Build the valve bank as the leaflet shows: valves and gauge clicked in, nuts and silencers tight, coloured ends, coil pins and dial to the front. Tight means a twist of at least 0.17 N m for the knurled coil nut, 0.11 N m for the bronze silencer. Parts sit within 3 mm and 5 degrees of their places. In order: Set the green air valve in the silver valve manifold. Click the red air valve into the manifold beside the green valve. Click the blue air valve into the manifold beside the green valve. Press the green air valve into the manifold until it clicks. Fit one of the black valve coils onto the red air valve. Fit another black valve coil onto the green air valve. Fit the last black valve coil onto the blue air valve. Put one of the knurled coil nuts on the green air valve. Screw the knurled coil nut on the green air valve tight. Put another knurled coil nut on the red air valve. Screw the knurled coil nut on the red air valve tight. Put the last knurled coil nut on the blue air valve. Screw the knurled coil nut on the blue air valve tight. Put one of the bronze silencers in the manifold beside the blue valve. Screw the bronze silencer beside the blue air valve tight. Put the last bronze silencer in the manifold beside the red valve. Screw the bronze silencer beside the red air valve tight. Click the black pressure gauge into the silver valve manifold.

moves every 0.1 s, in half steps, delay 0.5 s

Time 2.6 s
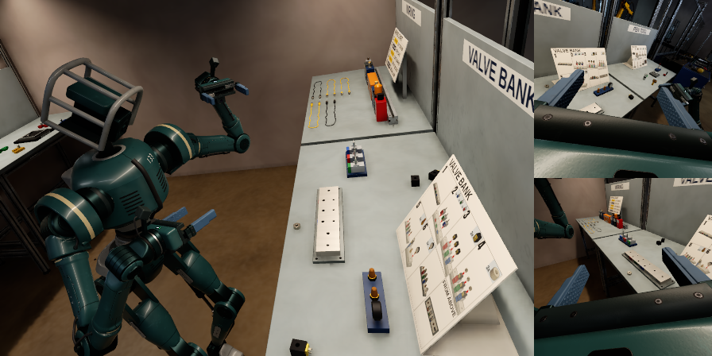C529 R430618437560507579579480442110e352674396 L453575530550506414414494449110e436644596

hold
L502500500
L508498501500500502500
L518496500499500504500
L532494500497500508500e506496497
L546494498497498510500e509494495
L562496498498498514500e511492495
L578500496496496517500e508490497
L592508497497494521500e508490497
L606518495499490522500e510488497
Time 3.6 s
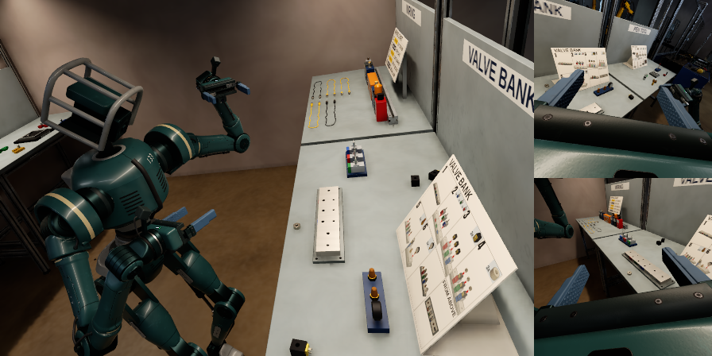C529 R430618437560507579579480442110e352675396 L455575529550507414414491449110e437643596

L616532496503488524500e513486494
L627548496505486526500e511486495
L635564499507482525500e510486497
L638582507511478525500e510484497
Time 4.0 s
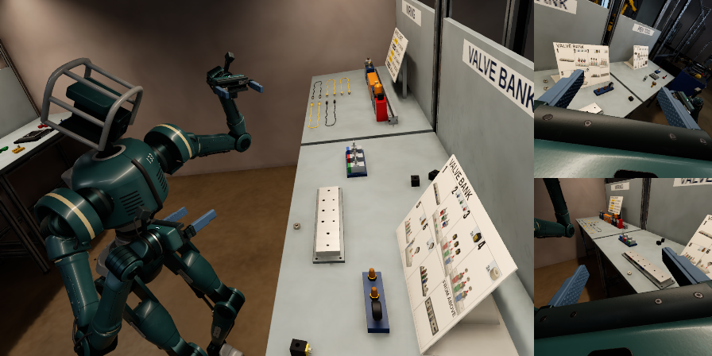C529 R430618437560507579579480442110e352674396 L470574529551511415417481448110e439641595

L635600515515474526500e510484497
L630614526519472526500e508484497
L622626537523472523500e508484497
L609632551527472523500e504488500
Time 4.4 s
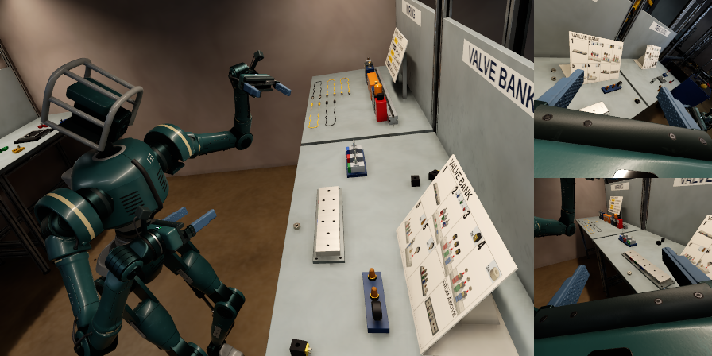C529 R430618437560507579579480442110e352674396 L495582528555523420426468441110e441637594

L595634565529472521500e506486499
L580632577531472518500e504486501
L565624583532474516500e502486502
L549612587532478514500e502488502
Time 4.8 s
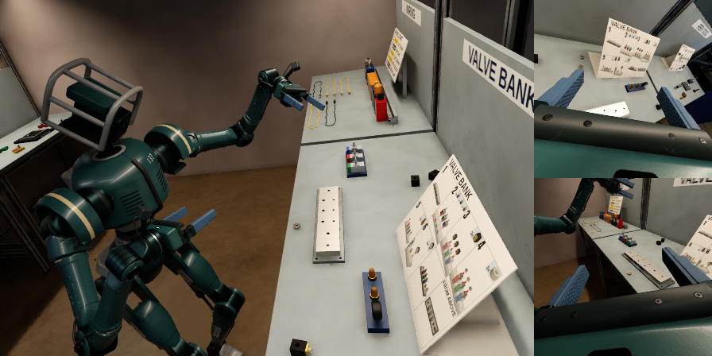C529 R430618437560507579579480442110e352674396 L523604532562543434445464425110e443634593

L537596586530480512500e502492500
L526582583526482511500e500492502
L517566572521484509500e500492502
L510552561519488506500e500496502
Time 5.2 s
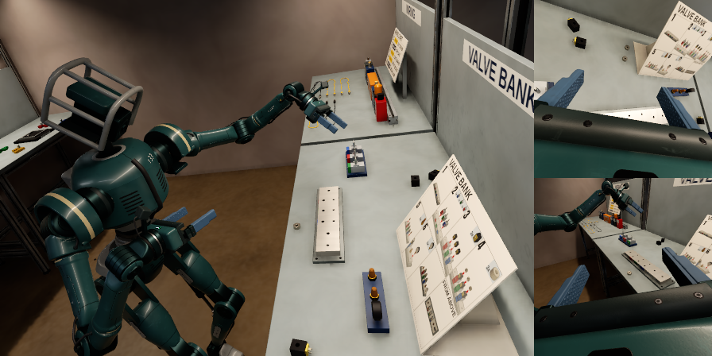C529 R430618437560507579579480442110e352674396 L542632546565564458466475409110e444632593

L505534544515492504500e502496500
L501522528508496503500
L501508512504498501500
hold
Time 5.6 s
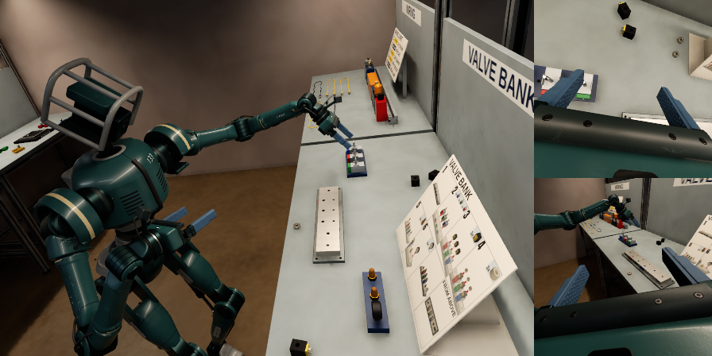C529 R430618437560507579579480442110e352675395 L549651564562576481480492402110e445630593

hold
hold
L508512503500500498460
L517528508500500496460
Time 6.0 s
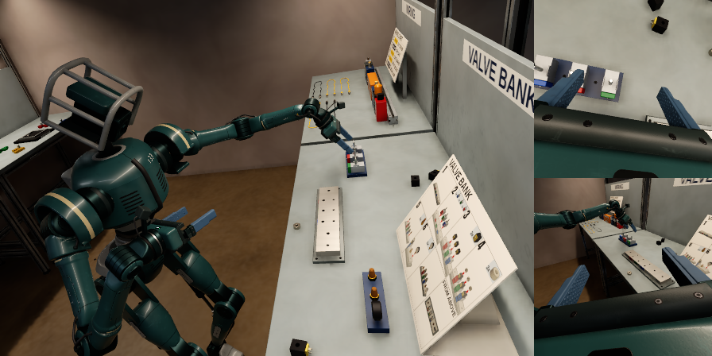C529 R430618437560507579579480442110e352674396 L550658572561579490485500401110e445629594

L524554511497500494460
L526570513497500492460
L519564510499498494463
L510544503
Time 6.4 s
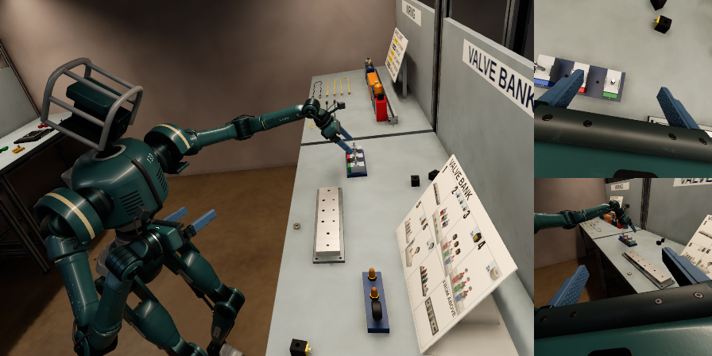C529 R430618437560507579579480442110e352674396 L550658572561579491485500401110e445629593

L502522502500500498500
hold
hold
hold
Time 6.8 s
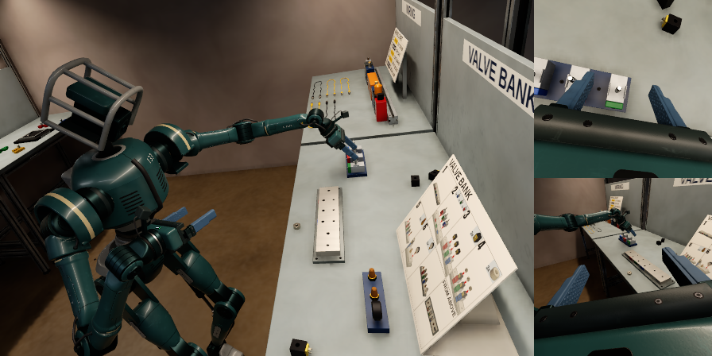C529 R430618437560507579579480442110e352674396 L555671575564576490486500401073e446634591

L500512498500500500492
L500524498
L500540500
L502546500
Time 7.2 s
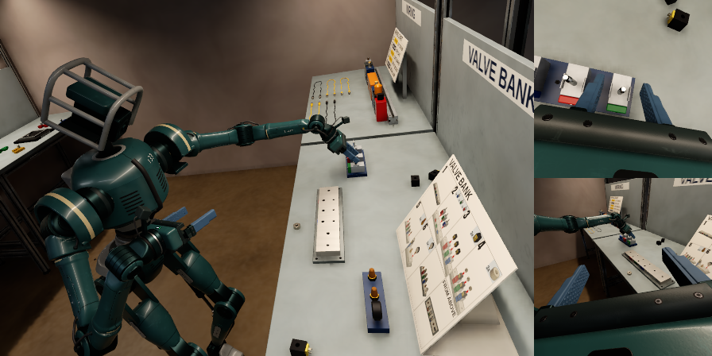C529 R430618437560507579579480442110e352674396 L555674575565575490486500401054e445635590

L500544498
L500532500
L500516500
hold
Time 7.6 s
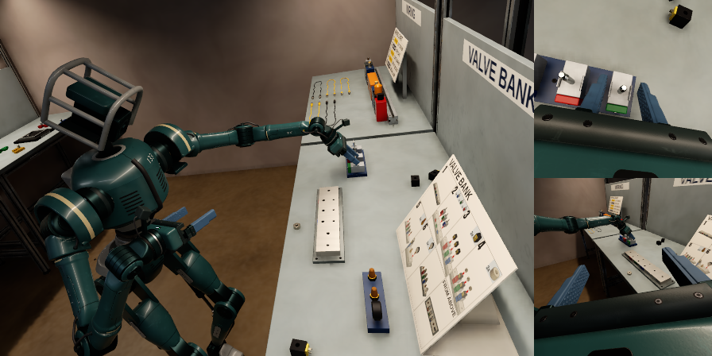C529 R430618437560507579579480442110e352674396 L555679575565575490486500401046e445637590

hold
L500500500500500500460
L500500500500500500460
L500500500500500500460
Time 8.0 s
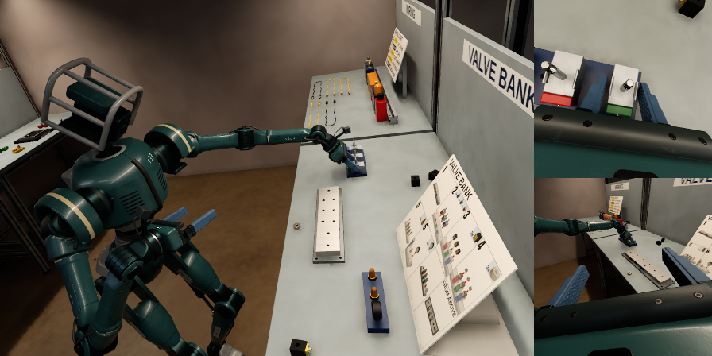C529 R430618437560507579579480442110e352674396 L556686575565575490485500401046e445639588

L500500500500500500462
hold
hold
hold
hold
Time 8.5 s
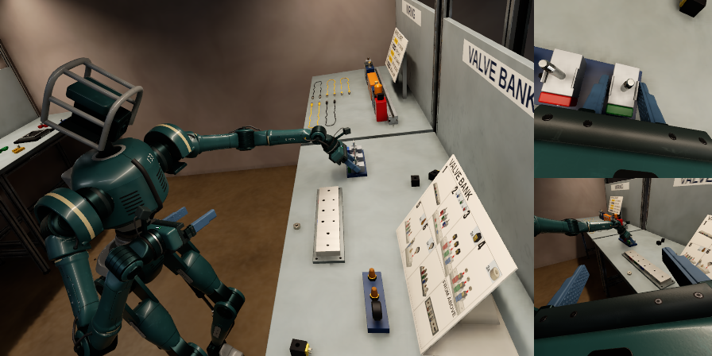C529 R430618437560507579579480442110e352674396 L556686575565575490485500401034e445639588

L500478500
L498454498
L490440485
L480446466
L467458442500502500500
L454466419
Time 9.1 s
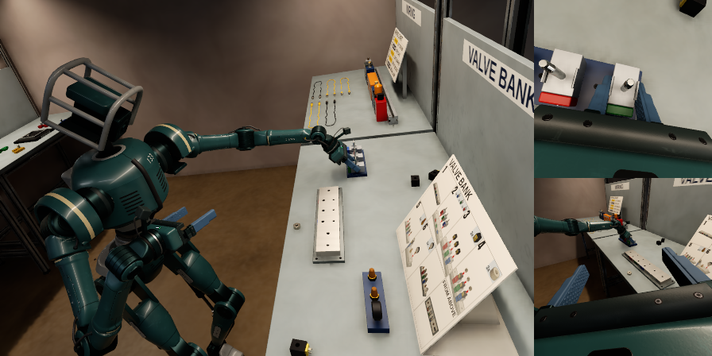C529 R430618437560507579579480442110e352674396 L555685574565575490485500401034e445639589

L444476406
L442482404
L442490402
L444494402
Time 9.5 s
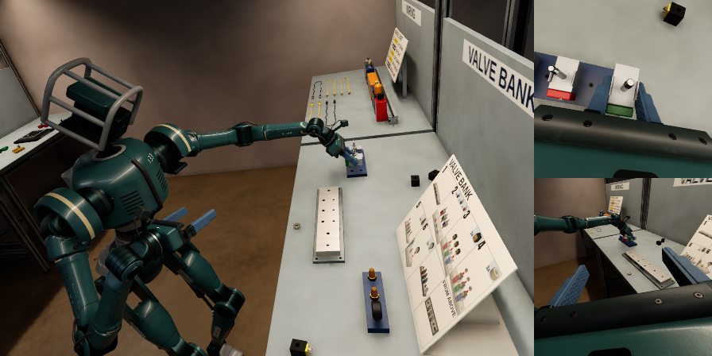C529 R430618437560507579579480442110e352674396 L552674568565575490485500401034e443635593

L444498402
L443500400
L444504402
L444508402
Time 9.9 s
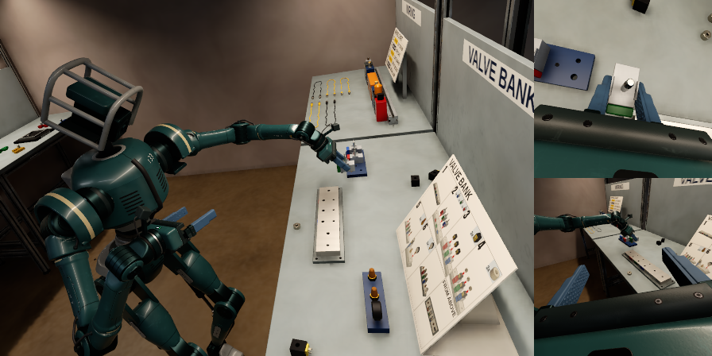C529 R430618437560507579579480442110e352674396 L540670548565575490485500401034e442635595

L446514408502502500500
L451520417
L467522442500500500500
L480522466
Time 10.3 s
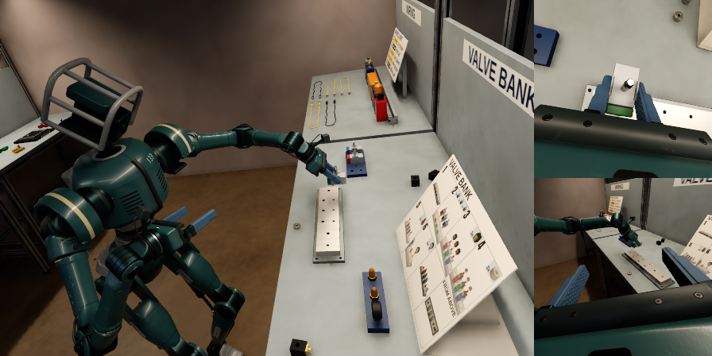C529 R430618437560507579579480442110e352674396 L528670527565575490485499401034e444639590

L492514485
hold
hold
hold
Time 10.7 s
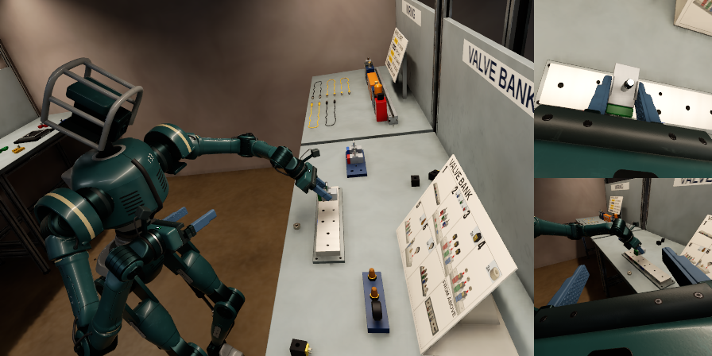C529 R430618437560507579579480442110e352674396 L518674510565575490484500401034e448645581

L504508498
L506516497502498498500
L504522498
L502520500
L500518500
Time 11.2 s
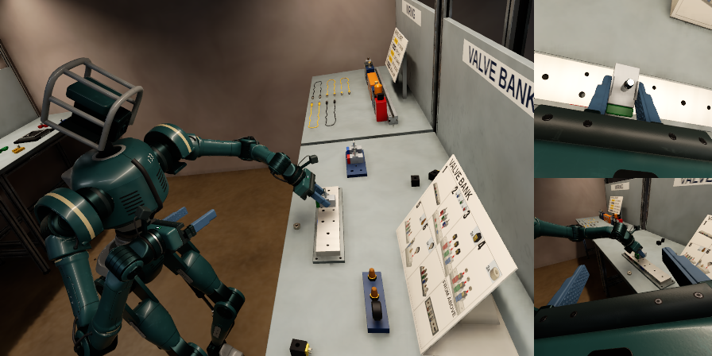C529 R430618437560507579579480442110e352674396 L517676508565575490484500401034e448647580

L500522500
L500526500
L500526500
L500526500
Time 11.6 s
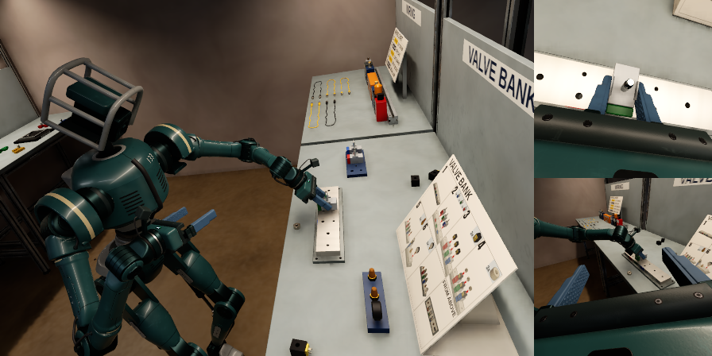C529 R430618437560507579579480442110e352674396 L518679508566575491485501401034e447648579

L500524500
L500514500
L500502500
L500498500
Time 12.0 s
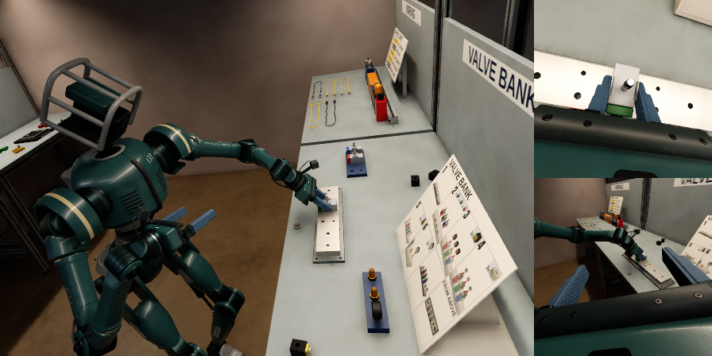C529 R429618437560507579579479442110e352674396 L518680508567574491485501401034e447649579

hold
hold
hold
hold
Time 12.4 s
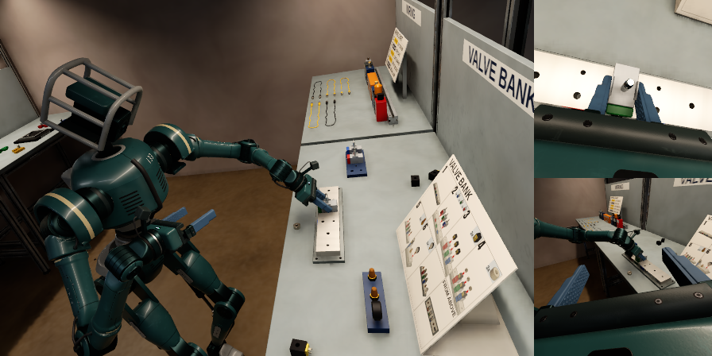C529 R430618437560507579579480442110e352675396 L518681508566574491485501401034e447649579

hold
L500496500
hold
hold
L500496500500500500513
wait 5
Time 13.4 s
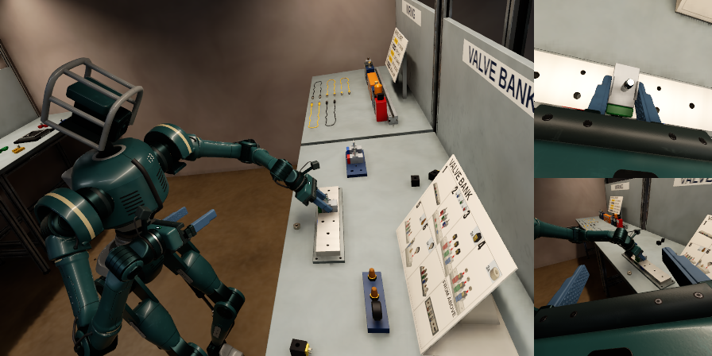C529 R430618437560507579579480442110e352674396 L518681508566575491485501401035e447649578

hold
hold
L500502500
hold
L500502500
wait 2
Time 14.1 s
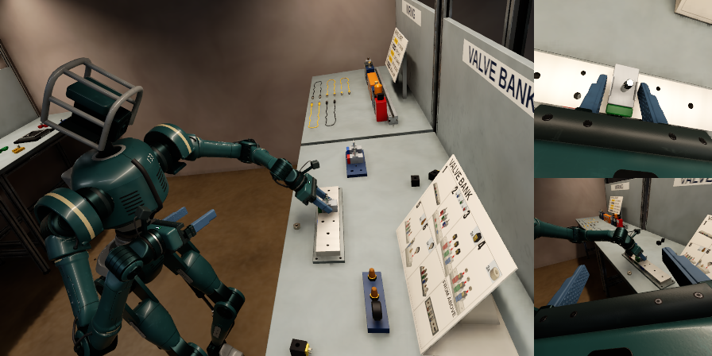C529 R430618437560507579579480442110e352674396 L518681508566575491485501401047e447649579

L500480500
L498460502
L487442508500502502500
L470436516501504506500
L447434527501506508500e495458541
L428440535501508510500
L414448541503510512500
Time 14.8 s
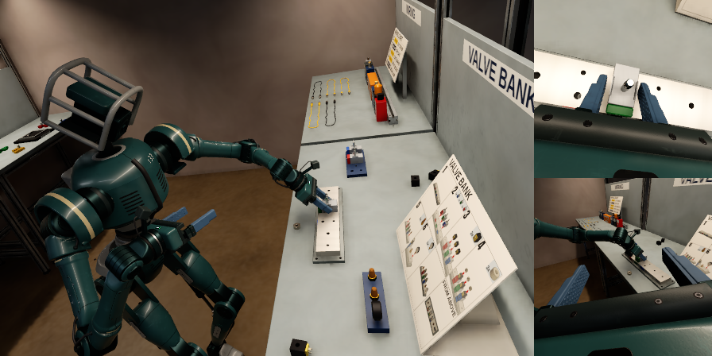C529 R430618437560507579579480442110e352674396 L518678508566575491485501401047e448647579

L411456543503510512500
L413466543501510512500
L418472540501510512500
L437480530501508510500
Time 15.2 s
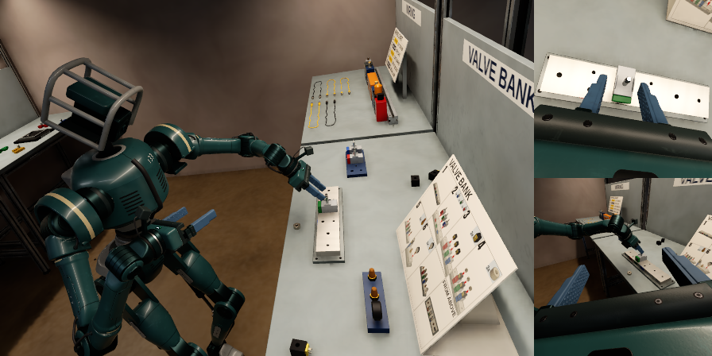C529 R430618437560507579579480442110e352675396 L510665512563577489482500402047e447640586

L460488519
L481496508500502504500
hold
hold
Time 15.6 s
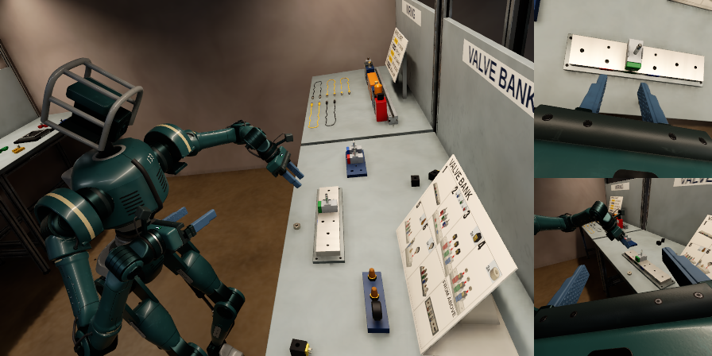C529 R430618437560507579579480442110e352675396 L492656521556582486475500403047e439630599

hold
hold
B501502500
B503505499
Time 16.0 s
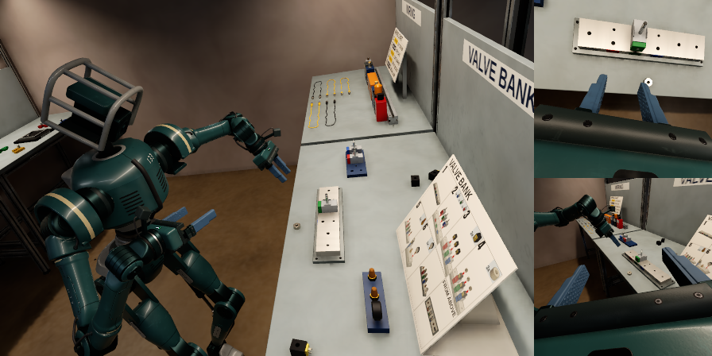C529 R430618437560507579579480442110e352675396 L485654524552584484472500404047e436626602

B505509498
B506513498
B508517498
B510521497
B512524496
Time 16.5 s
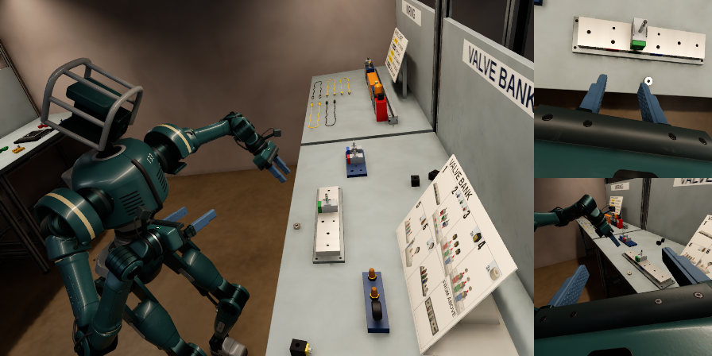C529 R430618437560507579579480442110e352675396 L485653524552584485472500404047e437626603

B514526496
B515529495
B516531495
B517534495
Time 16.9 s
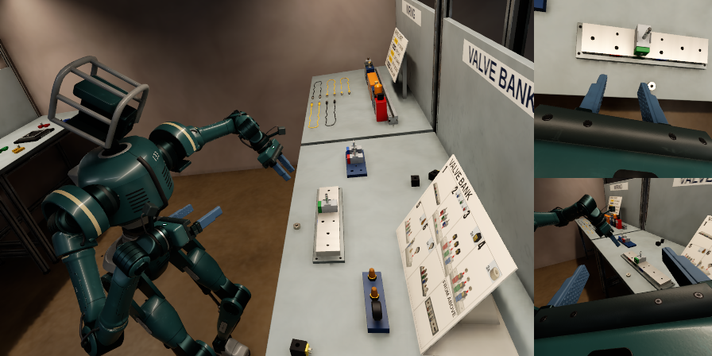C529 R435618441561507579578479441110e358675401 L490653527552584484471500404047e444626607

B519536494
B519538494
B520539494
B520539494
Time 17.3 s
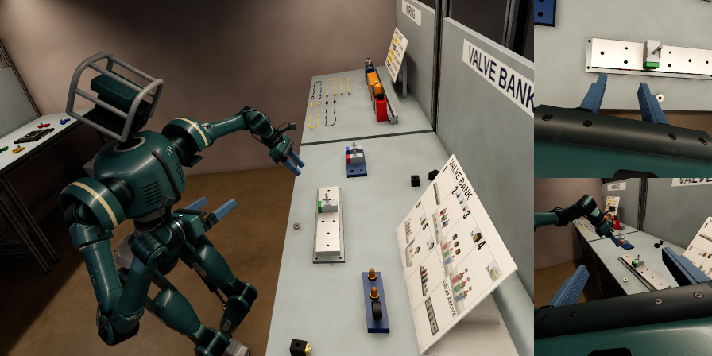C529 R445618447562507578578480440110e367675408 L501654533552584483470500405047e456626613

B520539493
B520539494
B520539494
B520539494
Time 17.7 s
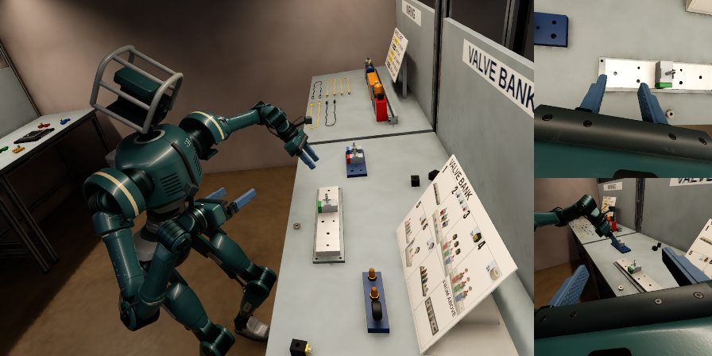C529 R458618455563507577577480439110e380675418 L516654540552584483469500405047e473626622

B520538494
B519536494
B517534494
B516532495
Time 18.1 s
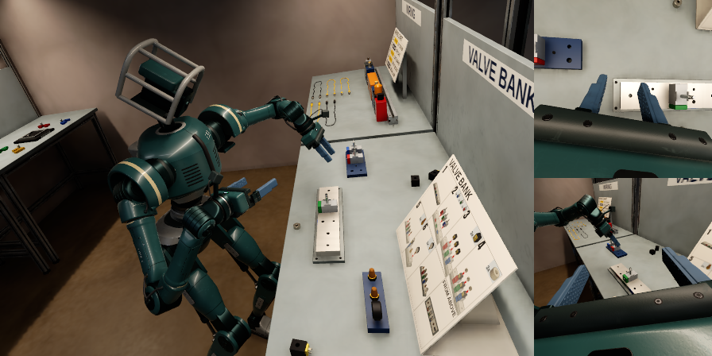C529 R472618464565507576575480438110e394675429 L532654548551584482467500406047e490626630

B515530495
B514528496
B513525496
B511521497
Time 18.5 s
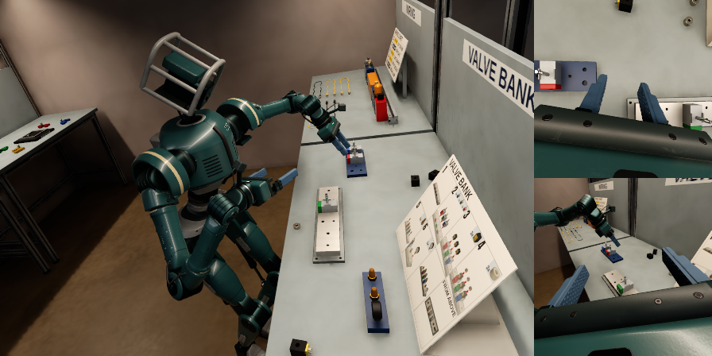C529 R486618473566507575574480436110e407675438 L547654555551584481465500406047e507626638

B509517497
B507514498
B505510498
B503506499
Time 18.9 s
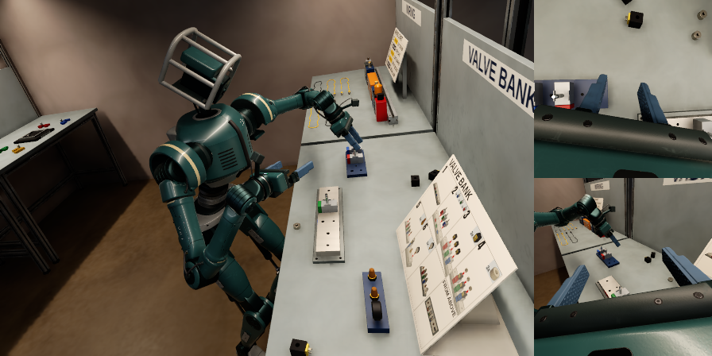C529 R497618479567507574573480435110e417675445 L559654561551584480464500407047e519626644

hold
hold
hold
hold
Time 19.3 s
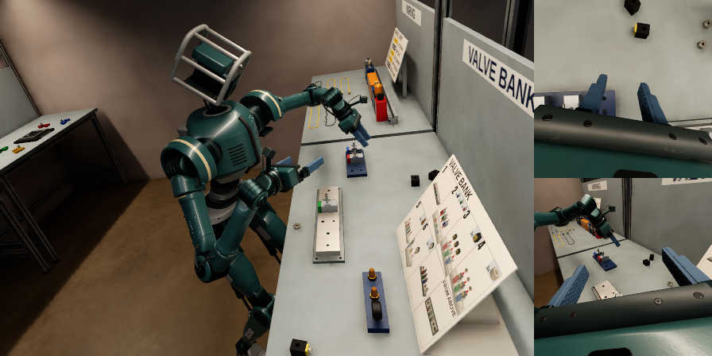C529 R503618482568507573573480435110e422675449 L566654564550584480463500407047e526626647

hold
L496498511500498502500
L492496526501494506507
L487496550502488510500
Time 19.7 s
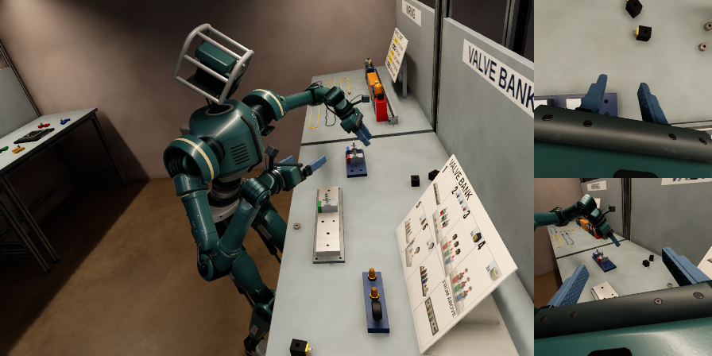C529 R504618483568507573573480435110e422675449 L567654564550584480463500407047e526626647

L481500570503484514500
L476512583503480516500
L474528588504480518500
L476550577505482515500
L480566560505486511500
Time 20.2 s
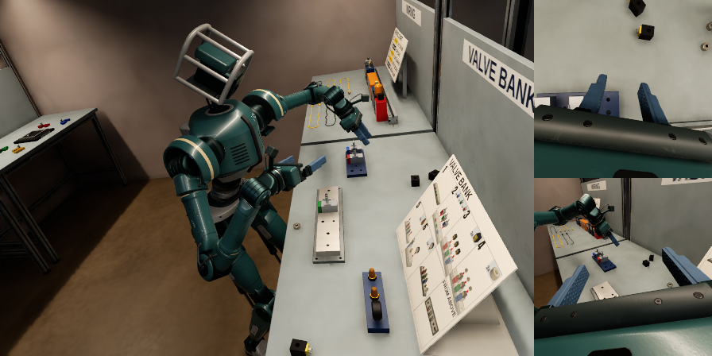C529 R504618483568507573573480435110e422675449 L566653568549585482466499406054e523622651

L486576540502490508500
L493574524501494504500
L496556511
L498536502500498502500
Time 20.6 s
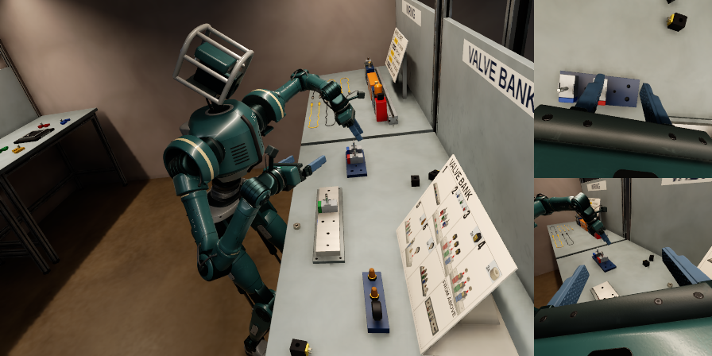C529 R504618483568507573573480435110e422675449 L561657585541591490479499402054e509603661

L500518500
hold
hold
hold
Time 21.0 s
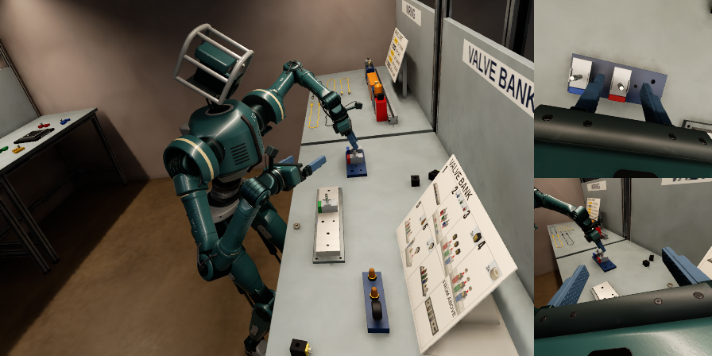C529 R504618483568507573573480435110e422675449 L559671593537593494485499401054e507600661

hold
hold
L500498500
hold
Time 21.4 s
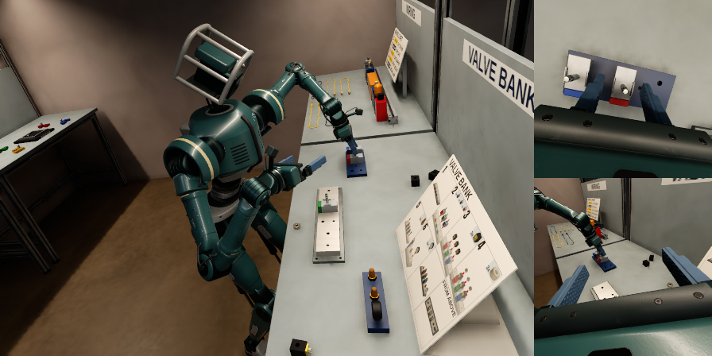C529 R504618483568507573573480435110e422675449 L559676593537593494486500401054e508601661

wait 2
L500510498500502500492
L497524495
L497538495
L499544496
L500540498
L500530500
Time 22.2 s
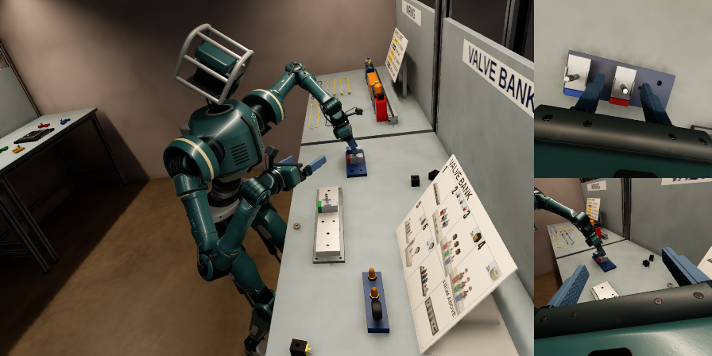C529 R504618483568507573573480435110e422675449 L559676593537593494486500401054e508602661

L498518500502502498500
hold
L500500500500500500500
L500500500500500502460
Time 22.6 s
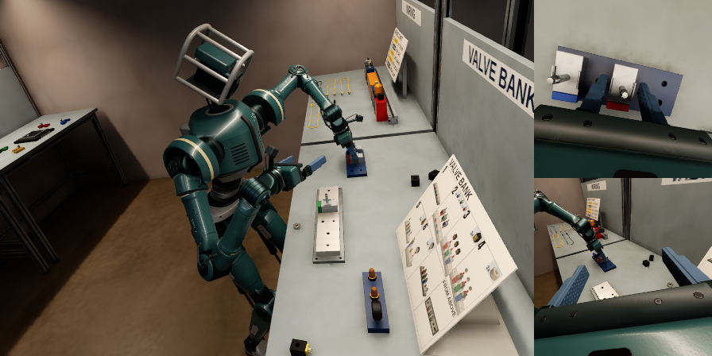C529 R504618483568507573573480435110e422675449 L558684592537593494485500401046e511606660

L500500500500500500460
L500498500500500500460
L500498500500500500464
hold
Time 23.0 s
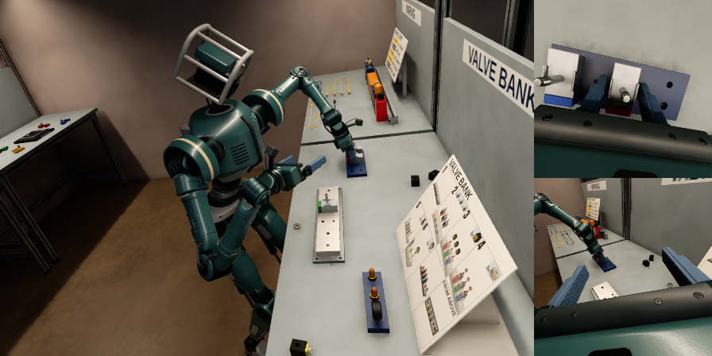C529 R504618483568507573573480435110e422675449 L558687592537593494485500401046e512607659

L500500500
hold
hold
L500476500
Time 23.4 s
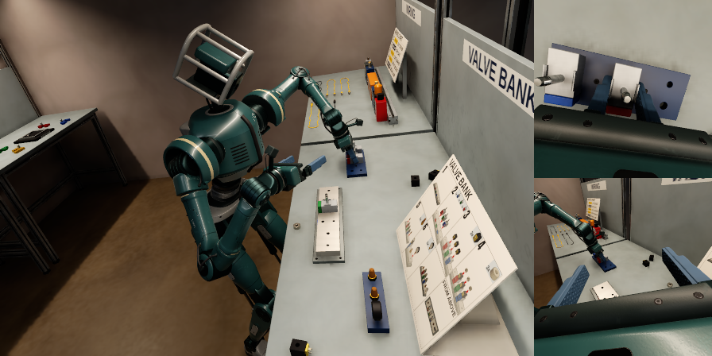C529 R504618483568507573573480435110e422675449 L558687592537593495485500401034e512607659

L502454498
L504444483
L505450466
L504458436
L499466412
L490474400
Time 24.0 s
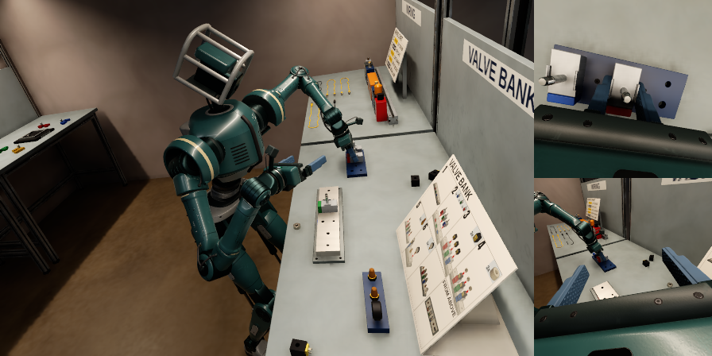C529 R504618483568507573573480435110e422675449 L558682592537593494484500401034e511605660

L479480398500500498500e576610407
L467488397e569594396
L459492400e561572386
L450496405e555542389
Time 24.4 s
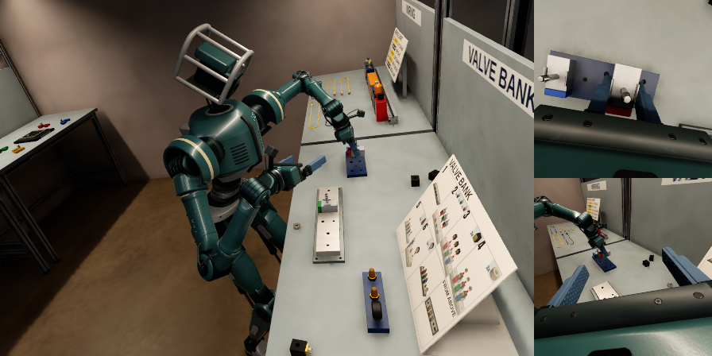C529 R504618483568507573573480435110e422675449 L559673580537593494485500401034e519618655

L443498408500502500500e552510392
L436502414e546490395
L430506417e540482395
L425508422e534474394
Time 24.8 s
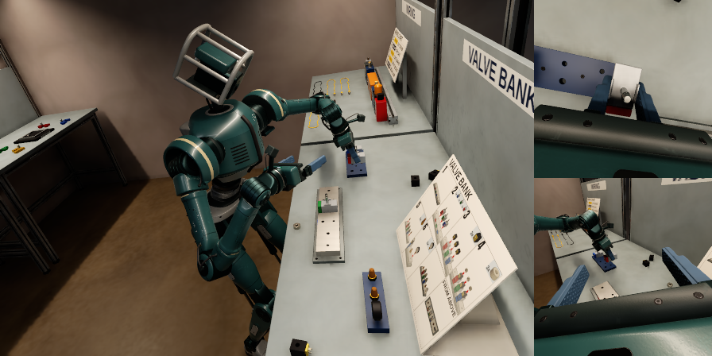C529 R504618483568507573573480435110e422674449 L552670558537593494485500401034e533639634

L422510427e525470390
L422514435e517464394
L429518446e506462400
L447520463e503468430
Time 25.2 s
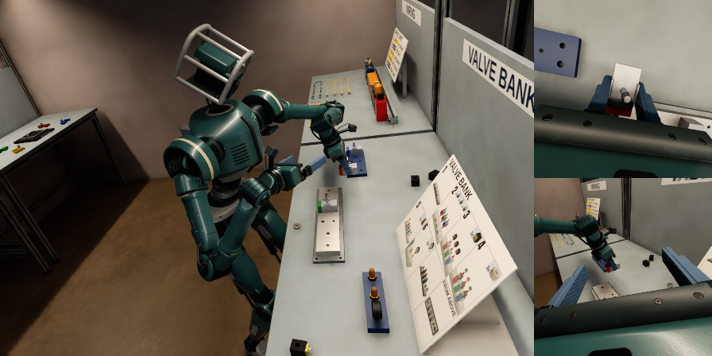C529 R504618483568507573573480435110e422675449 L539671539537593494484500401034e543638611

L469520480e499476459
L488512492e501484485
hold
L500498500500500500500
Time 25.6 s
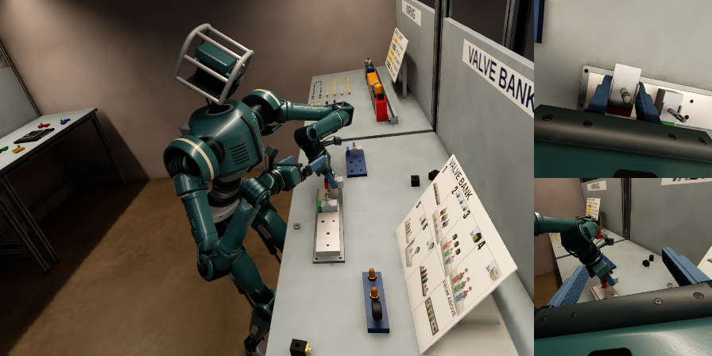C529 R504618483568507573573480435110e422675449 L523674525537593494484500401034e547631589

hold
L500500500
L500508498
L501516496e499496494
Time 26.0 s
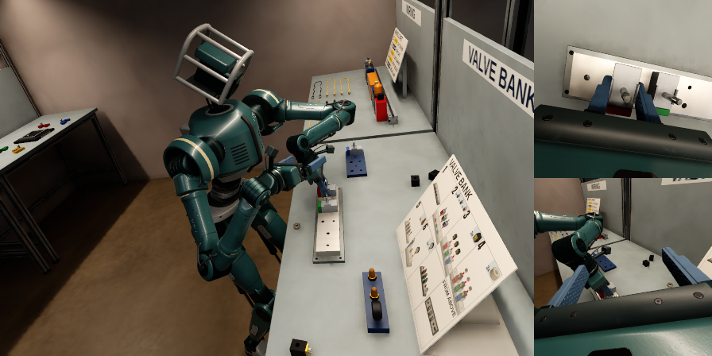C529 R504618483568507573573480435110e422675449 L519677523537593494484500401034e547628583

L501520496e501488494
L502518498500498500500e501486494
L500518500
L500522500
L500522500
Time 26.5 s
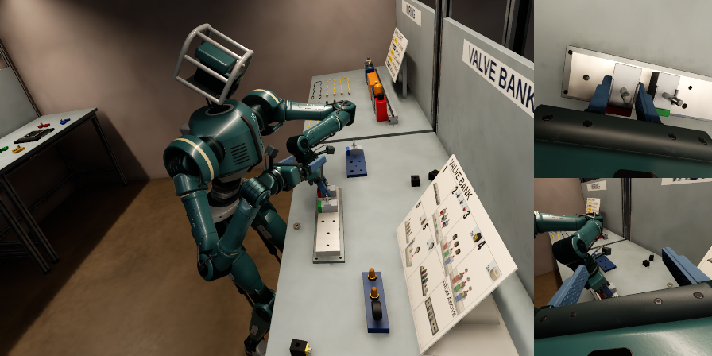C529 R504618483568507573573480435110e422675449 L519678522537593494484500401034e547628583

L500524500
hold
L498514500
L498504500
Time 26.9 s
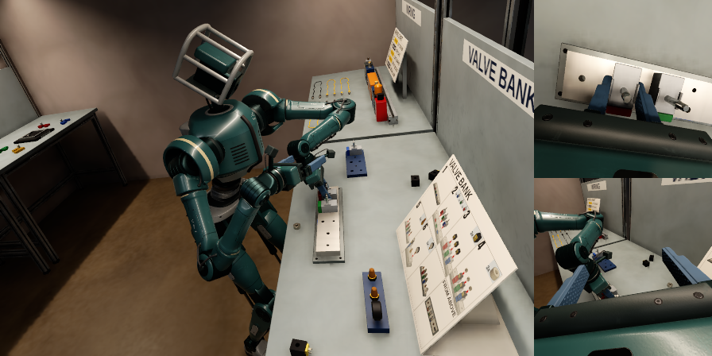C529 R504618483568507573573479435110e422674449 L520681522538592494485500401034e547626582

L498494500
hold
L498492500
hold
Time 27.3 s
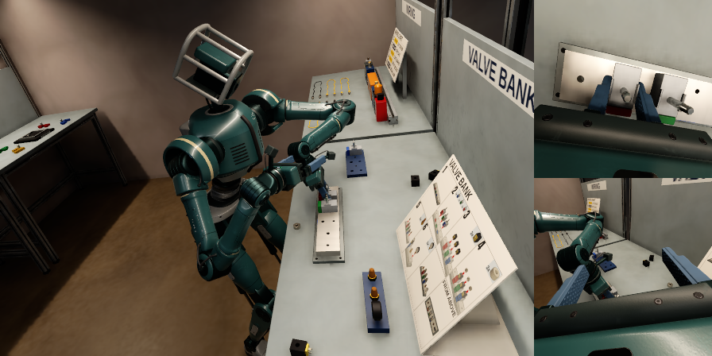C529 R504618483568507573573479435110e422675449 L520682522538592494485500401034e547627582

hold
L498494500500502500513
hold
hold
hold
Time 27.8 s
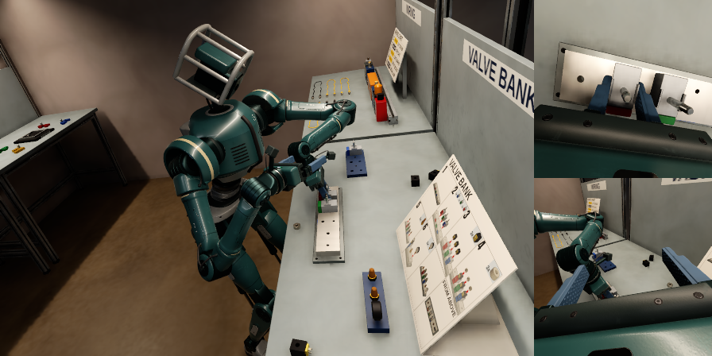C529 R504618483568507573573480435110e423675449 L520682522537593494485500401034e547627582

hold
hold
hold
hold
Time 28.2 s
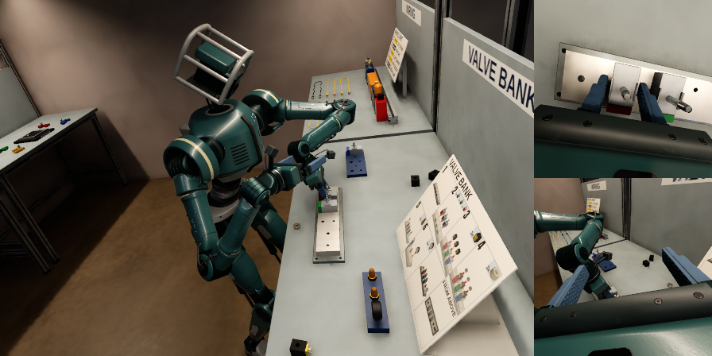C529 R504618483568507573573480435110e422674449 L519681522537593494484500401047e547627583

hold
R500504502499500504500
R503512505497502513500
R506524507493504524500e493476471
R505534505489506533500e491464459
R506544499489512541500e487454452
R504552491488520548500e482446447
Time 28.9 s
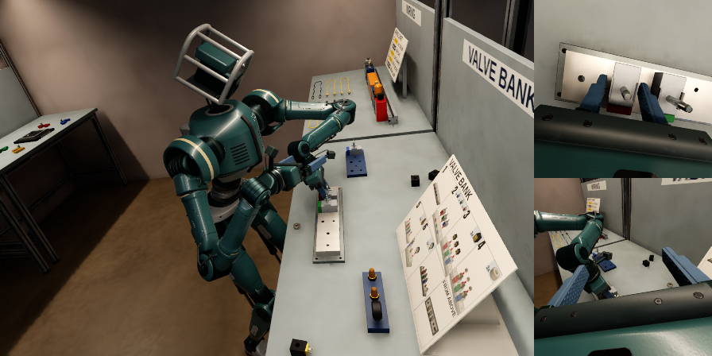C529 R504618483568508573573480435110e422674449 L519682522537593494484500401047e547627582

R501562477485528553500e477436444
R497566460484538555500e471428443
R491568441484548555500e463422445
R483566424485558551500e459420452
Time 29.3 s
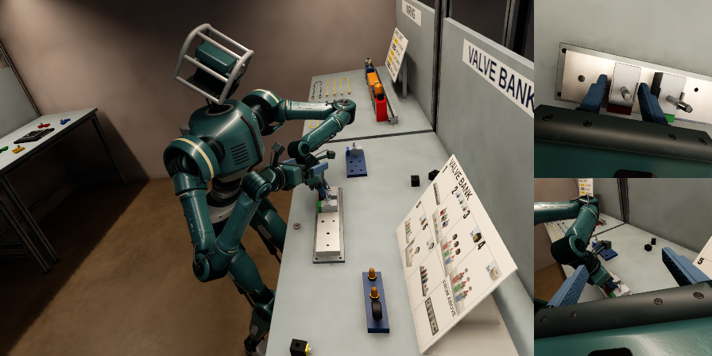C529 R506625484567528569573493432110e421668441 L519682522537593494484500401047e547627582

R473562408486566546500e452420459
R464554395488572539500e444420467
R455542389489576531500e441422476
R449532389489576523500e444428486
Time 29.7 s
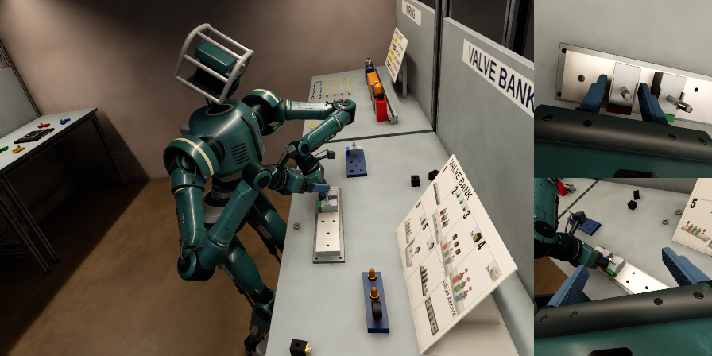C529 R505638476565560546551510415110e415653430 L519682522537593494484500401047e547627582

R443524392491574516500e443440494
R443516402492568510500e444448498
R444508414493562506500e453454502
R449504429492552502500e458464505
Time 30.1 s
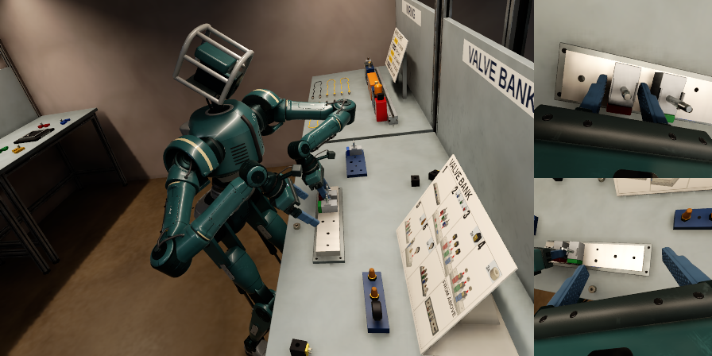C529 R498650455558581507499509400110e403636423 L519682522537593494484500401047e547627582

R459502446494540501500e468476505
R471502463496526501500e480486504
R484500481498514500500e488492503
hold
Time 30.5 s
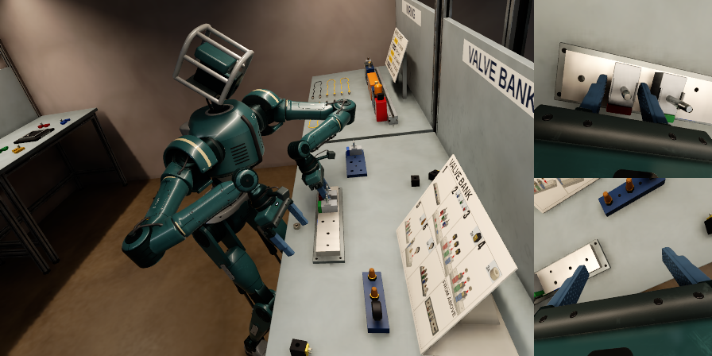C529 R486653434547585476451502413110e392625422 L519682522537593494484500401047e547627582

R500500500
R502500500500500500500
R500500500
L500494500
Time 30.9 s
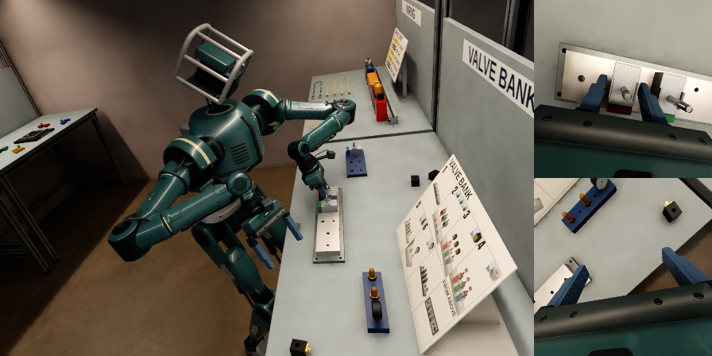C529 R479654425540584464433500425110e386621423 L519682522537593494484500401047e547627583

L500476500
L502454502e503454493
L505432503e506424499
Re500498498 L510414508e504406507
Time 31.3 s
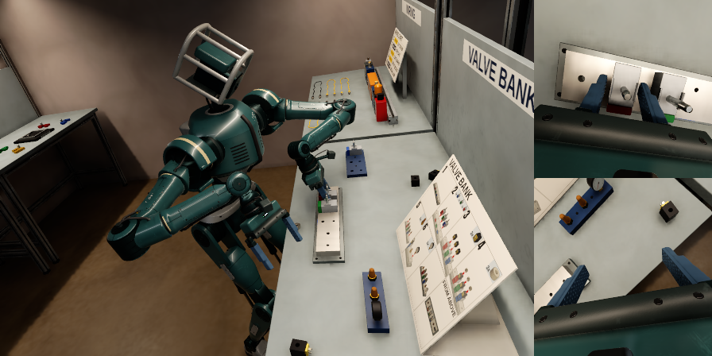C529 R479654425540584463433500426110e386621423 L519682522537593494484500401047e547627583

L518404515502498500500e502406526
L528400524502498498500e498408548
L540406534e494428567
L549414546
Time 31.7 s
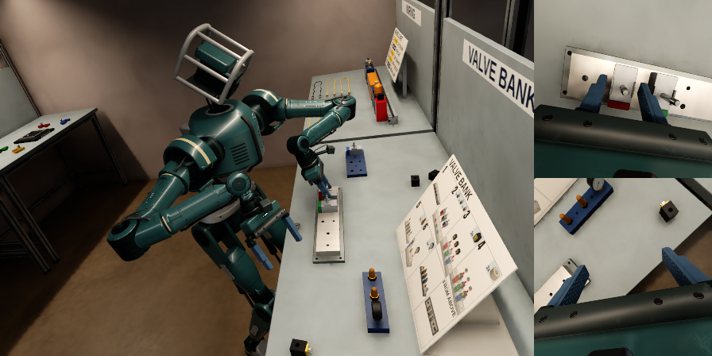C529 R479654425540584463433500426110e386621423 L520673522537593494484500401047e548618582

L556430557500500498500
L562442566500500498507
R500500500 L564458576502500498500
L566470584501500496500
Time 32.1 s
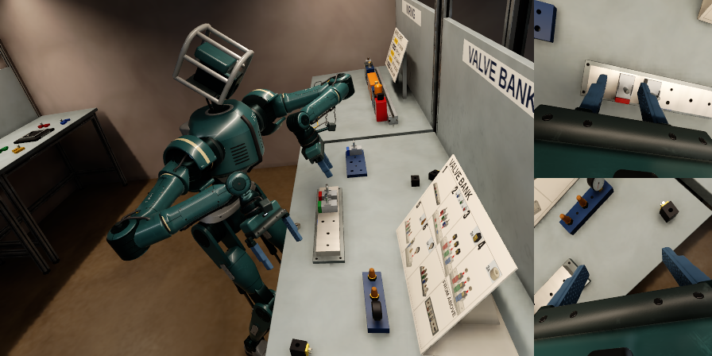C529 R479654425540584464433500426110e386620423 L525652527538592494485500401047e548600591

L563482588
L559494591499498496500
L556506594
L550514595499500496500
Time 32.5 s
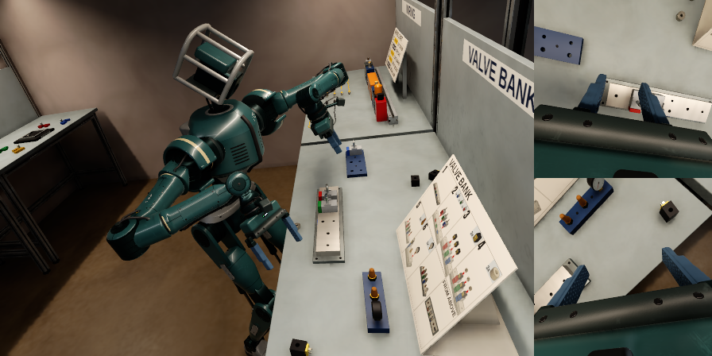C529 R479654425540584464433500426110e386620423 L538639541539592494485500401054e545598613

L544524597
L538532596501498496500
L532540595
L525546595499500496500
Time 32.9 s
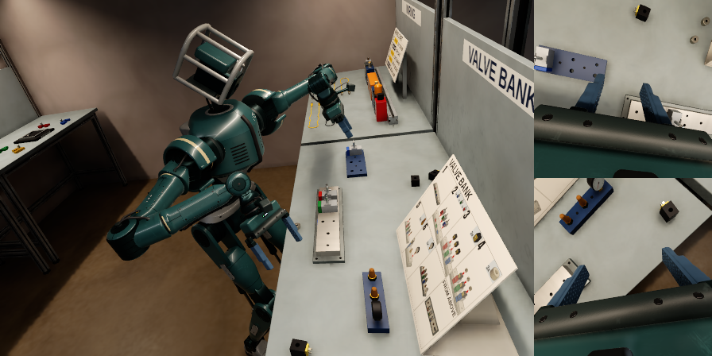C529 R479654425540584464433500426110e386621423 L551638560541591494485500401054e535604636

Re498500500 L518554592e401532563
L512562590500500498500e401530551
L508570582499498496500e404524540
L502576573e414512529
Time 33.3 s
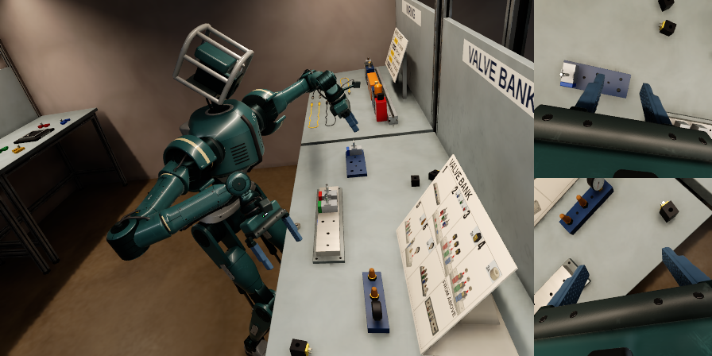C529 R479654425540584464433500426110e386621423 L559644581544590494486500401054e519612655

L497580560e431508520
L495578544
L497560525500500498500
L498538511
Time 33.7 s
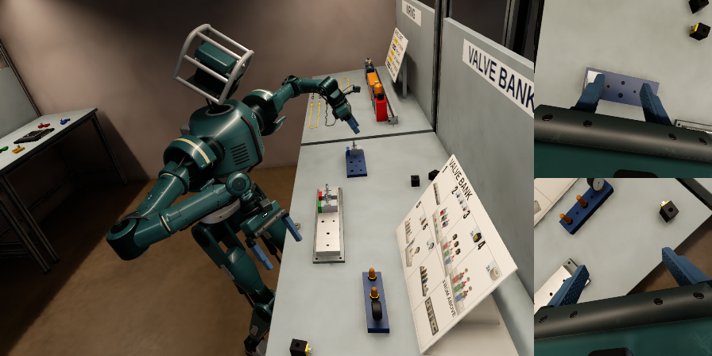C529 R479654425540584463433500426110e386620423 L562657600546589493486500401054e498618666

L498516502
hold
L500500500
hold
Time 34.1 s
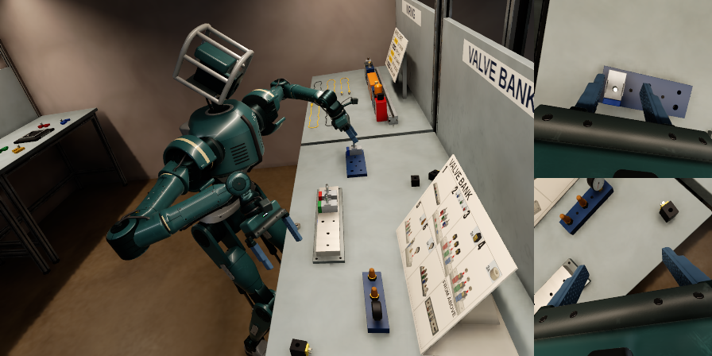C529 R479654425540584463433500426110e386620423 L562673610546588494486500401054e487619669

L500504500500500500492
L498512502
L499526504
L497540505
L498546502498502500500
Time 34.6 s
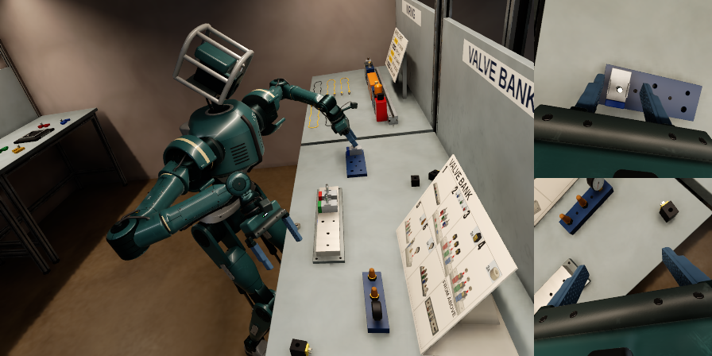C529 R479654425540584463433500426110e386620423 L562675610547588494486500401054e487619670

L498540502
L500528502e505506497
L500514500
hold
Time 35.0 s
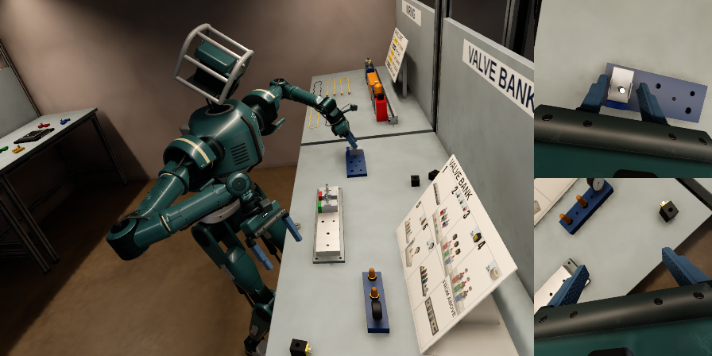C529 R479654425540584463433500426110e386620423 L561680611547588494486501401046e487618670

hold
L500500500500500500460
L500500500500500500460
L500500500500500500460
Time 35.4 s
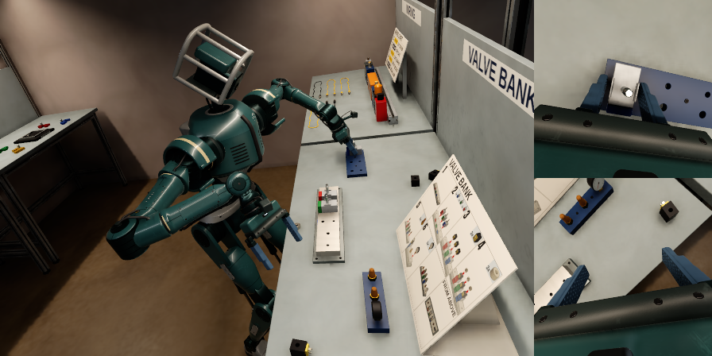C529 R479654425540584463433500426110e386620423 L561686611547588493485500401046e488619669

L500500500500500500490
L500500500500500500490
L500500500500500500490
hold
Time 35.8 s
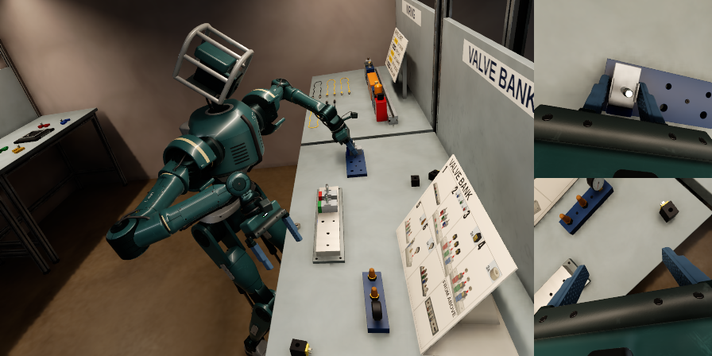C529 R479654425540584463433500426110e386620423 L561686611547588493485500401034e488619669

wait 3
L500476500
L499452496
L500440482
L502442465
L503442440
L501440422
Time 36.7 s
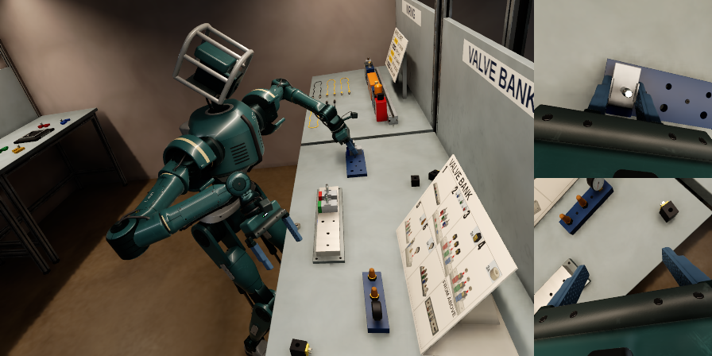C529 R479654425540584463433500426110e386620423 L561685611547588493485500401034e487618669

L496442411502500500500
L492446408
L489450404
L485454403
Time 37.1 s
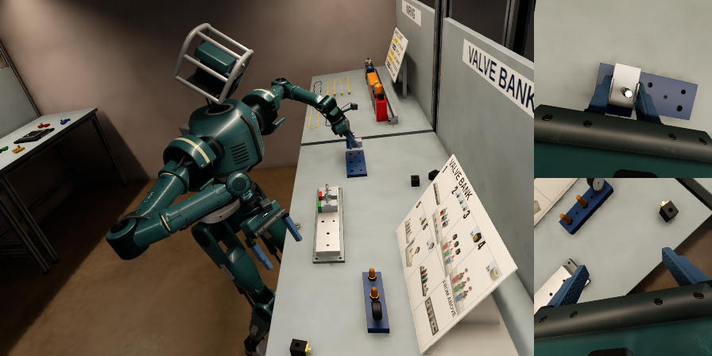C529 R479654425540584463433500426110e386620423 L561673604547588493485499401034e492618668

L480458402
L478460402
L476462403e583462406
L472464402e575456395
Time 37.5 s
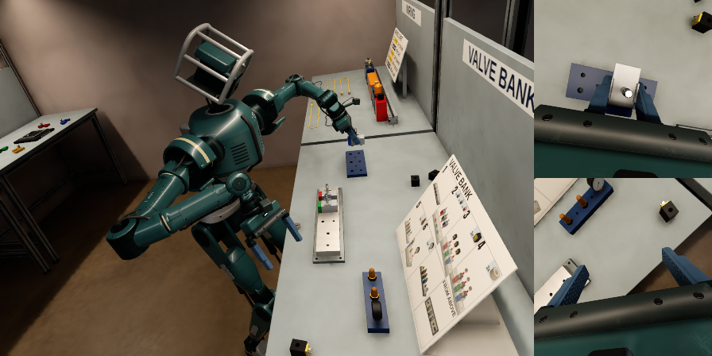C529 R479654425540584463433500426110e386620423 L560661584547588493485500401034e512615660

L468468403e564458392
L464474402e555466387
L462476402e544466384
L458480403e533468380
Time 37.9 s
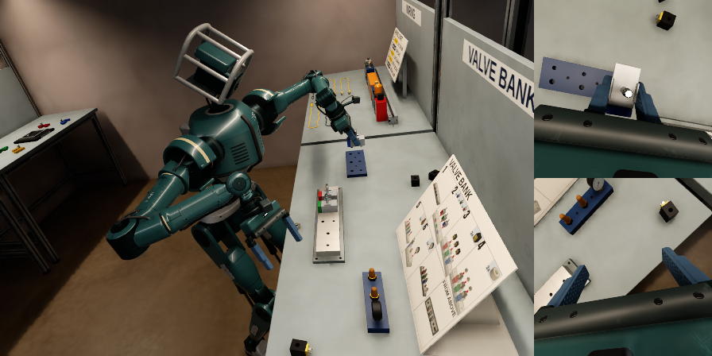C529 R479654425540584463433500426110e386620423 L556653566546588493485500401034e527611647

L456486403500500498500e522472378
L452492404e512476379
L450496405
L447502407
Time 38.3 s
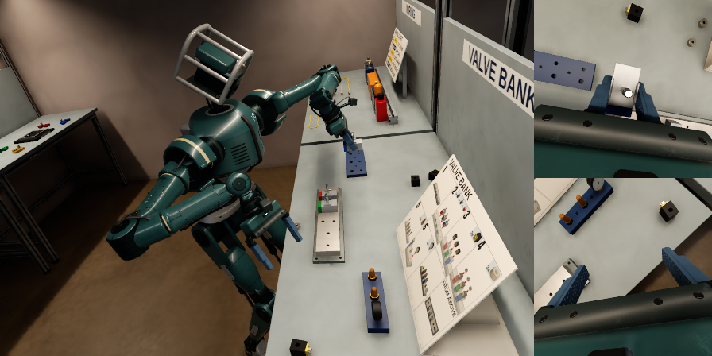C529 R479654425540584463433500426110e386620423 L548647543546588493485500401034e544601618

L443514410
L442526413
L443538418
L445550426
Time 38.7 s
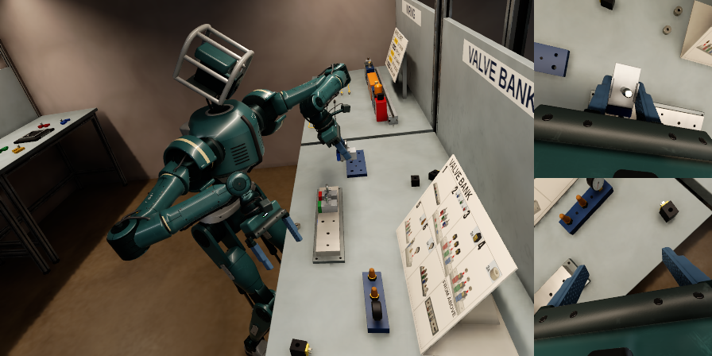C529 R479654425540584463433500426110e386621423 L539645525547588493486500401034e547596599

L451566437
L458582450
L470588466
L479588478e486542466
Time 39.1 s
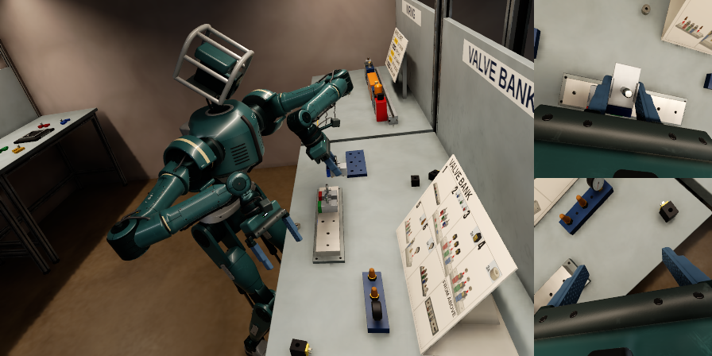C529 R479654425540584463433500426110e386620423 L526650504547588493486500401034e543597569

L490568490
L495544497
L500520500
hold
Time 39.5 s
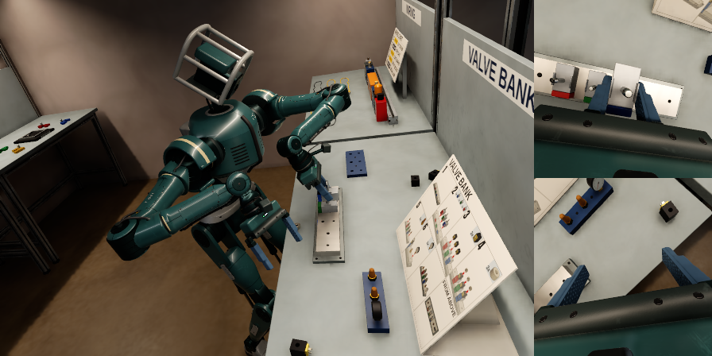C529 R479654425540584463433500426110e386621423 L517666492547588493486500401034e537606554

hold
hold
L500506500
L498512500500502500500
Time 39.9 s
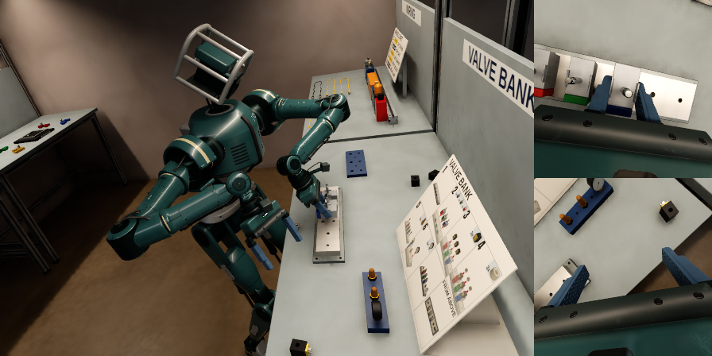C529 R479654425540584463433500426110e386620423 L515676491547588493485500401034e536611551

L498518500
L498518500
L500520500
L500522500500500500500
L500524500
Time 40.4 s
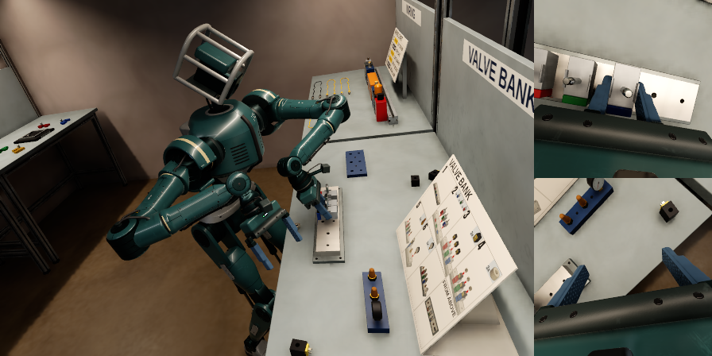C529 R479654425540584463433500426110e386620423 L515678491547588493485500401034e536611551

L500524500
hold
hold
L500504500
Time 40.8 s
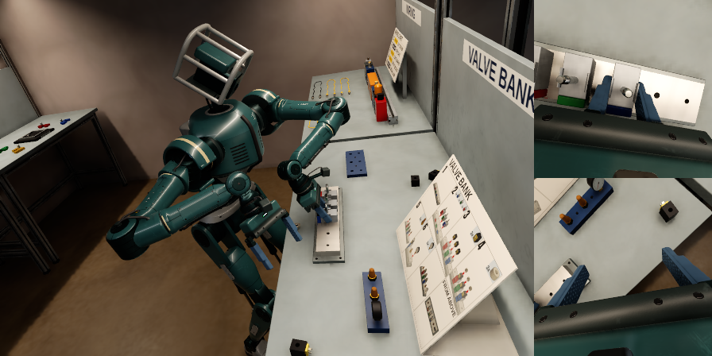C529 R479653426540584463433500426110e386620423 L515681491547588492485499401034e536613550

L500494500
hold
L500492500
hold
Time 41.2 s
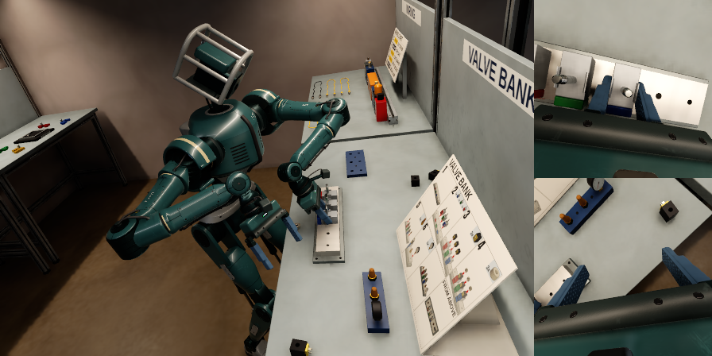C529 R479654426540584463433500426110e386620423 L515682491547588492485499401034e536614550

hold
L500494500500500500513
hold
hold
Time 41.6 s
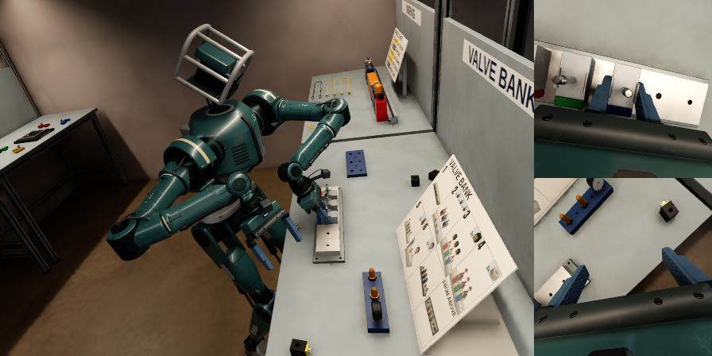C529 R479654425540584463433500426110e386620423 L515682491547588493485500401034e536614551

hold
hold
hold
hold
hold
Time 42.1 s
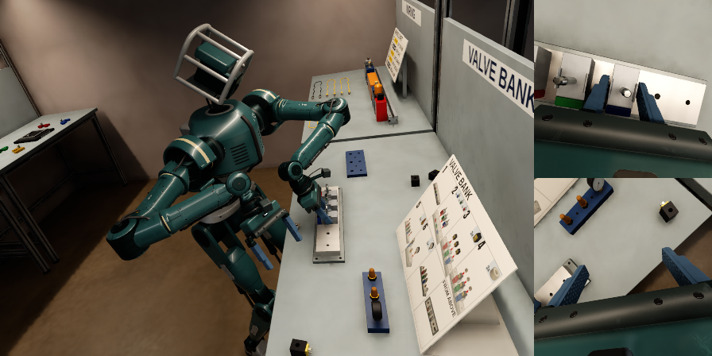C529 R479653425540584463433500426110e386620423 L515681491547588492485499401047e536613551

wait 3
L500482500
L500460502
L501438506
L501426514500500500507
L504418526
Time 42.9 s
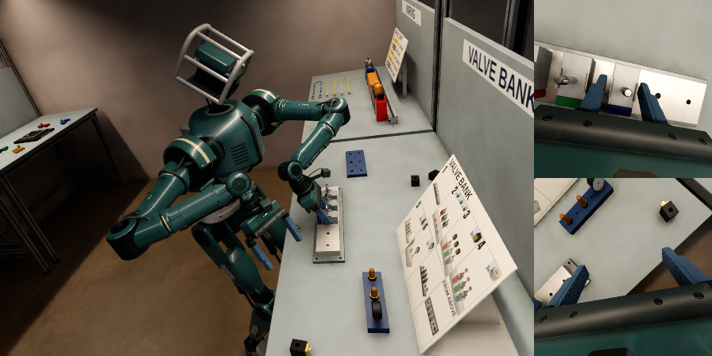C529 R479654425540584463433500426110e386620423 L515681491547588493485500401047e536613551

L506420538
L508438543
L508464543502502500500
L507498539
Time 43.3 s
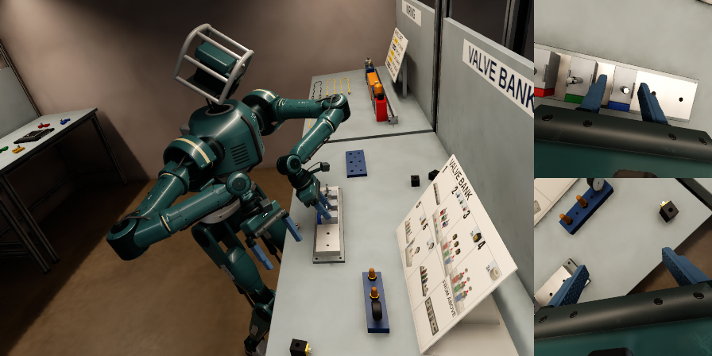C529 R479654425540584463433500426110e386620423 L515672492547588492485499401047e537607553

L505526532e511506522
L503554524e509518512
L501566514
L499558506
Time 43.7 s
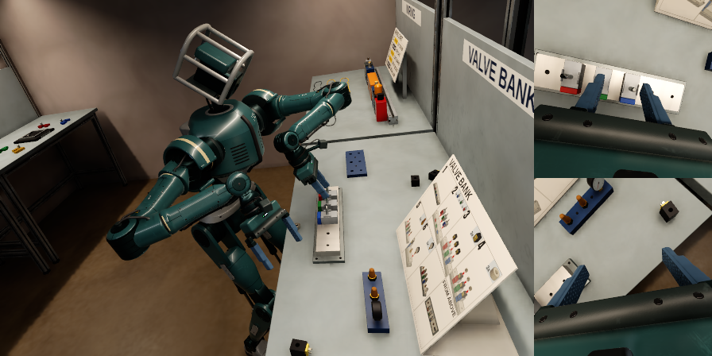C529 R479654425540584463433500426110e386620423 L516657500546588492485499401054e540600561

L500538502
L500518500
hold
hold
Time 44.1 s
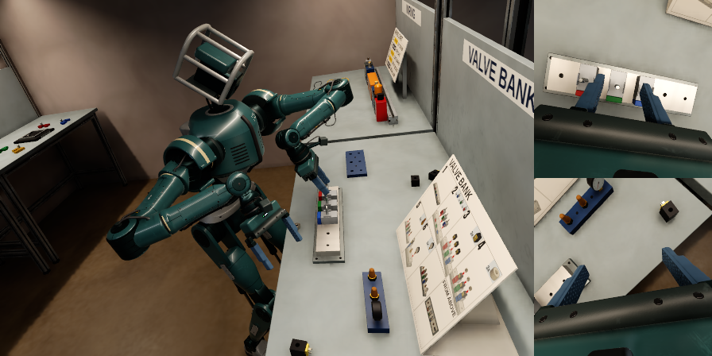C529 R479654425540584463433500426110e386620423 L517664506547588492484500401054e542604564

hold
hold
hold
L502498500
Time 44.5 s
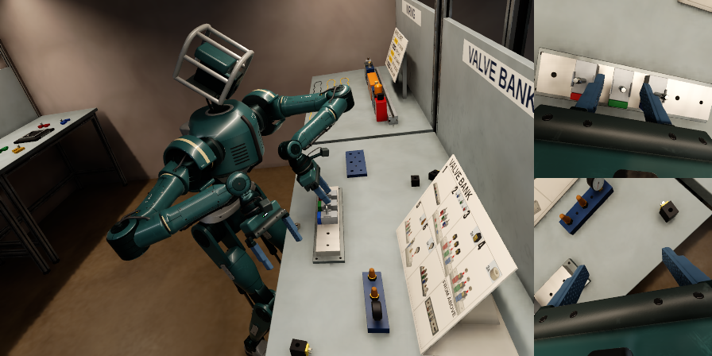C529 R479654425540584463433500426110e386620423 L518671506547588492484500401054e542607563

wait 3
L498510500500498500492
L498522500
L498538500
L498546500
L498540500
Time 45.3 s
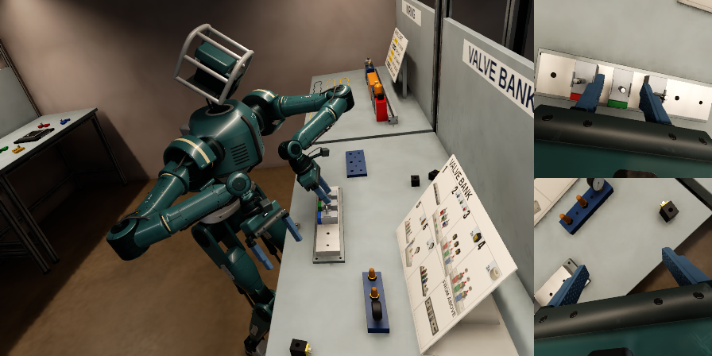C529 R479654425540584463433500426110e386620423 L518671506547588492484500401054e543607564

L500530500
L500516500
hold
hold
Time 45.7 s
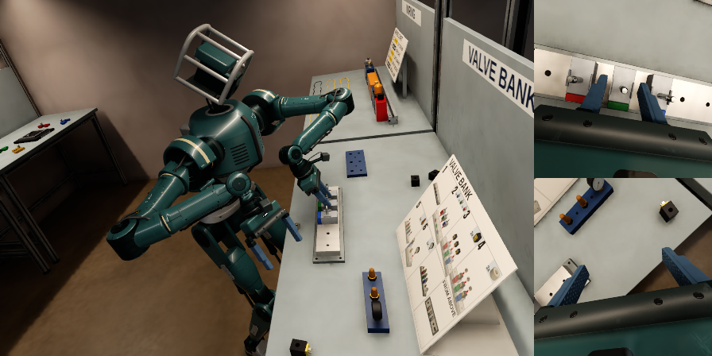C529 R479654425540584463433500426110e386620423 L517677506547588493485500401046e542611562

L500500500500500502460
L500500500500500502460
L500500500500500500460
L500500500500500500466
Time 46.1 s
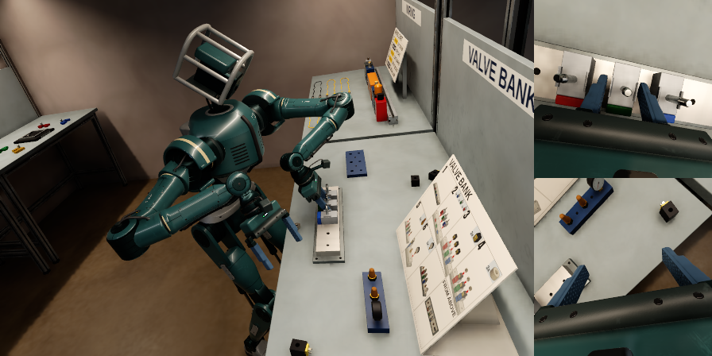C529 R479654425540584463433500426110e386620423 L517682506547588493485500401046e542613562

hold
hold
L500502498
L500506498
L500512498
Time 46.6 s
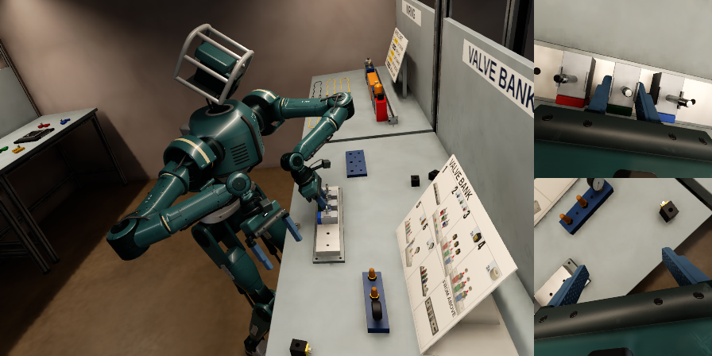C529 R479654425540584463433500426110e386620423 L517682506546588493485500401034e542613562

L500518500498500500500
hold
L500514500
L500504498
L500494498
L500490498500500500500
hold
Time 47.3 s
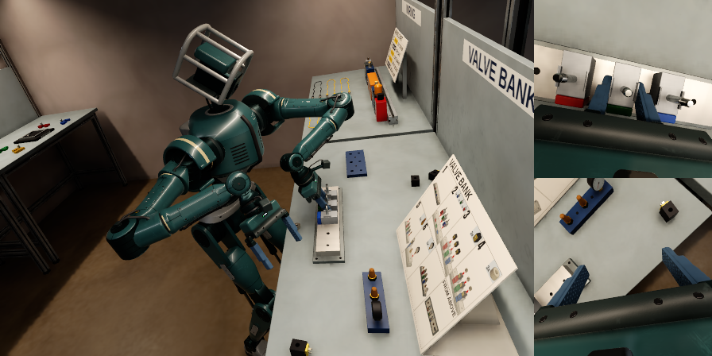C529 R479653426540584463433500426110e386620423 L517682506547588492485499401034e542614562

hold
hold
L500490498500500498513
hold
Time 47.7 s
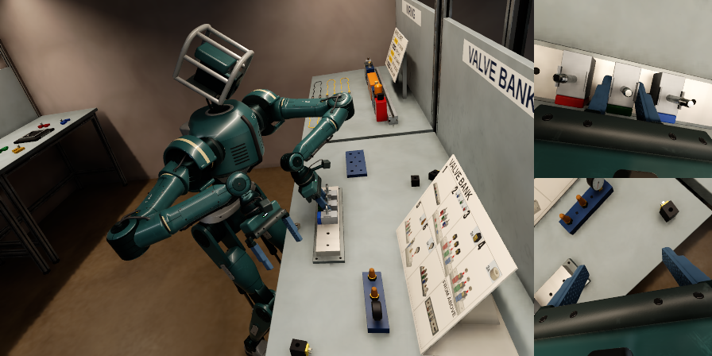C529 R479654425540584463433500426110e386621423 L517682506546588493485500401034e542614562

hold
hold
hold
hold
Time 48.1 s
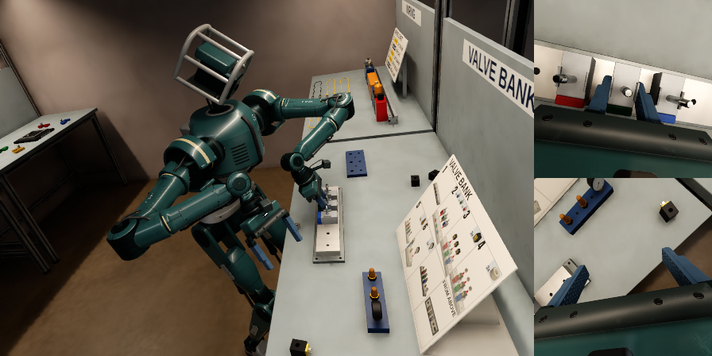C529 R479654425540584463433500426110e386620423 L517682506546589493485500401034e542614562

hold
hold
hold
L500502502
hold
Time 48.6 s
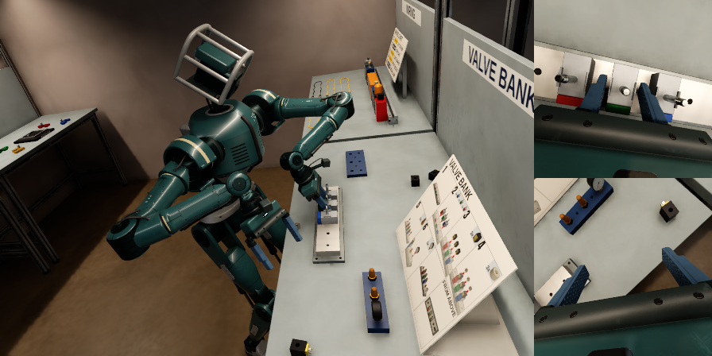C529 R479654425540584463433500426110e386620423 L517681506547588493485500401047e542613562

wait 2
L500482500
L500460500
L509438502500504502500
L522428507503512503500
L547430516508524507500
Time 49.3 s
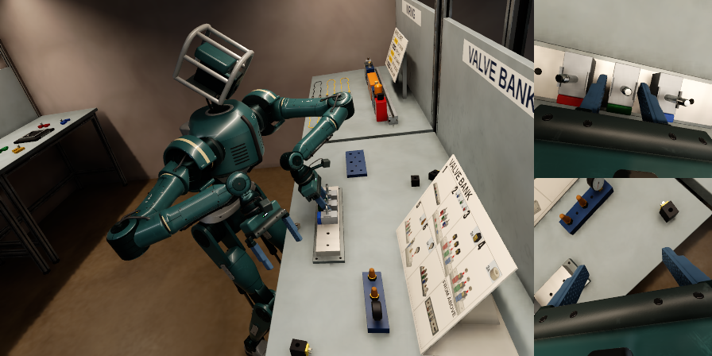C529 R479654425540584463433500426110e386620423 L517681506547588493485500401047e542613562

L569442524510536510500e521460594
L587462530511548512500
L595478532509554512500
L598494534509556512500
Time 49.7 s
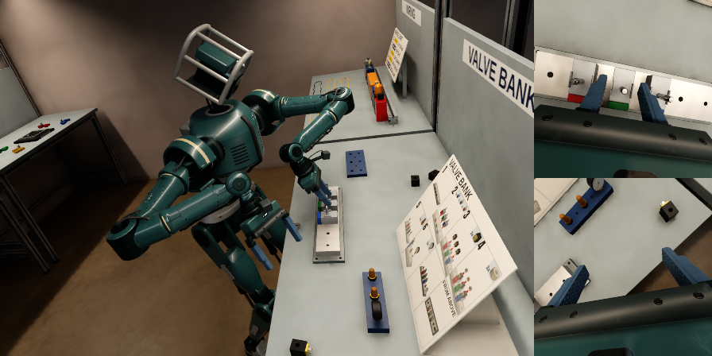C529 R479654425540584463433500426110e386620423 L519669507545589492481500402047e544607566

L600504535508558510500
L600512535506558509500
L600516533502560508500
L598520534499560506500
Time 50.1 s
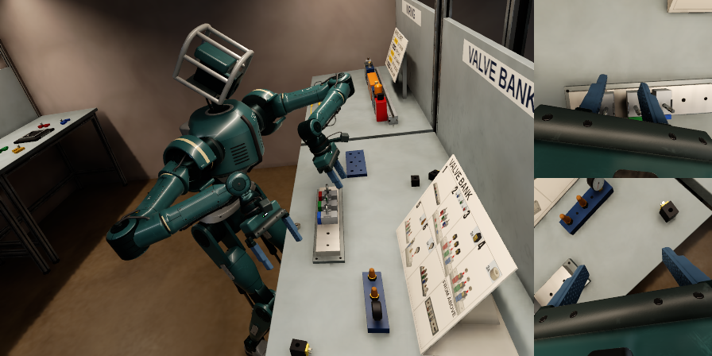C529 R479654425540584463433500426110e386620423 L536660513534593486451505413047e548602589

L597524532499558504500
L597528532497558503500
L597532532495558503500
L595536532492556502500
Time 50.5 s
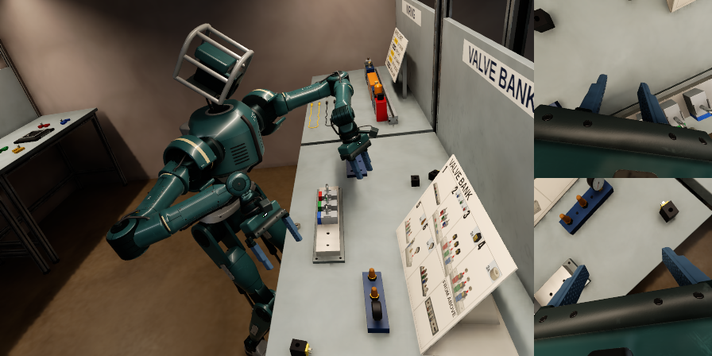C529 R479654425540584464433500426110e386620423 L557662520520596478420503440047e547607607

L592538529490556500500
L589542529489552498500
L579544525489546498500
L555540518491532498500
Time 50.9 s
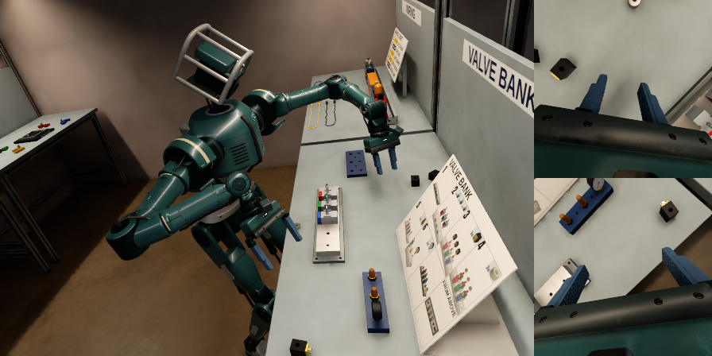C529 R479654425540584463433500426110e386620423 L578668528506596471402500478047e547613613

L531530510496518499500
L513514505500508498500
L504506501
L500502500500500498500
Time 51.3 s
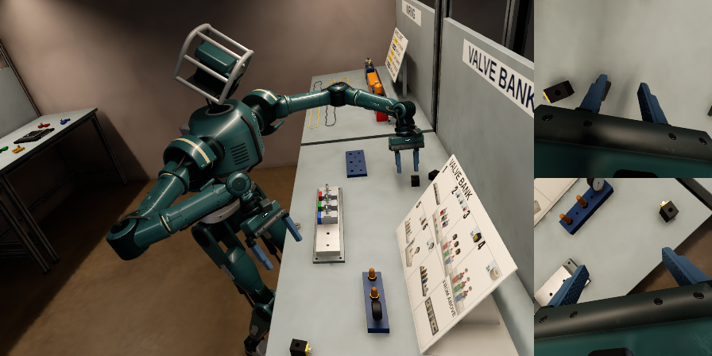C529 R479654425540584463433500426110e386620423 L596677534493593465401499515047e548620607

L500500500
L500500502500500500493
L501506504500502500500
L499516506500504500500
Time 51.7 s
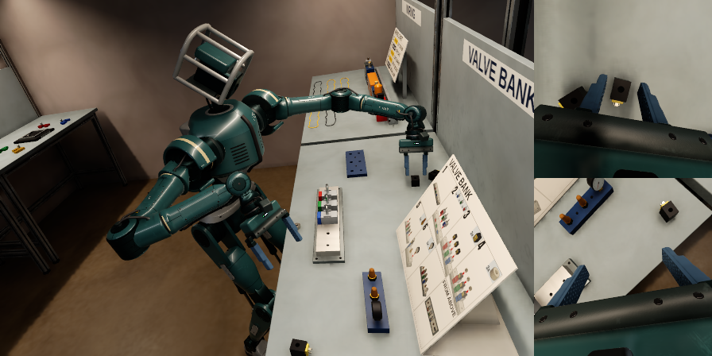C529 R479654425540584463433500426110e386620423 L601681535491593464403500523047e548622603

L500530508500504500500
L499538506500504500500
L501536504
L500526502
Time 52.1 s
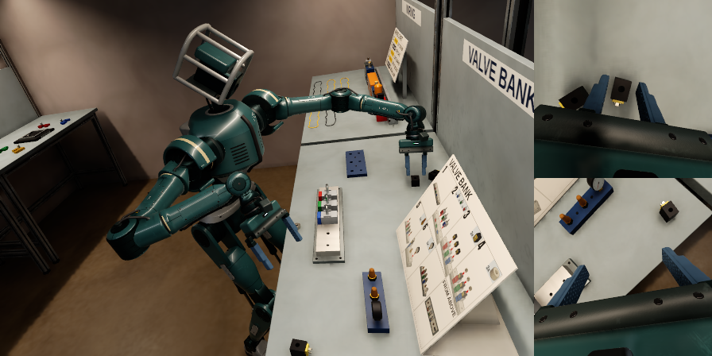C529 R479654425540584463433500426110e386620423 L601681536491593463403500524040e548622603

hold
L500504500
hold
L500500500500500500460
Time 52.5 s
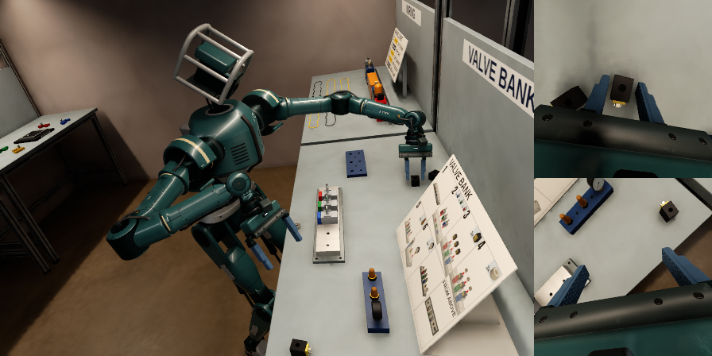C529 R479654425540584463433500426110e386620423 L600687537490593464404500526040e548625603

hold
hold
hold
hold
hold
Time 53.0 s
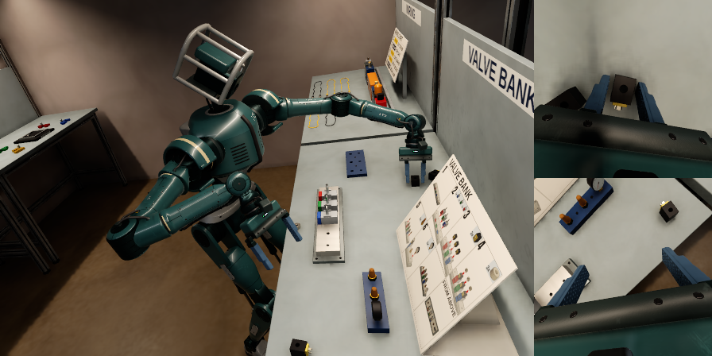C529 R479654425540584463433500426110e386620423 L601690537490593464404500526040e548626602

hold
hold
L500488500
L498474498500498500500
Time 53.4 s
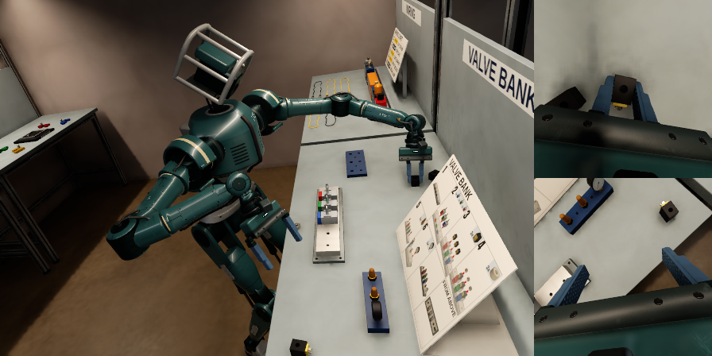C529 R479654425540584463433500426110e386620423 L600690537490593464404500526027e548626602

L485452497502490502500e501468522
L466436495506480501500
L440430489511466502500
L419440485511454504500
L404448484511446504500
L400456483511442502500
L398462482511438502500
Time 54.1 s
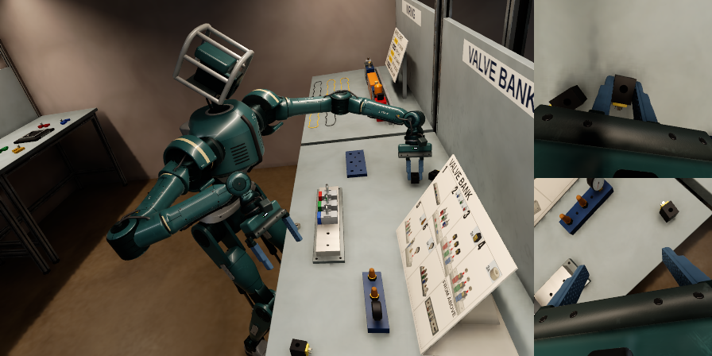C529 R479654425540584463433500426110e386620423 L599683537492593464402499521027e548620607

L398468482508438500500
L398472482506438499500
L396474482503436497500
L396478482503434495500e508468455
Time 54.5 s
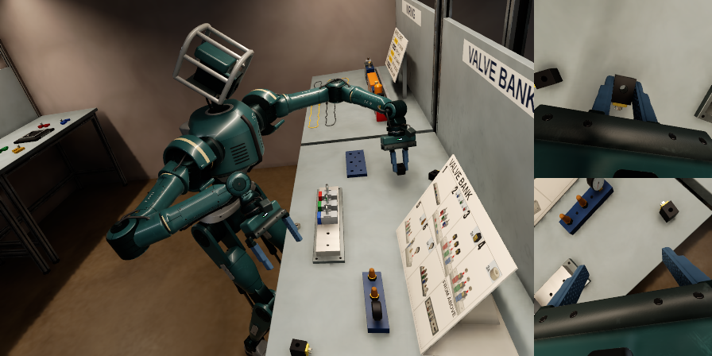C529 R479654425540584463433500426110e386620423 L581671534502595470401498487027e545613617

L395480480501434494500
L395484480496436493500
L395488480494436491500
L400494481494438491500
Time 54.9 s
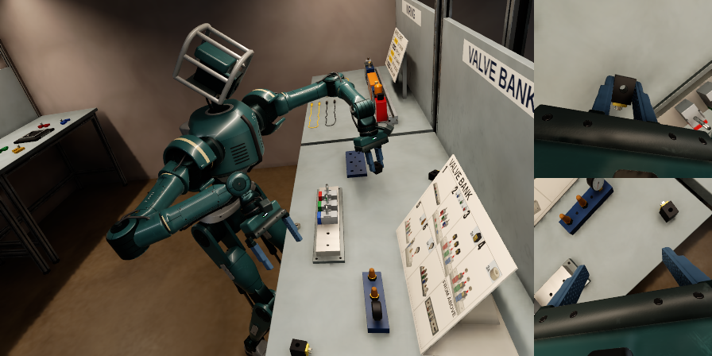C529 R479654425540584463433500426110e386620423 L560664529515596478416500446027e546608615

L408500482492442492500
L434510488494458493500
L462516494495476495500
L483512498498490498500
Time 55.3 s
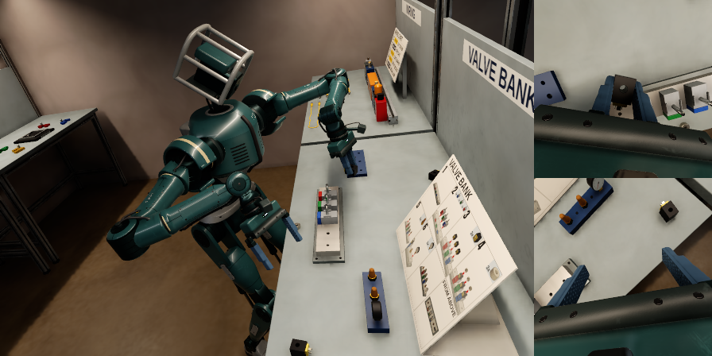C529 R479654425540584463433500426110e386620423 L537660525528595486449502414027e548601600

hold
hold
hold
L502508500
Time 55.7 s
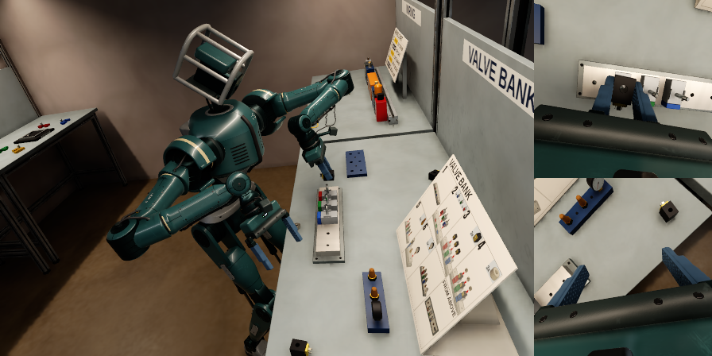C529 R479654425540584463433500426110e386620423 L520661522537593493482500402027e547600583

L502514500
L502518500
L500520500
L498526500e501508494
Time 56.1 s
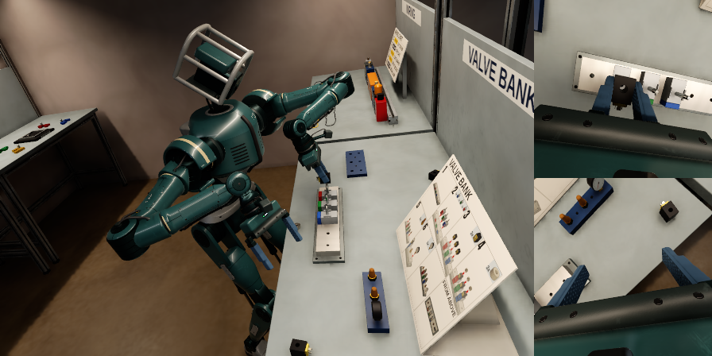C529 R479654425540584463433500426110e386620423 L519662522537593494485499401027e547600582

L498530500
L498532500
L500530500
L500524500
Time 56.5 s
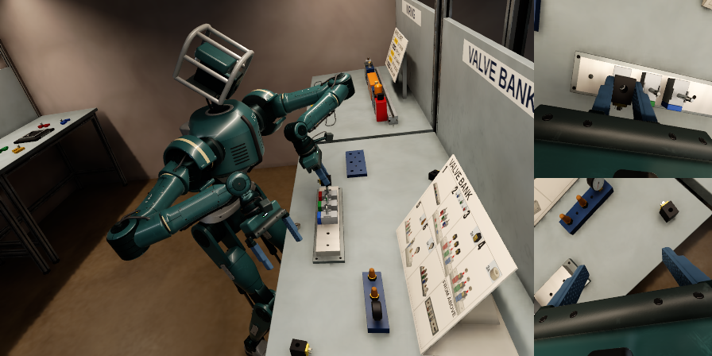C529 R479654425540584463433500426110e386620423 L519665522537593494485499401027e547602581

L500518500
hold
hold
hold
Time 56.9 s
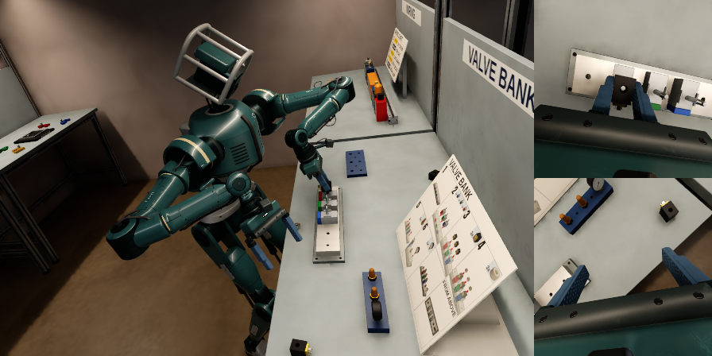C529 R479654425540584463433500426110e386620423 L519672522537592494485499401027e547605580

L500502500500498500517
hold
hold
hold
hold
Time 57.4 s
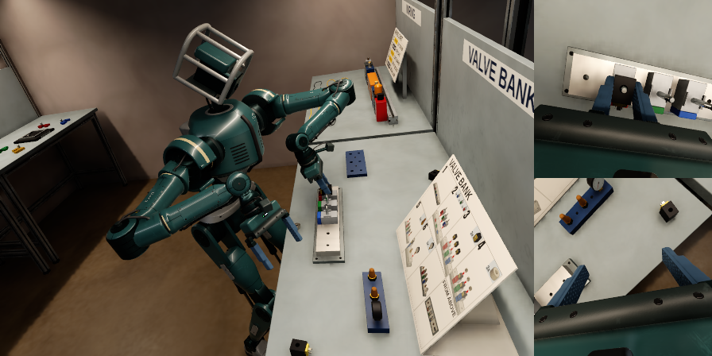C529 R479654425540584463433500426110e386620423 L519674522538592493485499401027e547607580

hold
hold
hold
L500480500
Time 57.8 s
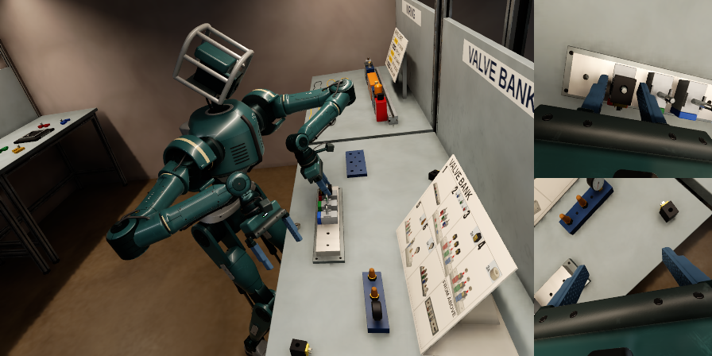C529 R479654425540584463433500426110e386620423 L519674522538592494486499401044e547607579

L502460500
L513448501500498500500
L528450506500496500500
L558458512500490500500
L583468514502484500500e503482559
L598482517502482500500e500490557
L602492518502482500503
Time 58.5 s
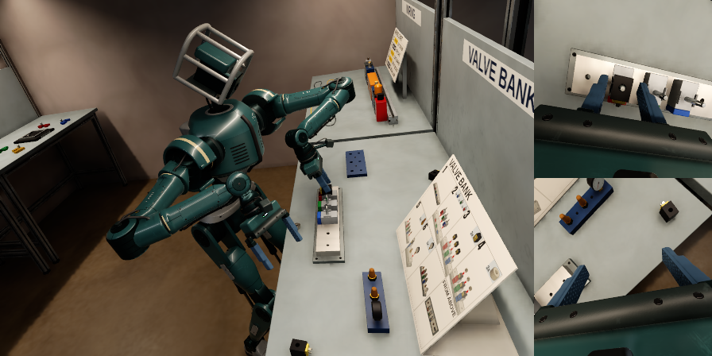C529 R479654425540584463433500426110e386620423 L520668522538592494486499401044e547603581

L605502520502482498500
L607506519502480498500
L607510519502480498500
L604512518502482498500
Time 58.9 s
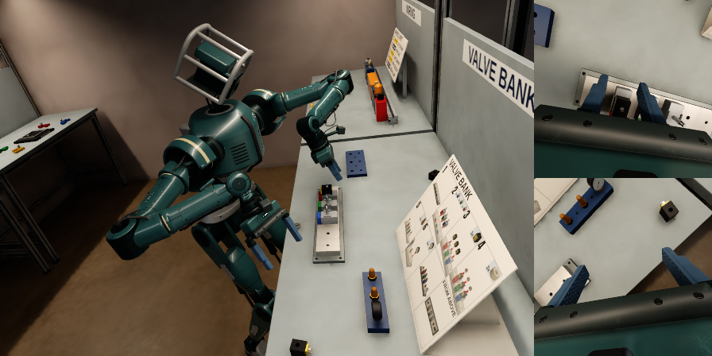C529 R479654425540584463433500426110e386620423 L536661525538592498496500400044e548600592

L604516518501482496500
L604520518499480496500
L602522518499482496500e502510498
L602522518501482496500e502508489
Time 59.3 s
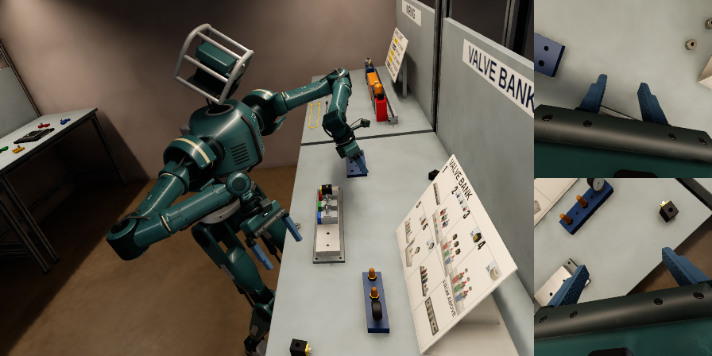C529 R479654425540584463433500426110e386620423 L558662529538592505510501400047e548602600

L604524516501482494500e503510477
L602528516501482494500e504516470
L602530516501482494500e503524467
L600532515501482494500
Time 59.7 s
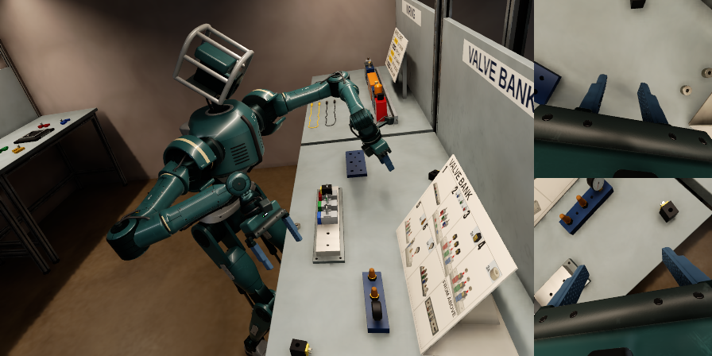C529 R479654425540584463433500426110e386620423 L580666533539591510523501403047e548605601

L593536512499484494500
L580538511499486494500
L557534508
L531526501500496498500
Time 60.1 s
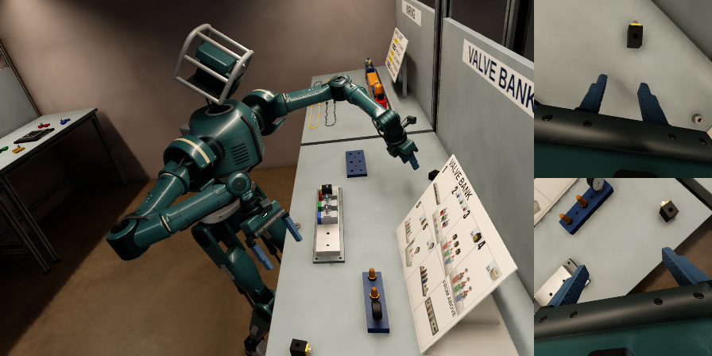C529 R479654425540584463433500426110e386620423 L602671537540590517536501407047e549609595

L512514497500498498500
hold
hold
hold
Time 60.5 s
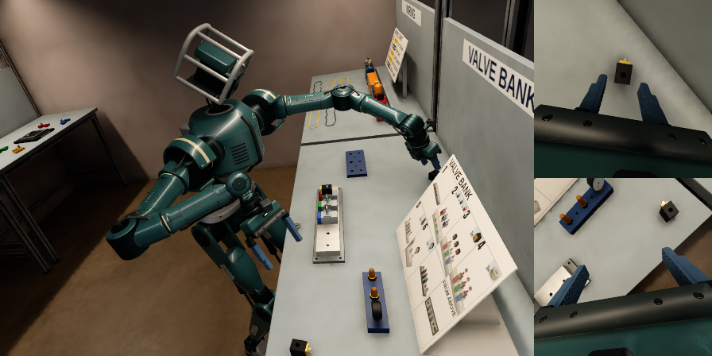C529 R479654425540584463433500426110e386620423 L618678540541589521545501411047e549614587

hold
hold
hold
hold
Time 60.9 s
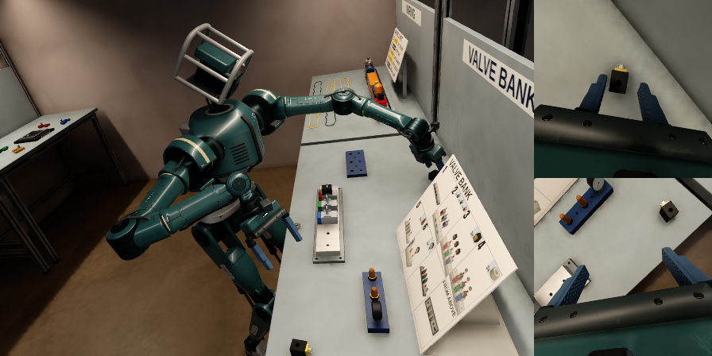C529 R479654425540584463433500426110e386620423 L620680540541589521546500411047e548617583

hold
L503506503500498500500
L506516509500496500493
L504530509500494500500
L504538509
L501534504
L500526502
hold
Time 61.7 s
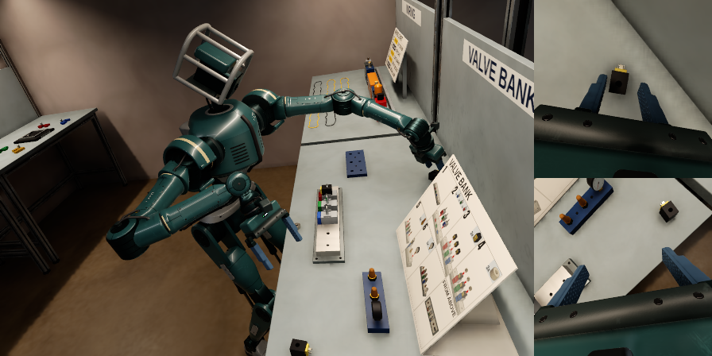C529 R479654425540584463433500426110e386620423 L621682541541588522547500412045e548617583

L500504500500498500500
hold
L500500500500500500460
hold
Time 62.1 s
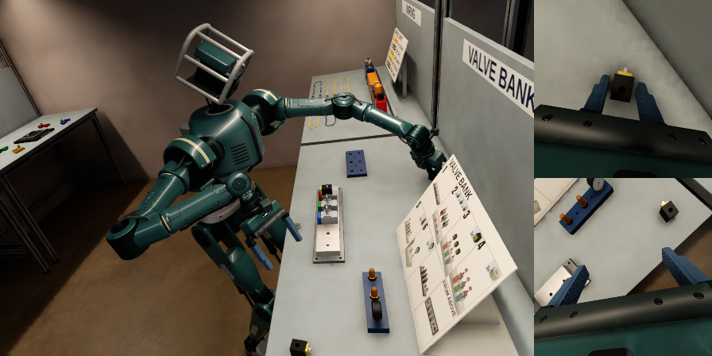C529 R479654425540584463433500426110e386620423 L621688542541588523549500413040e548621582

hold
hold
hold
hold
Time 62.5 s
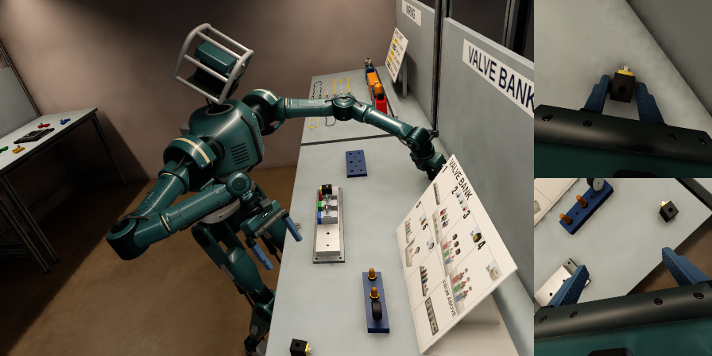C529 R479654425540584463433500426110e386620423 L621689542541588523549500413038e548621581

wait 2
L500488500
L498474498500502500500
R500500500 L482454494506516507500
L462442488514534517500
L436440479521558530500
L411444471526580541500
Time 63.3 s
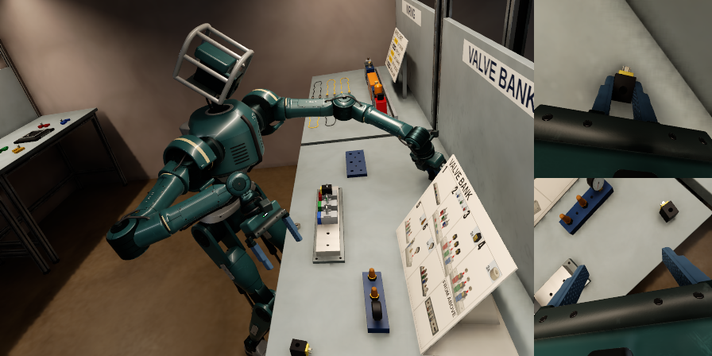C529 R479654425540584463433500426110e386620423 L621689542541588523549500413027e548621581

L398454467527594547500
L394462466523600548500
L392468465519604549500
L390470465513606548500
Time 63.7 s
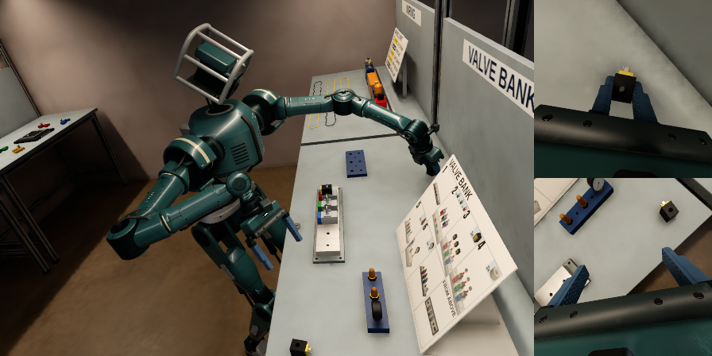C529 R479654425540584463433500426110e386620423 L616679541537590522534509406027e549614586

L389474463508608547500
L392476465504606546500e498488492
L391478463498608546500
L389480463494608544500
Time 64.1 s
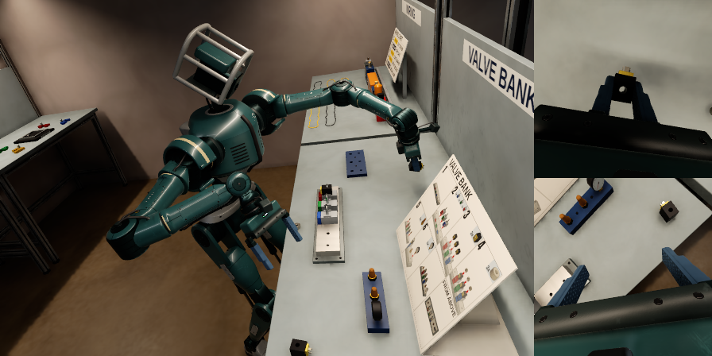C529 R479654425540584463433500426110e386620423 L595670534521596519462526411027e549608589

L390482465487608544500
L390484465483608543500
L391486463477606542500
L389488463472606541500
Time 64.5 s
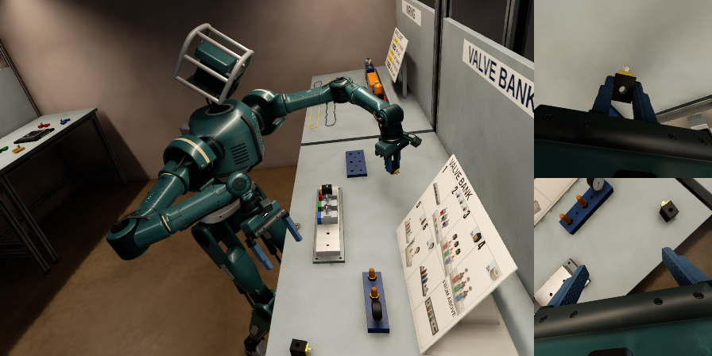C529 R479654425540584463433500426110e386620423 L575665527504599516410511458027e548606589

L392490465468604540500
L394492464464600539500e498530474
L398498465459596536500e496532472
L407502469458586532500e495538477
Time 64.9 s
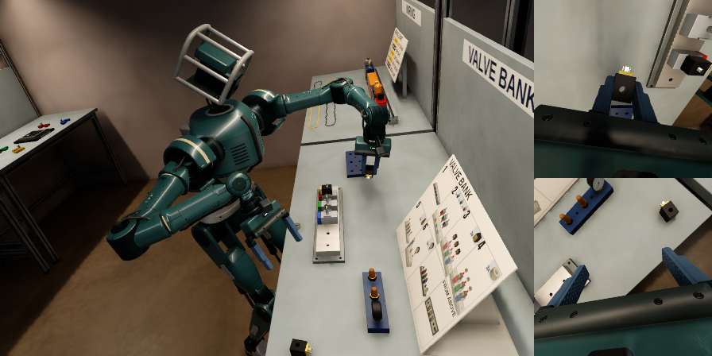C529 R479654425540584463433500426110e386620423 L550661519483598512412479543027e548609585

Re500506500 L431510476466562524500e495534479
L458514485479538515500
L482510494489518507500
L494502499
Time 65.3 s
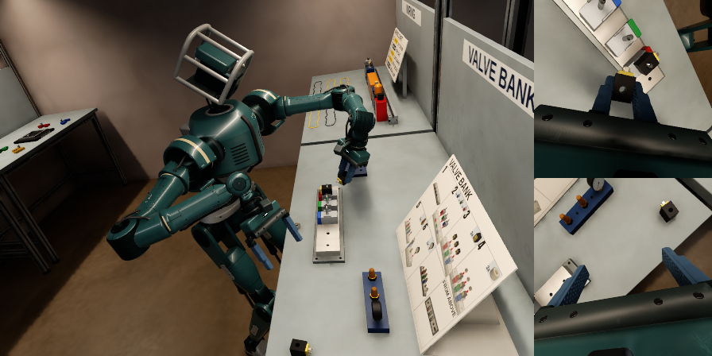C529 R479654425540584463433500426110e386620423 L527659511464593509473480594027e548615580

L500500500500500500500
hold
L500500500
hold
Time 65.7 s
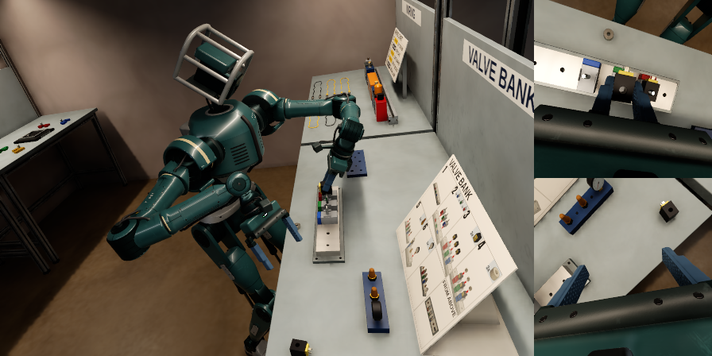C529 R479654425540584463433500426110e386621423 L514661506454588507514500599027e547621577

hold
L500500502
hold
hold
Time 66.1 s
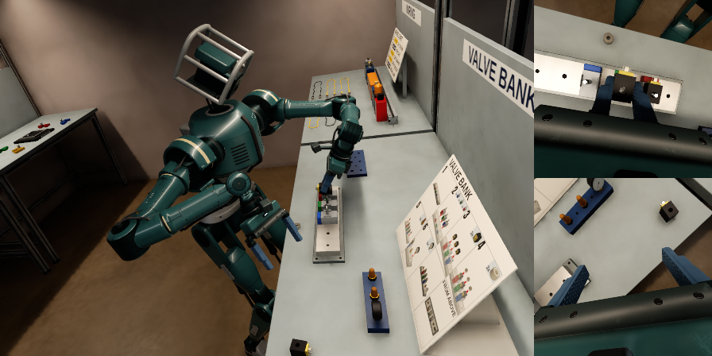C529 R479654425540584463433500426110e386621423 L514661506454588507515501599027e547621577

hold
L500508502500498500500
L502518502
L502522502
L502520500
L500526500
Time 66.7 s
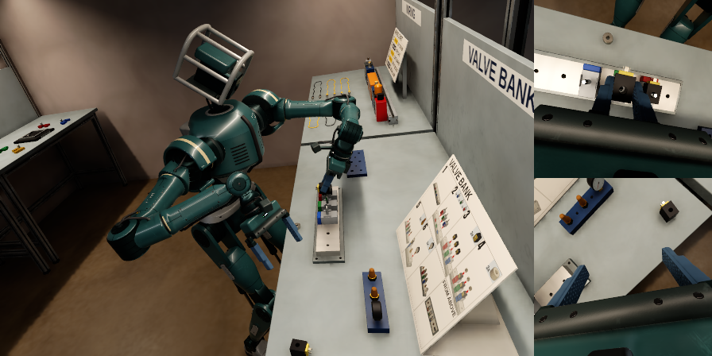C529 R479654425540584463433500426110e386621423 L514661507454588506515501599027e547621577

L500532500
L500532500
L500530500
L500524500
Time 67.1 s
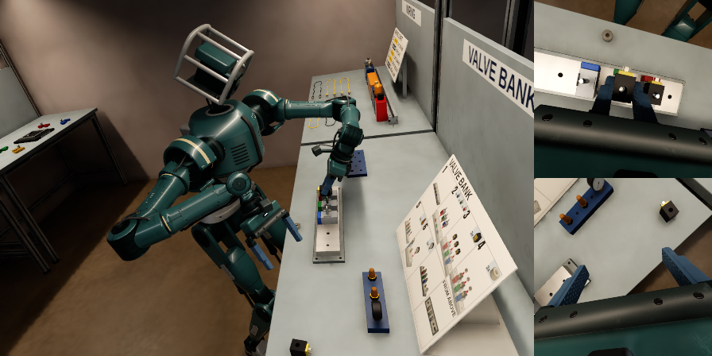C529 R479654425540584463433500426110e386621423 L514665507454588506514501599027e547623578

L500518500
hold
hold
hold
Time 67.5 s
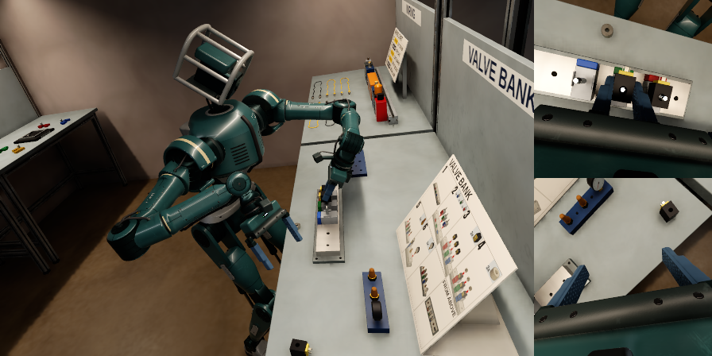C529 R479654425540584463433500426110e386621423 L514672507454588506514501599027e547626578

L500504500500500500517
hold
hold
hold
hold
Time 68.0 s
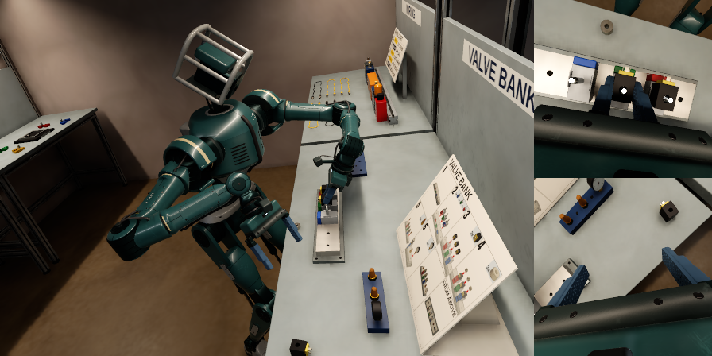C529 R479654425540584463433500426110e386621423 L515674507454589506514501599027e546627578

hold
hold
hold
R499506488503498503500 L500480500
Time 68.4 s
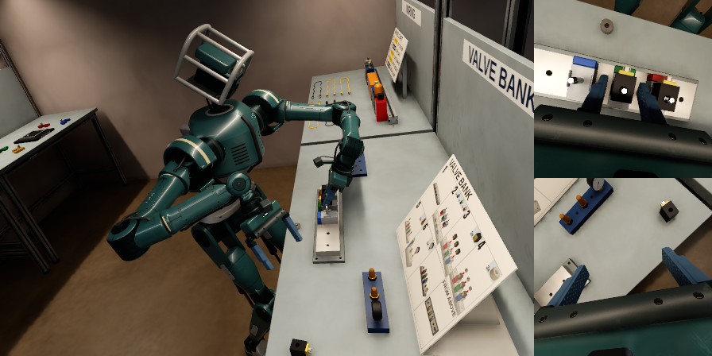C529 R479654425540584463433500426110e386621423 L515674507454589506514501599044e546627578

R499516469505492511460 L500460502502496500500
R498528443509486521460 L511446512507484492500
R498540425512480528460 L524444525511466485500
R499548412515478531460 L543448544519440473500
R498552406518476533460 L556454559523416466500
R498554406520474533500 L562464568523402464500
R498554408519474531500 L563472570517398466500e497450589
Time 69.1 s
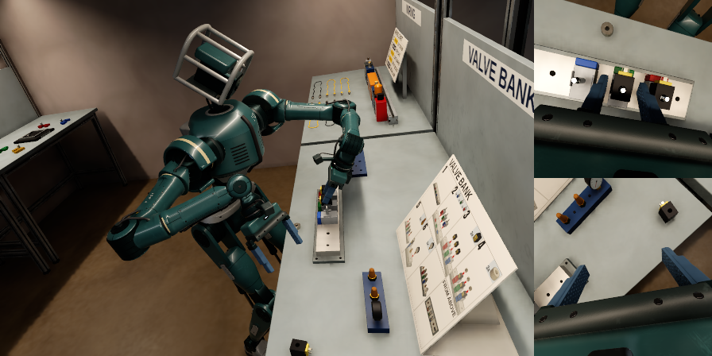C529 R479656421537587467436498423100e387621423 L515669507454589506512500599044e547624579

R497558415519476529500 L565478570509396467500
R498558425515478523500 L564482568503396469500
R497550449510484516500 L564484568495394470500
R498538474504492509500 L565486570488394472500
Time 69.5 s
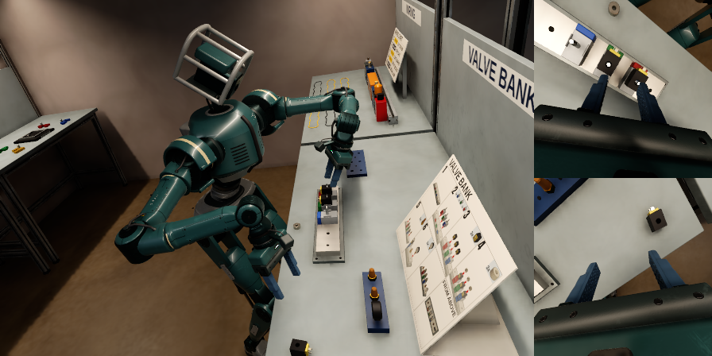C529 R478666402520597483450495413064e396625421 L524658517471596500463489592044e549613594

R500518490 L565488570480396474500
L565490570474396477500
L562494566469398478500
L562498568463400480500e452512587
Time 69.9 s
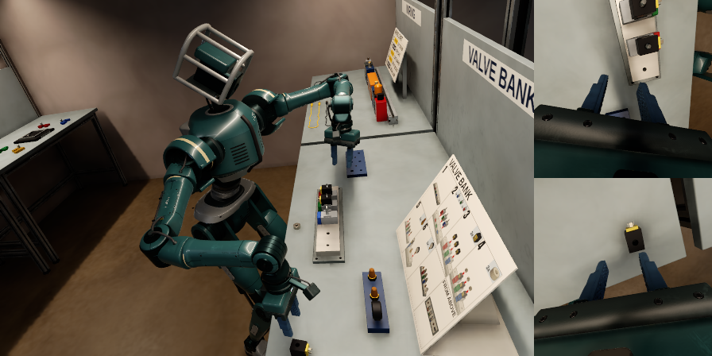C529 R477677387504600498465499406047e408628420 L536654530494600493413498549044e547607608

R500500500 L561502564455406483500
L554506558456418485500
L538514543467442491500
L522516524480466494500
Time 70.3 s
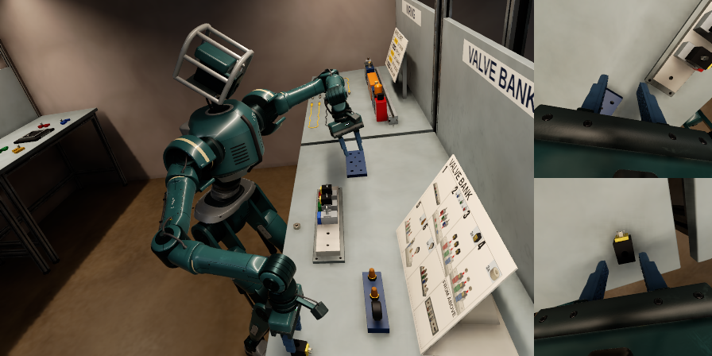C529 R477682384500600500468500405047e412630421 L551651547524596485408518465044e539608631

L510512510489484498500
hold
hold
hold
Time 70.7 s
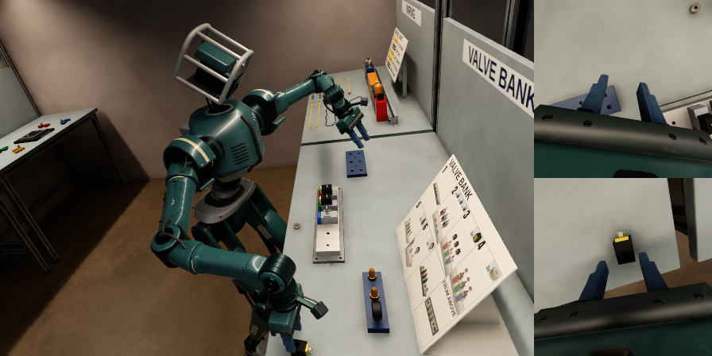C529 R477682384500600500468500405047e412629421 L563652560547586480450507414044e529612646

R503506497500500500493
R507516492
R507528492502502500500
R505536495
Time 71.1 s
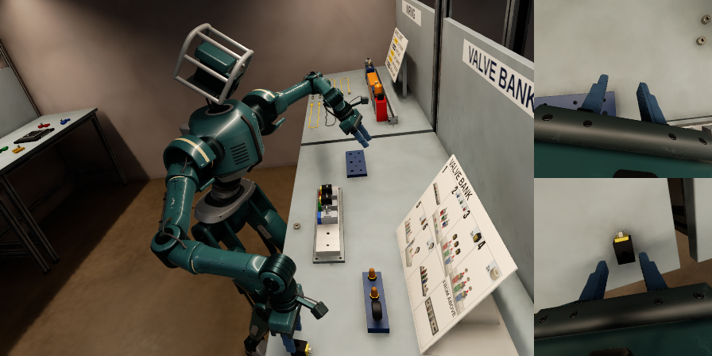C529 R477682384500600500468500405047e412629421 L565654562550584479459501409044e527613648

R502534498
R502526500
hold
R500504500
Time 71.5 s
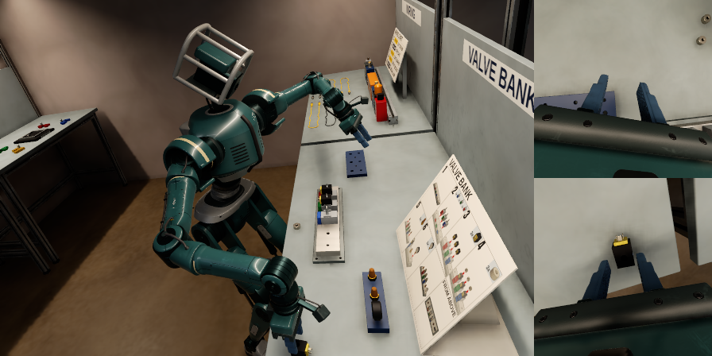C529 R478685382500600500468500405040e414631421 L565654562550584479459501409044e527613647

hold
R500500500500500500460
hold
hold
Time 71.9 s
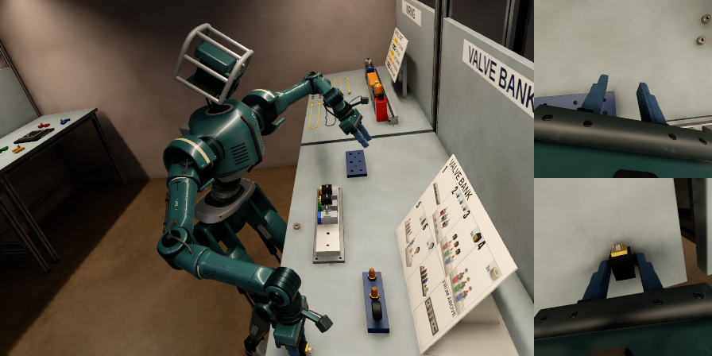C529 R479690382500600501467501406040e415632421 L565654562550584479459501409044e527613647

hold
hold
hold
hold
hold
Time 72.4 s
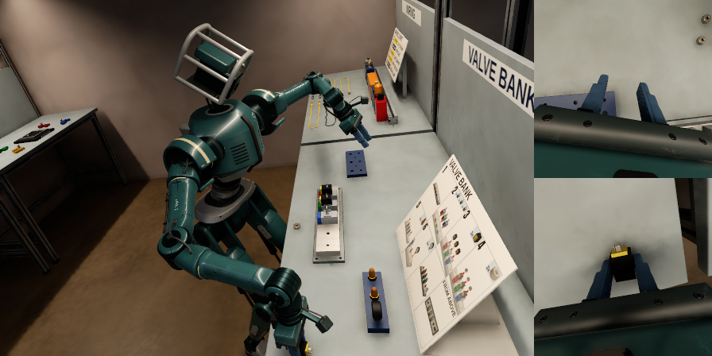C529 R479690382500600501467501406028e415632421 L565654562550584479459501409044e527613647

R500488500
R500474502500498500500
R503456514498488500500
R509444531500472500500
R518442555500450500500
R523446577500432500500
R527454592500422500500
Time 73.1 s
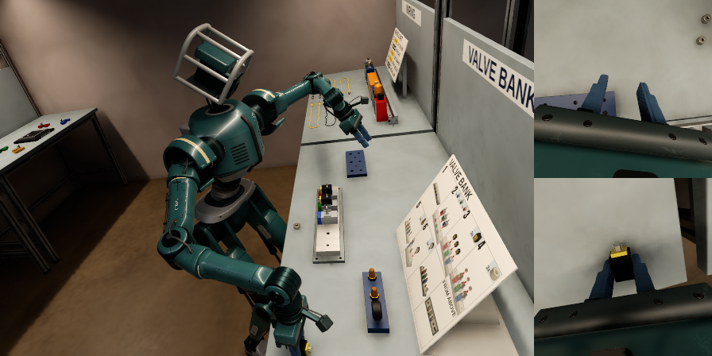C529 R479688382500600501468501405027e415632421 L565654562550584479459501409044e527613647

R528460596502418500500
R530468598502416500500
R530472598502414500500
R530474600502412500500
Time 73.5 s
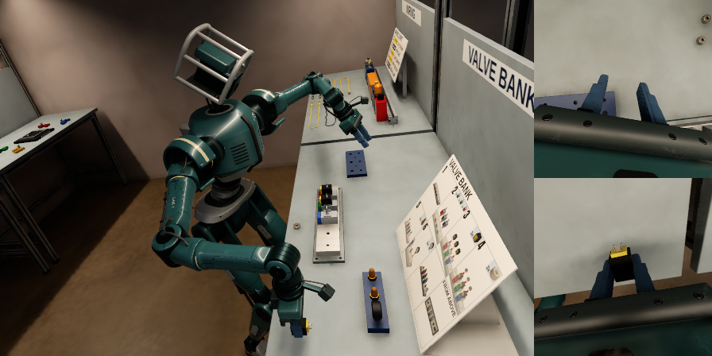C529 R482676393500600499500499400027e412628420 L565654562550584479459501409044e527613647

R530474600500412500500
R530476600500414500500
R530480600500414500500
R530482600502412500500e551486507
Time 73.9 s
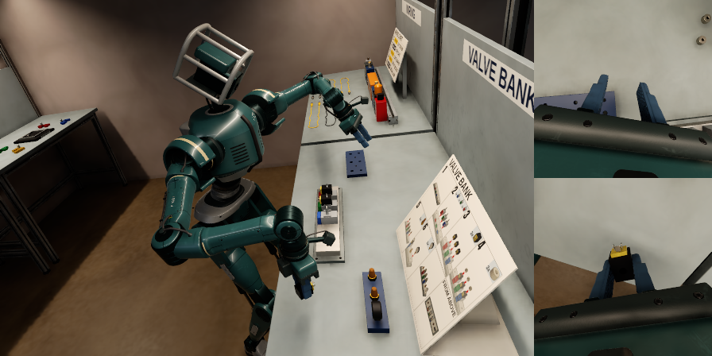C529 R488669413501600500557500418027e414627420 L565654562550584479459501409044e527613647

R530484600502412500500e555474508
R530484600500412500500e558476512
R531486602500412500500e563476517
R530488600502412500500e566482522
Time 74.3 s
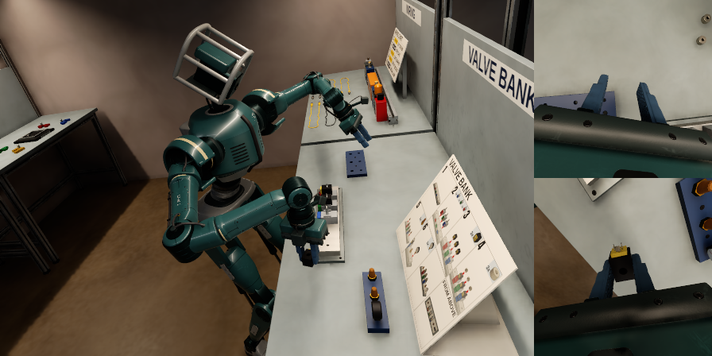C529 R495664434501600500595499468027e423627421 L565654562550584479459501409044e527613647

R530490600502412500500e570488528
R531492602500412500500e576494536
R531494602500412500500e572476537
R530500596502416500500e569474542
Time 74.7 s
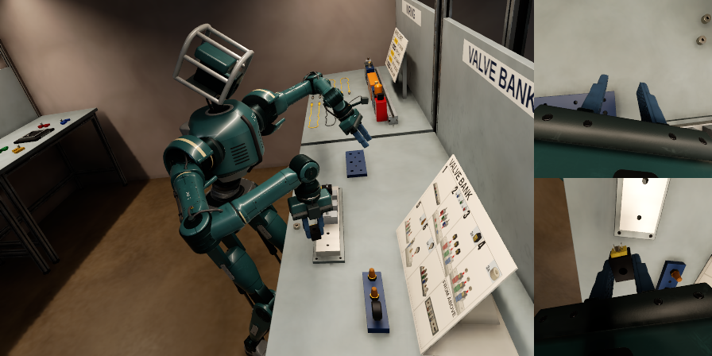C529 R502661455500600500595500532027e435622424 L565654562550584479459502409044e527613647

R527506584502424500500e558490540
R520510561502446500500e542500532
R510514537500468498500
R503510516500486498500
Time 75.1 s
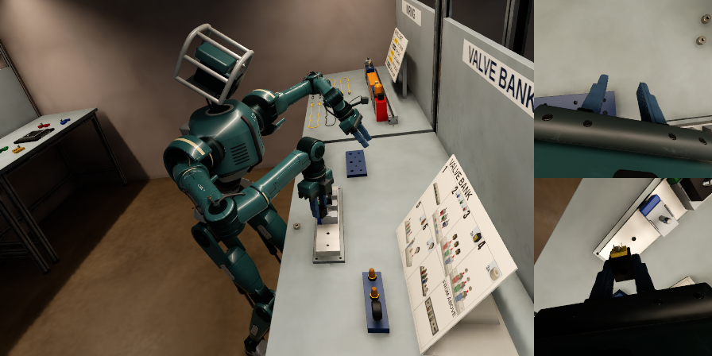C529 R508660477500600500556500583027e451619431 L565654562550584479459501409044e527613647

hold
hold
hold
hold
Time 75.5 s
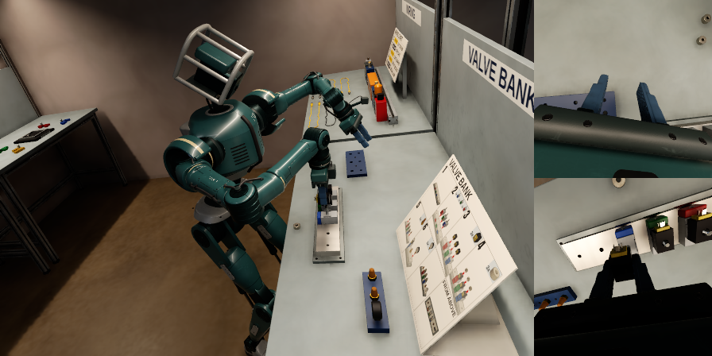C529 R513662490500600500518500598027e460618437 L565654562550584479459501409044e527613647

R502508502500500502500
R503516503498500502500
R503520503
R500520502
R500526500
R500530498
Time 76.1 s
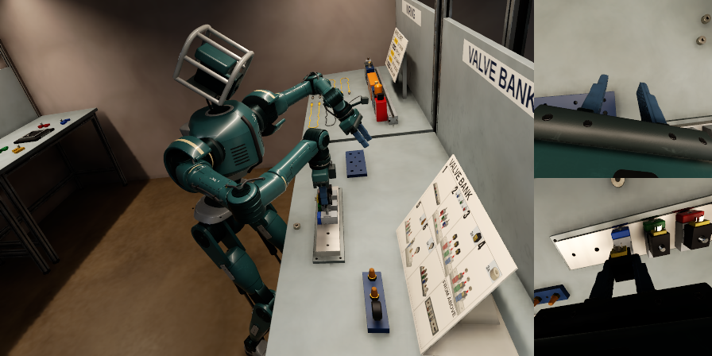C529 R513662491501600500516500599027e460618438 L565654562550584479459501409044e527613647

R500532498
R498530500
R498524500
R500518500
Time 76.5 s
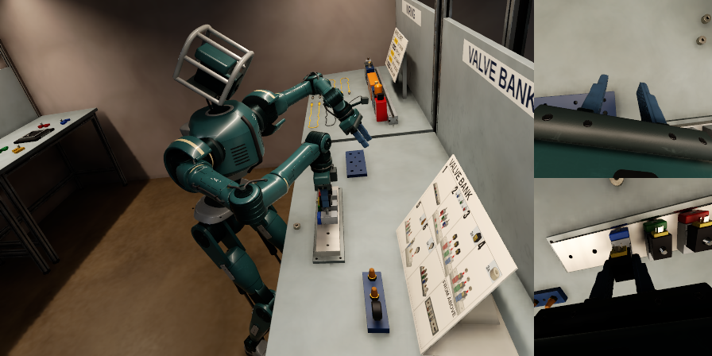C529 R513667491500600499516501599027e461620439 L565654562550584479459501409044e527613647

hold
hold
hold
R500502500500500500517
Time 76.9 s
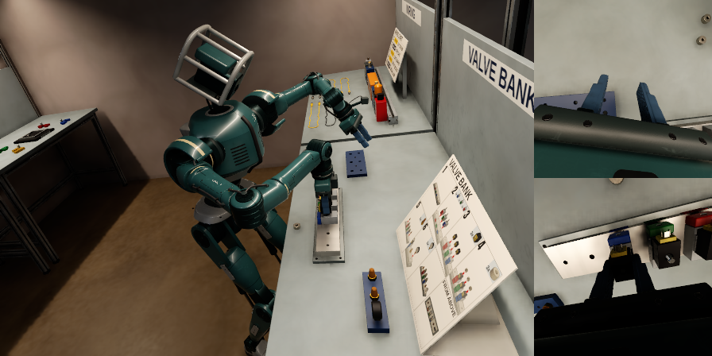C529 R513673491500600499516501599027e460623438 L565654562550584479459501409044e527613647

hold
hold
hold
hold
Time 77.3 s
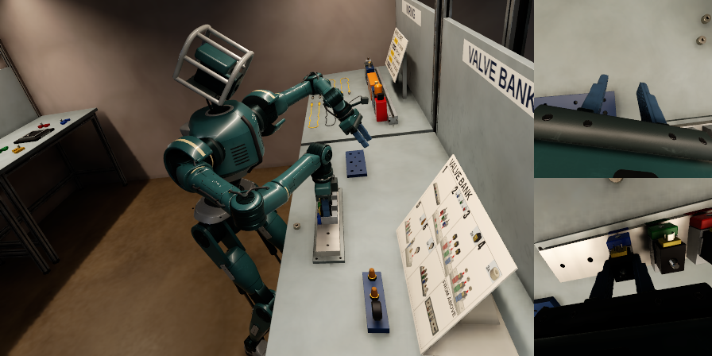C529 R513675491500600499516501599027e460624438 L565654562550584479459501409044e527613647

hold
R500480500 L503504487
R500458498500502500500 L508510472
R495436489500514498500 L517518447500502500500e540492450
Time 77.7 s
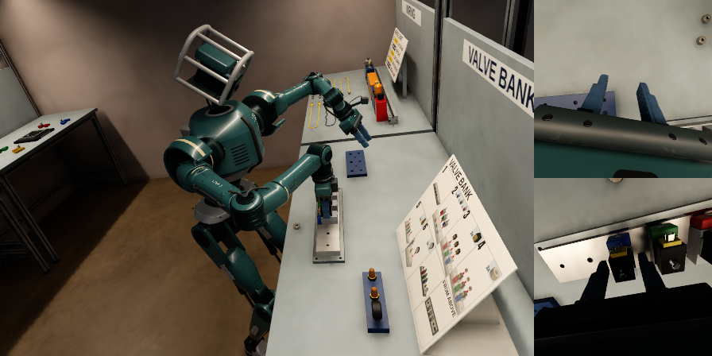C529 R513675491500600499516501599044e460624438 L565654562550584479459501409044e527613647

R488426474497534495500 L522524425500504502500
R475424450493566489500 L525526408
R464434428493592485500 L525532402500502502497
R459448415493608479500 L527532402500504502497
R458462413497614476500 L527532402
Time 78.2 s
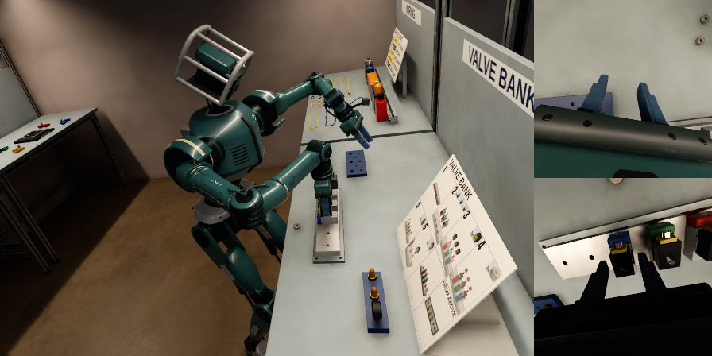C529 R513669491500600499517501598044e460620438 L566655558550584479459501409044e532613642

R456474413500614473500 L528534404500504502500
R456480413502612471500 L527534402
R457486415505612468500 L527536402498504500500e516510408
R457490415510612463500 L528536404498504500500
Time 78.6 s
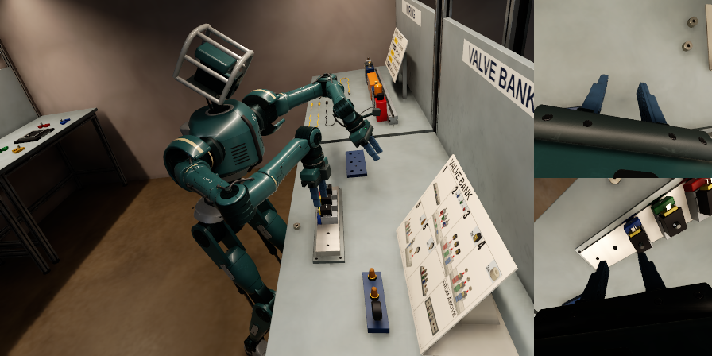C529 R507654479507600493564500577044e449613429 L572661539548585478457501410041e543614623

R457494415514610460500 L528538406498502502500
R456498413516608460500 L526542406498502502500
R456502413519606457500 L525544410
R457506415522606452500 L523544421500504500500
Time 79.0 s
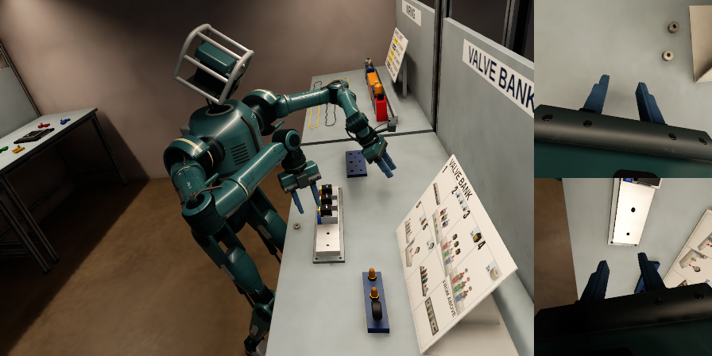C529 R497649461518597483598482505044e429612422 L578669518546586478455501411041e548616602

R457512417524600452500 L515538446
R461516425523590454500 L510528471
R471520445519566465500 L506516490498500500500
R483522469512540479500
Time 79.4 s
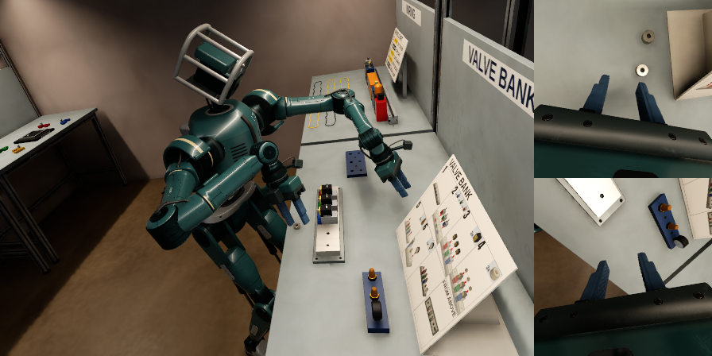C529 R488648443529592473563461433044e407615419 L583677498544587477453500412041e548621582

R493516485506516490500
R499506496502504498500
R500500500 L500500500
hold
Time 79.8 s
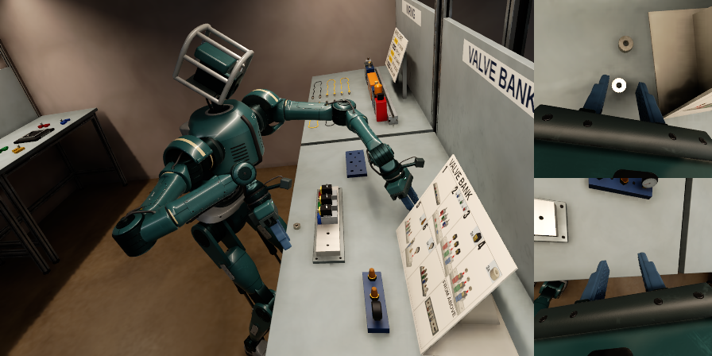C529 R479651426538585464492465407044e387617423 L586684488544587476452500412041e546625573

L500502500500500500496
L501510504
L504520507
L504526507
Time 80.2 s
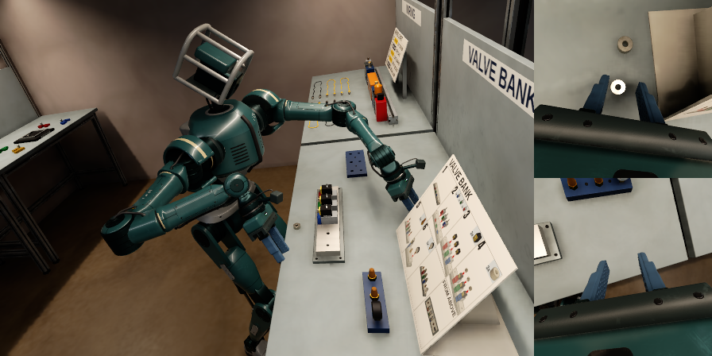C529 R478653423540584463479470407044e384617424 L586685488543587476452500412041e546625574

L503524503
L500516500
hold
hold
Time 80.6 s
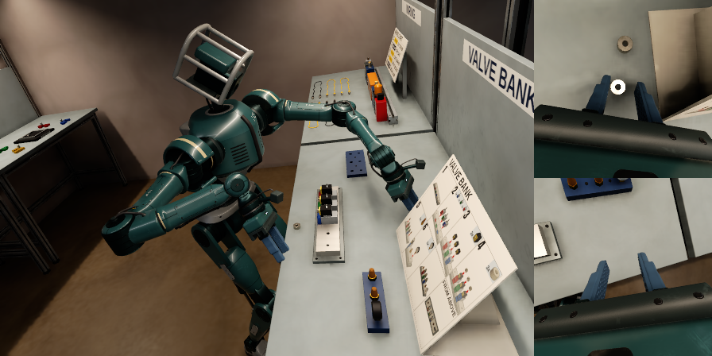C529 R478653424540584463479469407044e384617424 L587686489544587476452500412037e546626574

L500498500500500500463
hold
hold
hold
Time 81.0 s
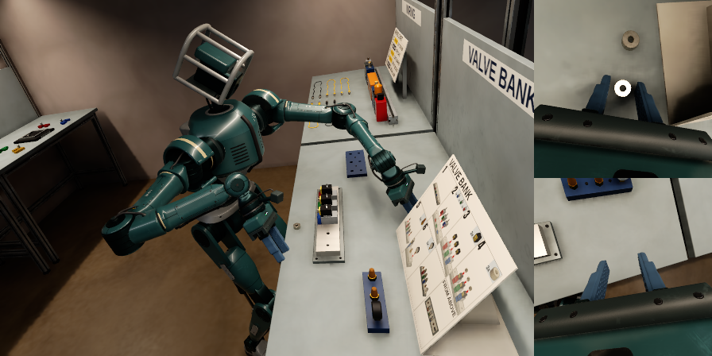C529 R478653424540584463479469407044e384617424 L587690489543587476452500412037e545628574

hold
hold
hold
hold
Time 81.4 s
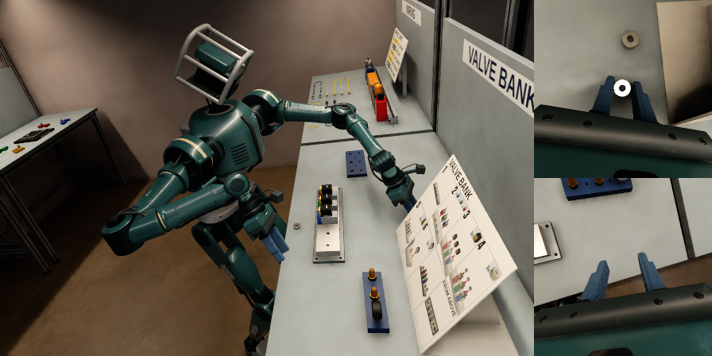C529 R478653424540584463479469407044e384617424 L587690489543587476452500412024e545627574

L500488500
L498474500
L486454503
L471440508500496500500
L448434514500492500500
L428438518502490500500
L413446522502488502500e505466513
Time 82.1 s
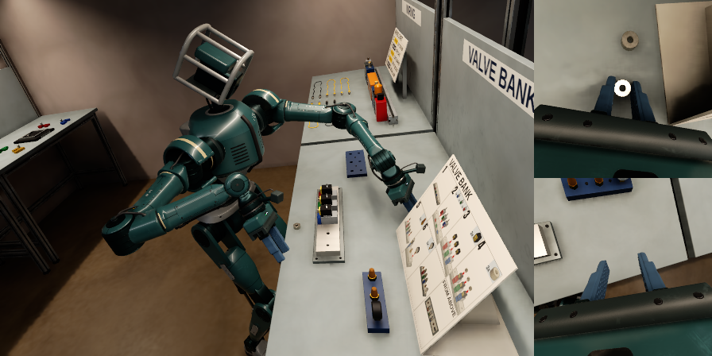C529 R478653424540584463479469407044e384617424 L587688489544587476452500412024e546626574

L409454524502486502500e503468505
Re502496500 L405462523500486502500
L405468523500486502500
L405470523500486500500
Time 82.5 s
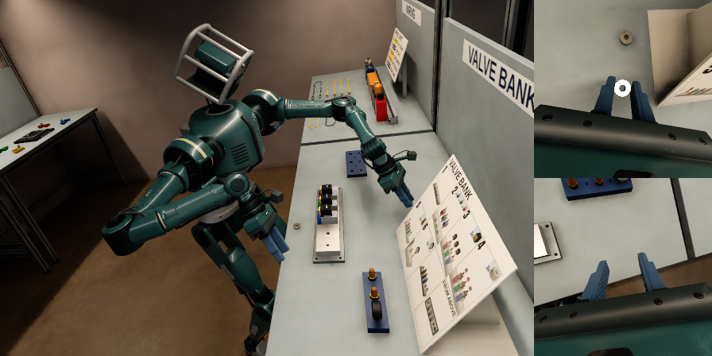C529 R478653424540584463479469407044e384617424 L577675492545586477456500410024e547620579

L401476524502486500500
L399476525502486500500
L399480525502486500500
L399486525500486500500e488482457
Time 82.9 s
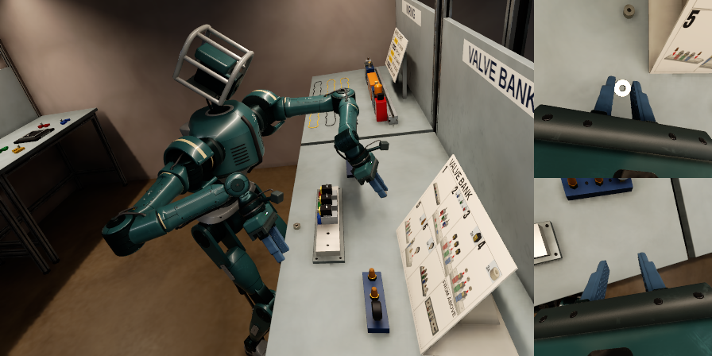C529 R478653423540584463479469407044e384616424 L557666496546587482465499407024e548614580

L399490525500486500500e480454447
L405496523500486500500e476440446
L415504521502488500500e471444445
L440512515502492500500e476462458
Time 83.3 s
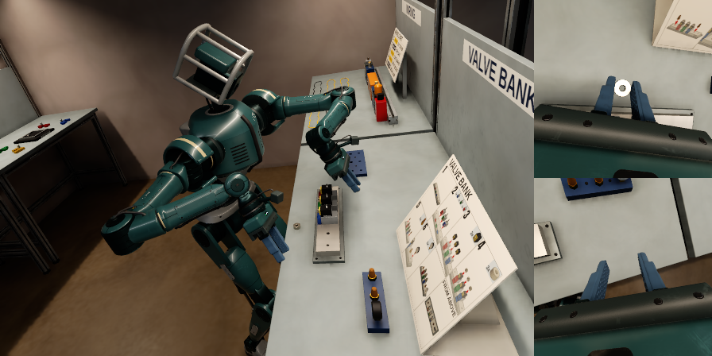C529 R478653424540584463479469407044e384616424 L537661502548587486474499403024e547612574

L467516509502494502500e484482473
L486512503500496502500e493492489
hold
hold
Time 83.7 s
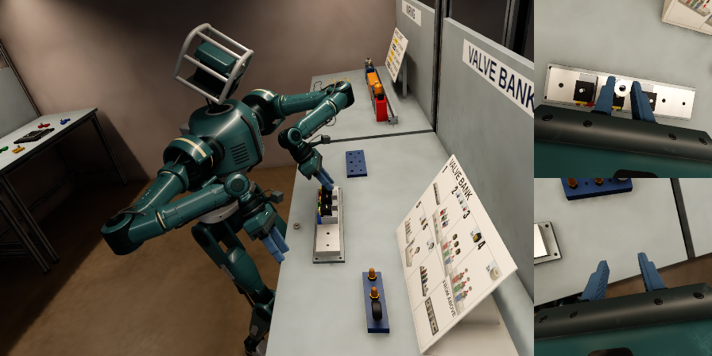C529 R478653424540584463479469407044e384616424 L517660506550586490483499401024e542602564

L500500500
L502500500
L510506498
L520510496500502500500
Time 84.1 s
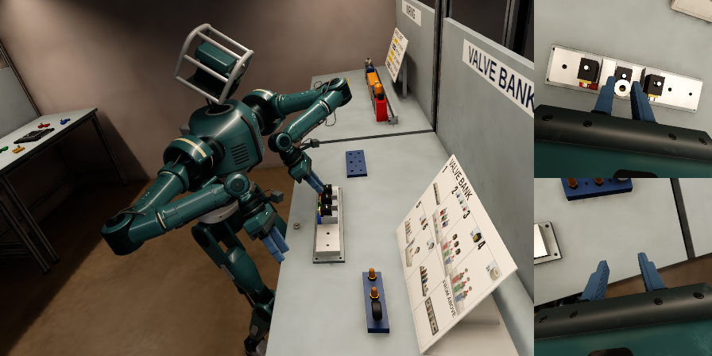C529 R478653424540584463479469407044e384616424 L512662507550586492486499401024e540599560

L523512495
L521512495
L514514497
L506514499
L500512500
L498510500500500500512
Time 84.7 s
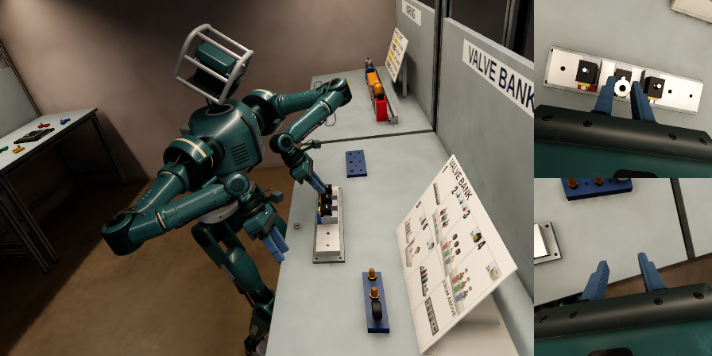C529 R478653424540584463479469407044e384616424 L515663507550586492485499401024e541600562

hold
hold
hold
L500500500500500500504
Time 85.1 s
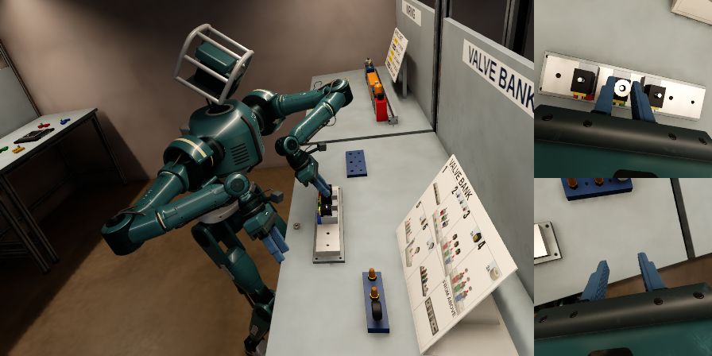C529 R478653424540584463479469407044e384616424 L517666506550586492485499401024e541602562

L500500500500494502500
L500502500500484508500
L498502500498462521500
L497504503499440533500
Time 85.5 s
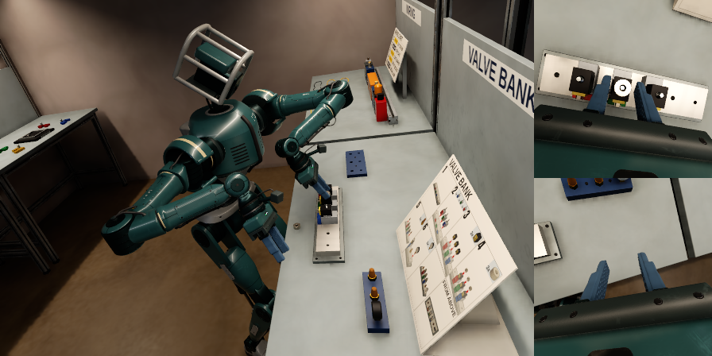C529 R478653424540584463479469407044e384616424 L517667506550586492485499401036e541602562

L497504503495430540500
L496504501488428539500
L496502501484428538500
L494500499481430535500e517524547
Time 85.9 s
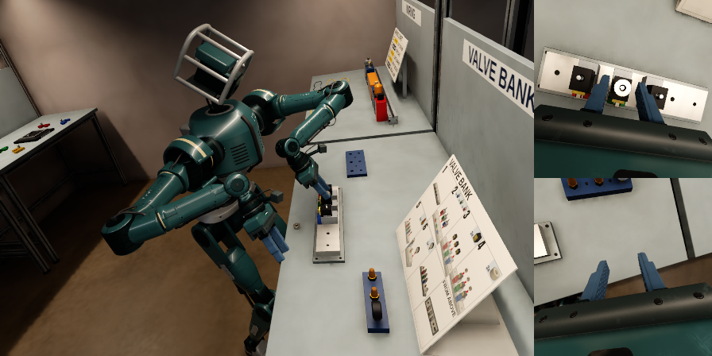C529 R478653424540584463479469407044e384616424 L517667506546588496493499400040e542604562

L496500499483446524500
L498500498489466515500
L500500498493484508500
hold
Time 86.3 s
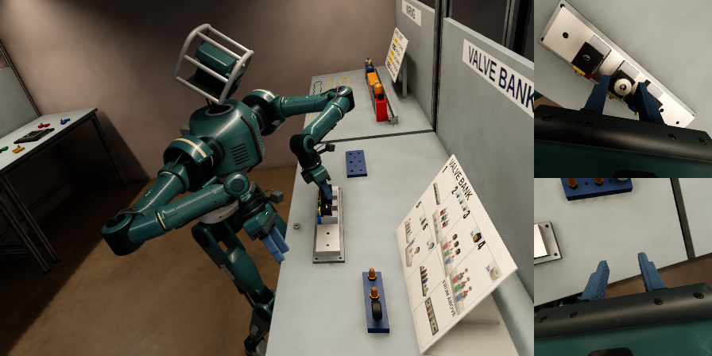C529 R478653424540584463479469407044e384616424 L516668507518598507543498410040e545611569

hold
hold
L500500500502512500460
L500500500502530500500
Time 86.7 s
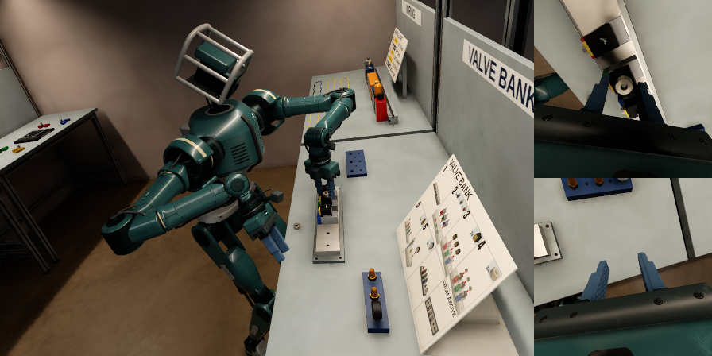C529 R478653424540584463479469407044e384616424 L516668506501600500572499430040e547614575

L500500500500564500500
L500502500498596500500
L500502500500612500500
L500502500500616500500
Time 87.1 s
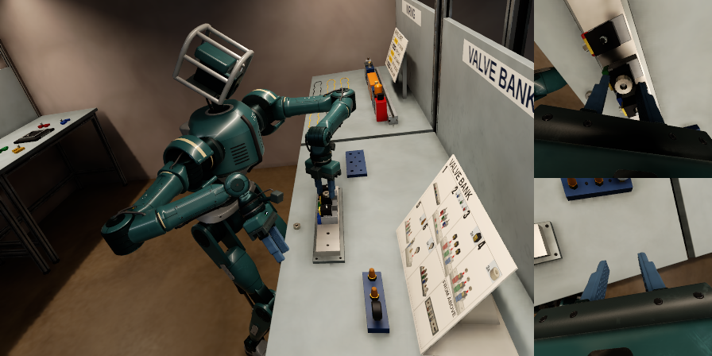C529 R478653424540584463479469407044e384616424 L516668506500600499570499428035e547614575

L500502500500614500500
L500502500498614500500
L500502500498616500500
L500502498498616500500e500496502
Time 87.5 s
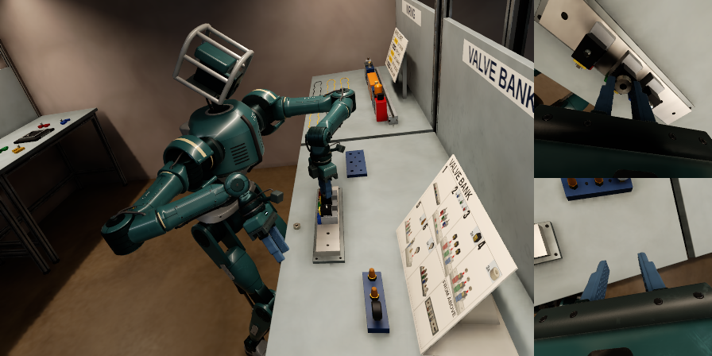C529 R478653424540584463479469407044e384616424 L516668506500600500516500401024e547614575

L500502498500616500500
L500502498500616500500
L500502498498616500500
L500502500498616502500
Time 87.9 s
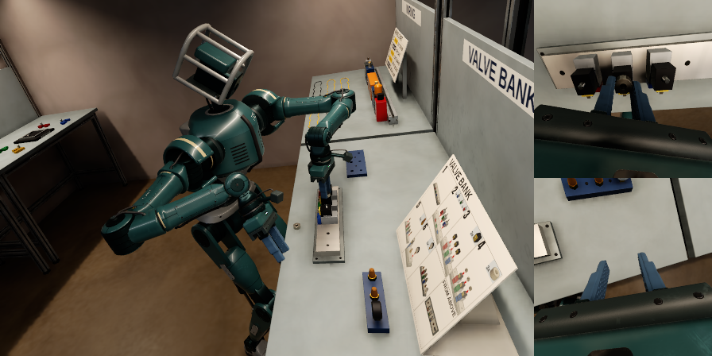C529 R478653424540584463479469407044e384616424 L516668507500600500438500421024e547615575

L500502500500616502500
L498502500500616500500
L498502500500616500500
L498502500500616500500
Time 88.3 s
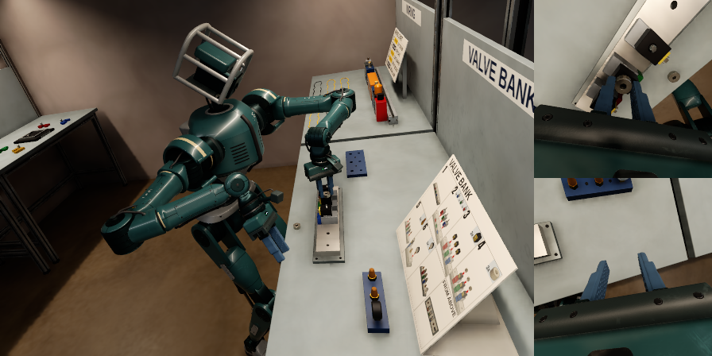C529 R478653424540584463479469407044e384616424 L516668506501600500400501494024e547614575

L498502498500616500500
L498502500500616500500
L498502500500616500500e502496500
L498502500500616500500
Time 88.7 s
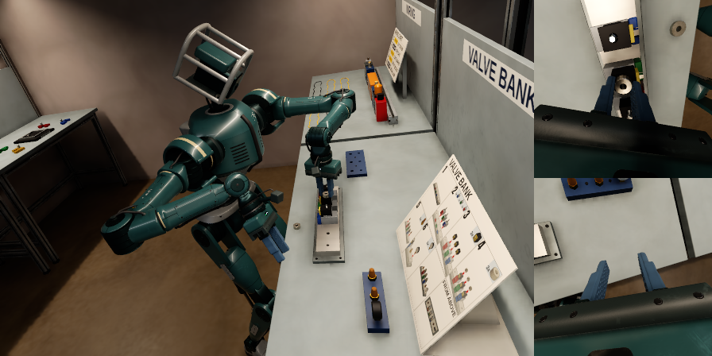C529 R478653424540584463479469407044e384616424 L516668507500600499429501570024e547615575

L498502500500616500500
L498502500500616502500
L500502500500616502500
L500502500500616500500
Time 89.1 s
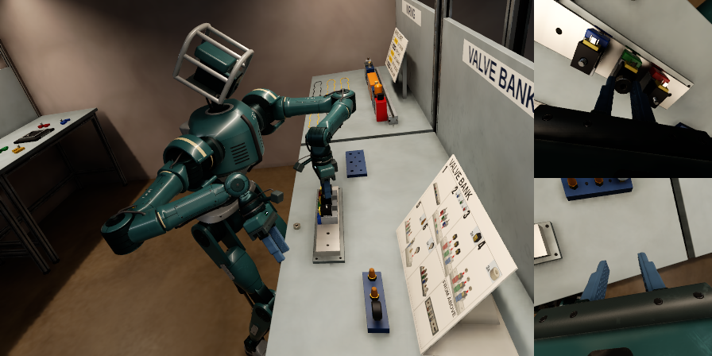C529 R478653424540584463479469407044e384616424 L516668507501600499494501600024e547615575

L500502500500616500500
L500502500500610500500
L500502500500590500500
L500502500500562500500
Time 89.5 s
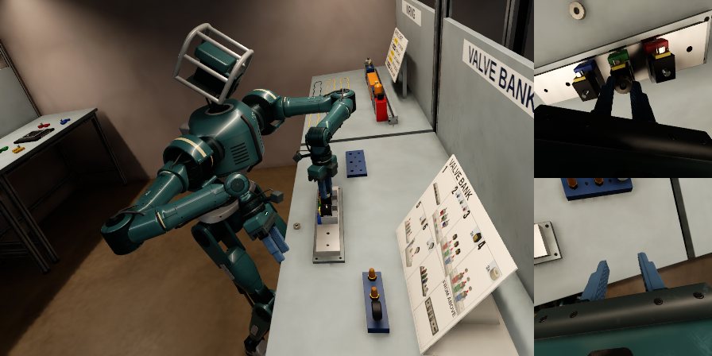C529 R478653424540584463479469407044e384616424 L516668506500600499577500564024e547615575

L502502500500534500500
hold
hold
hold
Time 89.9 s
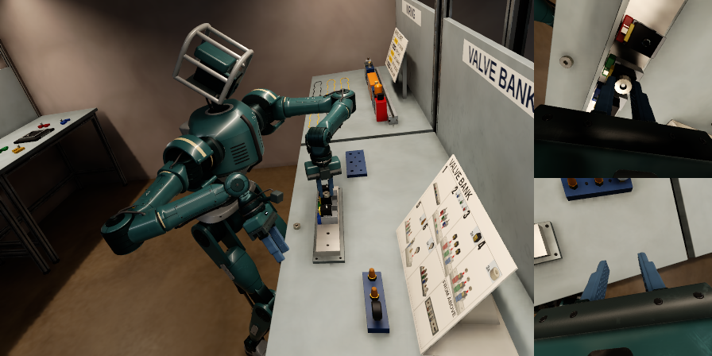C529 R478653424540584463479469407044e384616424 L516668506501600499600499492024e547615575

L502502500500490500510
L502500500500474500509
L500500500500436500500e502494502
L500500500500402500500
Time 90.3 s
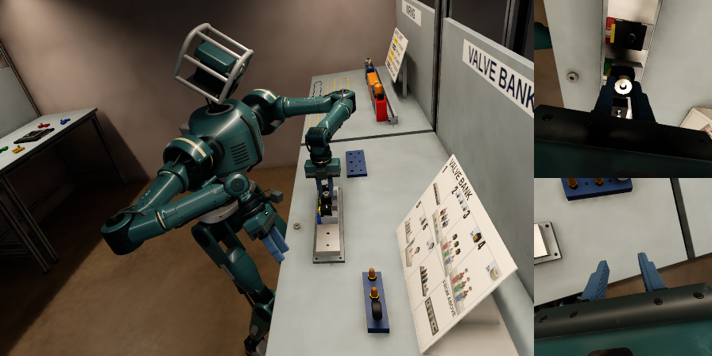C529 R478653424540584463479469407044e384616424 L516668506500600499597499477024e547615575

L500500500500386500500
L500500500500382500500
L500498500500382500500
L500498500500382500500
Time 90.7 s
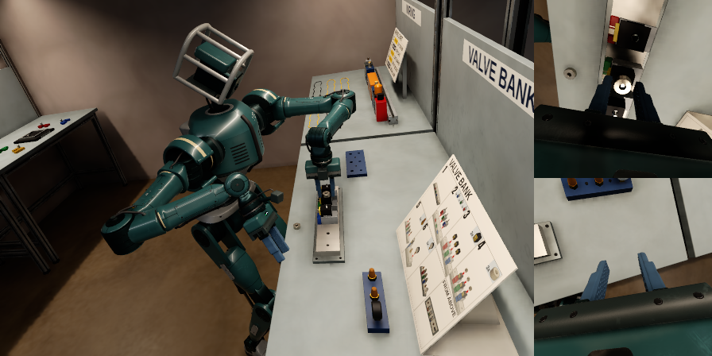C529 R478653424540584463479469407044e384616424 L516669506500600500600500499033e547615575

L500500500500380500500
L500500500500382500500
L500500500500382500500e502496502
L500500500500382500500
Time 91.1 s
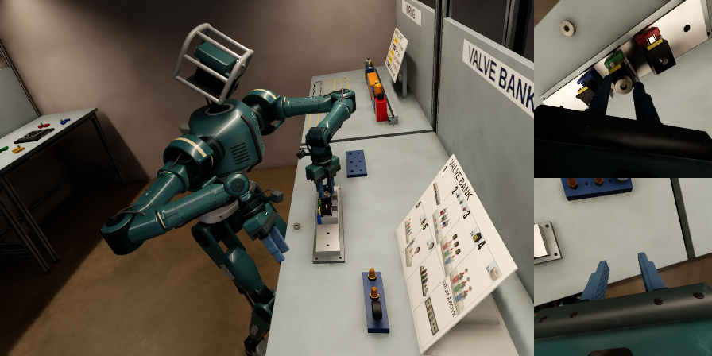C529 R478653424540584463479469407044e384616424 L516669506500600500568500573033e547615575

L500500500500382498500
L500500500500382500500
L500500500500382500500
L500500500500382500500
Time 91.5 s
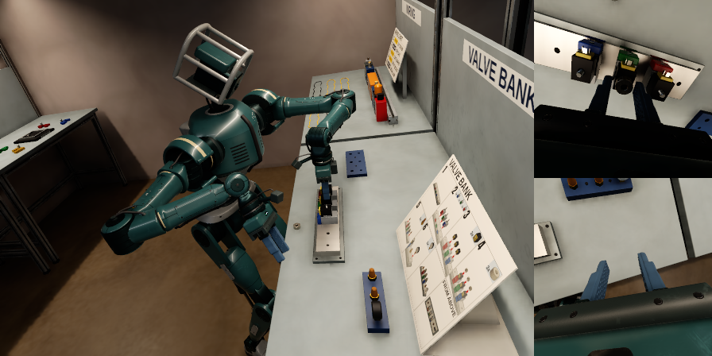C529 R478653424540584463479469407044e384616424 L516668506500600500489500599033e547615575

L500500500500382500500
L500500500500382500500e502496500
L500500500500382500500
L500500500500382498500
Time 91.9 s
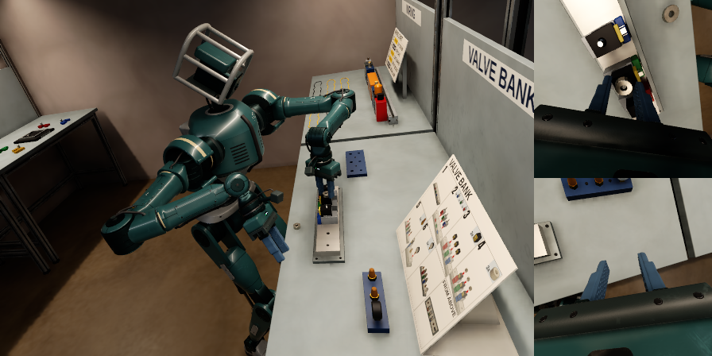C529 R478653424540584463479469407044e384616424 L516668506500600500417500556033e547615575

L500500500500382500500
L500500500500382500500
L500500500500382500500
L498500500500382500500
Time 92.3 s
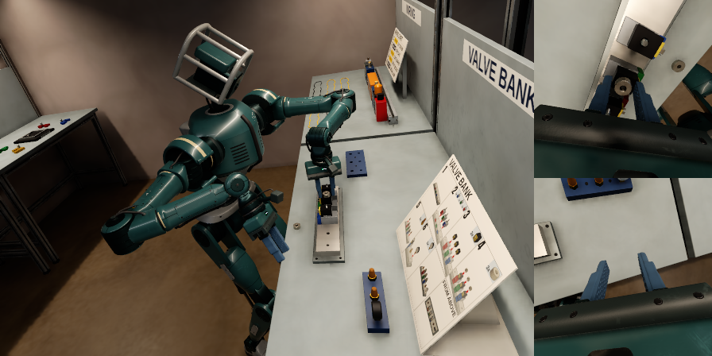C529 R478653424540584463479469407044e384616424 L516668506500600499401500484033e547614575

L500498500500382500500e502494500
L500498500500382500500
L500500500500382500500
L500502500500388500500
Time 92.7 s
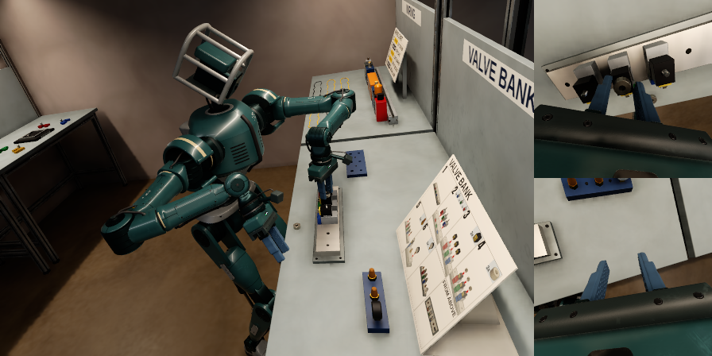C529 R478653424540584463479469407044e384616424 L516668506500600499457499410033e547615575

L500500500500412500500
L500500500500444500467
L500500500500484500500
L500500500500520500500
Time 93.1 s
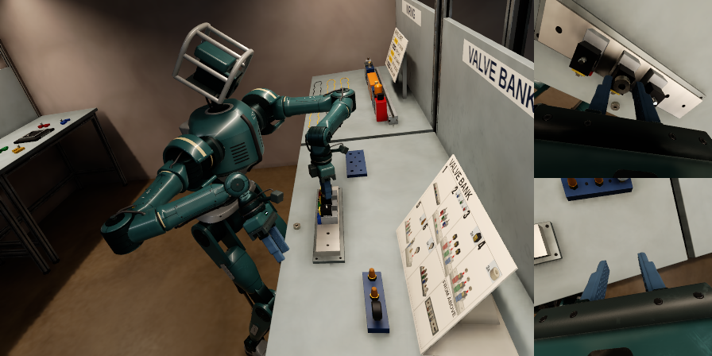C529 R478653424540584463479469407044e384616424 L516668506500600499530499404033e547614575

L500500500500564500500
L500500500500598500500
L502500500500614500500
L502500500500618500500
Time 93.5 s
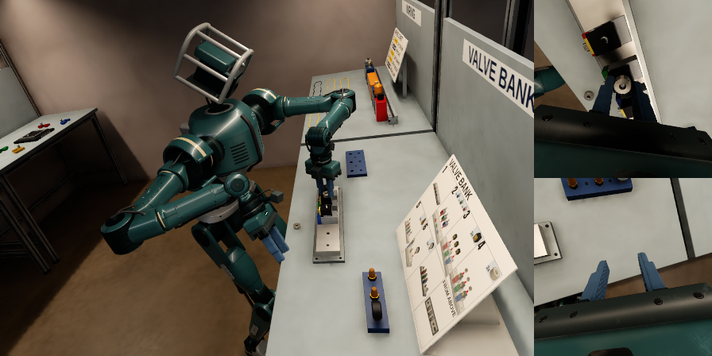C529 R478653424540584463479469407044e384616424 L516668507501600499574499433024e547614575

Re500500498 L502500500500618500500e500492500
L502500500500618500500
L500500500500618498500
L500500500500618498500
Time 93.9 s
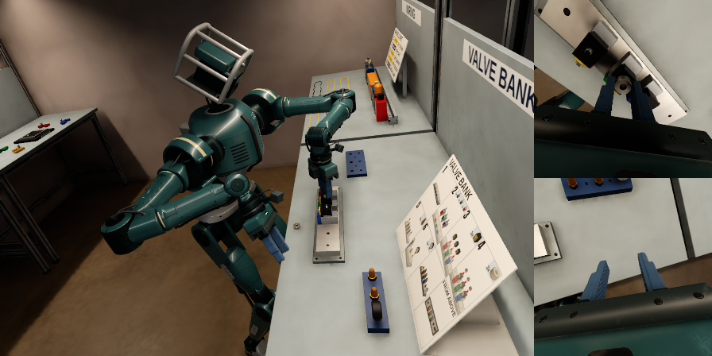C529 R478653424540584463479469407044e384616424 L516668507500600499522499403024e547615575

L500500500500618500500
L500500500500618500500
L500500500500618500500
L500500500500618500500
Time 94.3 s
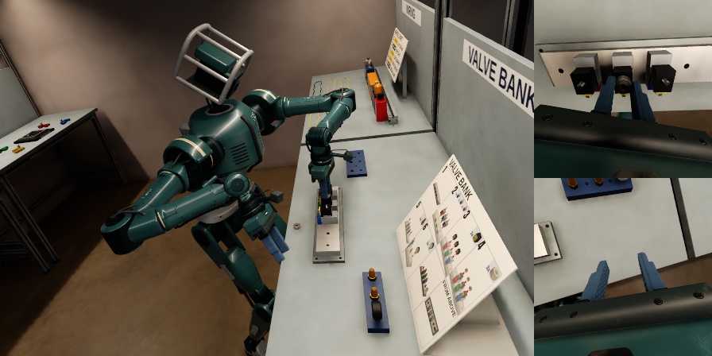C529 R478653424540584463479469407044e384616424 L516668507500600500441500419024e547614575

L500500500500618500500
L500500500500618500500
L500500500500618500500
L500500500500618500500e502494500
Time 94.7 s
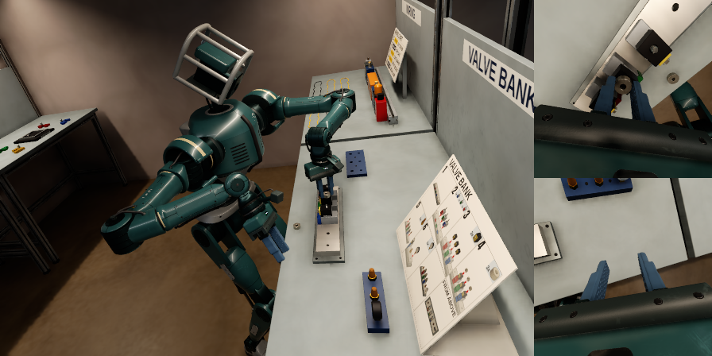C529 R478653424540584463479469407044e384616424 L516668507500600499400500491024e547614575

L500500500500618498500
L500500500500618498500
L500500500500620500500
L500500498500618500500
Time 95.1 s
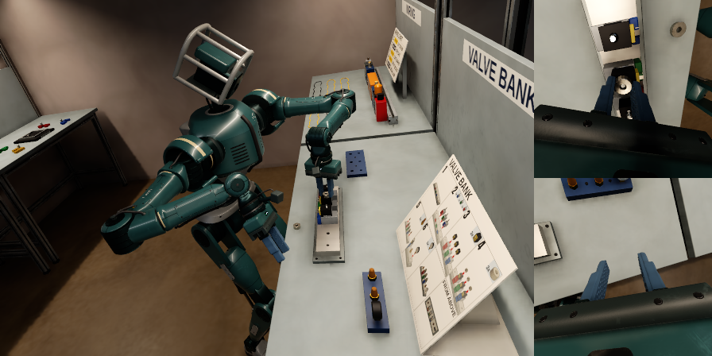C529 R478653424540584463479469407044e384616424 L516668507500600500428500569024e547615575

L500500500500618500500
L500500500500618500500
L500500500500618500500
L500500500500618500500
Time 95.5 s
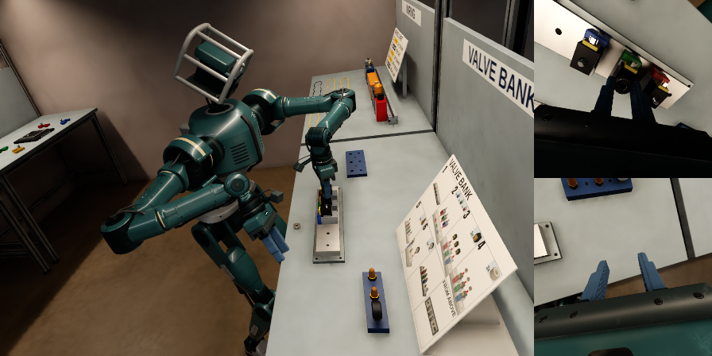C529 R478653424540584463479469407044e384616424 L516669507501600499506501600024e547614575

L500500500500618500500
L500500500500614500500
L500500500500592500500
L500500500500564500500
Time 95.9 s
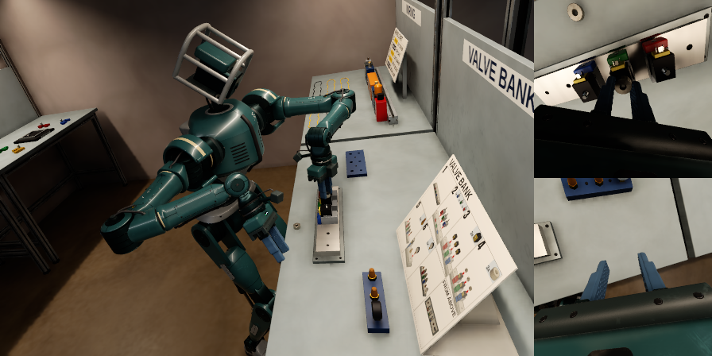C529 R478653424540584463479469407044e384616424 L516669507501600499579500561024e547615575

L500500500500534500500
hold
hold
hold
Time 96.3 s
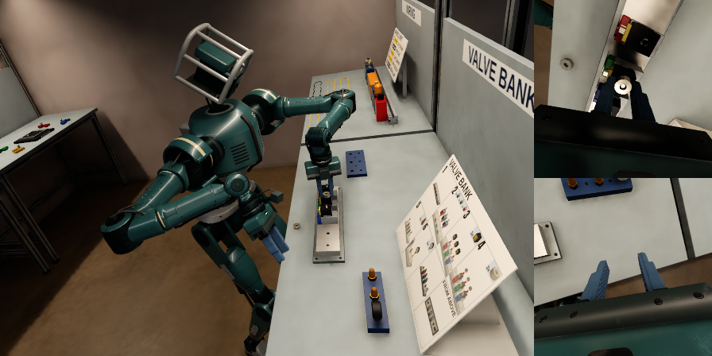C529 R478653424540584463479469407044e384616424 L516669507501600499599499488024e547615575

L500500500500490500510
L500500500500474500509e502494498
L500500500500438500500
L500500500500404500500
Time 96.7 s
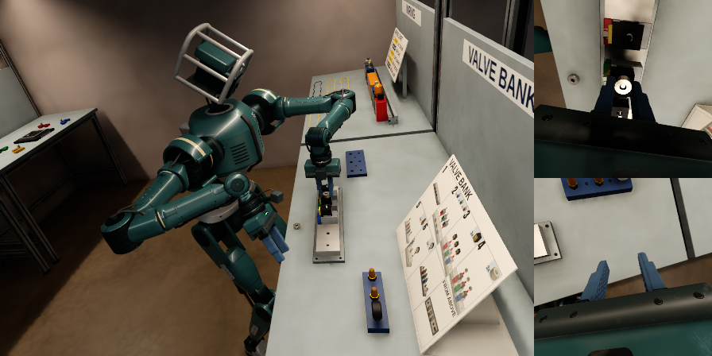C529 R478653424540584463479469407044e384616424 L516669507501600499596499473024e547615575

L500500500500384502500
L500500500500382502500
L500500500500382500500
L500500500500380500500
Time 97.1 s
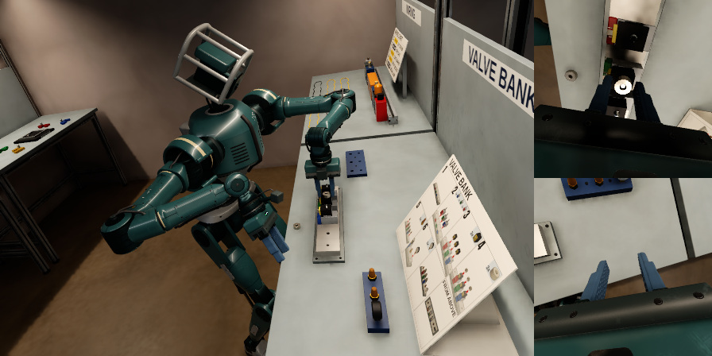C529 R478653424540584463479469407044e384616424 L516669507501600499600499494033e547614575

L500500500500380500500e502496500
L500500500500380500500
L500500500500380500500
L500500500500382500500
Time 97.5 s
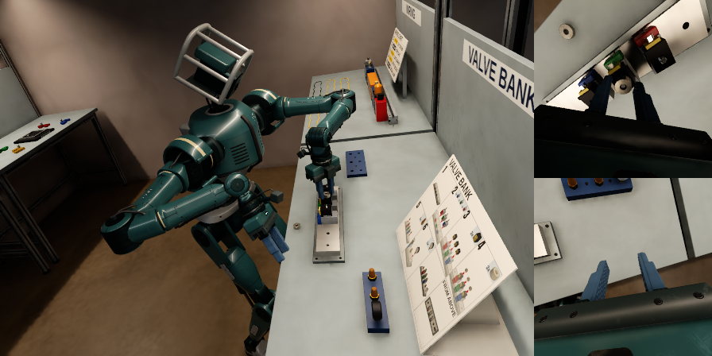C529 R478653424540584463479469407044e384616424 L516669507500600499578500563033e547615575

L500500500500382500500
L500500500500380500500
L500500500500382500500
L500500500500382500500e502496500
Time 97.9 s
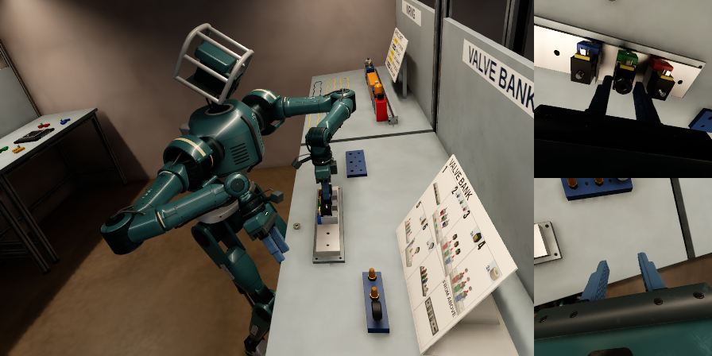C529 R478653424540584463479469407044e384616424 L516669507500600499491501600033e547614575

L500500500500380500500
L500500500500380500500
L500500500500380500500
L500500500500380500500
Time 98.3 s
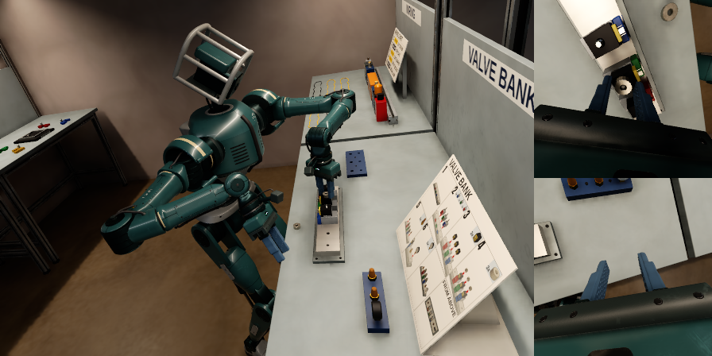C529 R478653424540584463479469407044e384616424 L516669507500600499419500559033e547615575

L500500500500382500500
L500500500500380500500
L500500500500382500500e502494498
L500500500500382500500
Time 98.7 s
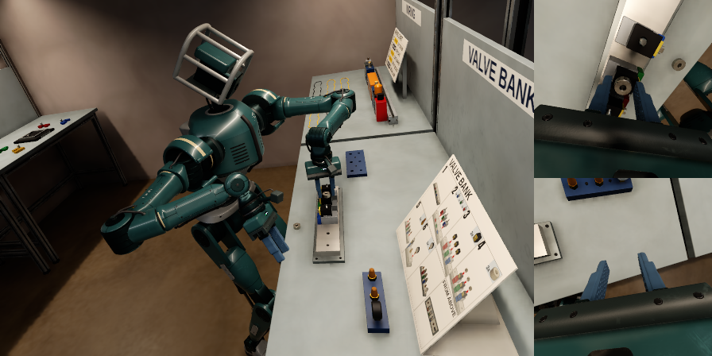C529 R478653424540584463479469407044e384616424 L516669507500600499403500476033e547615575

L500500500502380500500
L500500500502382500500
L500500500500380500500
L500500500500386500500
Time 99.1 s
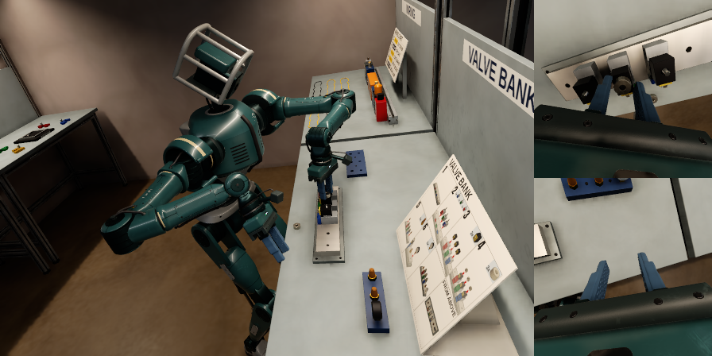C529 R478653424540584463479469407044e384616424 L516669507500600499455499411033e547615575

L500500500500412500500
L500500500500444500467
L500500500500484500500
L500500500500520500500
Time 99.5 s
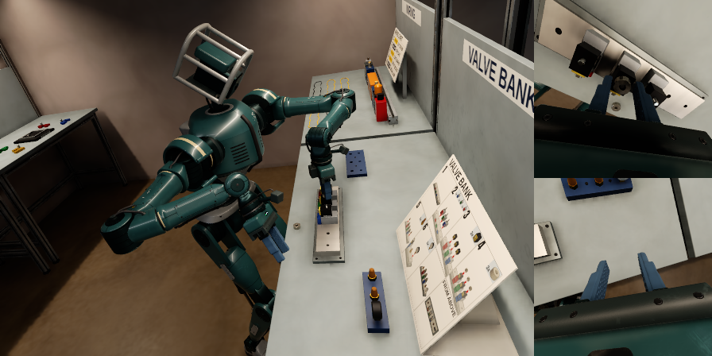C529 R478653424540584463479469407044e384616424 L516669506500600499538499408033e547614575

L500500500500564500500
L500500500500598500500
L500500500500614500500
L500500500500616500500e502494500
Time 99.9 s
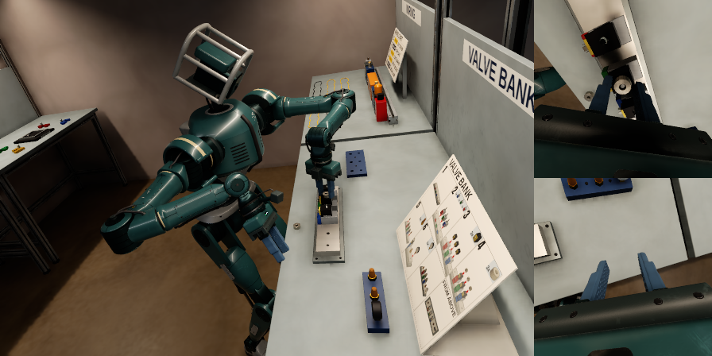C529 R478653424540584463479469407044e384616424 L516669507500600499574499432025e547615575

L500500500500618500500
L500500500500618500500
L500500500500618500500
L500500500500618500500
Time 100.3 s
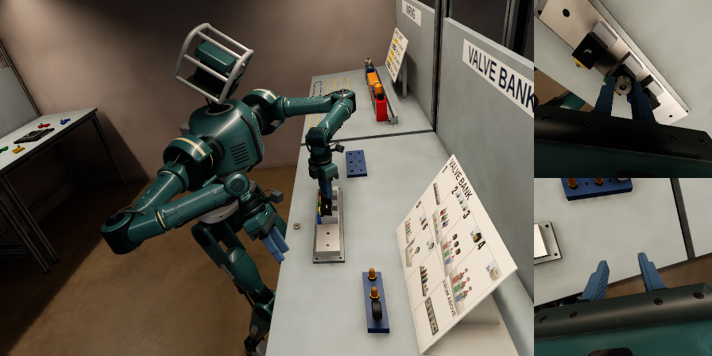C529 R478653424540584463479469407044e384616424 L516669507500600499522499402024e547615575

L500500500500618500500
L500500500500620500500
L500500500500620500500
L500500500500618500500
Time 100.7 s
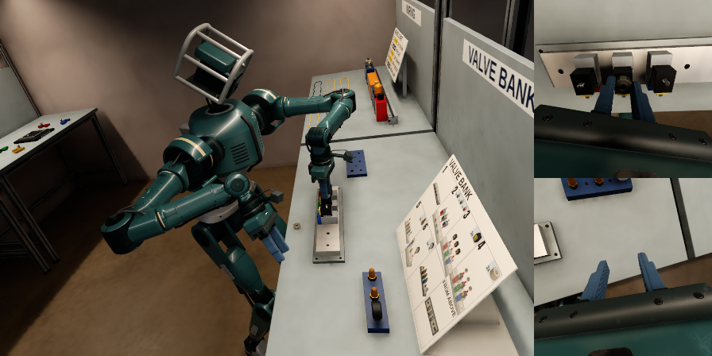C529 R478653424540584463479469407044e384616424 L516669507500600500441500419024e547614575

L500500498500618500500
L500500498500618500500e502496500
L500500500498618500500
L500500500498618500500
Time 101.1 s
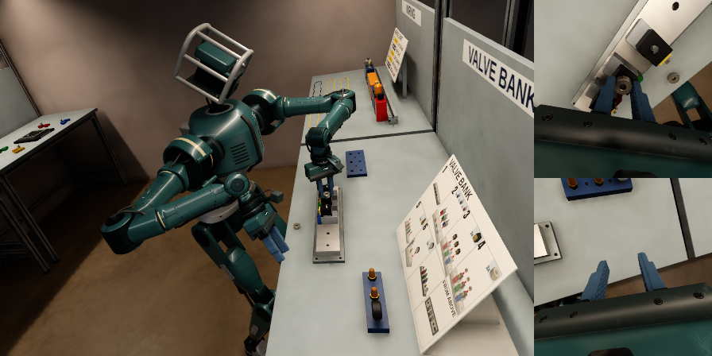C529 R478653424540584463479469407044e384616424 L516669507500600500400500492024e547615575

L500500500500618500500
L500500498500618500500
L500500498500618500500
L500500500500618500500
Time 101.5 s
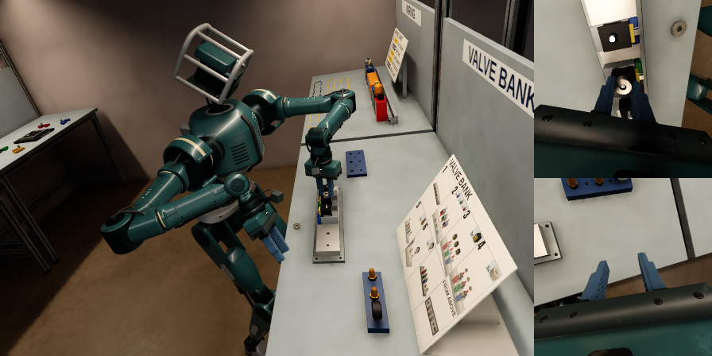C529 R478653424540584463479469407044e384616424 L516669507500600500429501570024e547615575

L500500500500620500500e502496502
L500500500500620500500
L500500500500618500500
L500500500500618500500
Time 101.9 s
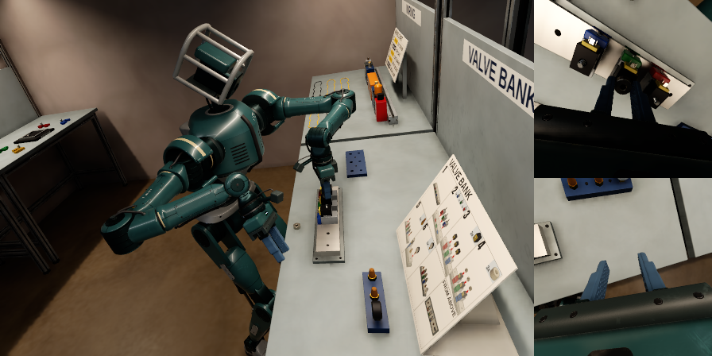C529 R478653424540584463479469407044e384616424 L516669507500600500495500600024e547615575

L500500500500618500500
L500500500500614500500
L500500500500592500500
L500500500500564500500
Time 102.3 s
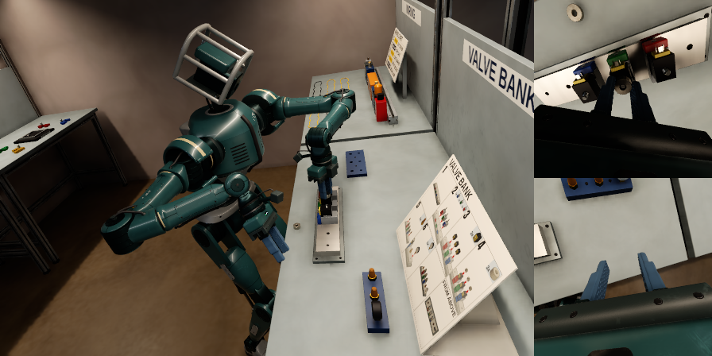C529 R478653424540584463479469407044e384616424 L516669507501600499580500561024e547615575

L500500500500534500500
L500500500500512500500
hold
hold
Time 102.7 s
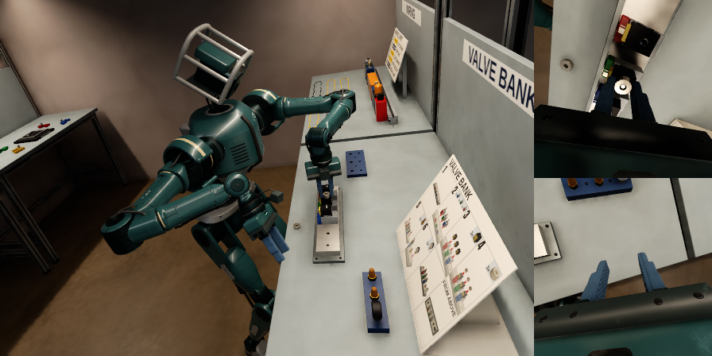C529 R478653424540584463479469407044e384616424 L516669507501600499599499487024e547615575

L500500500500492500510
L500500500500478500509
L500500500500446500500e502494500
L500500500500414500500
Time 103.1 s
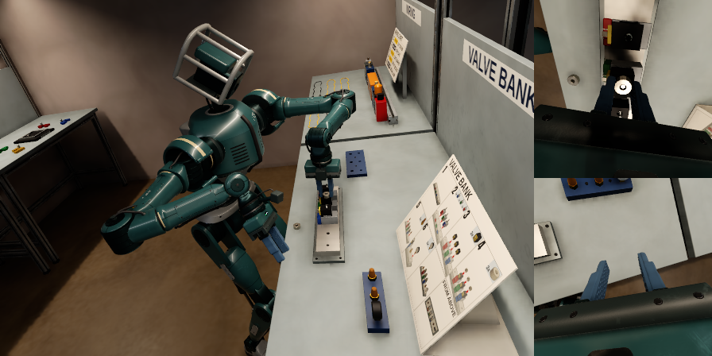C529 R478653424540584463479469407044e384616424 L516669507501600499596499472024e547615575

L500500500500398500500
L500500500500396500500
L500500500500396500500
L500500500500396500500
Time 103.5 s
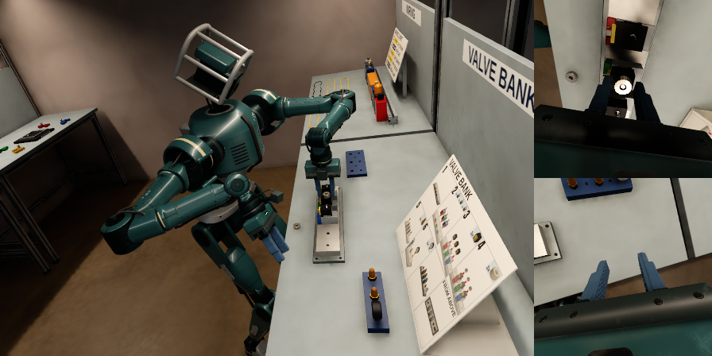C529 R478653424540584463479469407044e384616424 L516669507500600499600499490033e547615575

L500500500500396500500
L500500500500396500500
L500500500500396500500
L500500500500396500500e502496502
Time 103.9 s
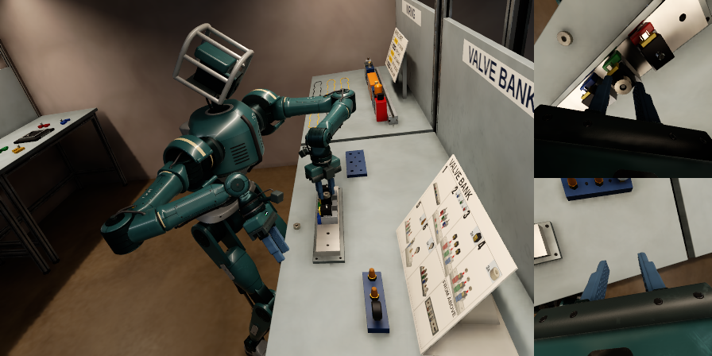C529 R478653424540584463479469407044e384616424 L516669507501600499580500560033e547615575

L500500500500396500500
L500500500500400500500
L500500500500422500500
L500500500500452500467
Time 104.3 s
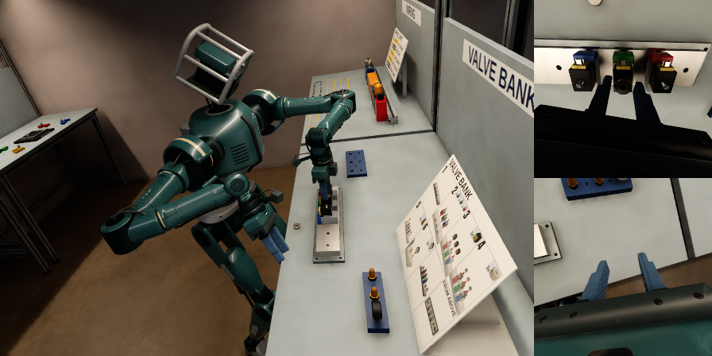C529 R478653424540584463479469407044e384616424 L516669507500600500526500597033e547615575

L500500500500488500500
L500500500500522500500
L500500500500566500500
L500500500500600500500
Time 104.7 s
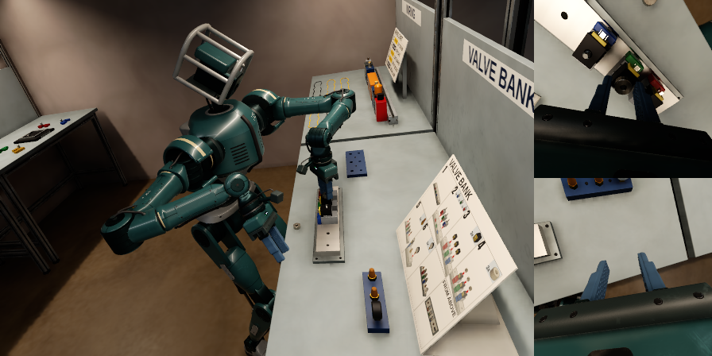C529 R478653424540584463479469407044e384616424 L516669507500600500450500587033e547615575

L500500500498616500500
L500500500498620500500e502496502
L500500500500622500500
L500500498500620500500
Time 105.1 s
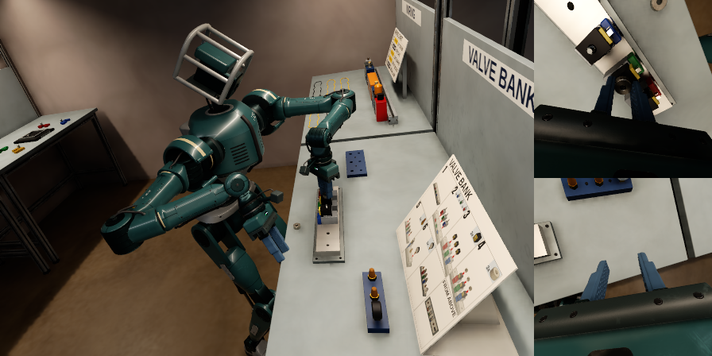C529 R478653424540584463479469407044e384616424 L516669507500600500463500593023e547615575

L500500498500620500500
L500500500500616500500
L500500500498594500500
L500500500498566500500
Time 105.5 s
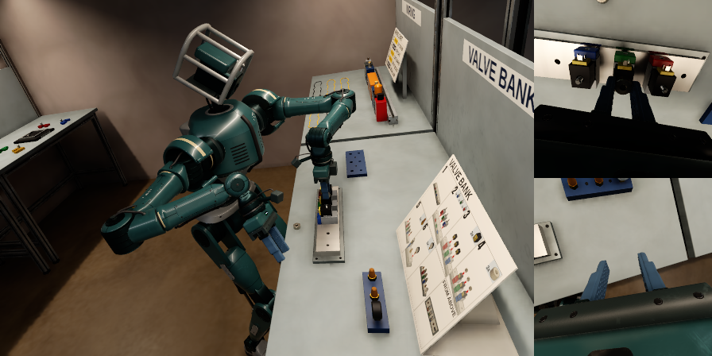C529 R478653424540584463479469407044e384616424 L516669507500600499546500589023e547614575

L500500500500536500500
hold
hold
hold
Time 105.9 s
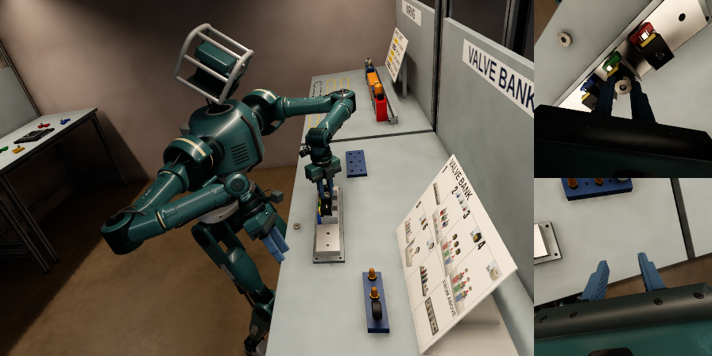C529 R478653424540584463479469407044e384616424 L516669507500600499596500529023e547615575

L500500500500508500500
L500500500500516500500
L500500500500526500500
L500500500500528500500
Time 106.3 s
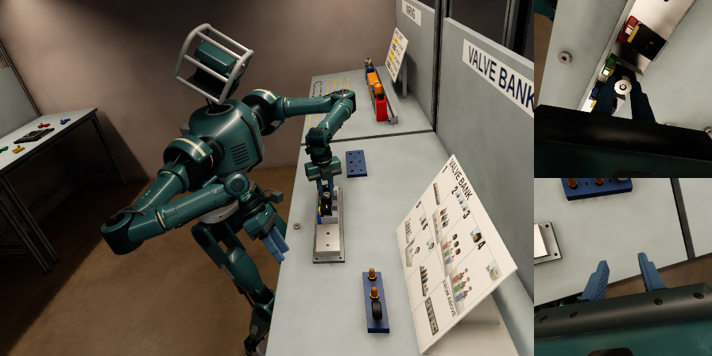C529 R478653424540584463479469407044e384616424 L516669507500600499599500515023e547615575

L500500500500520500500
hold
hold
L500500500500502500517
hold
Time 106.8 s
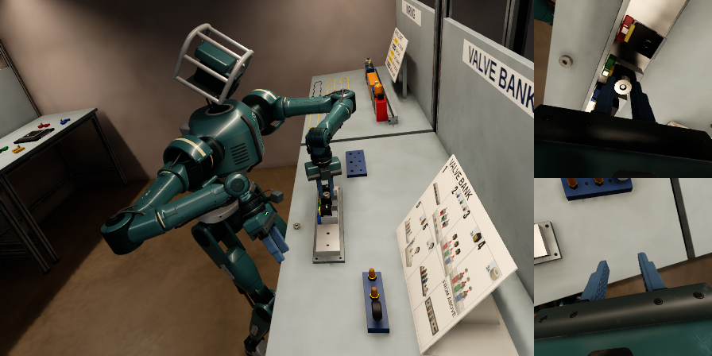C529 R478653424540584463479469407044e384616424 L516669507500600499600500503024e547615575

hold
hold
hold
hold
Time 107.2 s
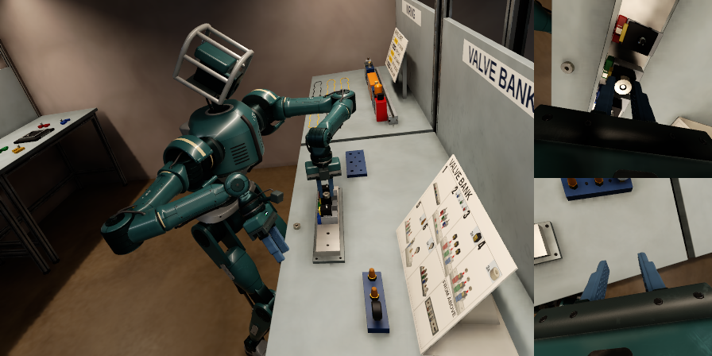C529 R478653424540584463479469407044e384616424 L516669507500600499600500497024e547615575

L500480500
L498462500500496500500
L489460496500480500500
L478470495500458500500e494476483
L463480490500428500500e492478475
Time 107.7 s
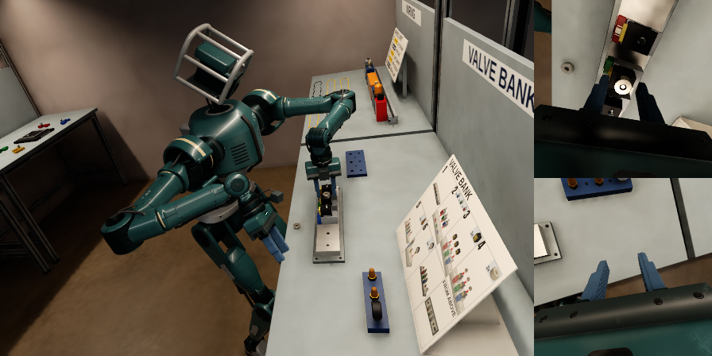C529 R478653424540584463479469407044e384616424 L516669507500600499600500496041e547615575

L450490489502404500500e488482464
L444498486502392500500
L441508484500388500500
L442518486500386500500
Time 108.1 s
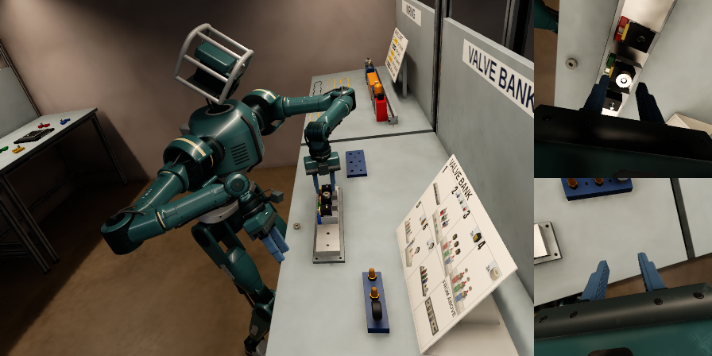C529 R478653424540584463479469407044e384616424 L515662506500600499600500506041e546611574

L442530486500386500500
L444548486500388500500
L446564485500394500500
L457578489500416500500
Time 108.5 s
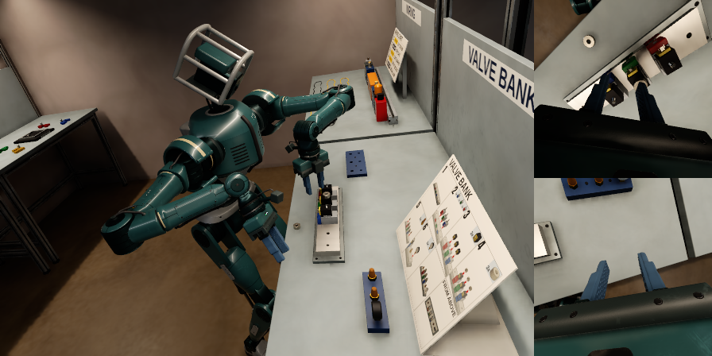C529 R478653424540584463479469407044e384616424 L504661503501600500573500568041e543608566

L470584492498442500500
L485570497498468500500
L494544499500486500500
L500520498
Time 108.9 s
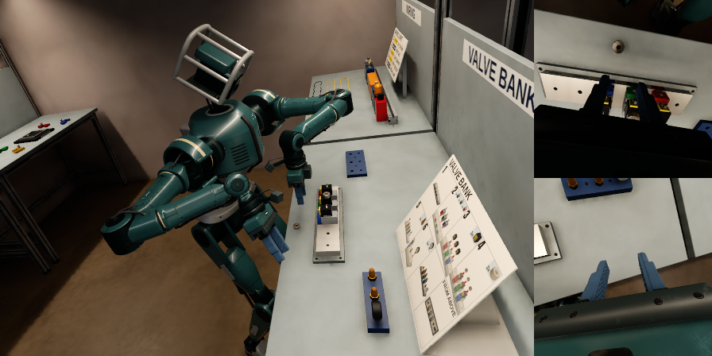C529 R478653424540584463479469407044e384616424 L492669500500600500501500600041e539612556

hold
hold
hold
L500512502500502500496
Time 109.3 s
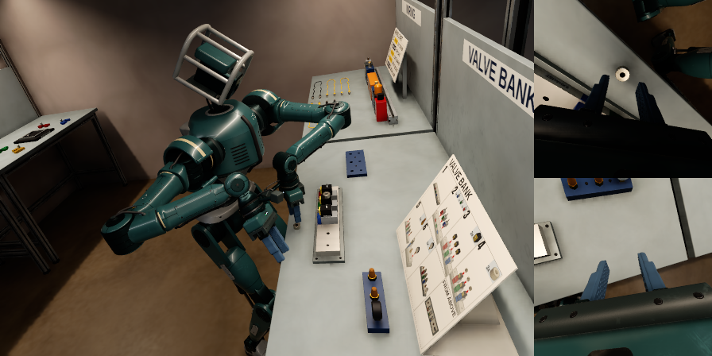C529 R478653424540584463479469407044e384616424 L486684499500600500465500594041e537619553

L500524502
L500530500
L500526498498500500500
L500516500
hold
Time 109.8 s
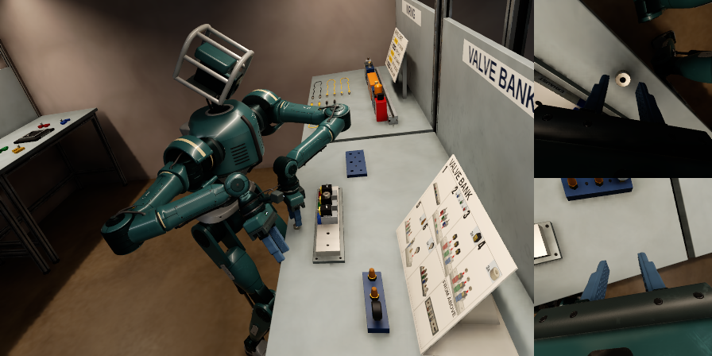C529 R478653424540584463479469407044e384616424 L486686499500600500464500593041e537620553

hold
L500500500500500500463
hold
hold
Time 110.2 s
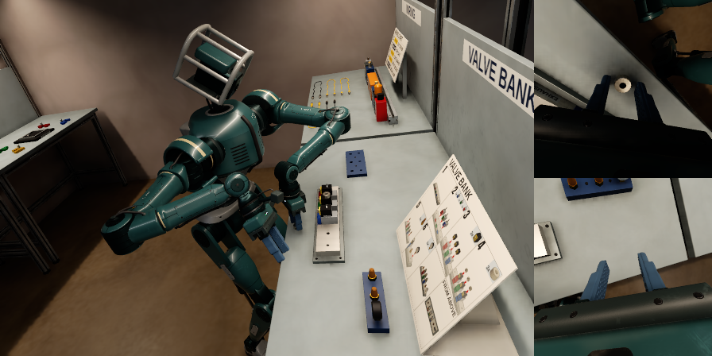C529 R478653424540584463479469407044e384616424 L487691499500600500465500594037e537623553

hold
hold
hold
L500488500
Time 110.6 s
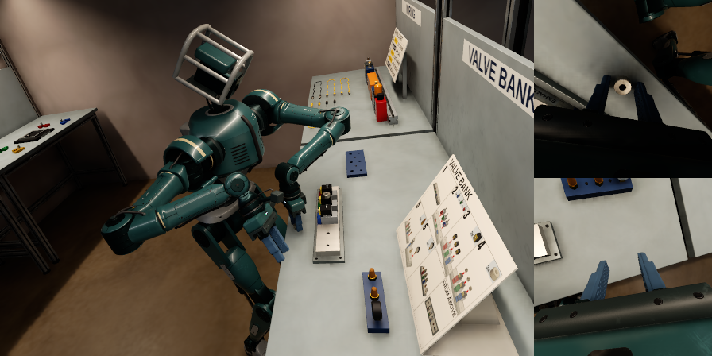C529 R478653424540584463479469407044e384616424 L487692499500600500465500594033e537623553

L500472500500496500500
L508446507500480500500
L518428515500458500500
L530424522500428500500
L537430529502404500500
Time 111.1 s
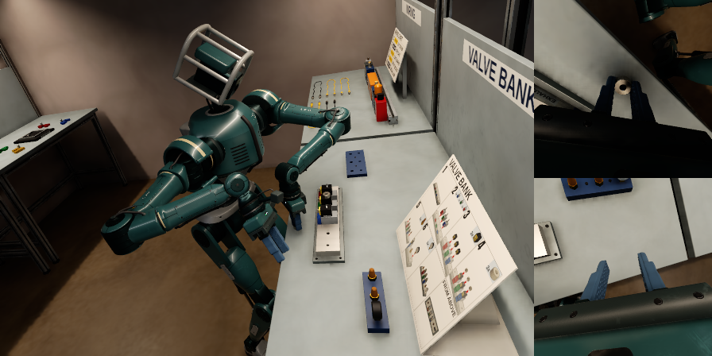C529 R478653424540584463479469407044e384616424 L487691499500600500465500594023e537623553

L540442534502392500500
L542452534502390498500
L542462534500388498500
L543468536500388500500
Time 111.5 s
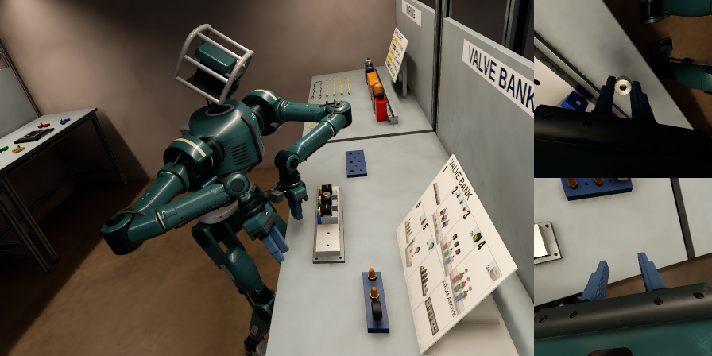C529 R478653424540584463479469407044e384616424 L490677502500600499438501579023e540616557

L542472534500388500500e514478554
L542476534500388500500e509476551
L542482534502390500500e510480555
L540486534500390500500
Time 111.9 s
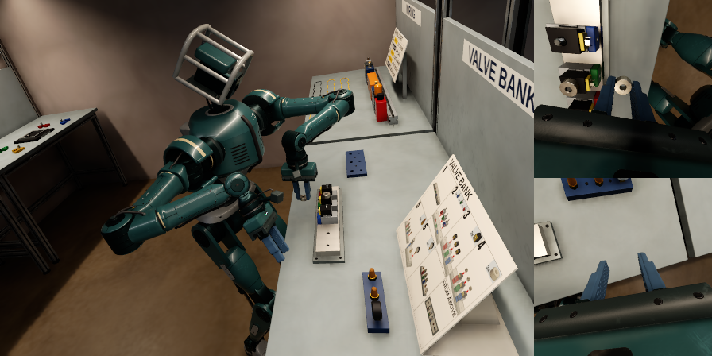C529 R478653424540584463479469407044e384616424 L499667509500600499401500511023e545610568

L540492532500396500500
L533502528500408500500
L523510520502436500500
L513514511502464500500
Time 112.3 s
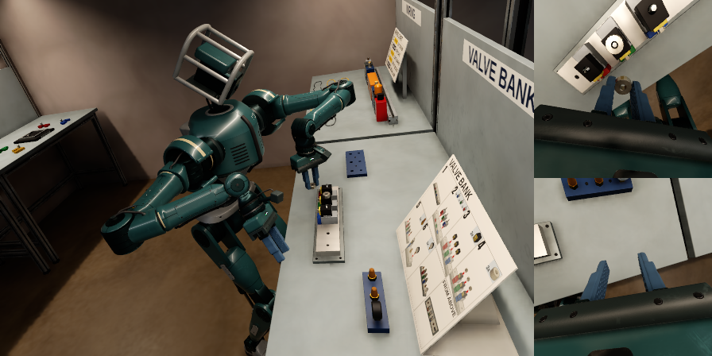C529 R478653424540584463479470407044e384616424 L508662516500600499423499436023e547606580

L507512505500484500500
hold
hold
hold
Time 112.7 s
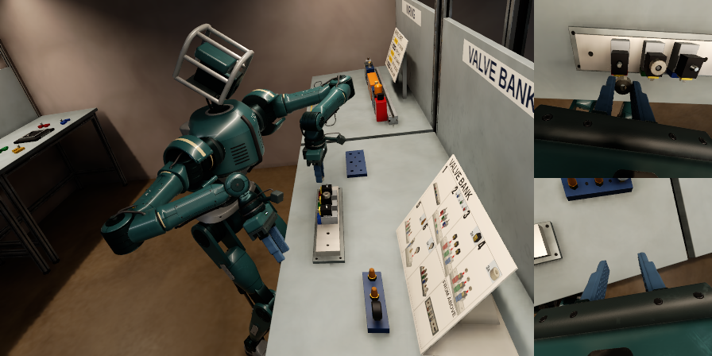C529 R478653424540584463479469407044e384616424 L515661522500600499477499403023e548605589

L506500499500470500500
L510502498500442500500
L512506497500430500500
L512508497500430500500
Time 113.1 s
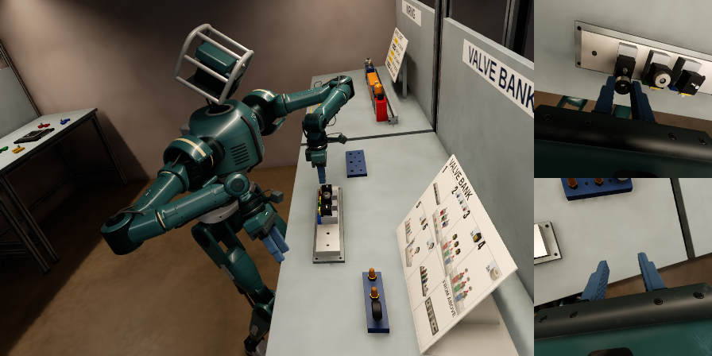C529 R478653424540584463479469407044e384616424 L515663522500600499484499401023e548606590

L507510496500430500500
L503514497500432500500e500496498
L502516500500440500500
L502514500500450500500
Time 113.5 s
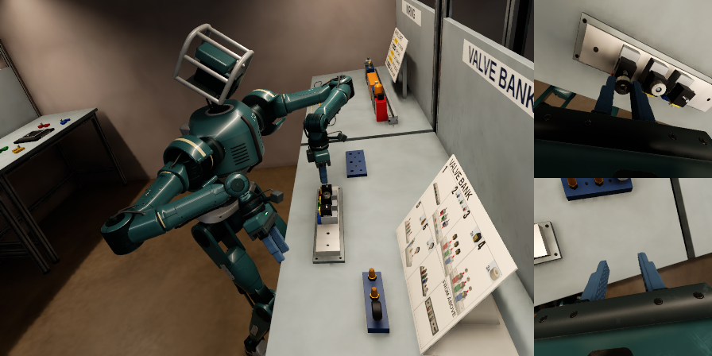C529 R478653424540584463479469407044e384616424 L517664522500600499517499402023e548606590

L500512500500464500500
L500510500500482500500
L500506500500504500500
L500502500500526500500
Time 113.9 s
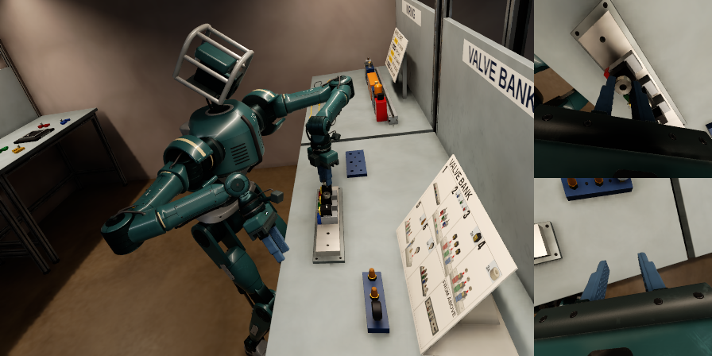C529 R478653424540584463479469407044e384616424 L518666522500600499557499418023e548607590

L500502500500564500500
L500502500500598500500
L500502500500616500500
L500502500500620500500e500500500
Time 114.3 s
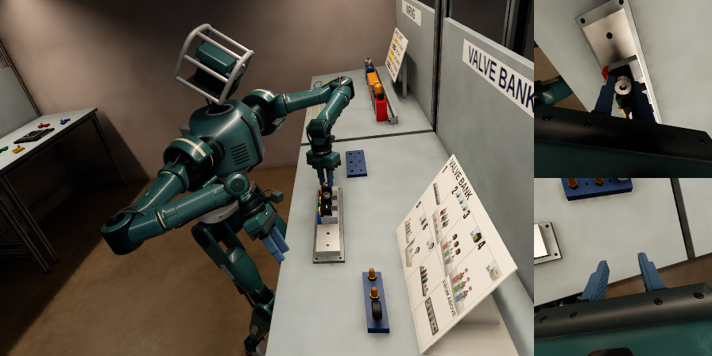C529 R478653424540584463479469407044e384616424 L518668522500600499572499431023e549607590

L500502500500620500500
L500502500500618500500
L500502500498618500500
L500502500498618500500
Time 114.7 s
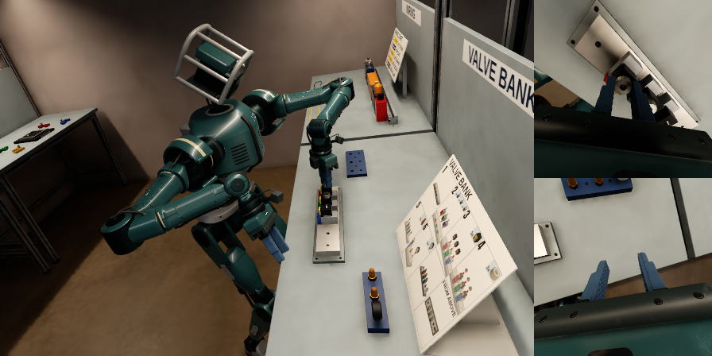C529 R478653424540584463479469407044e384616424 L518668522500600499520499402023e549608590

L500502500500618500500e500500498
L500502500500618500500
L500502500500620500500
L500502500498620500500
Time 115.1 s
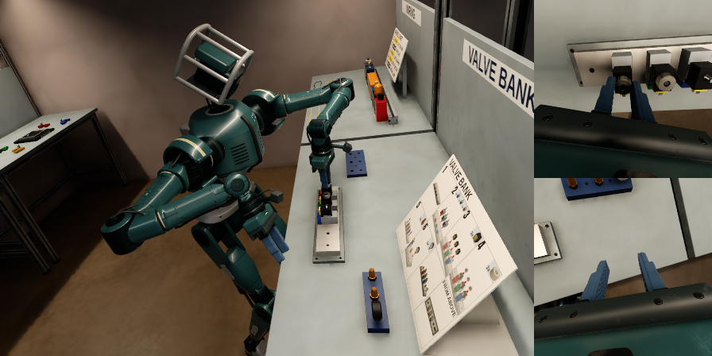C529 R478653424540584463479469407044e384616424 L518668522500600500439500420023e549609590

L500502500498618500500e501502504
L500502500500618500500
L500502498500620500500
L500502498500618500500
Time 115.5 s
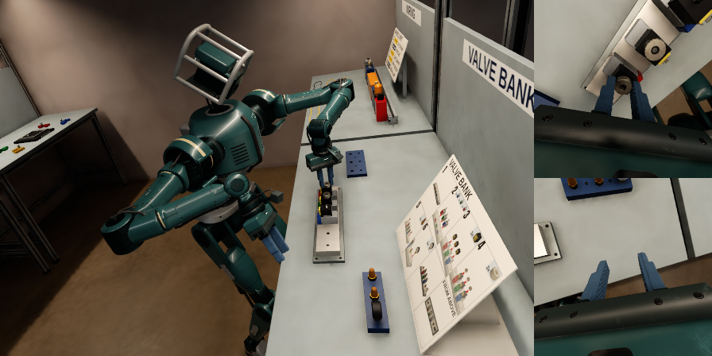C529 R478653424540584463479469407044e384616424 L518668522500600500400500493023e549610590

L500502498498618500500e501502504
L500502498498618500500
L500502498498618500500
L500502498500616500500
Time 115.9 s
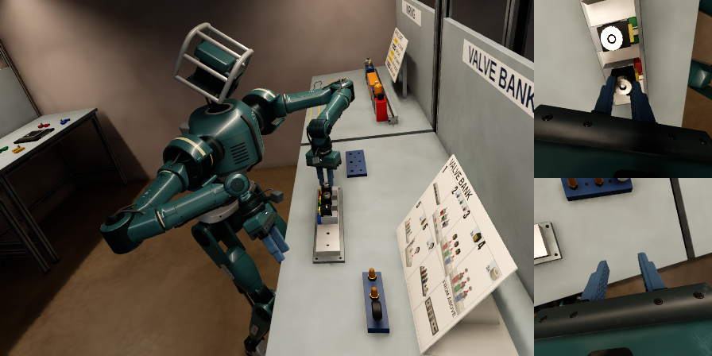C529 R478653424540584463479469407044e384615424 L518668522500600500430500571023e549610590

L500502498500618500500e500500498
L500502498498618500500
L500502498498618500500
L500502498498616500500
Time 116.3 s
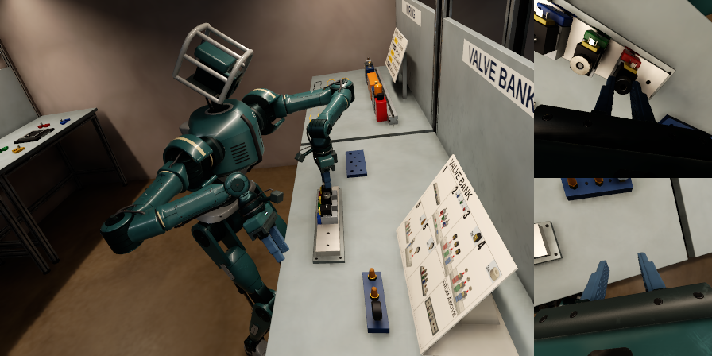C529 R478653424540584463479469407044e384616424 L518668522500600500507500600023e549611590

L500502498500618500500e500498498
L500502498500614500500
L500502498500592500500
L498502498500566500500
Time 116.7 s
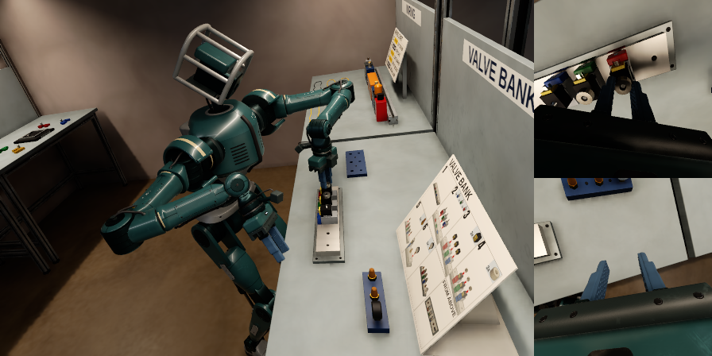C529 R478653424540584463479469407044e384616424 L518668522501600499580500560023e549611590

L498502498500536500500
hold
hold
hold
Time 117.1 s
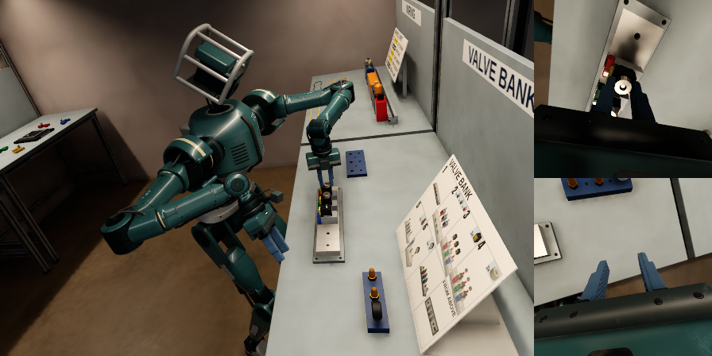C529 R478653424540584463479469407044e384616424 L518668522501600499599499487023e549611590

L500502498500490500510
L500502498498474500500
L500502500500436500500
L500500502500402500500e500496502
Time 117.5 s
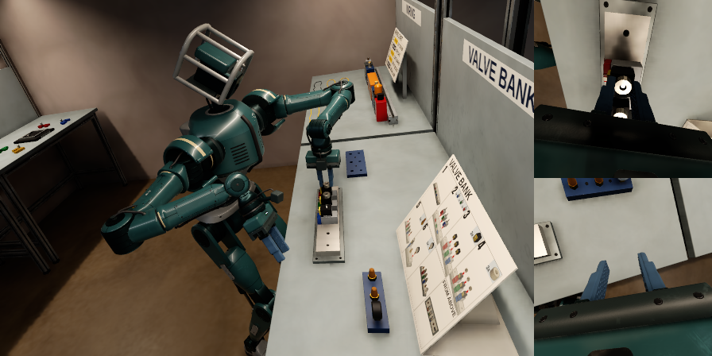C529 R478653424540584463479469407044e384616424 L518668522501600500596499472023e549611590

Re500502500 L500500500500384500500
L500500500500380500500e500496502
L500500500500380500500
L500498500500382500500
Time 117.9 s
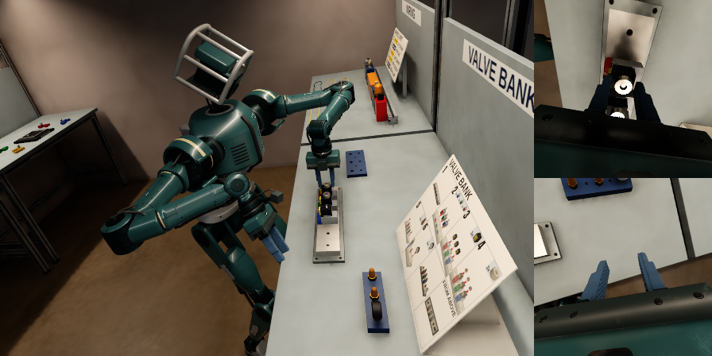C529 R478653424540584463479469407044e384616424 L518669522500600499600500493033e549612590

L498500500500380500500
L500498500500380500500e500494502
Re500506500 L500500500500382500500
L500500500500380500500
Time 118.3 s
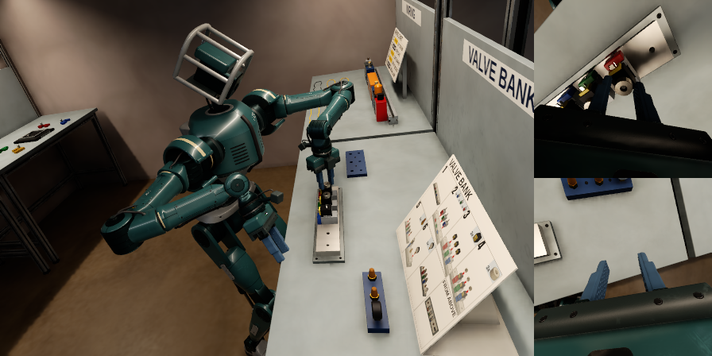C529 R478653423540584463479469407044e384615424 L518669522500600499571500571033e549611590

L500500500500380500500e500496502
L500498500500382500500
L500500500500380500500
L500502500500380500500
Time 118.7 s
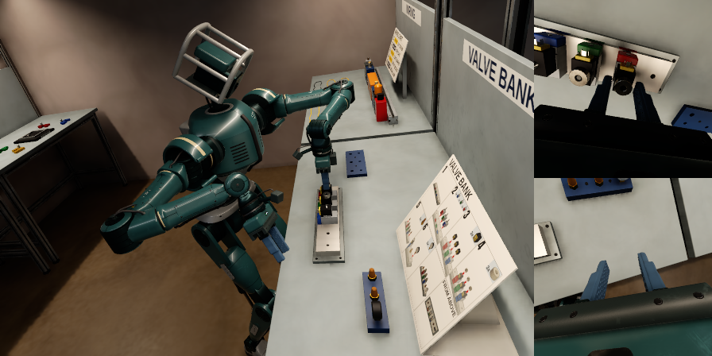C529 R478653424540584463479469407044e384616424 L518669522500600499492501600033e549611590

L500500500500380500500e500494502
Re500506500 L500500500500382500500
L500500500500380500500
L500500500500380500500e500496500
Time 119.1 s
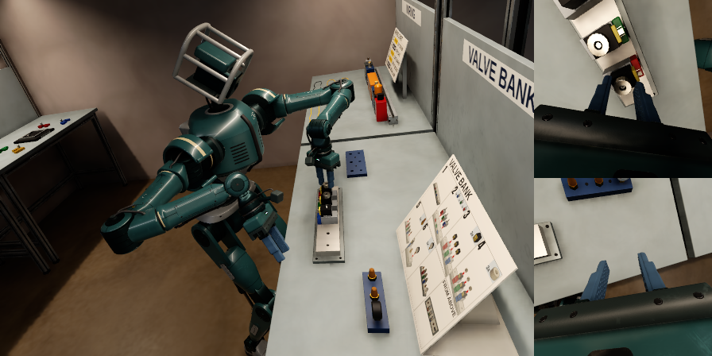C529 R478653424540584463479469407044e384616424 L518669522500600499419500558033e549610590

L500498500500380500500
L500500500500382500500
L500502500502382500500e500494498
L500500500502382500500
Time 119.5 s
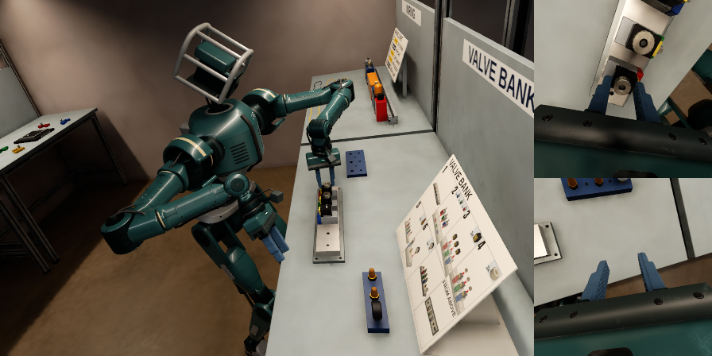C529 R478653424540584463479469407044e384617424 L518669522500600499403500476033e549610590

L500498500500380500500
L500498500500380500500
L500500500500380500500
L500502500500386500500
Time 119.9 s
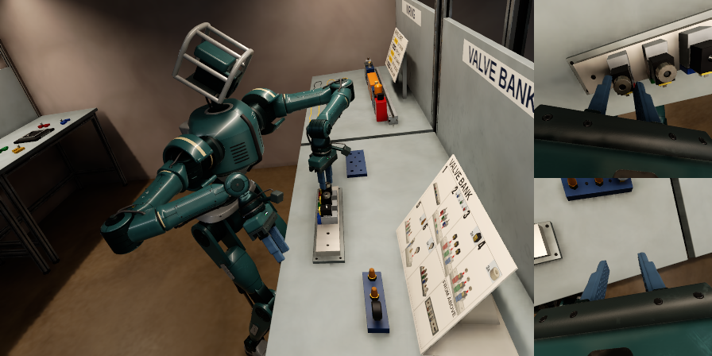C529 R478653424540584463479469407044e384616424 L518669522500600499455499410033e549609590

L500500500500412500500
L500500500500446500467e500494502
L500500500500484500500
L500500500500520500500
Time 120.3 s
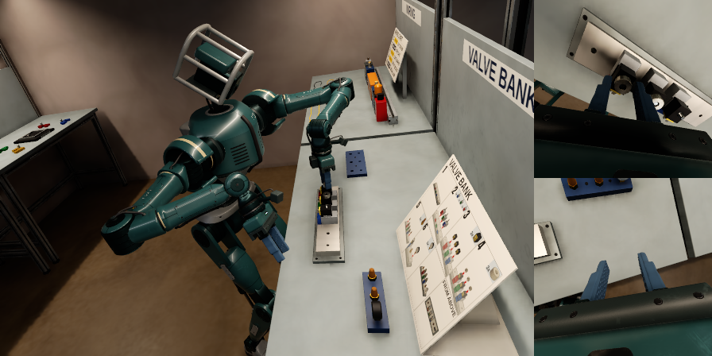C529 R478653424540584463479469407044e384616424 L518668522500600499540499408033e549608590

L500500500500564500500
L500500500500598500500
L500500500500614500500e500500500
L500500500500618500500
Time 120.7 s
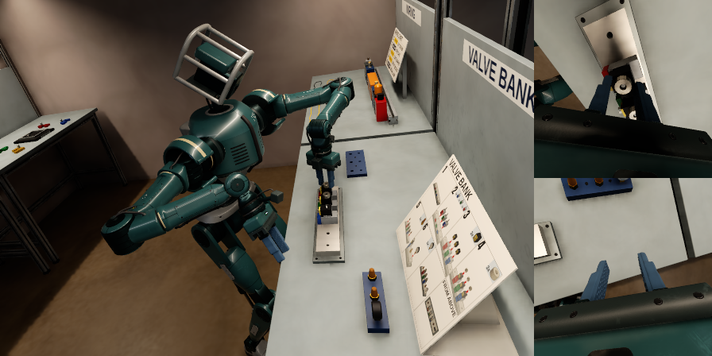C529 R478653424540584463479469407044e384616424 L518668522500600499574499433024e549608590

L500500500500618500500
L500500498500618500500
L500500498500618500500
L500500498498618500500e500500502
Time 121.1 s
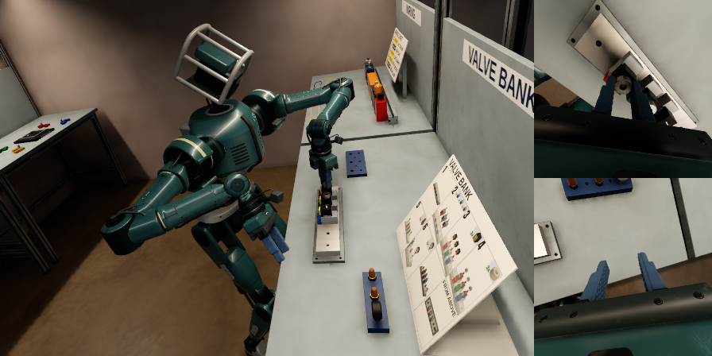C529 R478653424540584463479469407044e384616424 L518668522500600499523499403023e549608590

L500500498498618500500
L500500498498618500500
L500500498498618500500
L500500498498618500500
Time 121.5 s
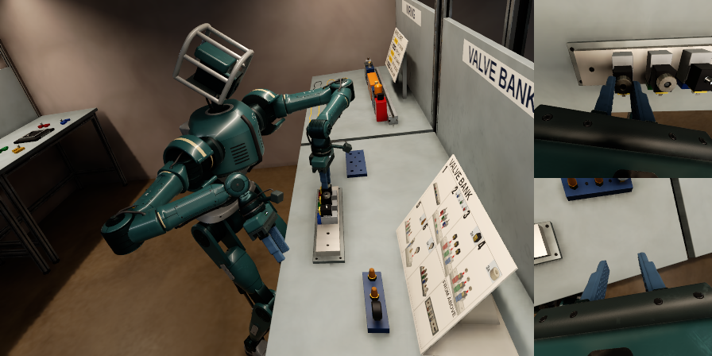C529 R478653424540584463479469407044e384616424 L518669522500600500442500419023e549609590

L500500498498618500500e498498498
L498500498500618500500
L498500498500618500500
L498500498500618500500
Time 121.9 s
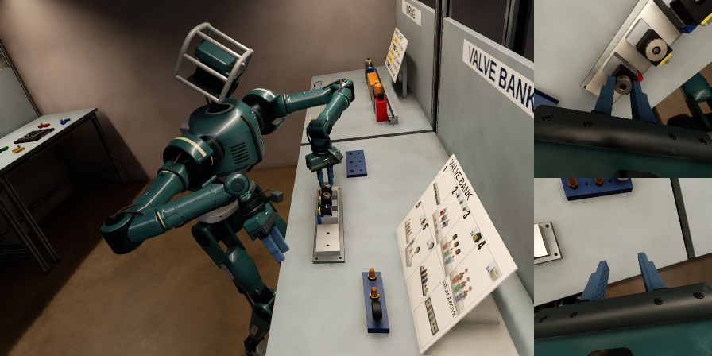C529 R478653424540584463479469407044e384616424 L518669522501600500400501491023e549610590

L498500498498620500500e500502500
L498500498498620500500
L498500498500618500500
L498500498500618500500
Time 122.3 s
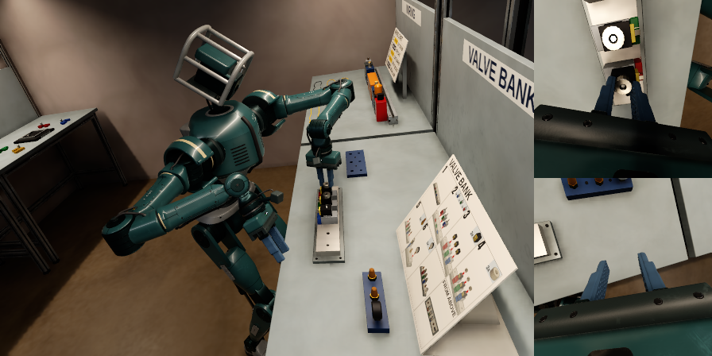C529 R478653424540584463479469407044e384617424 L518669522501600500428501569023e549610590

L498500498500618500500e500496500
L498500498500618500500
L498500498500620500500
L498500500500618502500
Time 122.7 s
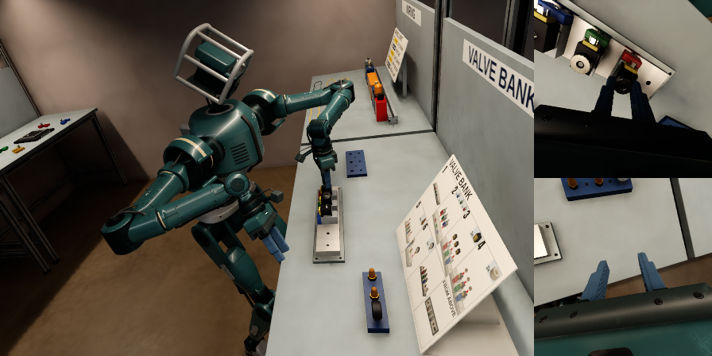C529 R478653424540584463479469407044e384616424 L519669522501600499505501600023e549611590

L498500500500618502500
L498500500500614500500e500498502
L498500500500592500500
L498500500500566500500
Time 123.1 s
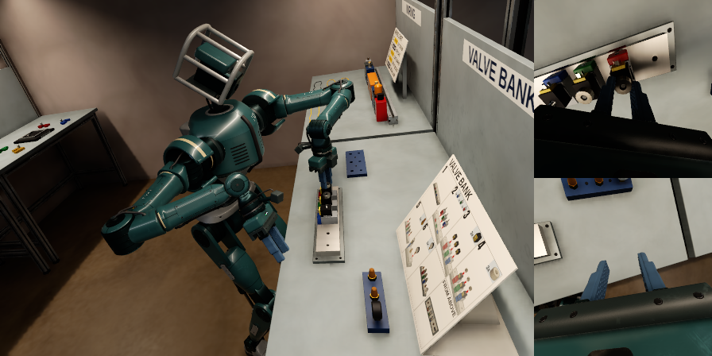C529 R478653424540584463479469407044e384616424 L518669522501600499579500561023e549611590

L500500500500534500500
L500500500500512500500
hold
hold
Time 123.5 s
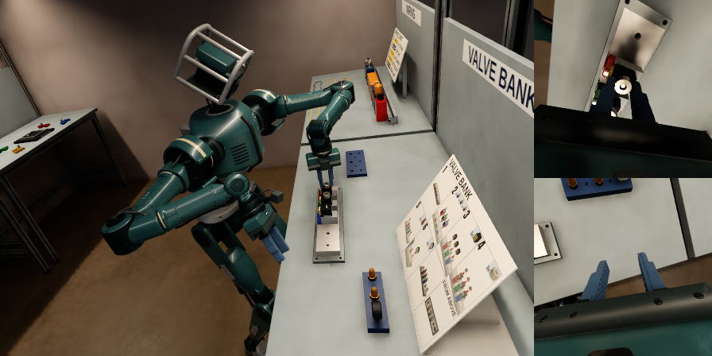C529 R478653424540584463479469407044e384616424 L518669522501600499599499488023e549611590

L500500500500490500510
L500500500500474500500
L500500500500438500500
L500500500500402500500
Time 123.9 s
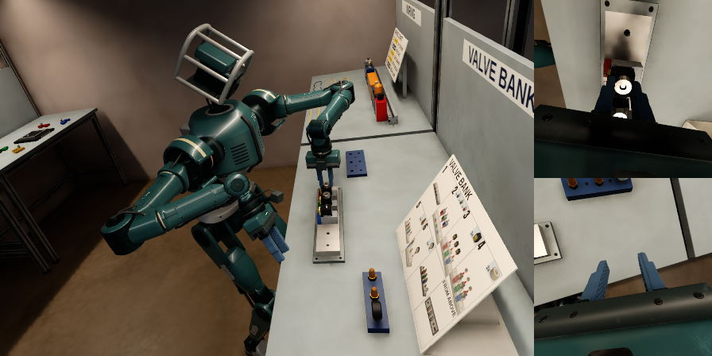C529 R478653424540584463479469407044e384616424 L518669522501600499596499473023e549611590

L500500500500386500500e500496500
L500500500500382500500
L500500500500382500500
L500500500500380500500
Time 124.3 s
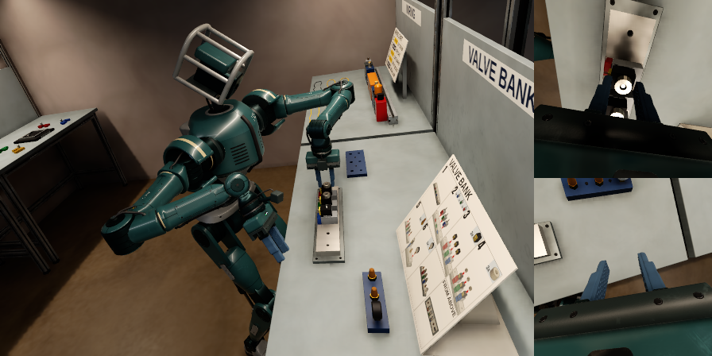C529 R478653424540584463479469407044e384616424 L518669522501600499600499495033e549611590

L500500500500380500500e500494502
L500500500500380500500
L500500500500382500500
L500500500500382500500
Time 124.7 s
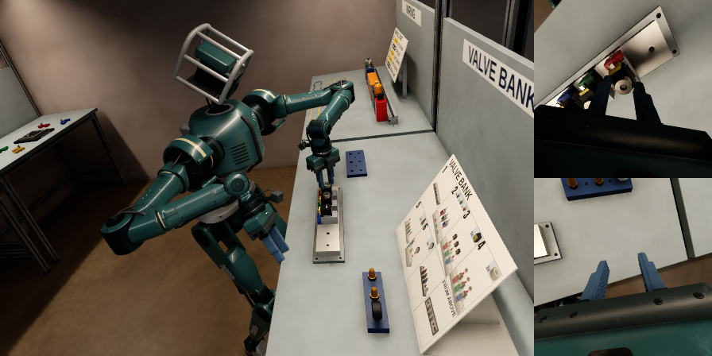C529 R478653424540584463479469407044e384616424 L518669522501600499577500563033e549611590

L500500500500380500500
L500500500500380500500e500496502
L500500500500382500500
L500500500500382498500
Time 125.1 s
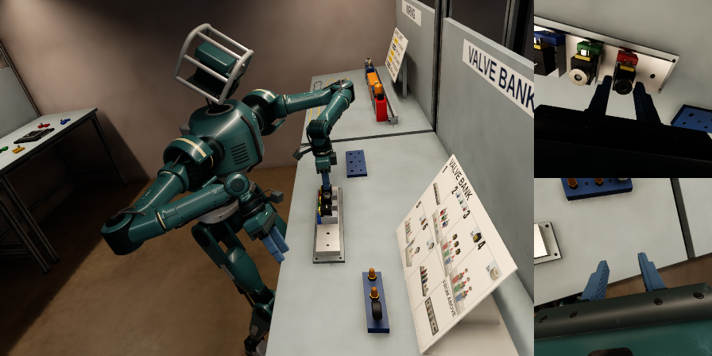C529 R478653424540584463479469407044e384616424 L518669522500600500492500600033e549610590

L500502500500382498500
L498500500500380500500e500496502
L500500500498380500500
L500500500500380500500
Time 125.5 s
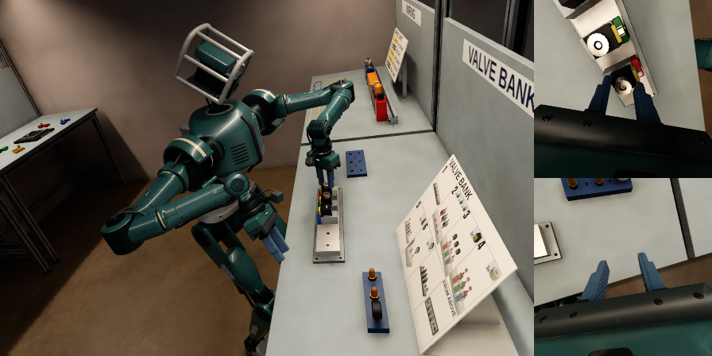C529 R478653424540584463479469407044e384616424 L518669522500600500419500558033e549610590

L500500500500382500500e500496500
L500500500500382500500
L500500500500380500500
L500500500500382500500
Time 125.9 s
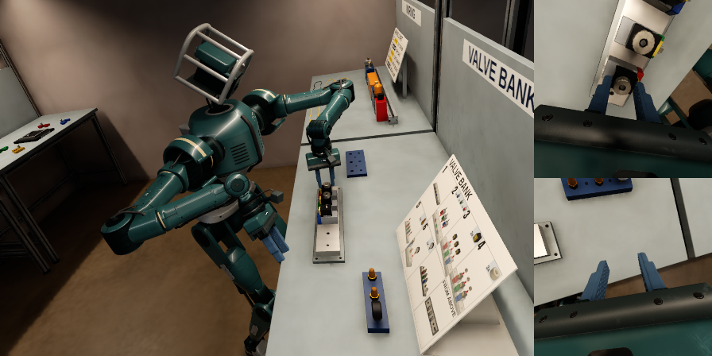C529 R478653424540584463479469407044e384616424 L518669522500600499403500476033e549610590

L500500500500382500500e500494500
L500500500500380500500
L500500500500380500500
L500500500500386500500e500496500
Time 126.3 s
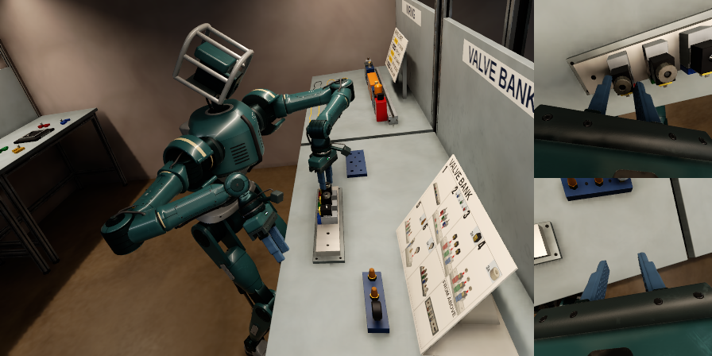C529 R478653424540584463479469407044e384616424 L518669522500600499446499416033e549609590

L500500500500412500500
L500500500500444500467
L500500500500484500500
L500500500500520500500
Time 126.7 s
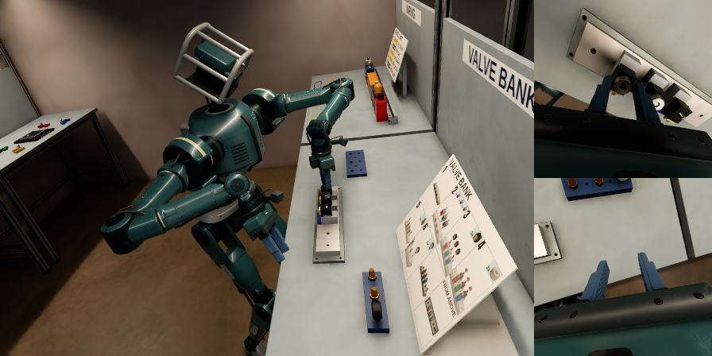C529 R478653424540584463479469407044e384616424 L518669522500600499539499408033e549609590

L500500500500564500500
L500500500500598500500
L500500500500614500500e497498497
L500500498500618500500
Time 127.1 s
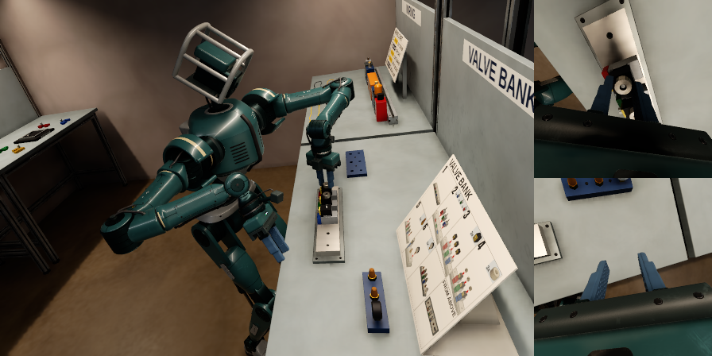C529 R478653424540584463479469407044e384616424 L518669522501600499574499433024e549608590

L500500498500620500500
L500500498500620500500
L500500498498618500500e500498500
L500500498498618500500
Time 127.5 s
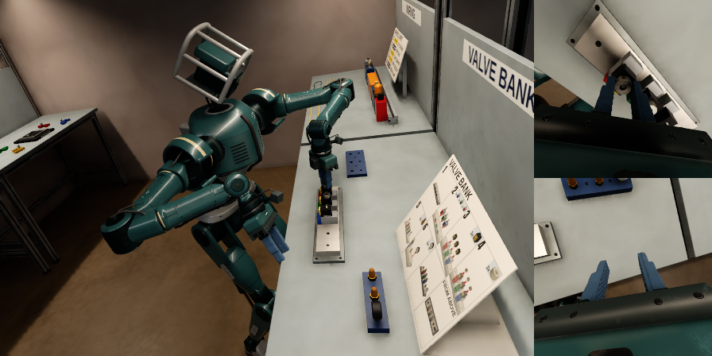C529 R478653424540584463479469407044e384616424 L518669522500600499523499403023e549609590

L500500498498618500500
L500500498498618500500
L500500498498618500500
L500500498500618500500
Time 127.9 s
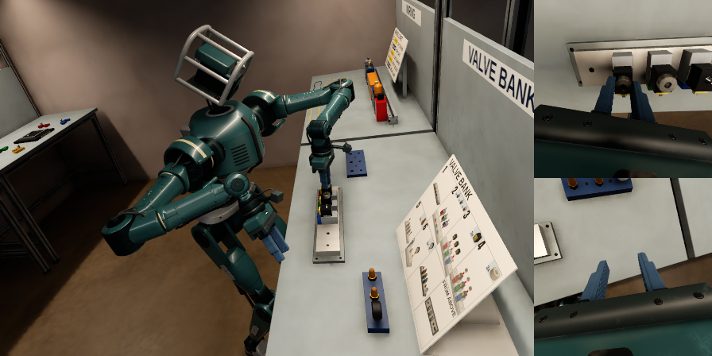C529 R478653424540584463479469407044e385617424 L518669522500600500441500419023e549609590

L500500498500620500500e500498498
L498500498500620500500
L498500498500618500500
L498500498500618500500
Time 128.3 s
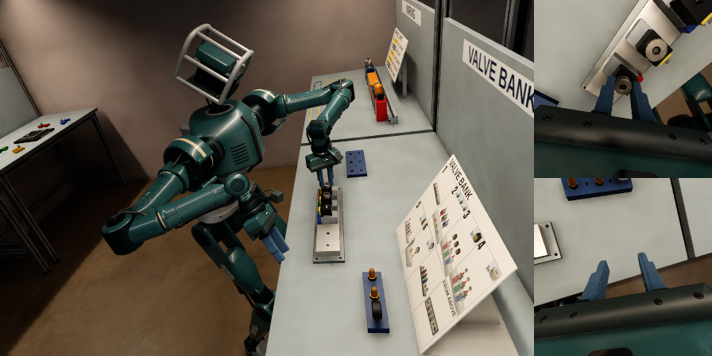C529 R478653424540584463479469407044e384616424 L518669522501600499400501491023e549610590

L498500498500618500500
L498500498498618500500e501500504
L498500498498618500500
L498500498500618500500
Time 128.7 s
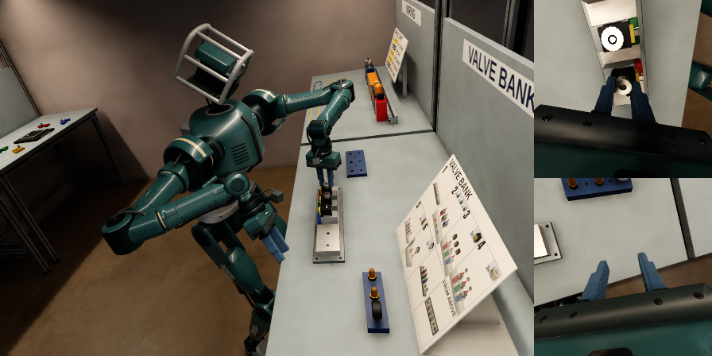C529 R478653424540584463479469407044e384616424 L518669522501600500429501570023e549610590

L498500498500618500500
L498500498500618502500
L498500500500618502500e500500502
L498500500500620500500
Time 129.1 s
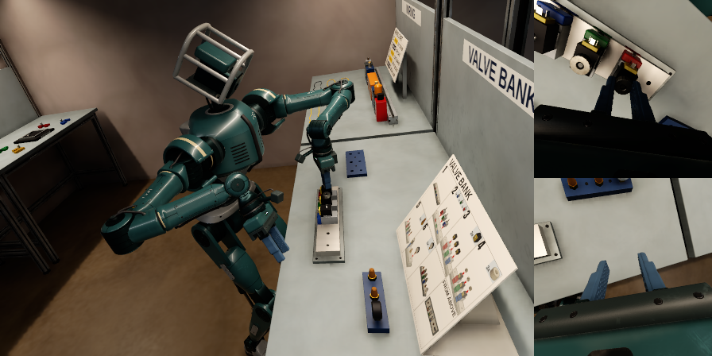C529 R478653424540584463479469407044e384615424 L518669522501600499506501600023e549611590

L498500500500620500500
L498500500500614500500
L498500500500592500500
L500500500500564500500e500496502
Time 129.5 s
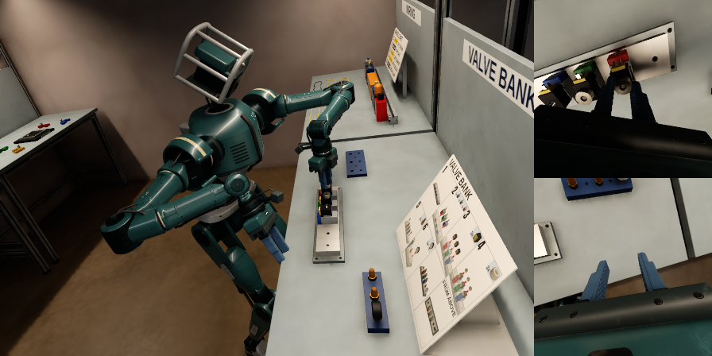C529 R478653424540584463479469407044e384615424 L518669522500600500579500561023e549611590

L500500500500534500500
hold
L500500500500502500500
hold
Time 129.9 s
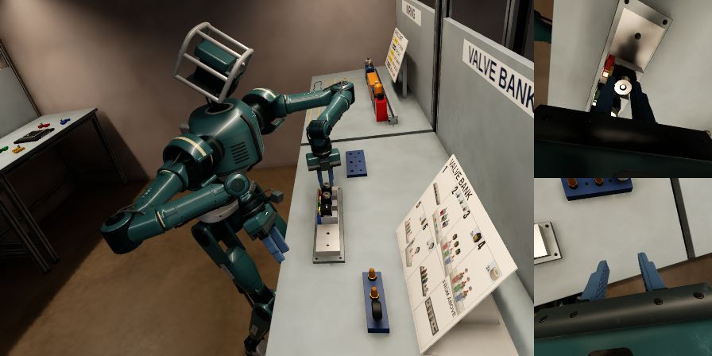C529 R478653424540584463479469407044e384615424 L518669522501600499600499494023e549612590

L500500500500498500510
L500500500500490500500
L500500500500476500500
L500500500500440500500
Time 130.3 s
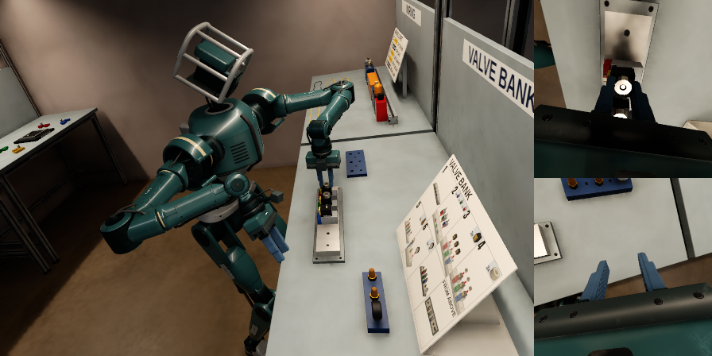C529 R478653424540584463479469407044e384615424 L518669522500600499596499472023e549611590

L500500500500404500500
L500500500500386500500
L500500500500382500500
L500500500500382500500e500496500
L500500500500384500500
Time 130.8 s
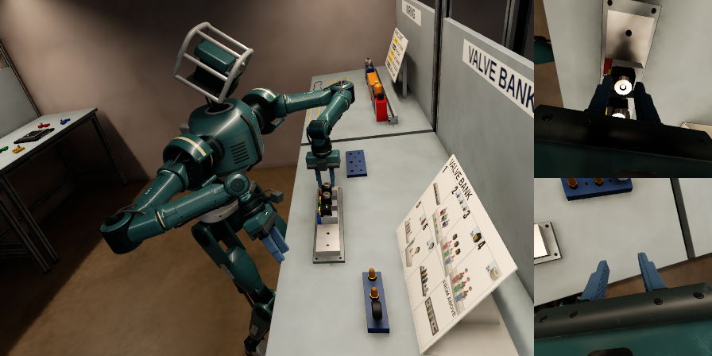C529 R478653424540584463479469407044e384615424 L518669522500600499598499480033e549611590

L500500500500382500500
L500500500500382500500
L500500500500382500500
L500500500500388500500e500494502
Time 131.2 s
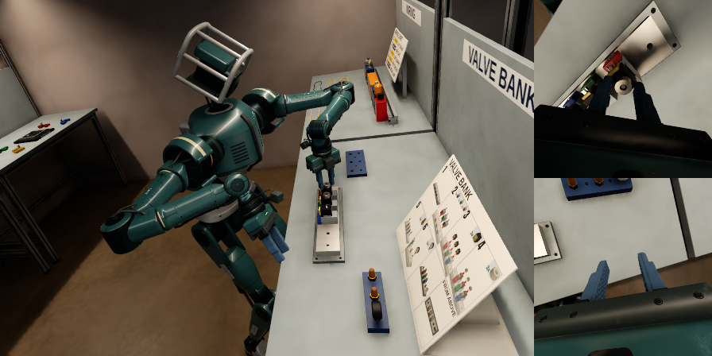C529 R478653424540584463479469407044e384615424 L518669522500600499578500562033e549612590

L500500500500414500500
L500500500500446500467
L500500500500484500500
L500500500500518500500
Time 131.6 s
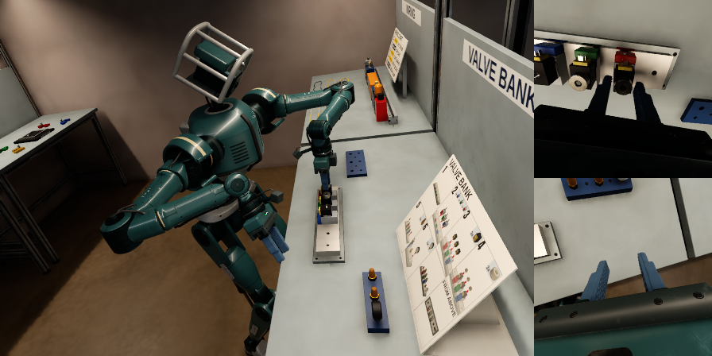C529 R478653424540584463479469407044e384615424 L518669522501600499505501600033e549612590

L500500500500562500500
L500500500500596500500
L500500500500612500500
L500500498498614500500
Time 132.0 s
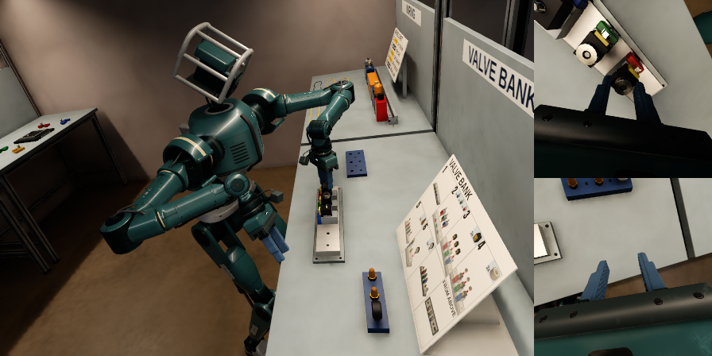C529 R478653424540584463479469407044e384615424 L518669522500600500453501588029e549611590

L500500498498614500500e500498502
L500500498498614500500
L500500498498614500500
L500500498498610500500
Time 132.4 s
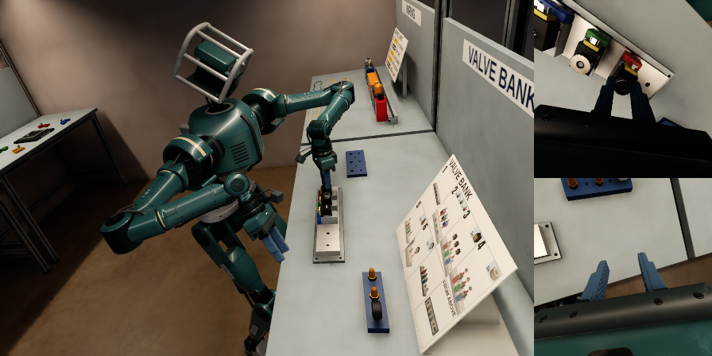C529 R478653424540584463479469407044e384615424 L518669522500600500501500600024e549612590

L500500498498590500500
L500500498500564500500
L498500500500536500500
hold
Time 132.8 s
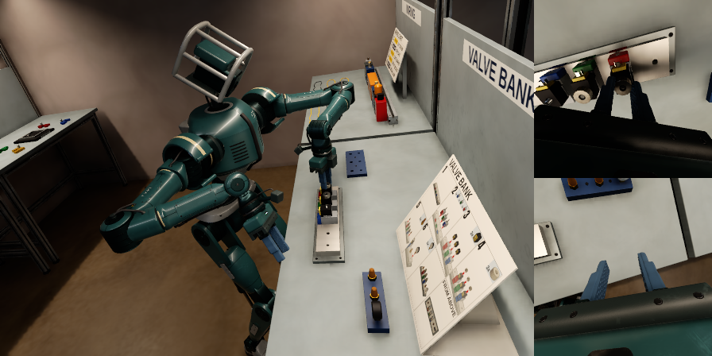C529 R478653424540584463479469407044e384615424 L518669522500600500567500575024e549612590

hold
hold
Re500500498 L498500500500508500500e500492498
L498500500500516500500
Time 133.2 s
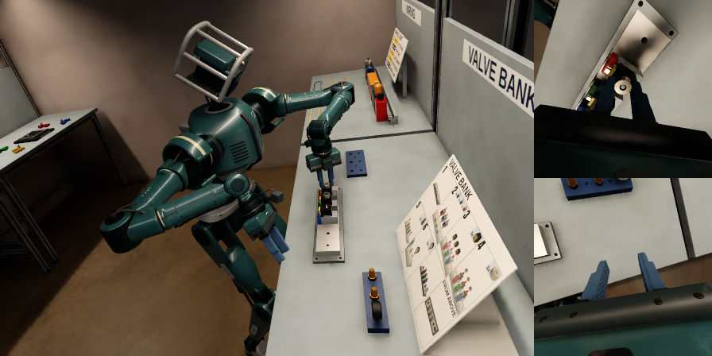C529 R478653424540584463479469407044e384615424 L518669522501600499599499516024e549612590

L500500500500524500500
L500500498500526502500
L500500498500520500500
L498500500500510500500
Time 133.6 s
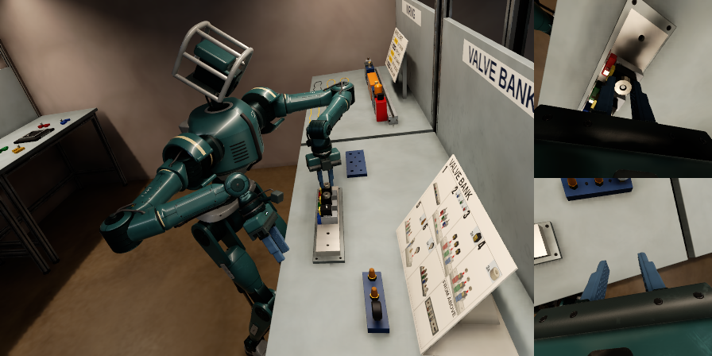C529 R478653424540584463479469407044e384615424 L518669522501600499599499514023e549612590

hold
hold
L498500500500502500518
hold
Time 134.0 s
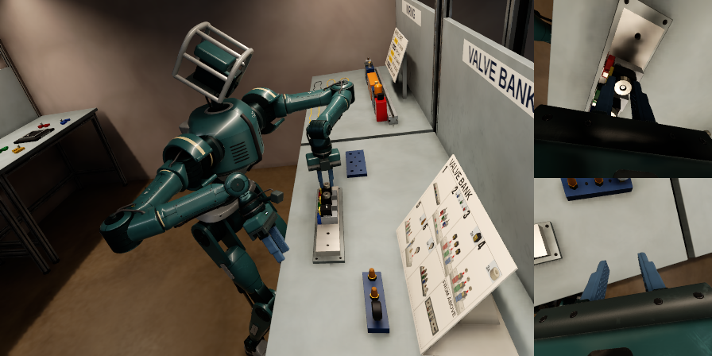C529 R478653424540584463479469407044e384615424 L518669522500600499600500499024e549611590

hold
L502500500
hold
hold
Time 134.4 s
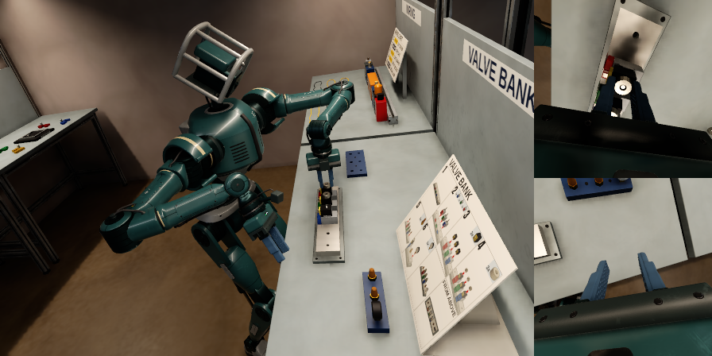C529 R478653424540584463479469407044e384615424 L518669522501600499600499497024e549611590

hold
L500482500
L502462500500496500500
L513458493498484498500
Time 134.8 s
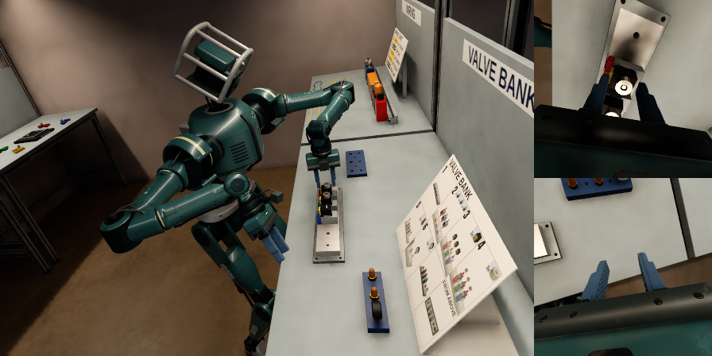C529 R478653424540584463479469407044e384615424 L518669522501600499600499496041e549611590

L529466483494464499500
L553478472489436498500
L572488464484412500500
L581496457480400502500
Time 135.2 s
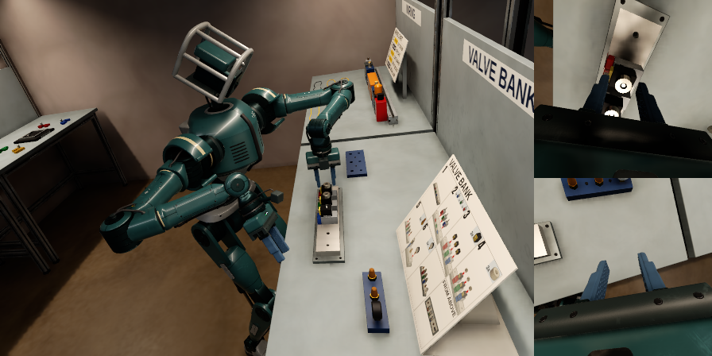C529 R478653424540584463479469407044e384615424 L518665522501600499600499497041e549610590

L582502455479398505500e500502510
L584506455477398509500
L586508454474396512500
L586512454472396514500
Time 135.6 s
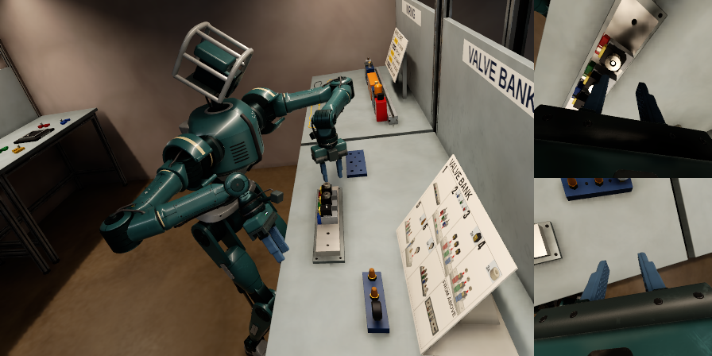C529 R478653424540584463479469407044e384615424 L528660516503600492592500539041e549608592

L585516457473398518500
L584516455472400523500
L584518455471400525500
L584522455469400527500
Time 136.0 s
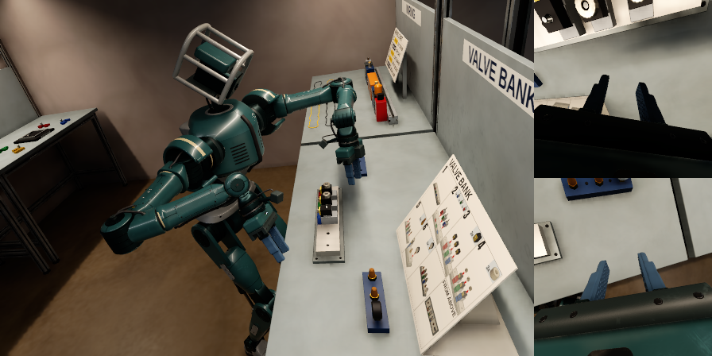C529 R478653424540584463479469407044e384616424 L546661507507598479540516590041e549610593

L584524455468402530500
L584526453467404534500
L584530453465406536500
L584536453464408541500
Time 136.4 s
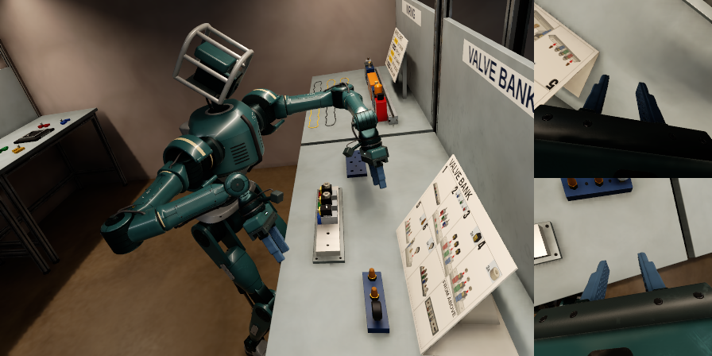C529 R478653424540584463479469407044e384616424 L564664498512594467466535588041e549615590

L582540455462410543500
L575548459466420540500
L564552465471434535500
L540546477480458523500
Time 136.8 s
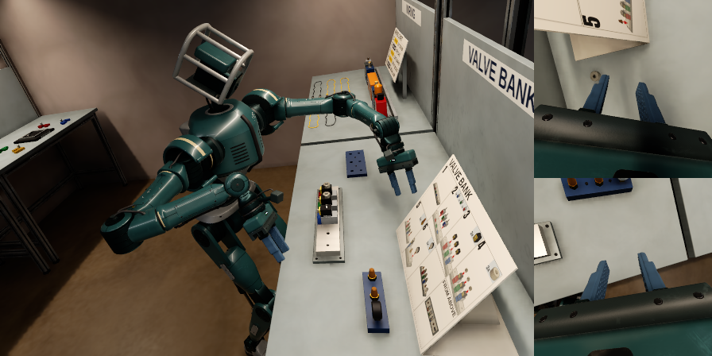C529 R478653424540584463479469407044e384616424 L583670489517588456412534534041e548622584

L520536487490480510500
L505518493497494503500
L500506498498498500500
hold
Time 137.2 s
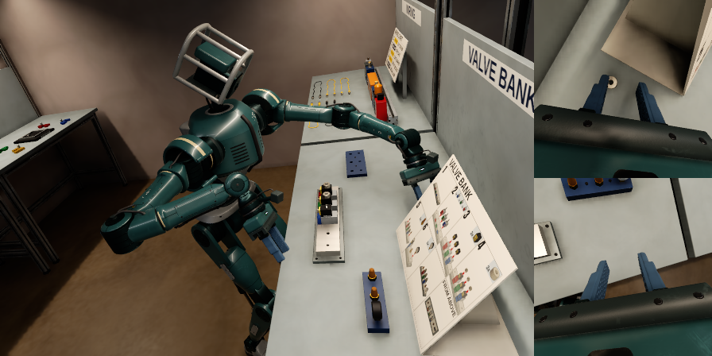C529 R478653424540584463479469407044e384616424 L598679481520582446404506473041e544630572

hold
L503510503500500500495
L508522508
L506530509
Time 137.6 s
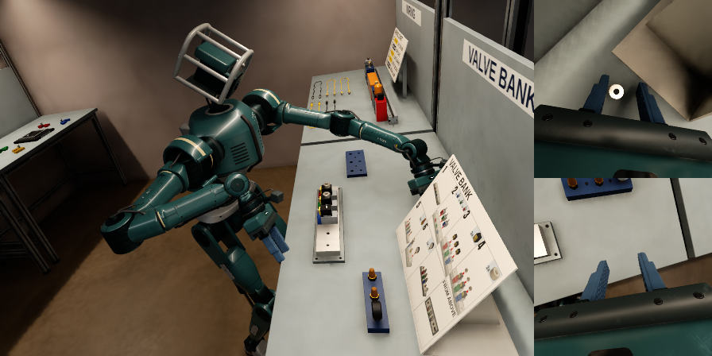C529 R478653424540584463479469407044e384616424 L601684479521580444407500464041e542632568

L503528505
L500518502
hold
hold
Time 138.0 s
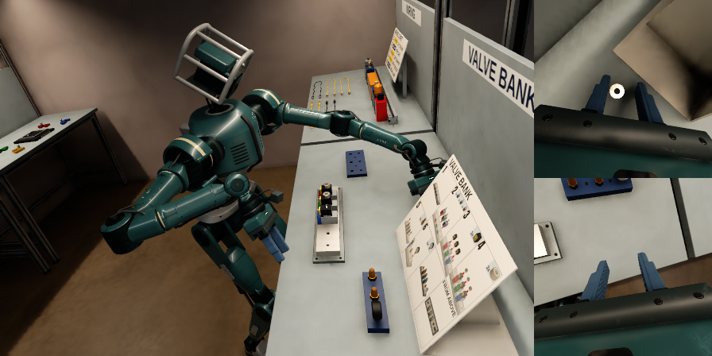C529 R478653424540584463479469407044e384616424 L602686480521580444407500464036e542633569

L500500502500500498464
hold
hold
hold
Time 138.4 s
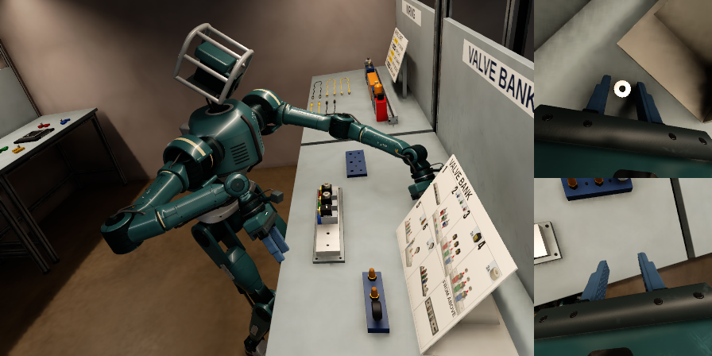C529 R478653424540584463479469407044e384616424 L602690481521580444407500464036e542635568

hold
hold
L500488500
L498474500
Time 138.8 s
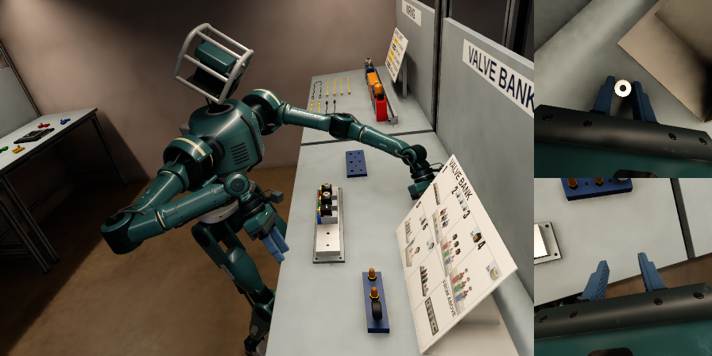C529 R478653424540584463479469407044e384616424 L602690481522580444407500464024e542635569

L488446503502496502500
L472426502503492503500
L448420505505484503500
L426430510507478505500
L411442514507472505500
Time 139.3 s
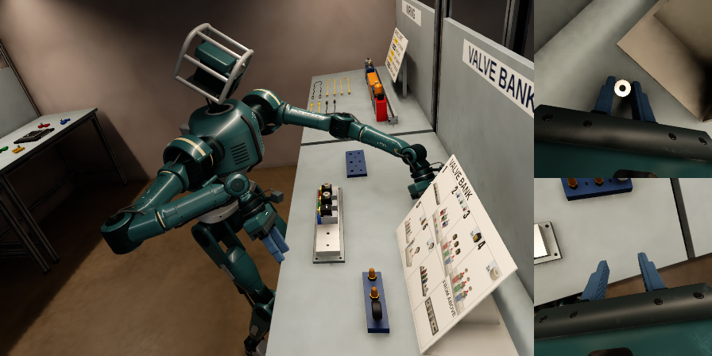C529 R478653424540584463479469407044e384616424 L602689481522580444407500464024e542635569

L403452513505468505500
L396460513505466505500
L394466511505464503500
L394472511504464501500
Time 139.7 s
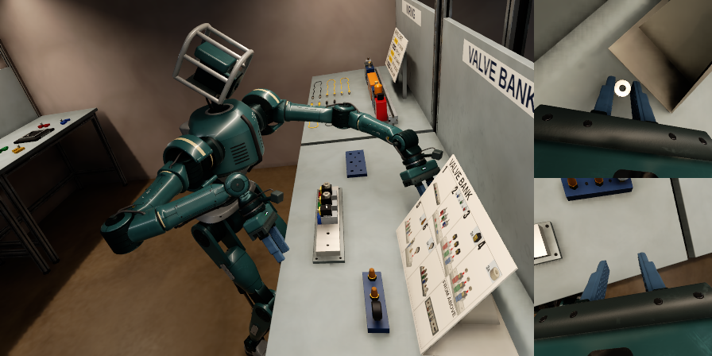C529 R478653424540584463479469407044e384616424 L592672482526582449411500454024e547626579

L394478511504464501500
L392482514504464501500
L392484512502464500500
L390488512502464498500
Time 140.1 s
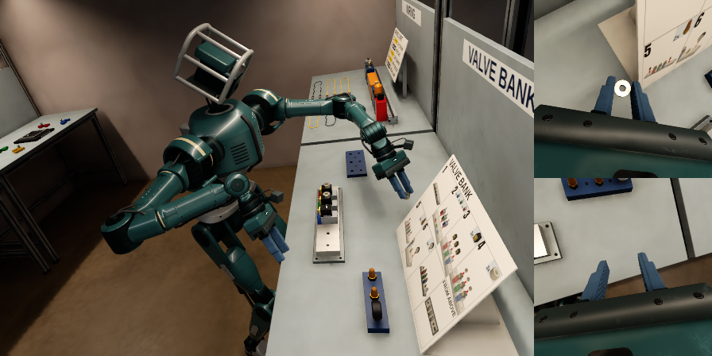C529 R478653424540584463479469407044e384616424 L571663485536584458425499434024e548620582

L390492512501464496500e478492427
L390494512499464494500e472476420
L388498511497464495500e462456414
L394506511499464494500e454442412
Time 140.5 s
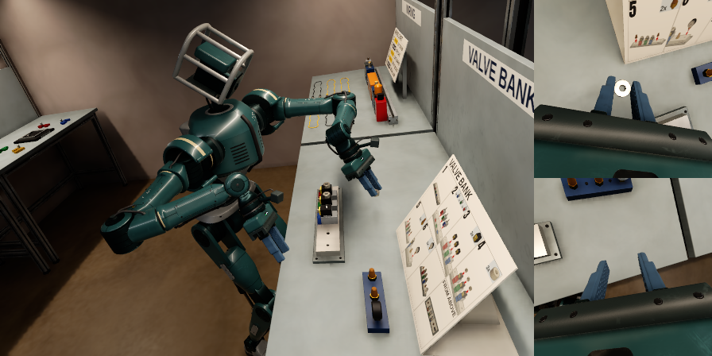C529 R478653424540584463479469407044e384616424 L548659487545584470444500417024e547617575

L404512511499468494500e446442416
L430516509499476494500e456456438
L459520507497486497500e467472460
L484512502e484484483
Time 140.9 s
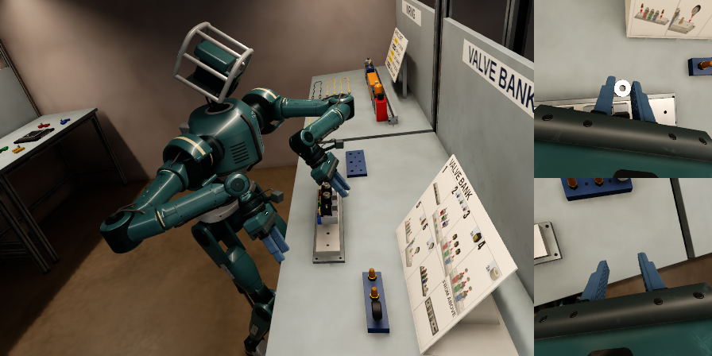C529 R478653424540584463479469407044e384615424 L525658490554582481467500406024e541612560

hold
L500500500
hold
L502502500
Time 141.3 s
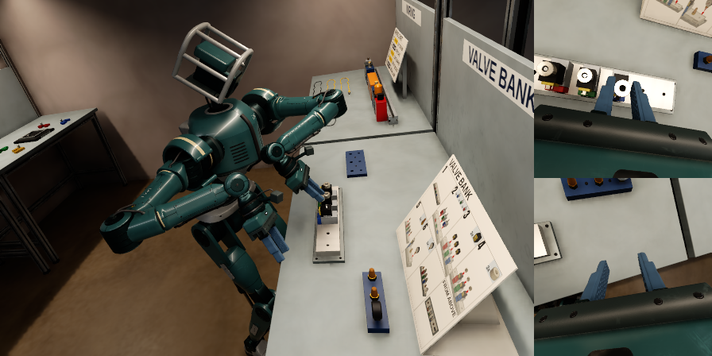C529 R478653424540584463479469407044e384615424 L510661492560579490484499401024e532603546

L510506500e501488504
L520510498e499476506
L526512496500498502500e502482508
L526514496
L516514498
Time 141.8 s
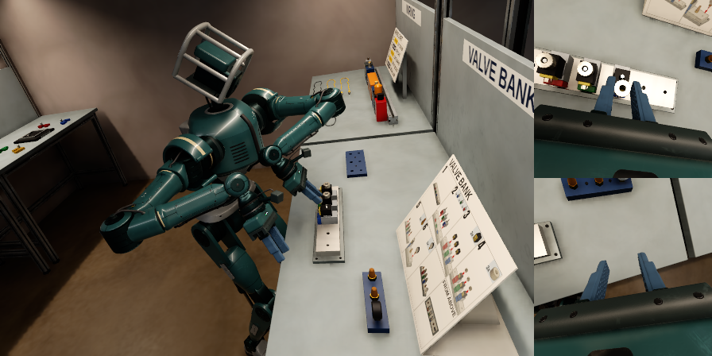C529 R478653424540584463479469407044e384615424 L509661492560579490485499401024e531602546

L506512499
L500510500
L498510500500500500512
L500508500
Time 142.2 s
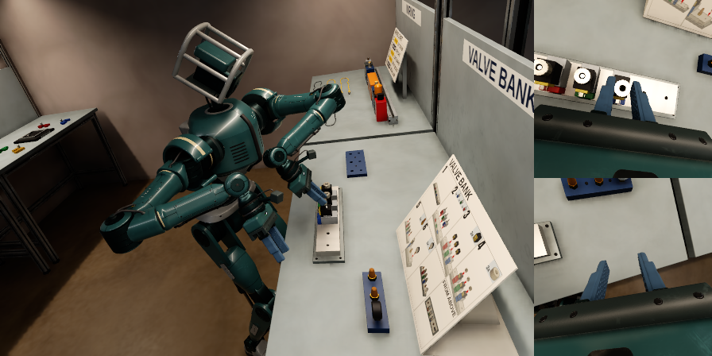C529 R478653424540584463479469407044e384615424 L514664491560580491486499401024e532599547

hold
L500500500
L500498500500500500504
L500500500501494504500
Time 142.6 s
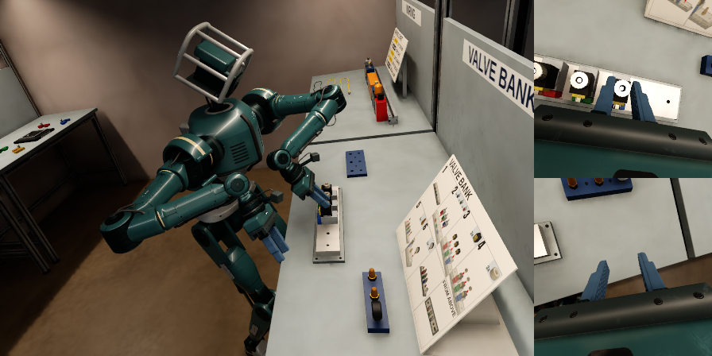C529 R478653424540584463479469407044e384615424 L515666491559580491485499401028e532601547

L500500502502484510500
L498504502500462527500
L497506503497438542500
L497506503492426547500
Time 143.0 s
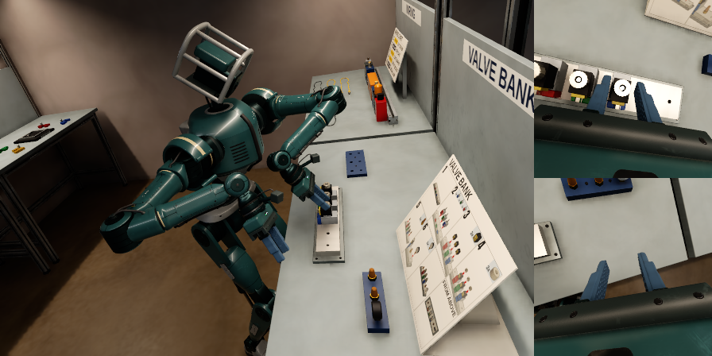C529 R478653424540584463479469407044e384615424 L515667491559580491485499401040e532601547

L494504501486424548500
L494502499479426546500
L496502499476428540500
L498500498480444529500
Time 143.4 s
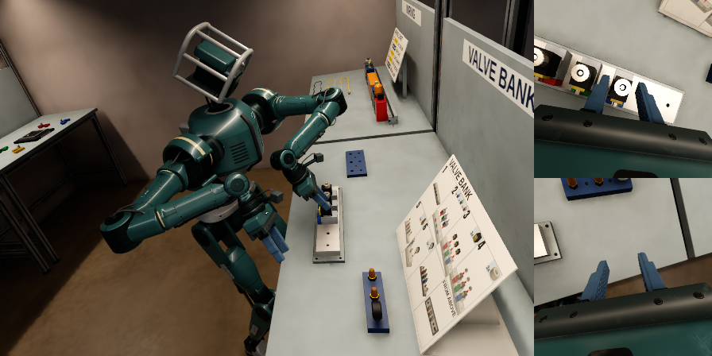C529 R478653424540584463479469407044e384615424 L515667491545589504512498401040e534605548

L498500498485464518500
L498500498492484508500
L498500500497496503500
hold
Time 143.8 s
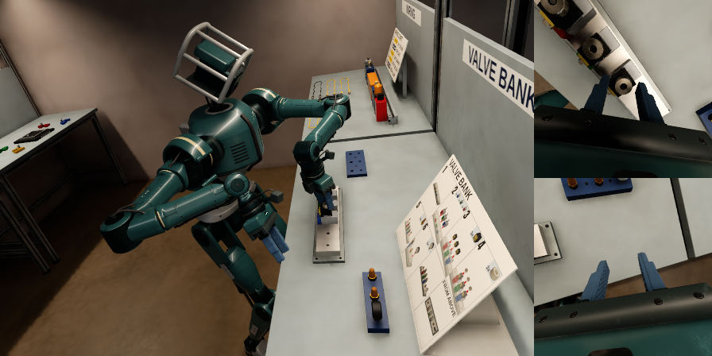C529 R478653424540584463479469407044e384615424 L514668492509599506563499422040e540613556

L500500500
L500500500500502500460
L500500500500512500500
L500500500500528500500
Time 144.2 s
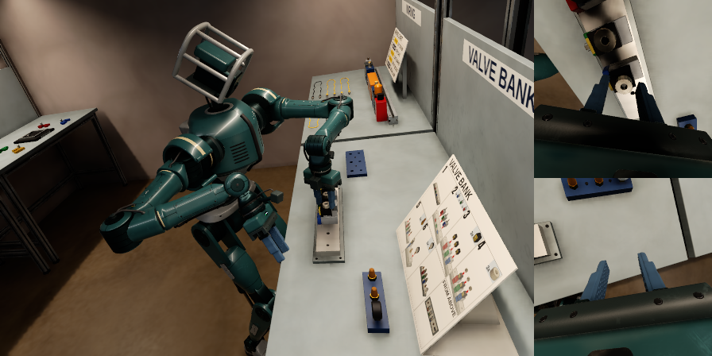C529 R478653424540584463479469407044e384615424 L514668491500600500575499434040e542616561

L500502500500562500500
L500502500500596500500
L500502500500612500500
L500502500500614500500
L500502500500616500500
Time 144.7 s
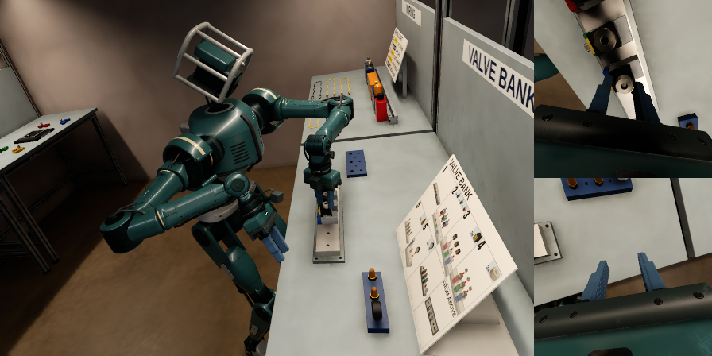C529 R478653424540584463479469407044e384615424 L514668491500600499570499429025e542615561

L500502500500616500500
L500502500500616500500
L502502500500616502500
L500502498500616502500
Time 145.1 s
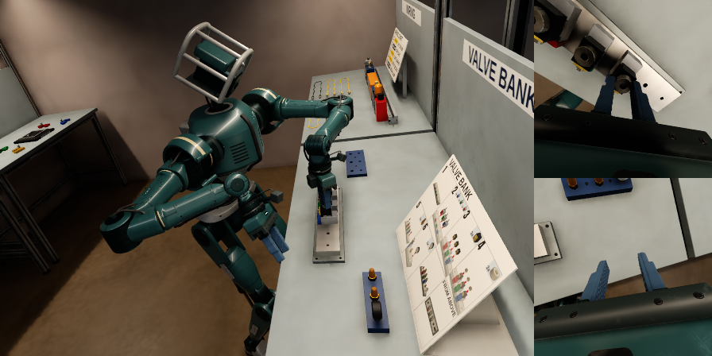C529 R478653424540584463479469407044e384615424 L513668491500600500510500401024e542615561

L500502498498616502500
L500502498498616500500
L500502498498616500500
L500502498500616502500
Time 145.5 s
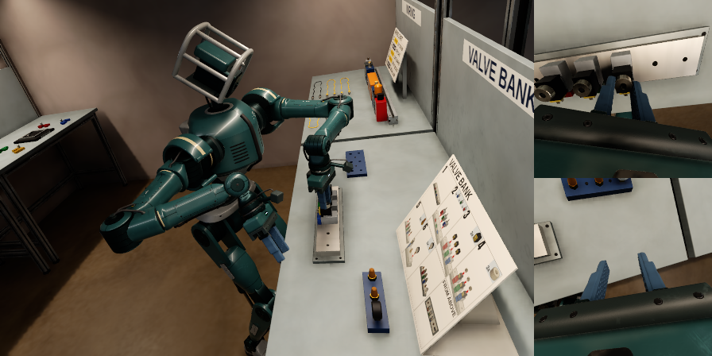C529 R478653424540584463479469407044e384615424 L514668492501600500433500426024e542615561

L500502498500614502500
L498504498498616502500
L498504500498616502500
L498504500500616500500
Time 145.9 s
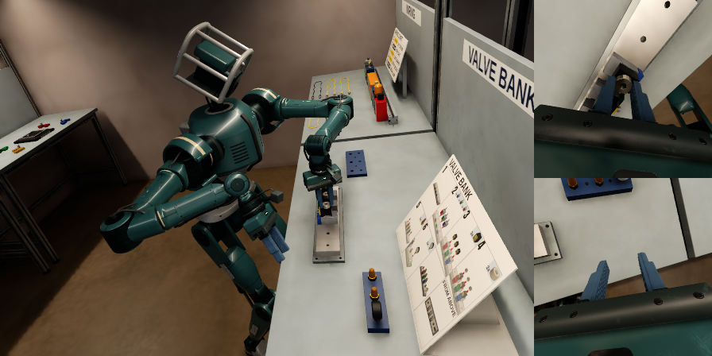C529 R478653424540584463479469407044e384615424 L514668492501600500400501501024e542615561

L498504500500616500500
L498504500500616502500
L498504500500616502500
L498504500500616500500
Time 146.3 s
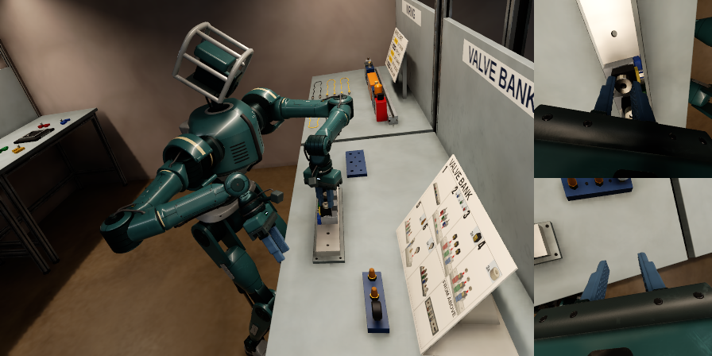C529 R478653424540584463479469407044e384615424 L514668491500600499433501575024e542615561

L498504500500616500500
L498504502502616500500
L498504502502614500500
L498504502502616502500
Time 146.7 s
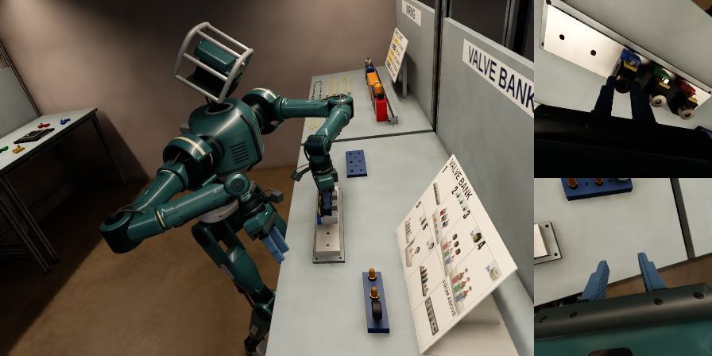C529 R478653424540584463479469407044e384615424 L514668491500600499511501599024e542615561

L500504502502612502500
L500504502502590500500
L500504502500564500500
L500504502500534500500
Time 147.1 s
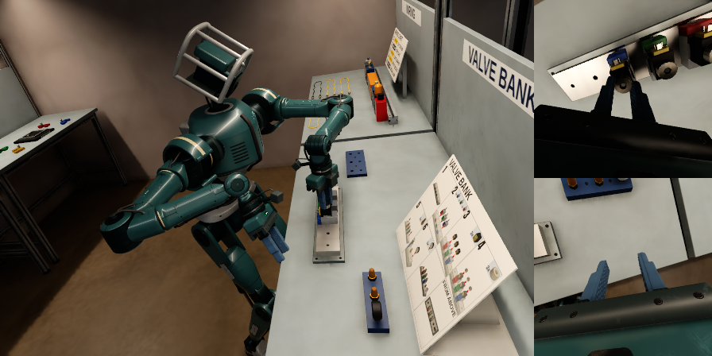C529 R478653424540584463479469407044e384615424 L514668491501600499581500559024e542614561

hold
hold
L500504502500490500510
L500504502500474500509
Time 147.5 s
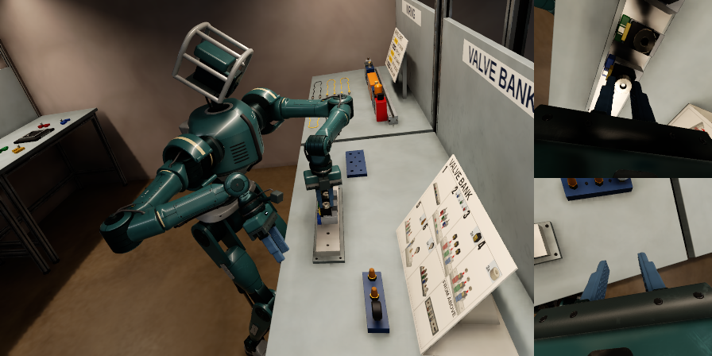C529 R478653424540584463479469407044e384615424 L514668491500600499600500491024e542614561

L500504502500438500500
L502500500500402500500
L502500500500384500500
L500500500500382500500
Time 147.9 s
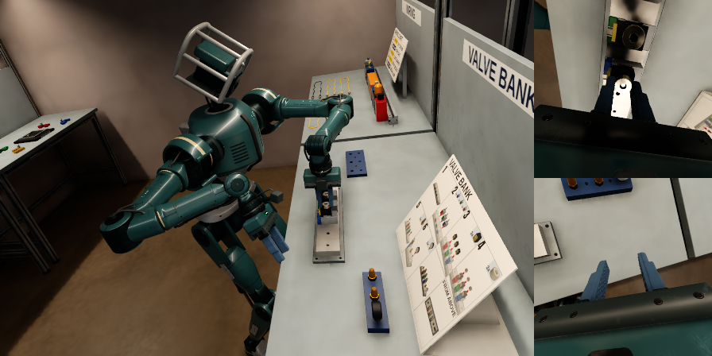C529 R478653424540584463479469407044e384615424 L514668491500600499598500482024e542614561

L500500500500382500500e500492498
L500498500500382500500
L500498500500382500500
L500500500500382500500
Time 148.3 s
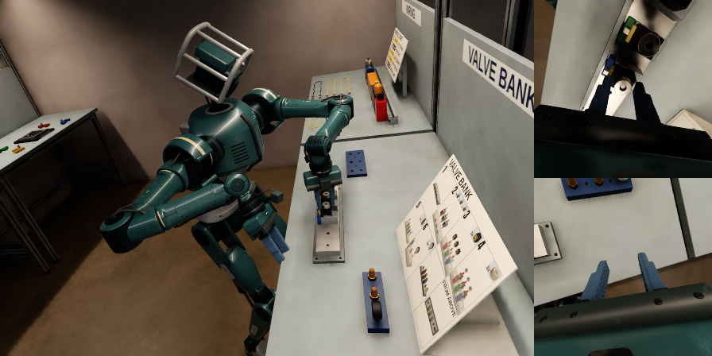C529 R478653424540584463479469407044e384615424 L514669491500600499594500533033e542615561

L500500500500382500500
L500500500500382500500
L500500500500382500500
L500500500500382500500
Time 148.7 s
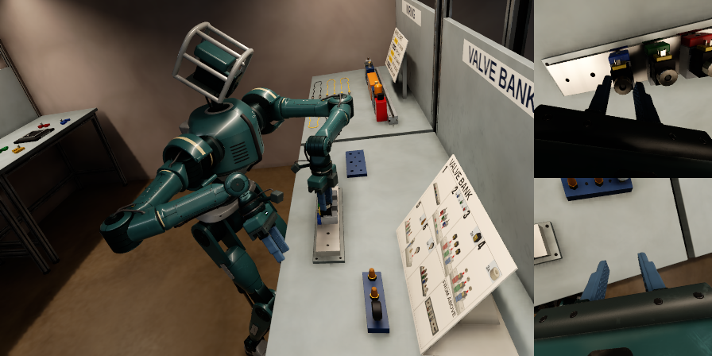C529 R478653424540584463479469407044e384615424 L514669491500600499537501593033e542614561

L500500500500382500500
L500500500500382500500
L500500500500382500500
L500500500500382500500
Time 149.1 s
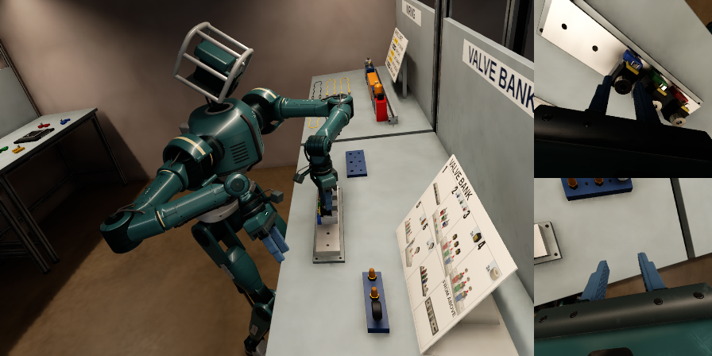C529 R478653424540584463479469407044e384615424 L514669491500600499454501589033e542614561

L500500500500382500500
L500500500500382500500
L500500500500382500500
L500500500500382500500
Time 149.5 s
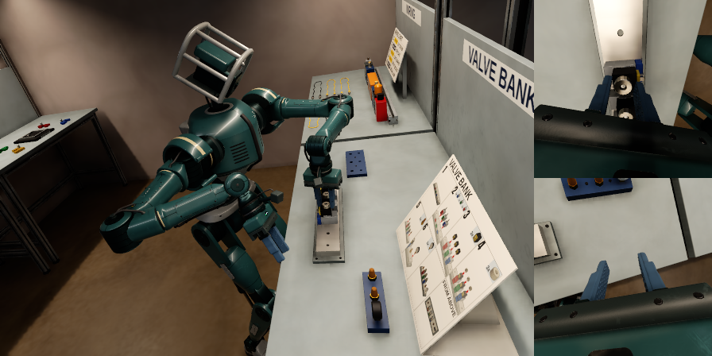C529 R478653424540584463479469407044e384615424 L514669491500600500403500523033e542615561

L500500500502382500500
L500500500502382500500
L500500500500382500500
L500500500500382500500
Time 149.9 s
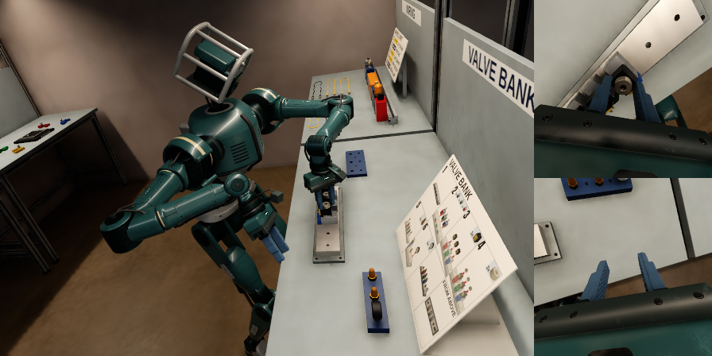C529 R478653424540584463479469407044e384615424 L514669491500600499419500442033e542615561

L500500500500382500500
L500500500500386500500
L500498500500412500500
L500498500502446500467
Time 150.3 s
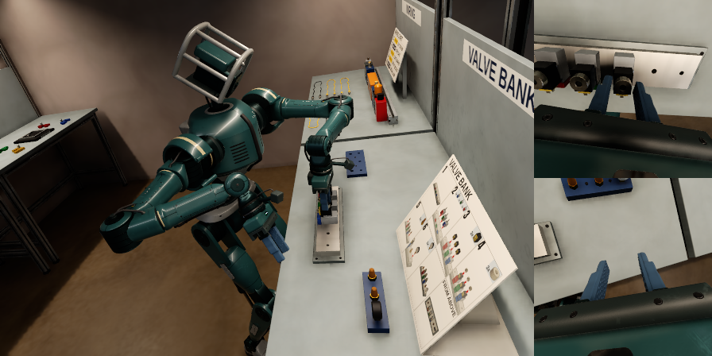C529 R478653424540584463479469407044e384615424 L514668491500600500491500400033e542615561

L500500500502484500500
L500500500500520500500
L500500500498564500500
L500500500500598500500
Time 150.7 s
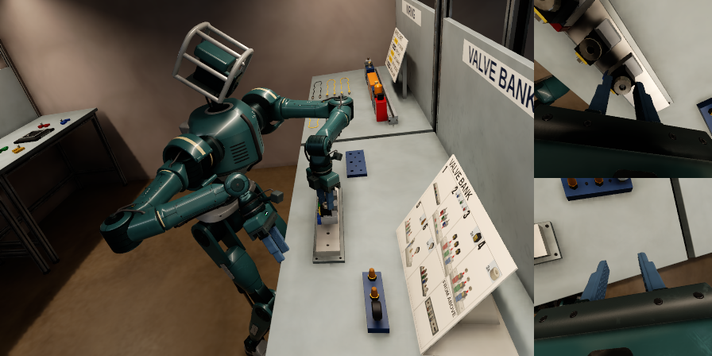C529 R478653424540584463479469407044e384615424 L514668491500600499567499426033e542616561

L500500500500614500500
L500500500500618500500
L500500500500618500500
L500502500500618500500
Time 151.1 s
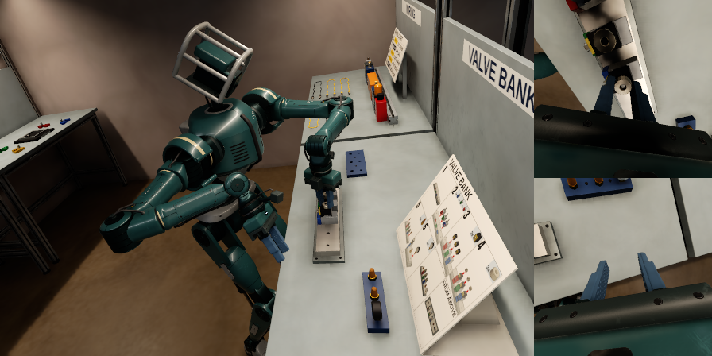C529 R478653424540584463479469407044e384615424 L514668491500600500569500427024e542616561

L500502502500618500500
L500502502500618500500
L500502502500618500500
L500502502500618500500
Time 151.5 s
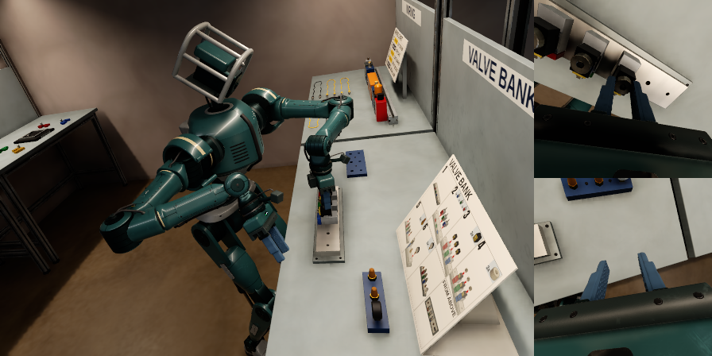C529 R478653424540584463479469407044e384615424 L514668491500600500494500400024e542615561

L500502502500618500500
L500502500502618500500
L500502502502618500500
L500502502500618500500
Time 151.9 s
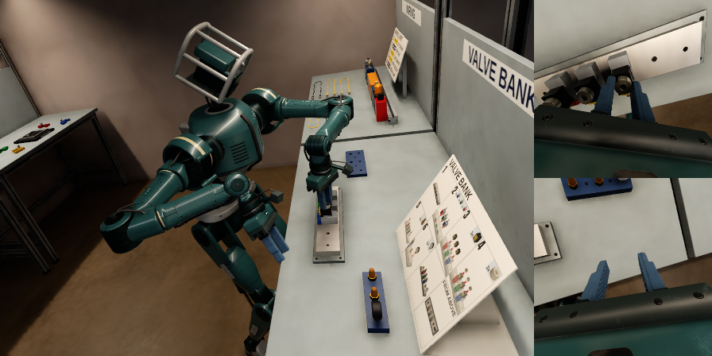C529 R478653424540584463479469407044e384615424 L514668491500600499428500431024e542615561

L500502502500618500500
L500502502502618500500
L502502500502618500500
L502502500500618500500
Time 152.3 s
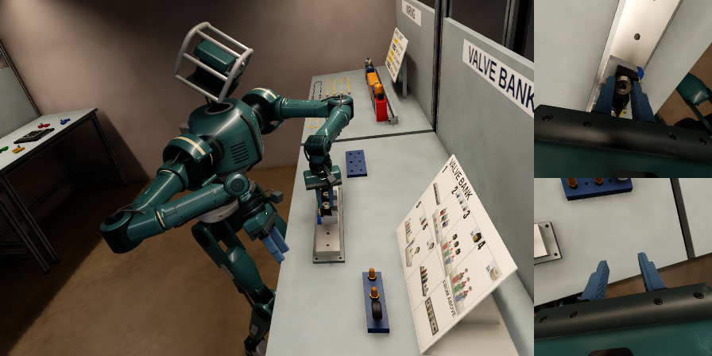C529 R478653424540584463479469407044e384615424 L514668491501600499402501520024e542615561

L502502502500618502500
L502502502500618500500
L502502500500618500500
L502502500502618500500
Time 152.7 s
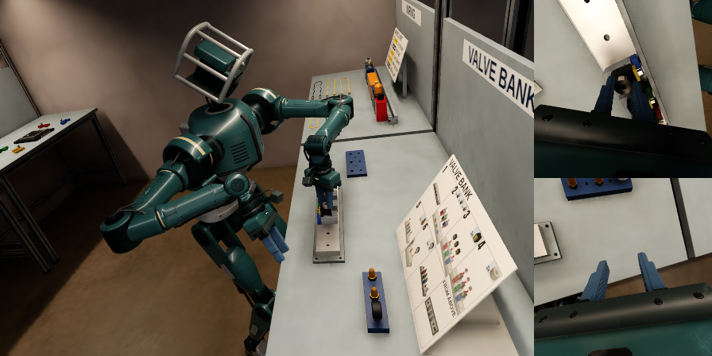C529 R478653424540584463479469407044e384615424 L514668491501600499450501587024e542615561

L502502500502618500500
L502502500500618500500
L502502500500620500500
L502502500500614500500
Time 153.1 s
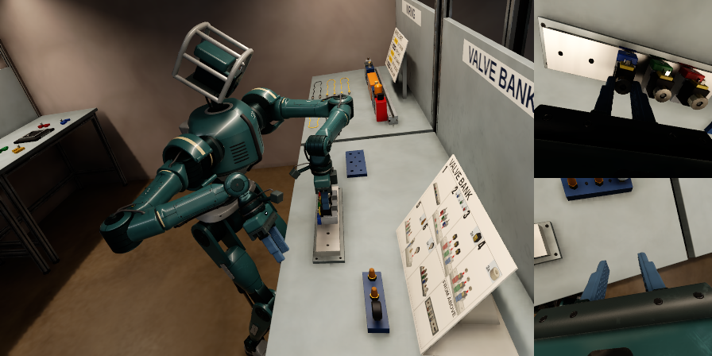C529 R478653424540584463479469407044e384615424 L514668491500600499533501594024e542615561

L500502500500590500500
L500502500500564500500
L500502500500534500500
hold
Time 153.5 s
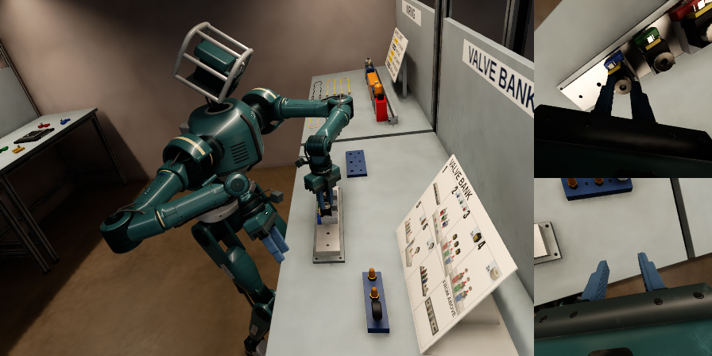C529 R478653424540584463479469407044e384615424 L514668491500600500593500537024e542615561

L500502500500502500500
hold
hold
L500502500500490500510
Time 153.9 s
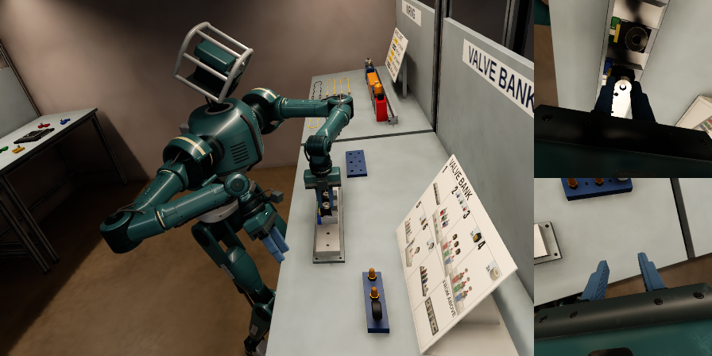C529 R478653424540584463479469407044e384615424 L514669491500600500598500478024e542614561

L500502500500474500509
L500500500500436500500
L500498500500402500500
L500500500500384500500
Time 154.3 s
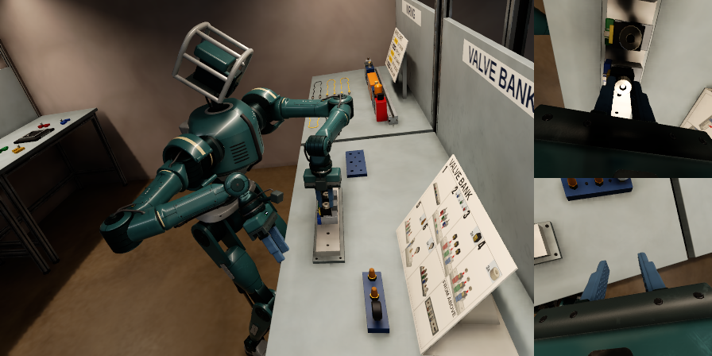C529 R478653424540584463479469407044e384615424 L514669491500600500597500476024e542614561

L500500500500382500500
L500500500500382500500
L500500500500382500500
L500500500500380500500
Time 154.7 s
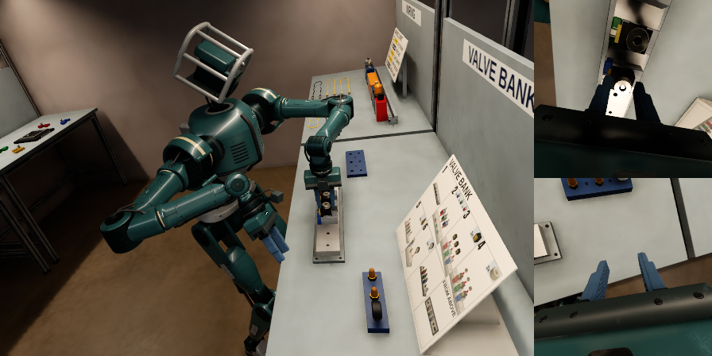C529 R478653424540584463479469407044e384615424 L514669492500600500600500508033e542615561

L500500500500380500500e500494498
L500500500500380500500
L500500498500380500500
L500500500500382500500
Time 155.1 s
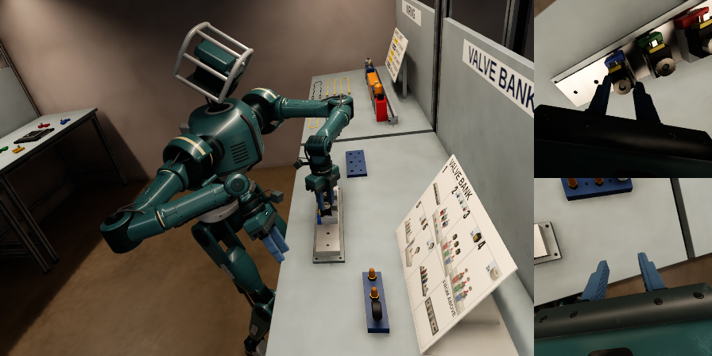C529 R478653424540584463479469407044e384615424 L514669492500600500560500580033e542615561

L500500500500380500500
L500500500500380500500
L500500500502382500500
L500500500502382500500
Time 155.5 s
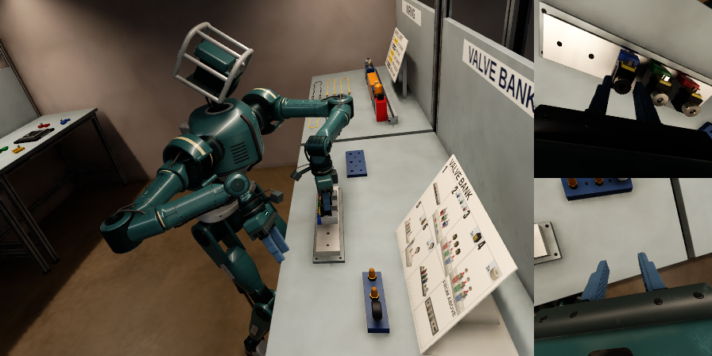C529 R478653424540584463479469407044e384615424 L514669492500600499477501597033e542614561

L500500500500380500500
L500500500500380498500
L500500500500380498500
L500500500500380500500
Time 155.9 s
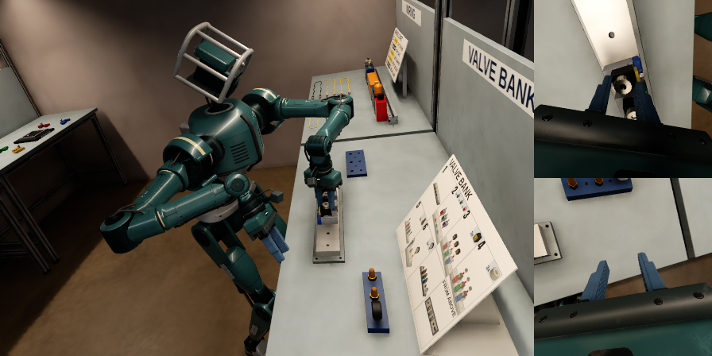C529 R478653424540584463479469407044e384615424 L514669492500600499411500546033e542615561

L500500500500382500500
L500500500500380500500
L500500500500380500500
L500500500500380500500
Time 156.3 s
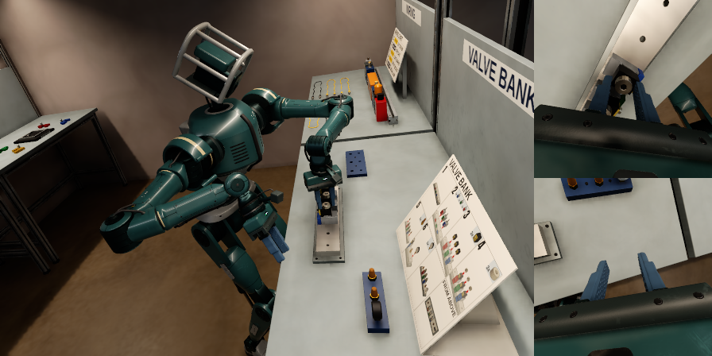C529 R478653424540584463479469407044e384615424 L514669492500600499408500462033e542615561

L500500500500382500500
L500500500500382500500
L500500500500386500500
L500500500500412500500
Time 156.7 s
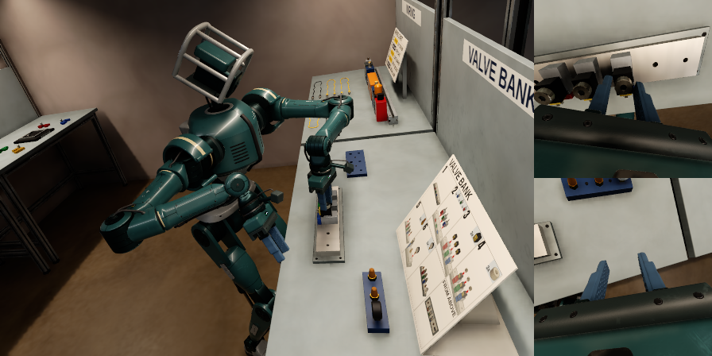C529 R478653424540584463479469407044e384615424 L514669491500600499469499405033e542615561

L500500500500446500467
L500500500500484500500
L500500500500520500500
L500500500500562500500
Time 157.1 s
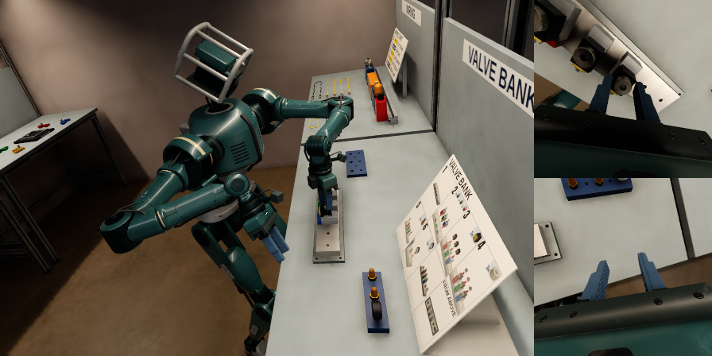C529 R478653424540584463479469407044e384615424 L514669491500600499552499415033e542616561

L500500500500598500500
L500500500500616500500
L500500500500618500500
L500500500500618500500
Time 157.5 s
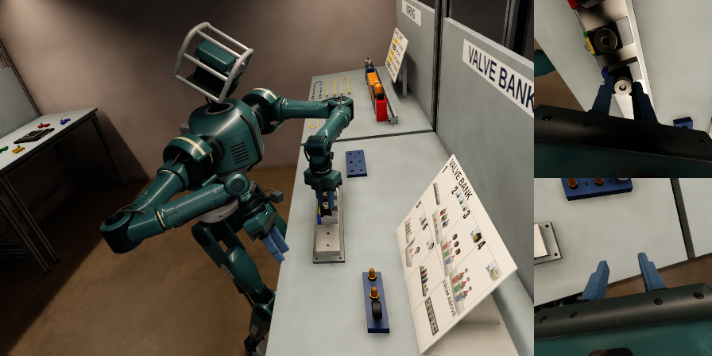C529 R478653424540584463479469407044e384615424 L514669491501600499575499434024e542616561

L500500500500618500500
L500500502500618500500
L500500502500618500500
L500500502502618500500
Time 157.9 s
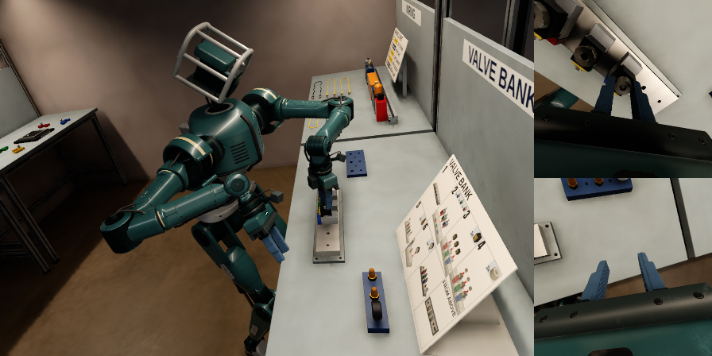C529 R478653424540584463479469407044e384615424 L514669491500600499516499401024e542616561

L500500502502618500500
L500500502500618500500
L500500502500616500500
L500500502500618500500
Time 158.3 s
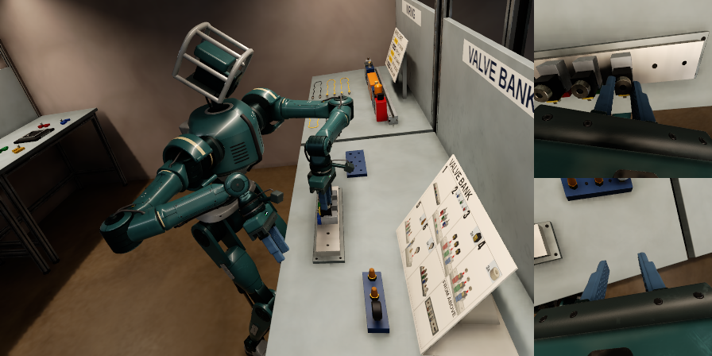C529 R478653423540584463479469407044e384615424 L514669491500600499436499423024e542616561

L500500502500618500500
L500500502500618500500
L502500502500618500500
L502500502500618500500
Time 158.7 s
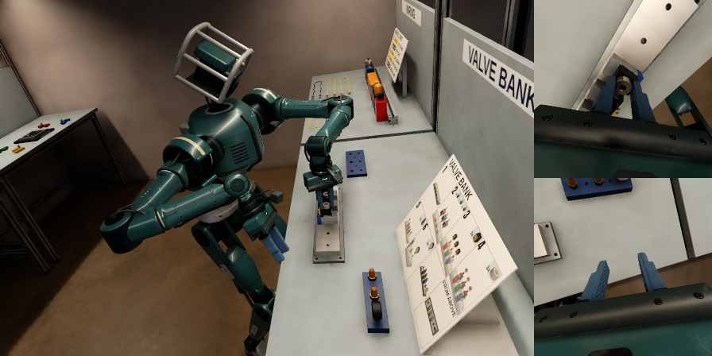C529 R478653423540584463479469407044e384615424 L514669491500600499400500498024e542615561

L502500502500618500500
L502500502500618500500
L502500500502618500500
L502500500502616500500
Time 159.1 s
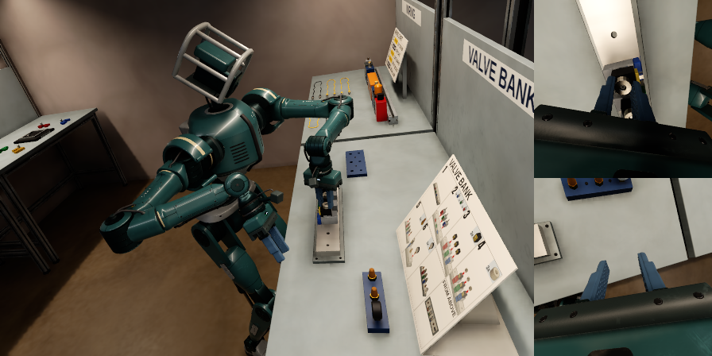C529 R478653424540584463479469407044e384615424 L514669491500600499433501574024e542615561

L502500500500618500500
L502500502500618500500
L502500500500618500500
L502502500500618500500
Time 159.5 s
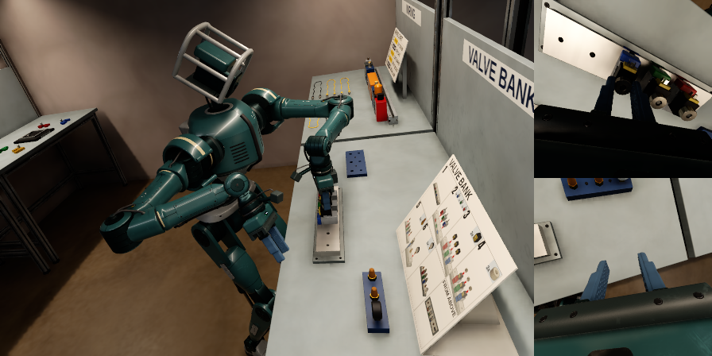C529 R478653424540584463479469407044e384615424 L514669491500600499512501599024e542615561

L502502500500614500500
L502502500500592500500
L500500500500564500500
L500500500500534500500
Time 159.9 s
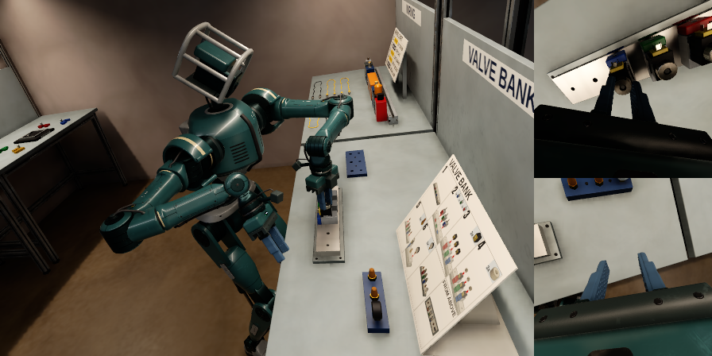C529 R478653424540584463479469407044e384615424 L514669492500600500583500556024e542615561

hold
hold
hold
L500500500500490500510
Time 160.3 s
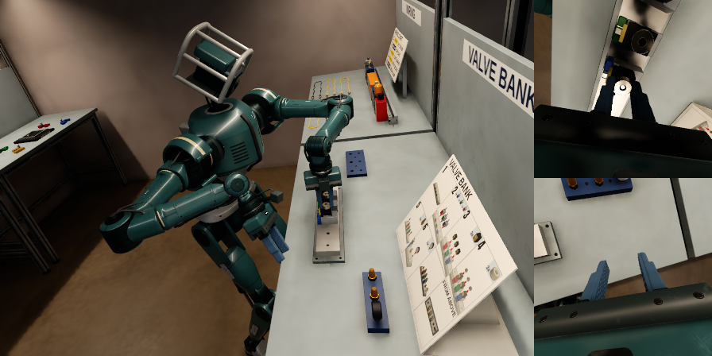C529 R478653424540584463479469407044e384615424 L514669492500600500599500486024e542615561

L500500500500474500509
L500500500500436500500
L500500500500400500500
L500500500500382500500e500494498
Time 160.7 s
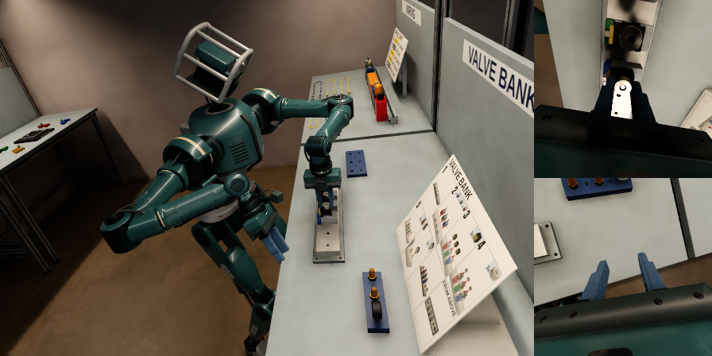C529 R478653424540584463479469407044e384615424 L514669492500600499597500477024e542615561

L500500500500378500500
L500500500500376500500
L500500500500378500500
L500500500500378500500
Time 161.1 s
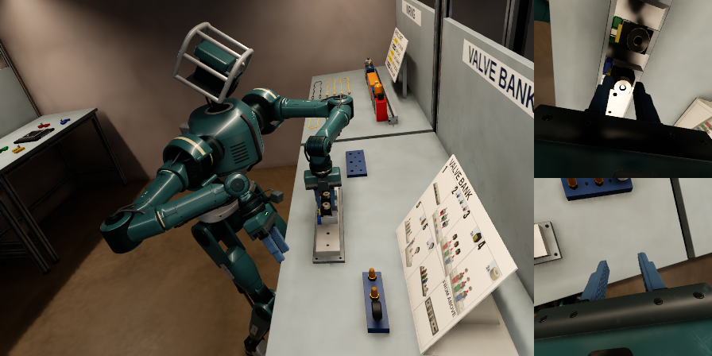C529 R478653424540584463479469407044e384615424 L514669492500600499600500509033e542615561

L500500500500378500500
L500500500500378500500
L500500500500382500500
L500500500500408500500
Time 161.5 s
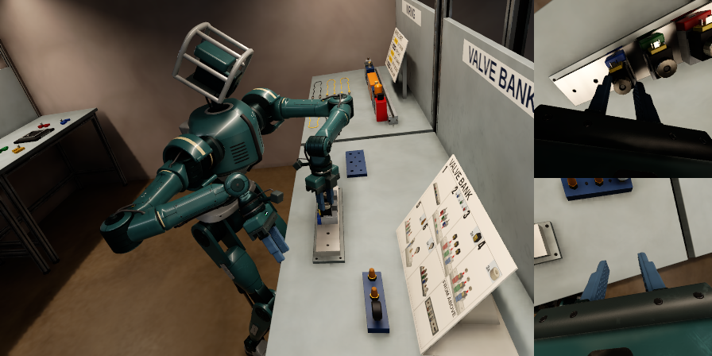C529 R478653424540584463479469407044e384615424 L514669491500600499556500583033e542614561

L500500500500444500467
L500500500500484500500
L500500500500520500500
L500500500500564500500
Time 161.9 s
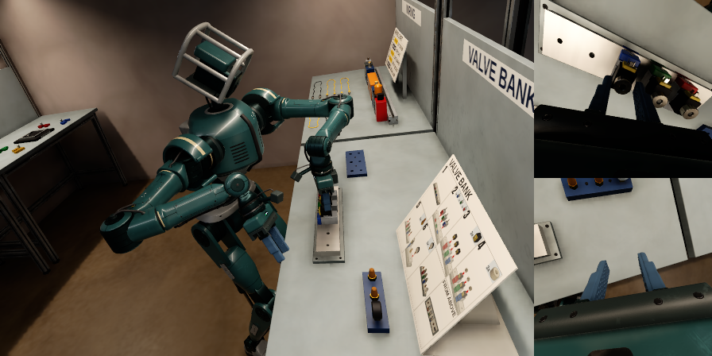C529 R478653424540584463479469407044e384615424 L514669491500600499472501596033e542615561

L500500500500600500500
L500500500500618500500
L500500500500622500500
L500500500500620500500
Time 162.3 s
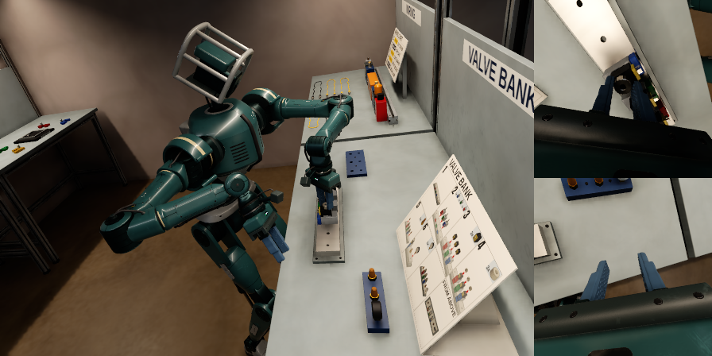C529 R478653424540584463479469407044e384615424 L514669491500600499444501583024e542615561

L500502500500620500500
L500502500500620500500
L500502502500614500500
L500502502500594500500
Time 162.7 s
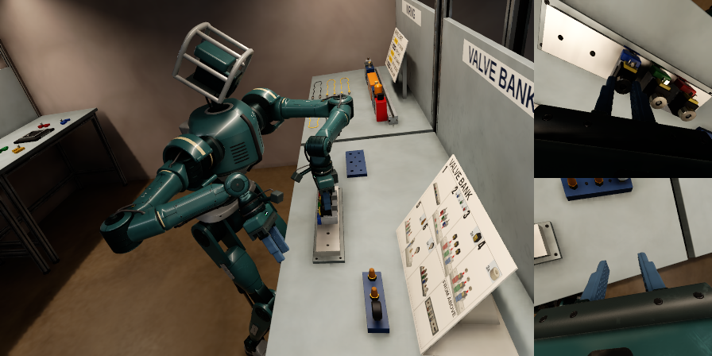C529 R478653424540584463479469407044e384615424 L514669491500600499512501599023e542615561

L500500502502568500500
L500500502502538500500
hold
hold
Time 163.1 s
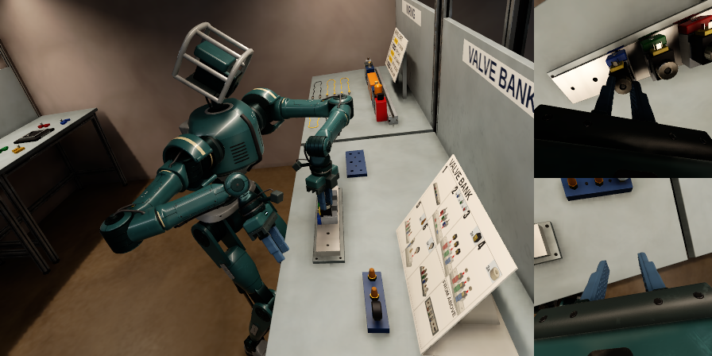C529 R478653424540584463479469407044e384615424 L514669491501600499583500556023e542614561

hold
L500500500500508500500
L500500500500516500500
L502500500500524500500
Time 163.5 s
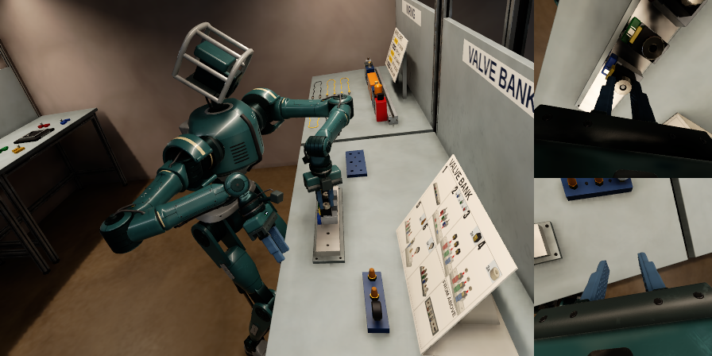C529 R478653424540584463479469407044e384615424 L514669492500600500598500518024e542614561

L502500500500528500500
L500500500500520500500
hold
hold
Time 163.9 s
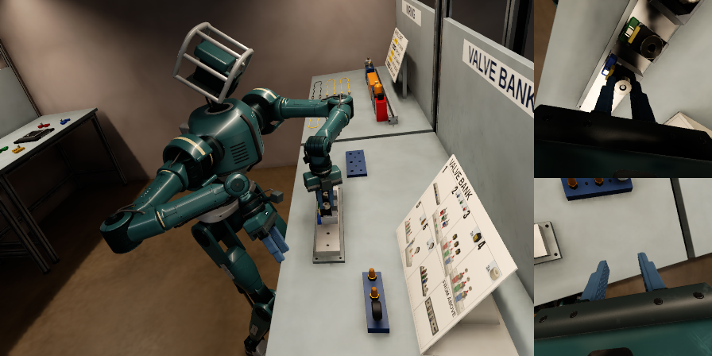C529 R478653424540584463479469407044e384615424 L514669492500600499599500515024e542614561

L500500500500502500517
hold
hold
hold
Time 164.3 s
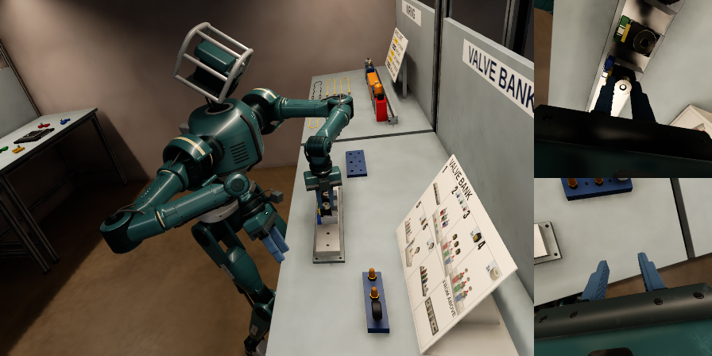C529 R478653424540584463479469407044e384615424 L514669491500600499600500501024e542614561

hold
hold
R515504501499494504500 L500482500
R531508501501486512500 L503462503500496500500
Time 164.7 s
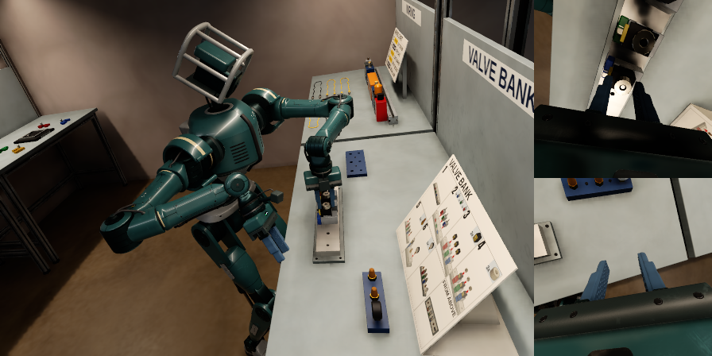C529 R478653424540584463479469407044e384615424 L514669491500600499600500500040e542614561

R558516503501474522500 L511452514500484498500
R579522505501464531496 L523454532499466494500
R594528508502454534500 L541456554496440491500
R600530506503450534500 L554462576493420489500
R600532506507448533500 L560470587491408488500
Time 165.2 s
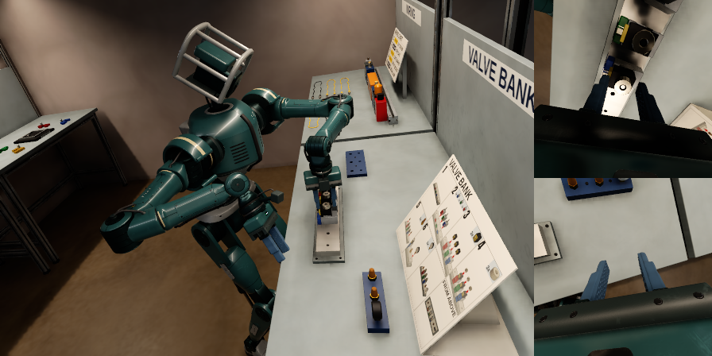C529 R480654424539585464482469407044e388616422 L514666492500600499600500500041e542613561

R600532506509448531500 L563478588487404487500
R600536506510448528500 L565482588485402487500
R598538507512448526500 L563486588481402488500e503488606
R591540504511452522500 L563488588479404490500
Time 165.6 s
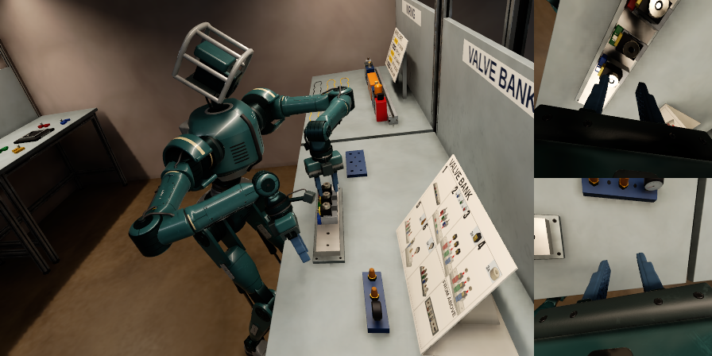C529 R497659424527593475516470406040e413618419 L520657500506600498595495532041e546607573

R580542503512456518500 L561490589477406491500
R556538502509470512500 L563490588474406492500
R531532501506484507500 L563490588471404490500
R512518499500494502500 L563494590467404491500
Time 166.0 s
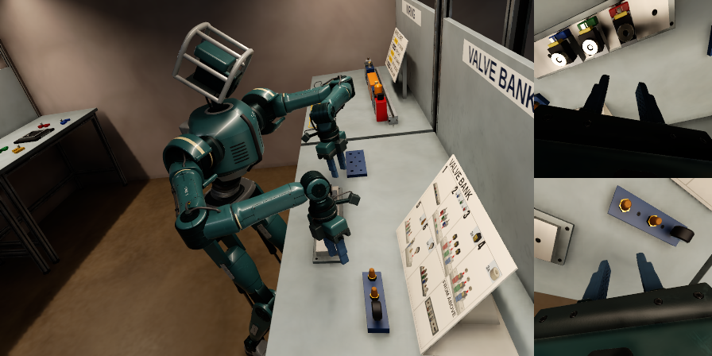C529 R518666426511599490555485418040e440620426 L533652519517598495551495586041e548604595

L563496588465406491500
R500502498 L565498590462406494500
L563498588460408495500
L563502590456410494500
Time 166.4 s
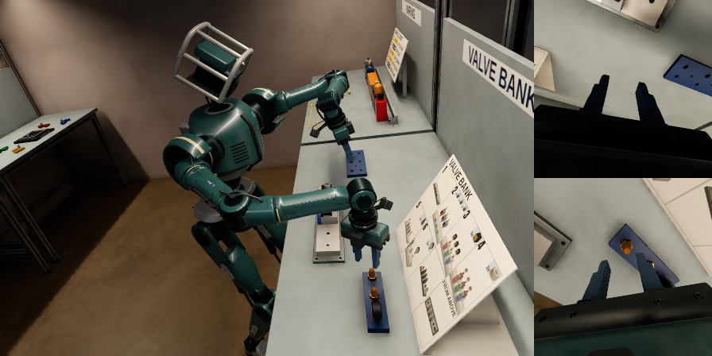C529 R532674427500600500576500435040e458621437 L547650538528596492485512598041e545606618

L563504588454412494500
L560508587454416496500
L557512580456424495500
L541516556467446497500
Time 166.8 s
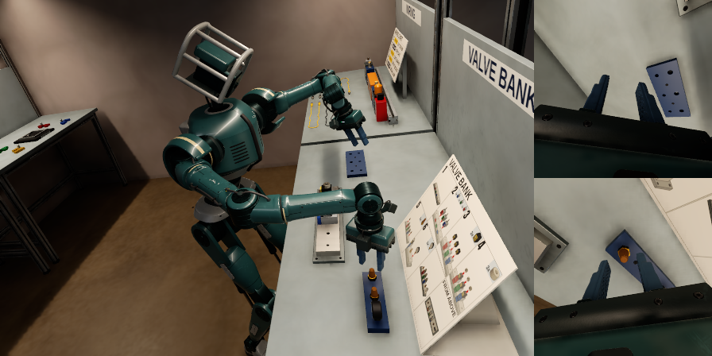C529 R533676427500600500577500437040e459621437 L560649557539592490429536560041e535610638

L524518534479468498500
L511512514491484498500
L503506505
L500502500500500500500
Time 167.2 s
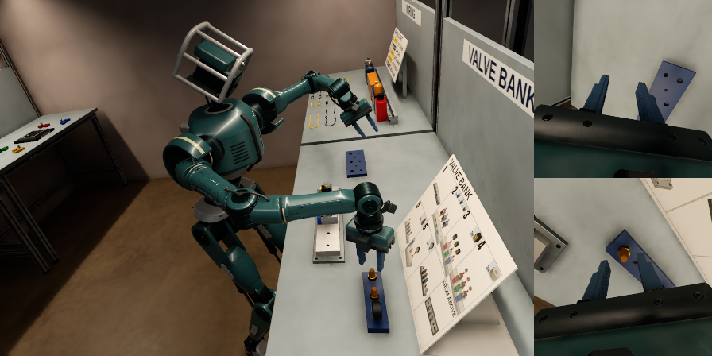C529 R533676427500600500577500436040e459621437 L573650576549586488413548493041e520613654

hold
R500500500500500500492
R500510500
R500520498
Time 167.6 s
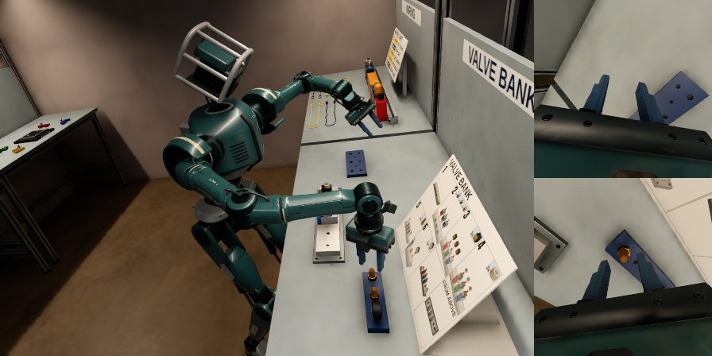C529 R533676427500600500577500436040e459621437 L578653582553584487418547468041e517613657

R500536498
R502544500
R500540500
R500530500
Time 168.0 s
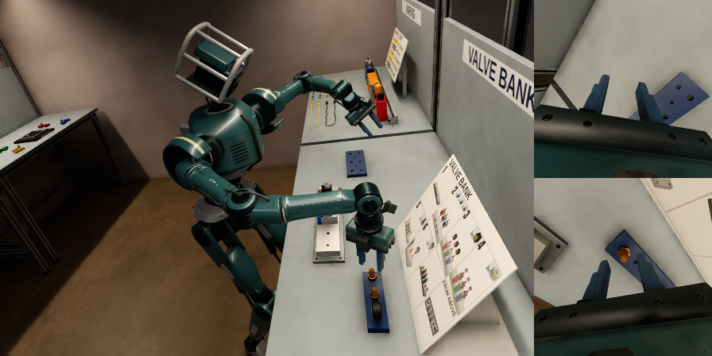C529 R533676427500600500577500436036e459622437 L578653582553584487418547468041e517613657

R500516500
hold
hold
R500500500500500500468
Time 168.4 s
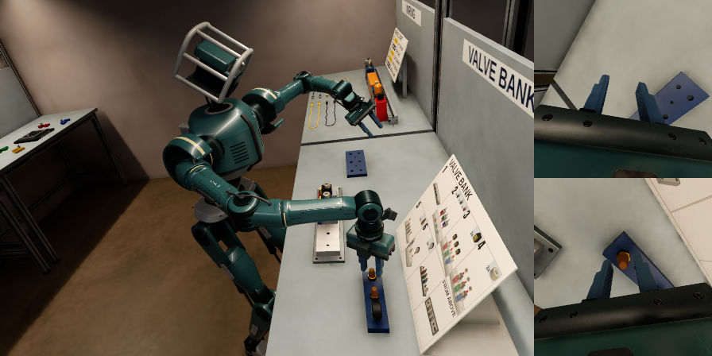C529 R533682426500600500577500436032e459624438 L578653582553584487418547468041e517613657

hold
hold
hold
hold
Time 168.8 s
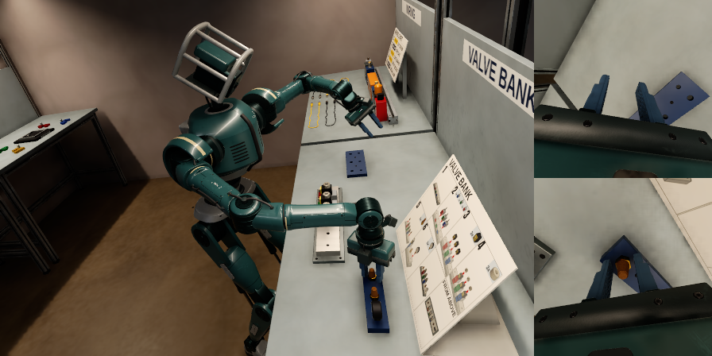C529 R533687426500600500577500436032e459626438 L578653582553584487418547468041e517613657

hold
R500480500
R498460502500498500500
R494448511500484500500
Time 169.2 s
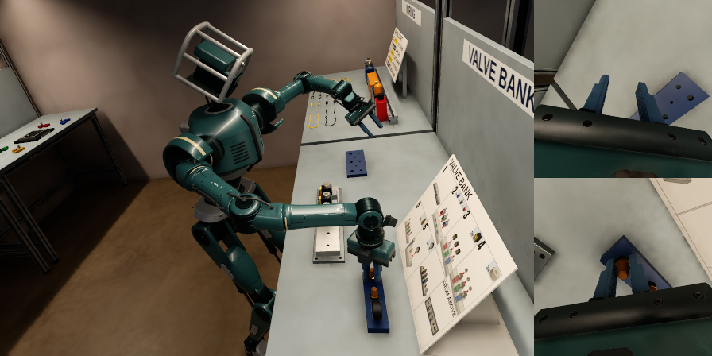C529 R533687426500600500577500436019e459626438 L578653582553584487418547468041e517613657

R488450527500466500500
R479456552502436500500
R469464572502410500500
R463474584500396500500
R462484586500394500500
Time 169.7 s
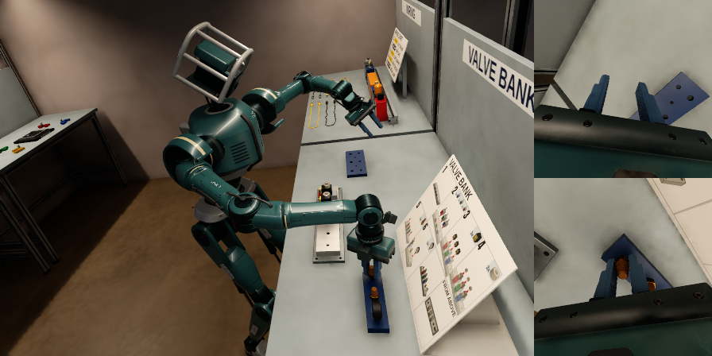C529 R533681427500600500578500438019e458623437 L578653582553584487418547468041e517613657

R462492586500394502500
R462498586500392502500
R464504586500392502500
R464510586502394502500
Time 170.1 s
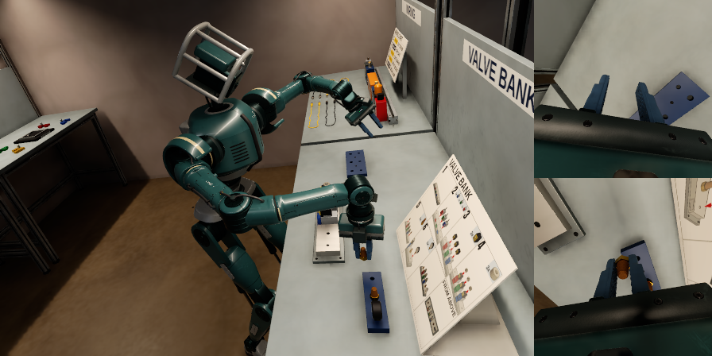C529 R528673439501600500599499484019e452621432 L578653582553584487418547468041e517613657

R465516584502400502500
R469522574500410500500
R479526552500436500500
R488524527500466502500
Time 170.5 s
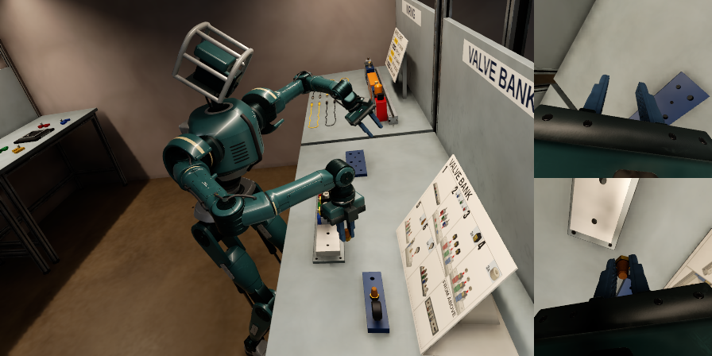C529 R520671457501600499581500559019e450621431 L578653582553584487418547468041e517613657

R494514510502488502500
hold
R500500500500500500500
hold
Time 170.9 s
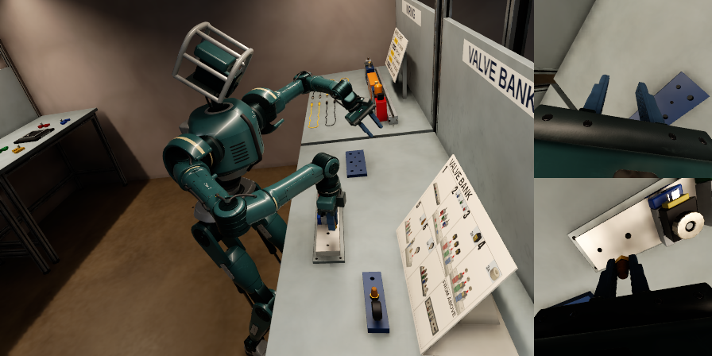C529 R514675473501600499525501597019e452623432 L578653582553584487418547468041e517613657

R500500500500498500500
R496500501500482498500
R492502502500466498500
R492506500498458500500
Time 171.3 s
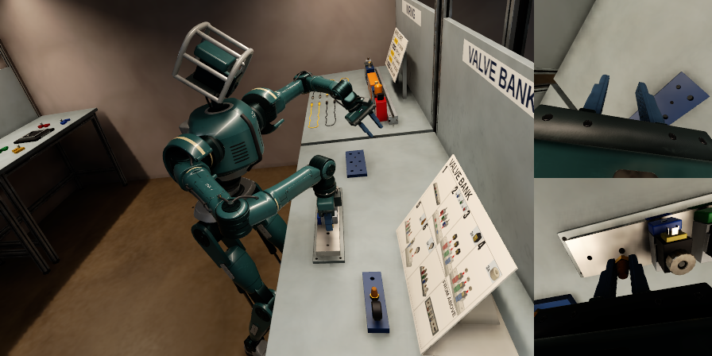C529 R513678475500600500516500599019e452624432 L578653582553584487418547468041e517613657

R494508499500456500500
R494512501500456500500
R496514501500456500500
R498514500500462500500
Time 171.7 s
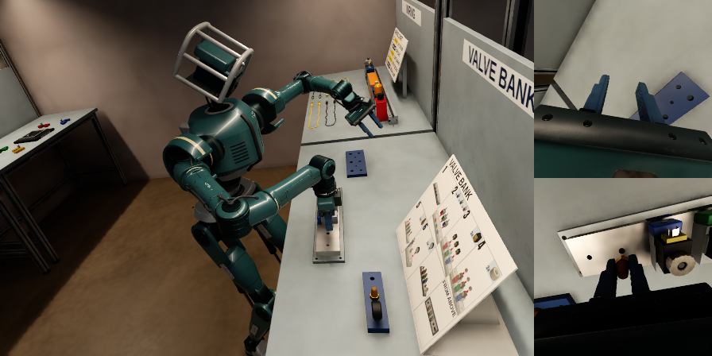C529 R512678476501600499507500600019e451624432 L578653582553584487418547468041e517613657

R500512500500468500500
R500510500500478500500
R500508500500490500500
R500506500500506500500
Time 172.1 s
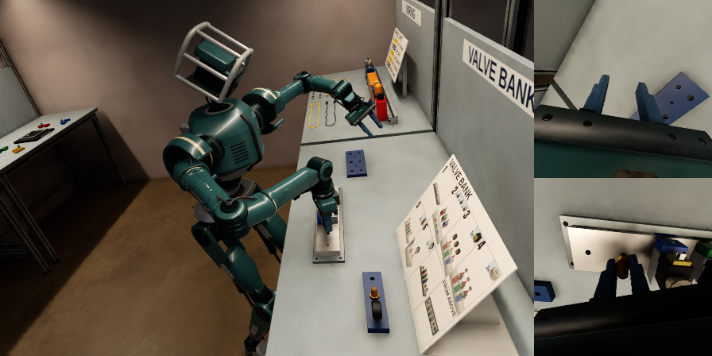C529 R511680476500600499476501597019e450624431 L578653582553584487418547468041e517613657

R500502500500526500500
R500502500500564500500
R500502502500598500500
R500502502500614500500
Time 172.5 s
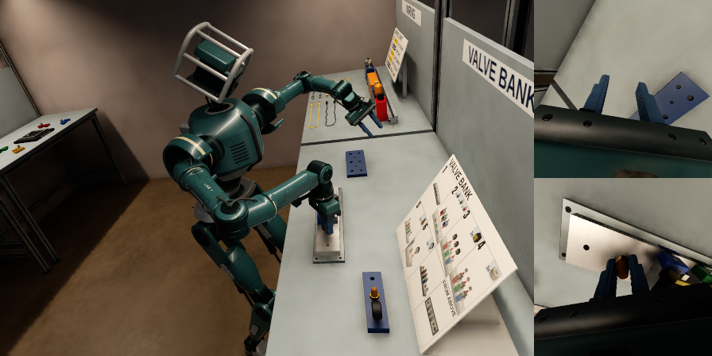C529 R511682476501600499457501590019e450625431 L578653582553584487418547468041e517613657

R502502502500618500500
R502502502500618500500
R502502502500618498500
R502502502500618498500
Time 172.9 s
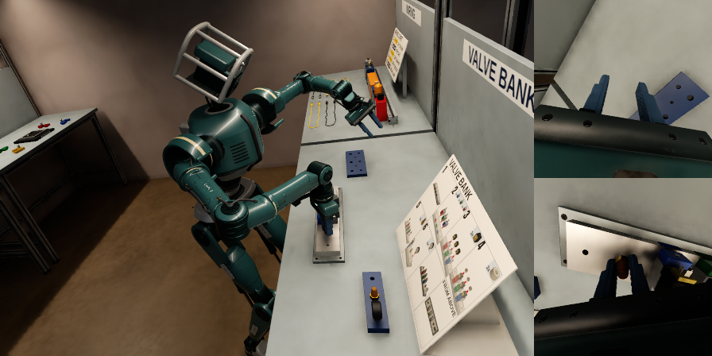C529 R511683476500600499486501599019e450626432 L578653582553584487418547468041e517613657

R502502502500616500500
R502502502500618500500
R502502502500618498500
R502502500500618498500
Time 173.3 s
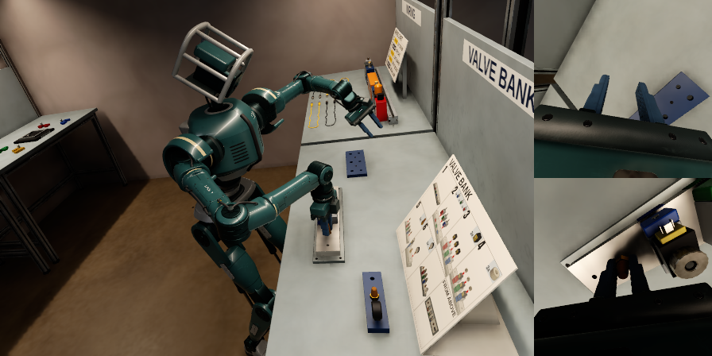C529 R511683476500600499565501576019e450628432 L578653582553584487418547468041e517613657

R502502500500618500500 L500500500
R504502499498618500500
R504502499498618500500
R502502500500618498500
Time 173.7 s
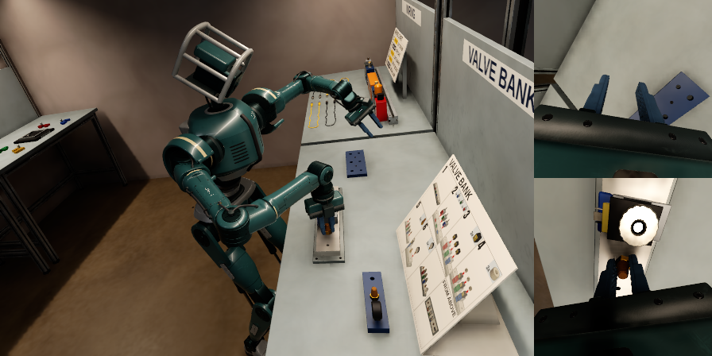C529 R511683476500600499600500501019e450631433 L578653582553584487418547468041e517613657

R502502500500618498500
R502502500500618500500
R502502500500618500500
R502502500498616500500
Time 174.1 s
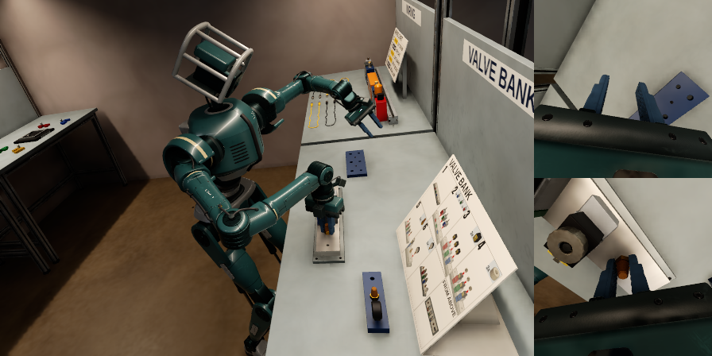C529 R511683476500600499567500425019e450634433 L578653582553584487418547468041e517613657

R502502500498616500500
R502502500500618498500
R502502500500618498500e498506500
R502502500500618500500
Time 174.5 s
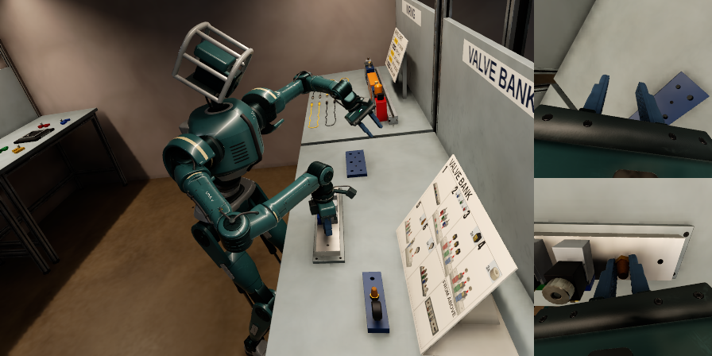C529 R511683476500600500487500401019e449638434 L578653582553584487418547468041e517613657

R502502500500618500500
R502502500498618500500
R502502500498614500500
R502502500500592500500
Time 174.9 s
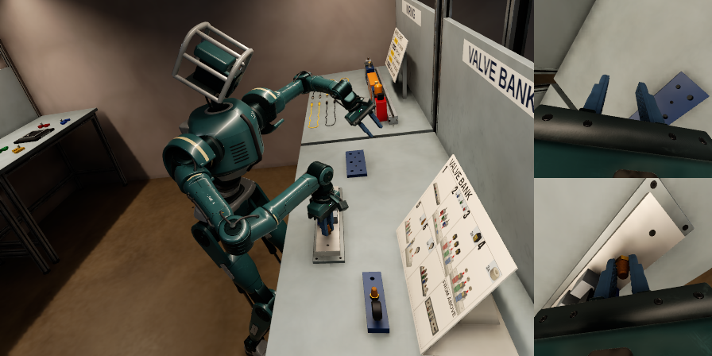C529 R511683475500600500417500444019e449640435 L578653582553584487418547468041e517613657

R502502500500564498500
R502502500500534498500
hold
R502502500500502500500
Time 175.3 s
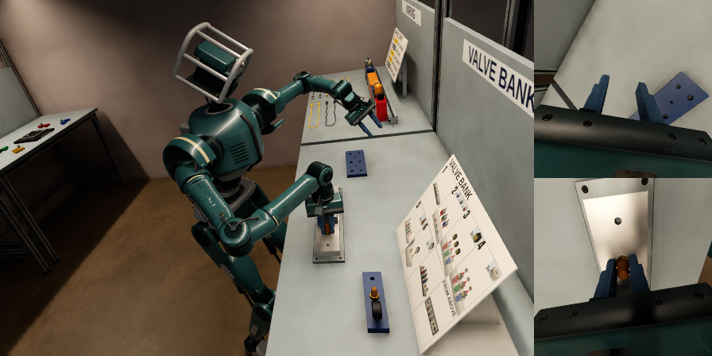C529 R511683475500600499403500525019e449644437 L578653582553584487418547468041e517613657

hold
hold
R502502500500490500512
R502502500500474500500
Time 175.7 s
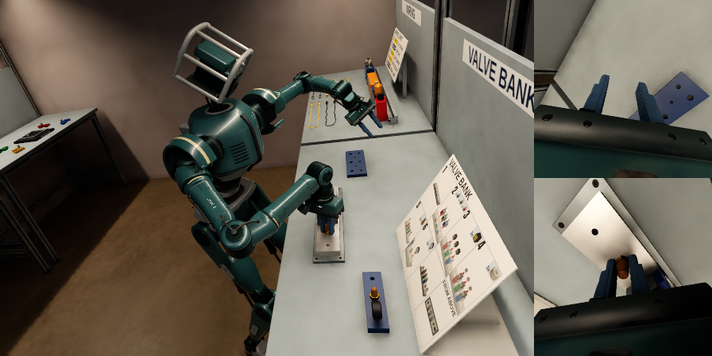C529 R511683475500600499421501561019e448646438 L578653582553584487418547468041e517613657

R502500500500440500500
R500500500500406500500
R500500500500388500500
R500500500500386500500
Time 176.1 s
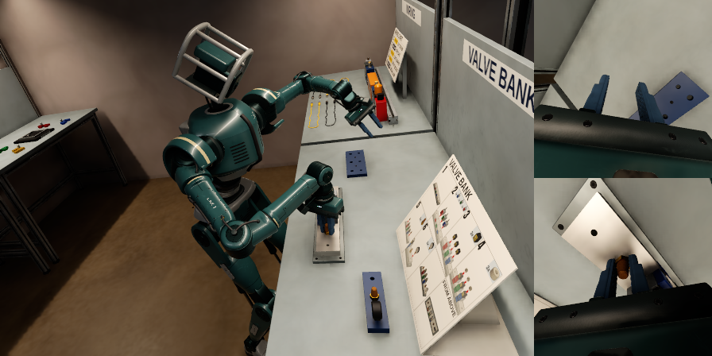C529 R511683475500600499420500560024e449646438 L578653582553584487418547468041e517613657

R500498500500386500500
R500500502500386500500
R500500500500384500500
R500500500500386500500
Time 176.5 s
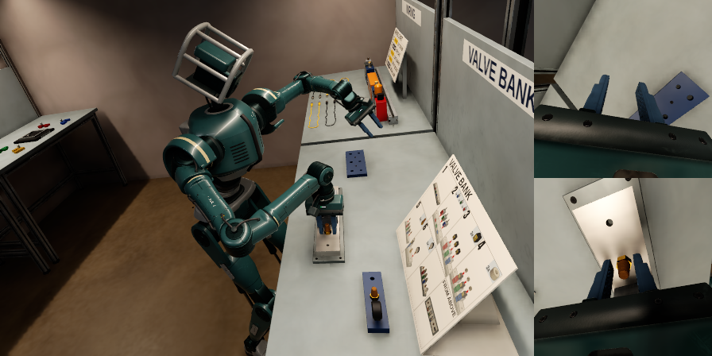C529 R511683476500600499400500504031e449642436 L578653582553584487418547468041e517613657

R500500500500384502500
R500500500500386500500
R500500500502384500500
R498500500500384502500
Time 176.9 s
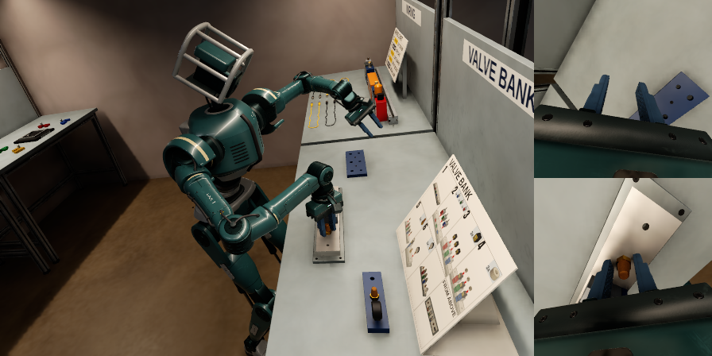C529 R511683476500600499429499429031e449638435 L578653582553584487418547468041e517613657

R500500500500386500500
R500500500500386500500
R500498500500386500500
R500500500500386502500
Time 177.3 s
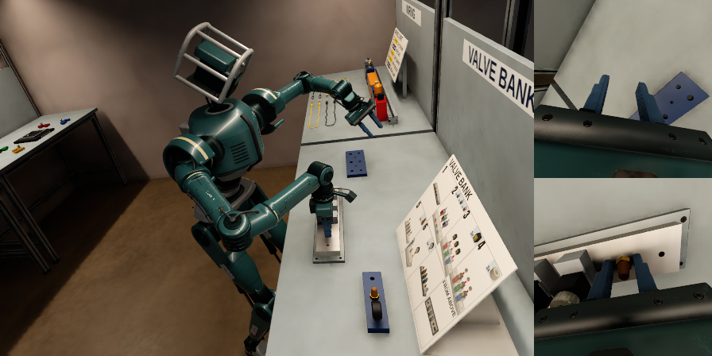C529 R511683476500600499506499400031e449635433 L578653582553584487418547468041e517613657

R500500500500386502500
R500500500502386500500
R500500500502386500500
R500500500500384500500
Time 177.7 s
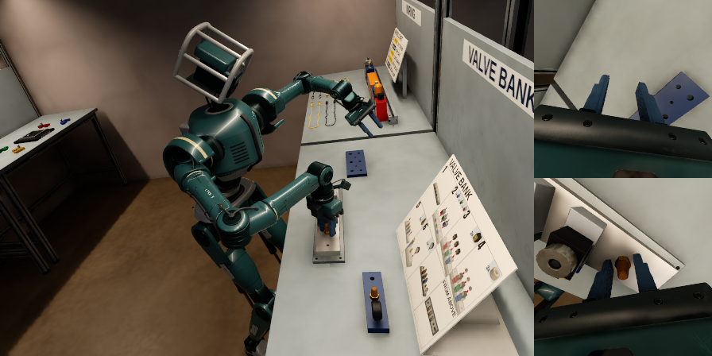C529 R511683476501600499578499437031e450631433 L578653582553584487418547468041e517613657

R500500500500384500500
R500500500500384502500
R500500500500386502500
R500500500500390500500
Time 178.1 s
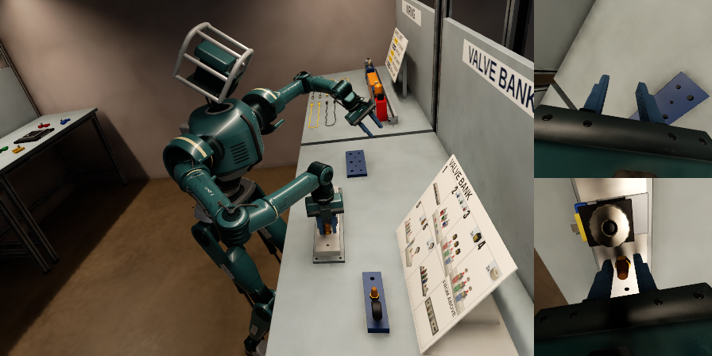C529 R511683476500600499600500504031e450630432 L578653582553584487418547468041e517613657

R500498500500416500500
R500498500500446500469
R500500500500484500500
R500502500500520500500
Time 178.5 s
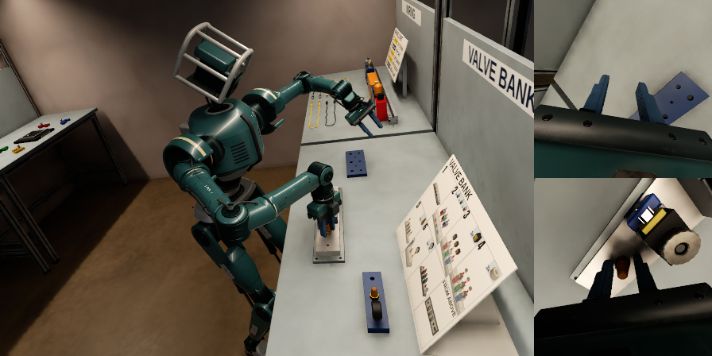C529 R511683476500600499555501583031e450627432 L578653582553584487418547468041e517613657

R500500500500562500500
R500500500500596500500
R500500500500612500500
R500502500500616500500
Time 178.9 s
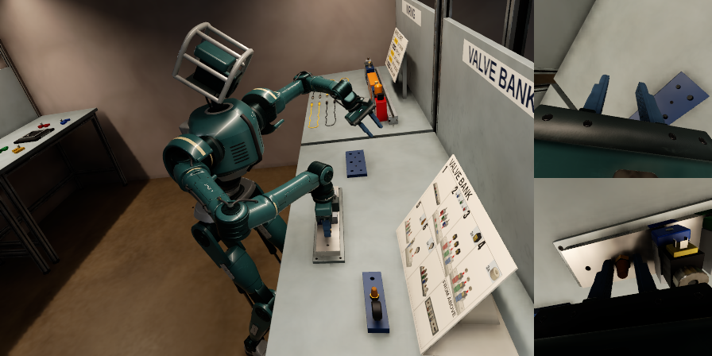C529 R511683476500600499517501599021e450626432 L578653582553584487418547468041e517613657

R500502502500616500500
R500502502500616498500
R500502502500616498500
R500502502500616500500
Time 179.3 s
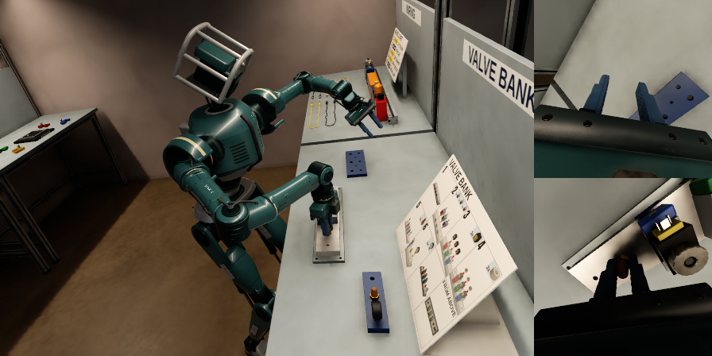C529 R511683476500600499562501579019e450627432 L578653582553584487418547468041e517613657

R502502502500614500500
R502502502500614500500
R502502502500616500500
R502502502498616500500
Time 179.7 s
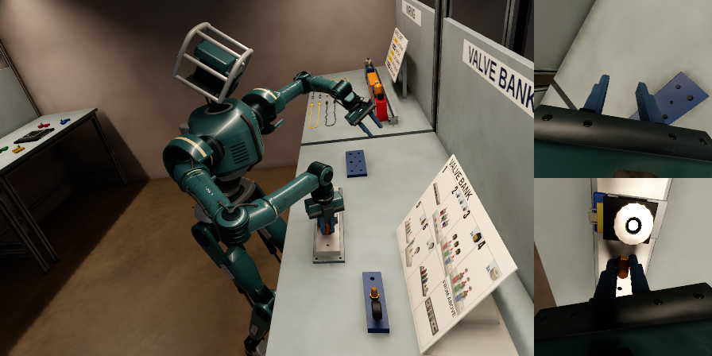C529 R511683475500600499600500507019e450629432 L578653582553584487418547468041e517613657

R502502502498616500500
R502502502500614498500
R502502502500616498500
R502502502500616498500
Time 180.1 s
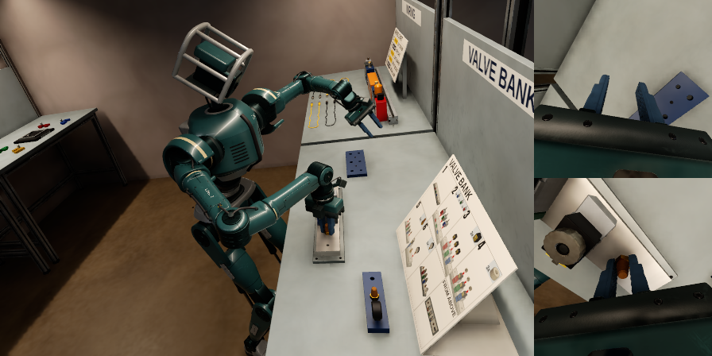C529 R511683476500600500564500423019e449633433 L578653582553584487418547468041e517613657

R502502500500616498500
R502502500498614500500
R502502500498616500500e501512506
R502502500500616498500
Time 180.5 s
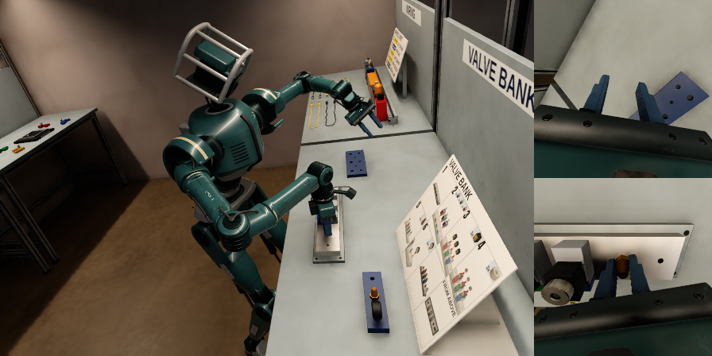C529 R511683476500600500486500401019e449636434 L578653582553584487418547468041e517613657

R502502500500616498500
R502500500498616500500
R502500500500614500500
R502500500500612500500
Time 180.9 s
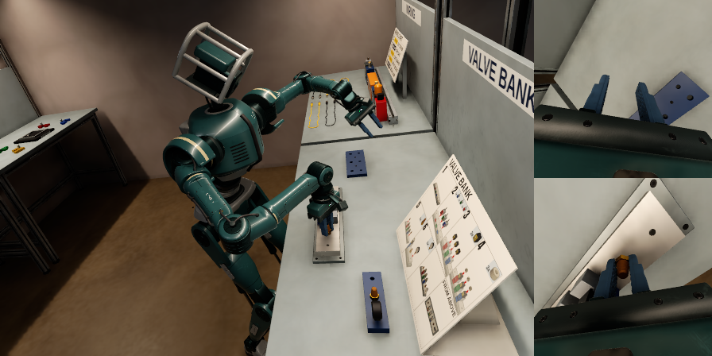C529 R511683476500600499417500444019e449639435 L578653582553584487418547468041e517613657

R502500500498590500500
R502500500500564498500
R502500500500534500500
hold
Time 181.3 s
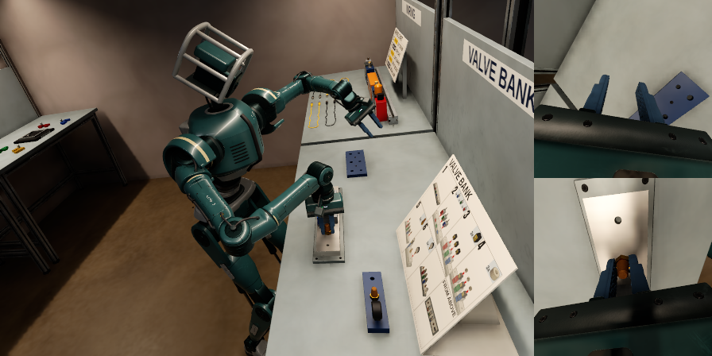C529 R511683476500600500403500524019e449643436 L578653582553584487418547468041e517613657

hold
R502500500500490498512
R502500500500474498500
R500500500500440500500
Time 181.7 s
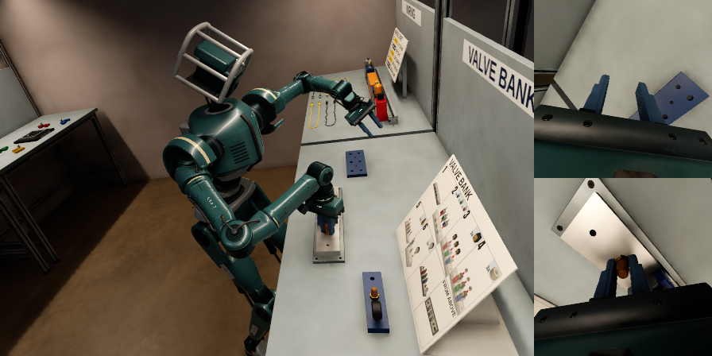C529 R511683476500600499426500567019e449645438 L578653582553584487418547468041e517613657

R500502500500406502500
R500500500500388500500
R500500500500384500500
R500500500500384500500
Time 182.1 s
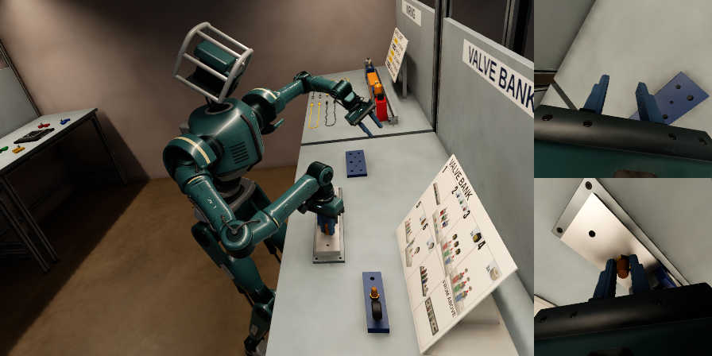C529 R511683476501600499421501562029e449645437 L578653582553584487418547468041e517613657

R500500500500386500500
R500500500500386500500
R500500500500384500500
R498500500500384500500
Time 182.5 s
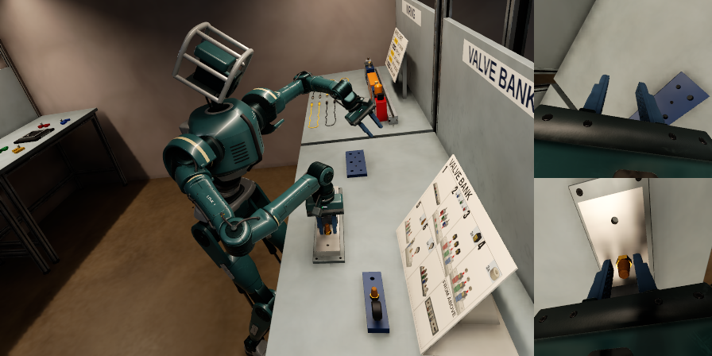C529 R511683476500600499400500492031e449641436 L578653582553584487418547468041e517613657

R500500500500384500500
R500500500500386500500
R500500500500386502500
R500500500500386502500
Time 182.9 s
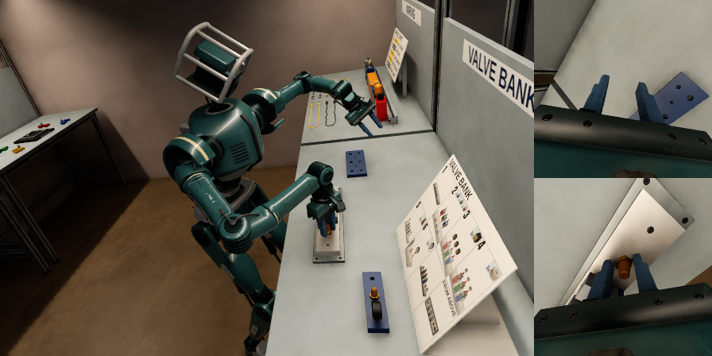C529 R511683476500600499439499421031e449637434 L578653582553584487418547468041e517613657

R500500500500384500500
R500500500502384500500
R500500500500386500500
R500500500500386500500
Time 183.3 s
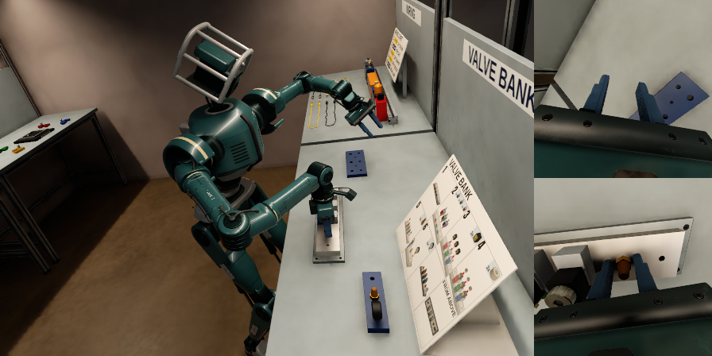C529 R511683476500600499517499401031e450634433 L578653582553584487418547468041e517613657

R500500500500384500500
R500500500500384502500
R500500500500384502500
R500500500500386500500
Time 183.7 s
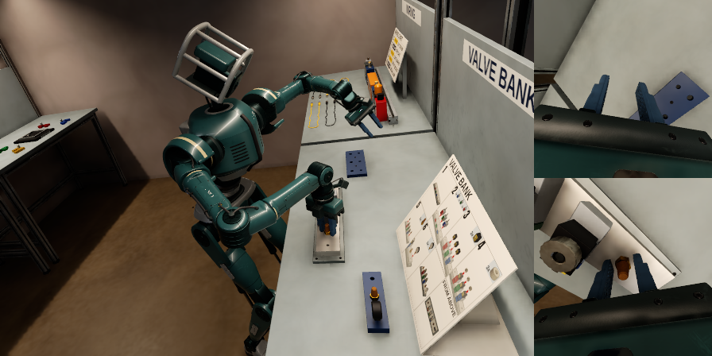C529 R511683476500600499579499438031e450631433 L578653582553584487418547468041e517613657

R500500500500386500500
R500500500500384502500
R500500500500390502500
R500500500500414500500
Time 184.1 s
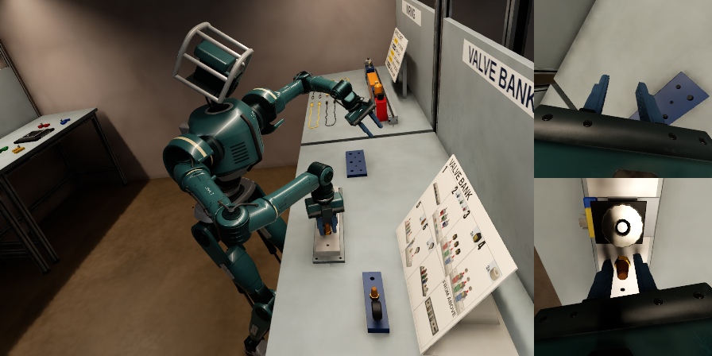C529 R511683476500600499596500527031e450628432 L578653582553584487418547468041e517613657

R500500500500446500469
R500500500500486500500
R500500500500520500500
R500500500500560500500
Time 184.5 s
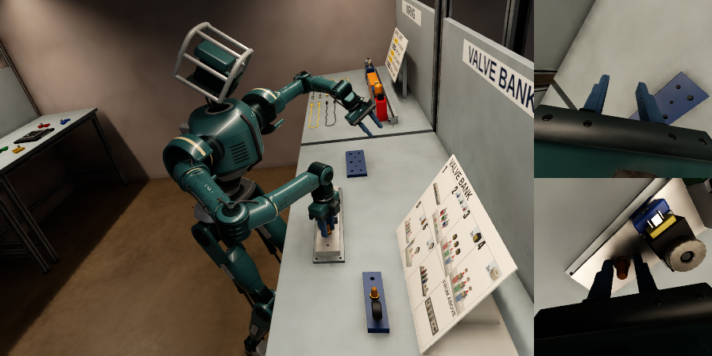C529 R511683476500600499546501589031e451626432 L578653582553584487418547468041e517613657

R500500500500594500500
R500500500500612500500
R500500502500614498500
R500500502500614498500
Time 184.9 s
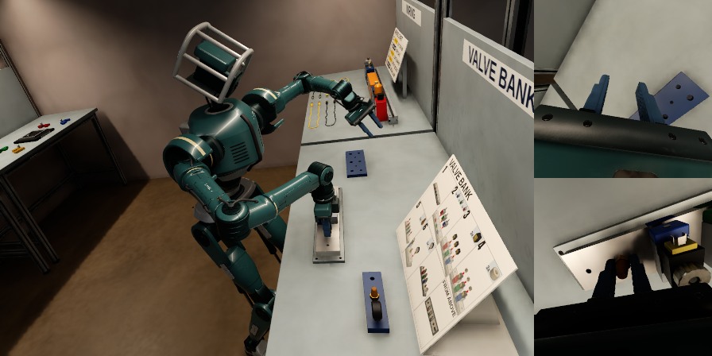C529 R511683476500600499527501596020e451626432 L578653582553584487418547468041e517613657

R500500502500614498500
R500500502500614500500
R500500502500612498500
R502500502500612498500
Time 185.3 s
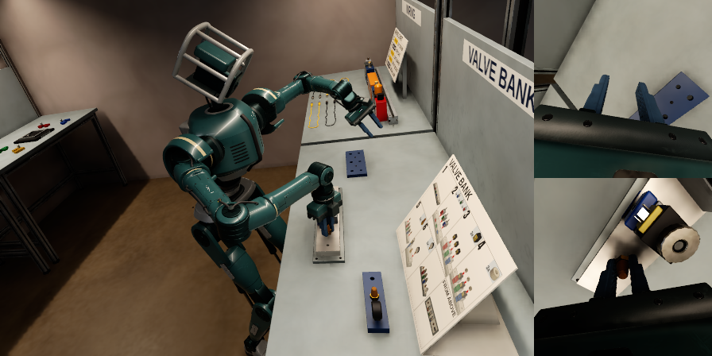C529 R511683475500600499587501550019e450628432 L578653582553584487418547468041e517613657

R502500502500614500500
R502500502500614498500
R502500502500614498500
R502500502500614498500
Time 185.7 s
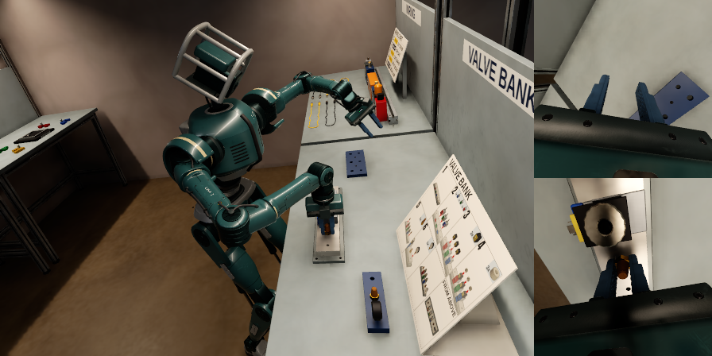C529 R511683475500600499596500470019e450630432 L578653582553584487418547468041e517613657

R502500502498614498500
R502500502498614500500
R502500502500612498500
R502500500500614498500
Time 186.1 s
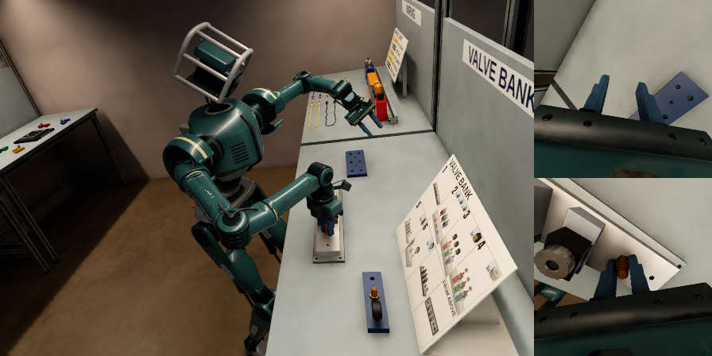C529 R511683476500600500543500410019e449633433 L578653582553584487418547468041e517613657

R502500500500614500500
R502500500498614500500
R502500500498614498500
R502500500500612500500
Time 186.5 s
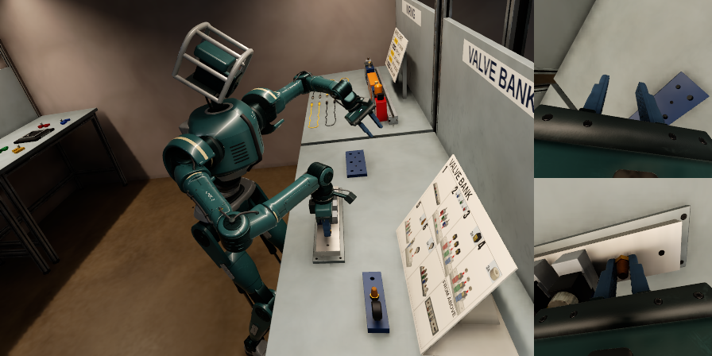C529 R511683476500600499463500407019e449637434 L578653582553584487418547468041e517613657

R502500500500614500500e501512506
R502500500498614500500
R502500500498610500500
R502500500500588500500
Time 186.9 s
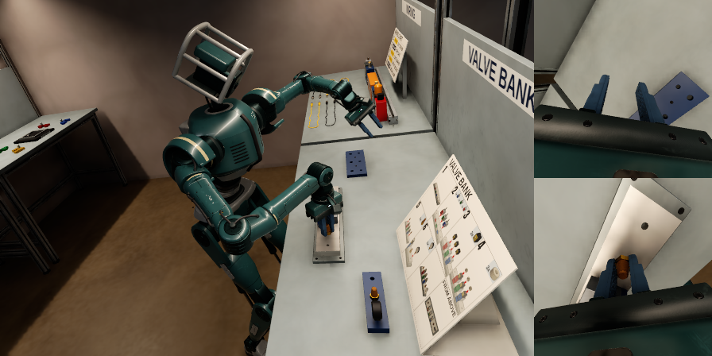C529 R511684476500600499407500464019e449640435 L578653582553584487418547468041e517613657

R502500500500562500500
R502500500500532500500
R502500500500512498500
hold
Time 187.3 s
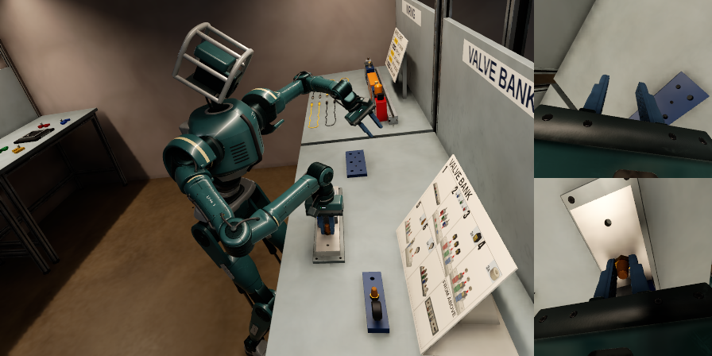C529 R511684476500600499410500543019e449644437 L578653582553584487418547468041e517613657

hold
R502500500500490500512
R502500500500474500500
R500500500498440500500
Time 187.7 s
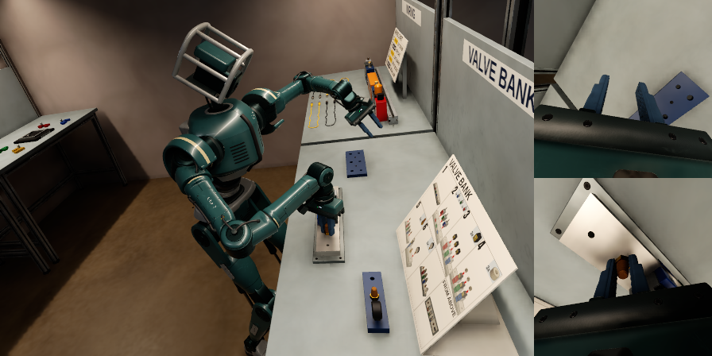C529 R511684476500600500426500568019e448645437 L578653582553584487418547468041e517613657

R498500498500406500500
R500500500500388500500
R500500500500386500500
R500500500500384500500
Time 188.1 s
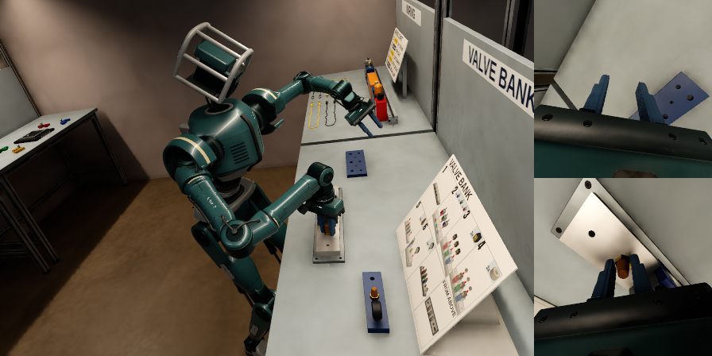C529 R511684476500600500421500562031e449645437 L578653582553584487418547468041e517613657

R500500500500386500500
R500500500500386500500
R500500500500386500500
R500500500502386502500
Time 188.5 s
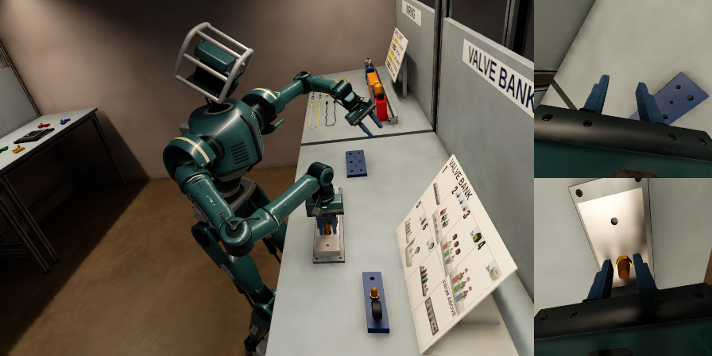C529 R511684476500600499400500492031e449641436 L578653582553584487418547468041e517613657

R500500500500386502500
R500500500500386500500
R500500500500384500500
R500500498500386500500
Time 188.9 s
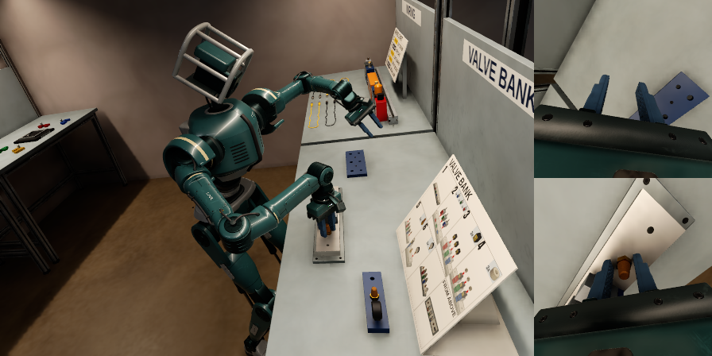C529 R511684476500600499438499421031e449637434 L578653582553584487418547468041e517613657

R500500500502392500500
R500498500502414500500
R500500500500446500484
R500500500500484500500
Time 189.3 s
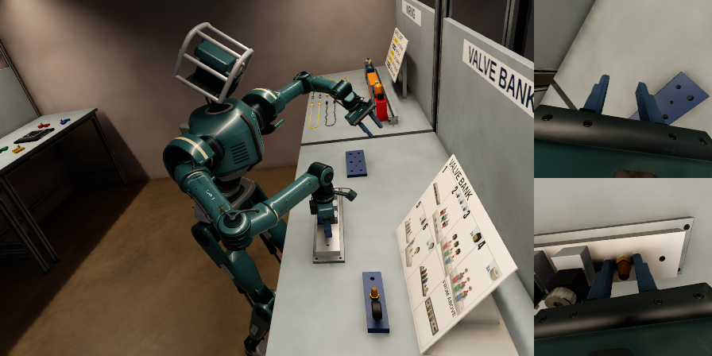C529 R511684476500600499517499402031e450634433 L578653582553584487418547468041e517613657

R500500500500518500500
R500500500500560500500
R500500500500592500500
R500500500500608500493
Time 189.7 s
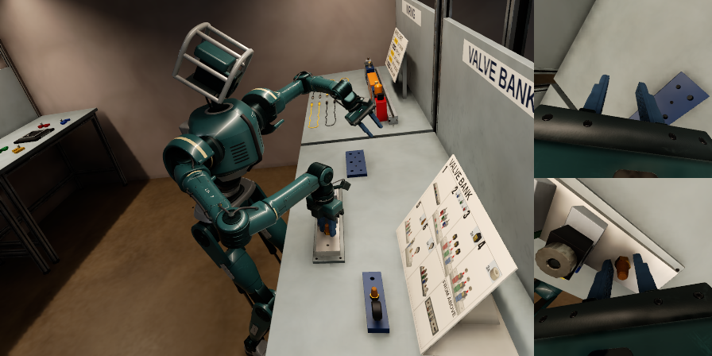C529 R511683476501600499569499427031e450632433 L578653582553584487418547468041e517613657

R500500500500610500504
R500500500500610500500
R500500500500610500500
R500500500500610500500
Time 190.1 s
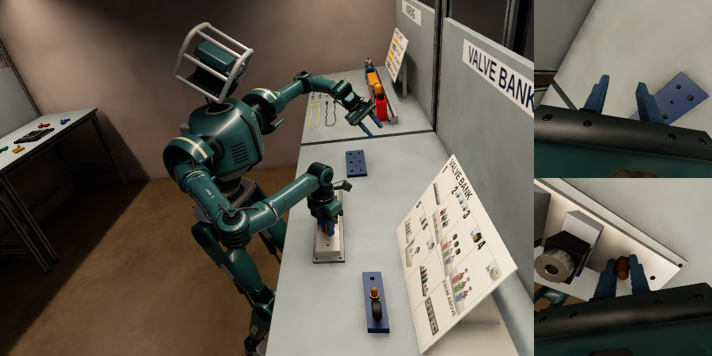C529 R511684476500600499541499409019e449633433 L578653582553584487418547468041e517613657

R500500502500610500500
R500500502500612500500
R500500502500610500500
R500500502500610500500
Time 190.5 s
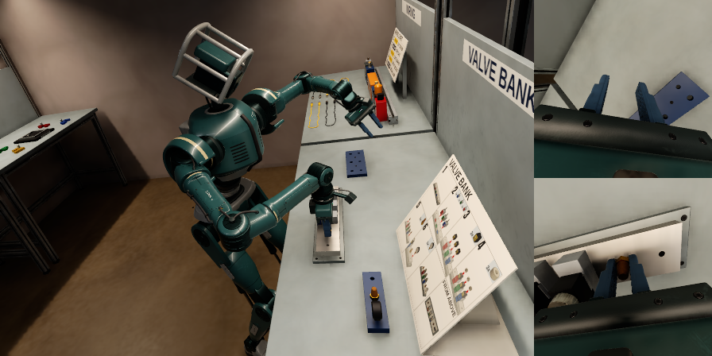C529 R511684476500600500463500407019e449636434 L578653582553584487418547468041e517613657

R500500502500606500500
R502500502500586500500
R502500502500562500500
R502500502500534500500
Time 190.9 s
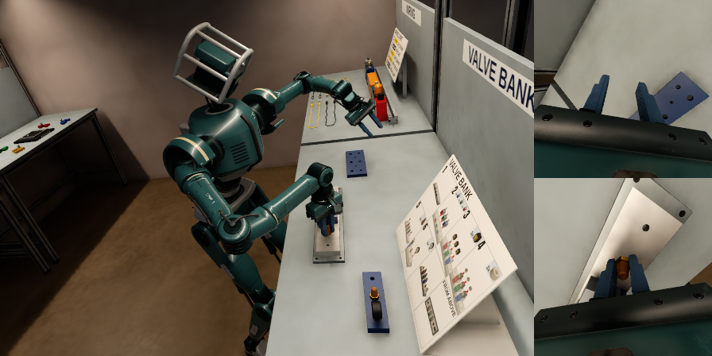C529 R511684475500600499408500462019e449639435 L578653582553584487418547468041e517613657

hold
R502500500500504500490
hold
hold
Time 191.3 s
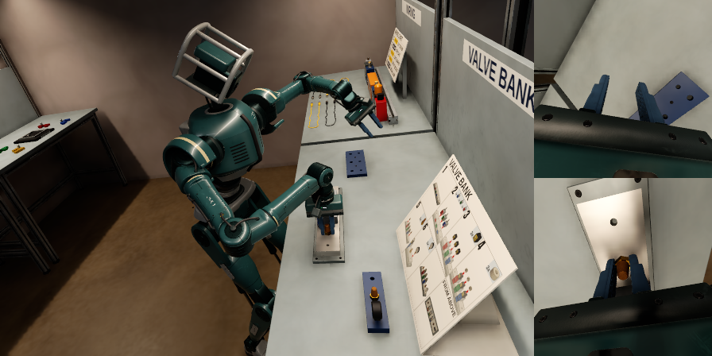C529 R511684476500600499402500522020e449643436 L578653582553584487418547468041e517613657

hold
hold
R502500500500502498517
hold
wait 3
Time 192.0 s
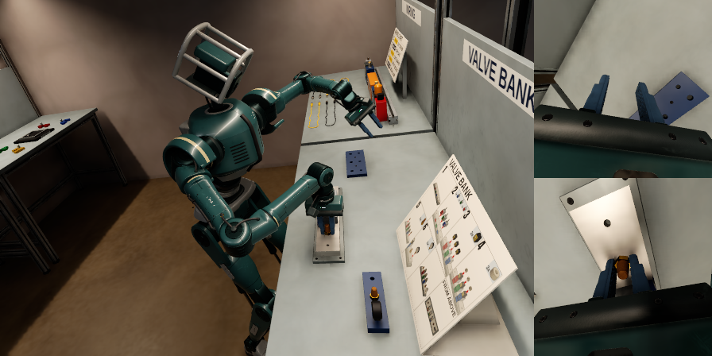C529 R511684476500600499404500527020e449643436 L578653582553584487418547468041e517613657

hold
hold
hold
R500480500
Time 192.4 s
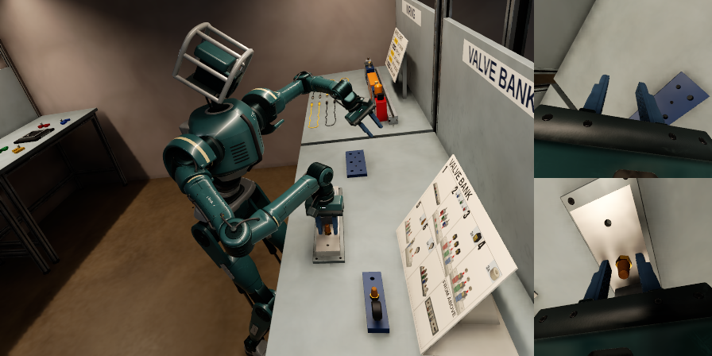C529 R511684476501600499404501528037e449643436 L578653582553584487418547468041e517613657

R500458498e508466490
R504436491499498496500e508442482
R510424479495494489500e498426474
R519426457493488477500e479432468
R528438434489482470503e460454466
R533460411482476467500e450478470
R541476397477472468500
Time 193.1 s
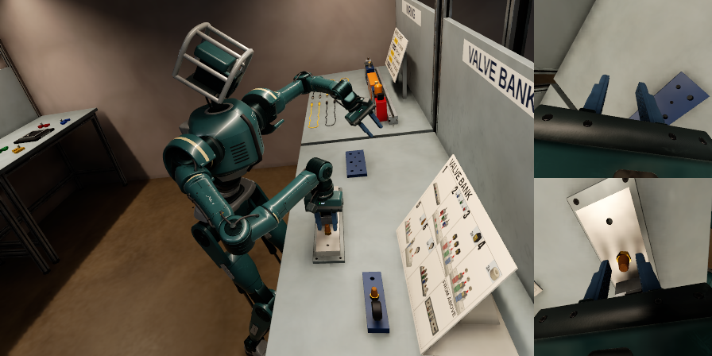C529 R511676475502600499404502527037e450636434 L578653582553584487418547468041e517613657

R539498391477472479500
R537512389479472490500
R533522390484474503500
R530528395489474515500
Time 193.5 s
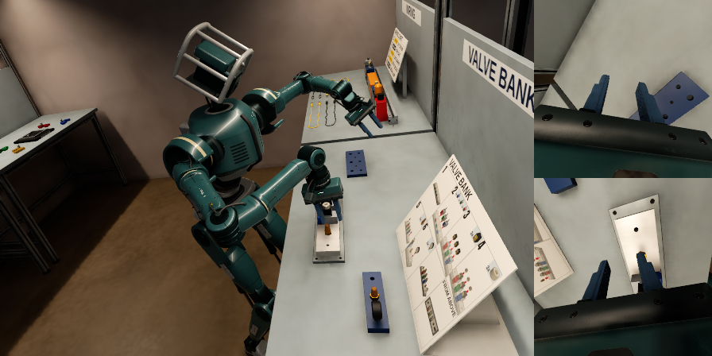C529 R516663462522597492404523514040e443626428 L578653582553584487418547468041e517613657

R529534399497472523500
R526538404505474530500
R519536422509478531500
R513530440510482528500
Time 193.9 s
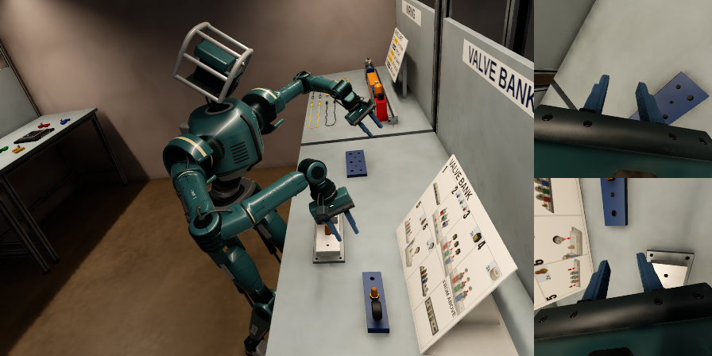C529 R524664439532593484405531491040e436625425 L578653582553584487418547468041e517613657

R512524452512484526500
R508518463511488520500
R505514478509492514500
hold
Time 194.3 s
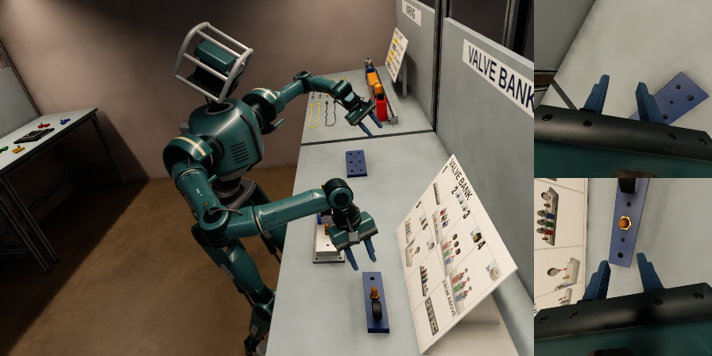C529 R528670421518598489404515475040e442624427 L578653582553584487418547468041e517613657

hold
R500500500
hold
hold
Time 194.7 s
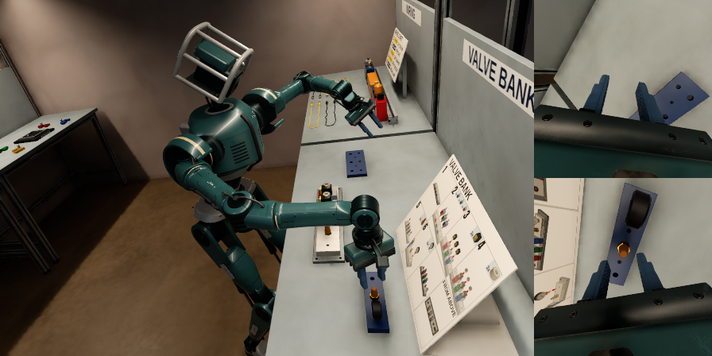C529 R530676411501600499406501465040e459622438 L578653582553584487418547468041e517613657

R500510500500500502492
R500522500
R500538500
R500544500
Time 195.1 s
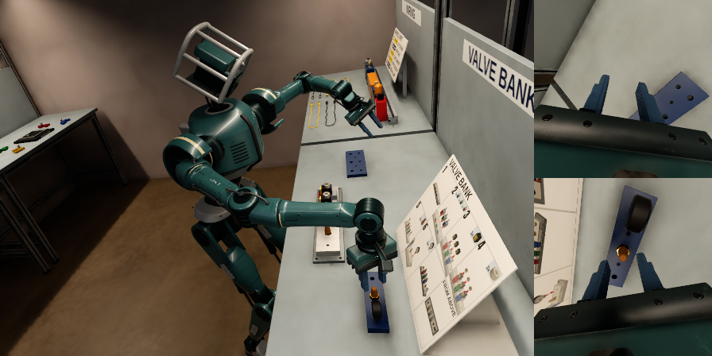C529 R530676410500600500406500465040e460622438 L578653582553584487418547468041e517613657

R500540498
R500530500
R500516500
hold
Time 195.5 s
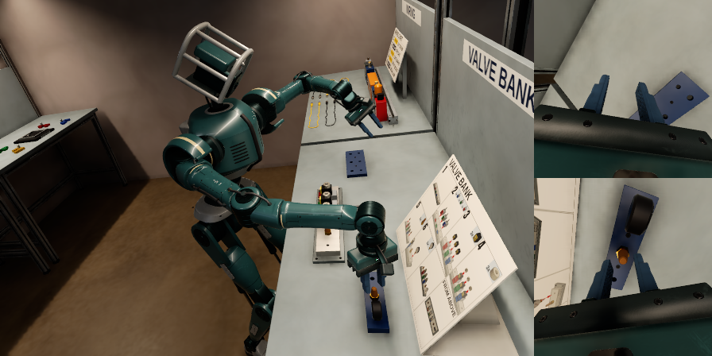C529 R530680410499600500407499464032e462623440 L578653582553584487418547468041e517613657

hold
R500500500500500500468
hold
hold
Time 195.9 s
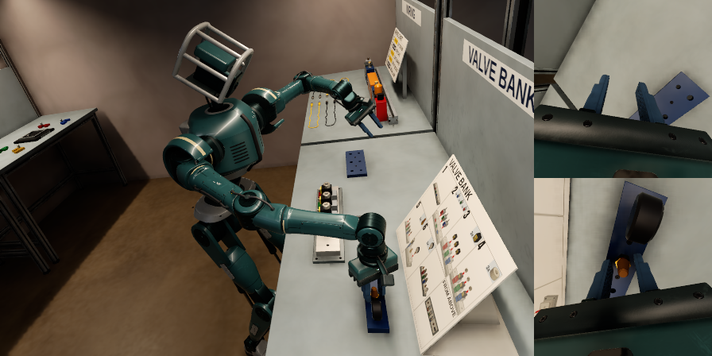C529 R530687410499600500406499465032e462626441 L578653582553584487418547468041e517613657

hold
hold
hold
R502480502
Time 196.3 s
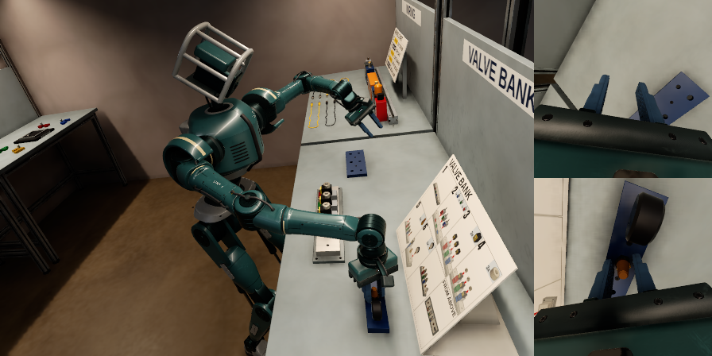C529 R530687410499600500406499465020e462626441 L578653582553584487418547468041e517613657

R501460504500498500500
R500444518500484500500
R496440538502464500500
R494438565502438500500
R492438586502420500500
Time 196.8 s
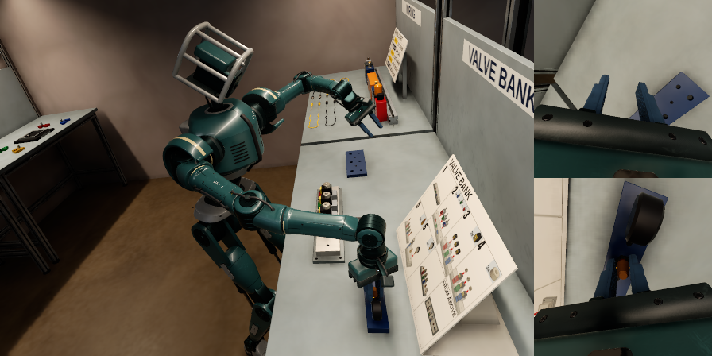C529 R530687410499600500406499465019e462626441 L578653582553584487418547468041e517613657

R493440598500408500500
R494444600500404500500
R494450602502402502500
R492454604502400502500
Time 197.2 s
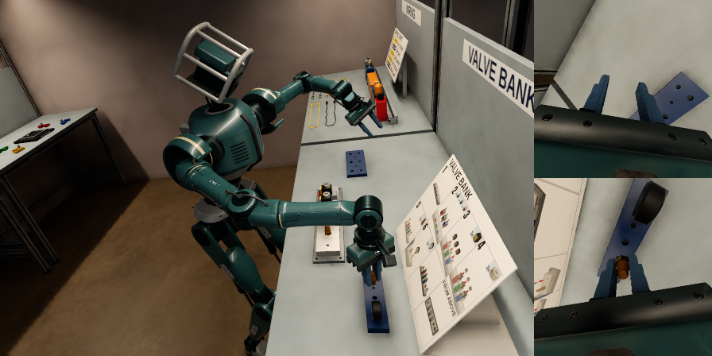C529 R530673418500600500418500442019e457622436 L578653582553584487418547468041e517613657

R493458606502398502500
R493458608502398500500
R493462608502398500500e525472519 Le502500500
R491466608500396502500e530464524
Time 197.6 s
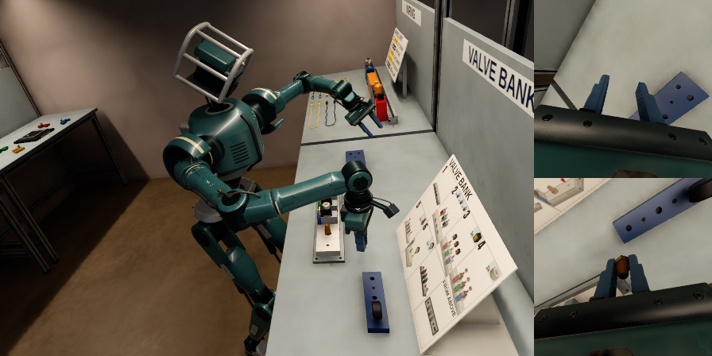C529 R529662439500600499473499404019e455618434 L578653582553584487418547468041e517613657

R492470610500394502500e533466529
R492474612502394500500e532464532
R492480610502394500500e533468536
R492482610502394502500
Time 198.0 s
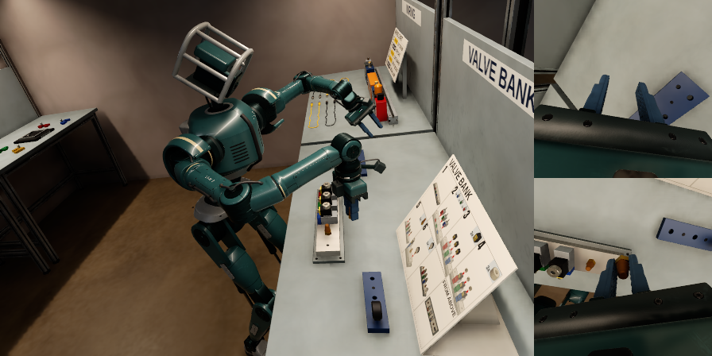C529 R528654458500600500537500407019e457615435 L578653582553584487418547468041e517613657

R492490612500394502500
R493498614502392500500
R493508614502392500500
R492518610502392500500
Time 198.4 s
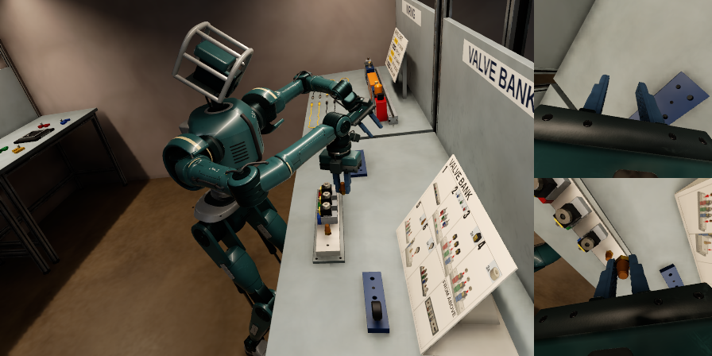C529 R526648482500600499591499459019e464608441 L578653582553584487418547468041e517613657

R493532606500398500500
R494548600500406500500
R494568585502418502500
R495584569502432502500
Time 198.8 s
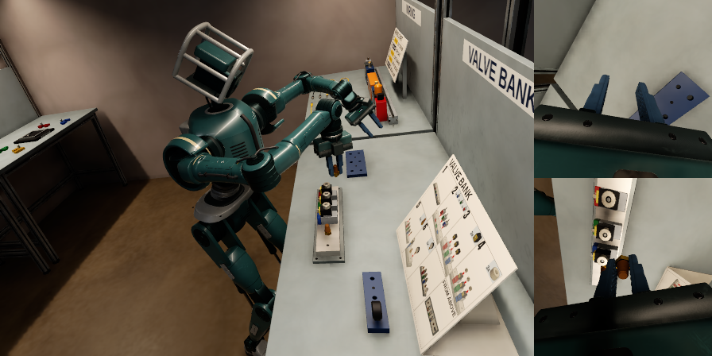C529 R525647508500600499590500545019e475606455 L578653582553584487418547468041e517613657

R496594546502454500500
R497594531500470498500
R499572515500486500500
R499548506500494500500
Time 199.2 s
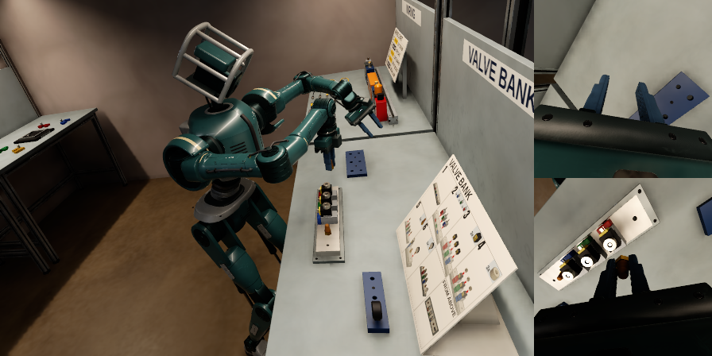C529 R523657529500600499540501591019e482611468 L578653582553584487418547468041e517613657

R500522500
hold
hold
R500500500
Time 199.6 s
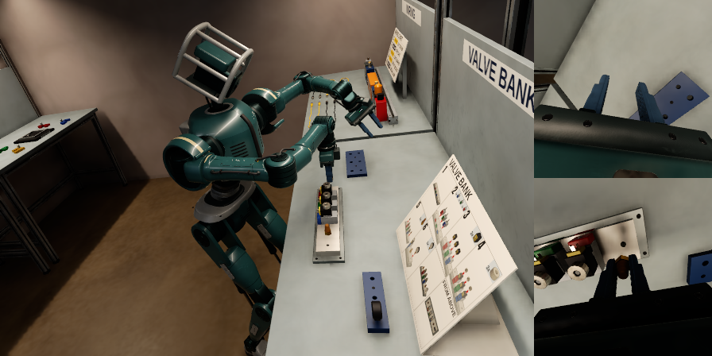C529 R523675537499600499516501599019e484620473 L578653582553584487418547468041e517613657

R500500500500496500500
R496500501502472500500
R492502502502446500500
R490504500500432500500
R490508500500428500500
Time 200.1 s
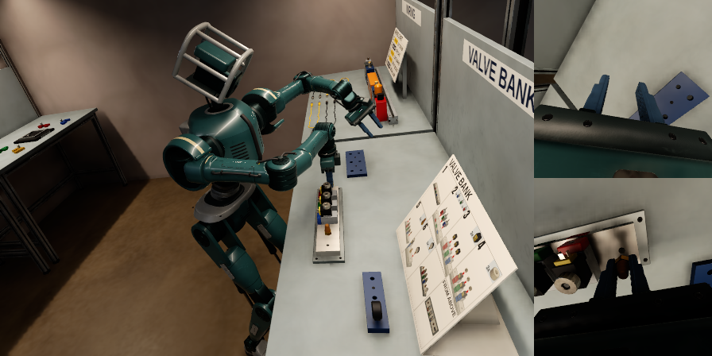C529 R523678537500600499516501599019e484621473 L578653582553584487418547468041e517613657

R494510501500428500500
R498512500500428500500
R498512500500436500500
R500512500502448500500
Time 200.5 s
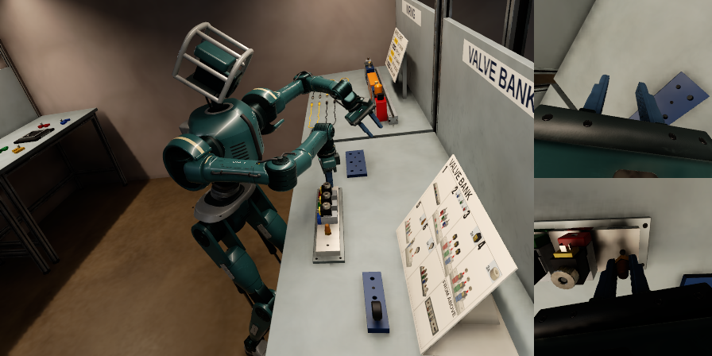C529 R522679537500600500483500599019e483621473 L578653582553584487418547468041e517613657

R500510500500464500500
R500508498500480500500
R500506500500502500500
R500502500500526500500
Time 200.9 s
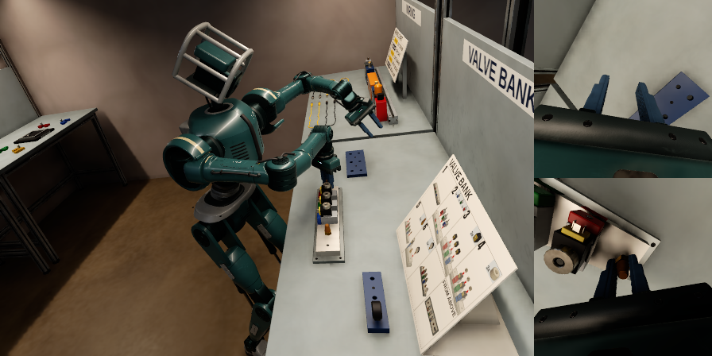C529 R521681537500600499442501581019e483621473 L578653582553584487418547468041e517613657

R500502500500564500500
R500502500500598500500
R500502500500614500500e498514498
R500502500498618500500
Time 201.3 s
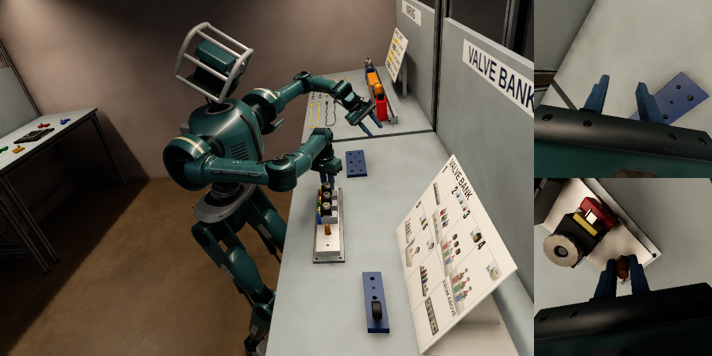C529 R521683537500600500426500567019e483622472 L578653582553584487418547468041e517613657

R500502500498618500500
R500502500500618500500
R500502500500618500500
R500502500498618500500
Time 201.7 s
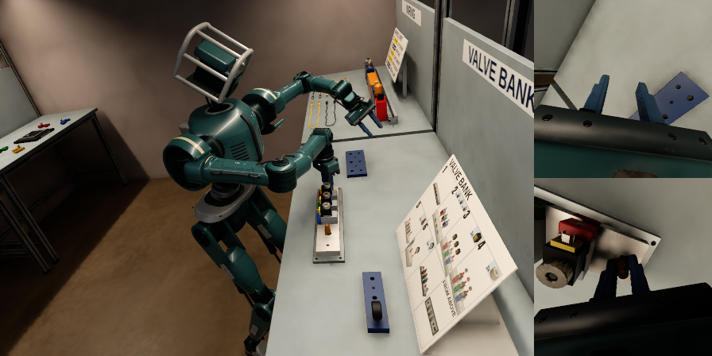C529 R521683537501600500478500598019e483623472 L578653582553584487418547468041e517613657

R500502500498618500500e499518506
R500502502498618500500
R500502502500616500500
R500502502500618500500
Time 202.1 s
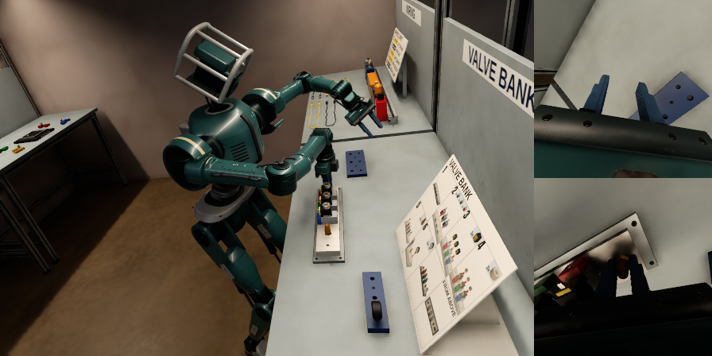C529 R521683537500600500559500581019e483625472 L578653582553584487418547468041e517613657

R502502502500618500500
R502502502500618500500
R502502502498618500500e497520507
R502502502498616500500
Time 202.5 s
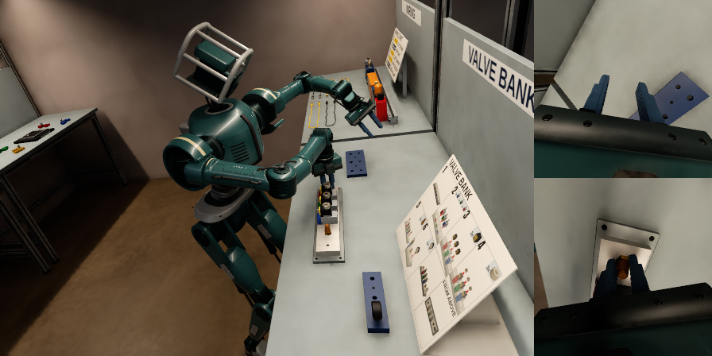C529 R521683537500600499598500519019e483627473 L578653582553584487418547468041e517613657

R502502502500616500500
R502502500500618500500
R502502500500618500500
R502502500498618498500e495524507
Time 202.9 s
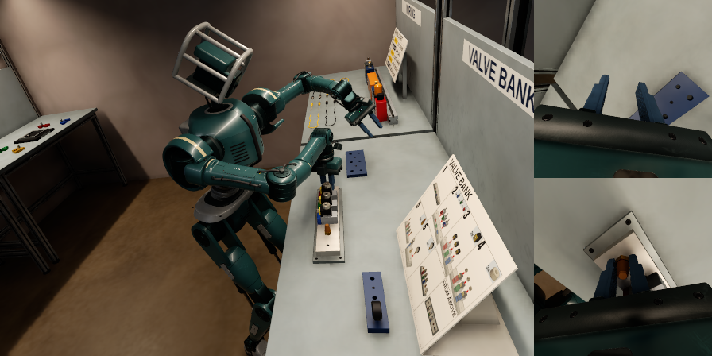C529 R521683537500600499572500430019e482631473 L578653582553584487418547468041e517613657

R502502500498618500500
R502502500500618500500e499510506
R502502500500618500500e500498500
R502502500498618500500
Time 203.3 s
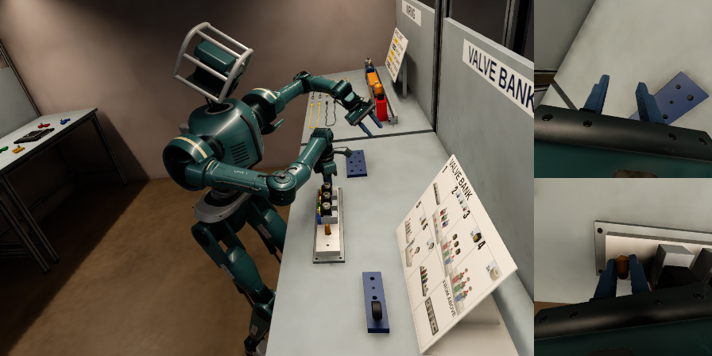C529 R520683537500600500495500400019e481635474 L578653582553584487418547468041e517613657

R502502500498618500500
R502502500500616500500
R502502500500592500500
R502500500498564500500
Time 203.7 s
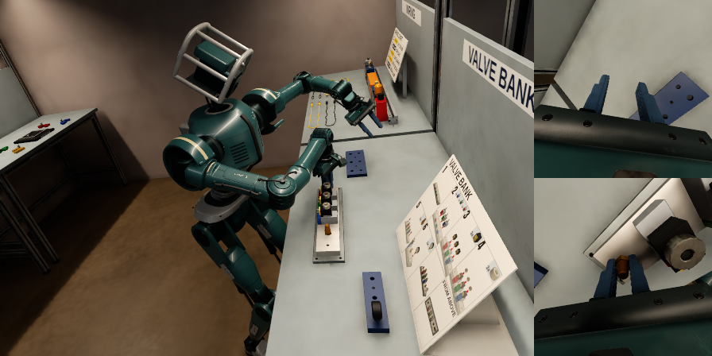C529 R520683537500600500422500438019e480637474 L578653582553584487418547468041e517613657

R502500500498534500500
R502500500500512500500
hold
hold
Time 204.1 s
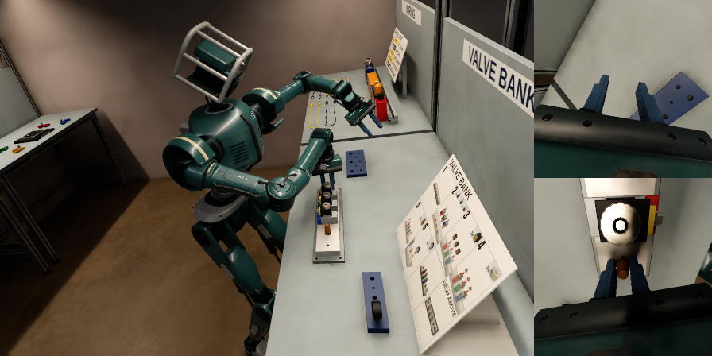C529 R520683537500600500401500511019e479641475 L578653582553584487418547468041e517613657

R502502500500490500512
R502502500500474500500
R502502500500440500500
R502502500500406500500
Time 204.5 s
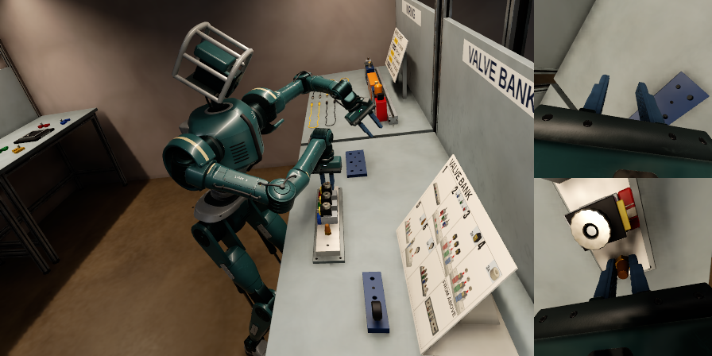C529 R520683537500600500403500526019e479642476 L578653582553584487418547468041e517613657

R502502500500386500500
R502502500500382500500
R500500500500384500500
R500498500502386500500e503486495
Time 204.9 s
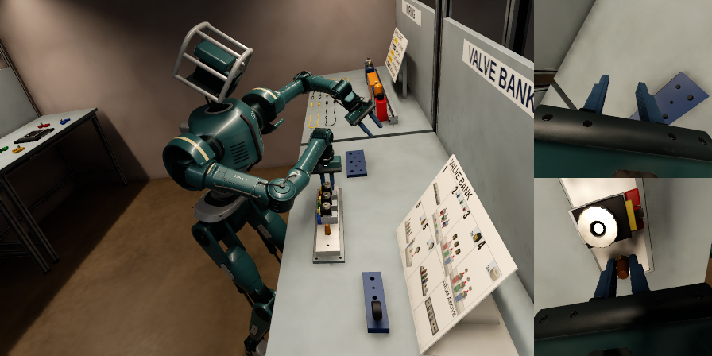C529 R520683537500600500400500506019e480640475 L578653582553584487418547468041e517613657

R500498500502386500500
R500498500500384500500
R498500500500386500500
R500500500500386500500
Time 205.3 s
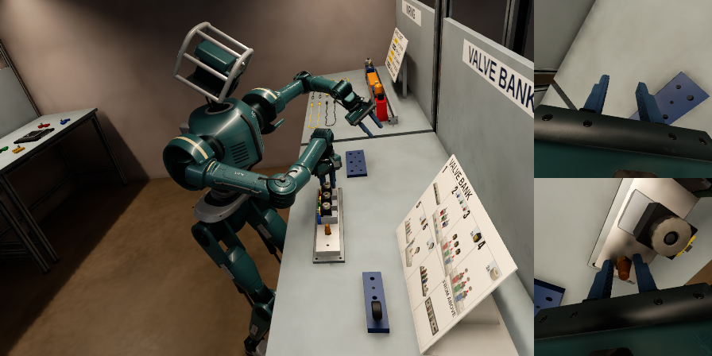C529 R521683537500600499428499431031e481635474 L578653582553584487418547468041e517613657

R500500500502384500500
R500500500500384500500
R500500500500384500500
R500500500500386500500
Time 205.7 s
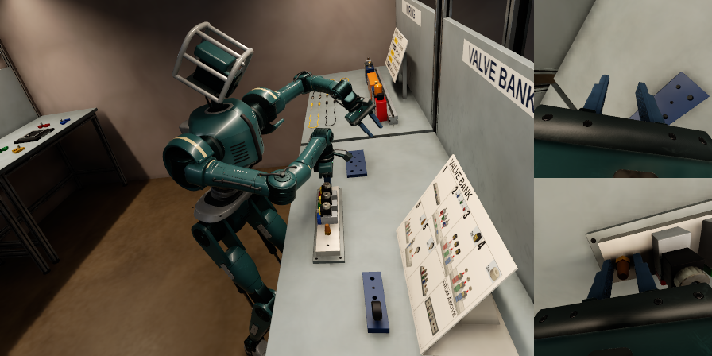C529 R521683537500600499492499400031e482633474 L578653582553584487418547468041e517613657

R500500500502386502500
R500500500500386502500
R500500500500386500500e500496498
R500500500502384500500
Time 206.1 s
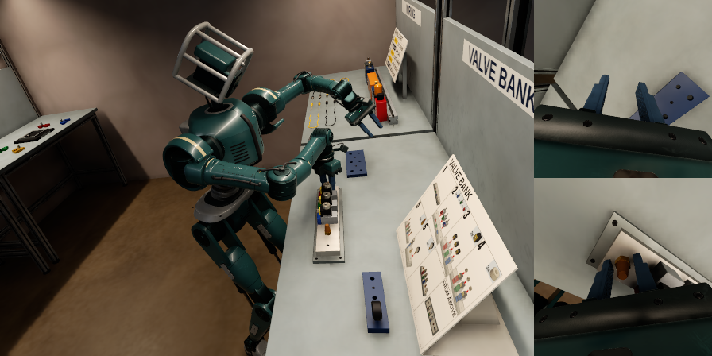C529 R521683537500600499576499435031e482628473 L578653582553584487418547468041e517613657

R500500500502384500500
R500500500500384500500
R500500500500386500500
R500500500500386500500
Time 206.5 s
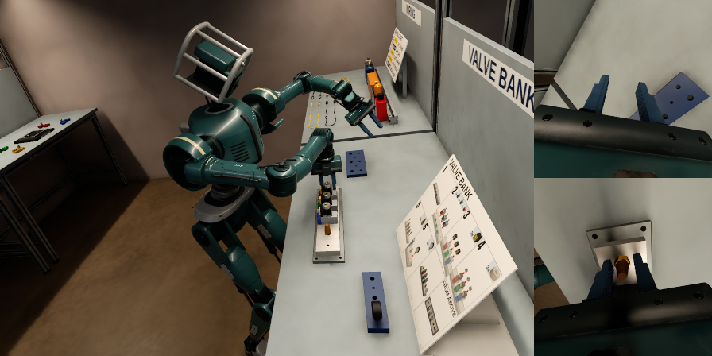C529 R521683537500600499599500512031e483625473 L578653582553584487418547468041e517613657

R500500500500386500500
R500500500500388500500
R500500500500414502500
R500500500500448502469
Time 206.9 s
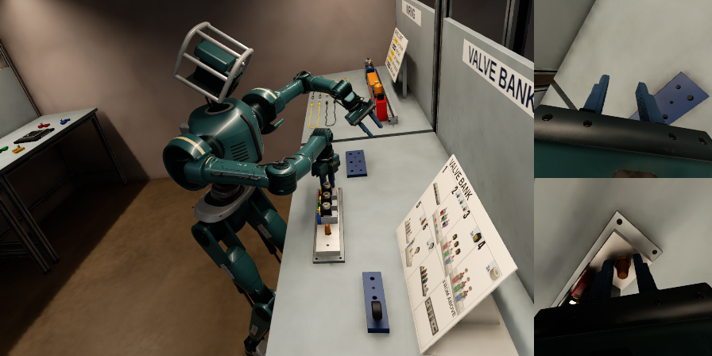C529 R521683537500600500565500576031e483624472 L578653582553584487418547468041e517613657

R500500500500486500500
R500500500500520498500
R500500500500562500500
R500500500500594500500
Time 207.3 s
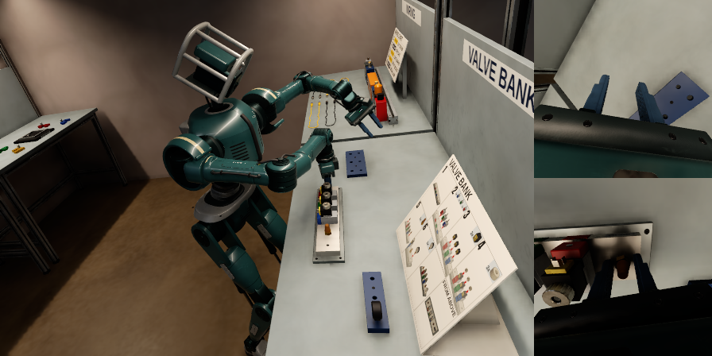C529 R521683537500600500486500599031e483622473 L578653582553584487418547468041e517613657

R500500500498610500500e498514500
R500500500498616500500
R500500500498616500500
R500500500498614500500
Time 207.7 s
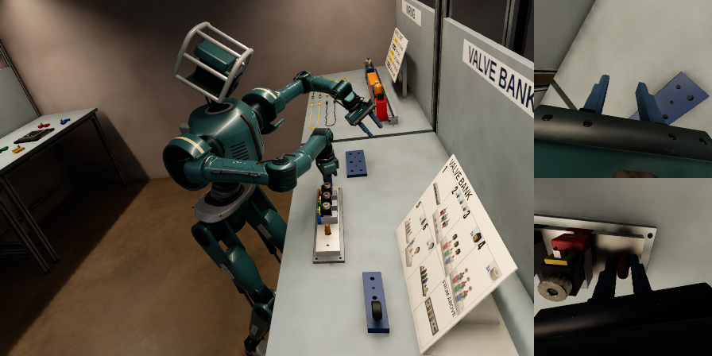C529 R521683537500600500497500600021e483622473 L578653582553584487418547468041e517613657

R500500500498614500500
R500500500500616500500
R500500500500616500500
R500500500500614500500
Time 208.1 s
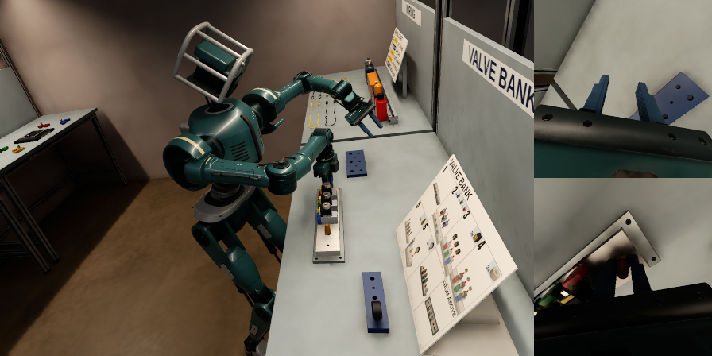C529 R521683537500600500571500571021e483624473 L578653582553584487418547468041e517613657

R500500502498614500500e499514504
R502500502498616500500
R502500502500614500500
R502500502500616498500
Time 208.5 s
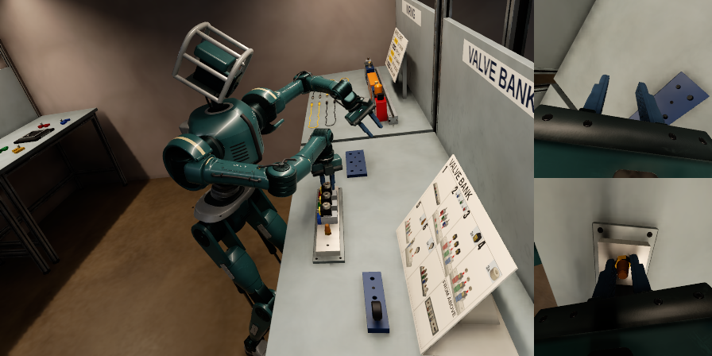C529 R521683537500600500600500495021e483626472 L578653582553584487418547468041e517613657

R502500500500616498500
R502500500500616498500e497520503
R502500500498614498500
R502500500498614500500
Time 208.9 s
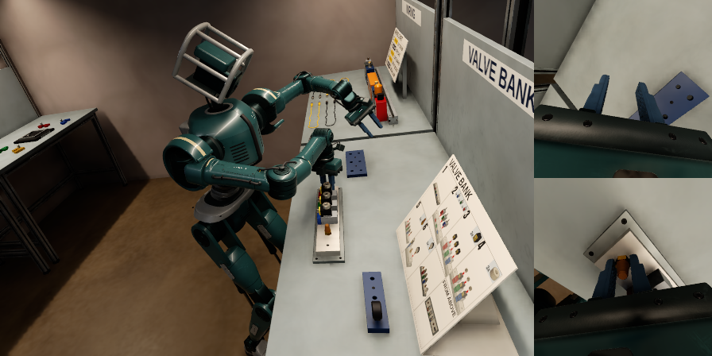C529 R520683537500600499564500423021e482629473 L578653582553584487418547468041e517613657

R502500500498614500500
R502500500498616498500
R502500500498616498500
R502500500500614500500e493526508
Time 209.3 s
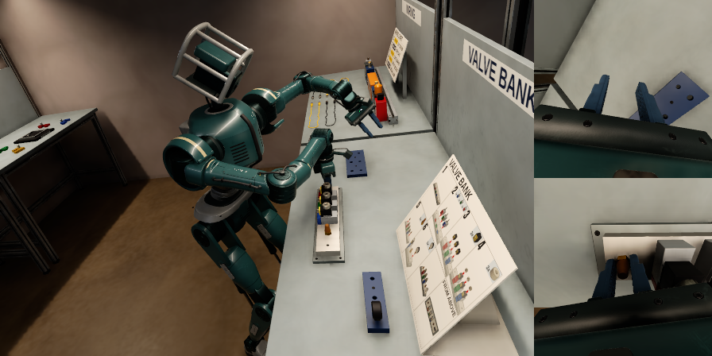C529 R520683537500600500486500401021e482632473 L578653582553584487418547468041e517613657

R502500500500614500500
R502498500500612500500
R502498500500590500500
R502498500498564500500
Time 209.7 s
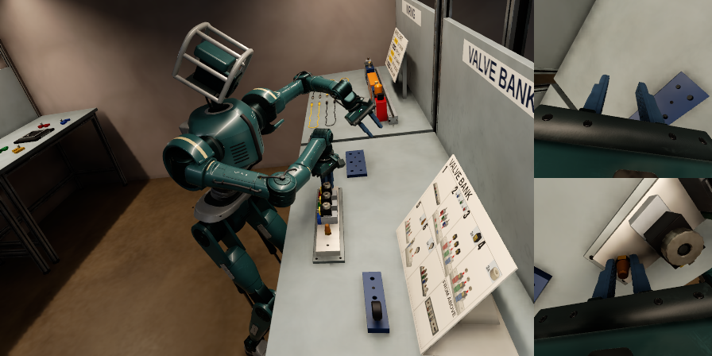C529 R520683537500600499417500444021e481636474 L578653582553584487418547468041e517613657

R502498500498534500500
hold
hold
R502498500500490500510
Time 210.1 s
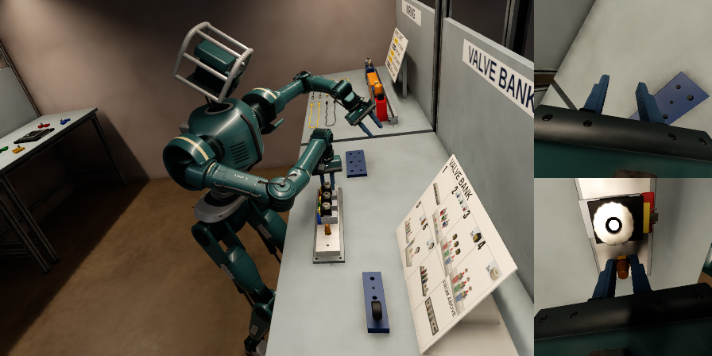C529 R520683537500600500401500517021e479641476 L578653582553584487418547468041e517613657

R502498500500474500500
R500500500500438500500
R500500500500406500500
R498500500500388500500
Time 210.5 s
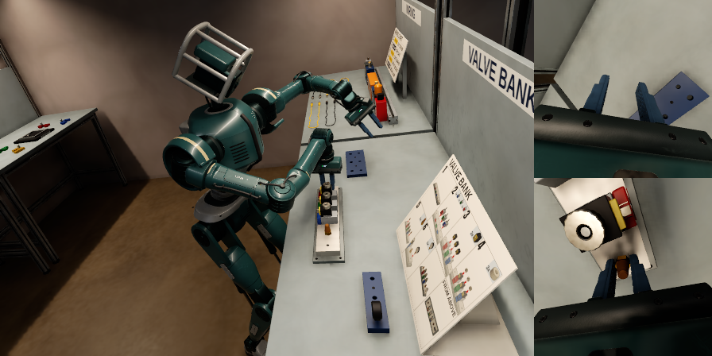C529 R520683537500600499405500532021e479641476 L578653582553584487418547468041e517613657

R500500500502384500500
R498502500500384502500
R500500500500386500500
R500500500500386500500
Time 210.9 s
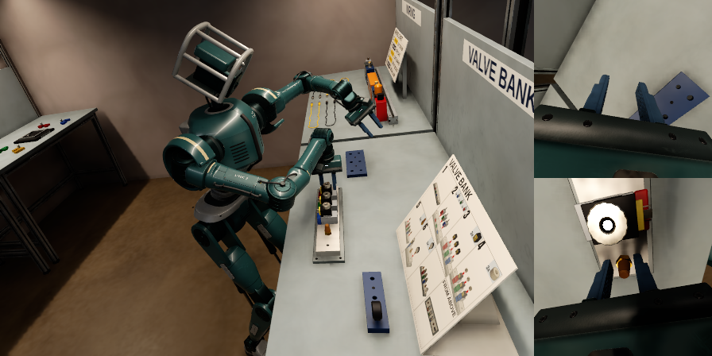C529 R521683537500600499400500492031e480639475 L578653582553584487418547468041e517613657

R500500500502386500500e503486495
R500500500502386500500
R500500500500386500500
R500500498500384500500
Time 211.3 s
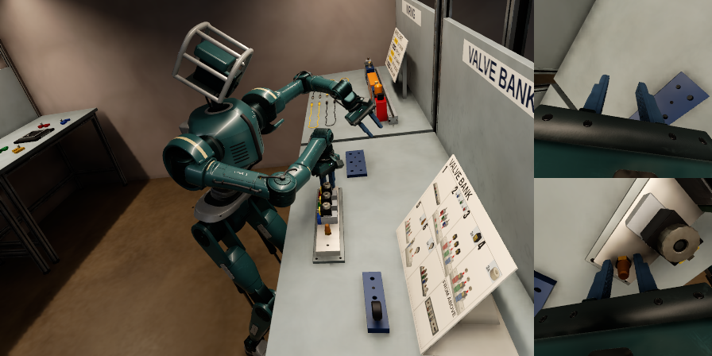C529 R521683537500600499432499427031e481635474 L578653582553584487418547468041e517613657

R500500500500384500500
R500500500500384502500
R500500500500386500500
R500500500502386500500e499496496
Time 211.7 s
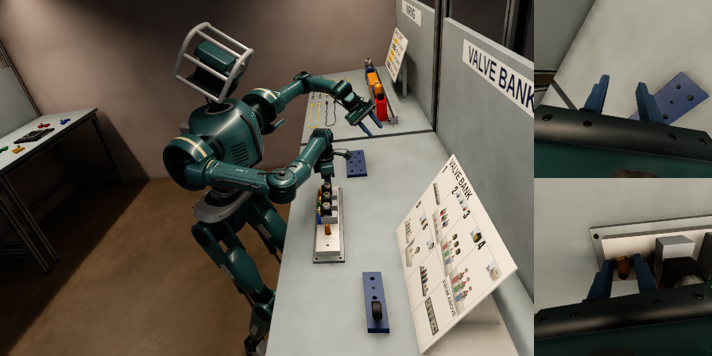C529 R521683537500600499518499402031e482630473 L578653582553584487418547468041e517613657

R500500500500384500500
R500500500500386500500
R500500500500386500500
R500500500500386502500
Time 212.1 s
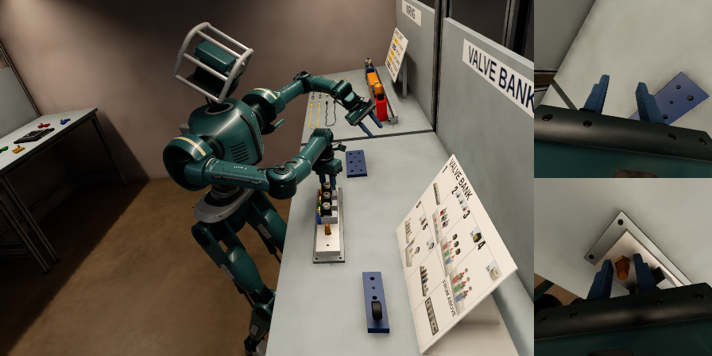C529 R521683537500600499585499447031e483627473 L578653582553584487418547468041e517613657

R500500500500386502500
R500500500500384500500
R500500500502384500500
R500500500502384500500
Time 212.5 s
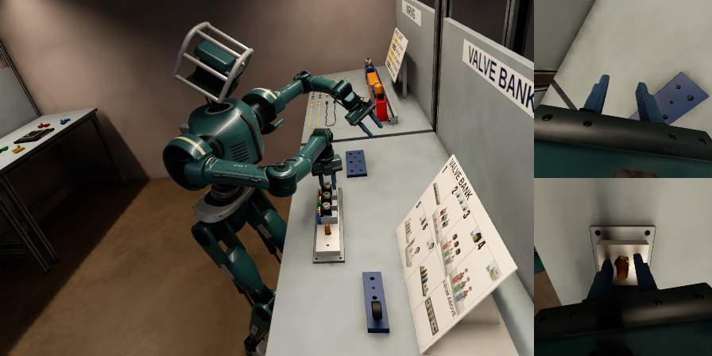C529 R521683537501600499596500528031e483625473 L578653582553584487418547468041e517613657

R500500500500390500500
R500500500500416500500
R500500500500448500469
R500500498500484500500
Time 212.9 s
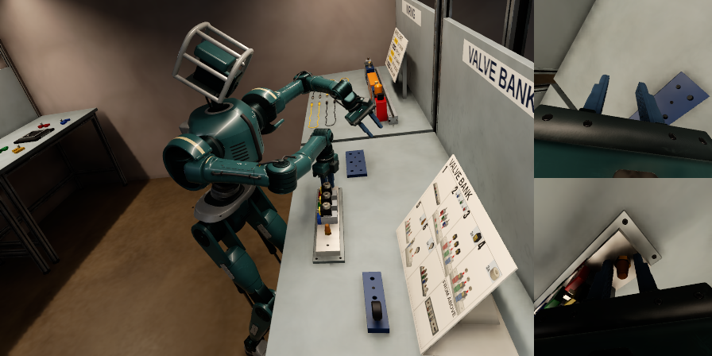C529 R521683537500600499544500590031e483623473 L578653582553584487418547468041e517613657

R500500500500518500500
R500500500498560500500
R500500500498594500500e498514500
R500500500500610500500
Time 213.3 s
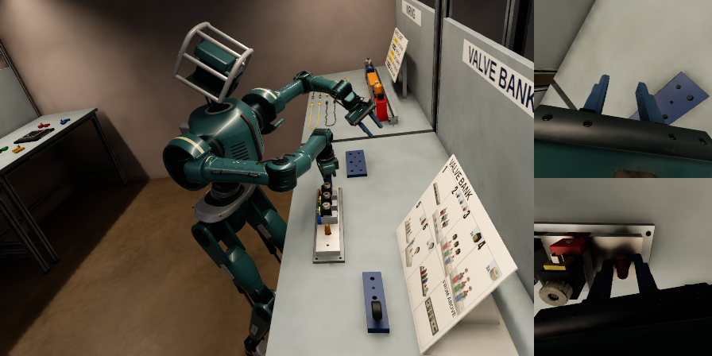C529 R521683537500600500487500599031e483622473 L578653582553584487418547468041e517613657

R500500500500614500500
R500500500500614500500
R500500500500614500500
R500500500500614500500
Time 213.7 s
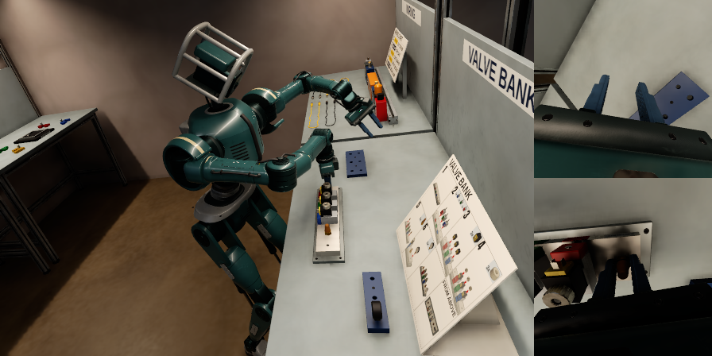C529 R521683537500600499521501598021e483623473 L578653582553584487418547468041e517613657

R500500500500614500500
R500500500498614500500
R500500500498614500500
R500500500500614500500
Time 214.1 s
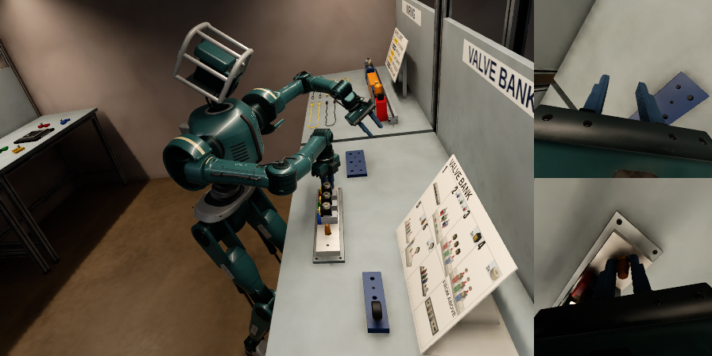C529 R521683537500600500580500560021e483624473 L578653582553584487418547468041e517613657

R502500500500614500500e496520501
R502500500500612500500
R502500500500612500500
R502500500498614500500
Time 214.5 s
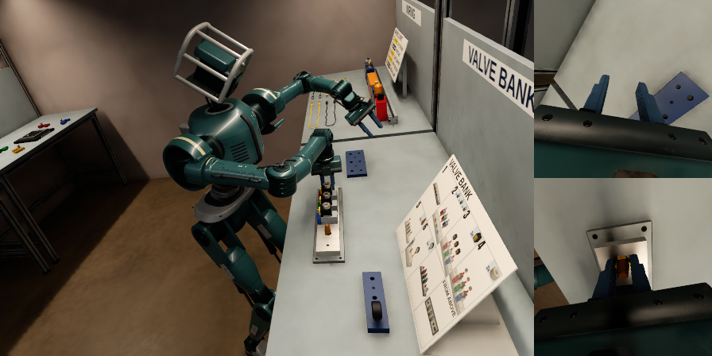C529 R521683537500600499596500471021e483626473 L578653582553584487418547468041e517613657

R502500500498614500500
R502500500500614498500
R502500500498614498500
R502500500498614500500
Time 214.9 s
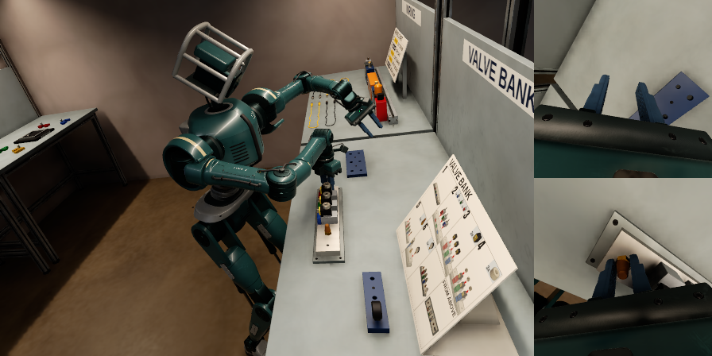C529 R520684537500600500545500410021e482630473 L578653582553584487418547468041e517613657

R502500500498614500500
R502500500498614500500e495524507
R502500500498614500500
R502500500498614500500
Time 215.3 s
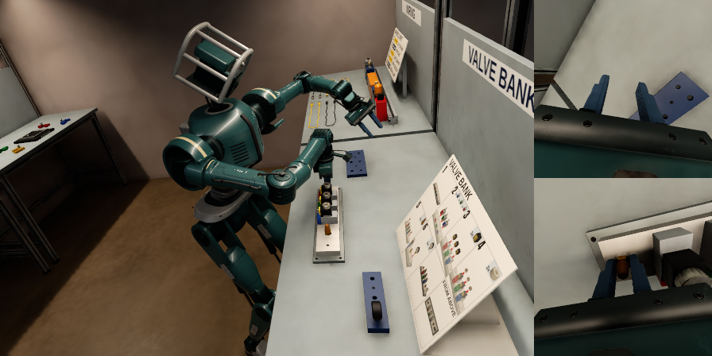C529 R520684537500600500465500406021e481633473 L578653582553584487418547468041e517613657

R502500500500608500500
R502500500500588500500
R502500500498562500500
R502500500500534500500
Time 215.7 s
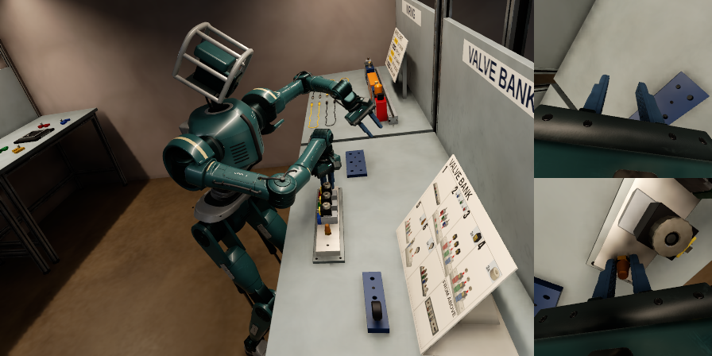C529 R520684537500600500407500463021e480637474 L578653582553584487418547468041e517613657

R502500500500512500500
hold
hold
R502500500500490500510
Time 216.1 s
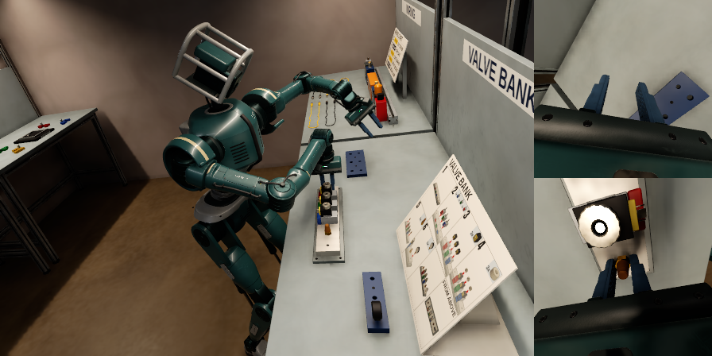C529 R520684537500600500403500526021e480641476 L578653582553584487418547468041e517613657

R502500500500474500500
R500500500500438500500
R498500500500406500500
R498500500500390500500
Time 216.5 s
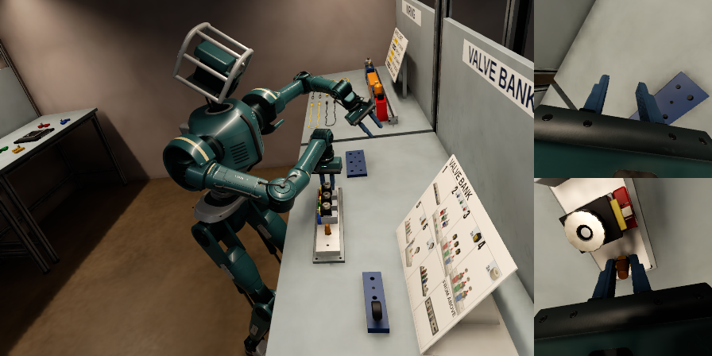C529 R520684537500600500405500531021e479641476 L578653582553584487418547468041e517613657

R500500500500384500500
R500500500502384500500
R500500500500386500500
R500500500500386500500
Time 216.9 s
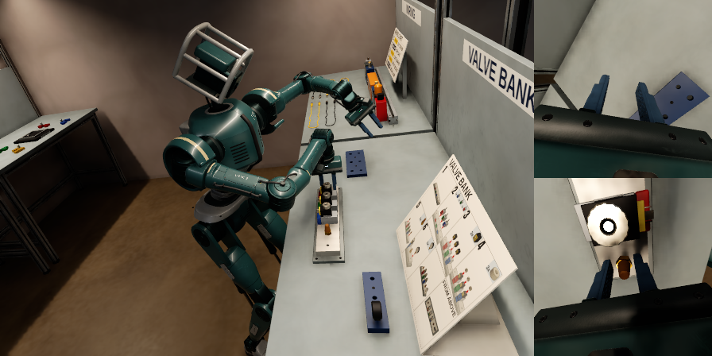C529 R521684537500600499400500491031e480638475 L578653582553584487418547468041e517613657

R500500500500386502500e502490500
R500500500502386502500
R500500500502386500500
R500500500500386500500 L500500500
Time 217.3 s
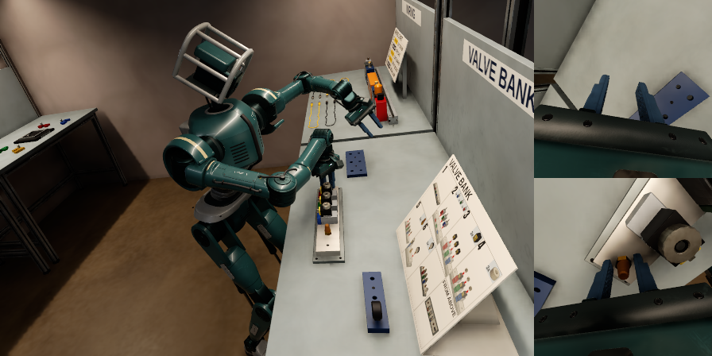C529 R521684537500600499440500420031e481633474 L578653582553584487418547468041e517613657

R500500500500386500500
R500500500500386500500
R500500498502390500500
R500498500502414500500
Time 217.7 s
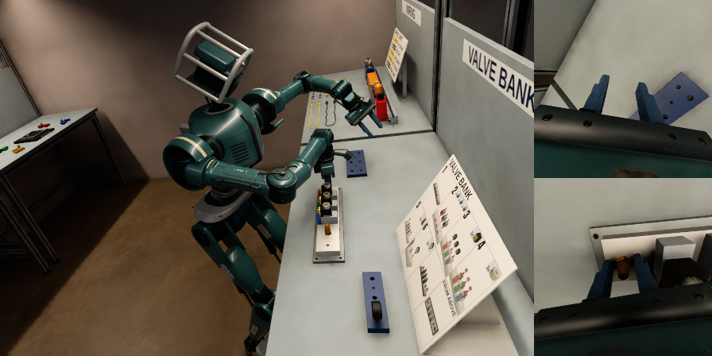C529 R521684537500600500518500402031e482631473 L578653582553584487418547468041e517613657

R500500500500448500483
R500500500500484500500
R500500500500518500500
R502500500500560500500
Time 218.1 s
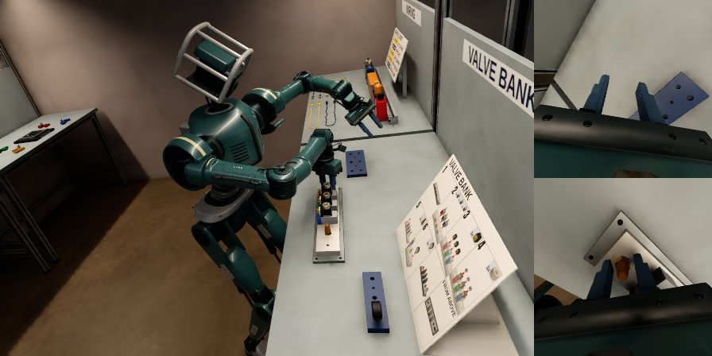C529 R521684537500600499584500446031e483627473 L578653582553584487418547468041e517613657

R502500500500594500500
R502500500500608500500e496520501
R502500500500612500490
R502500500498612500500
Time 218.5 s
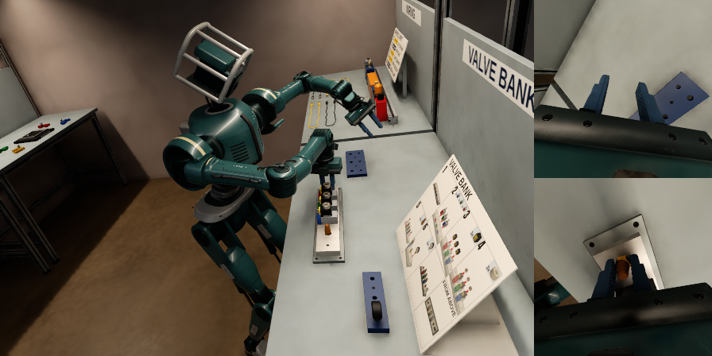C529 R521684537500600499592500461022e483627473 L578653582553584487418547468041e517613657

R502500500498612500500
R502500500500612498500
R502500500500612498500
R502500500498612500500
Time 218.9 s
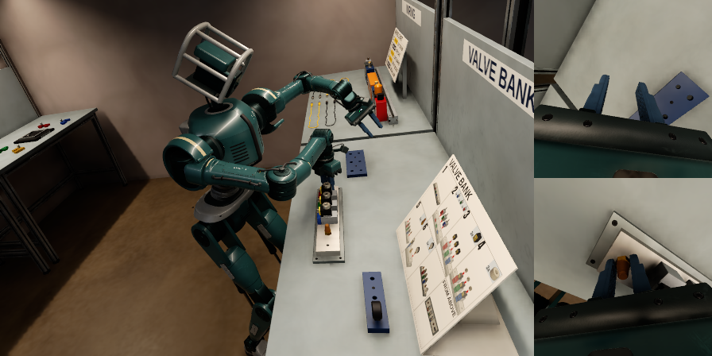C529 R521684537500600500543500410022e482630473 L578653582553584487418547468041e517613657

R502500500498612500500
R502500500498612500500
R502500500498608500500e495522507
R502500500498586500500
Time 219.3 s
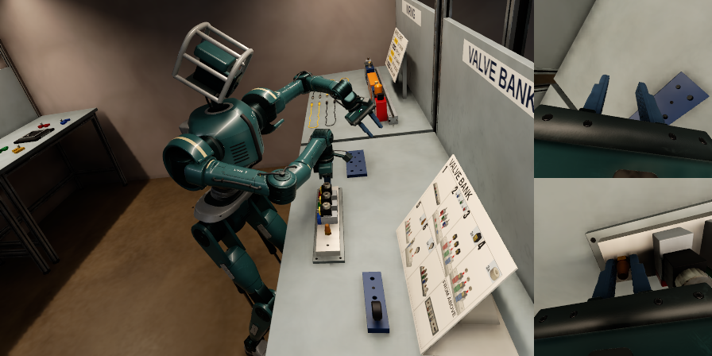C529 R521684537500600500464500407022e481633473 L578653582553584487418547468041e517613657

R502500500500562500500
R502500500500532500500
hold
hold
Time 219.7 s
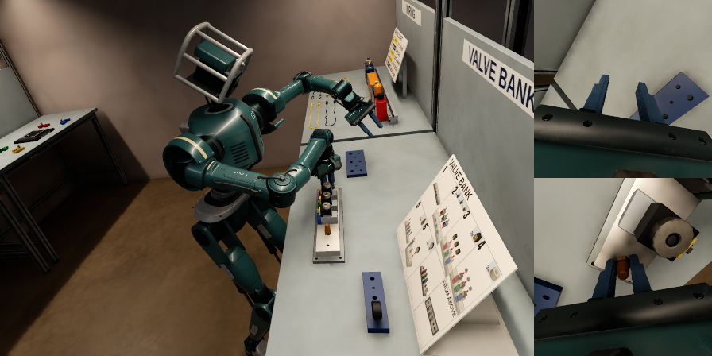C529 R520684537500600500408500461022e481637474 L578653582553584487418547468041e517613657

R502500500500500500515
hold
hold
hold
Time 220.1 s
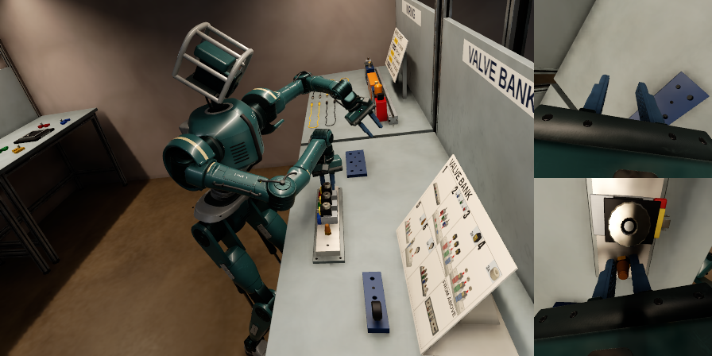C529 R520684537500600500401500488022e480638475 L578653582553584487418547468041e517613657

hold
hold
R500480500
R500458500
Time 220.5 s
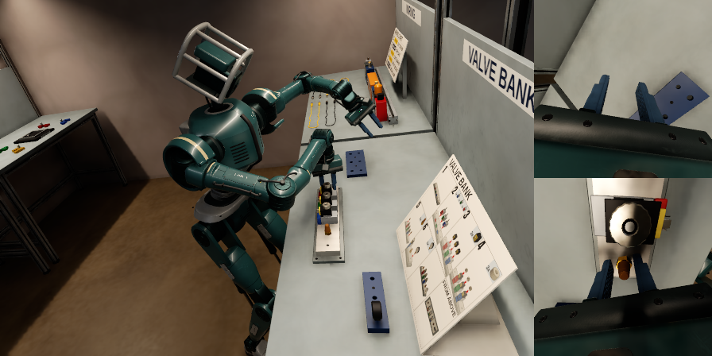C529 R521684537500600500401500489037e480638475 L578653582553584487418547468041e517613657

R501436494500498498500e512448489
R500420484500496498500e513414475
R502414463499490496500e503414460
R503416442498486492500e491426449
R505428423498480490500e477436435
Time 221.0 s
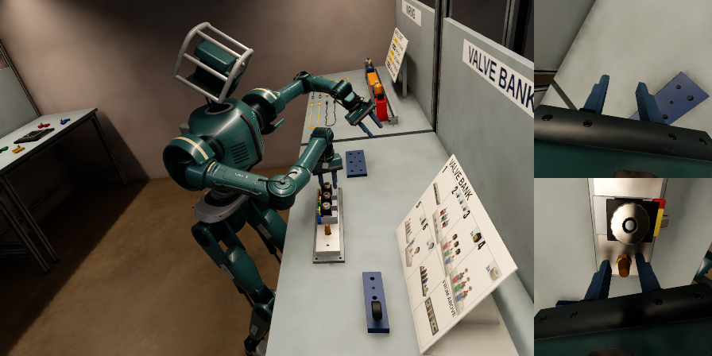C529 R521680537500600500401500489037e481636475 L578653582553584487418547468041e517613657

R507440410495476489500e467448427
R507454404495474489500
R508464398495474489500
R509472393495474487500
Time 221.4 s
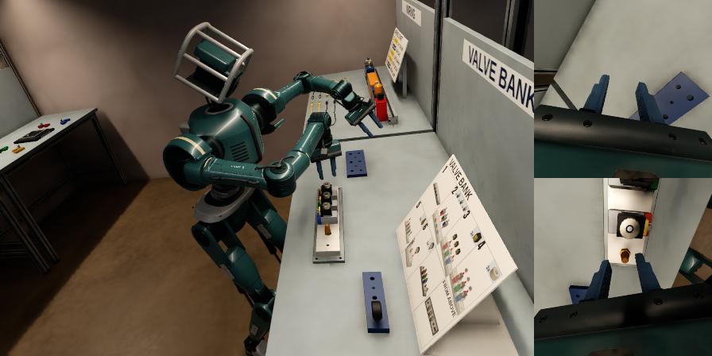C529 R521662530504600499402504482037e481620467 L578653582553584487418547468041e517613657

R509480392493472487524
R507486392491472488500
R509492392491472488500
R509496392491472486500
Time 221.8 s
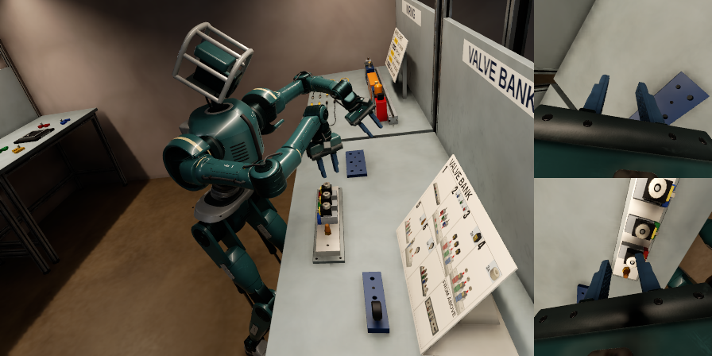C529 R522652510513599498407511464037e473612451 L578653582553584487418547468041e517613657

R509500392491472486500
R508502390489472486500
R508504390489472486500
R507508392489474486500
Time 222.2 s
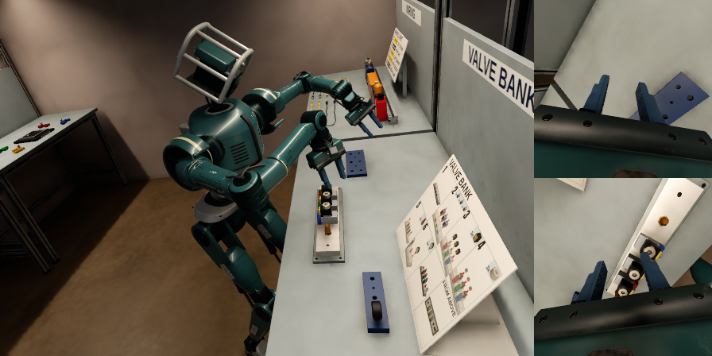C529 R524648487523597496418517446060e460611437 L578653582553584487418547468041e517613657

R507510392487474487500
R509514393487474489500
R509516392485474489500
R507520392485474487500
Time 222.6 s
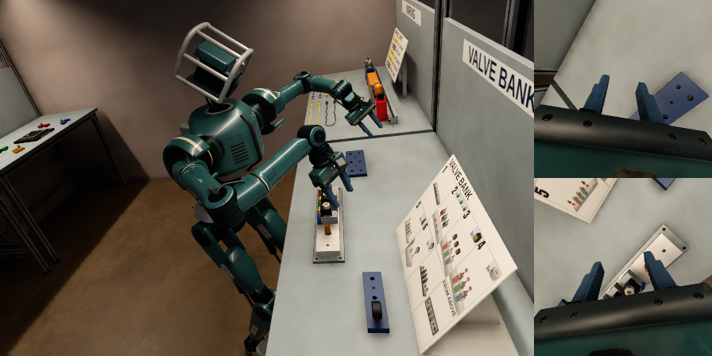C529 R525648464533594494433520429061e445614428 L578653582553584487418547468041e517613657

R507520392485474487500
R507524394485476487500
R509526395483476487500
R508532396483476487500
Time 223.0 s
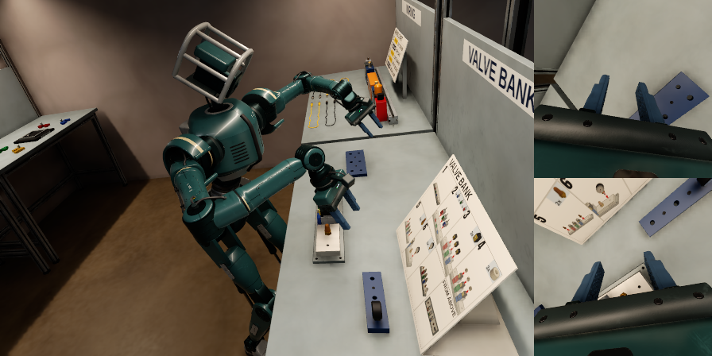C529 R527651441542590493449517416061e433617423 L578653582553584487418547468041e517613657

R506536400483478487500
R506544407483480489500
R507548421486482491500
R505542450490488492500
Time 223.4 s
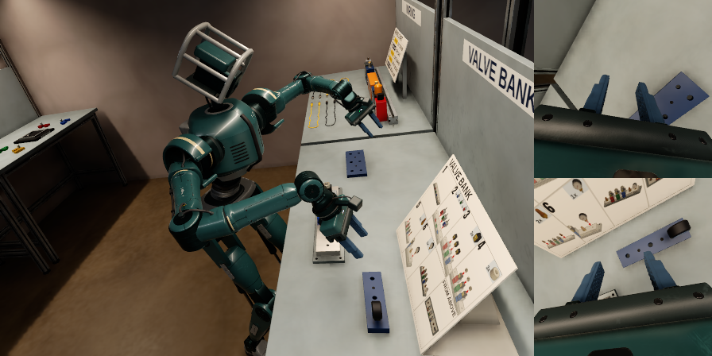C529 R528656418552585492467511406061e426620421 L578653582553584487418547468041e517613657

R503532475
R500518492
hold
hold
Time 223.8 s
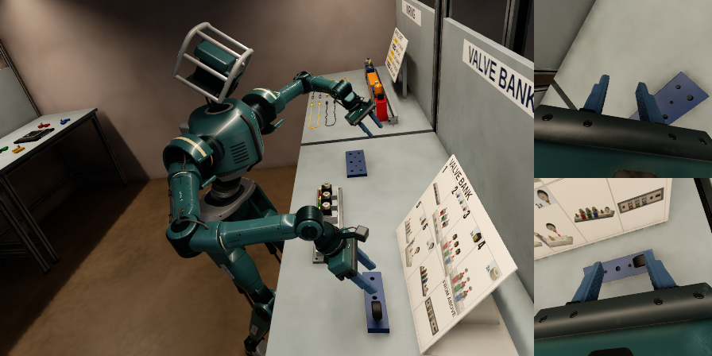C529 R529665399559580491482502402061e424625421 L578653582553584487418547468041e517613657

hold
R502512498500500500493e502496500
R503526497
R502540498
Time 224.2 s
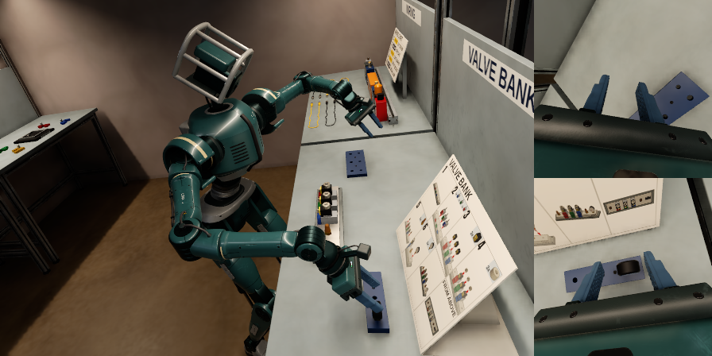C529 R529669395561579490484500401061e424627422 L578653582553584487418547468041e517613657

R500548498
R500546498
R502534500
R500518502
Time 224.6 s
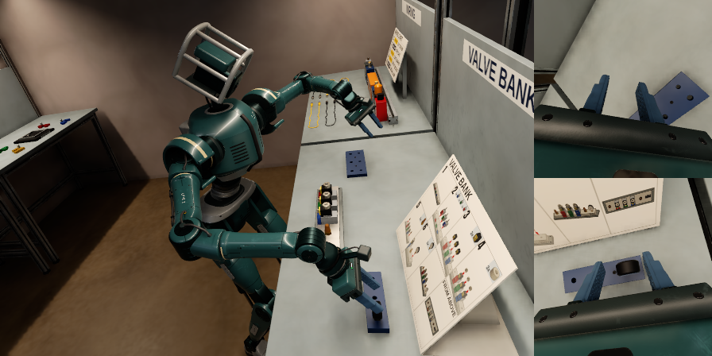C529 R530672395561579490484500401054e424627422 L578653582553584487418547468041e517613657

R500506500
hold
R500500500500500500460
R500500500500500500460
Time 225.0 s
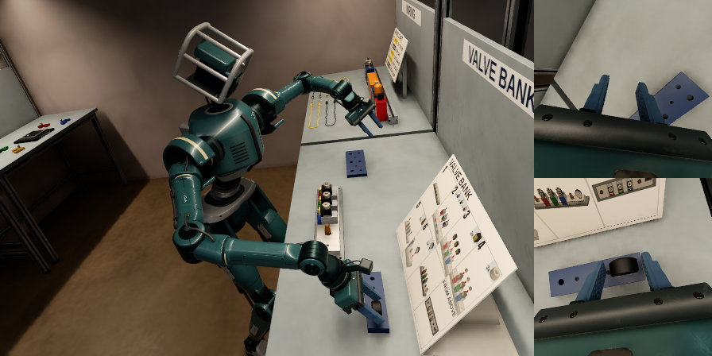C529 R530680394561579490484500401054e425630422 L578653582553584487418547468041e517613657

R500500500500500500460
R500500500500500500460
R500500500500500500490
R500500500500500500490
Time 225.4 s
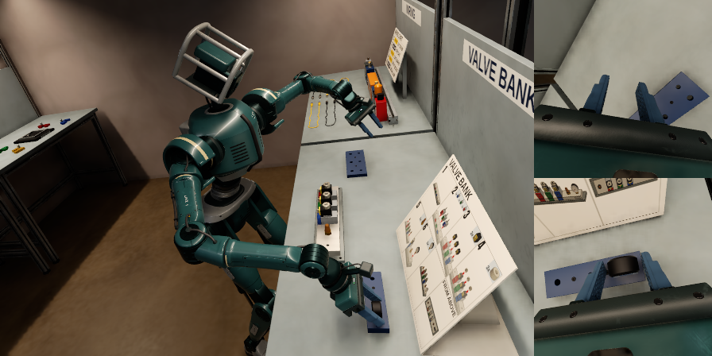C529 R530682394561579490484500401048e425631423 L578653582553584487418547468041e517613657

R500500500500500500490
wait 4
R500474500
R500448502
R497438515
R493448532
R484456557
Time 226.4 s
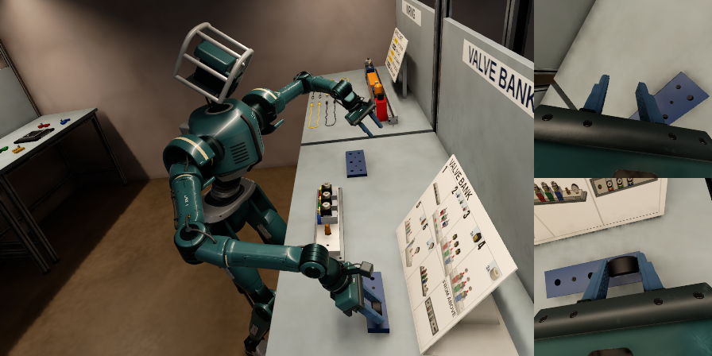C529 R530682394561579490484500401041e425631423 L578653582553584487418547468041e517613657

R479464580
R474474594
R473482600
R473490600
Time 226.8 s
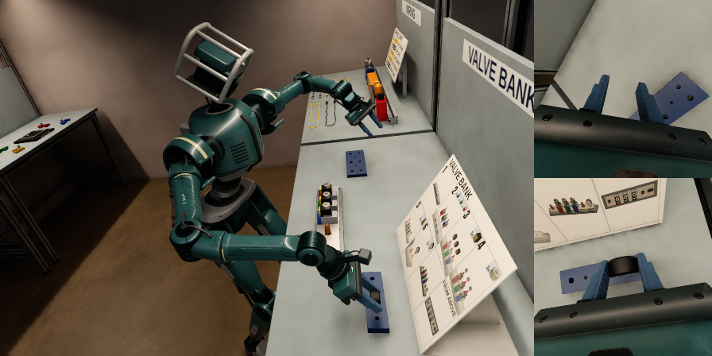C529 R529671398561579490484500401041e423627421 L578653582553584487418547468041e517613657

R476494602
R475498600
R474500602498500500500
R474504602
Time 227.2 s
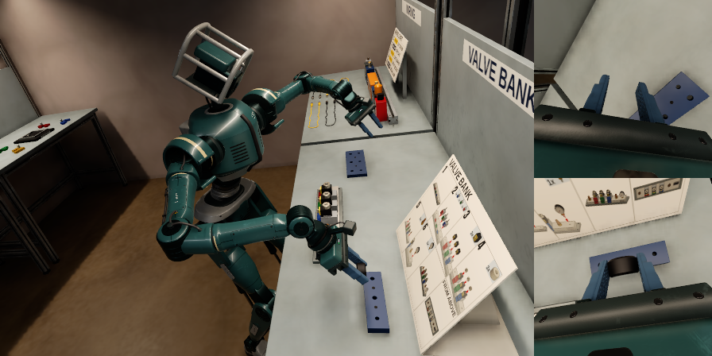C529 R524665416561578490484500401041e416624420 L578653582553584487418547468041e517613657

R475510600e519502502
R475516592e521510503
R477520583e526516506
R486524558
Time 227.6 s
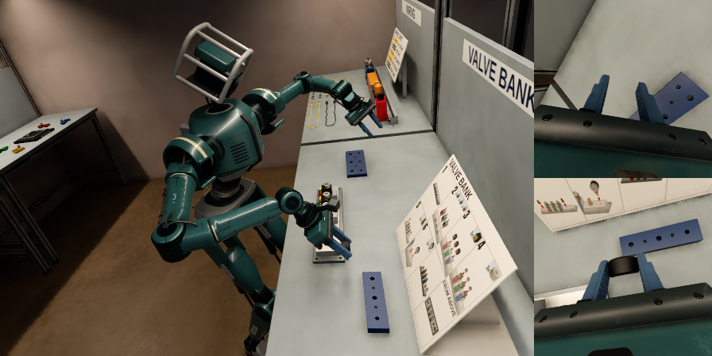C529 R519664437561578489483499401041e414625420 L578653582553584487418547468041e517613657

R493522532
R497514513
hold
R500500500
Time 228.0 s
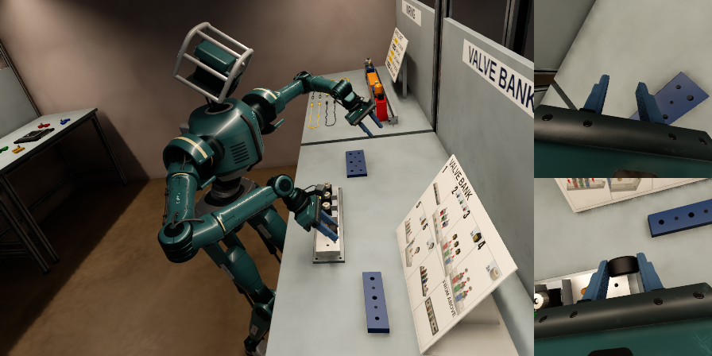C529 R514667457561578489483499401041e419627421 L578653582553584487418547468041e517613657

hold
R500502498
R496506499
R490512500
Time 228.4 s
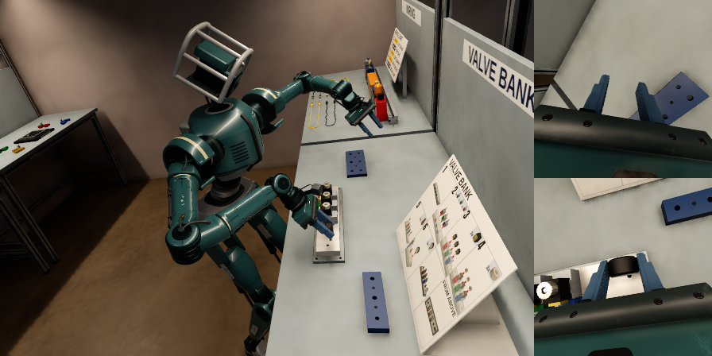C529 R513670461561578489484499401041e420629422 L578653582553584487418547468041e517613657

R486516501502500500500
R488516501
R492514500
R496512499
R500516500
R500520500
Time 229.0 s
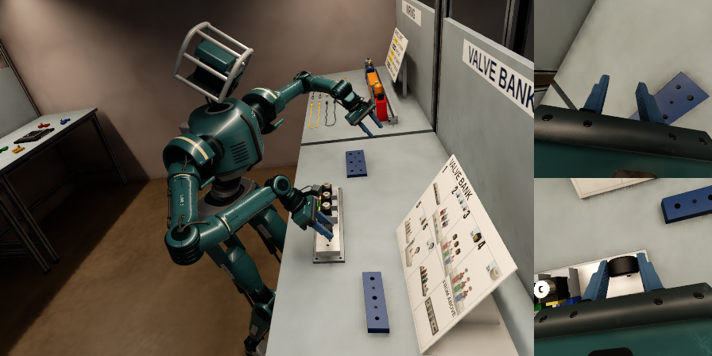C529 R512672461561578489484499401041e418630422 L578653582553584487418547468041e517613657

R500522500
R502520498
R500518498
R500520498
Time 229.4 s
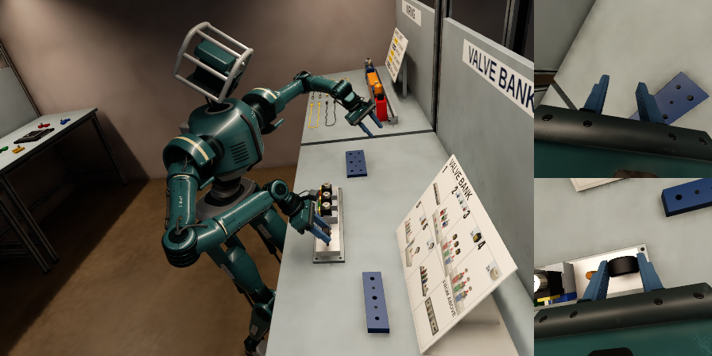C529 R510675461561578490484500401041e417631422 L578653582553584487418547468041e517613657

R500522498
R502518498
R502506498
R502494498
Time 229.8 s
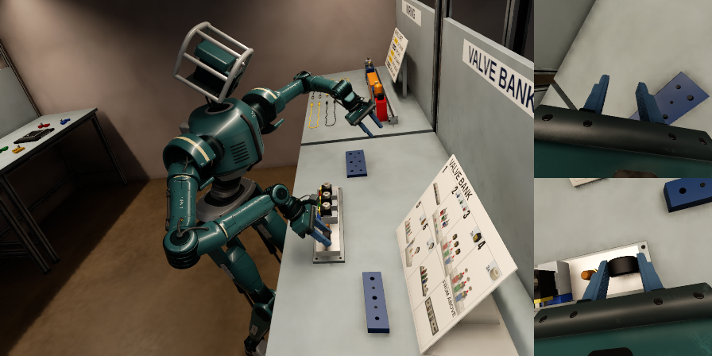C529 R510678461562578490484500401041e417633422 L578653582553584487418547468041e517613657

R500492498
hold
hold
hold
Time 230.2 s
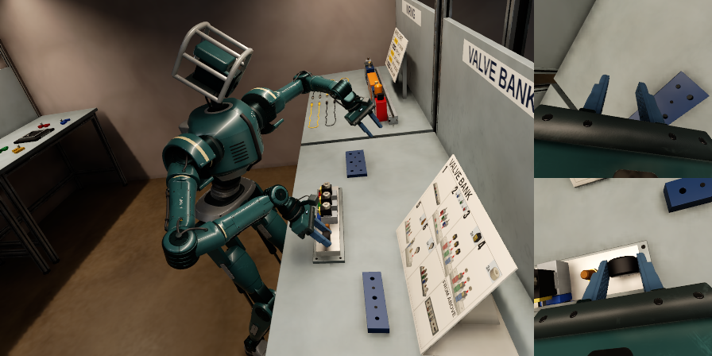C529 R510678461562578490484500401041e416633422 L578653582553584487418547468041e517613657

R502492500498500500516
hold
hold
hold
R498502500
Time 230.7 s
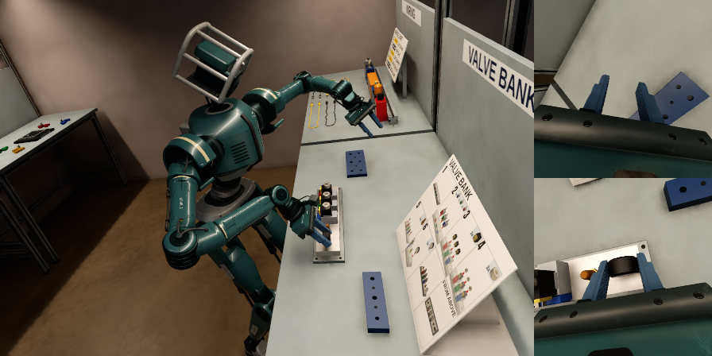C529 R510678461561578490484501401041e416633422 L578653582553584487418547468041e517613657

hold
hold
hold
R500482500
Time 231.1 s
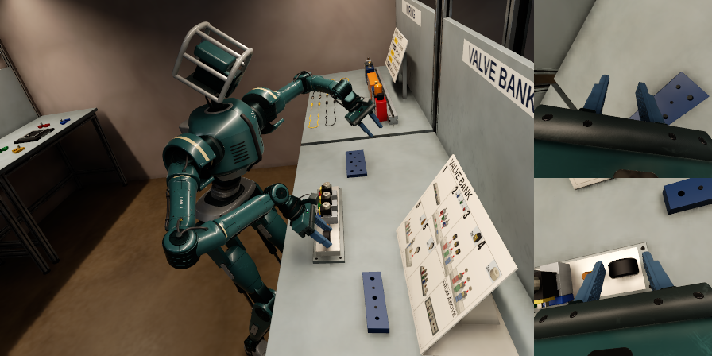C529 R511677461561578490484500401057e417633422 L578653582553584487418547468041e517613657

R498460498
R489444486500504502500e492466492
R477438472501512504500e481460490
R460438451501522506500e463458490
R447442438504528507500
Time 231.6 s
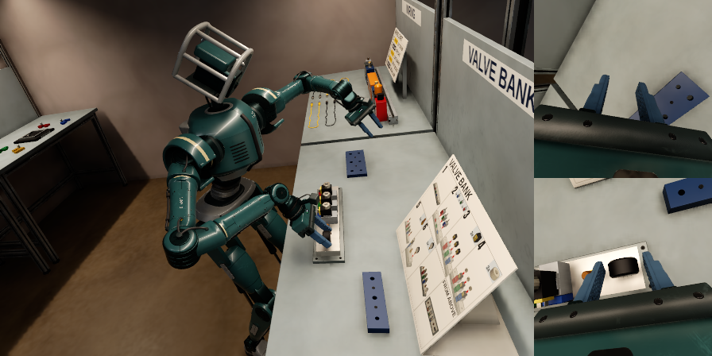C529 R511676461561579490484500401057e417632422 L578653582553584487418547468041e517613657

R439448428504532507500
R434456423504534507500
R431464419501536506500
R431470419501536506500
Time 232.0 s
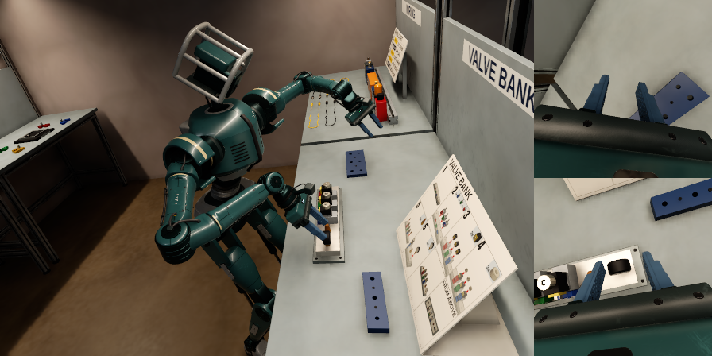C529 R506663456558580485475500403057e413624420 L578653582553584487418547468041e517613657

R436480424499536504500
R444492433498532502500
R461506453498522502500
R478516474500512502500
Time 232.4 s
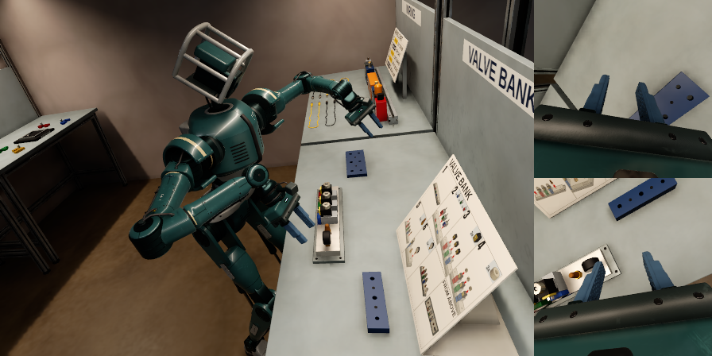C529 R492654440550583474453501412057e398618420 L578653582553584487418547468041e517613657

R492514492
hold
hold
hold
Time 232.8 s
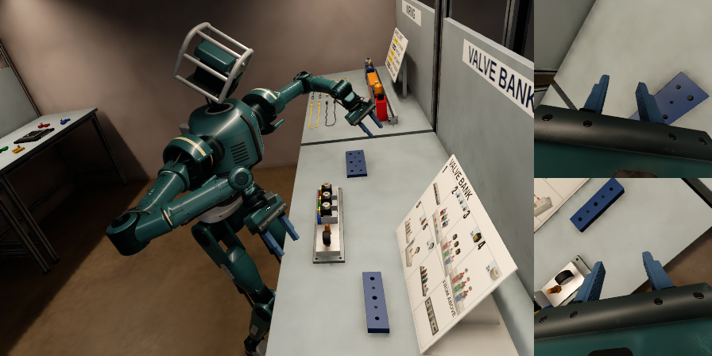C529 R480651426542584464435500424057e387616423 L578653582553584487418547468041e517613657

hold
hold
hold
hold
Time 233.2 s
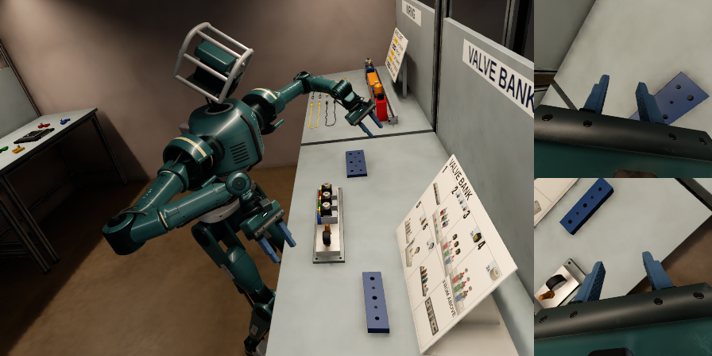C529 R479653425540584464433500426057e386616423 L578653582553584487418547468041e517613657

hold
hold
hold
hold
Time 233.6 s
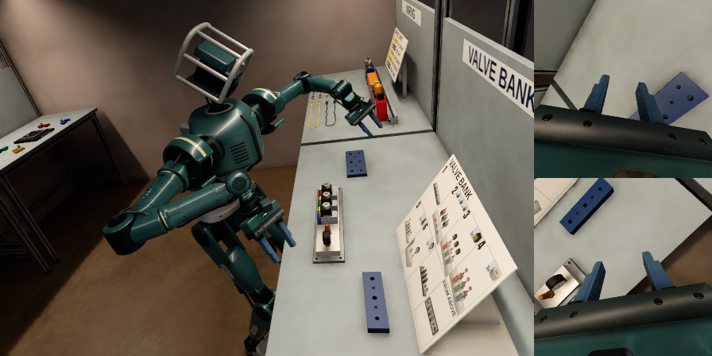C529 R479653425540584464433500425057e386616423 L578653582553584487418547468041e517613657

hold
hold
hold
hold
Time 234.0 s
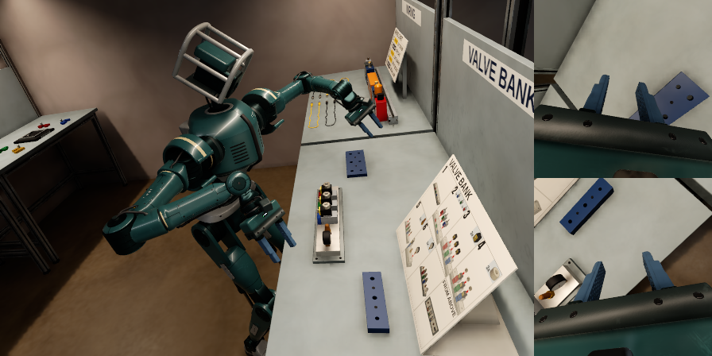C529 R479653425540584464433500425057e386616423 L578653582553584487418547468041e517613657

done
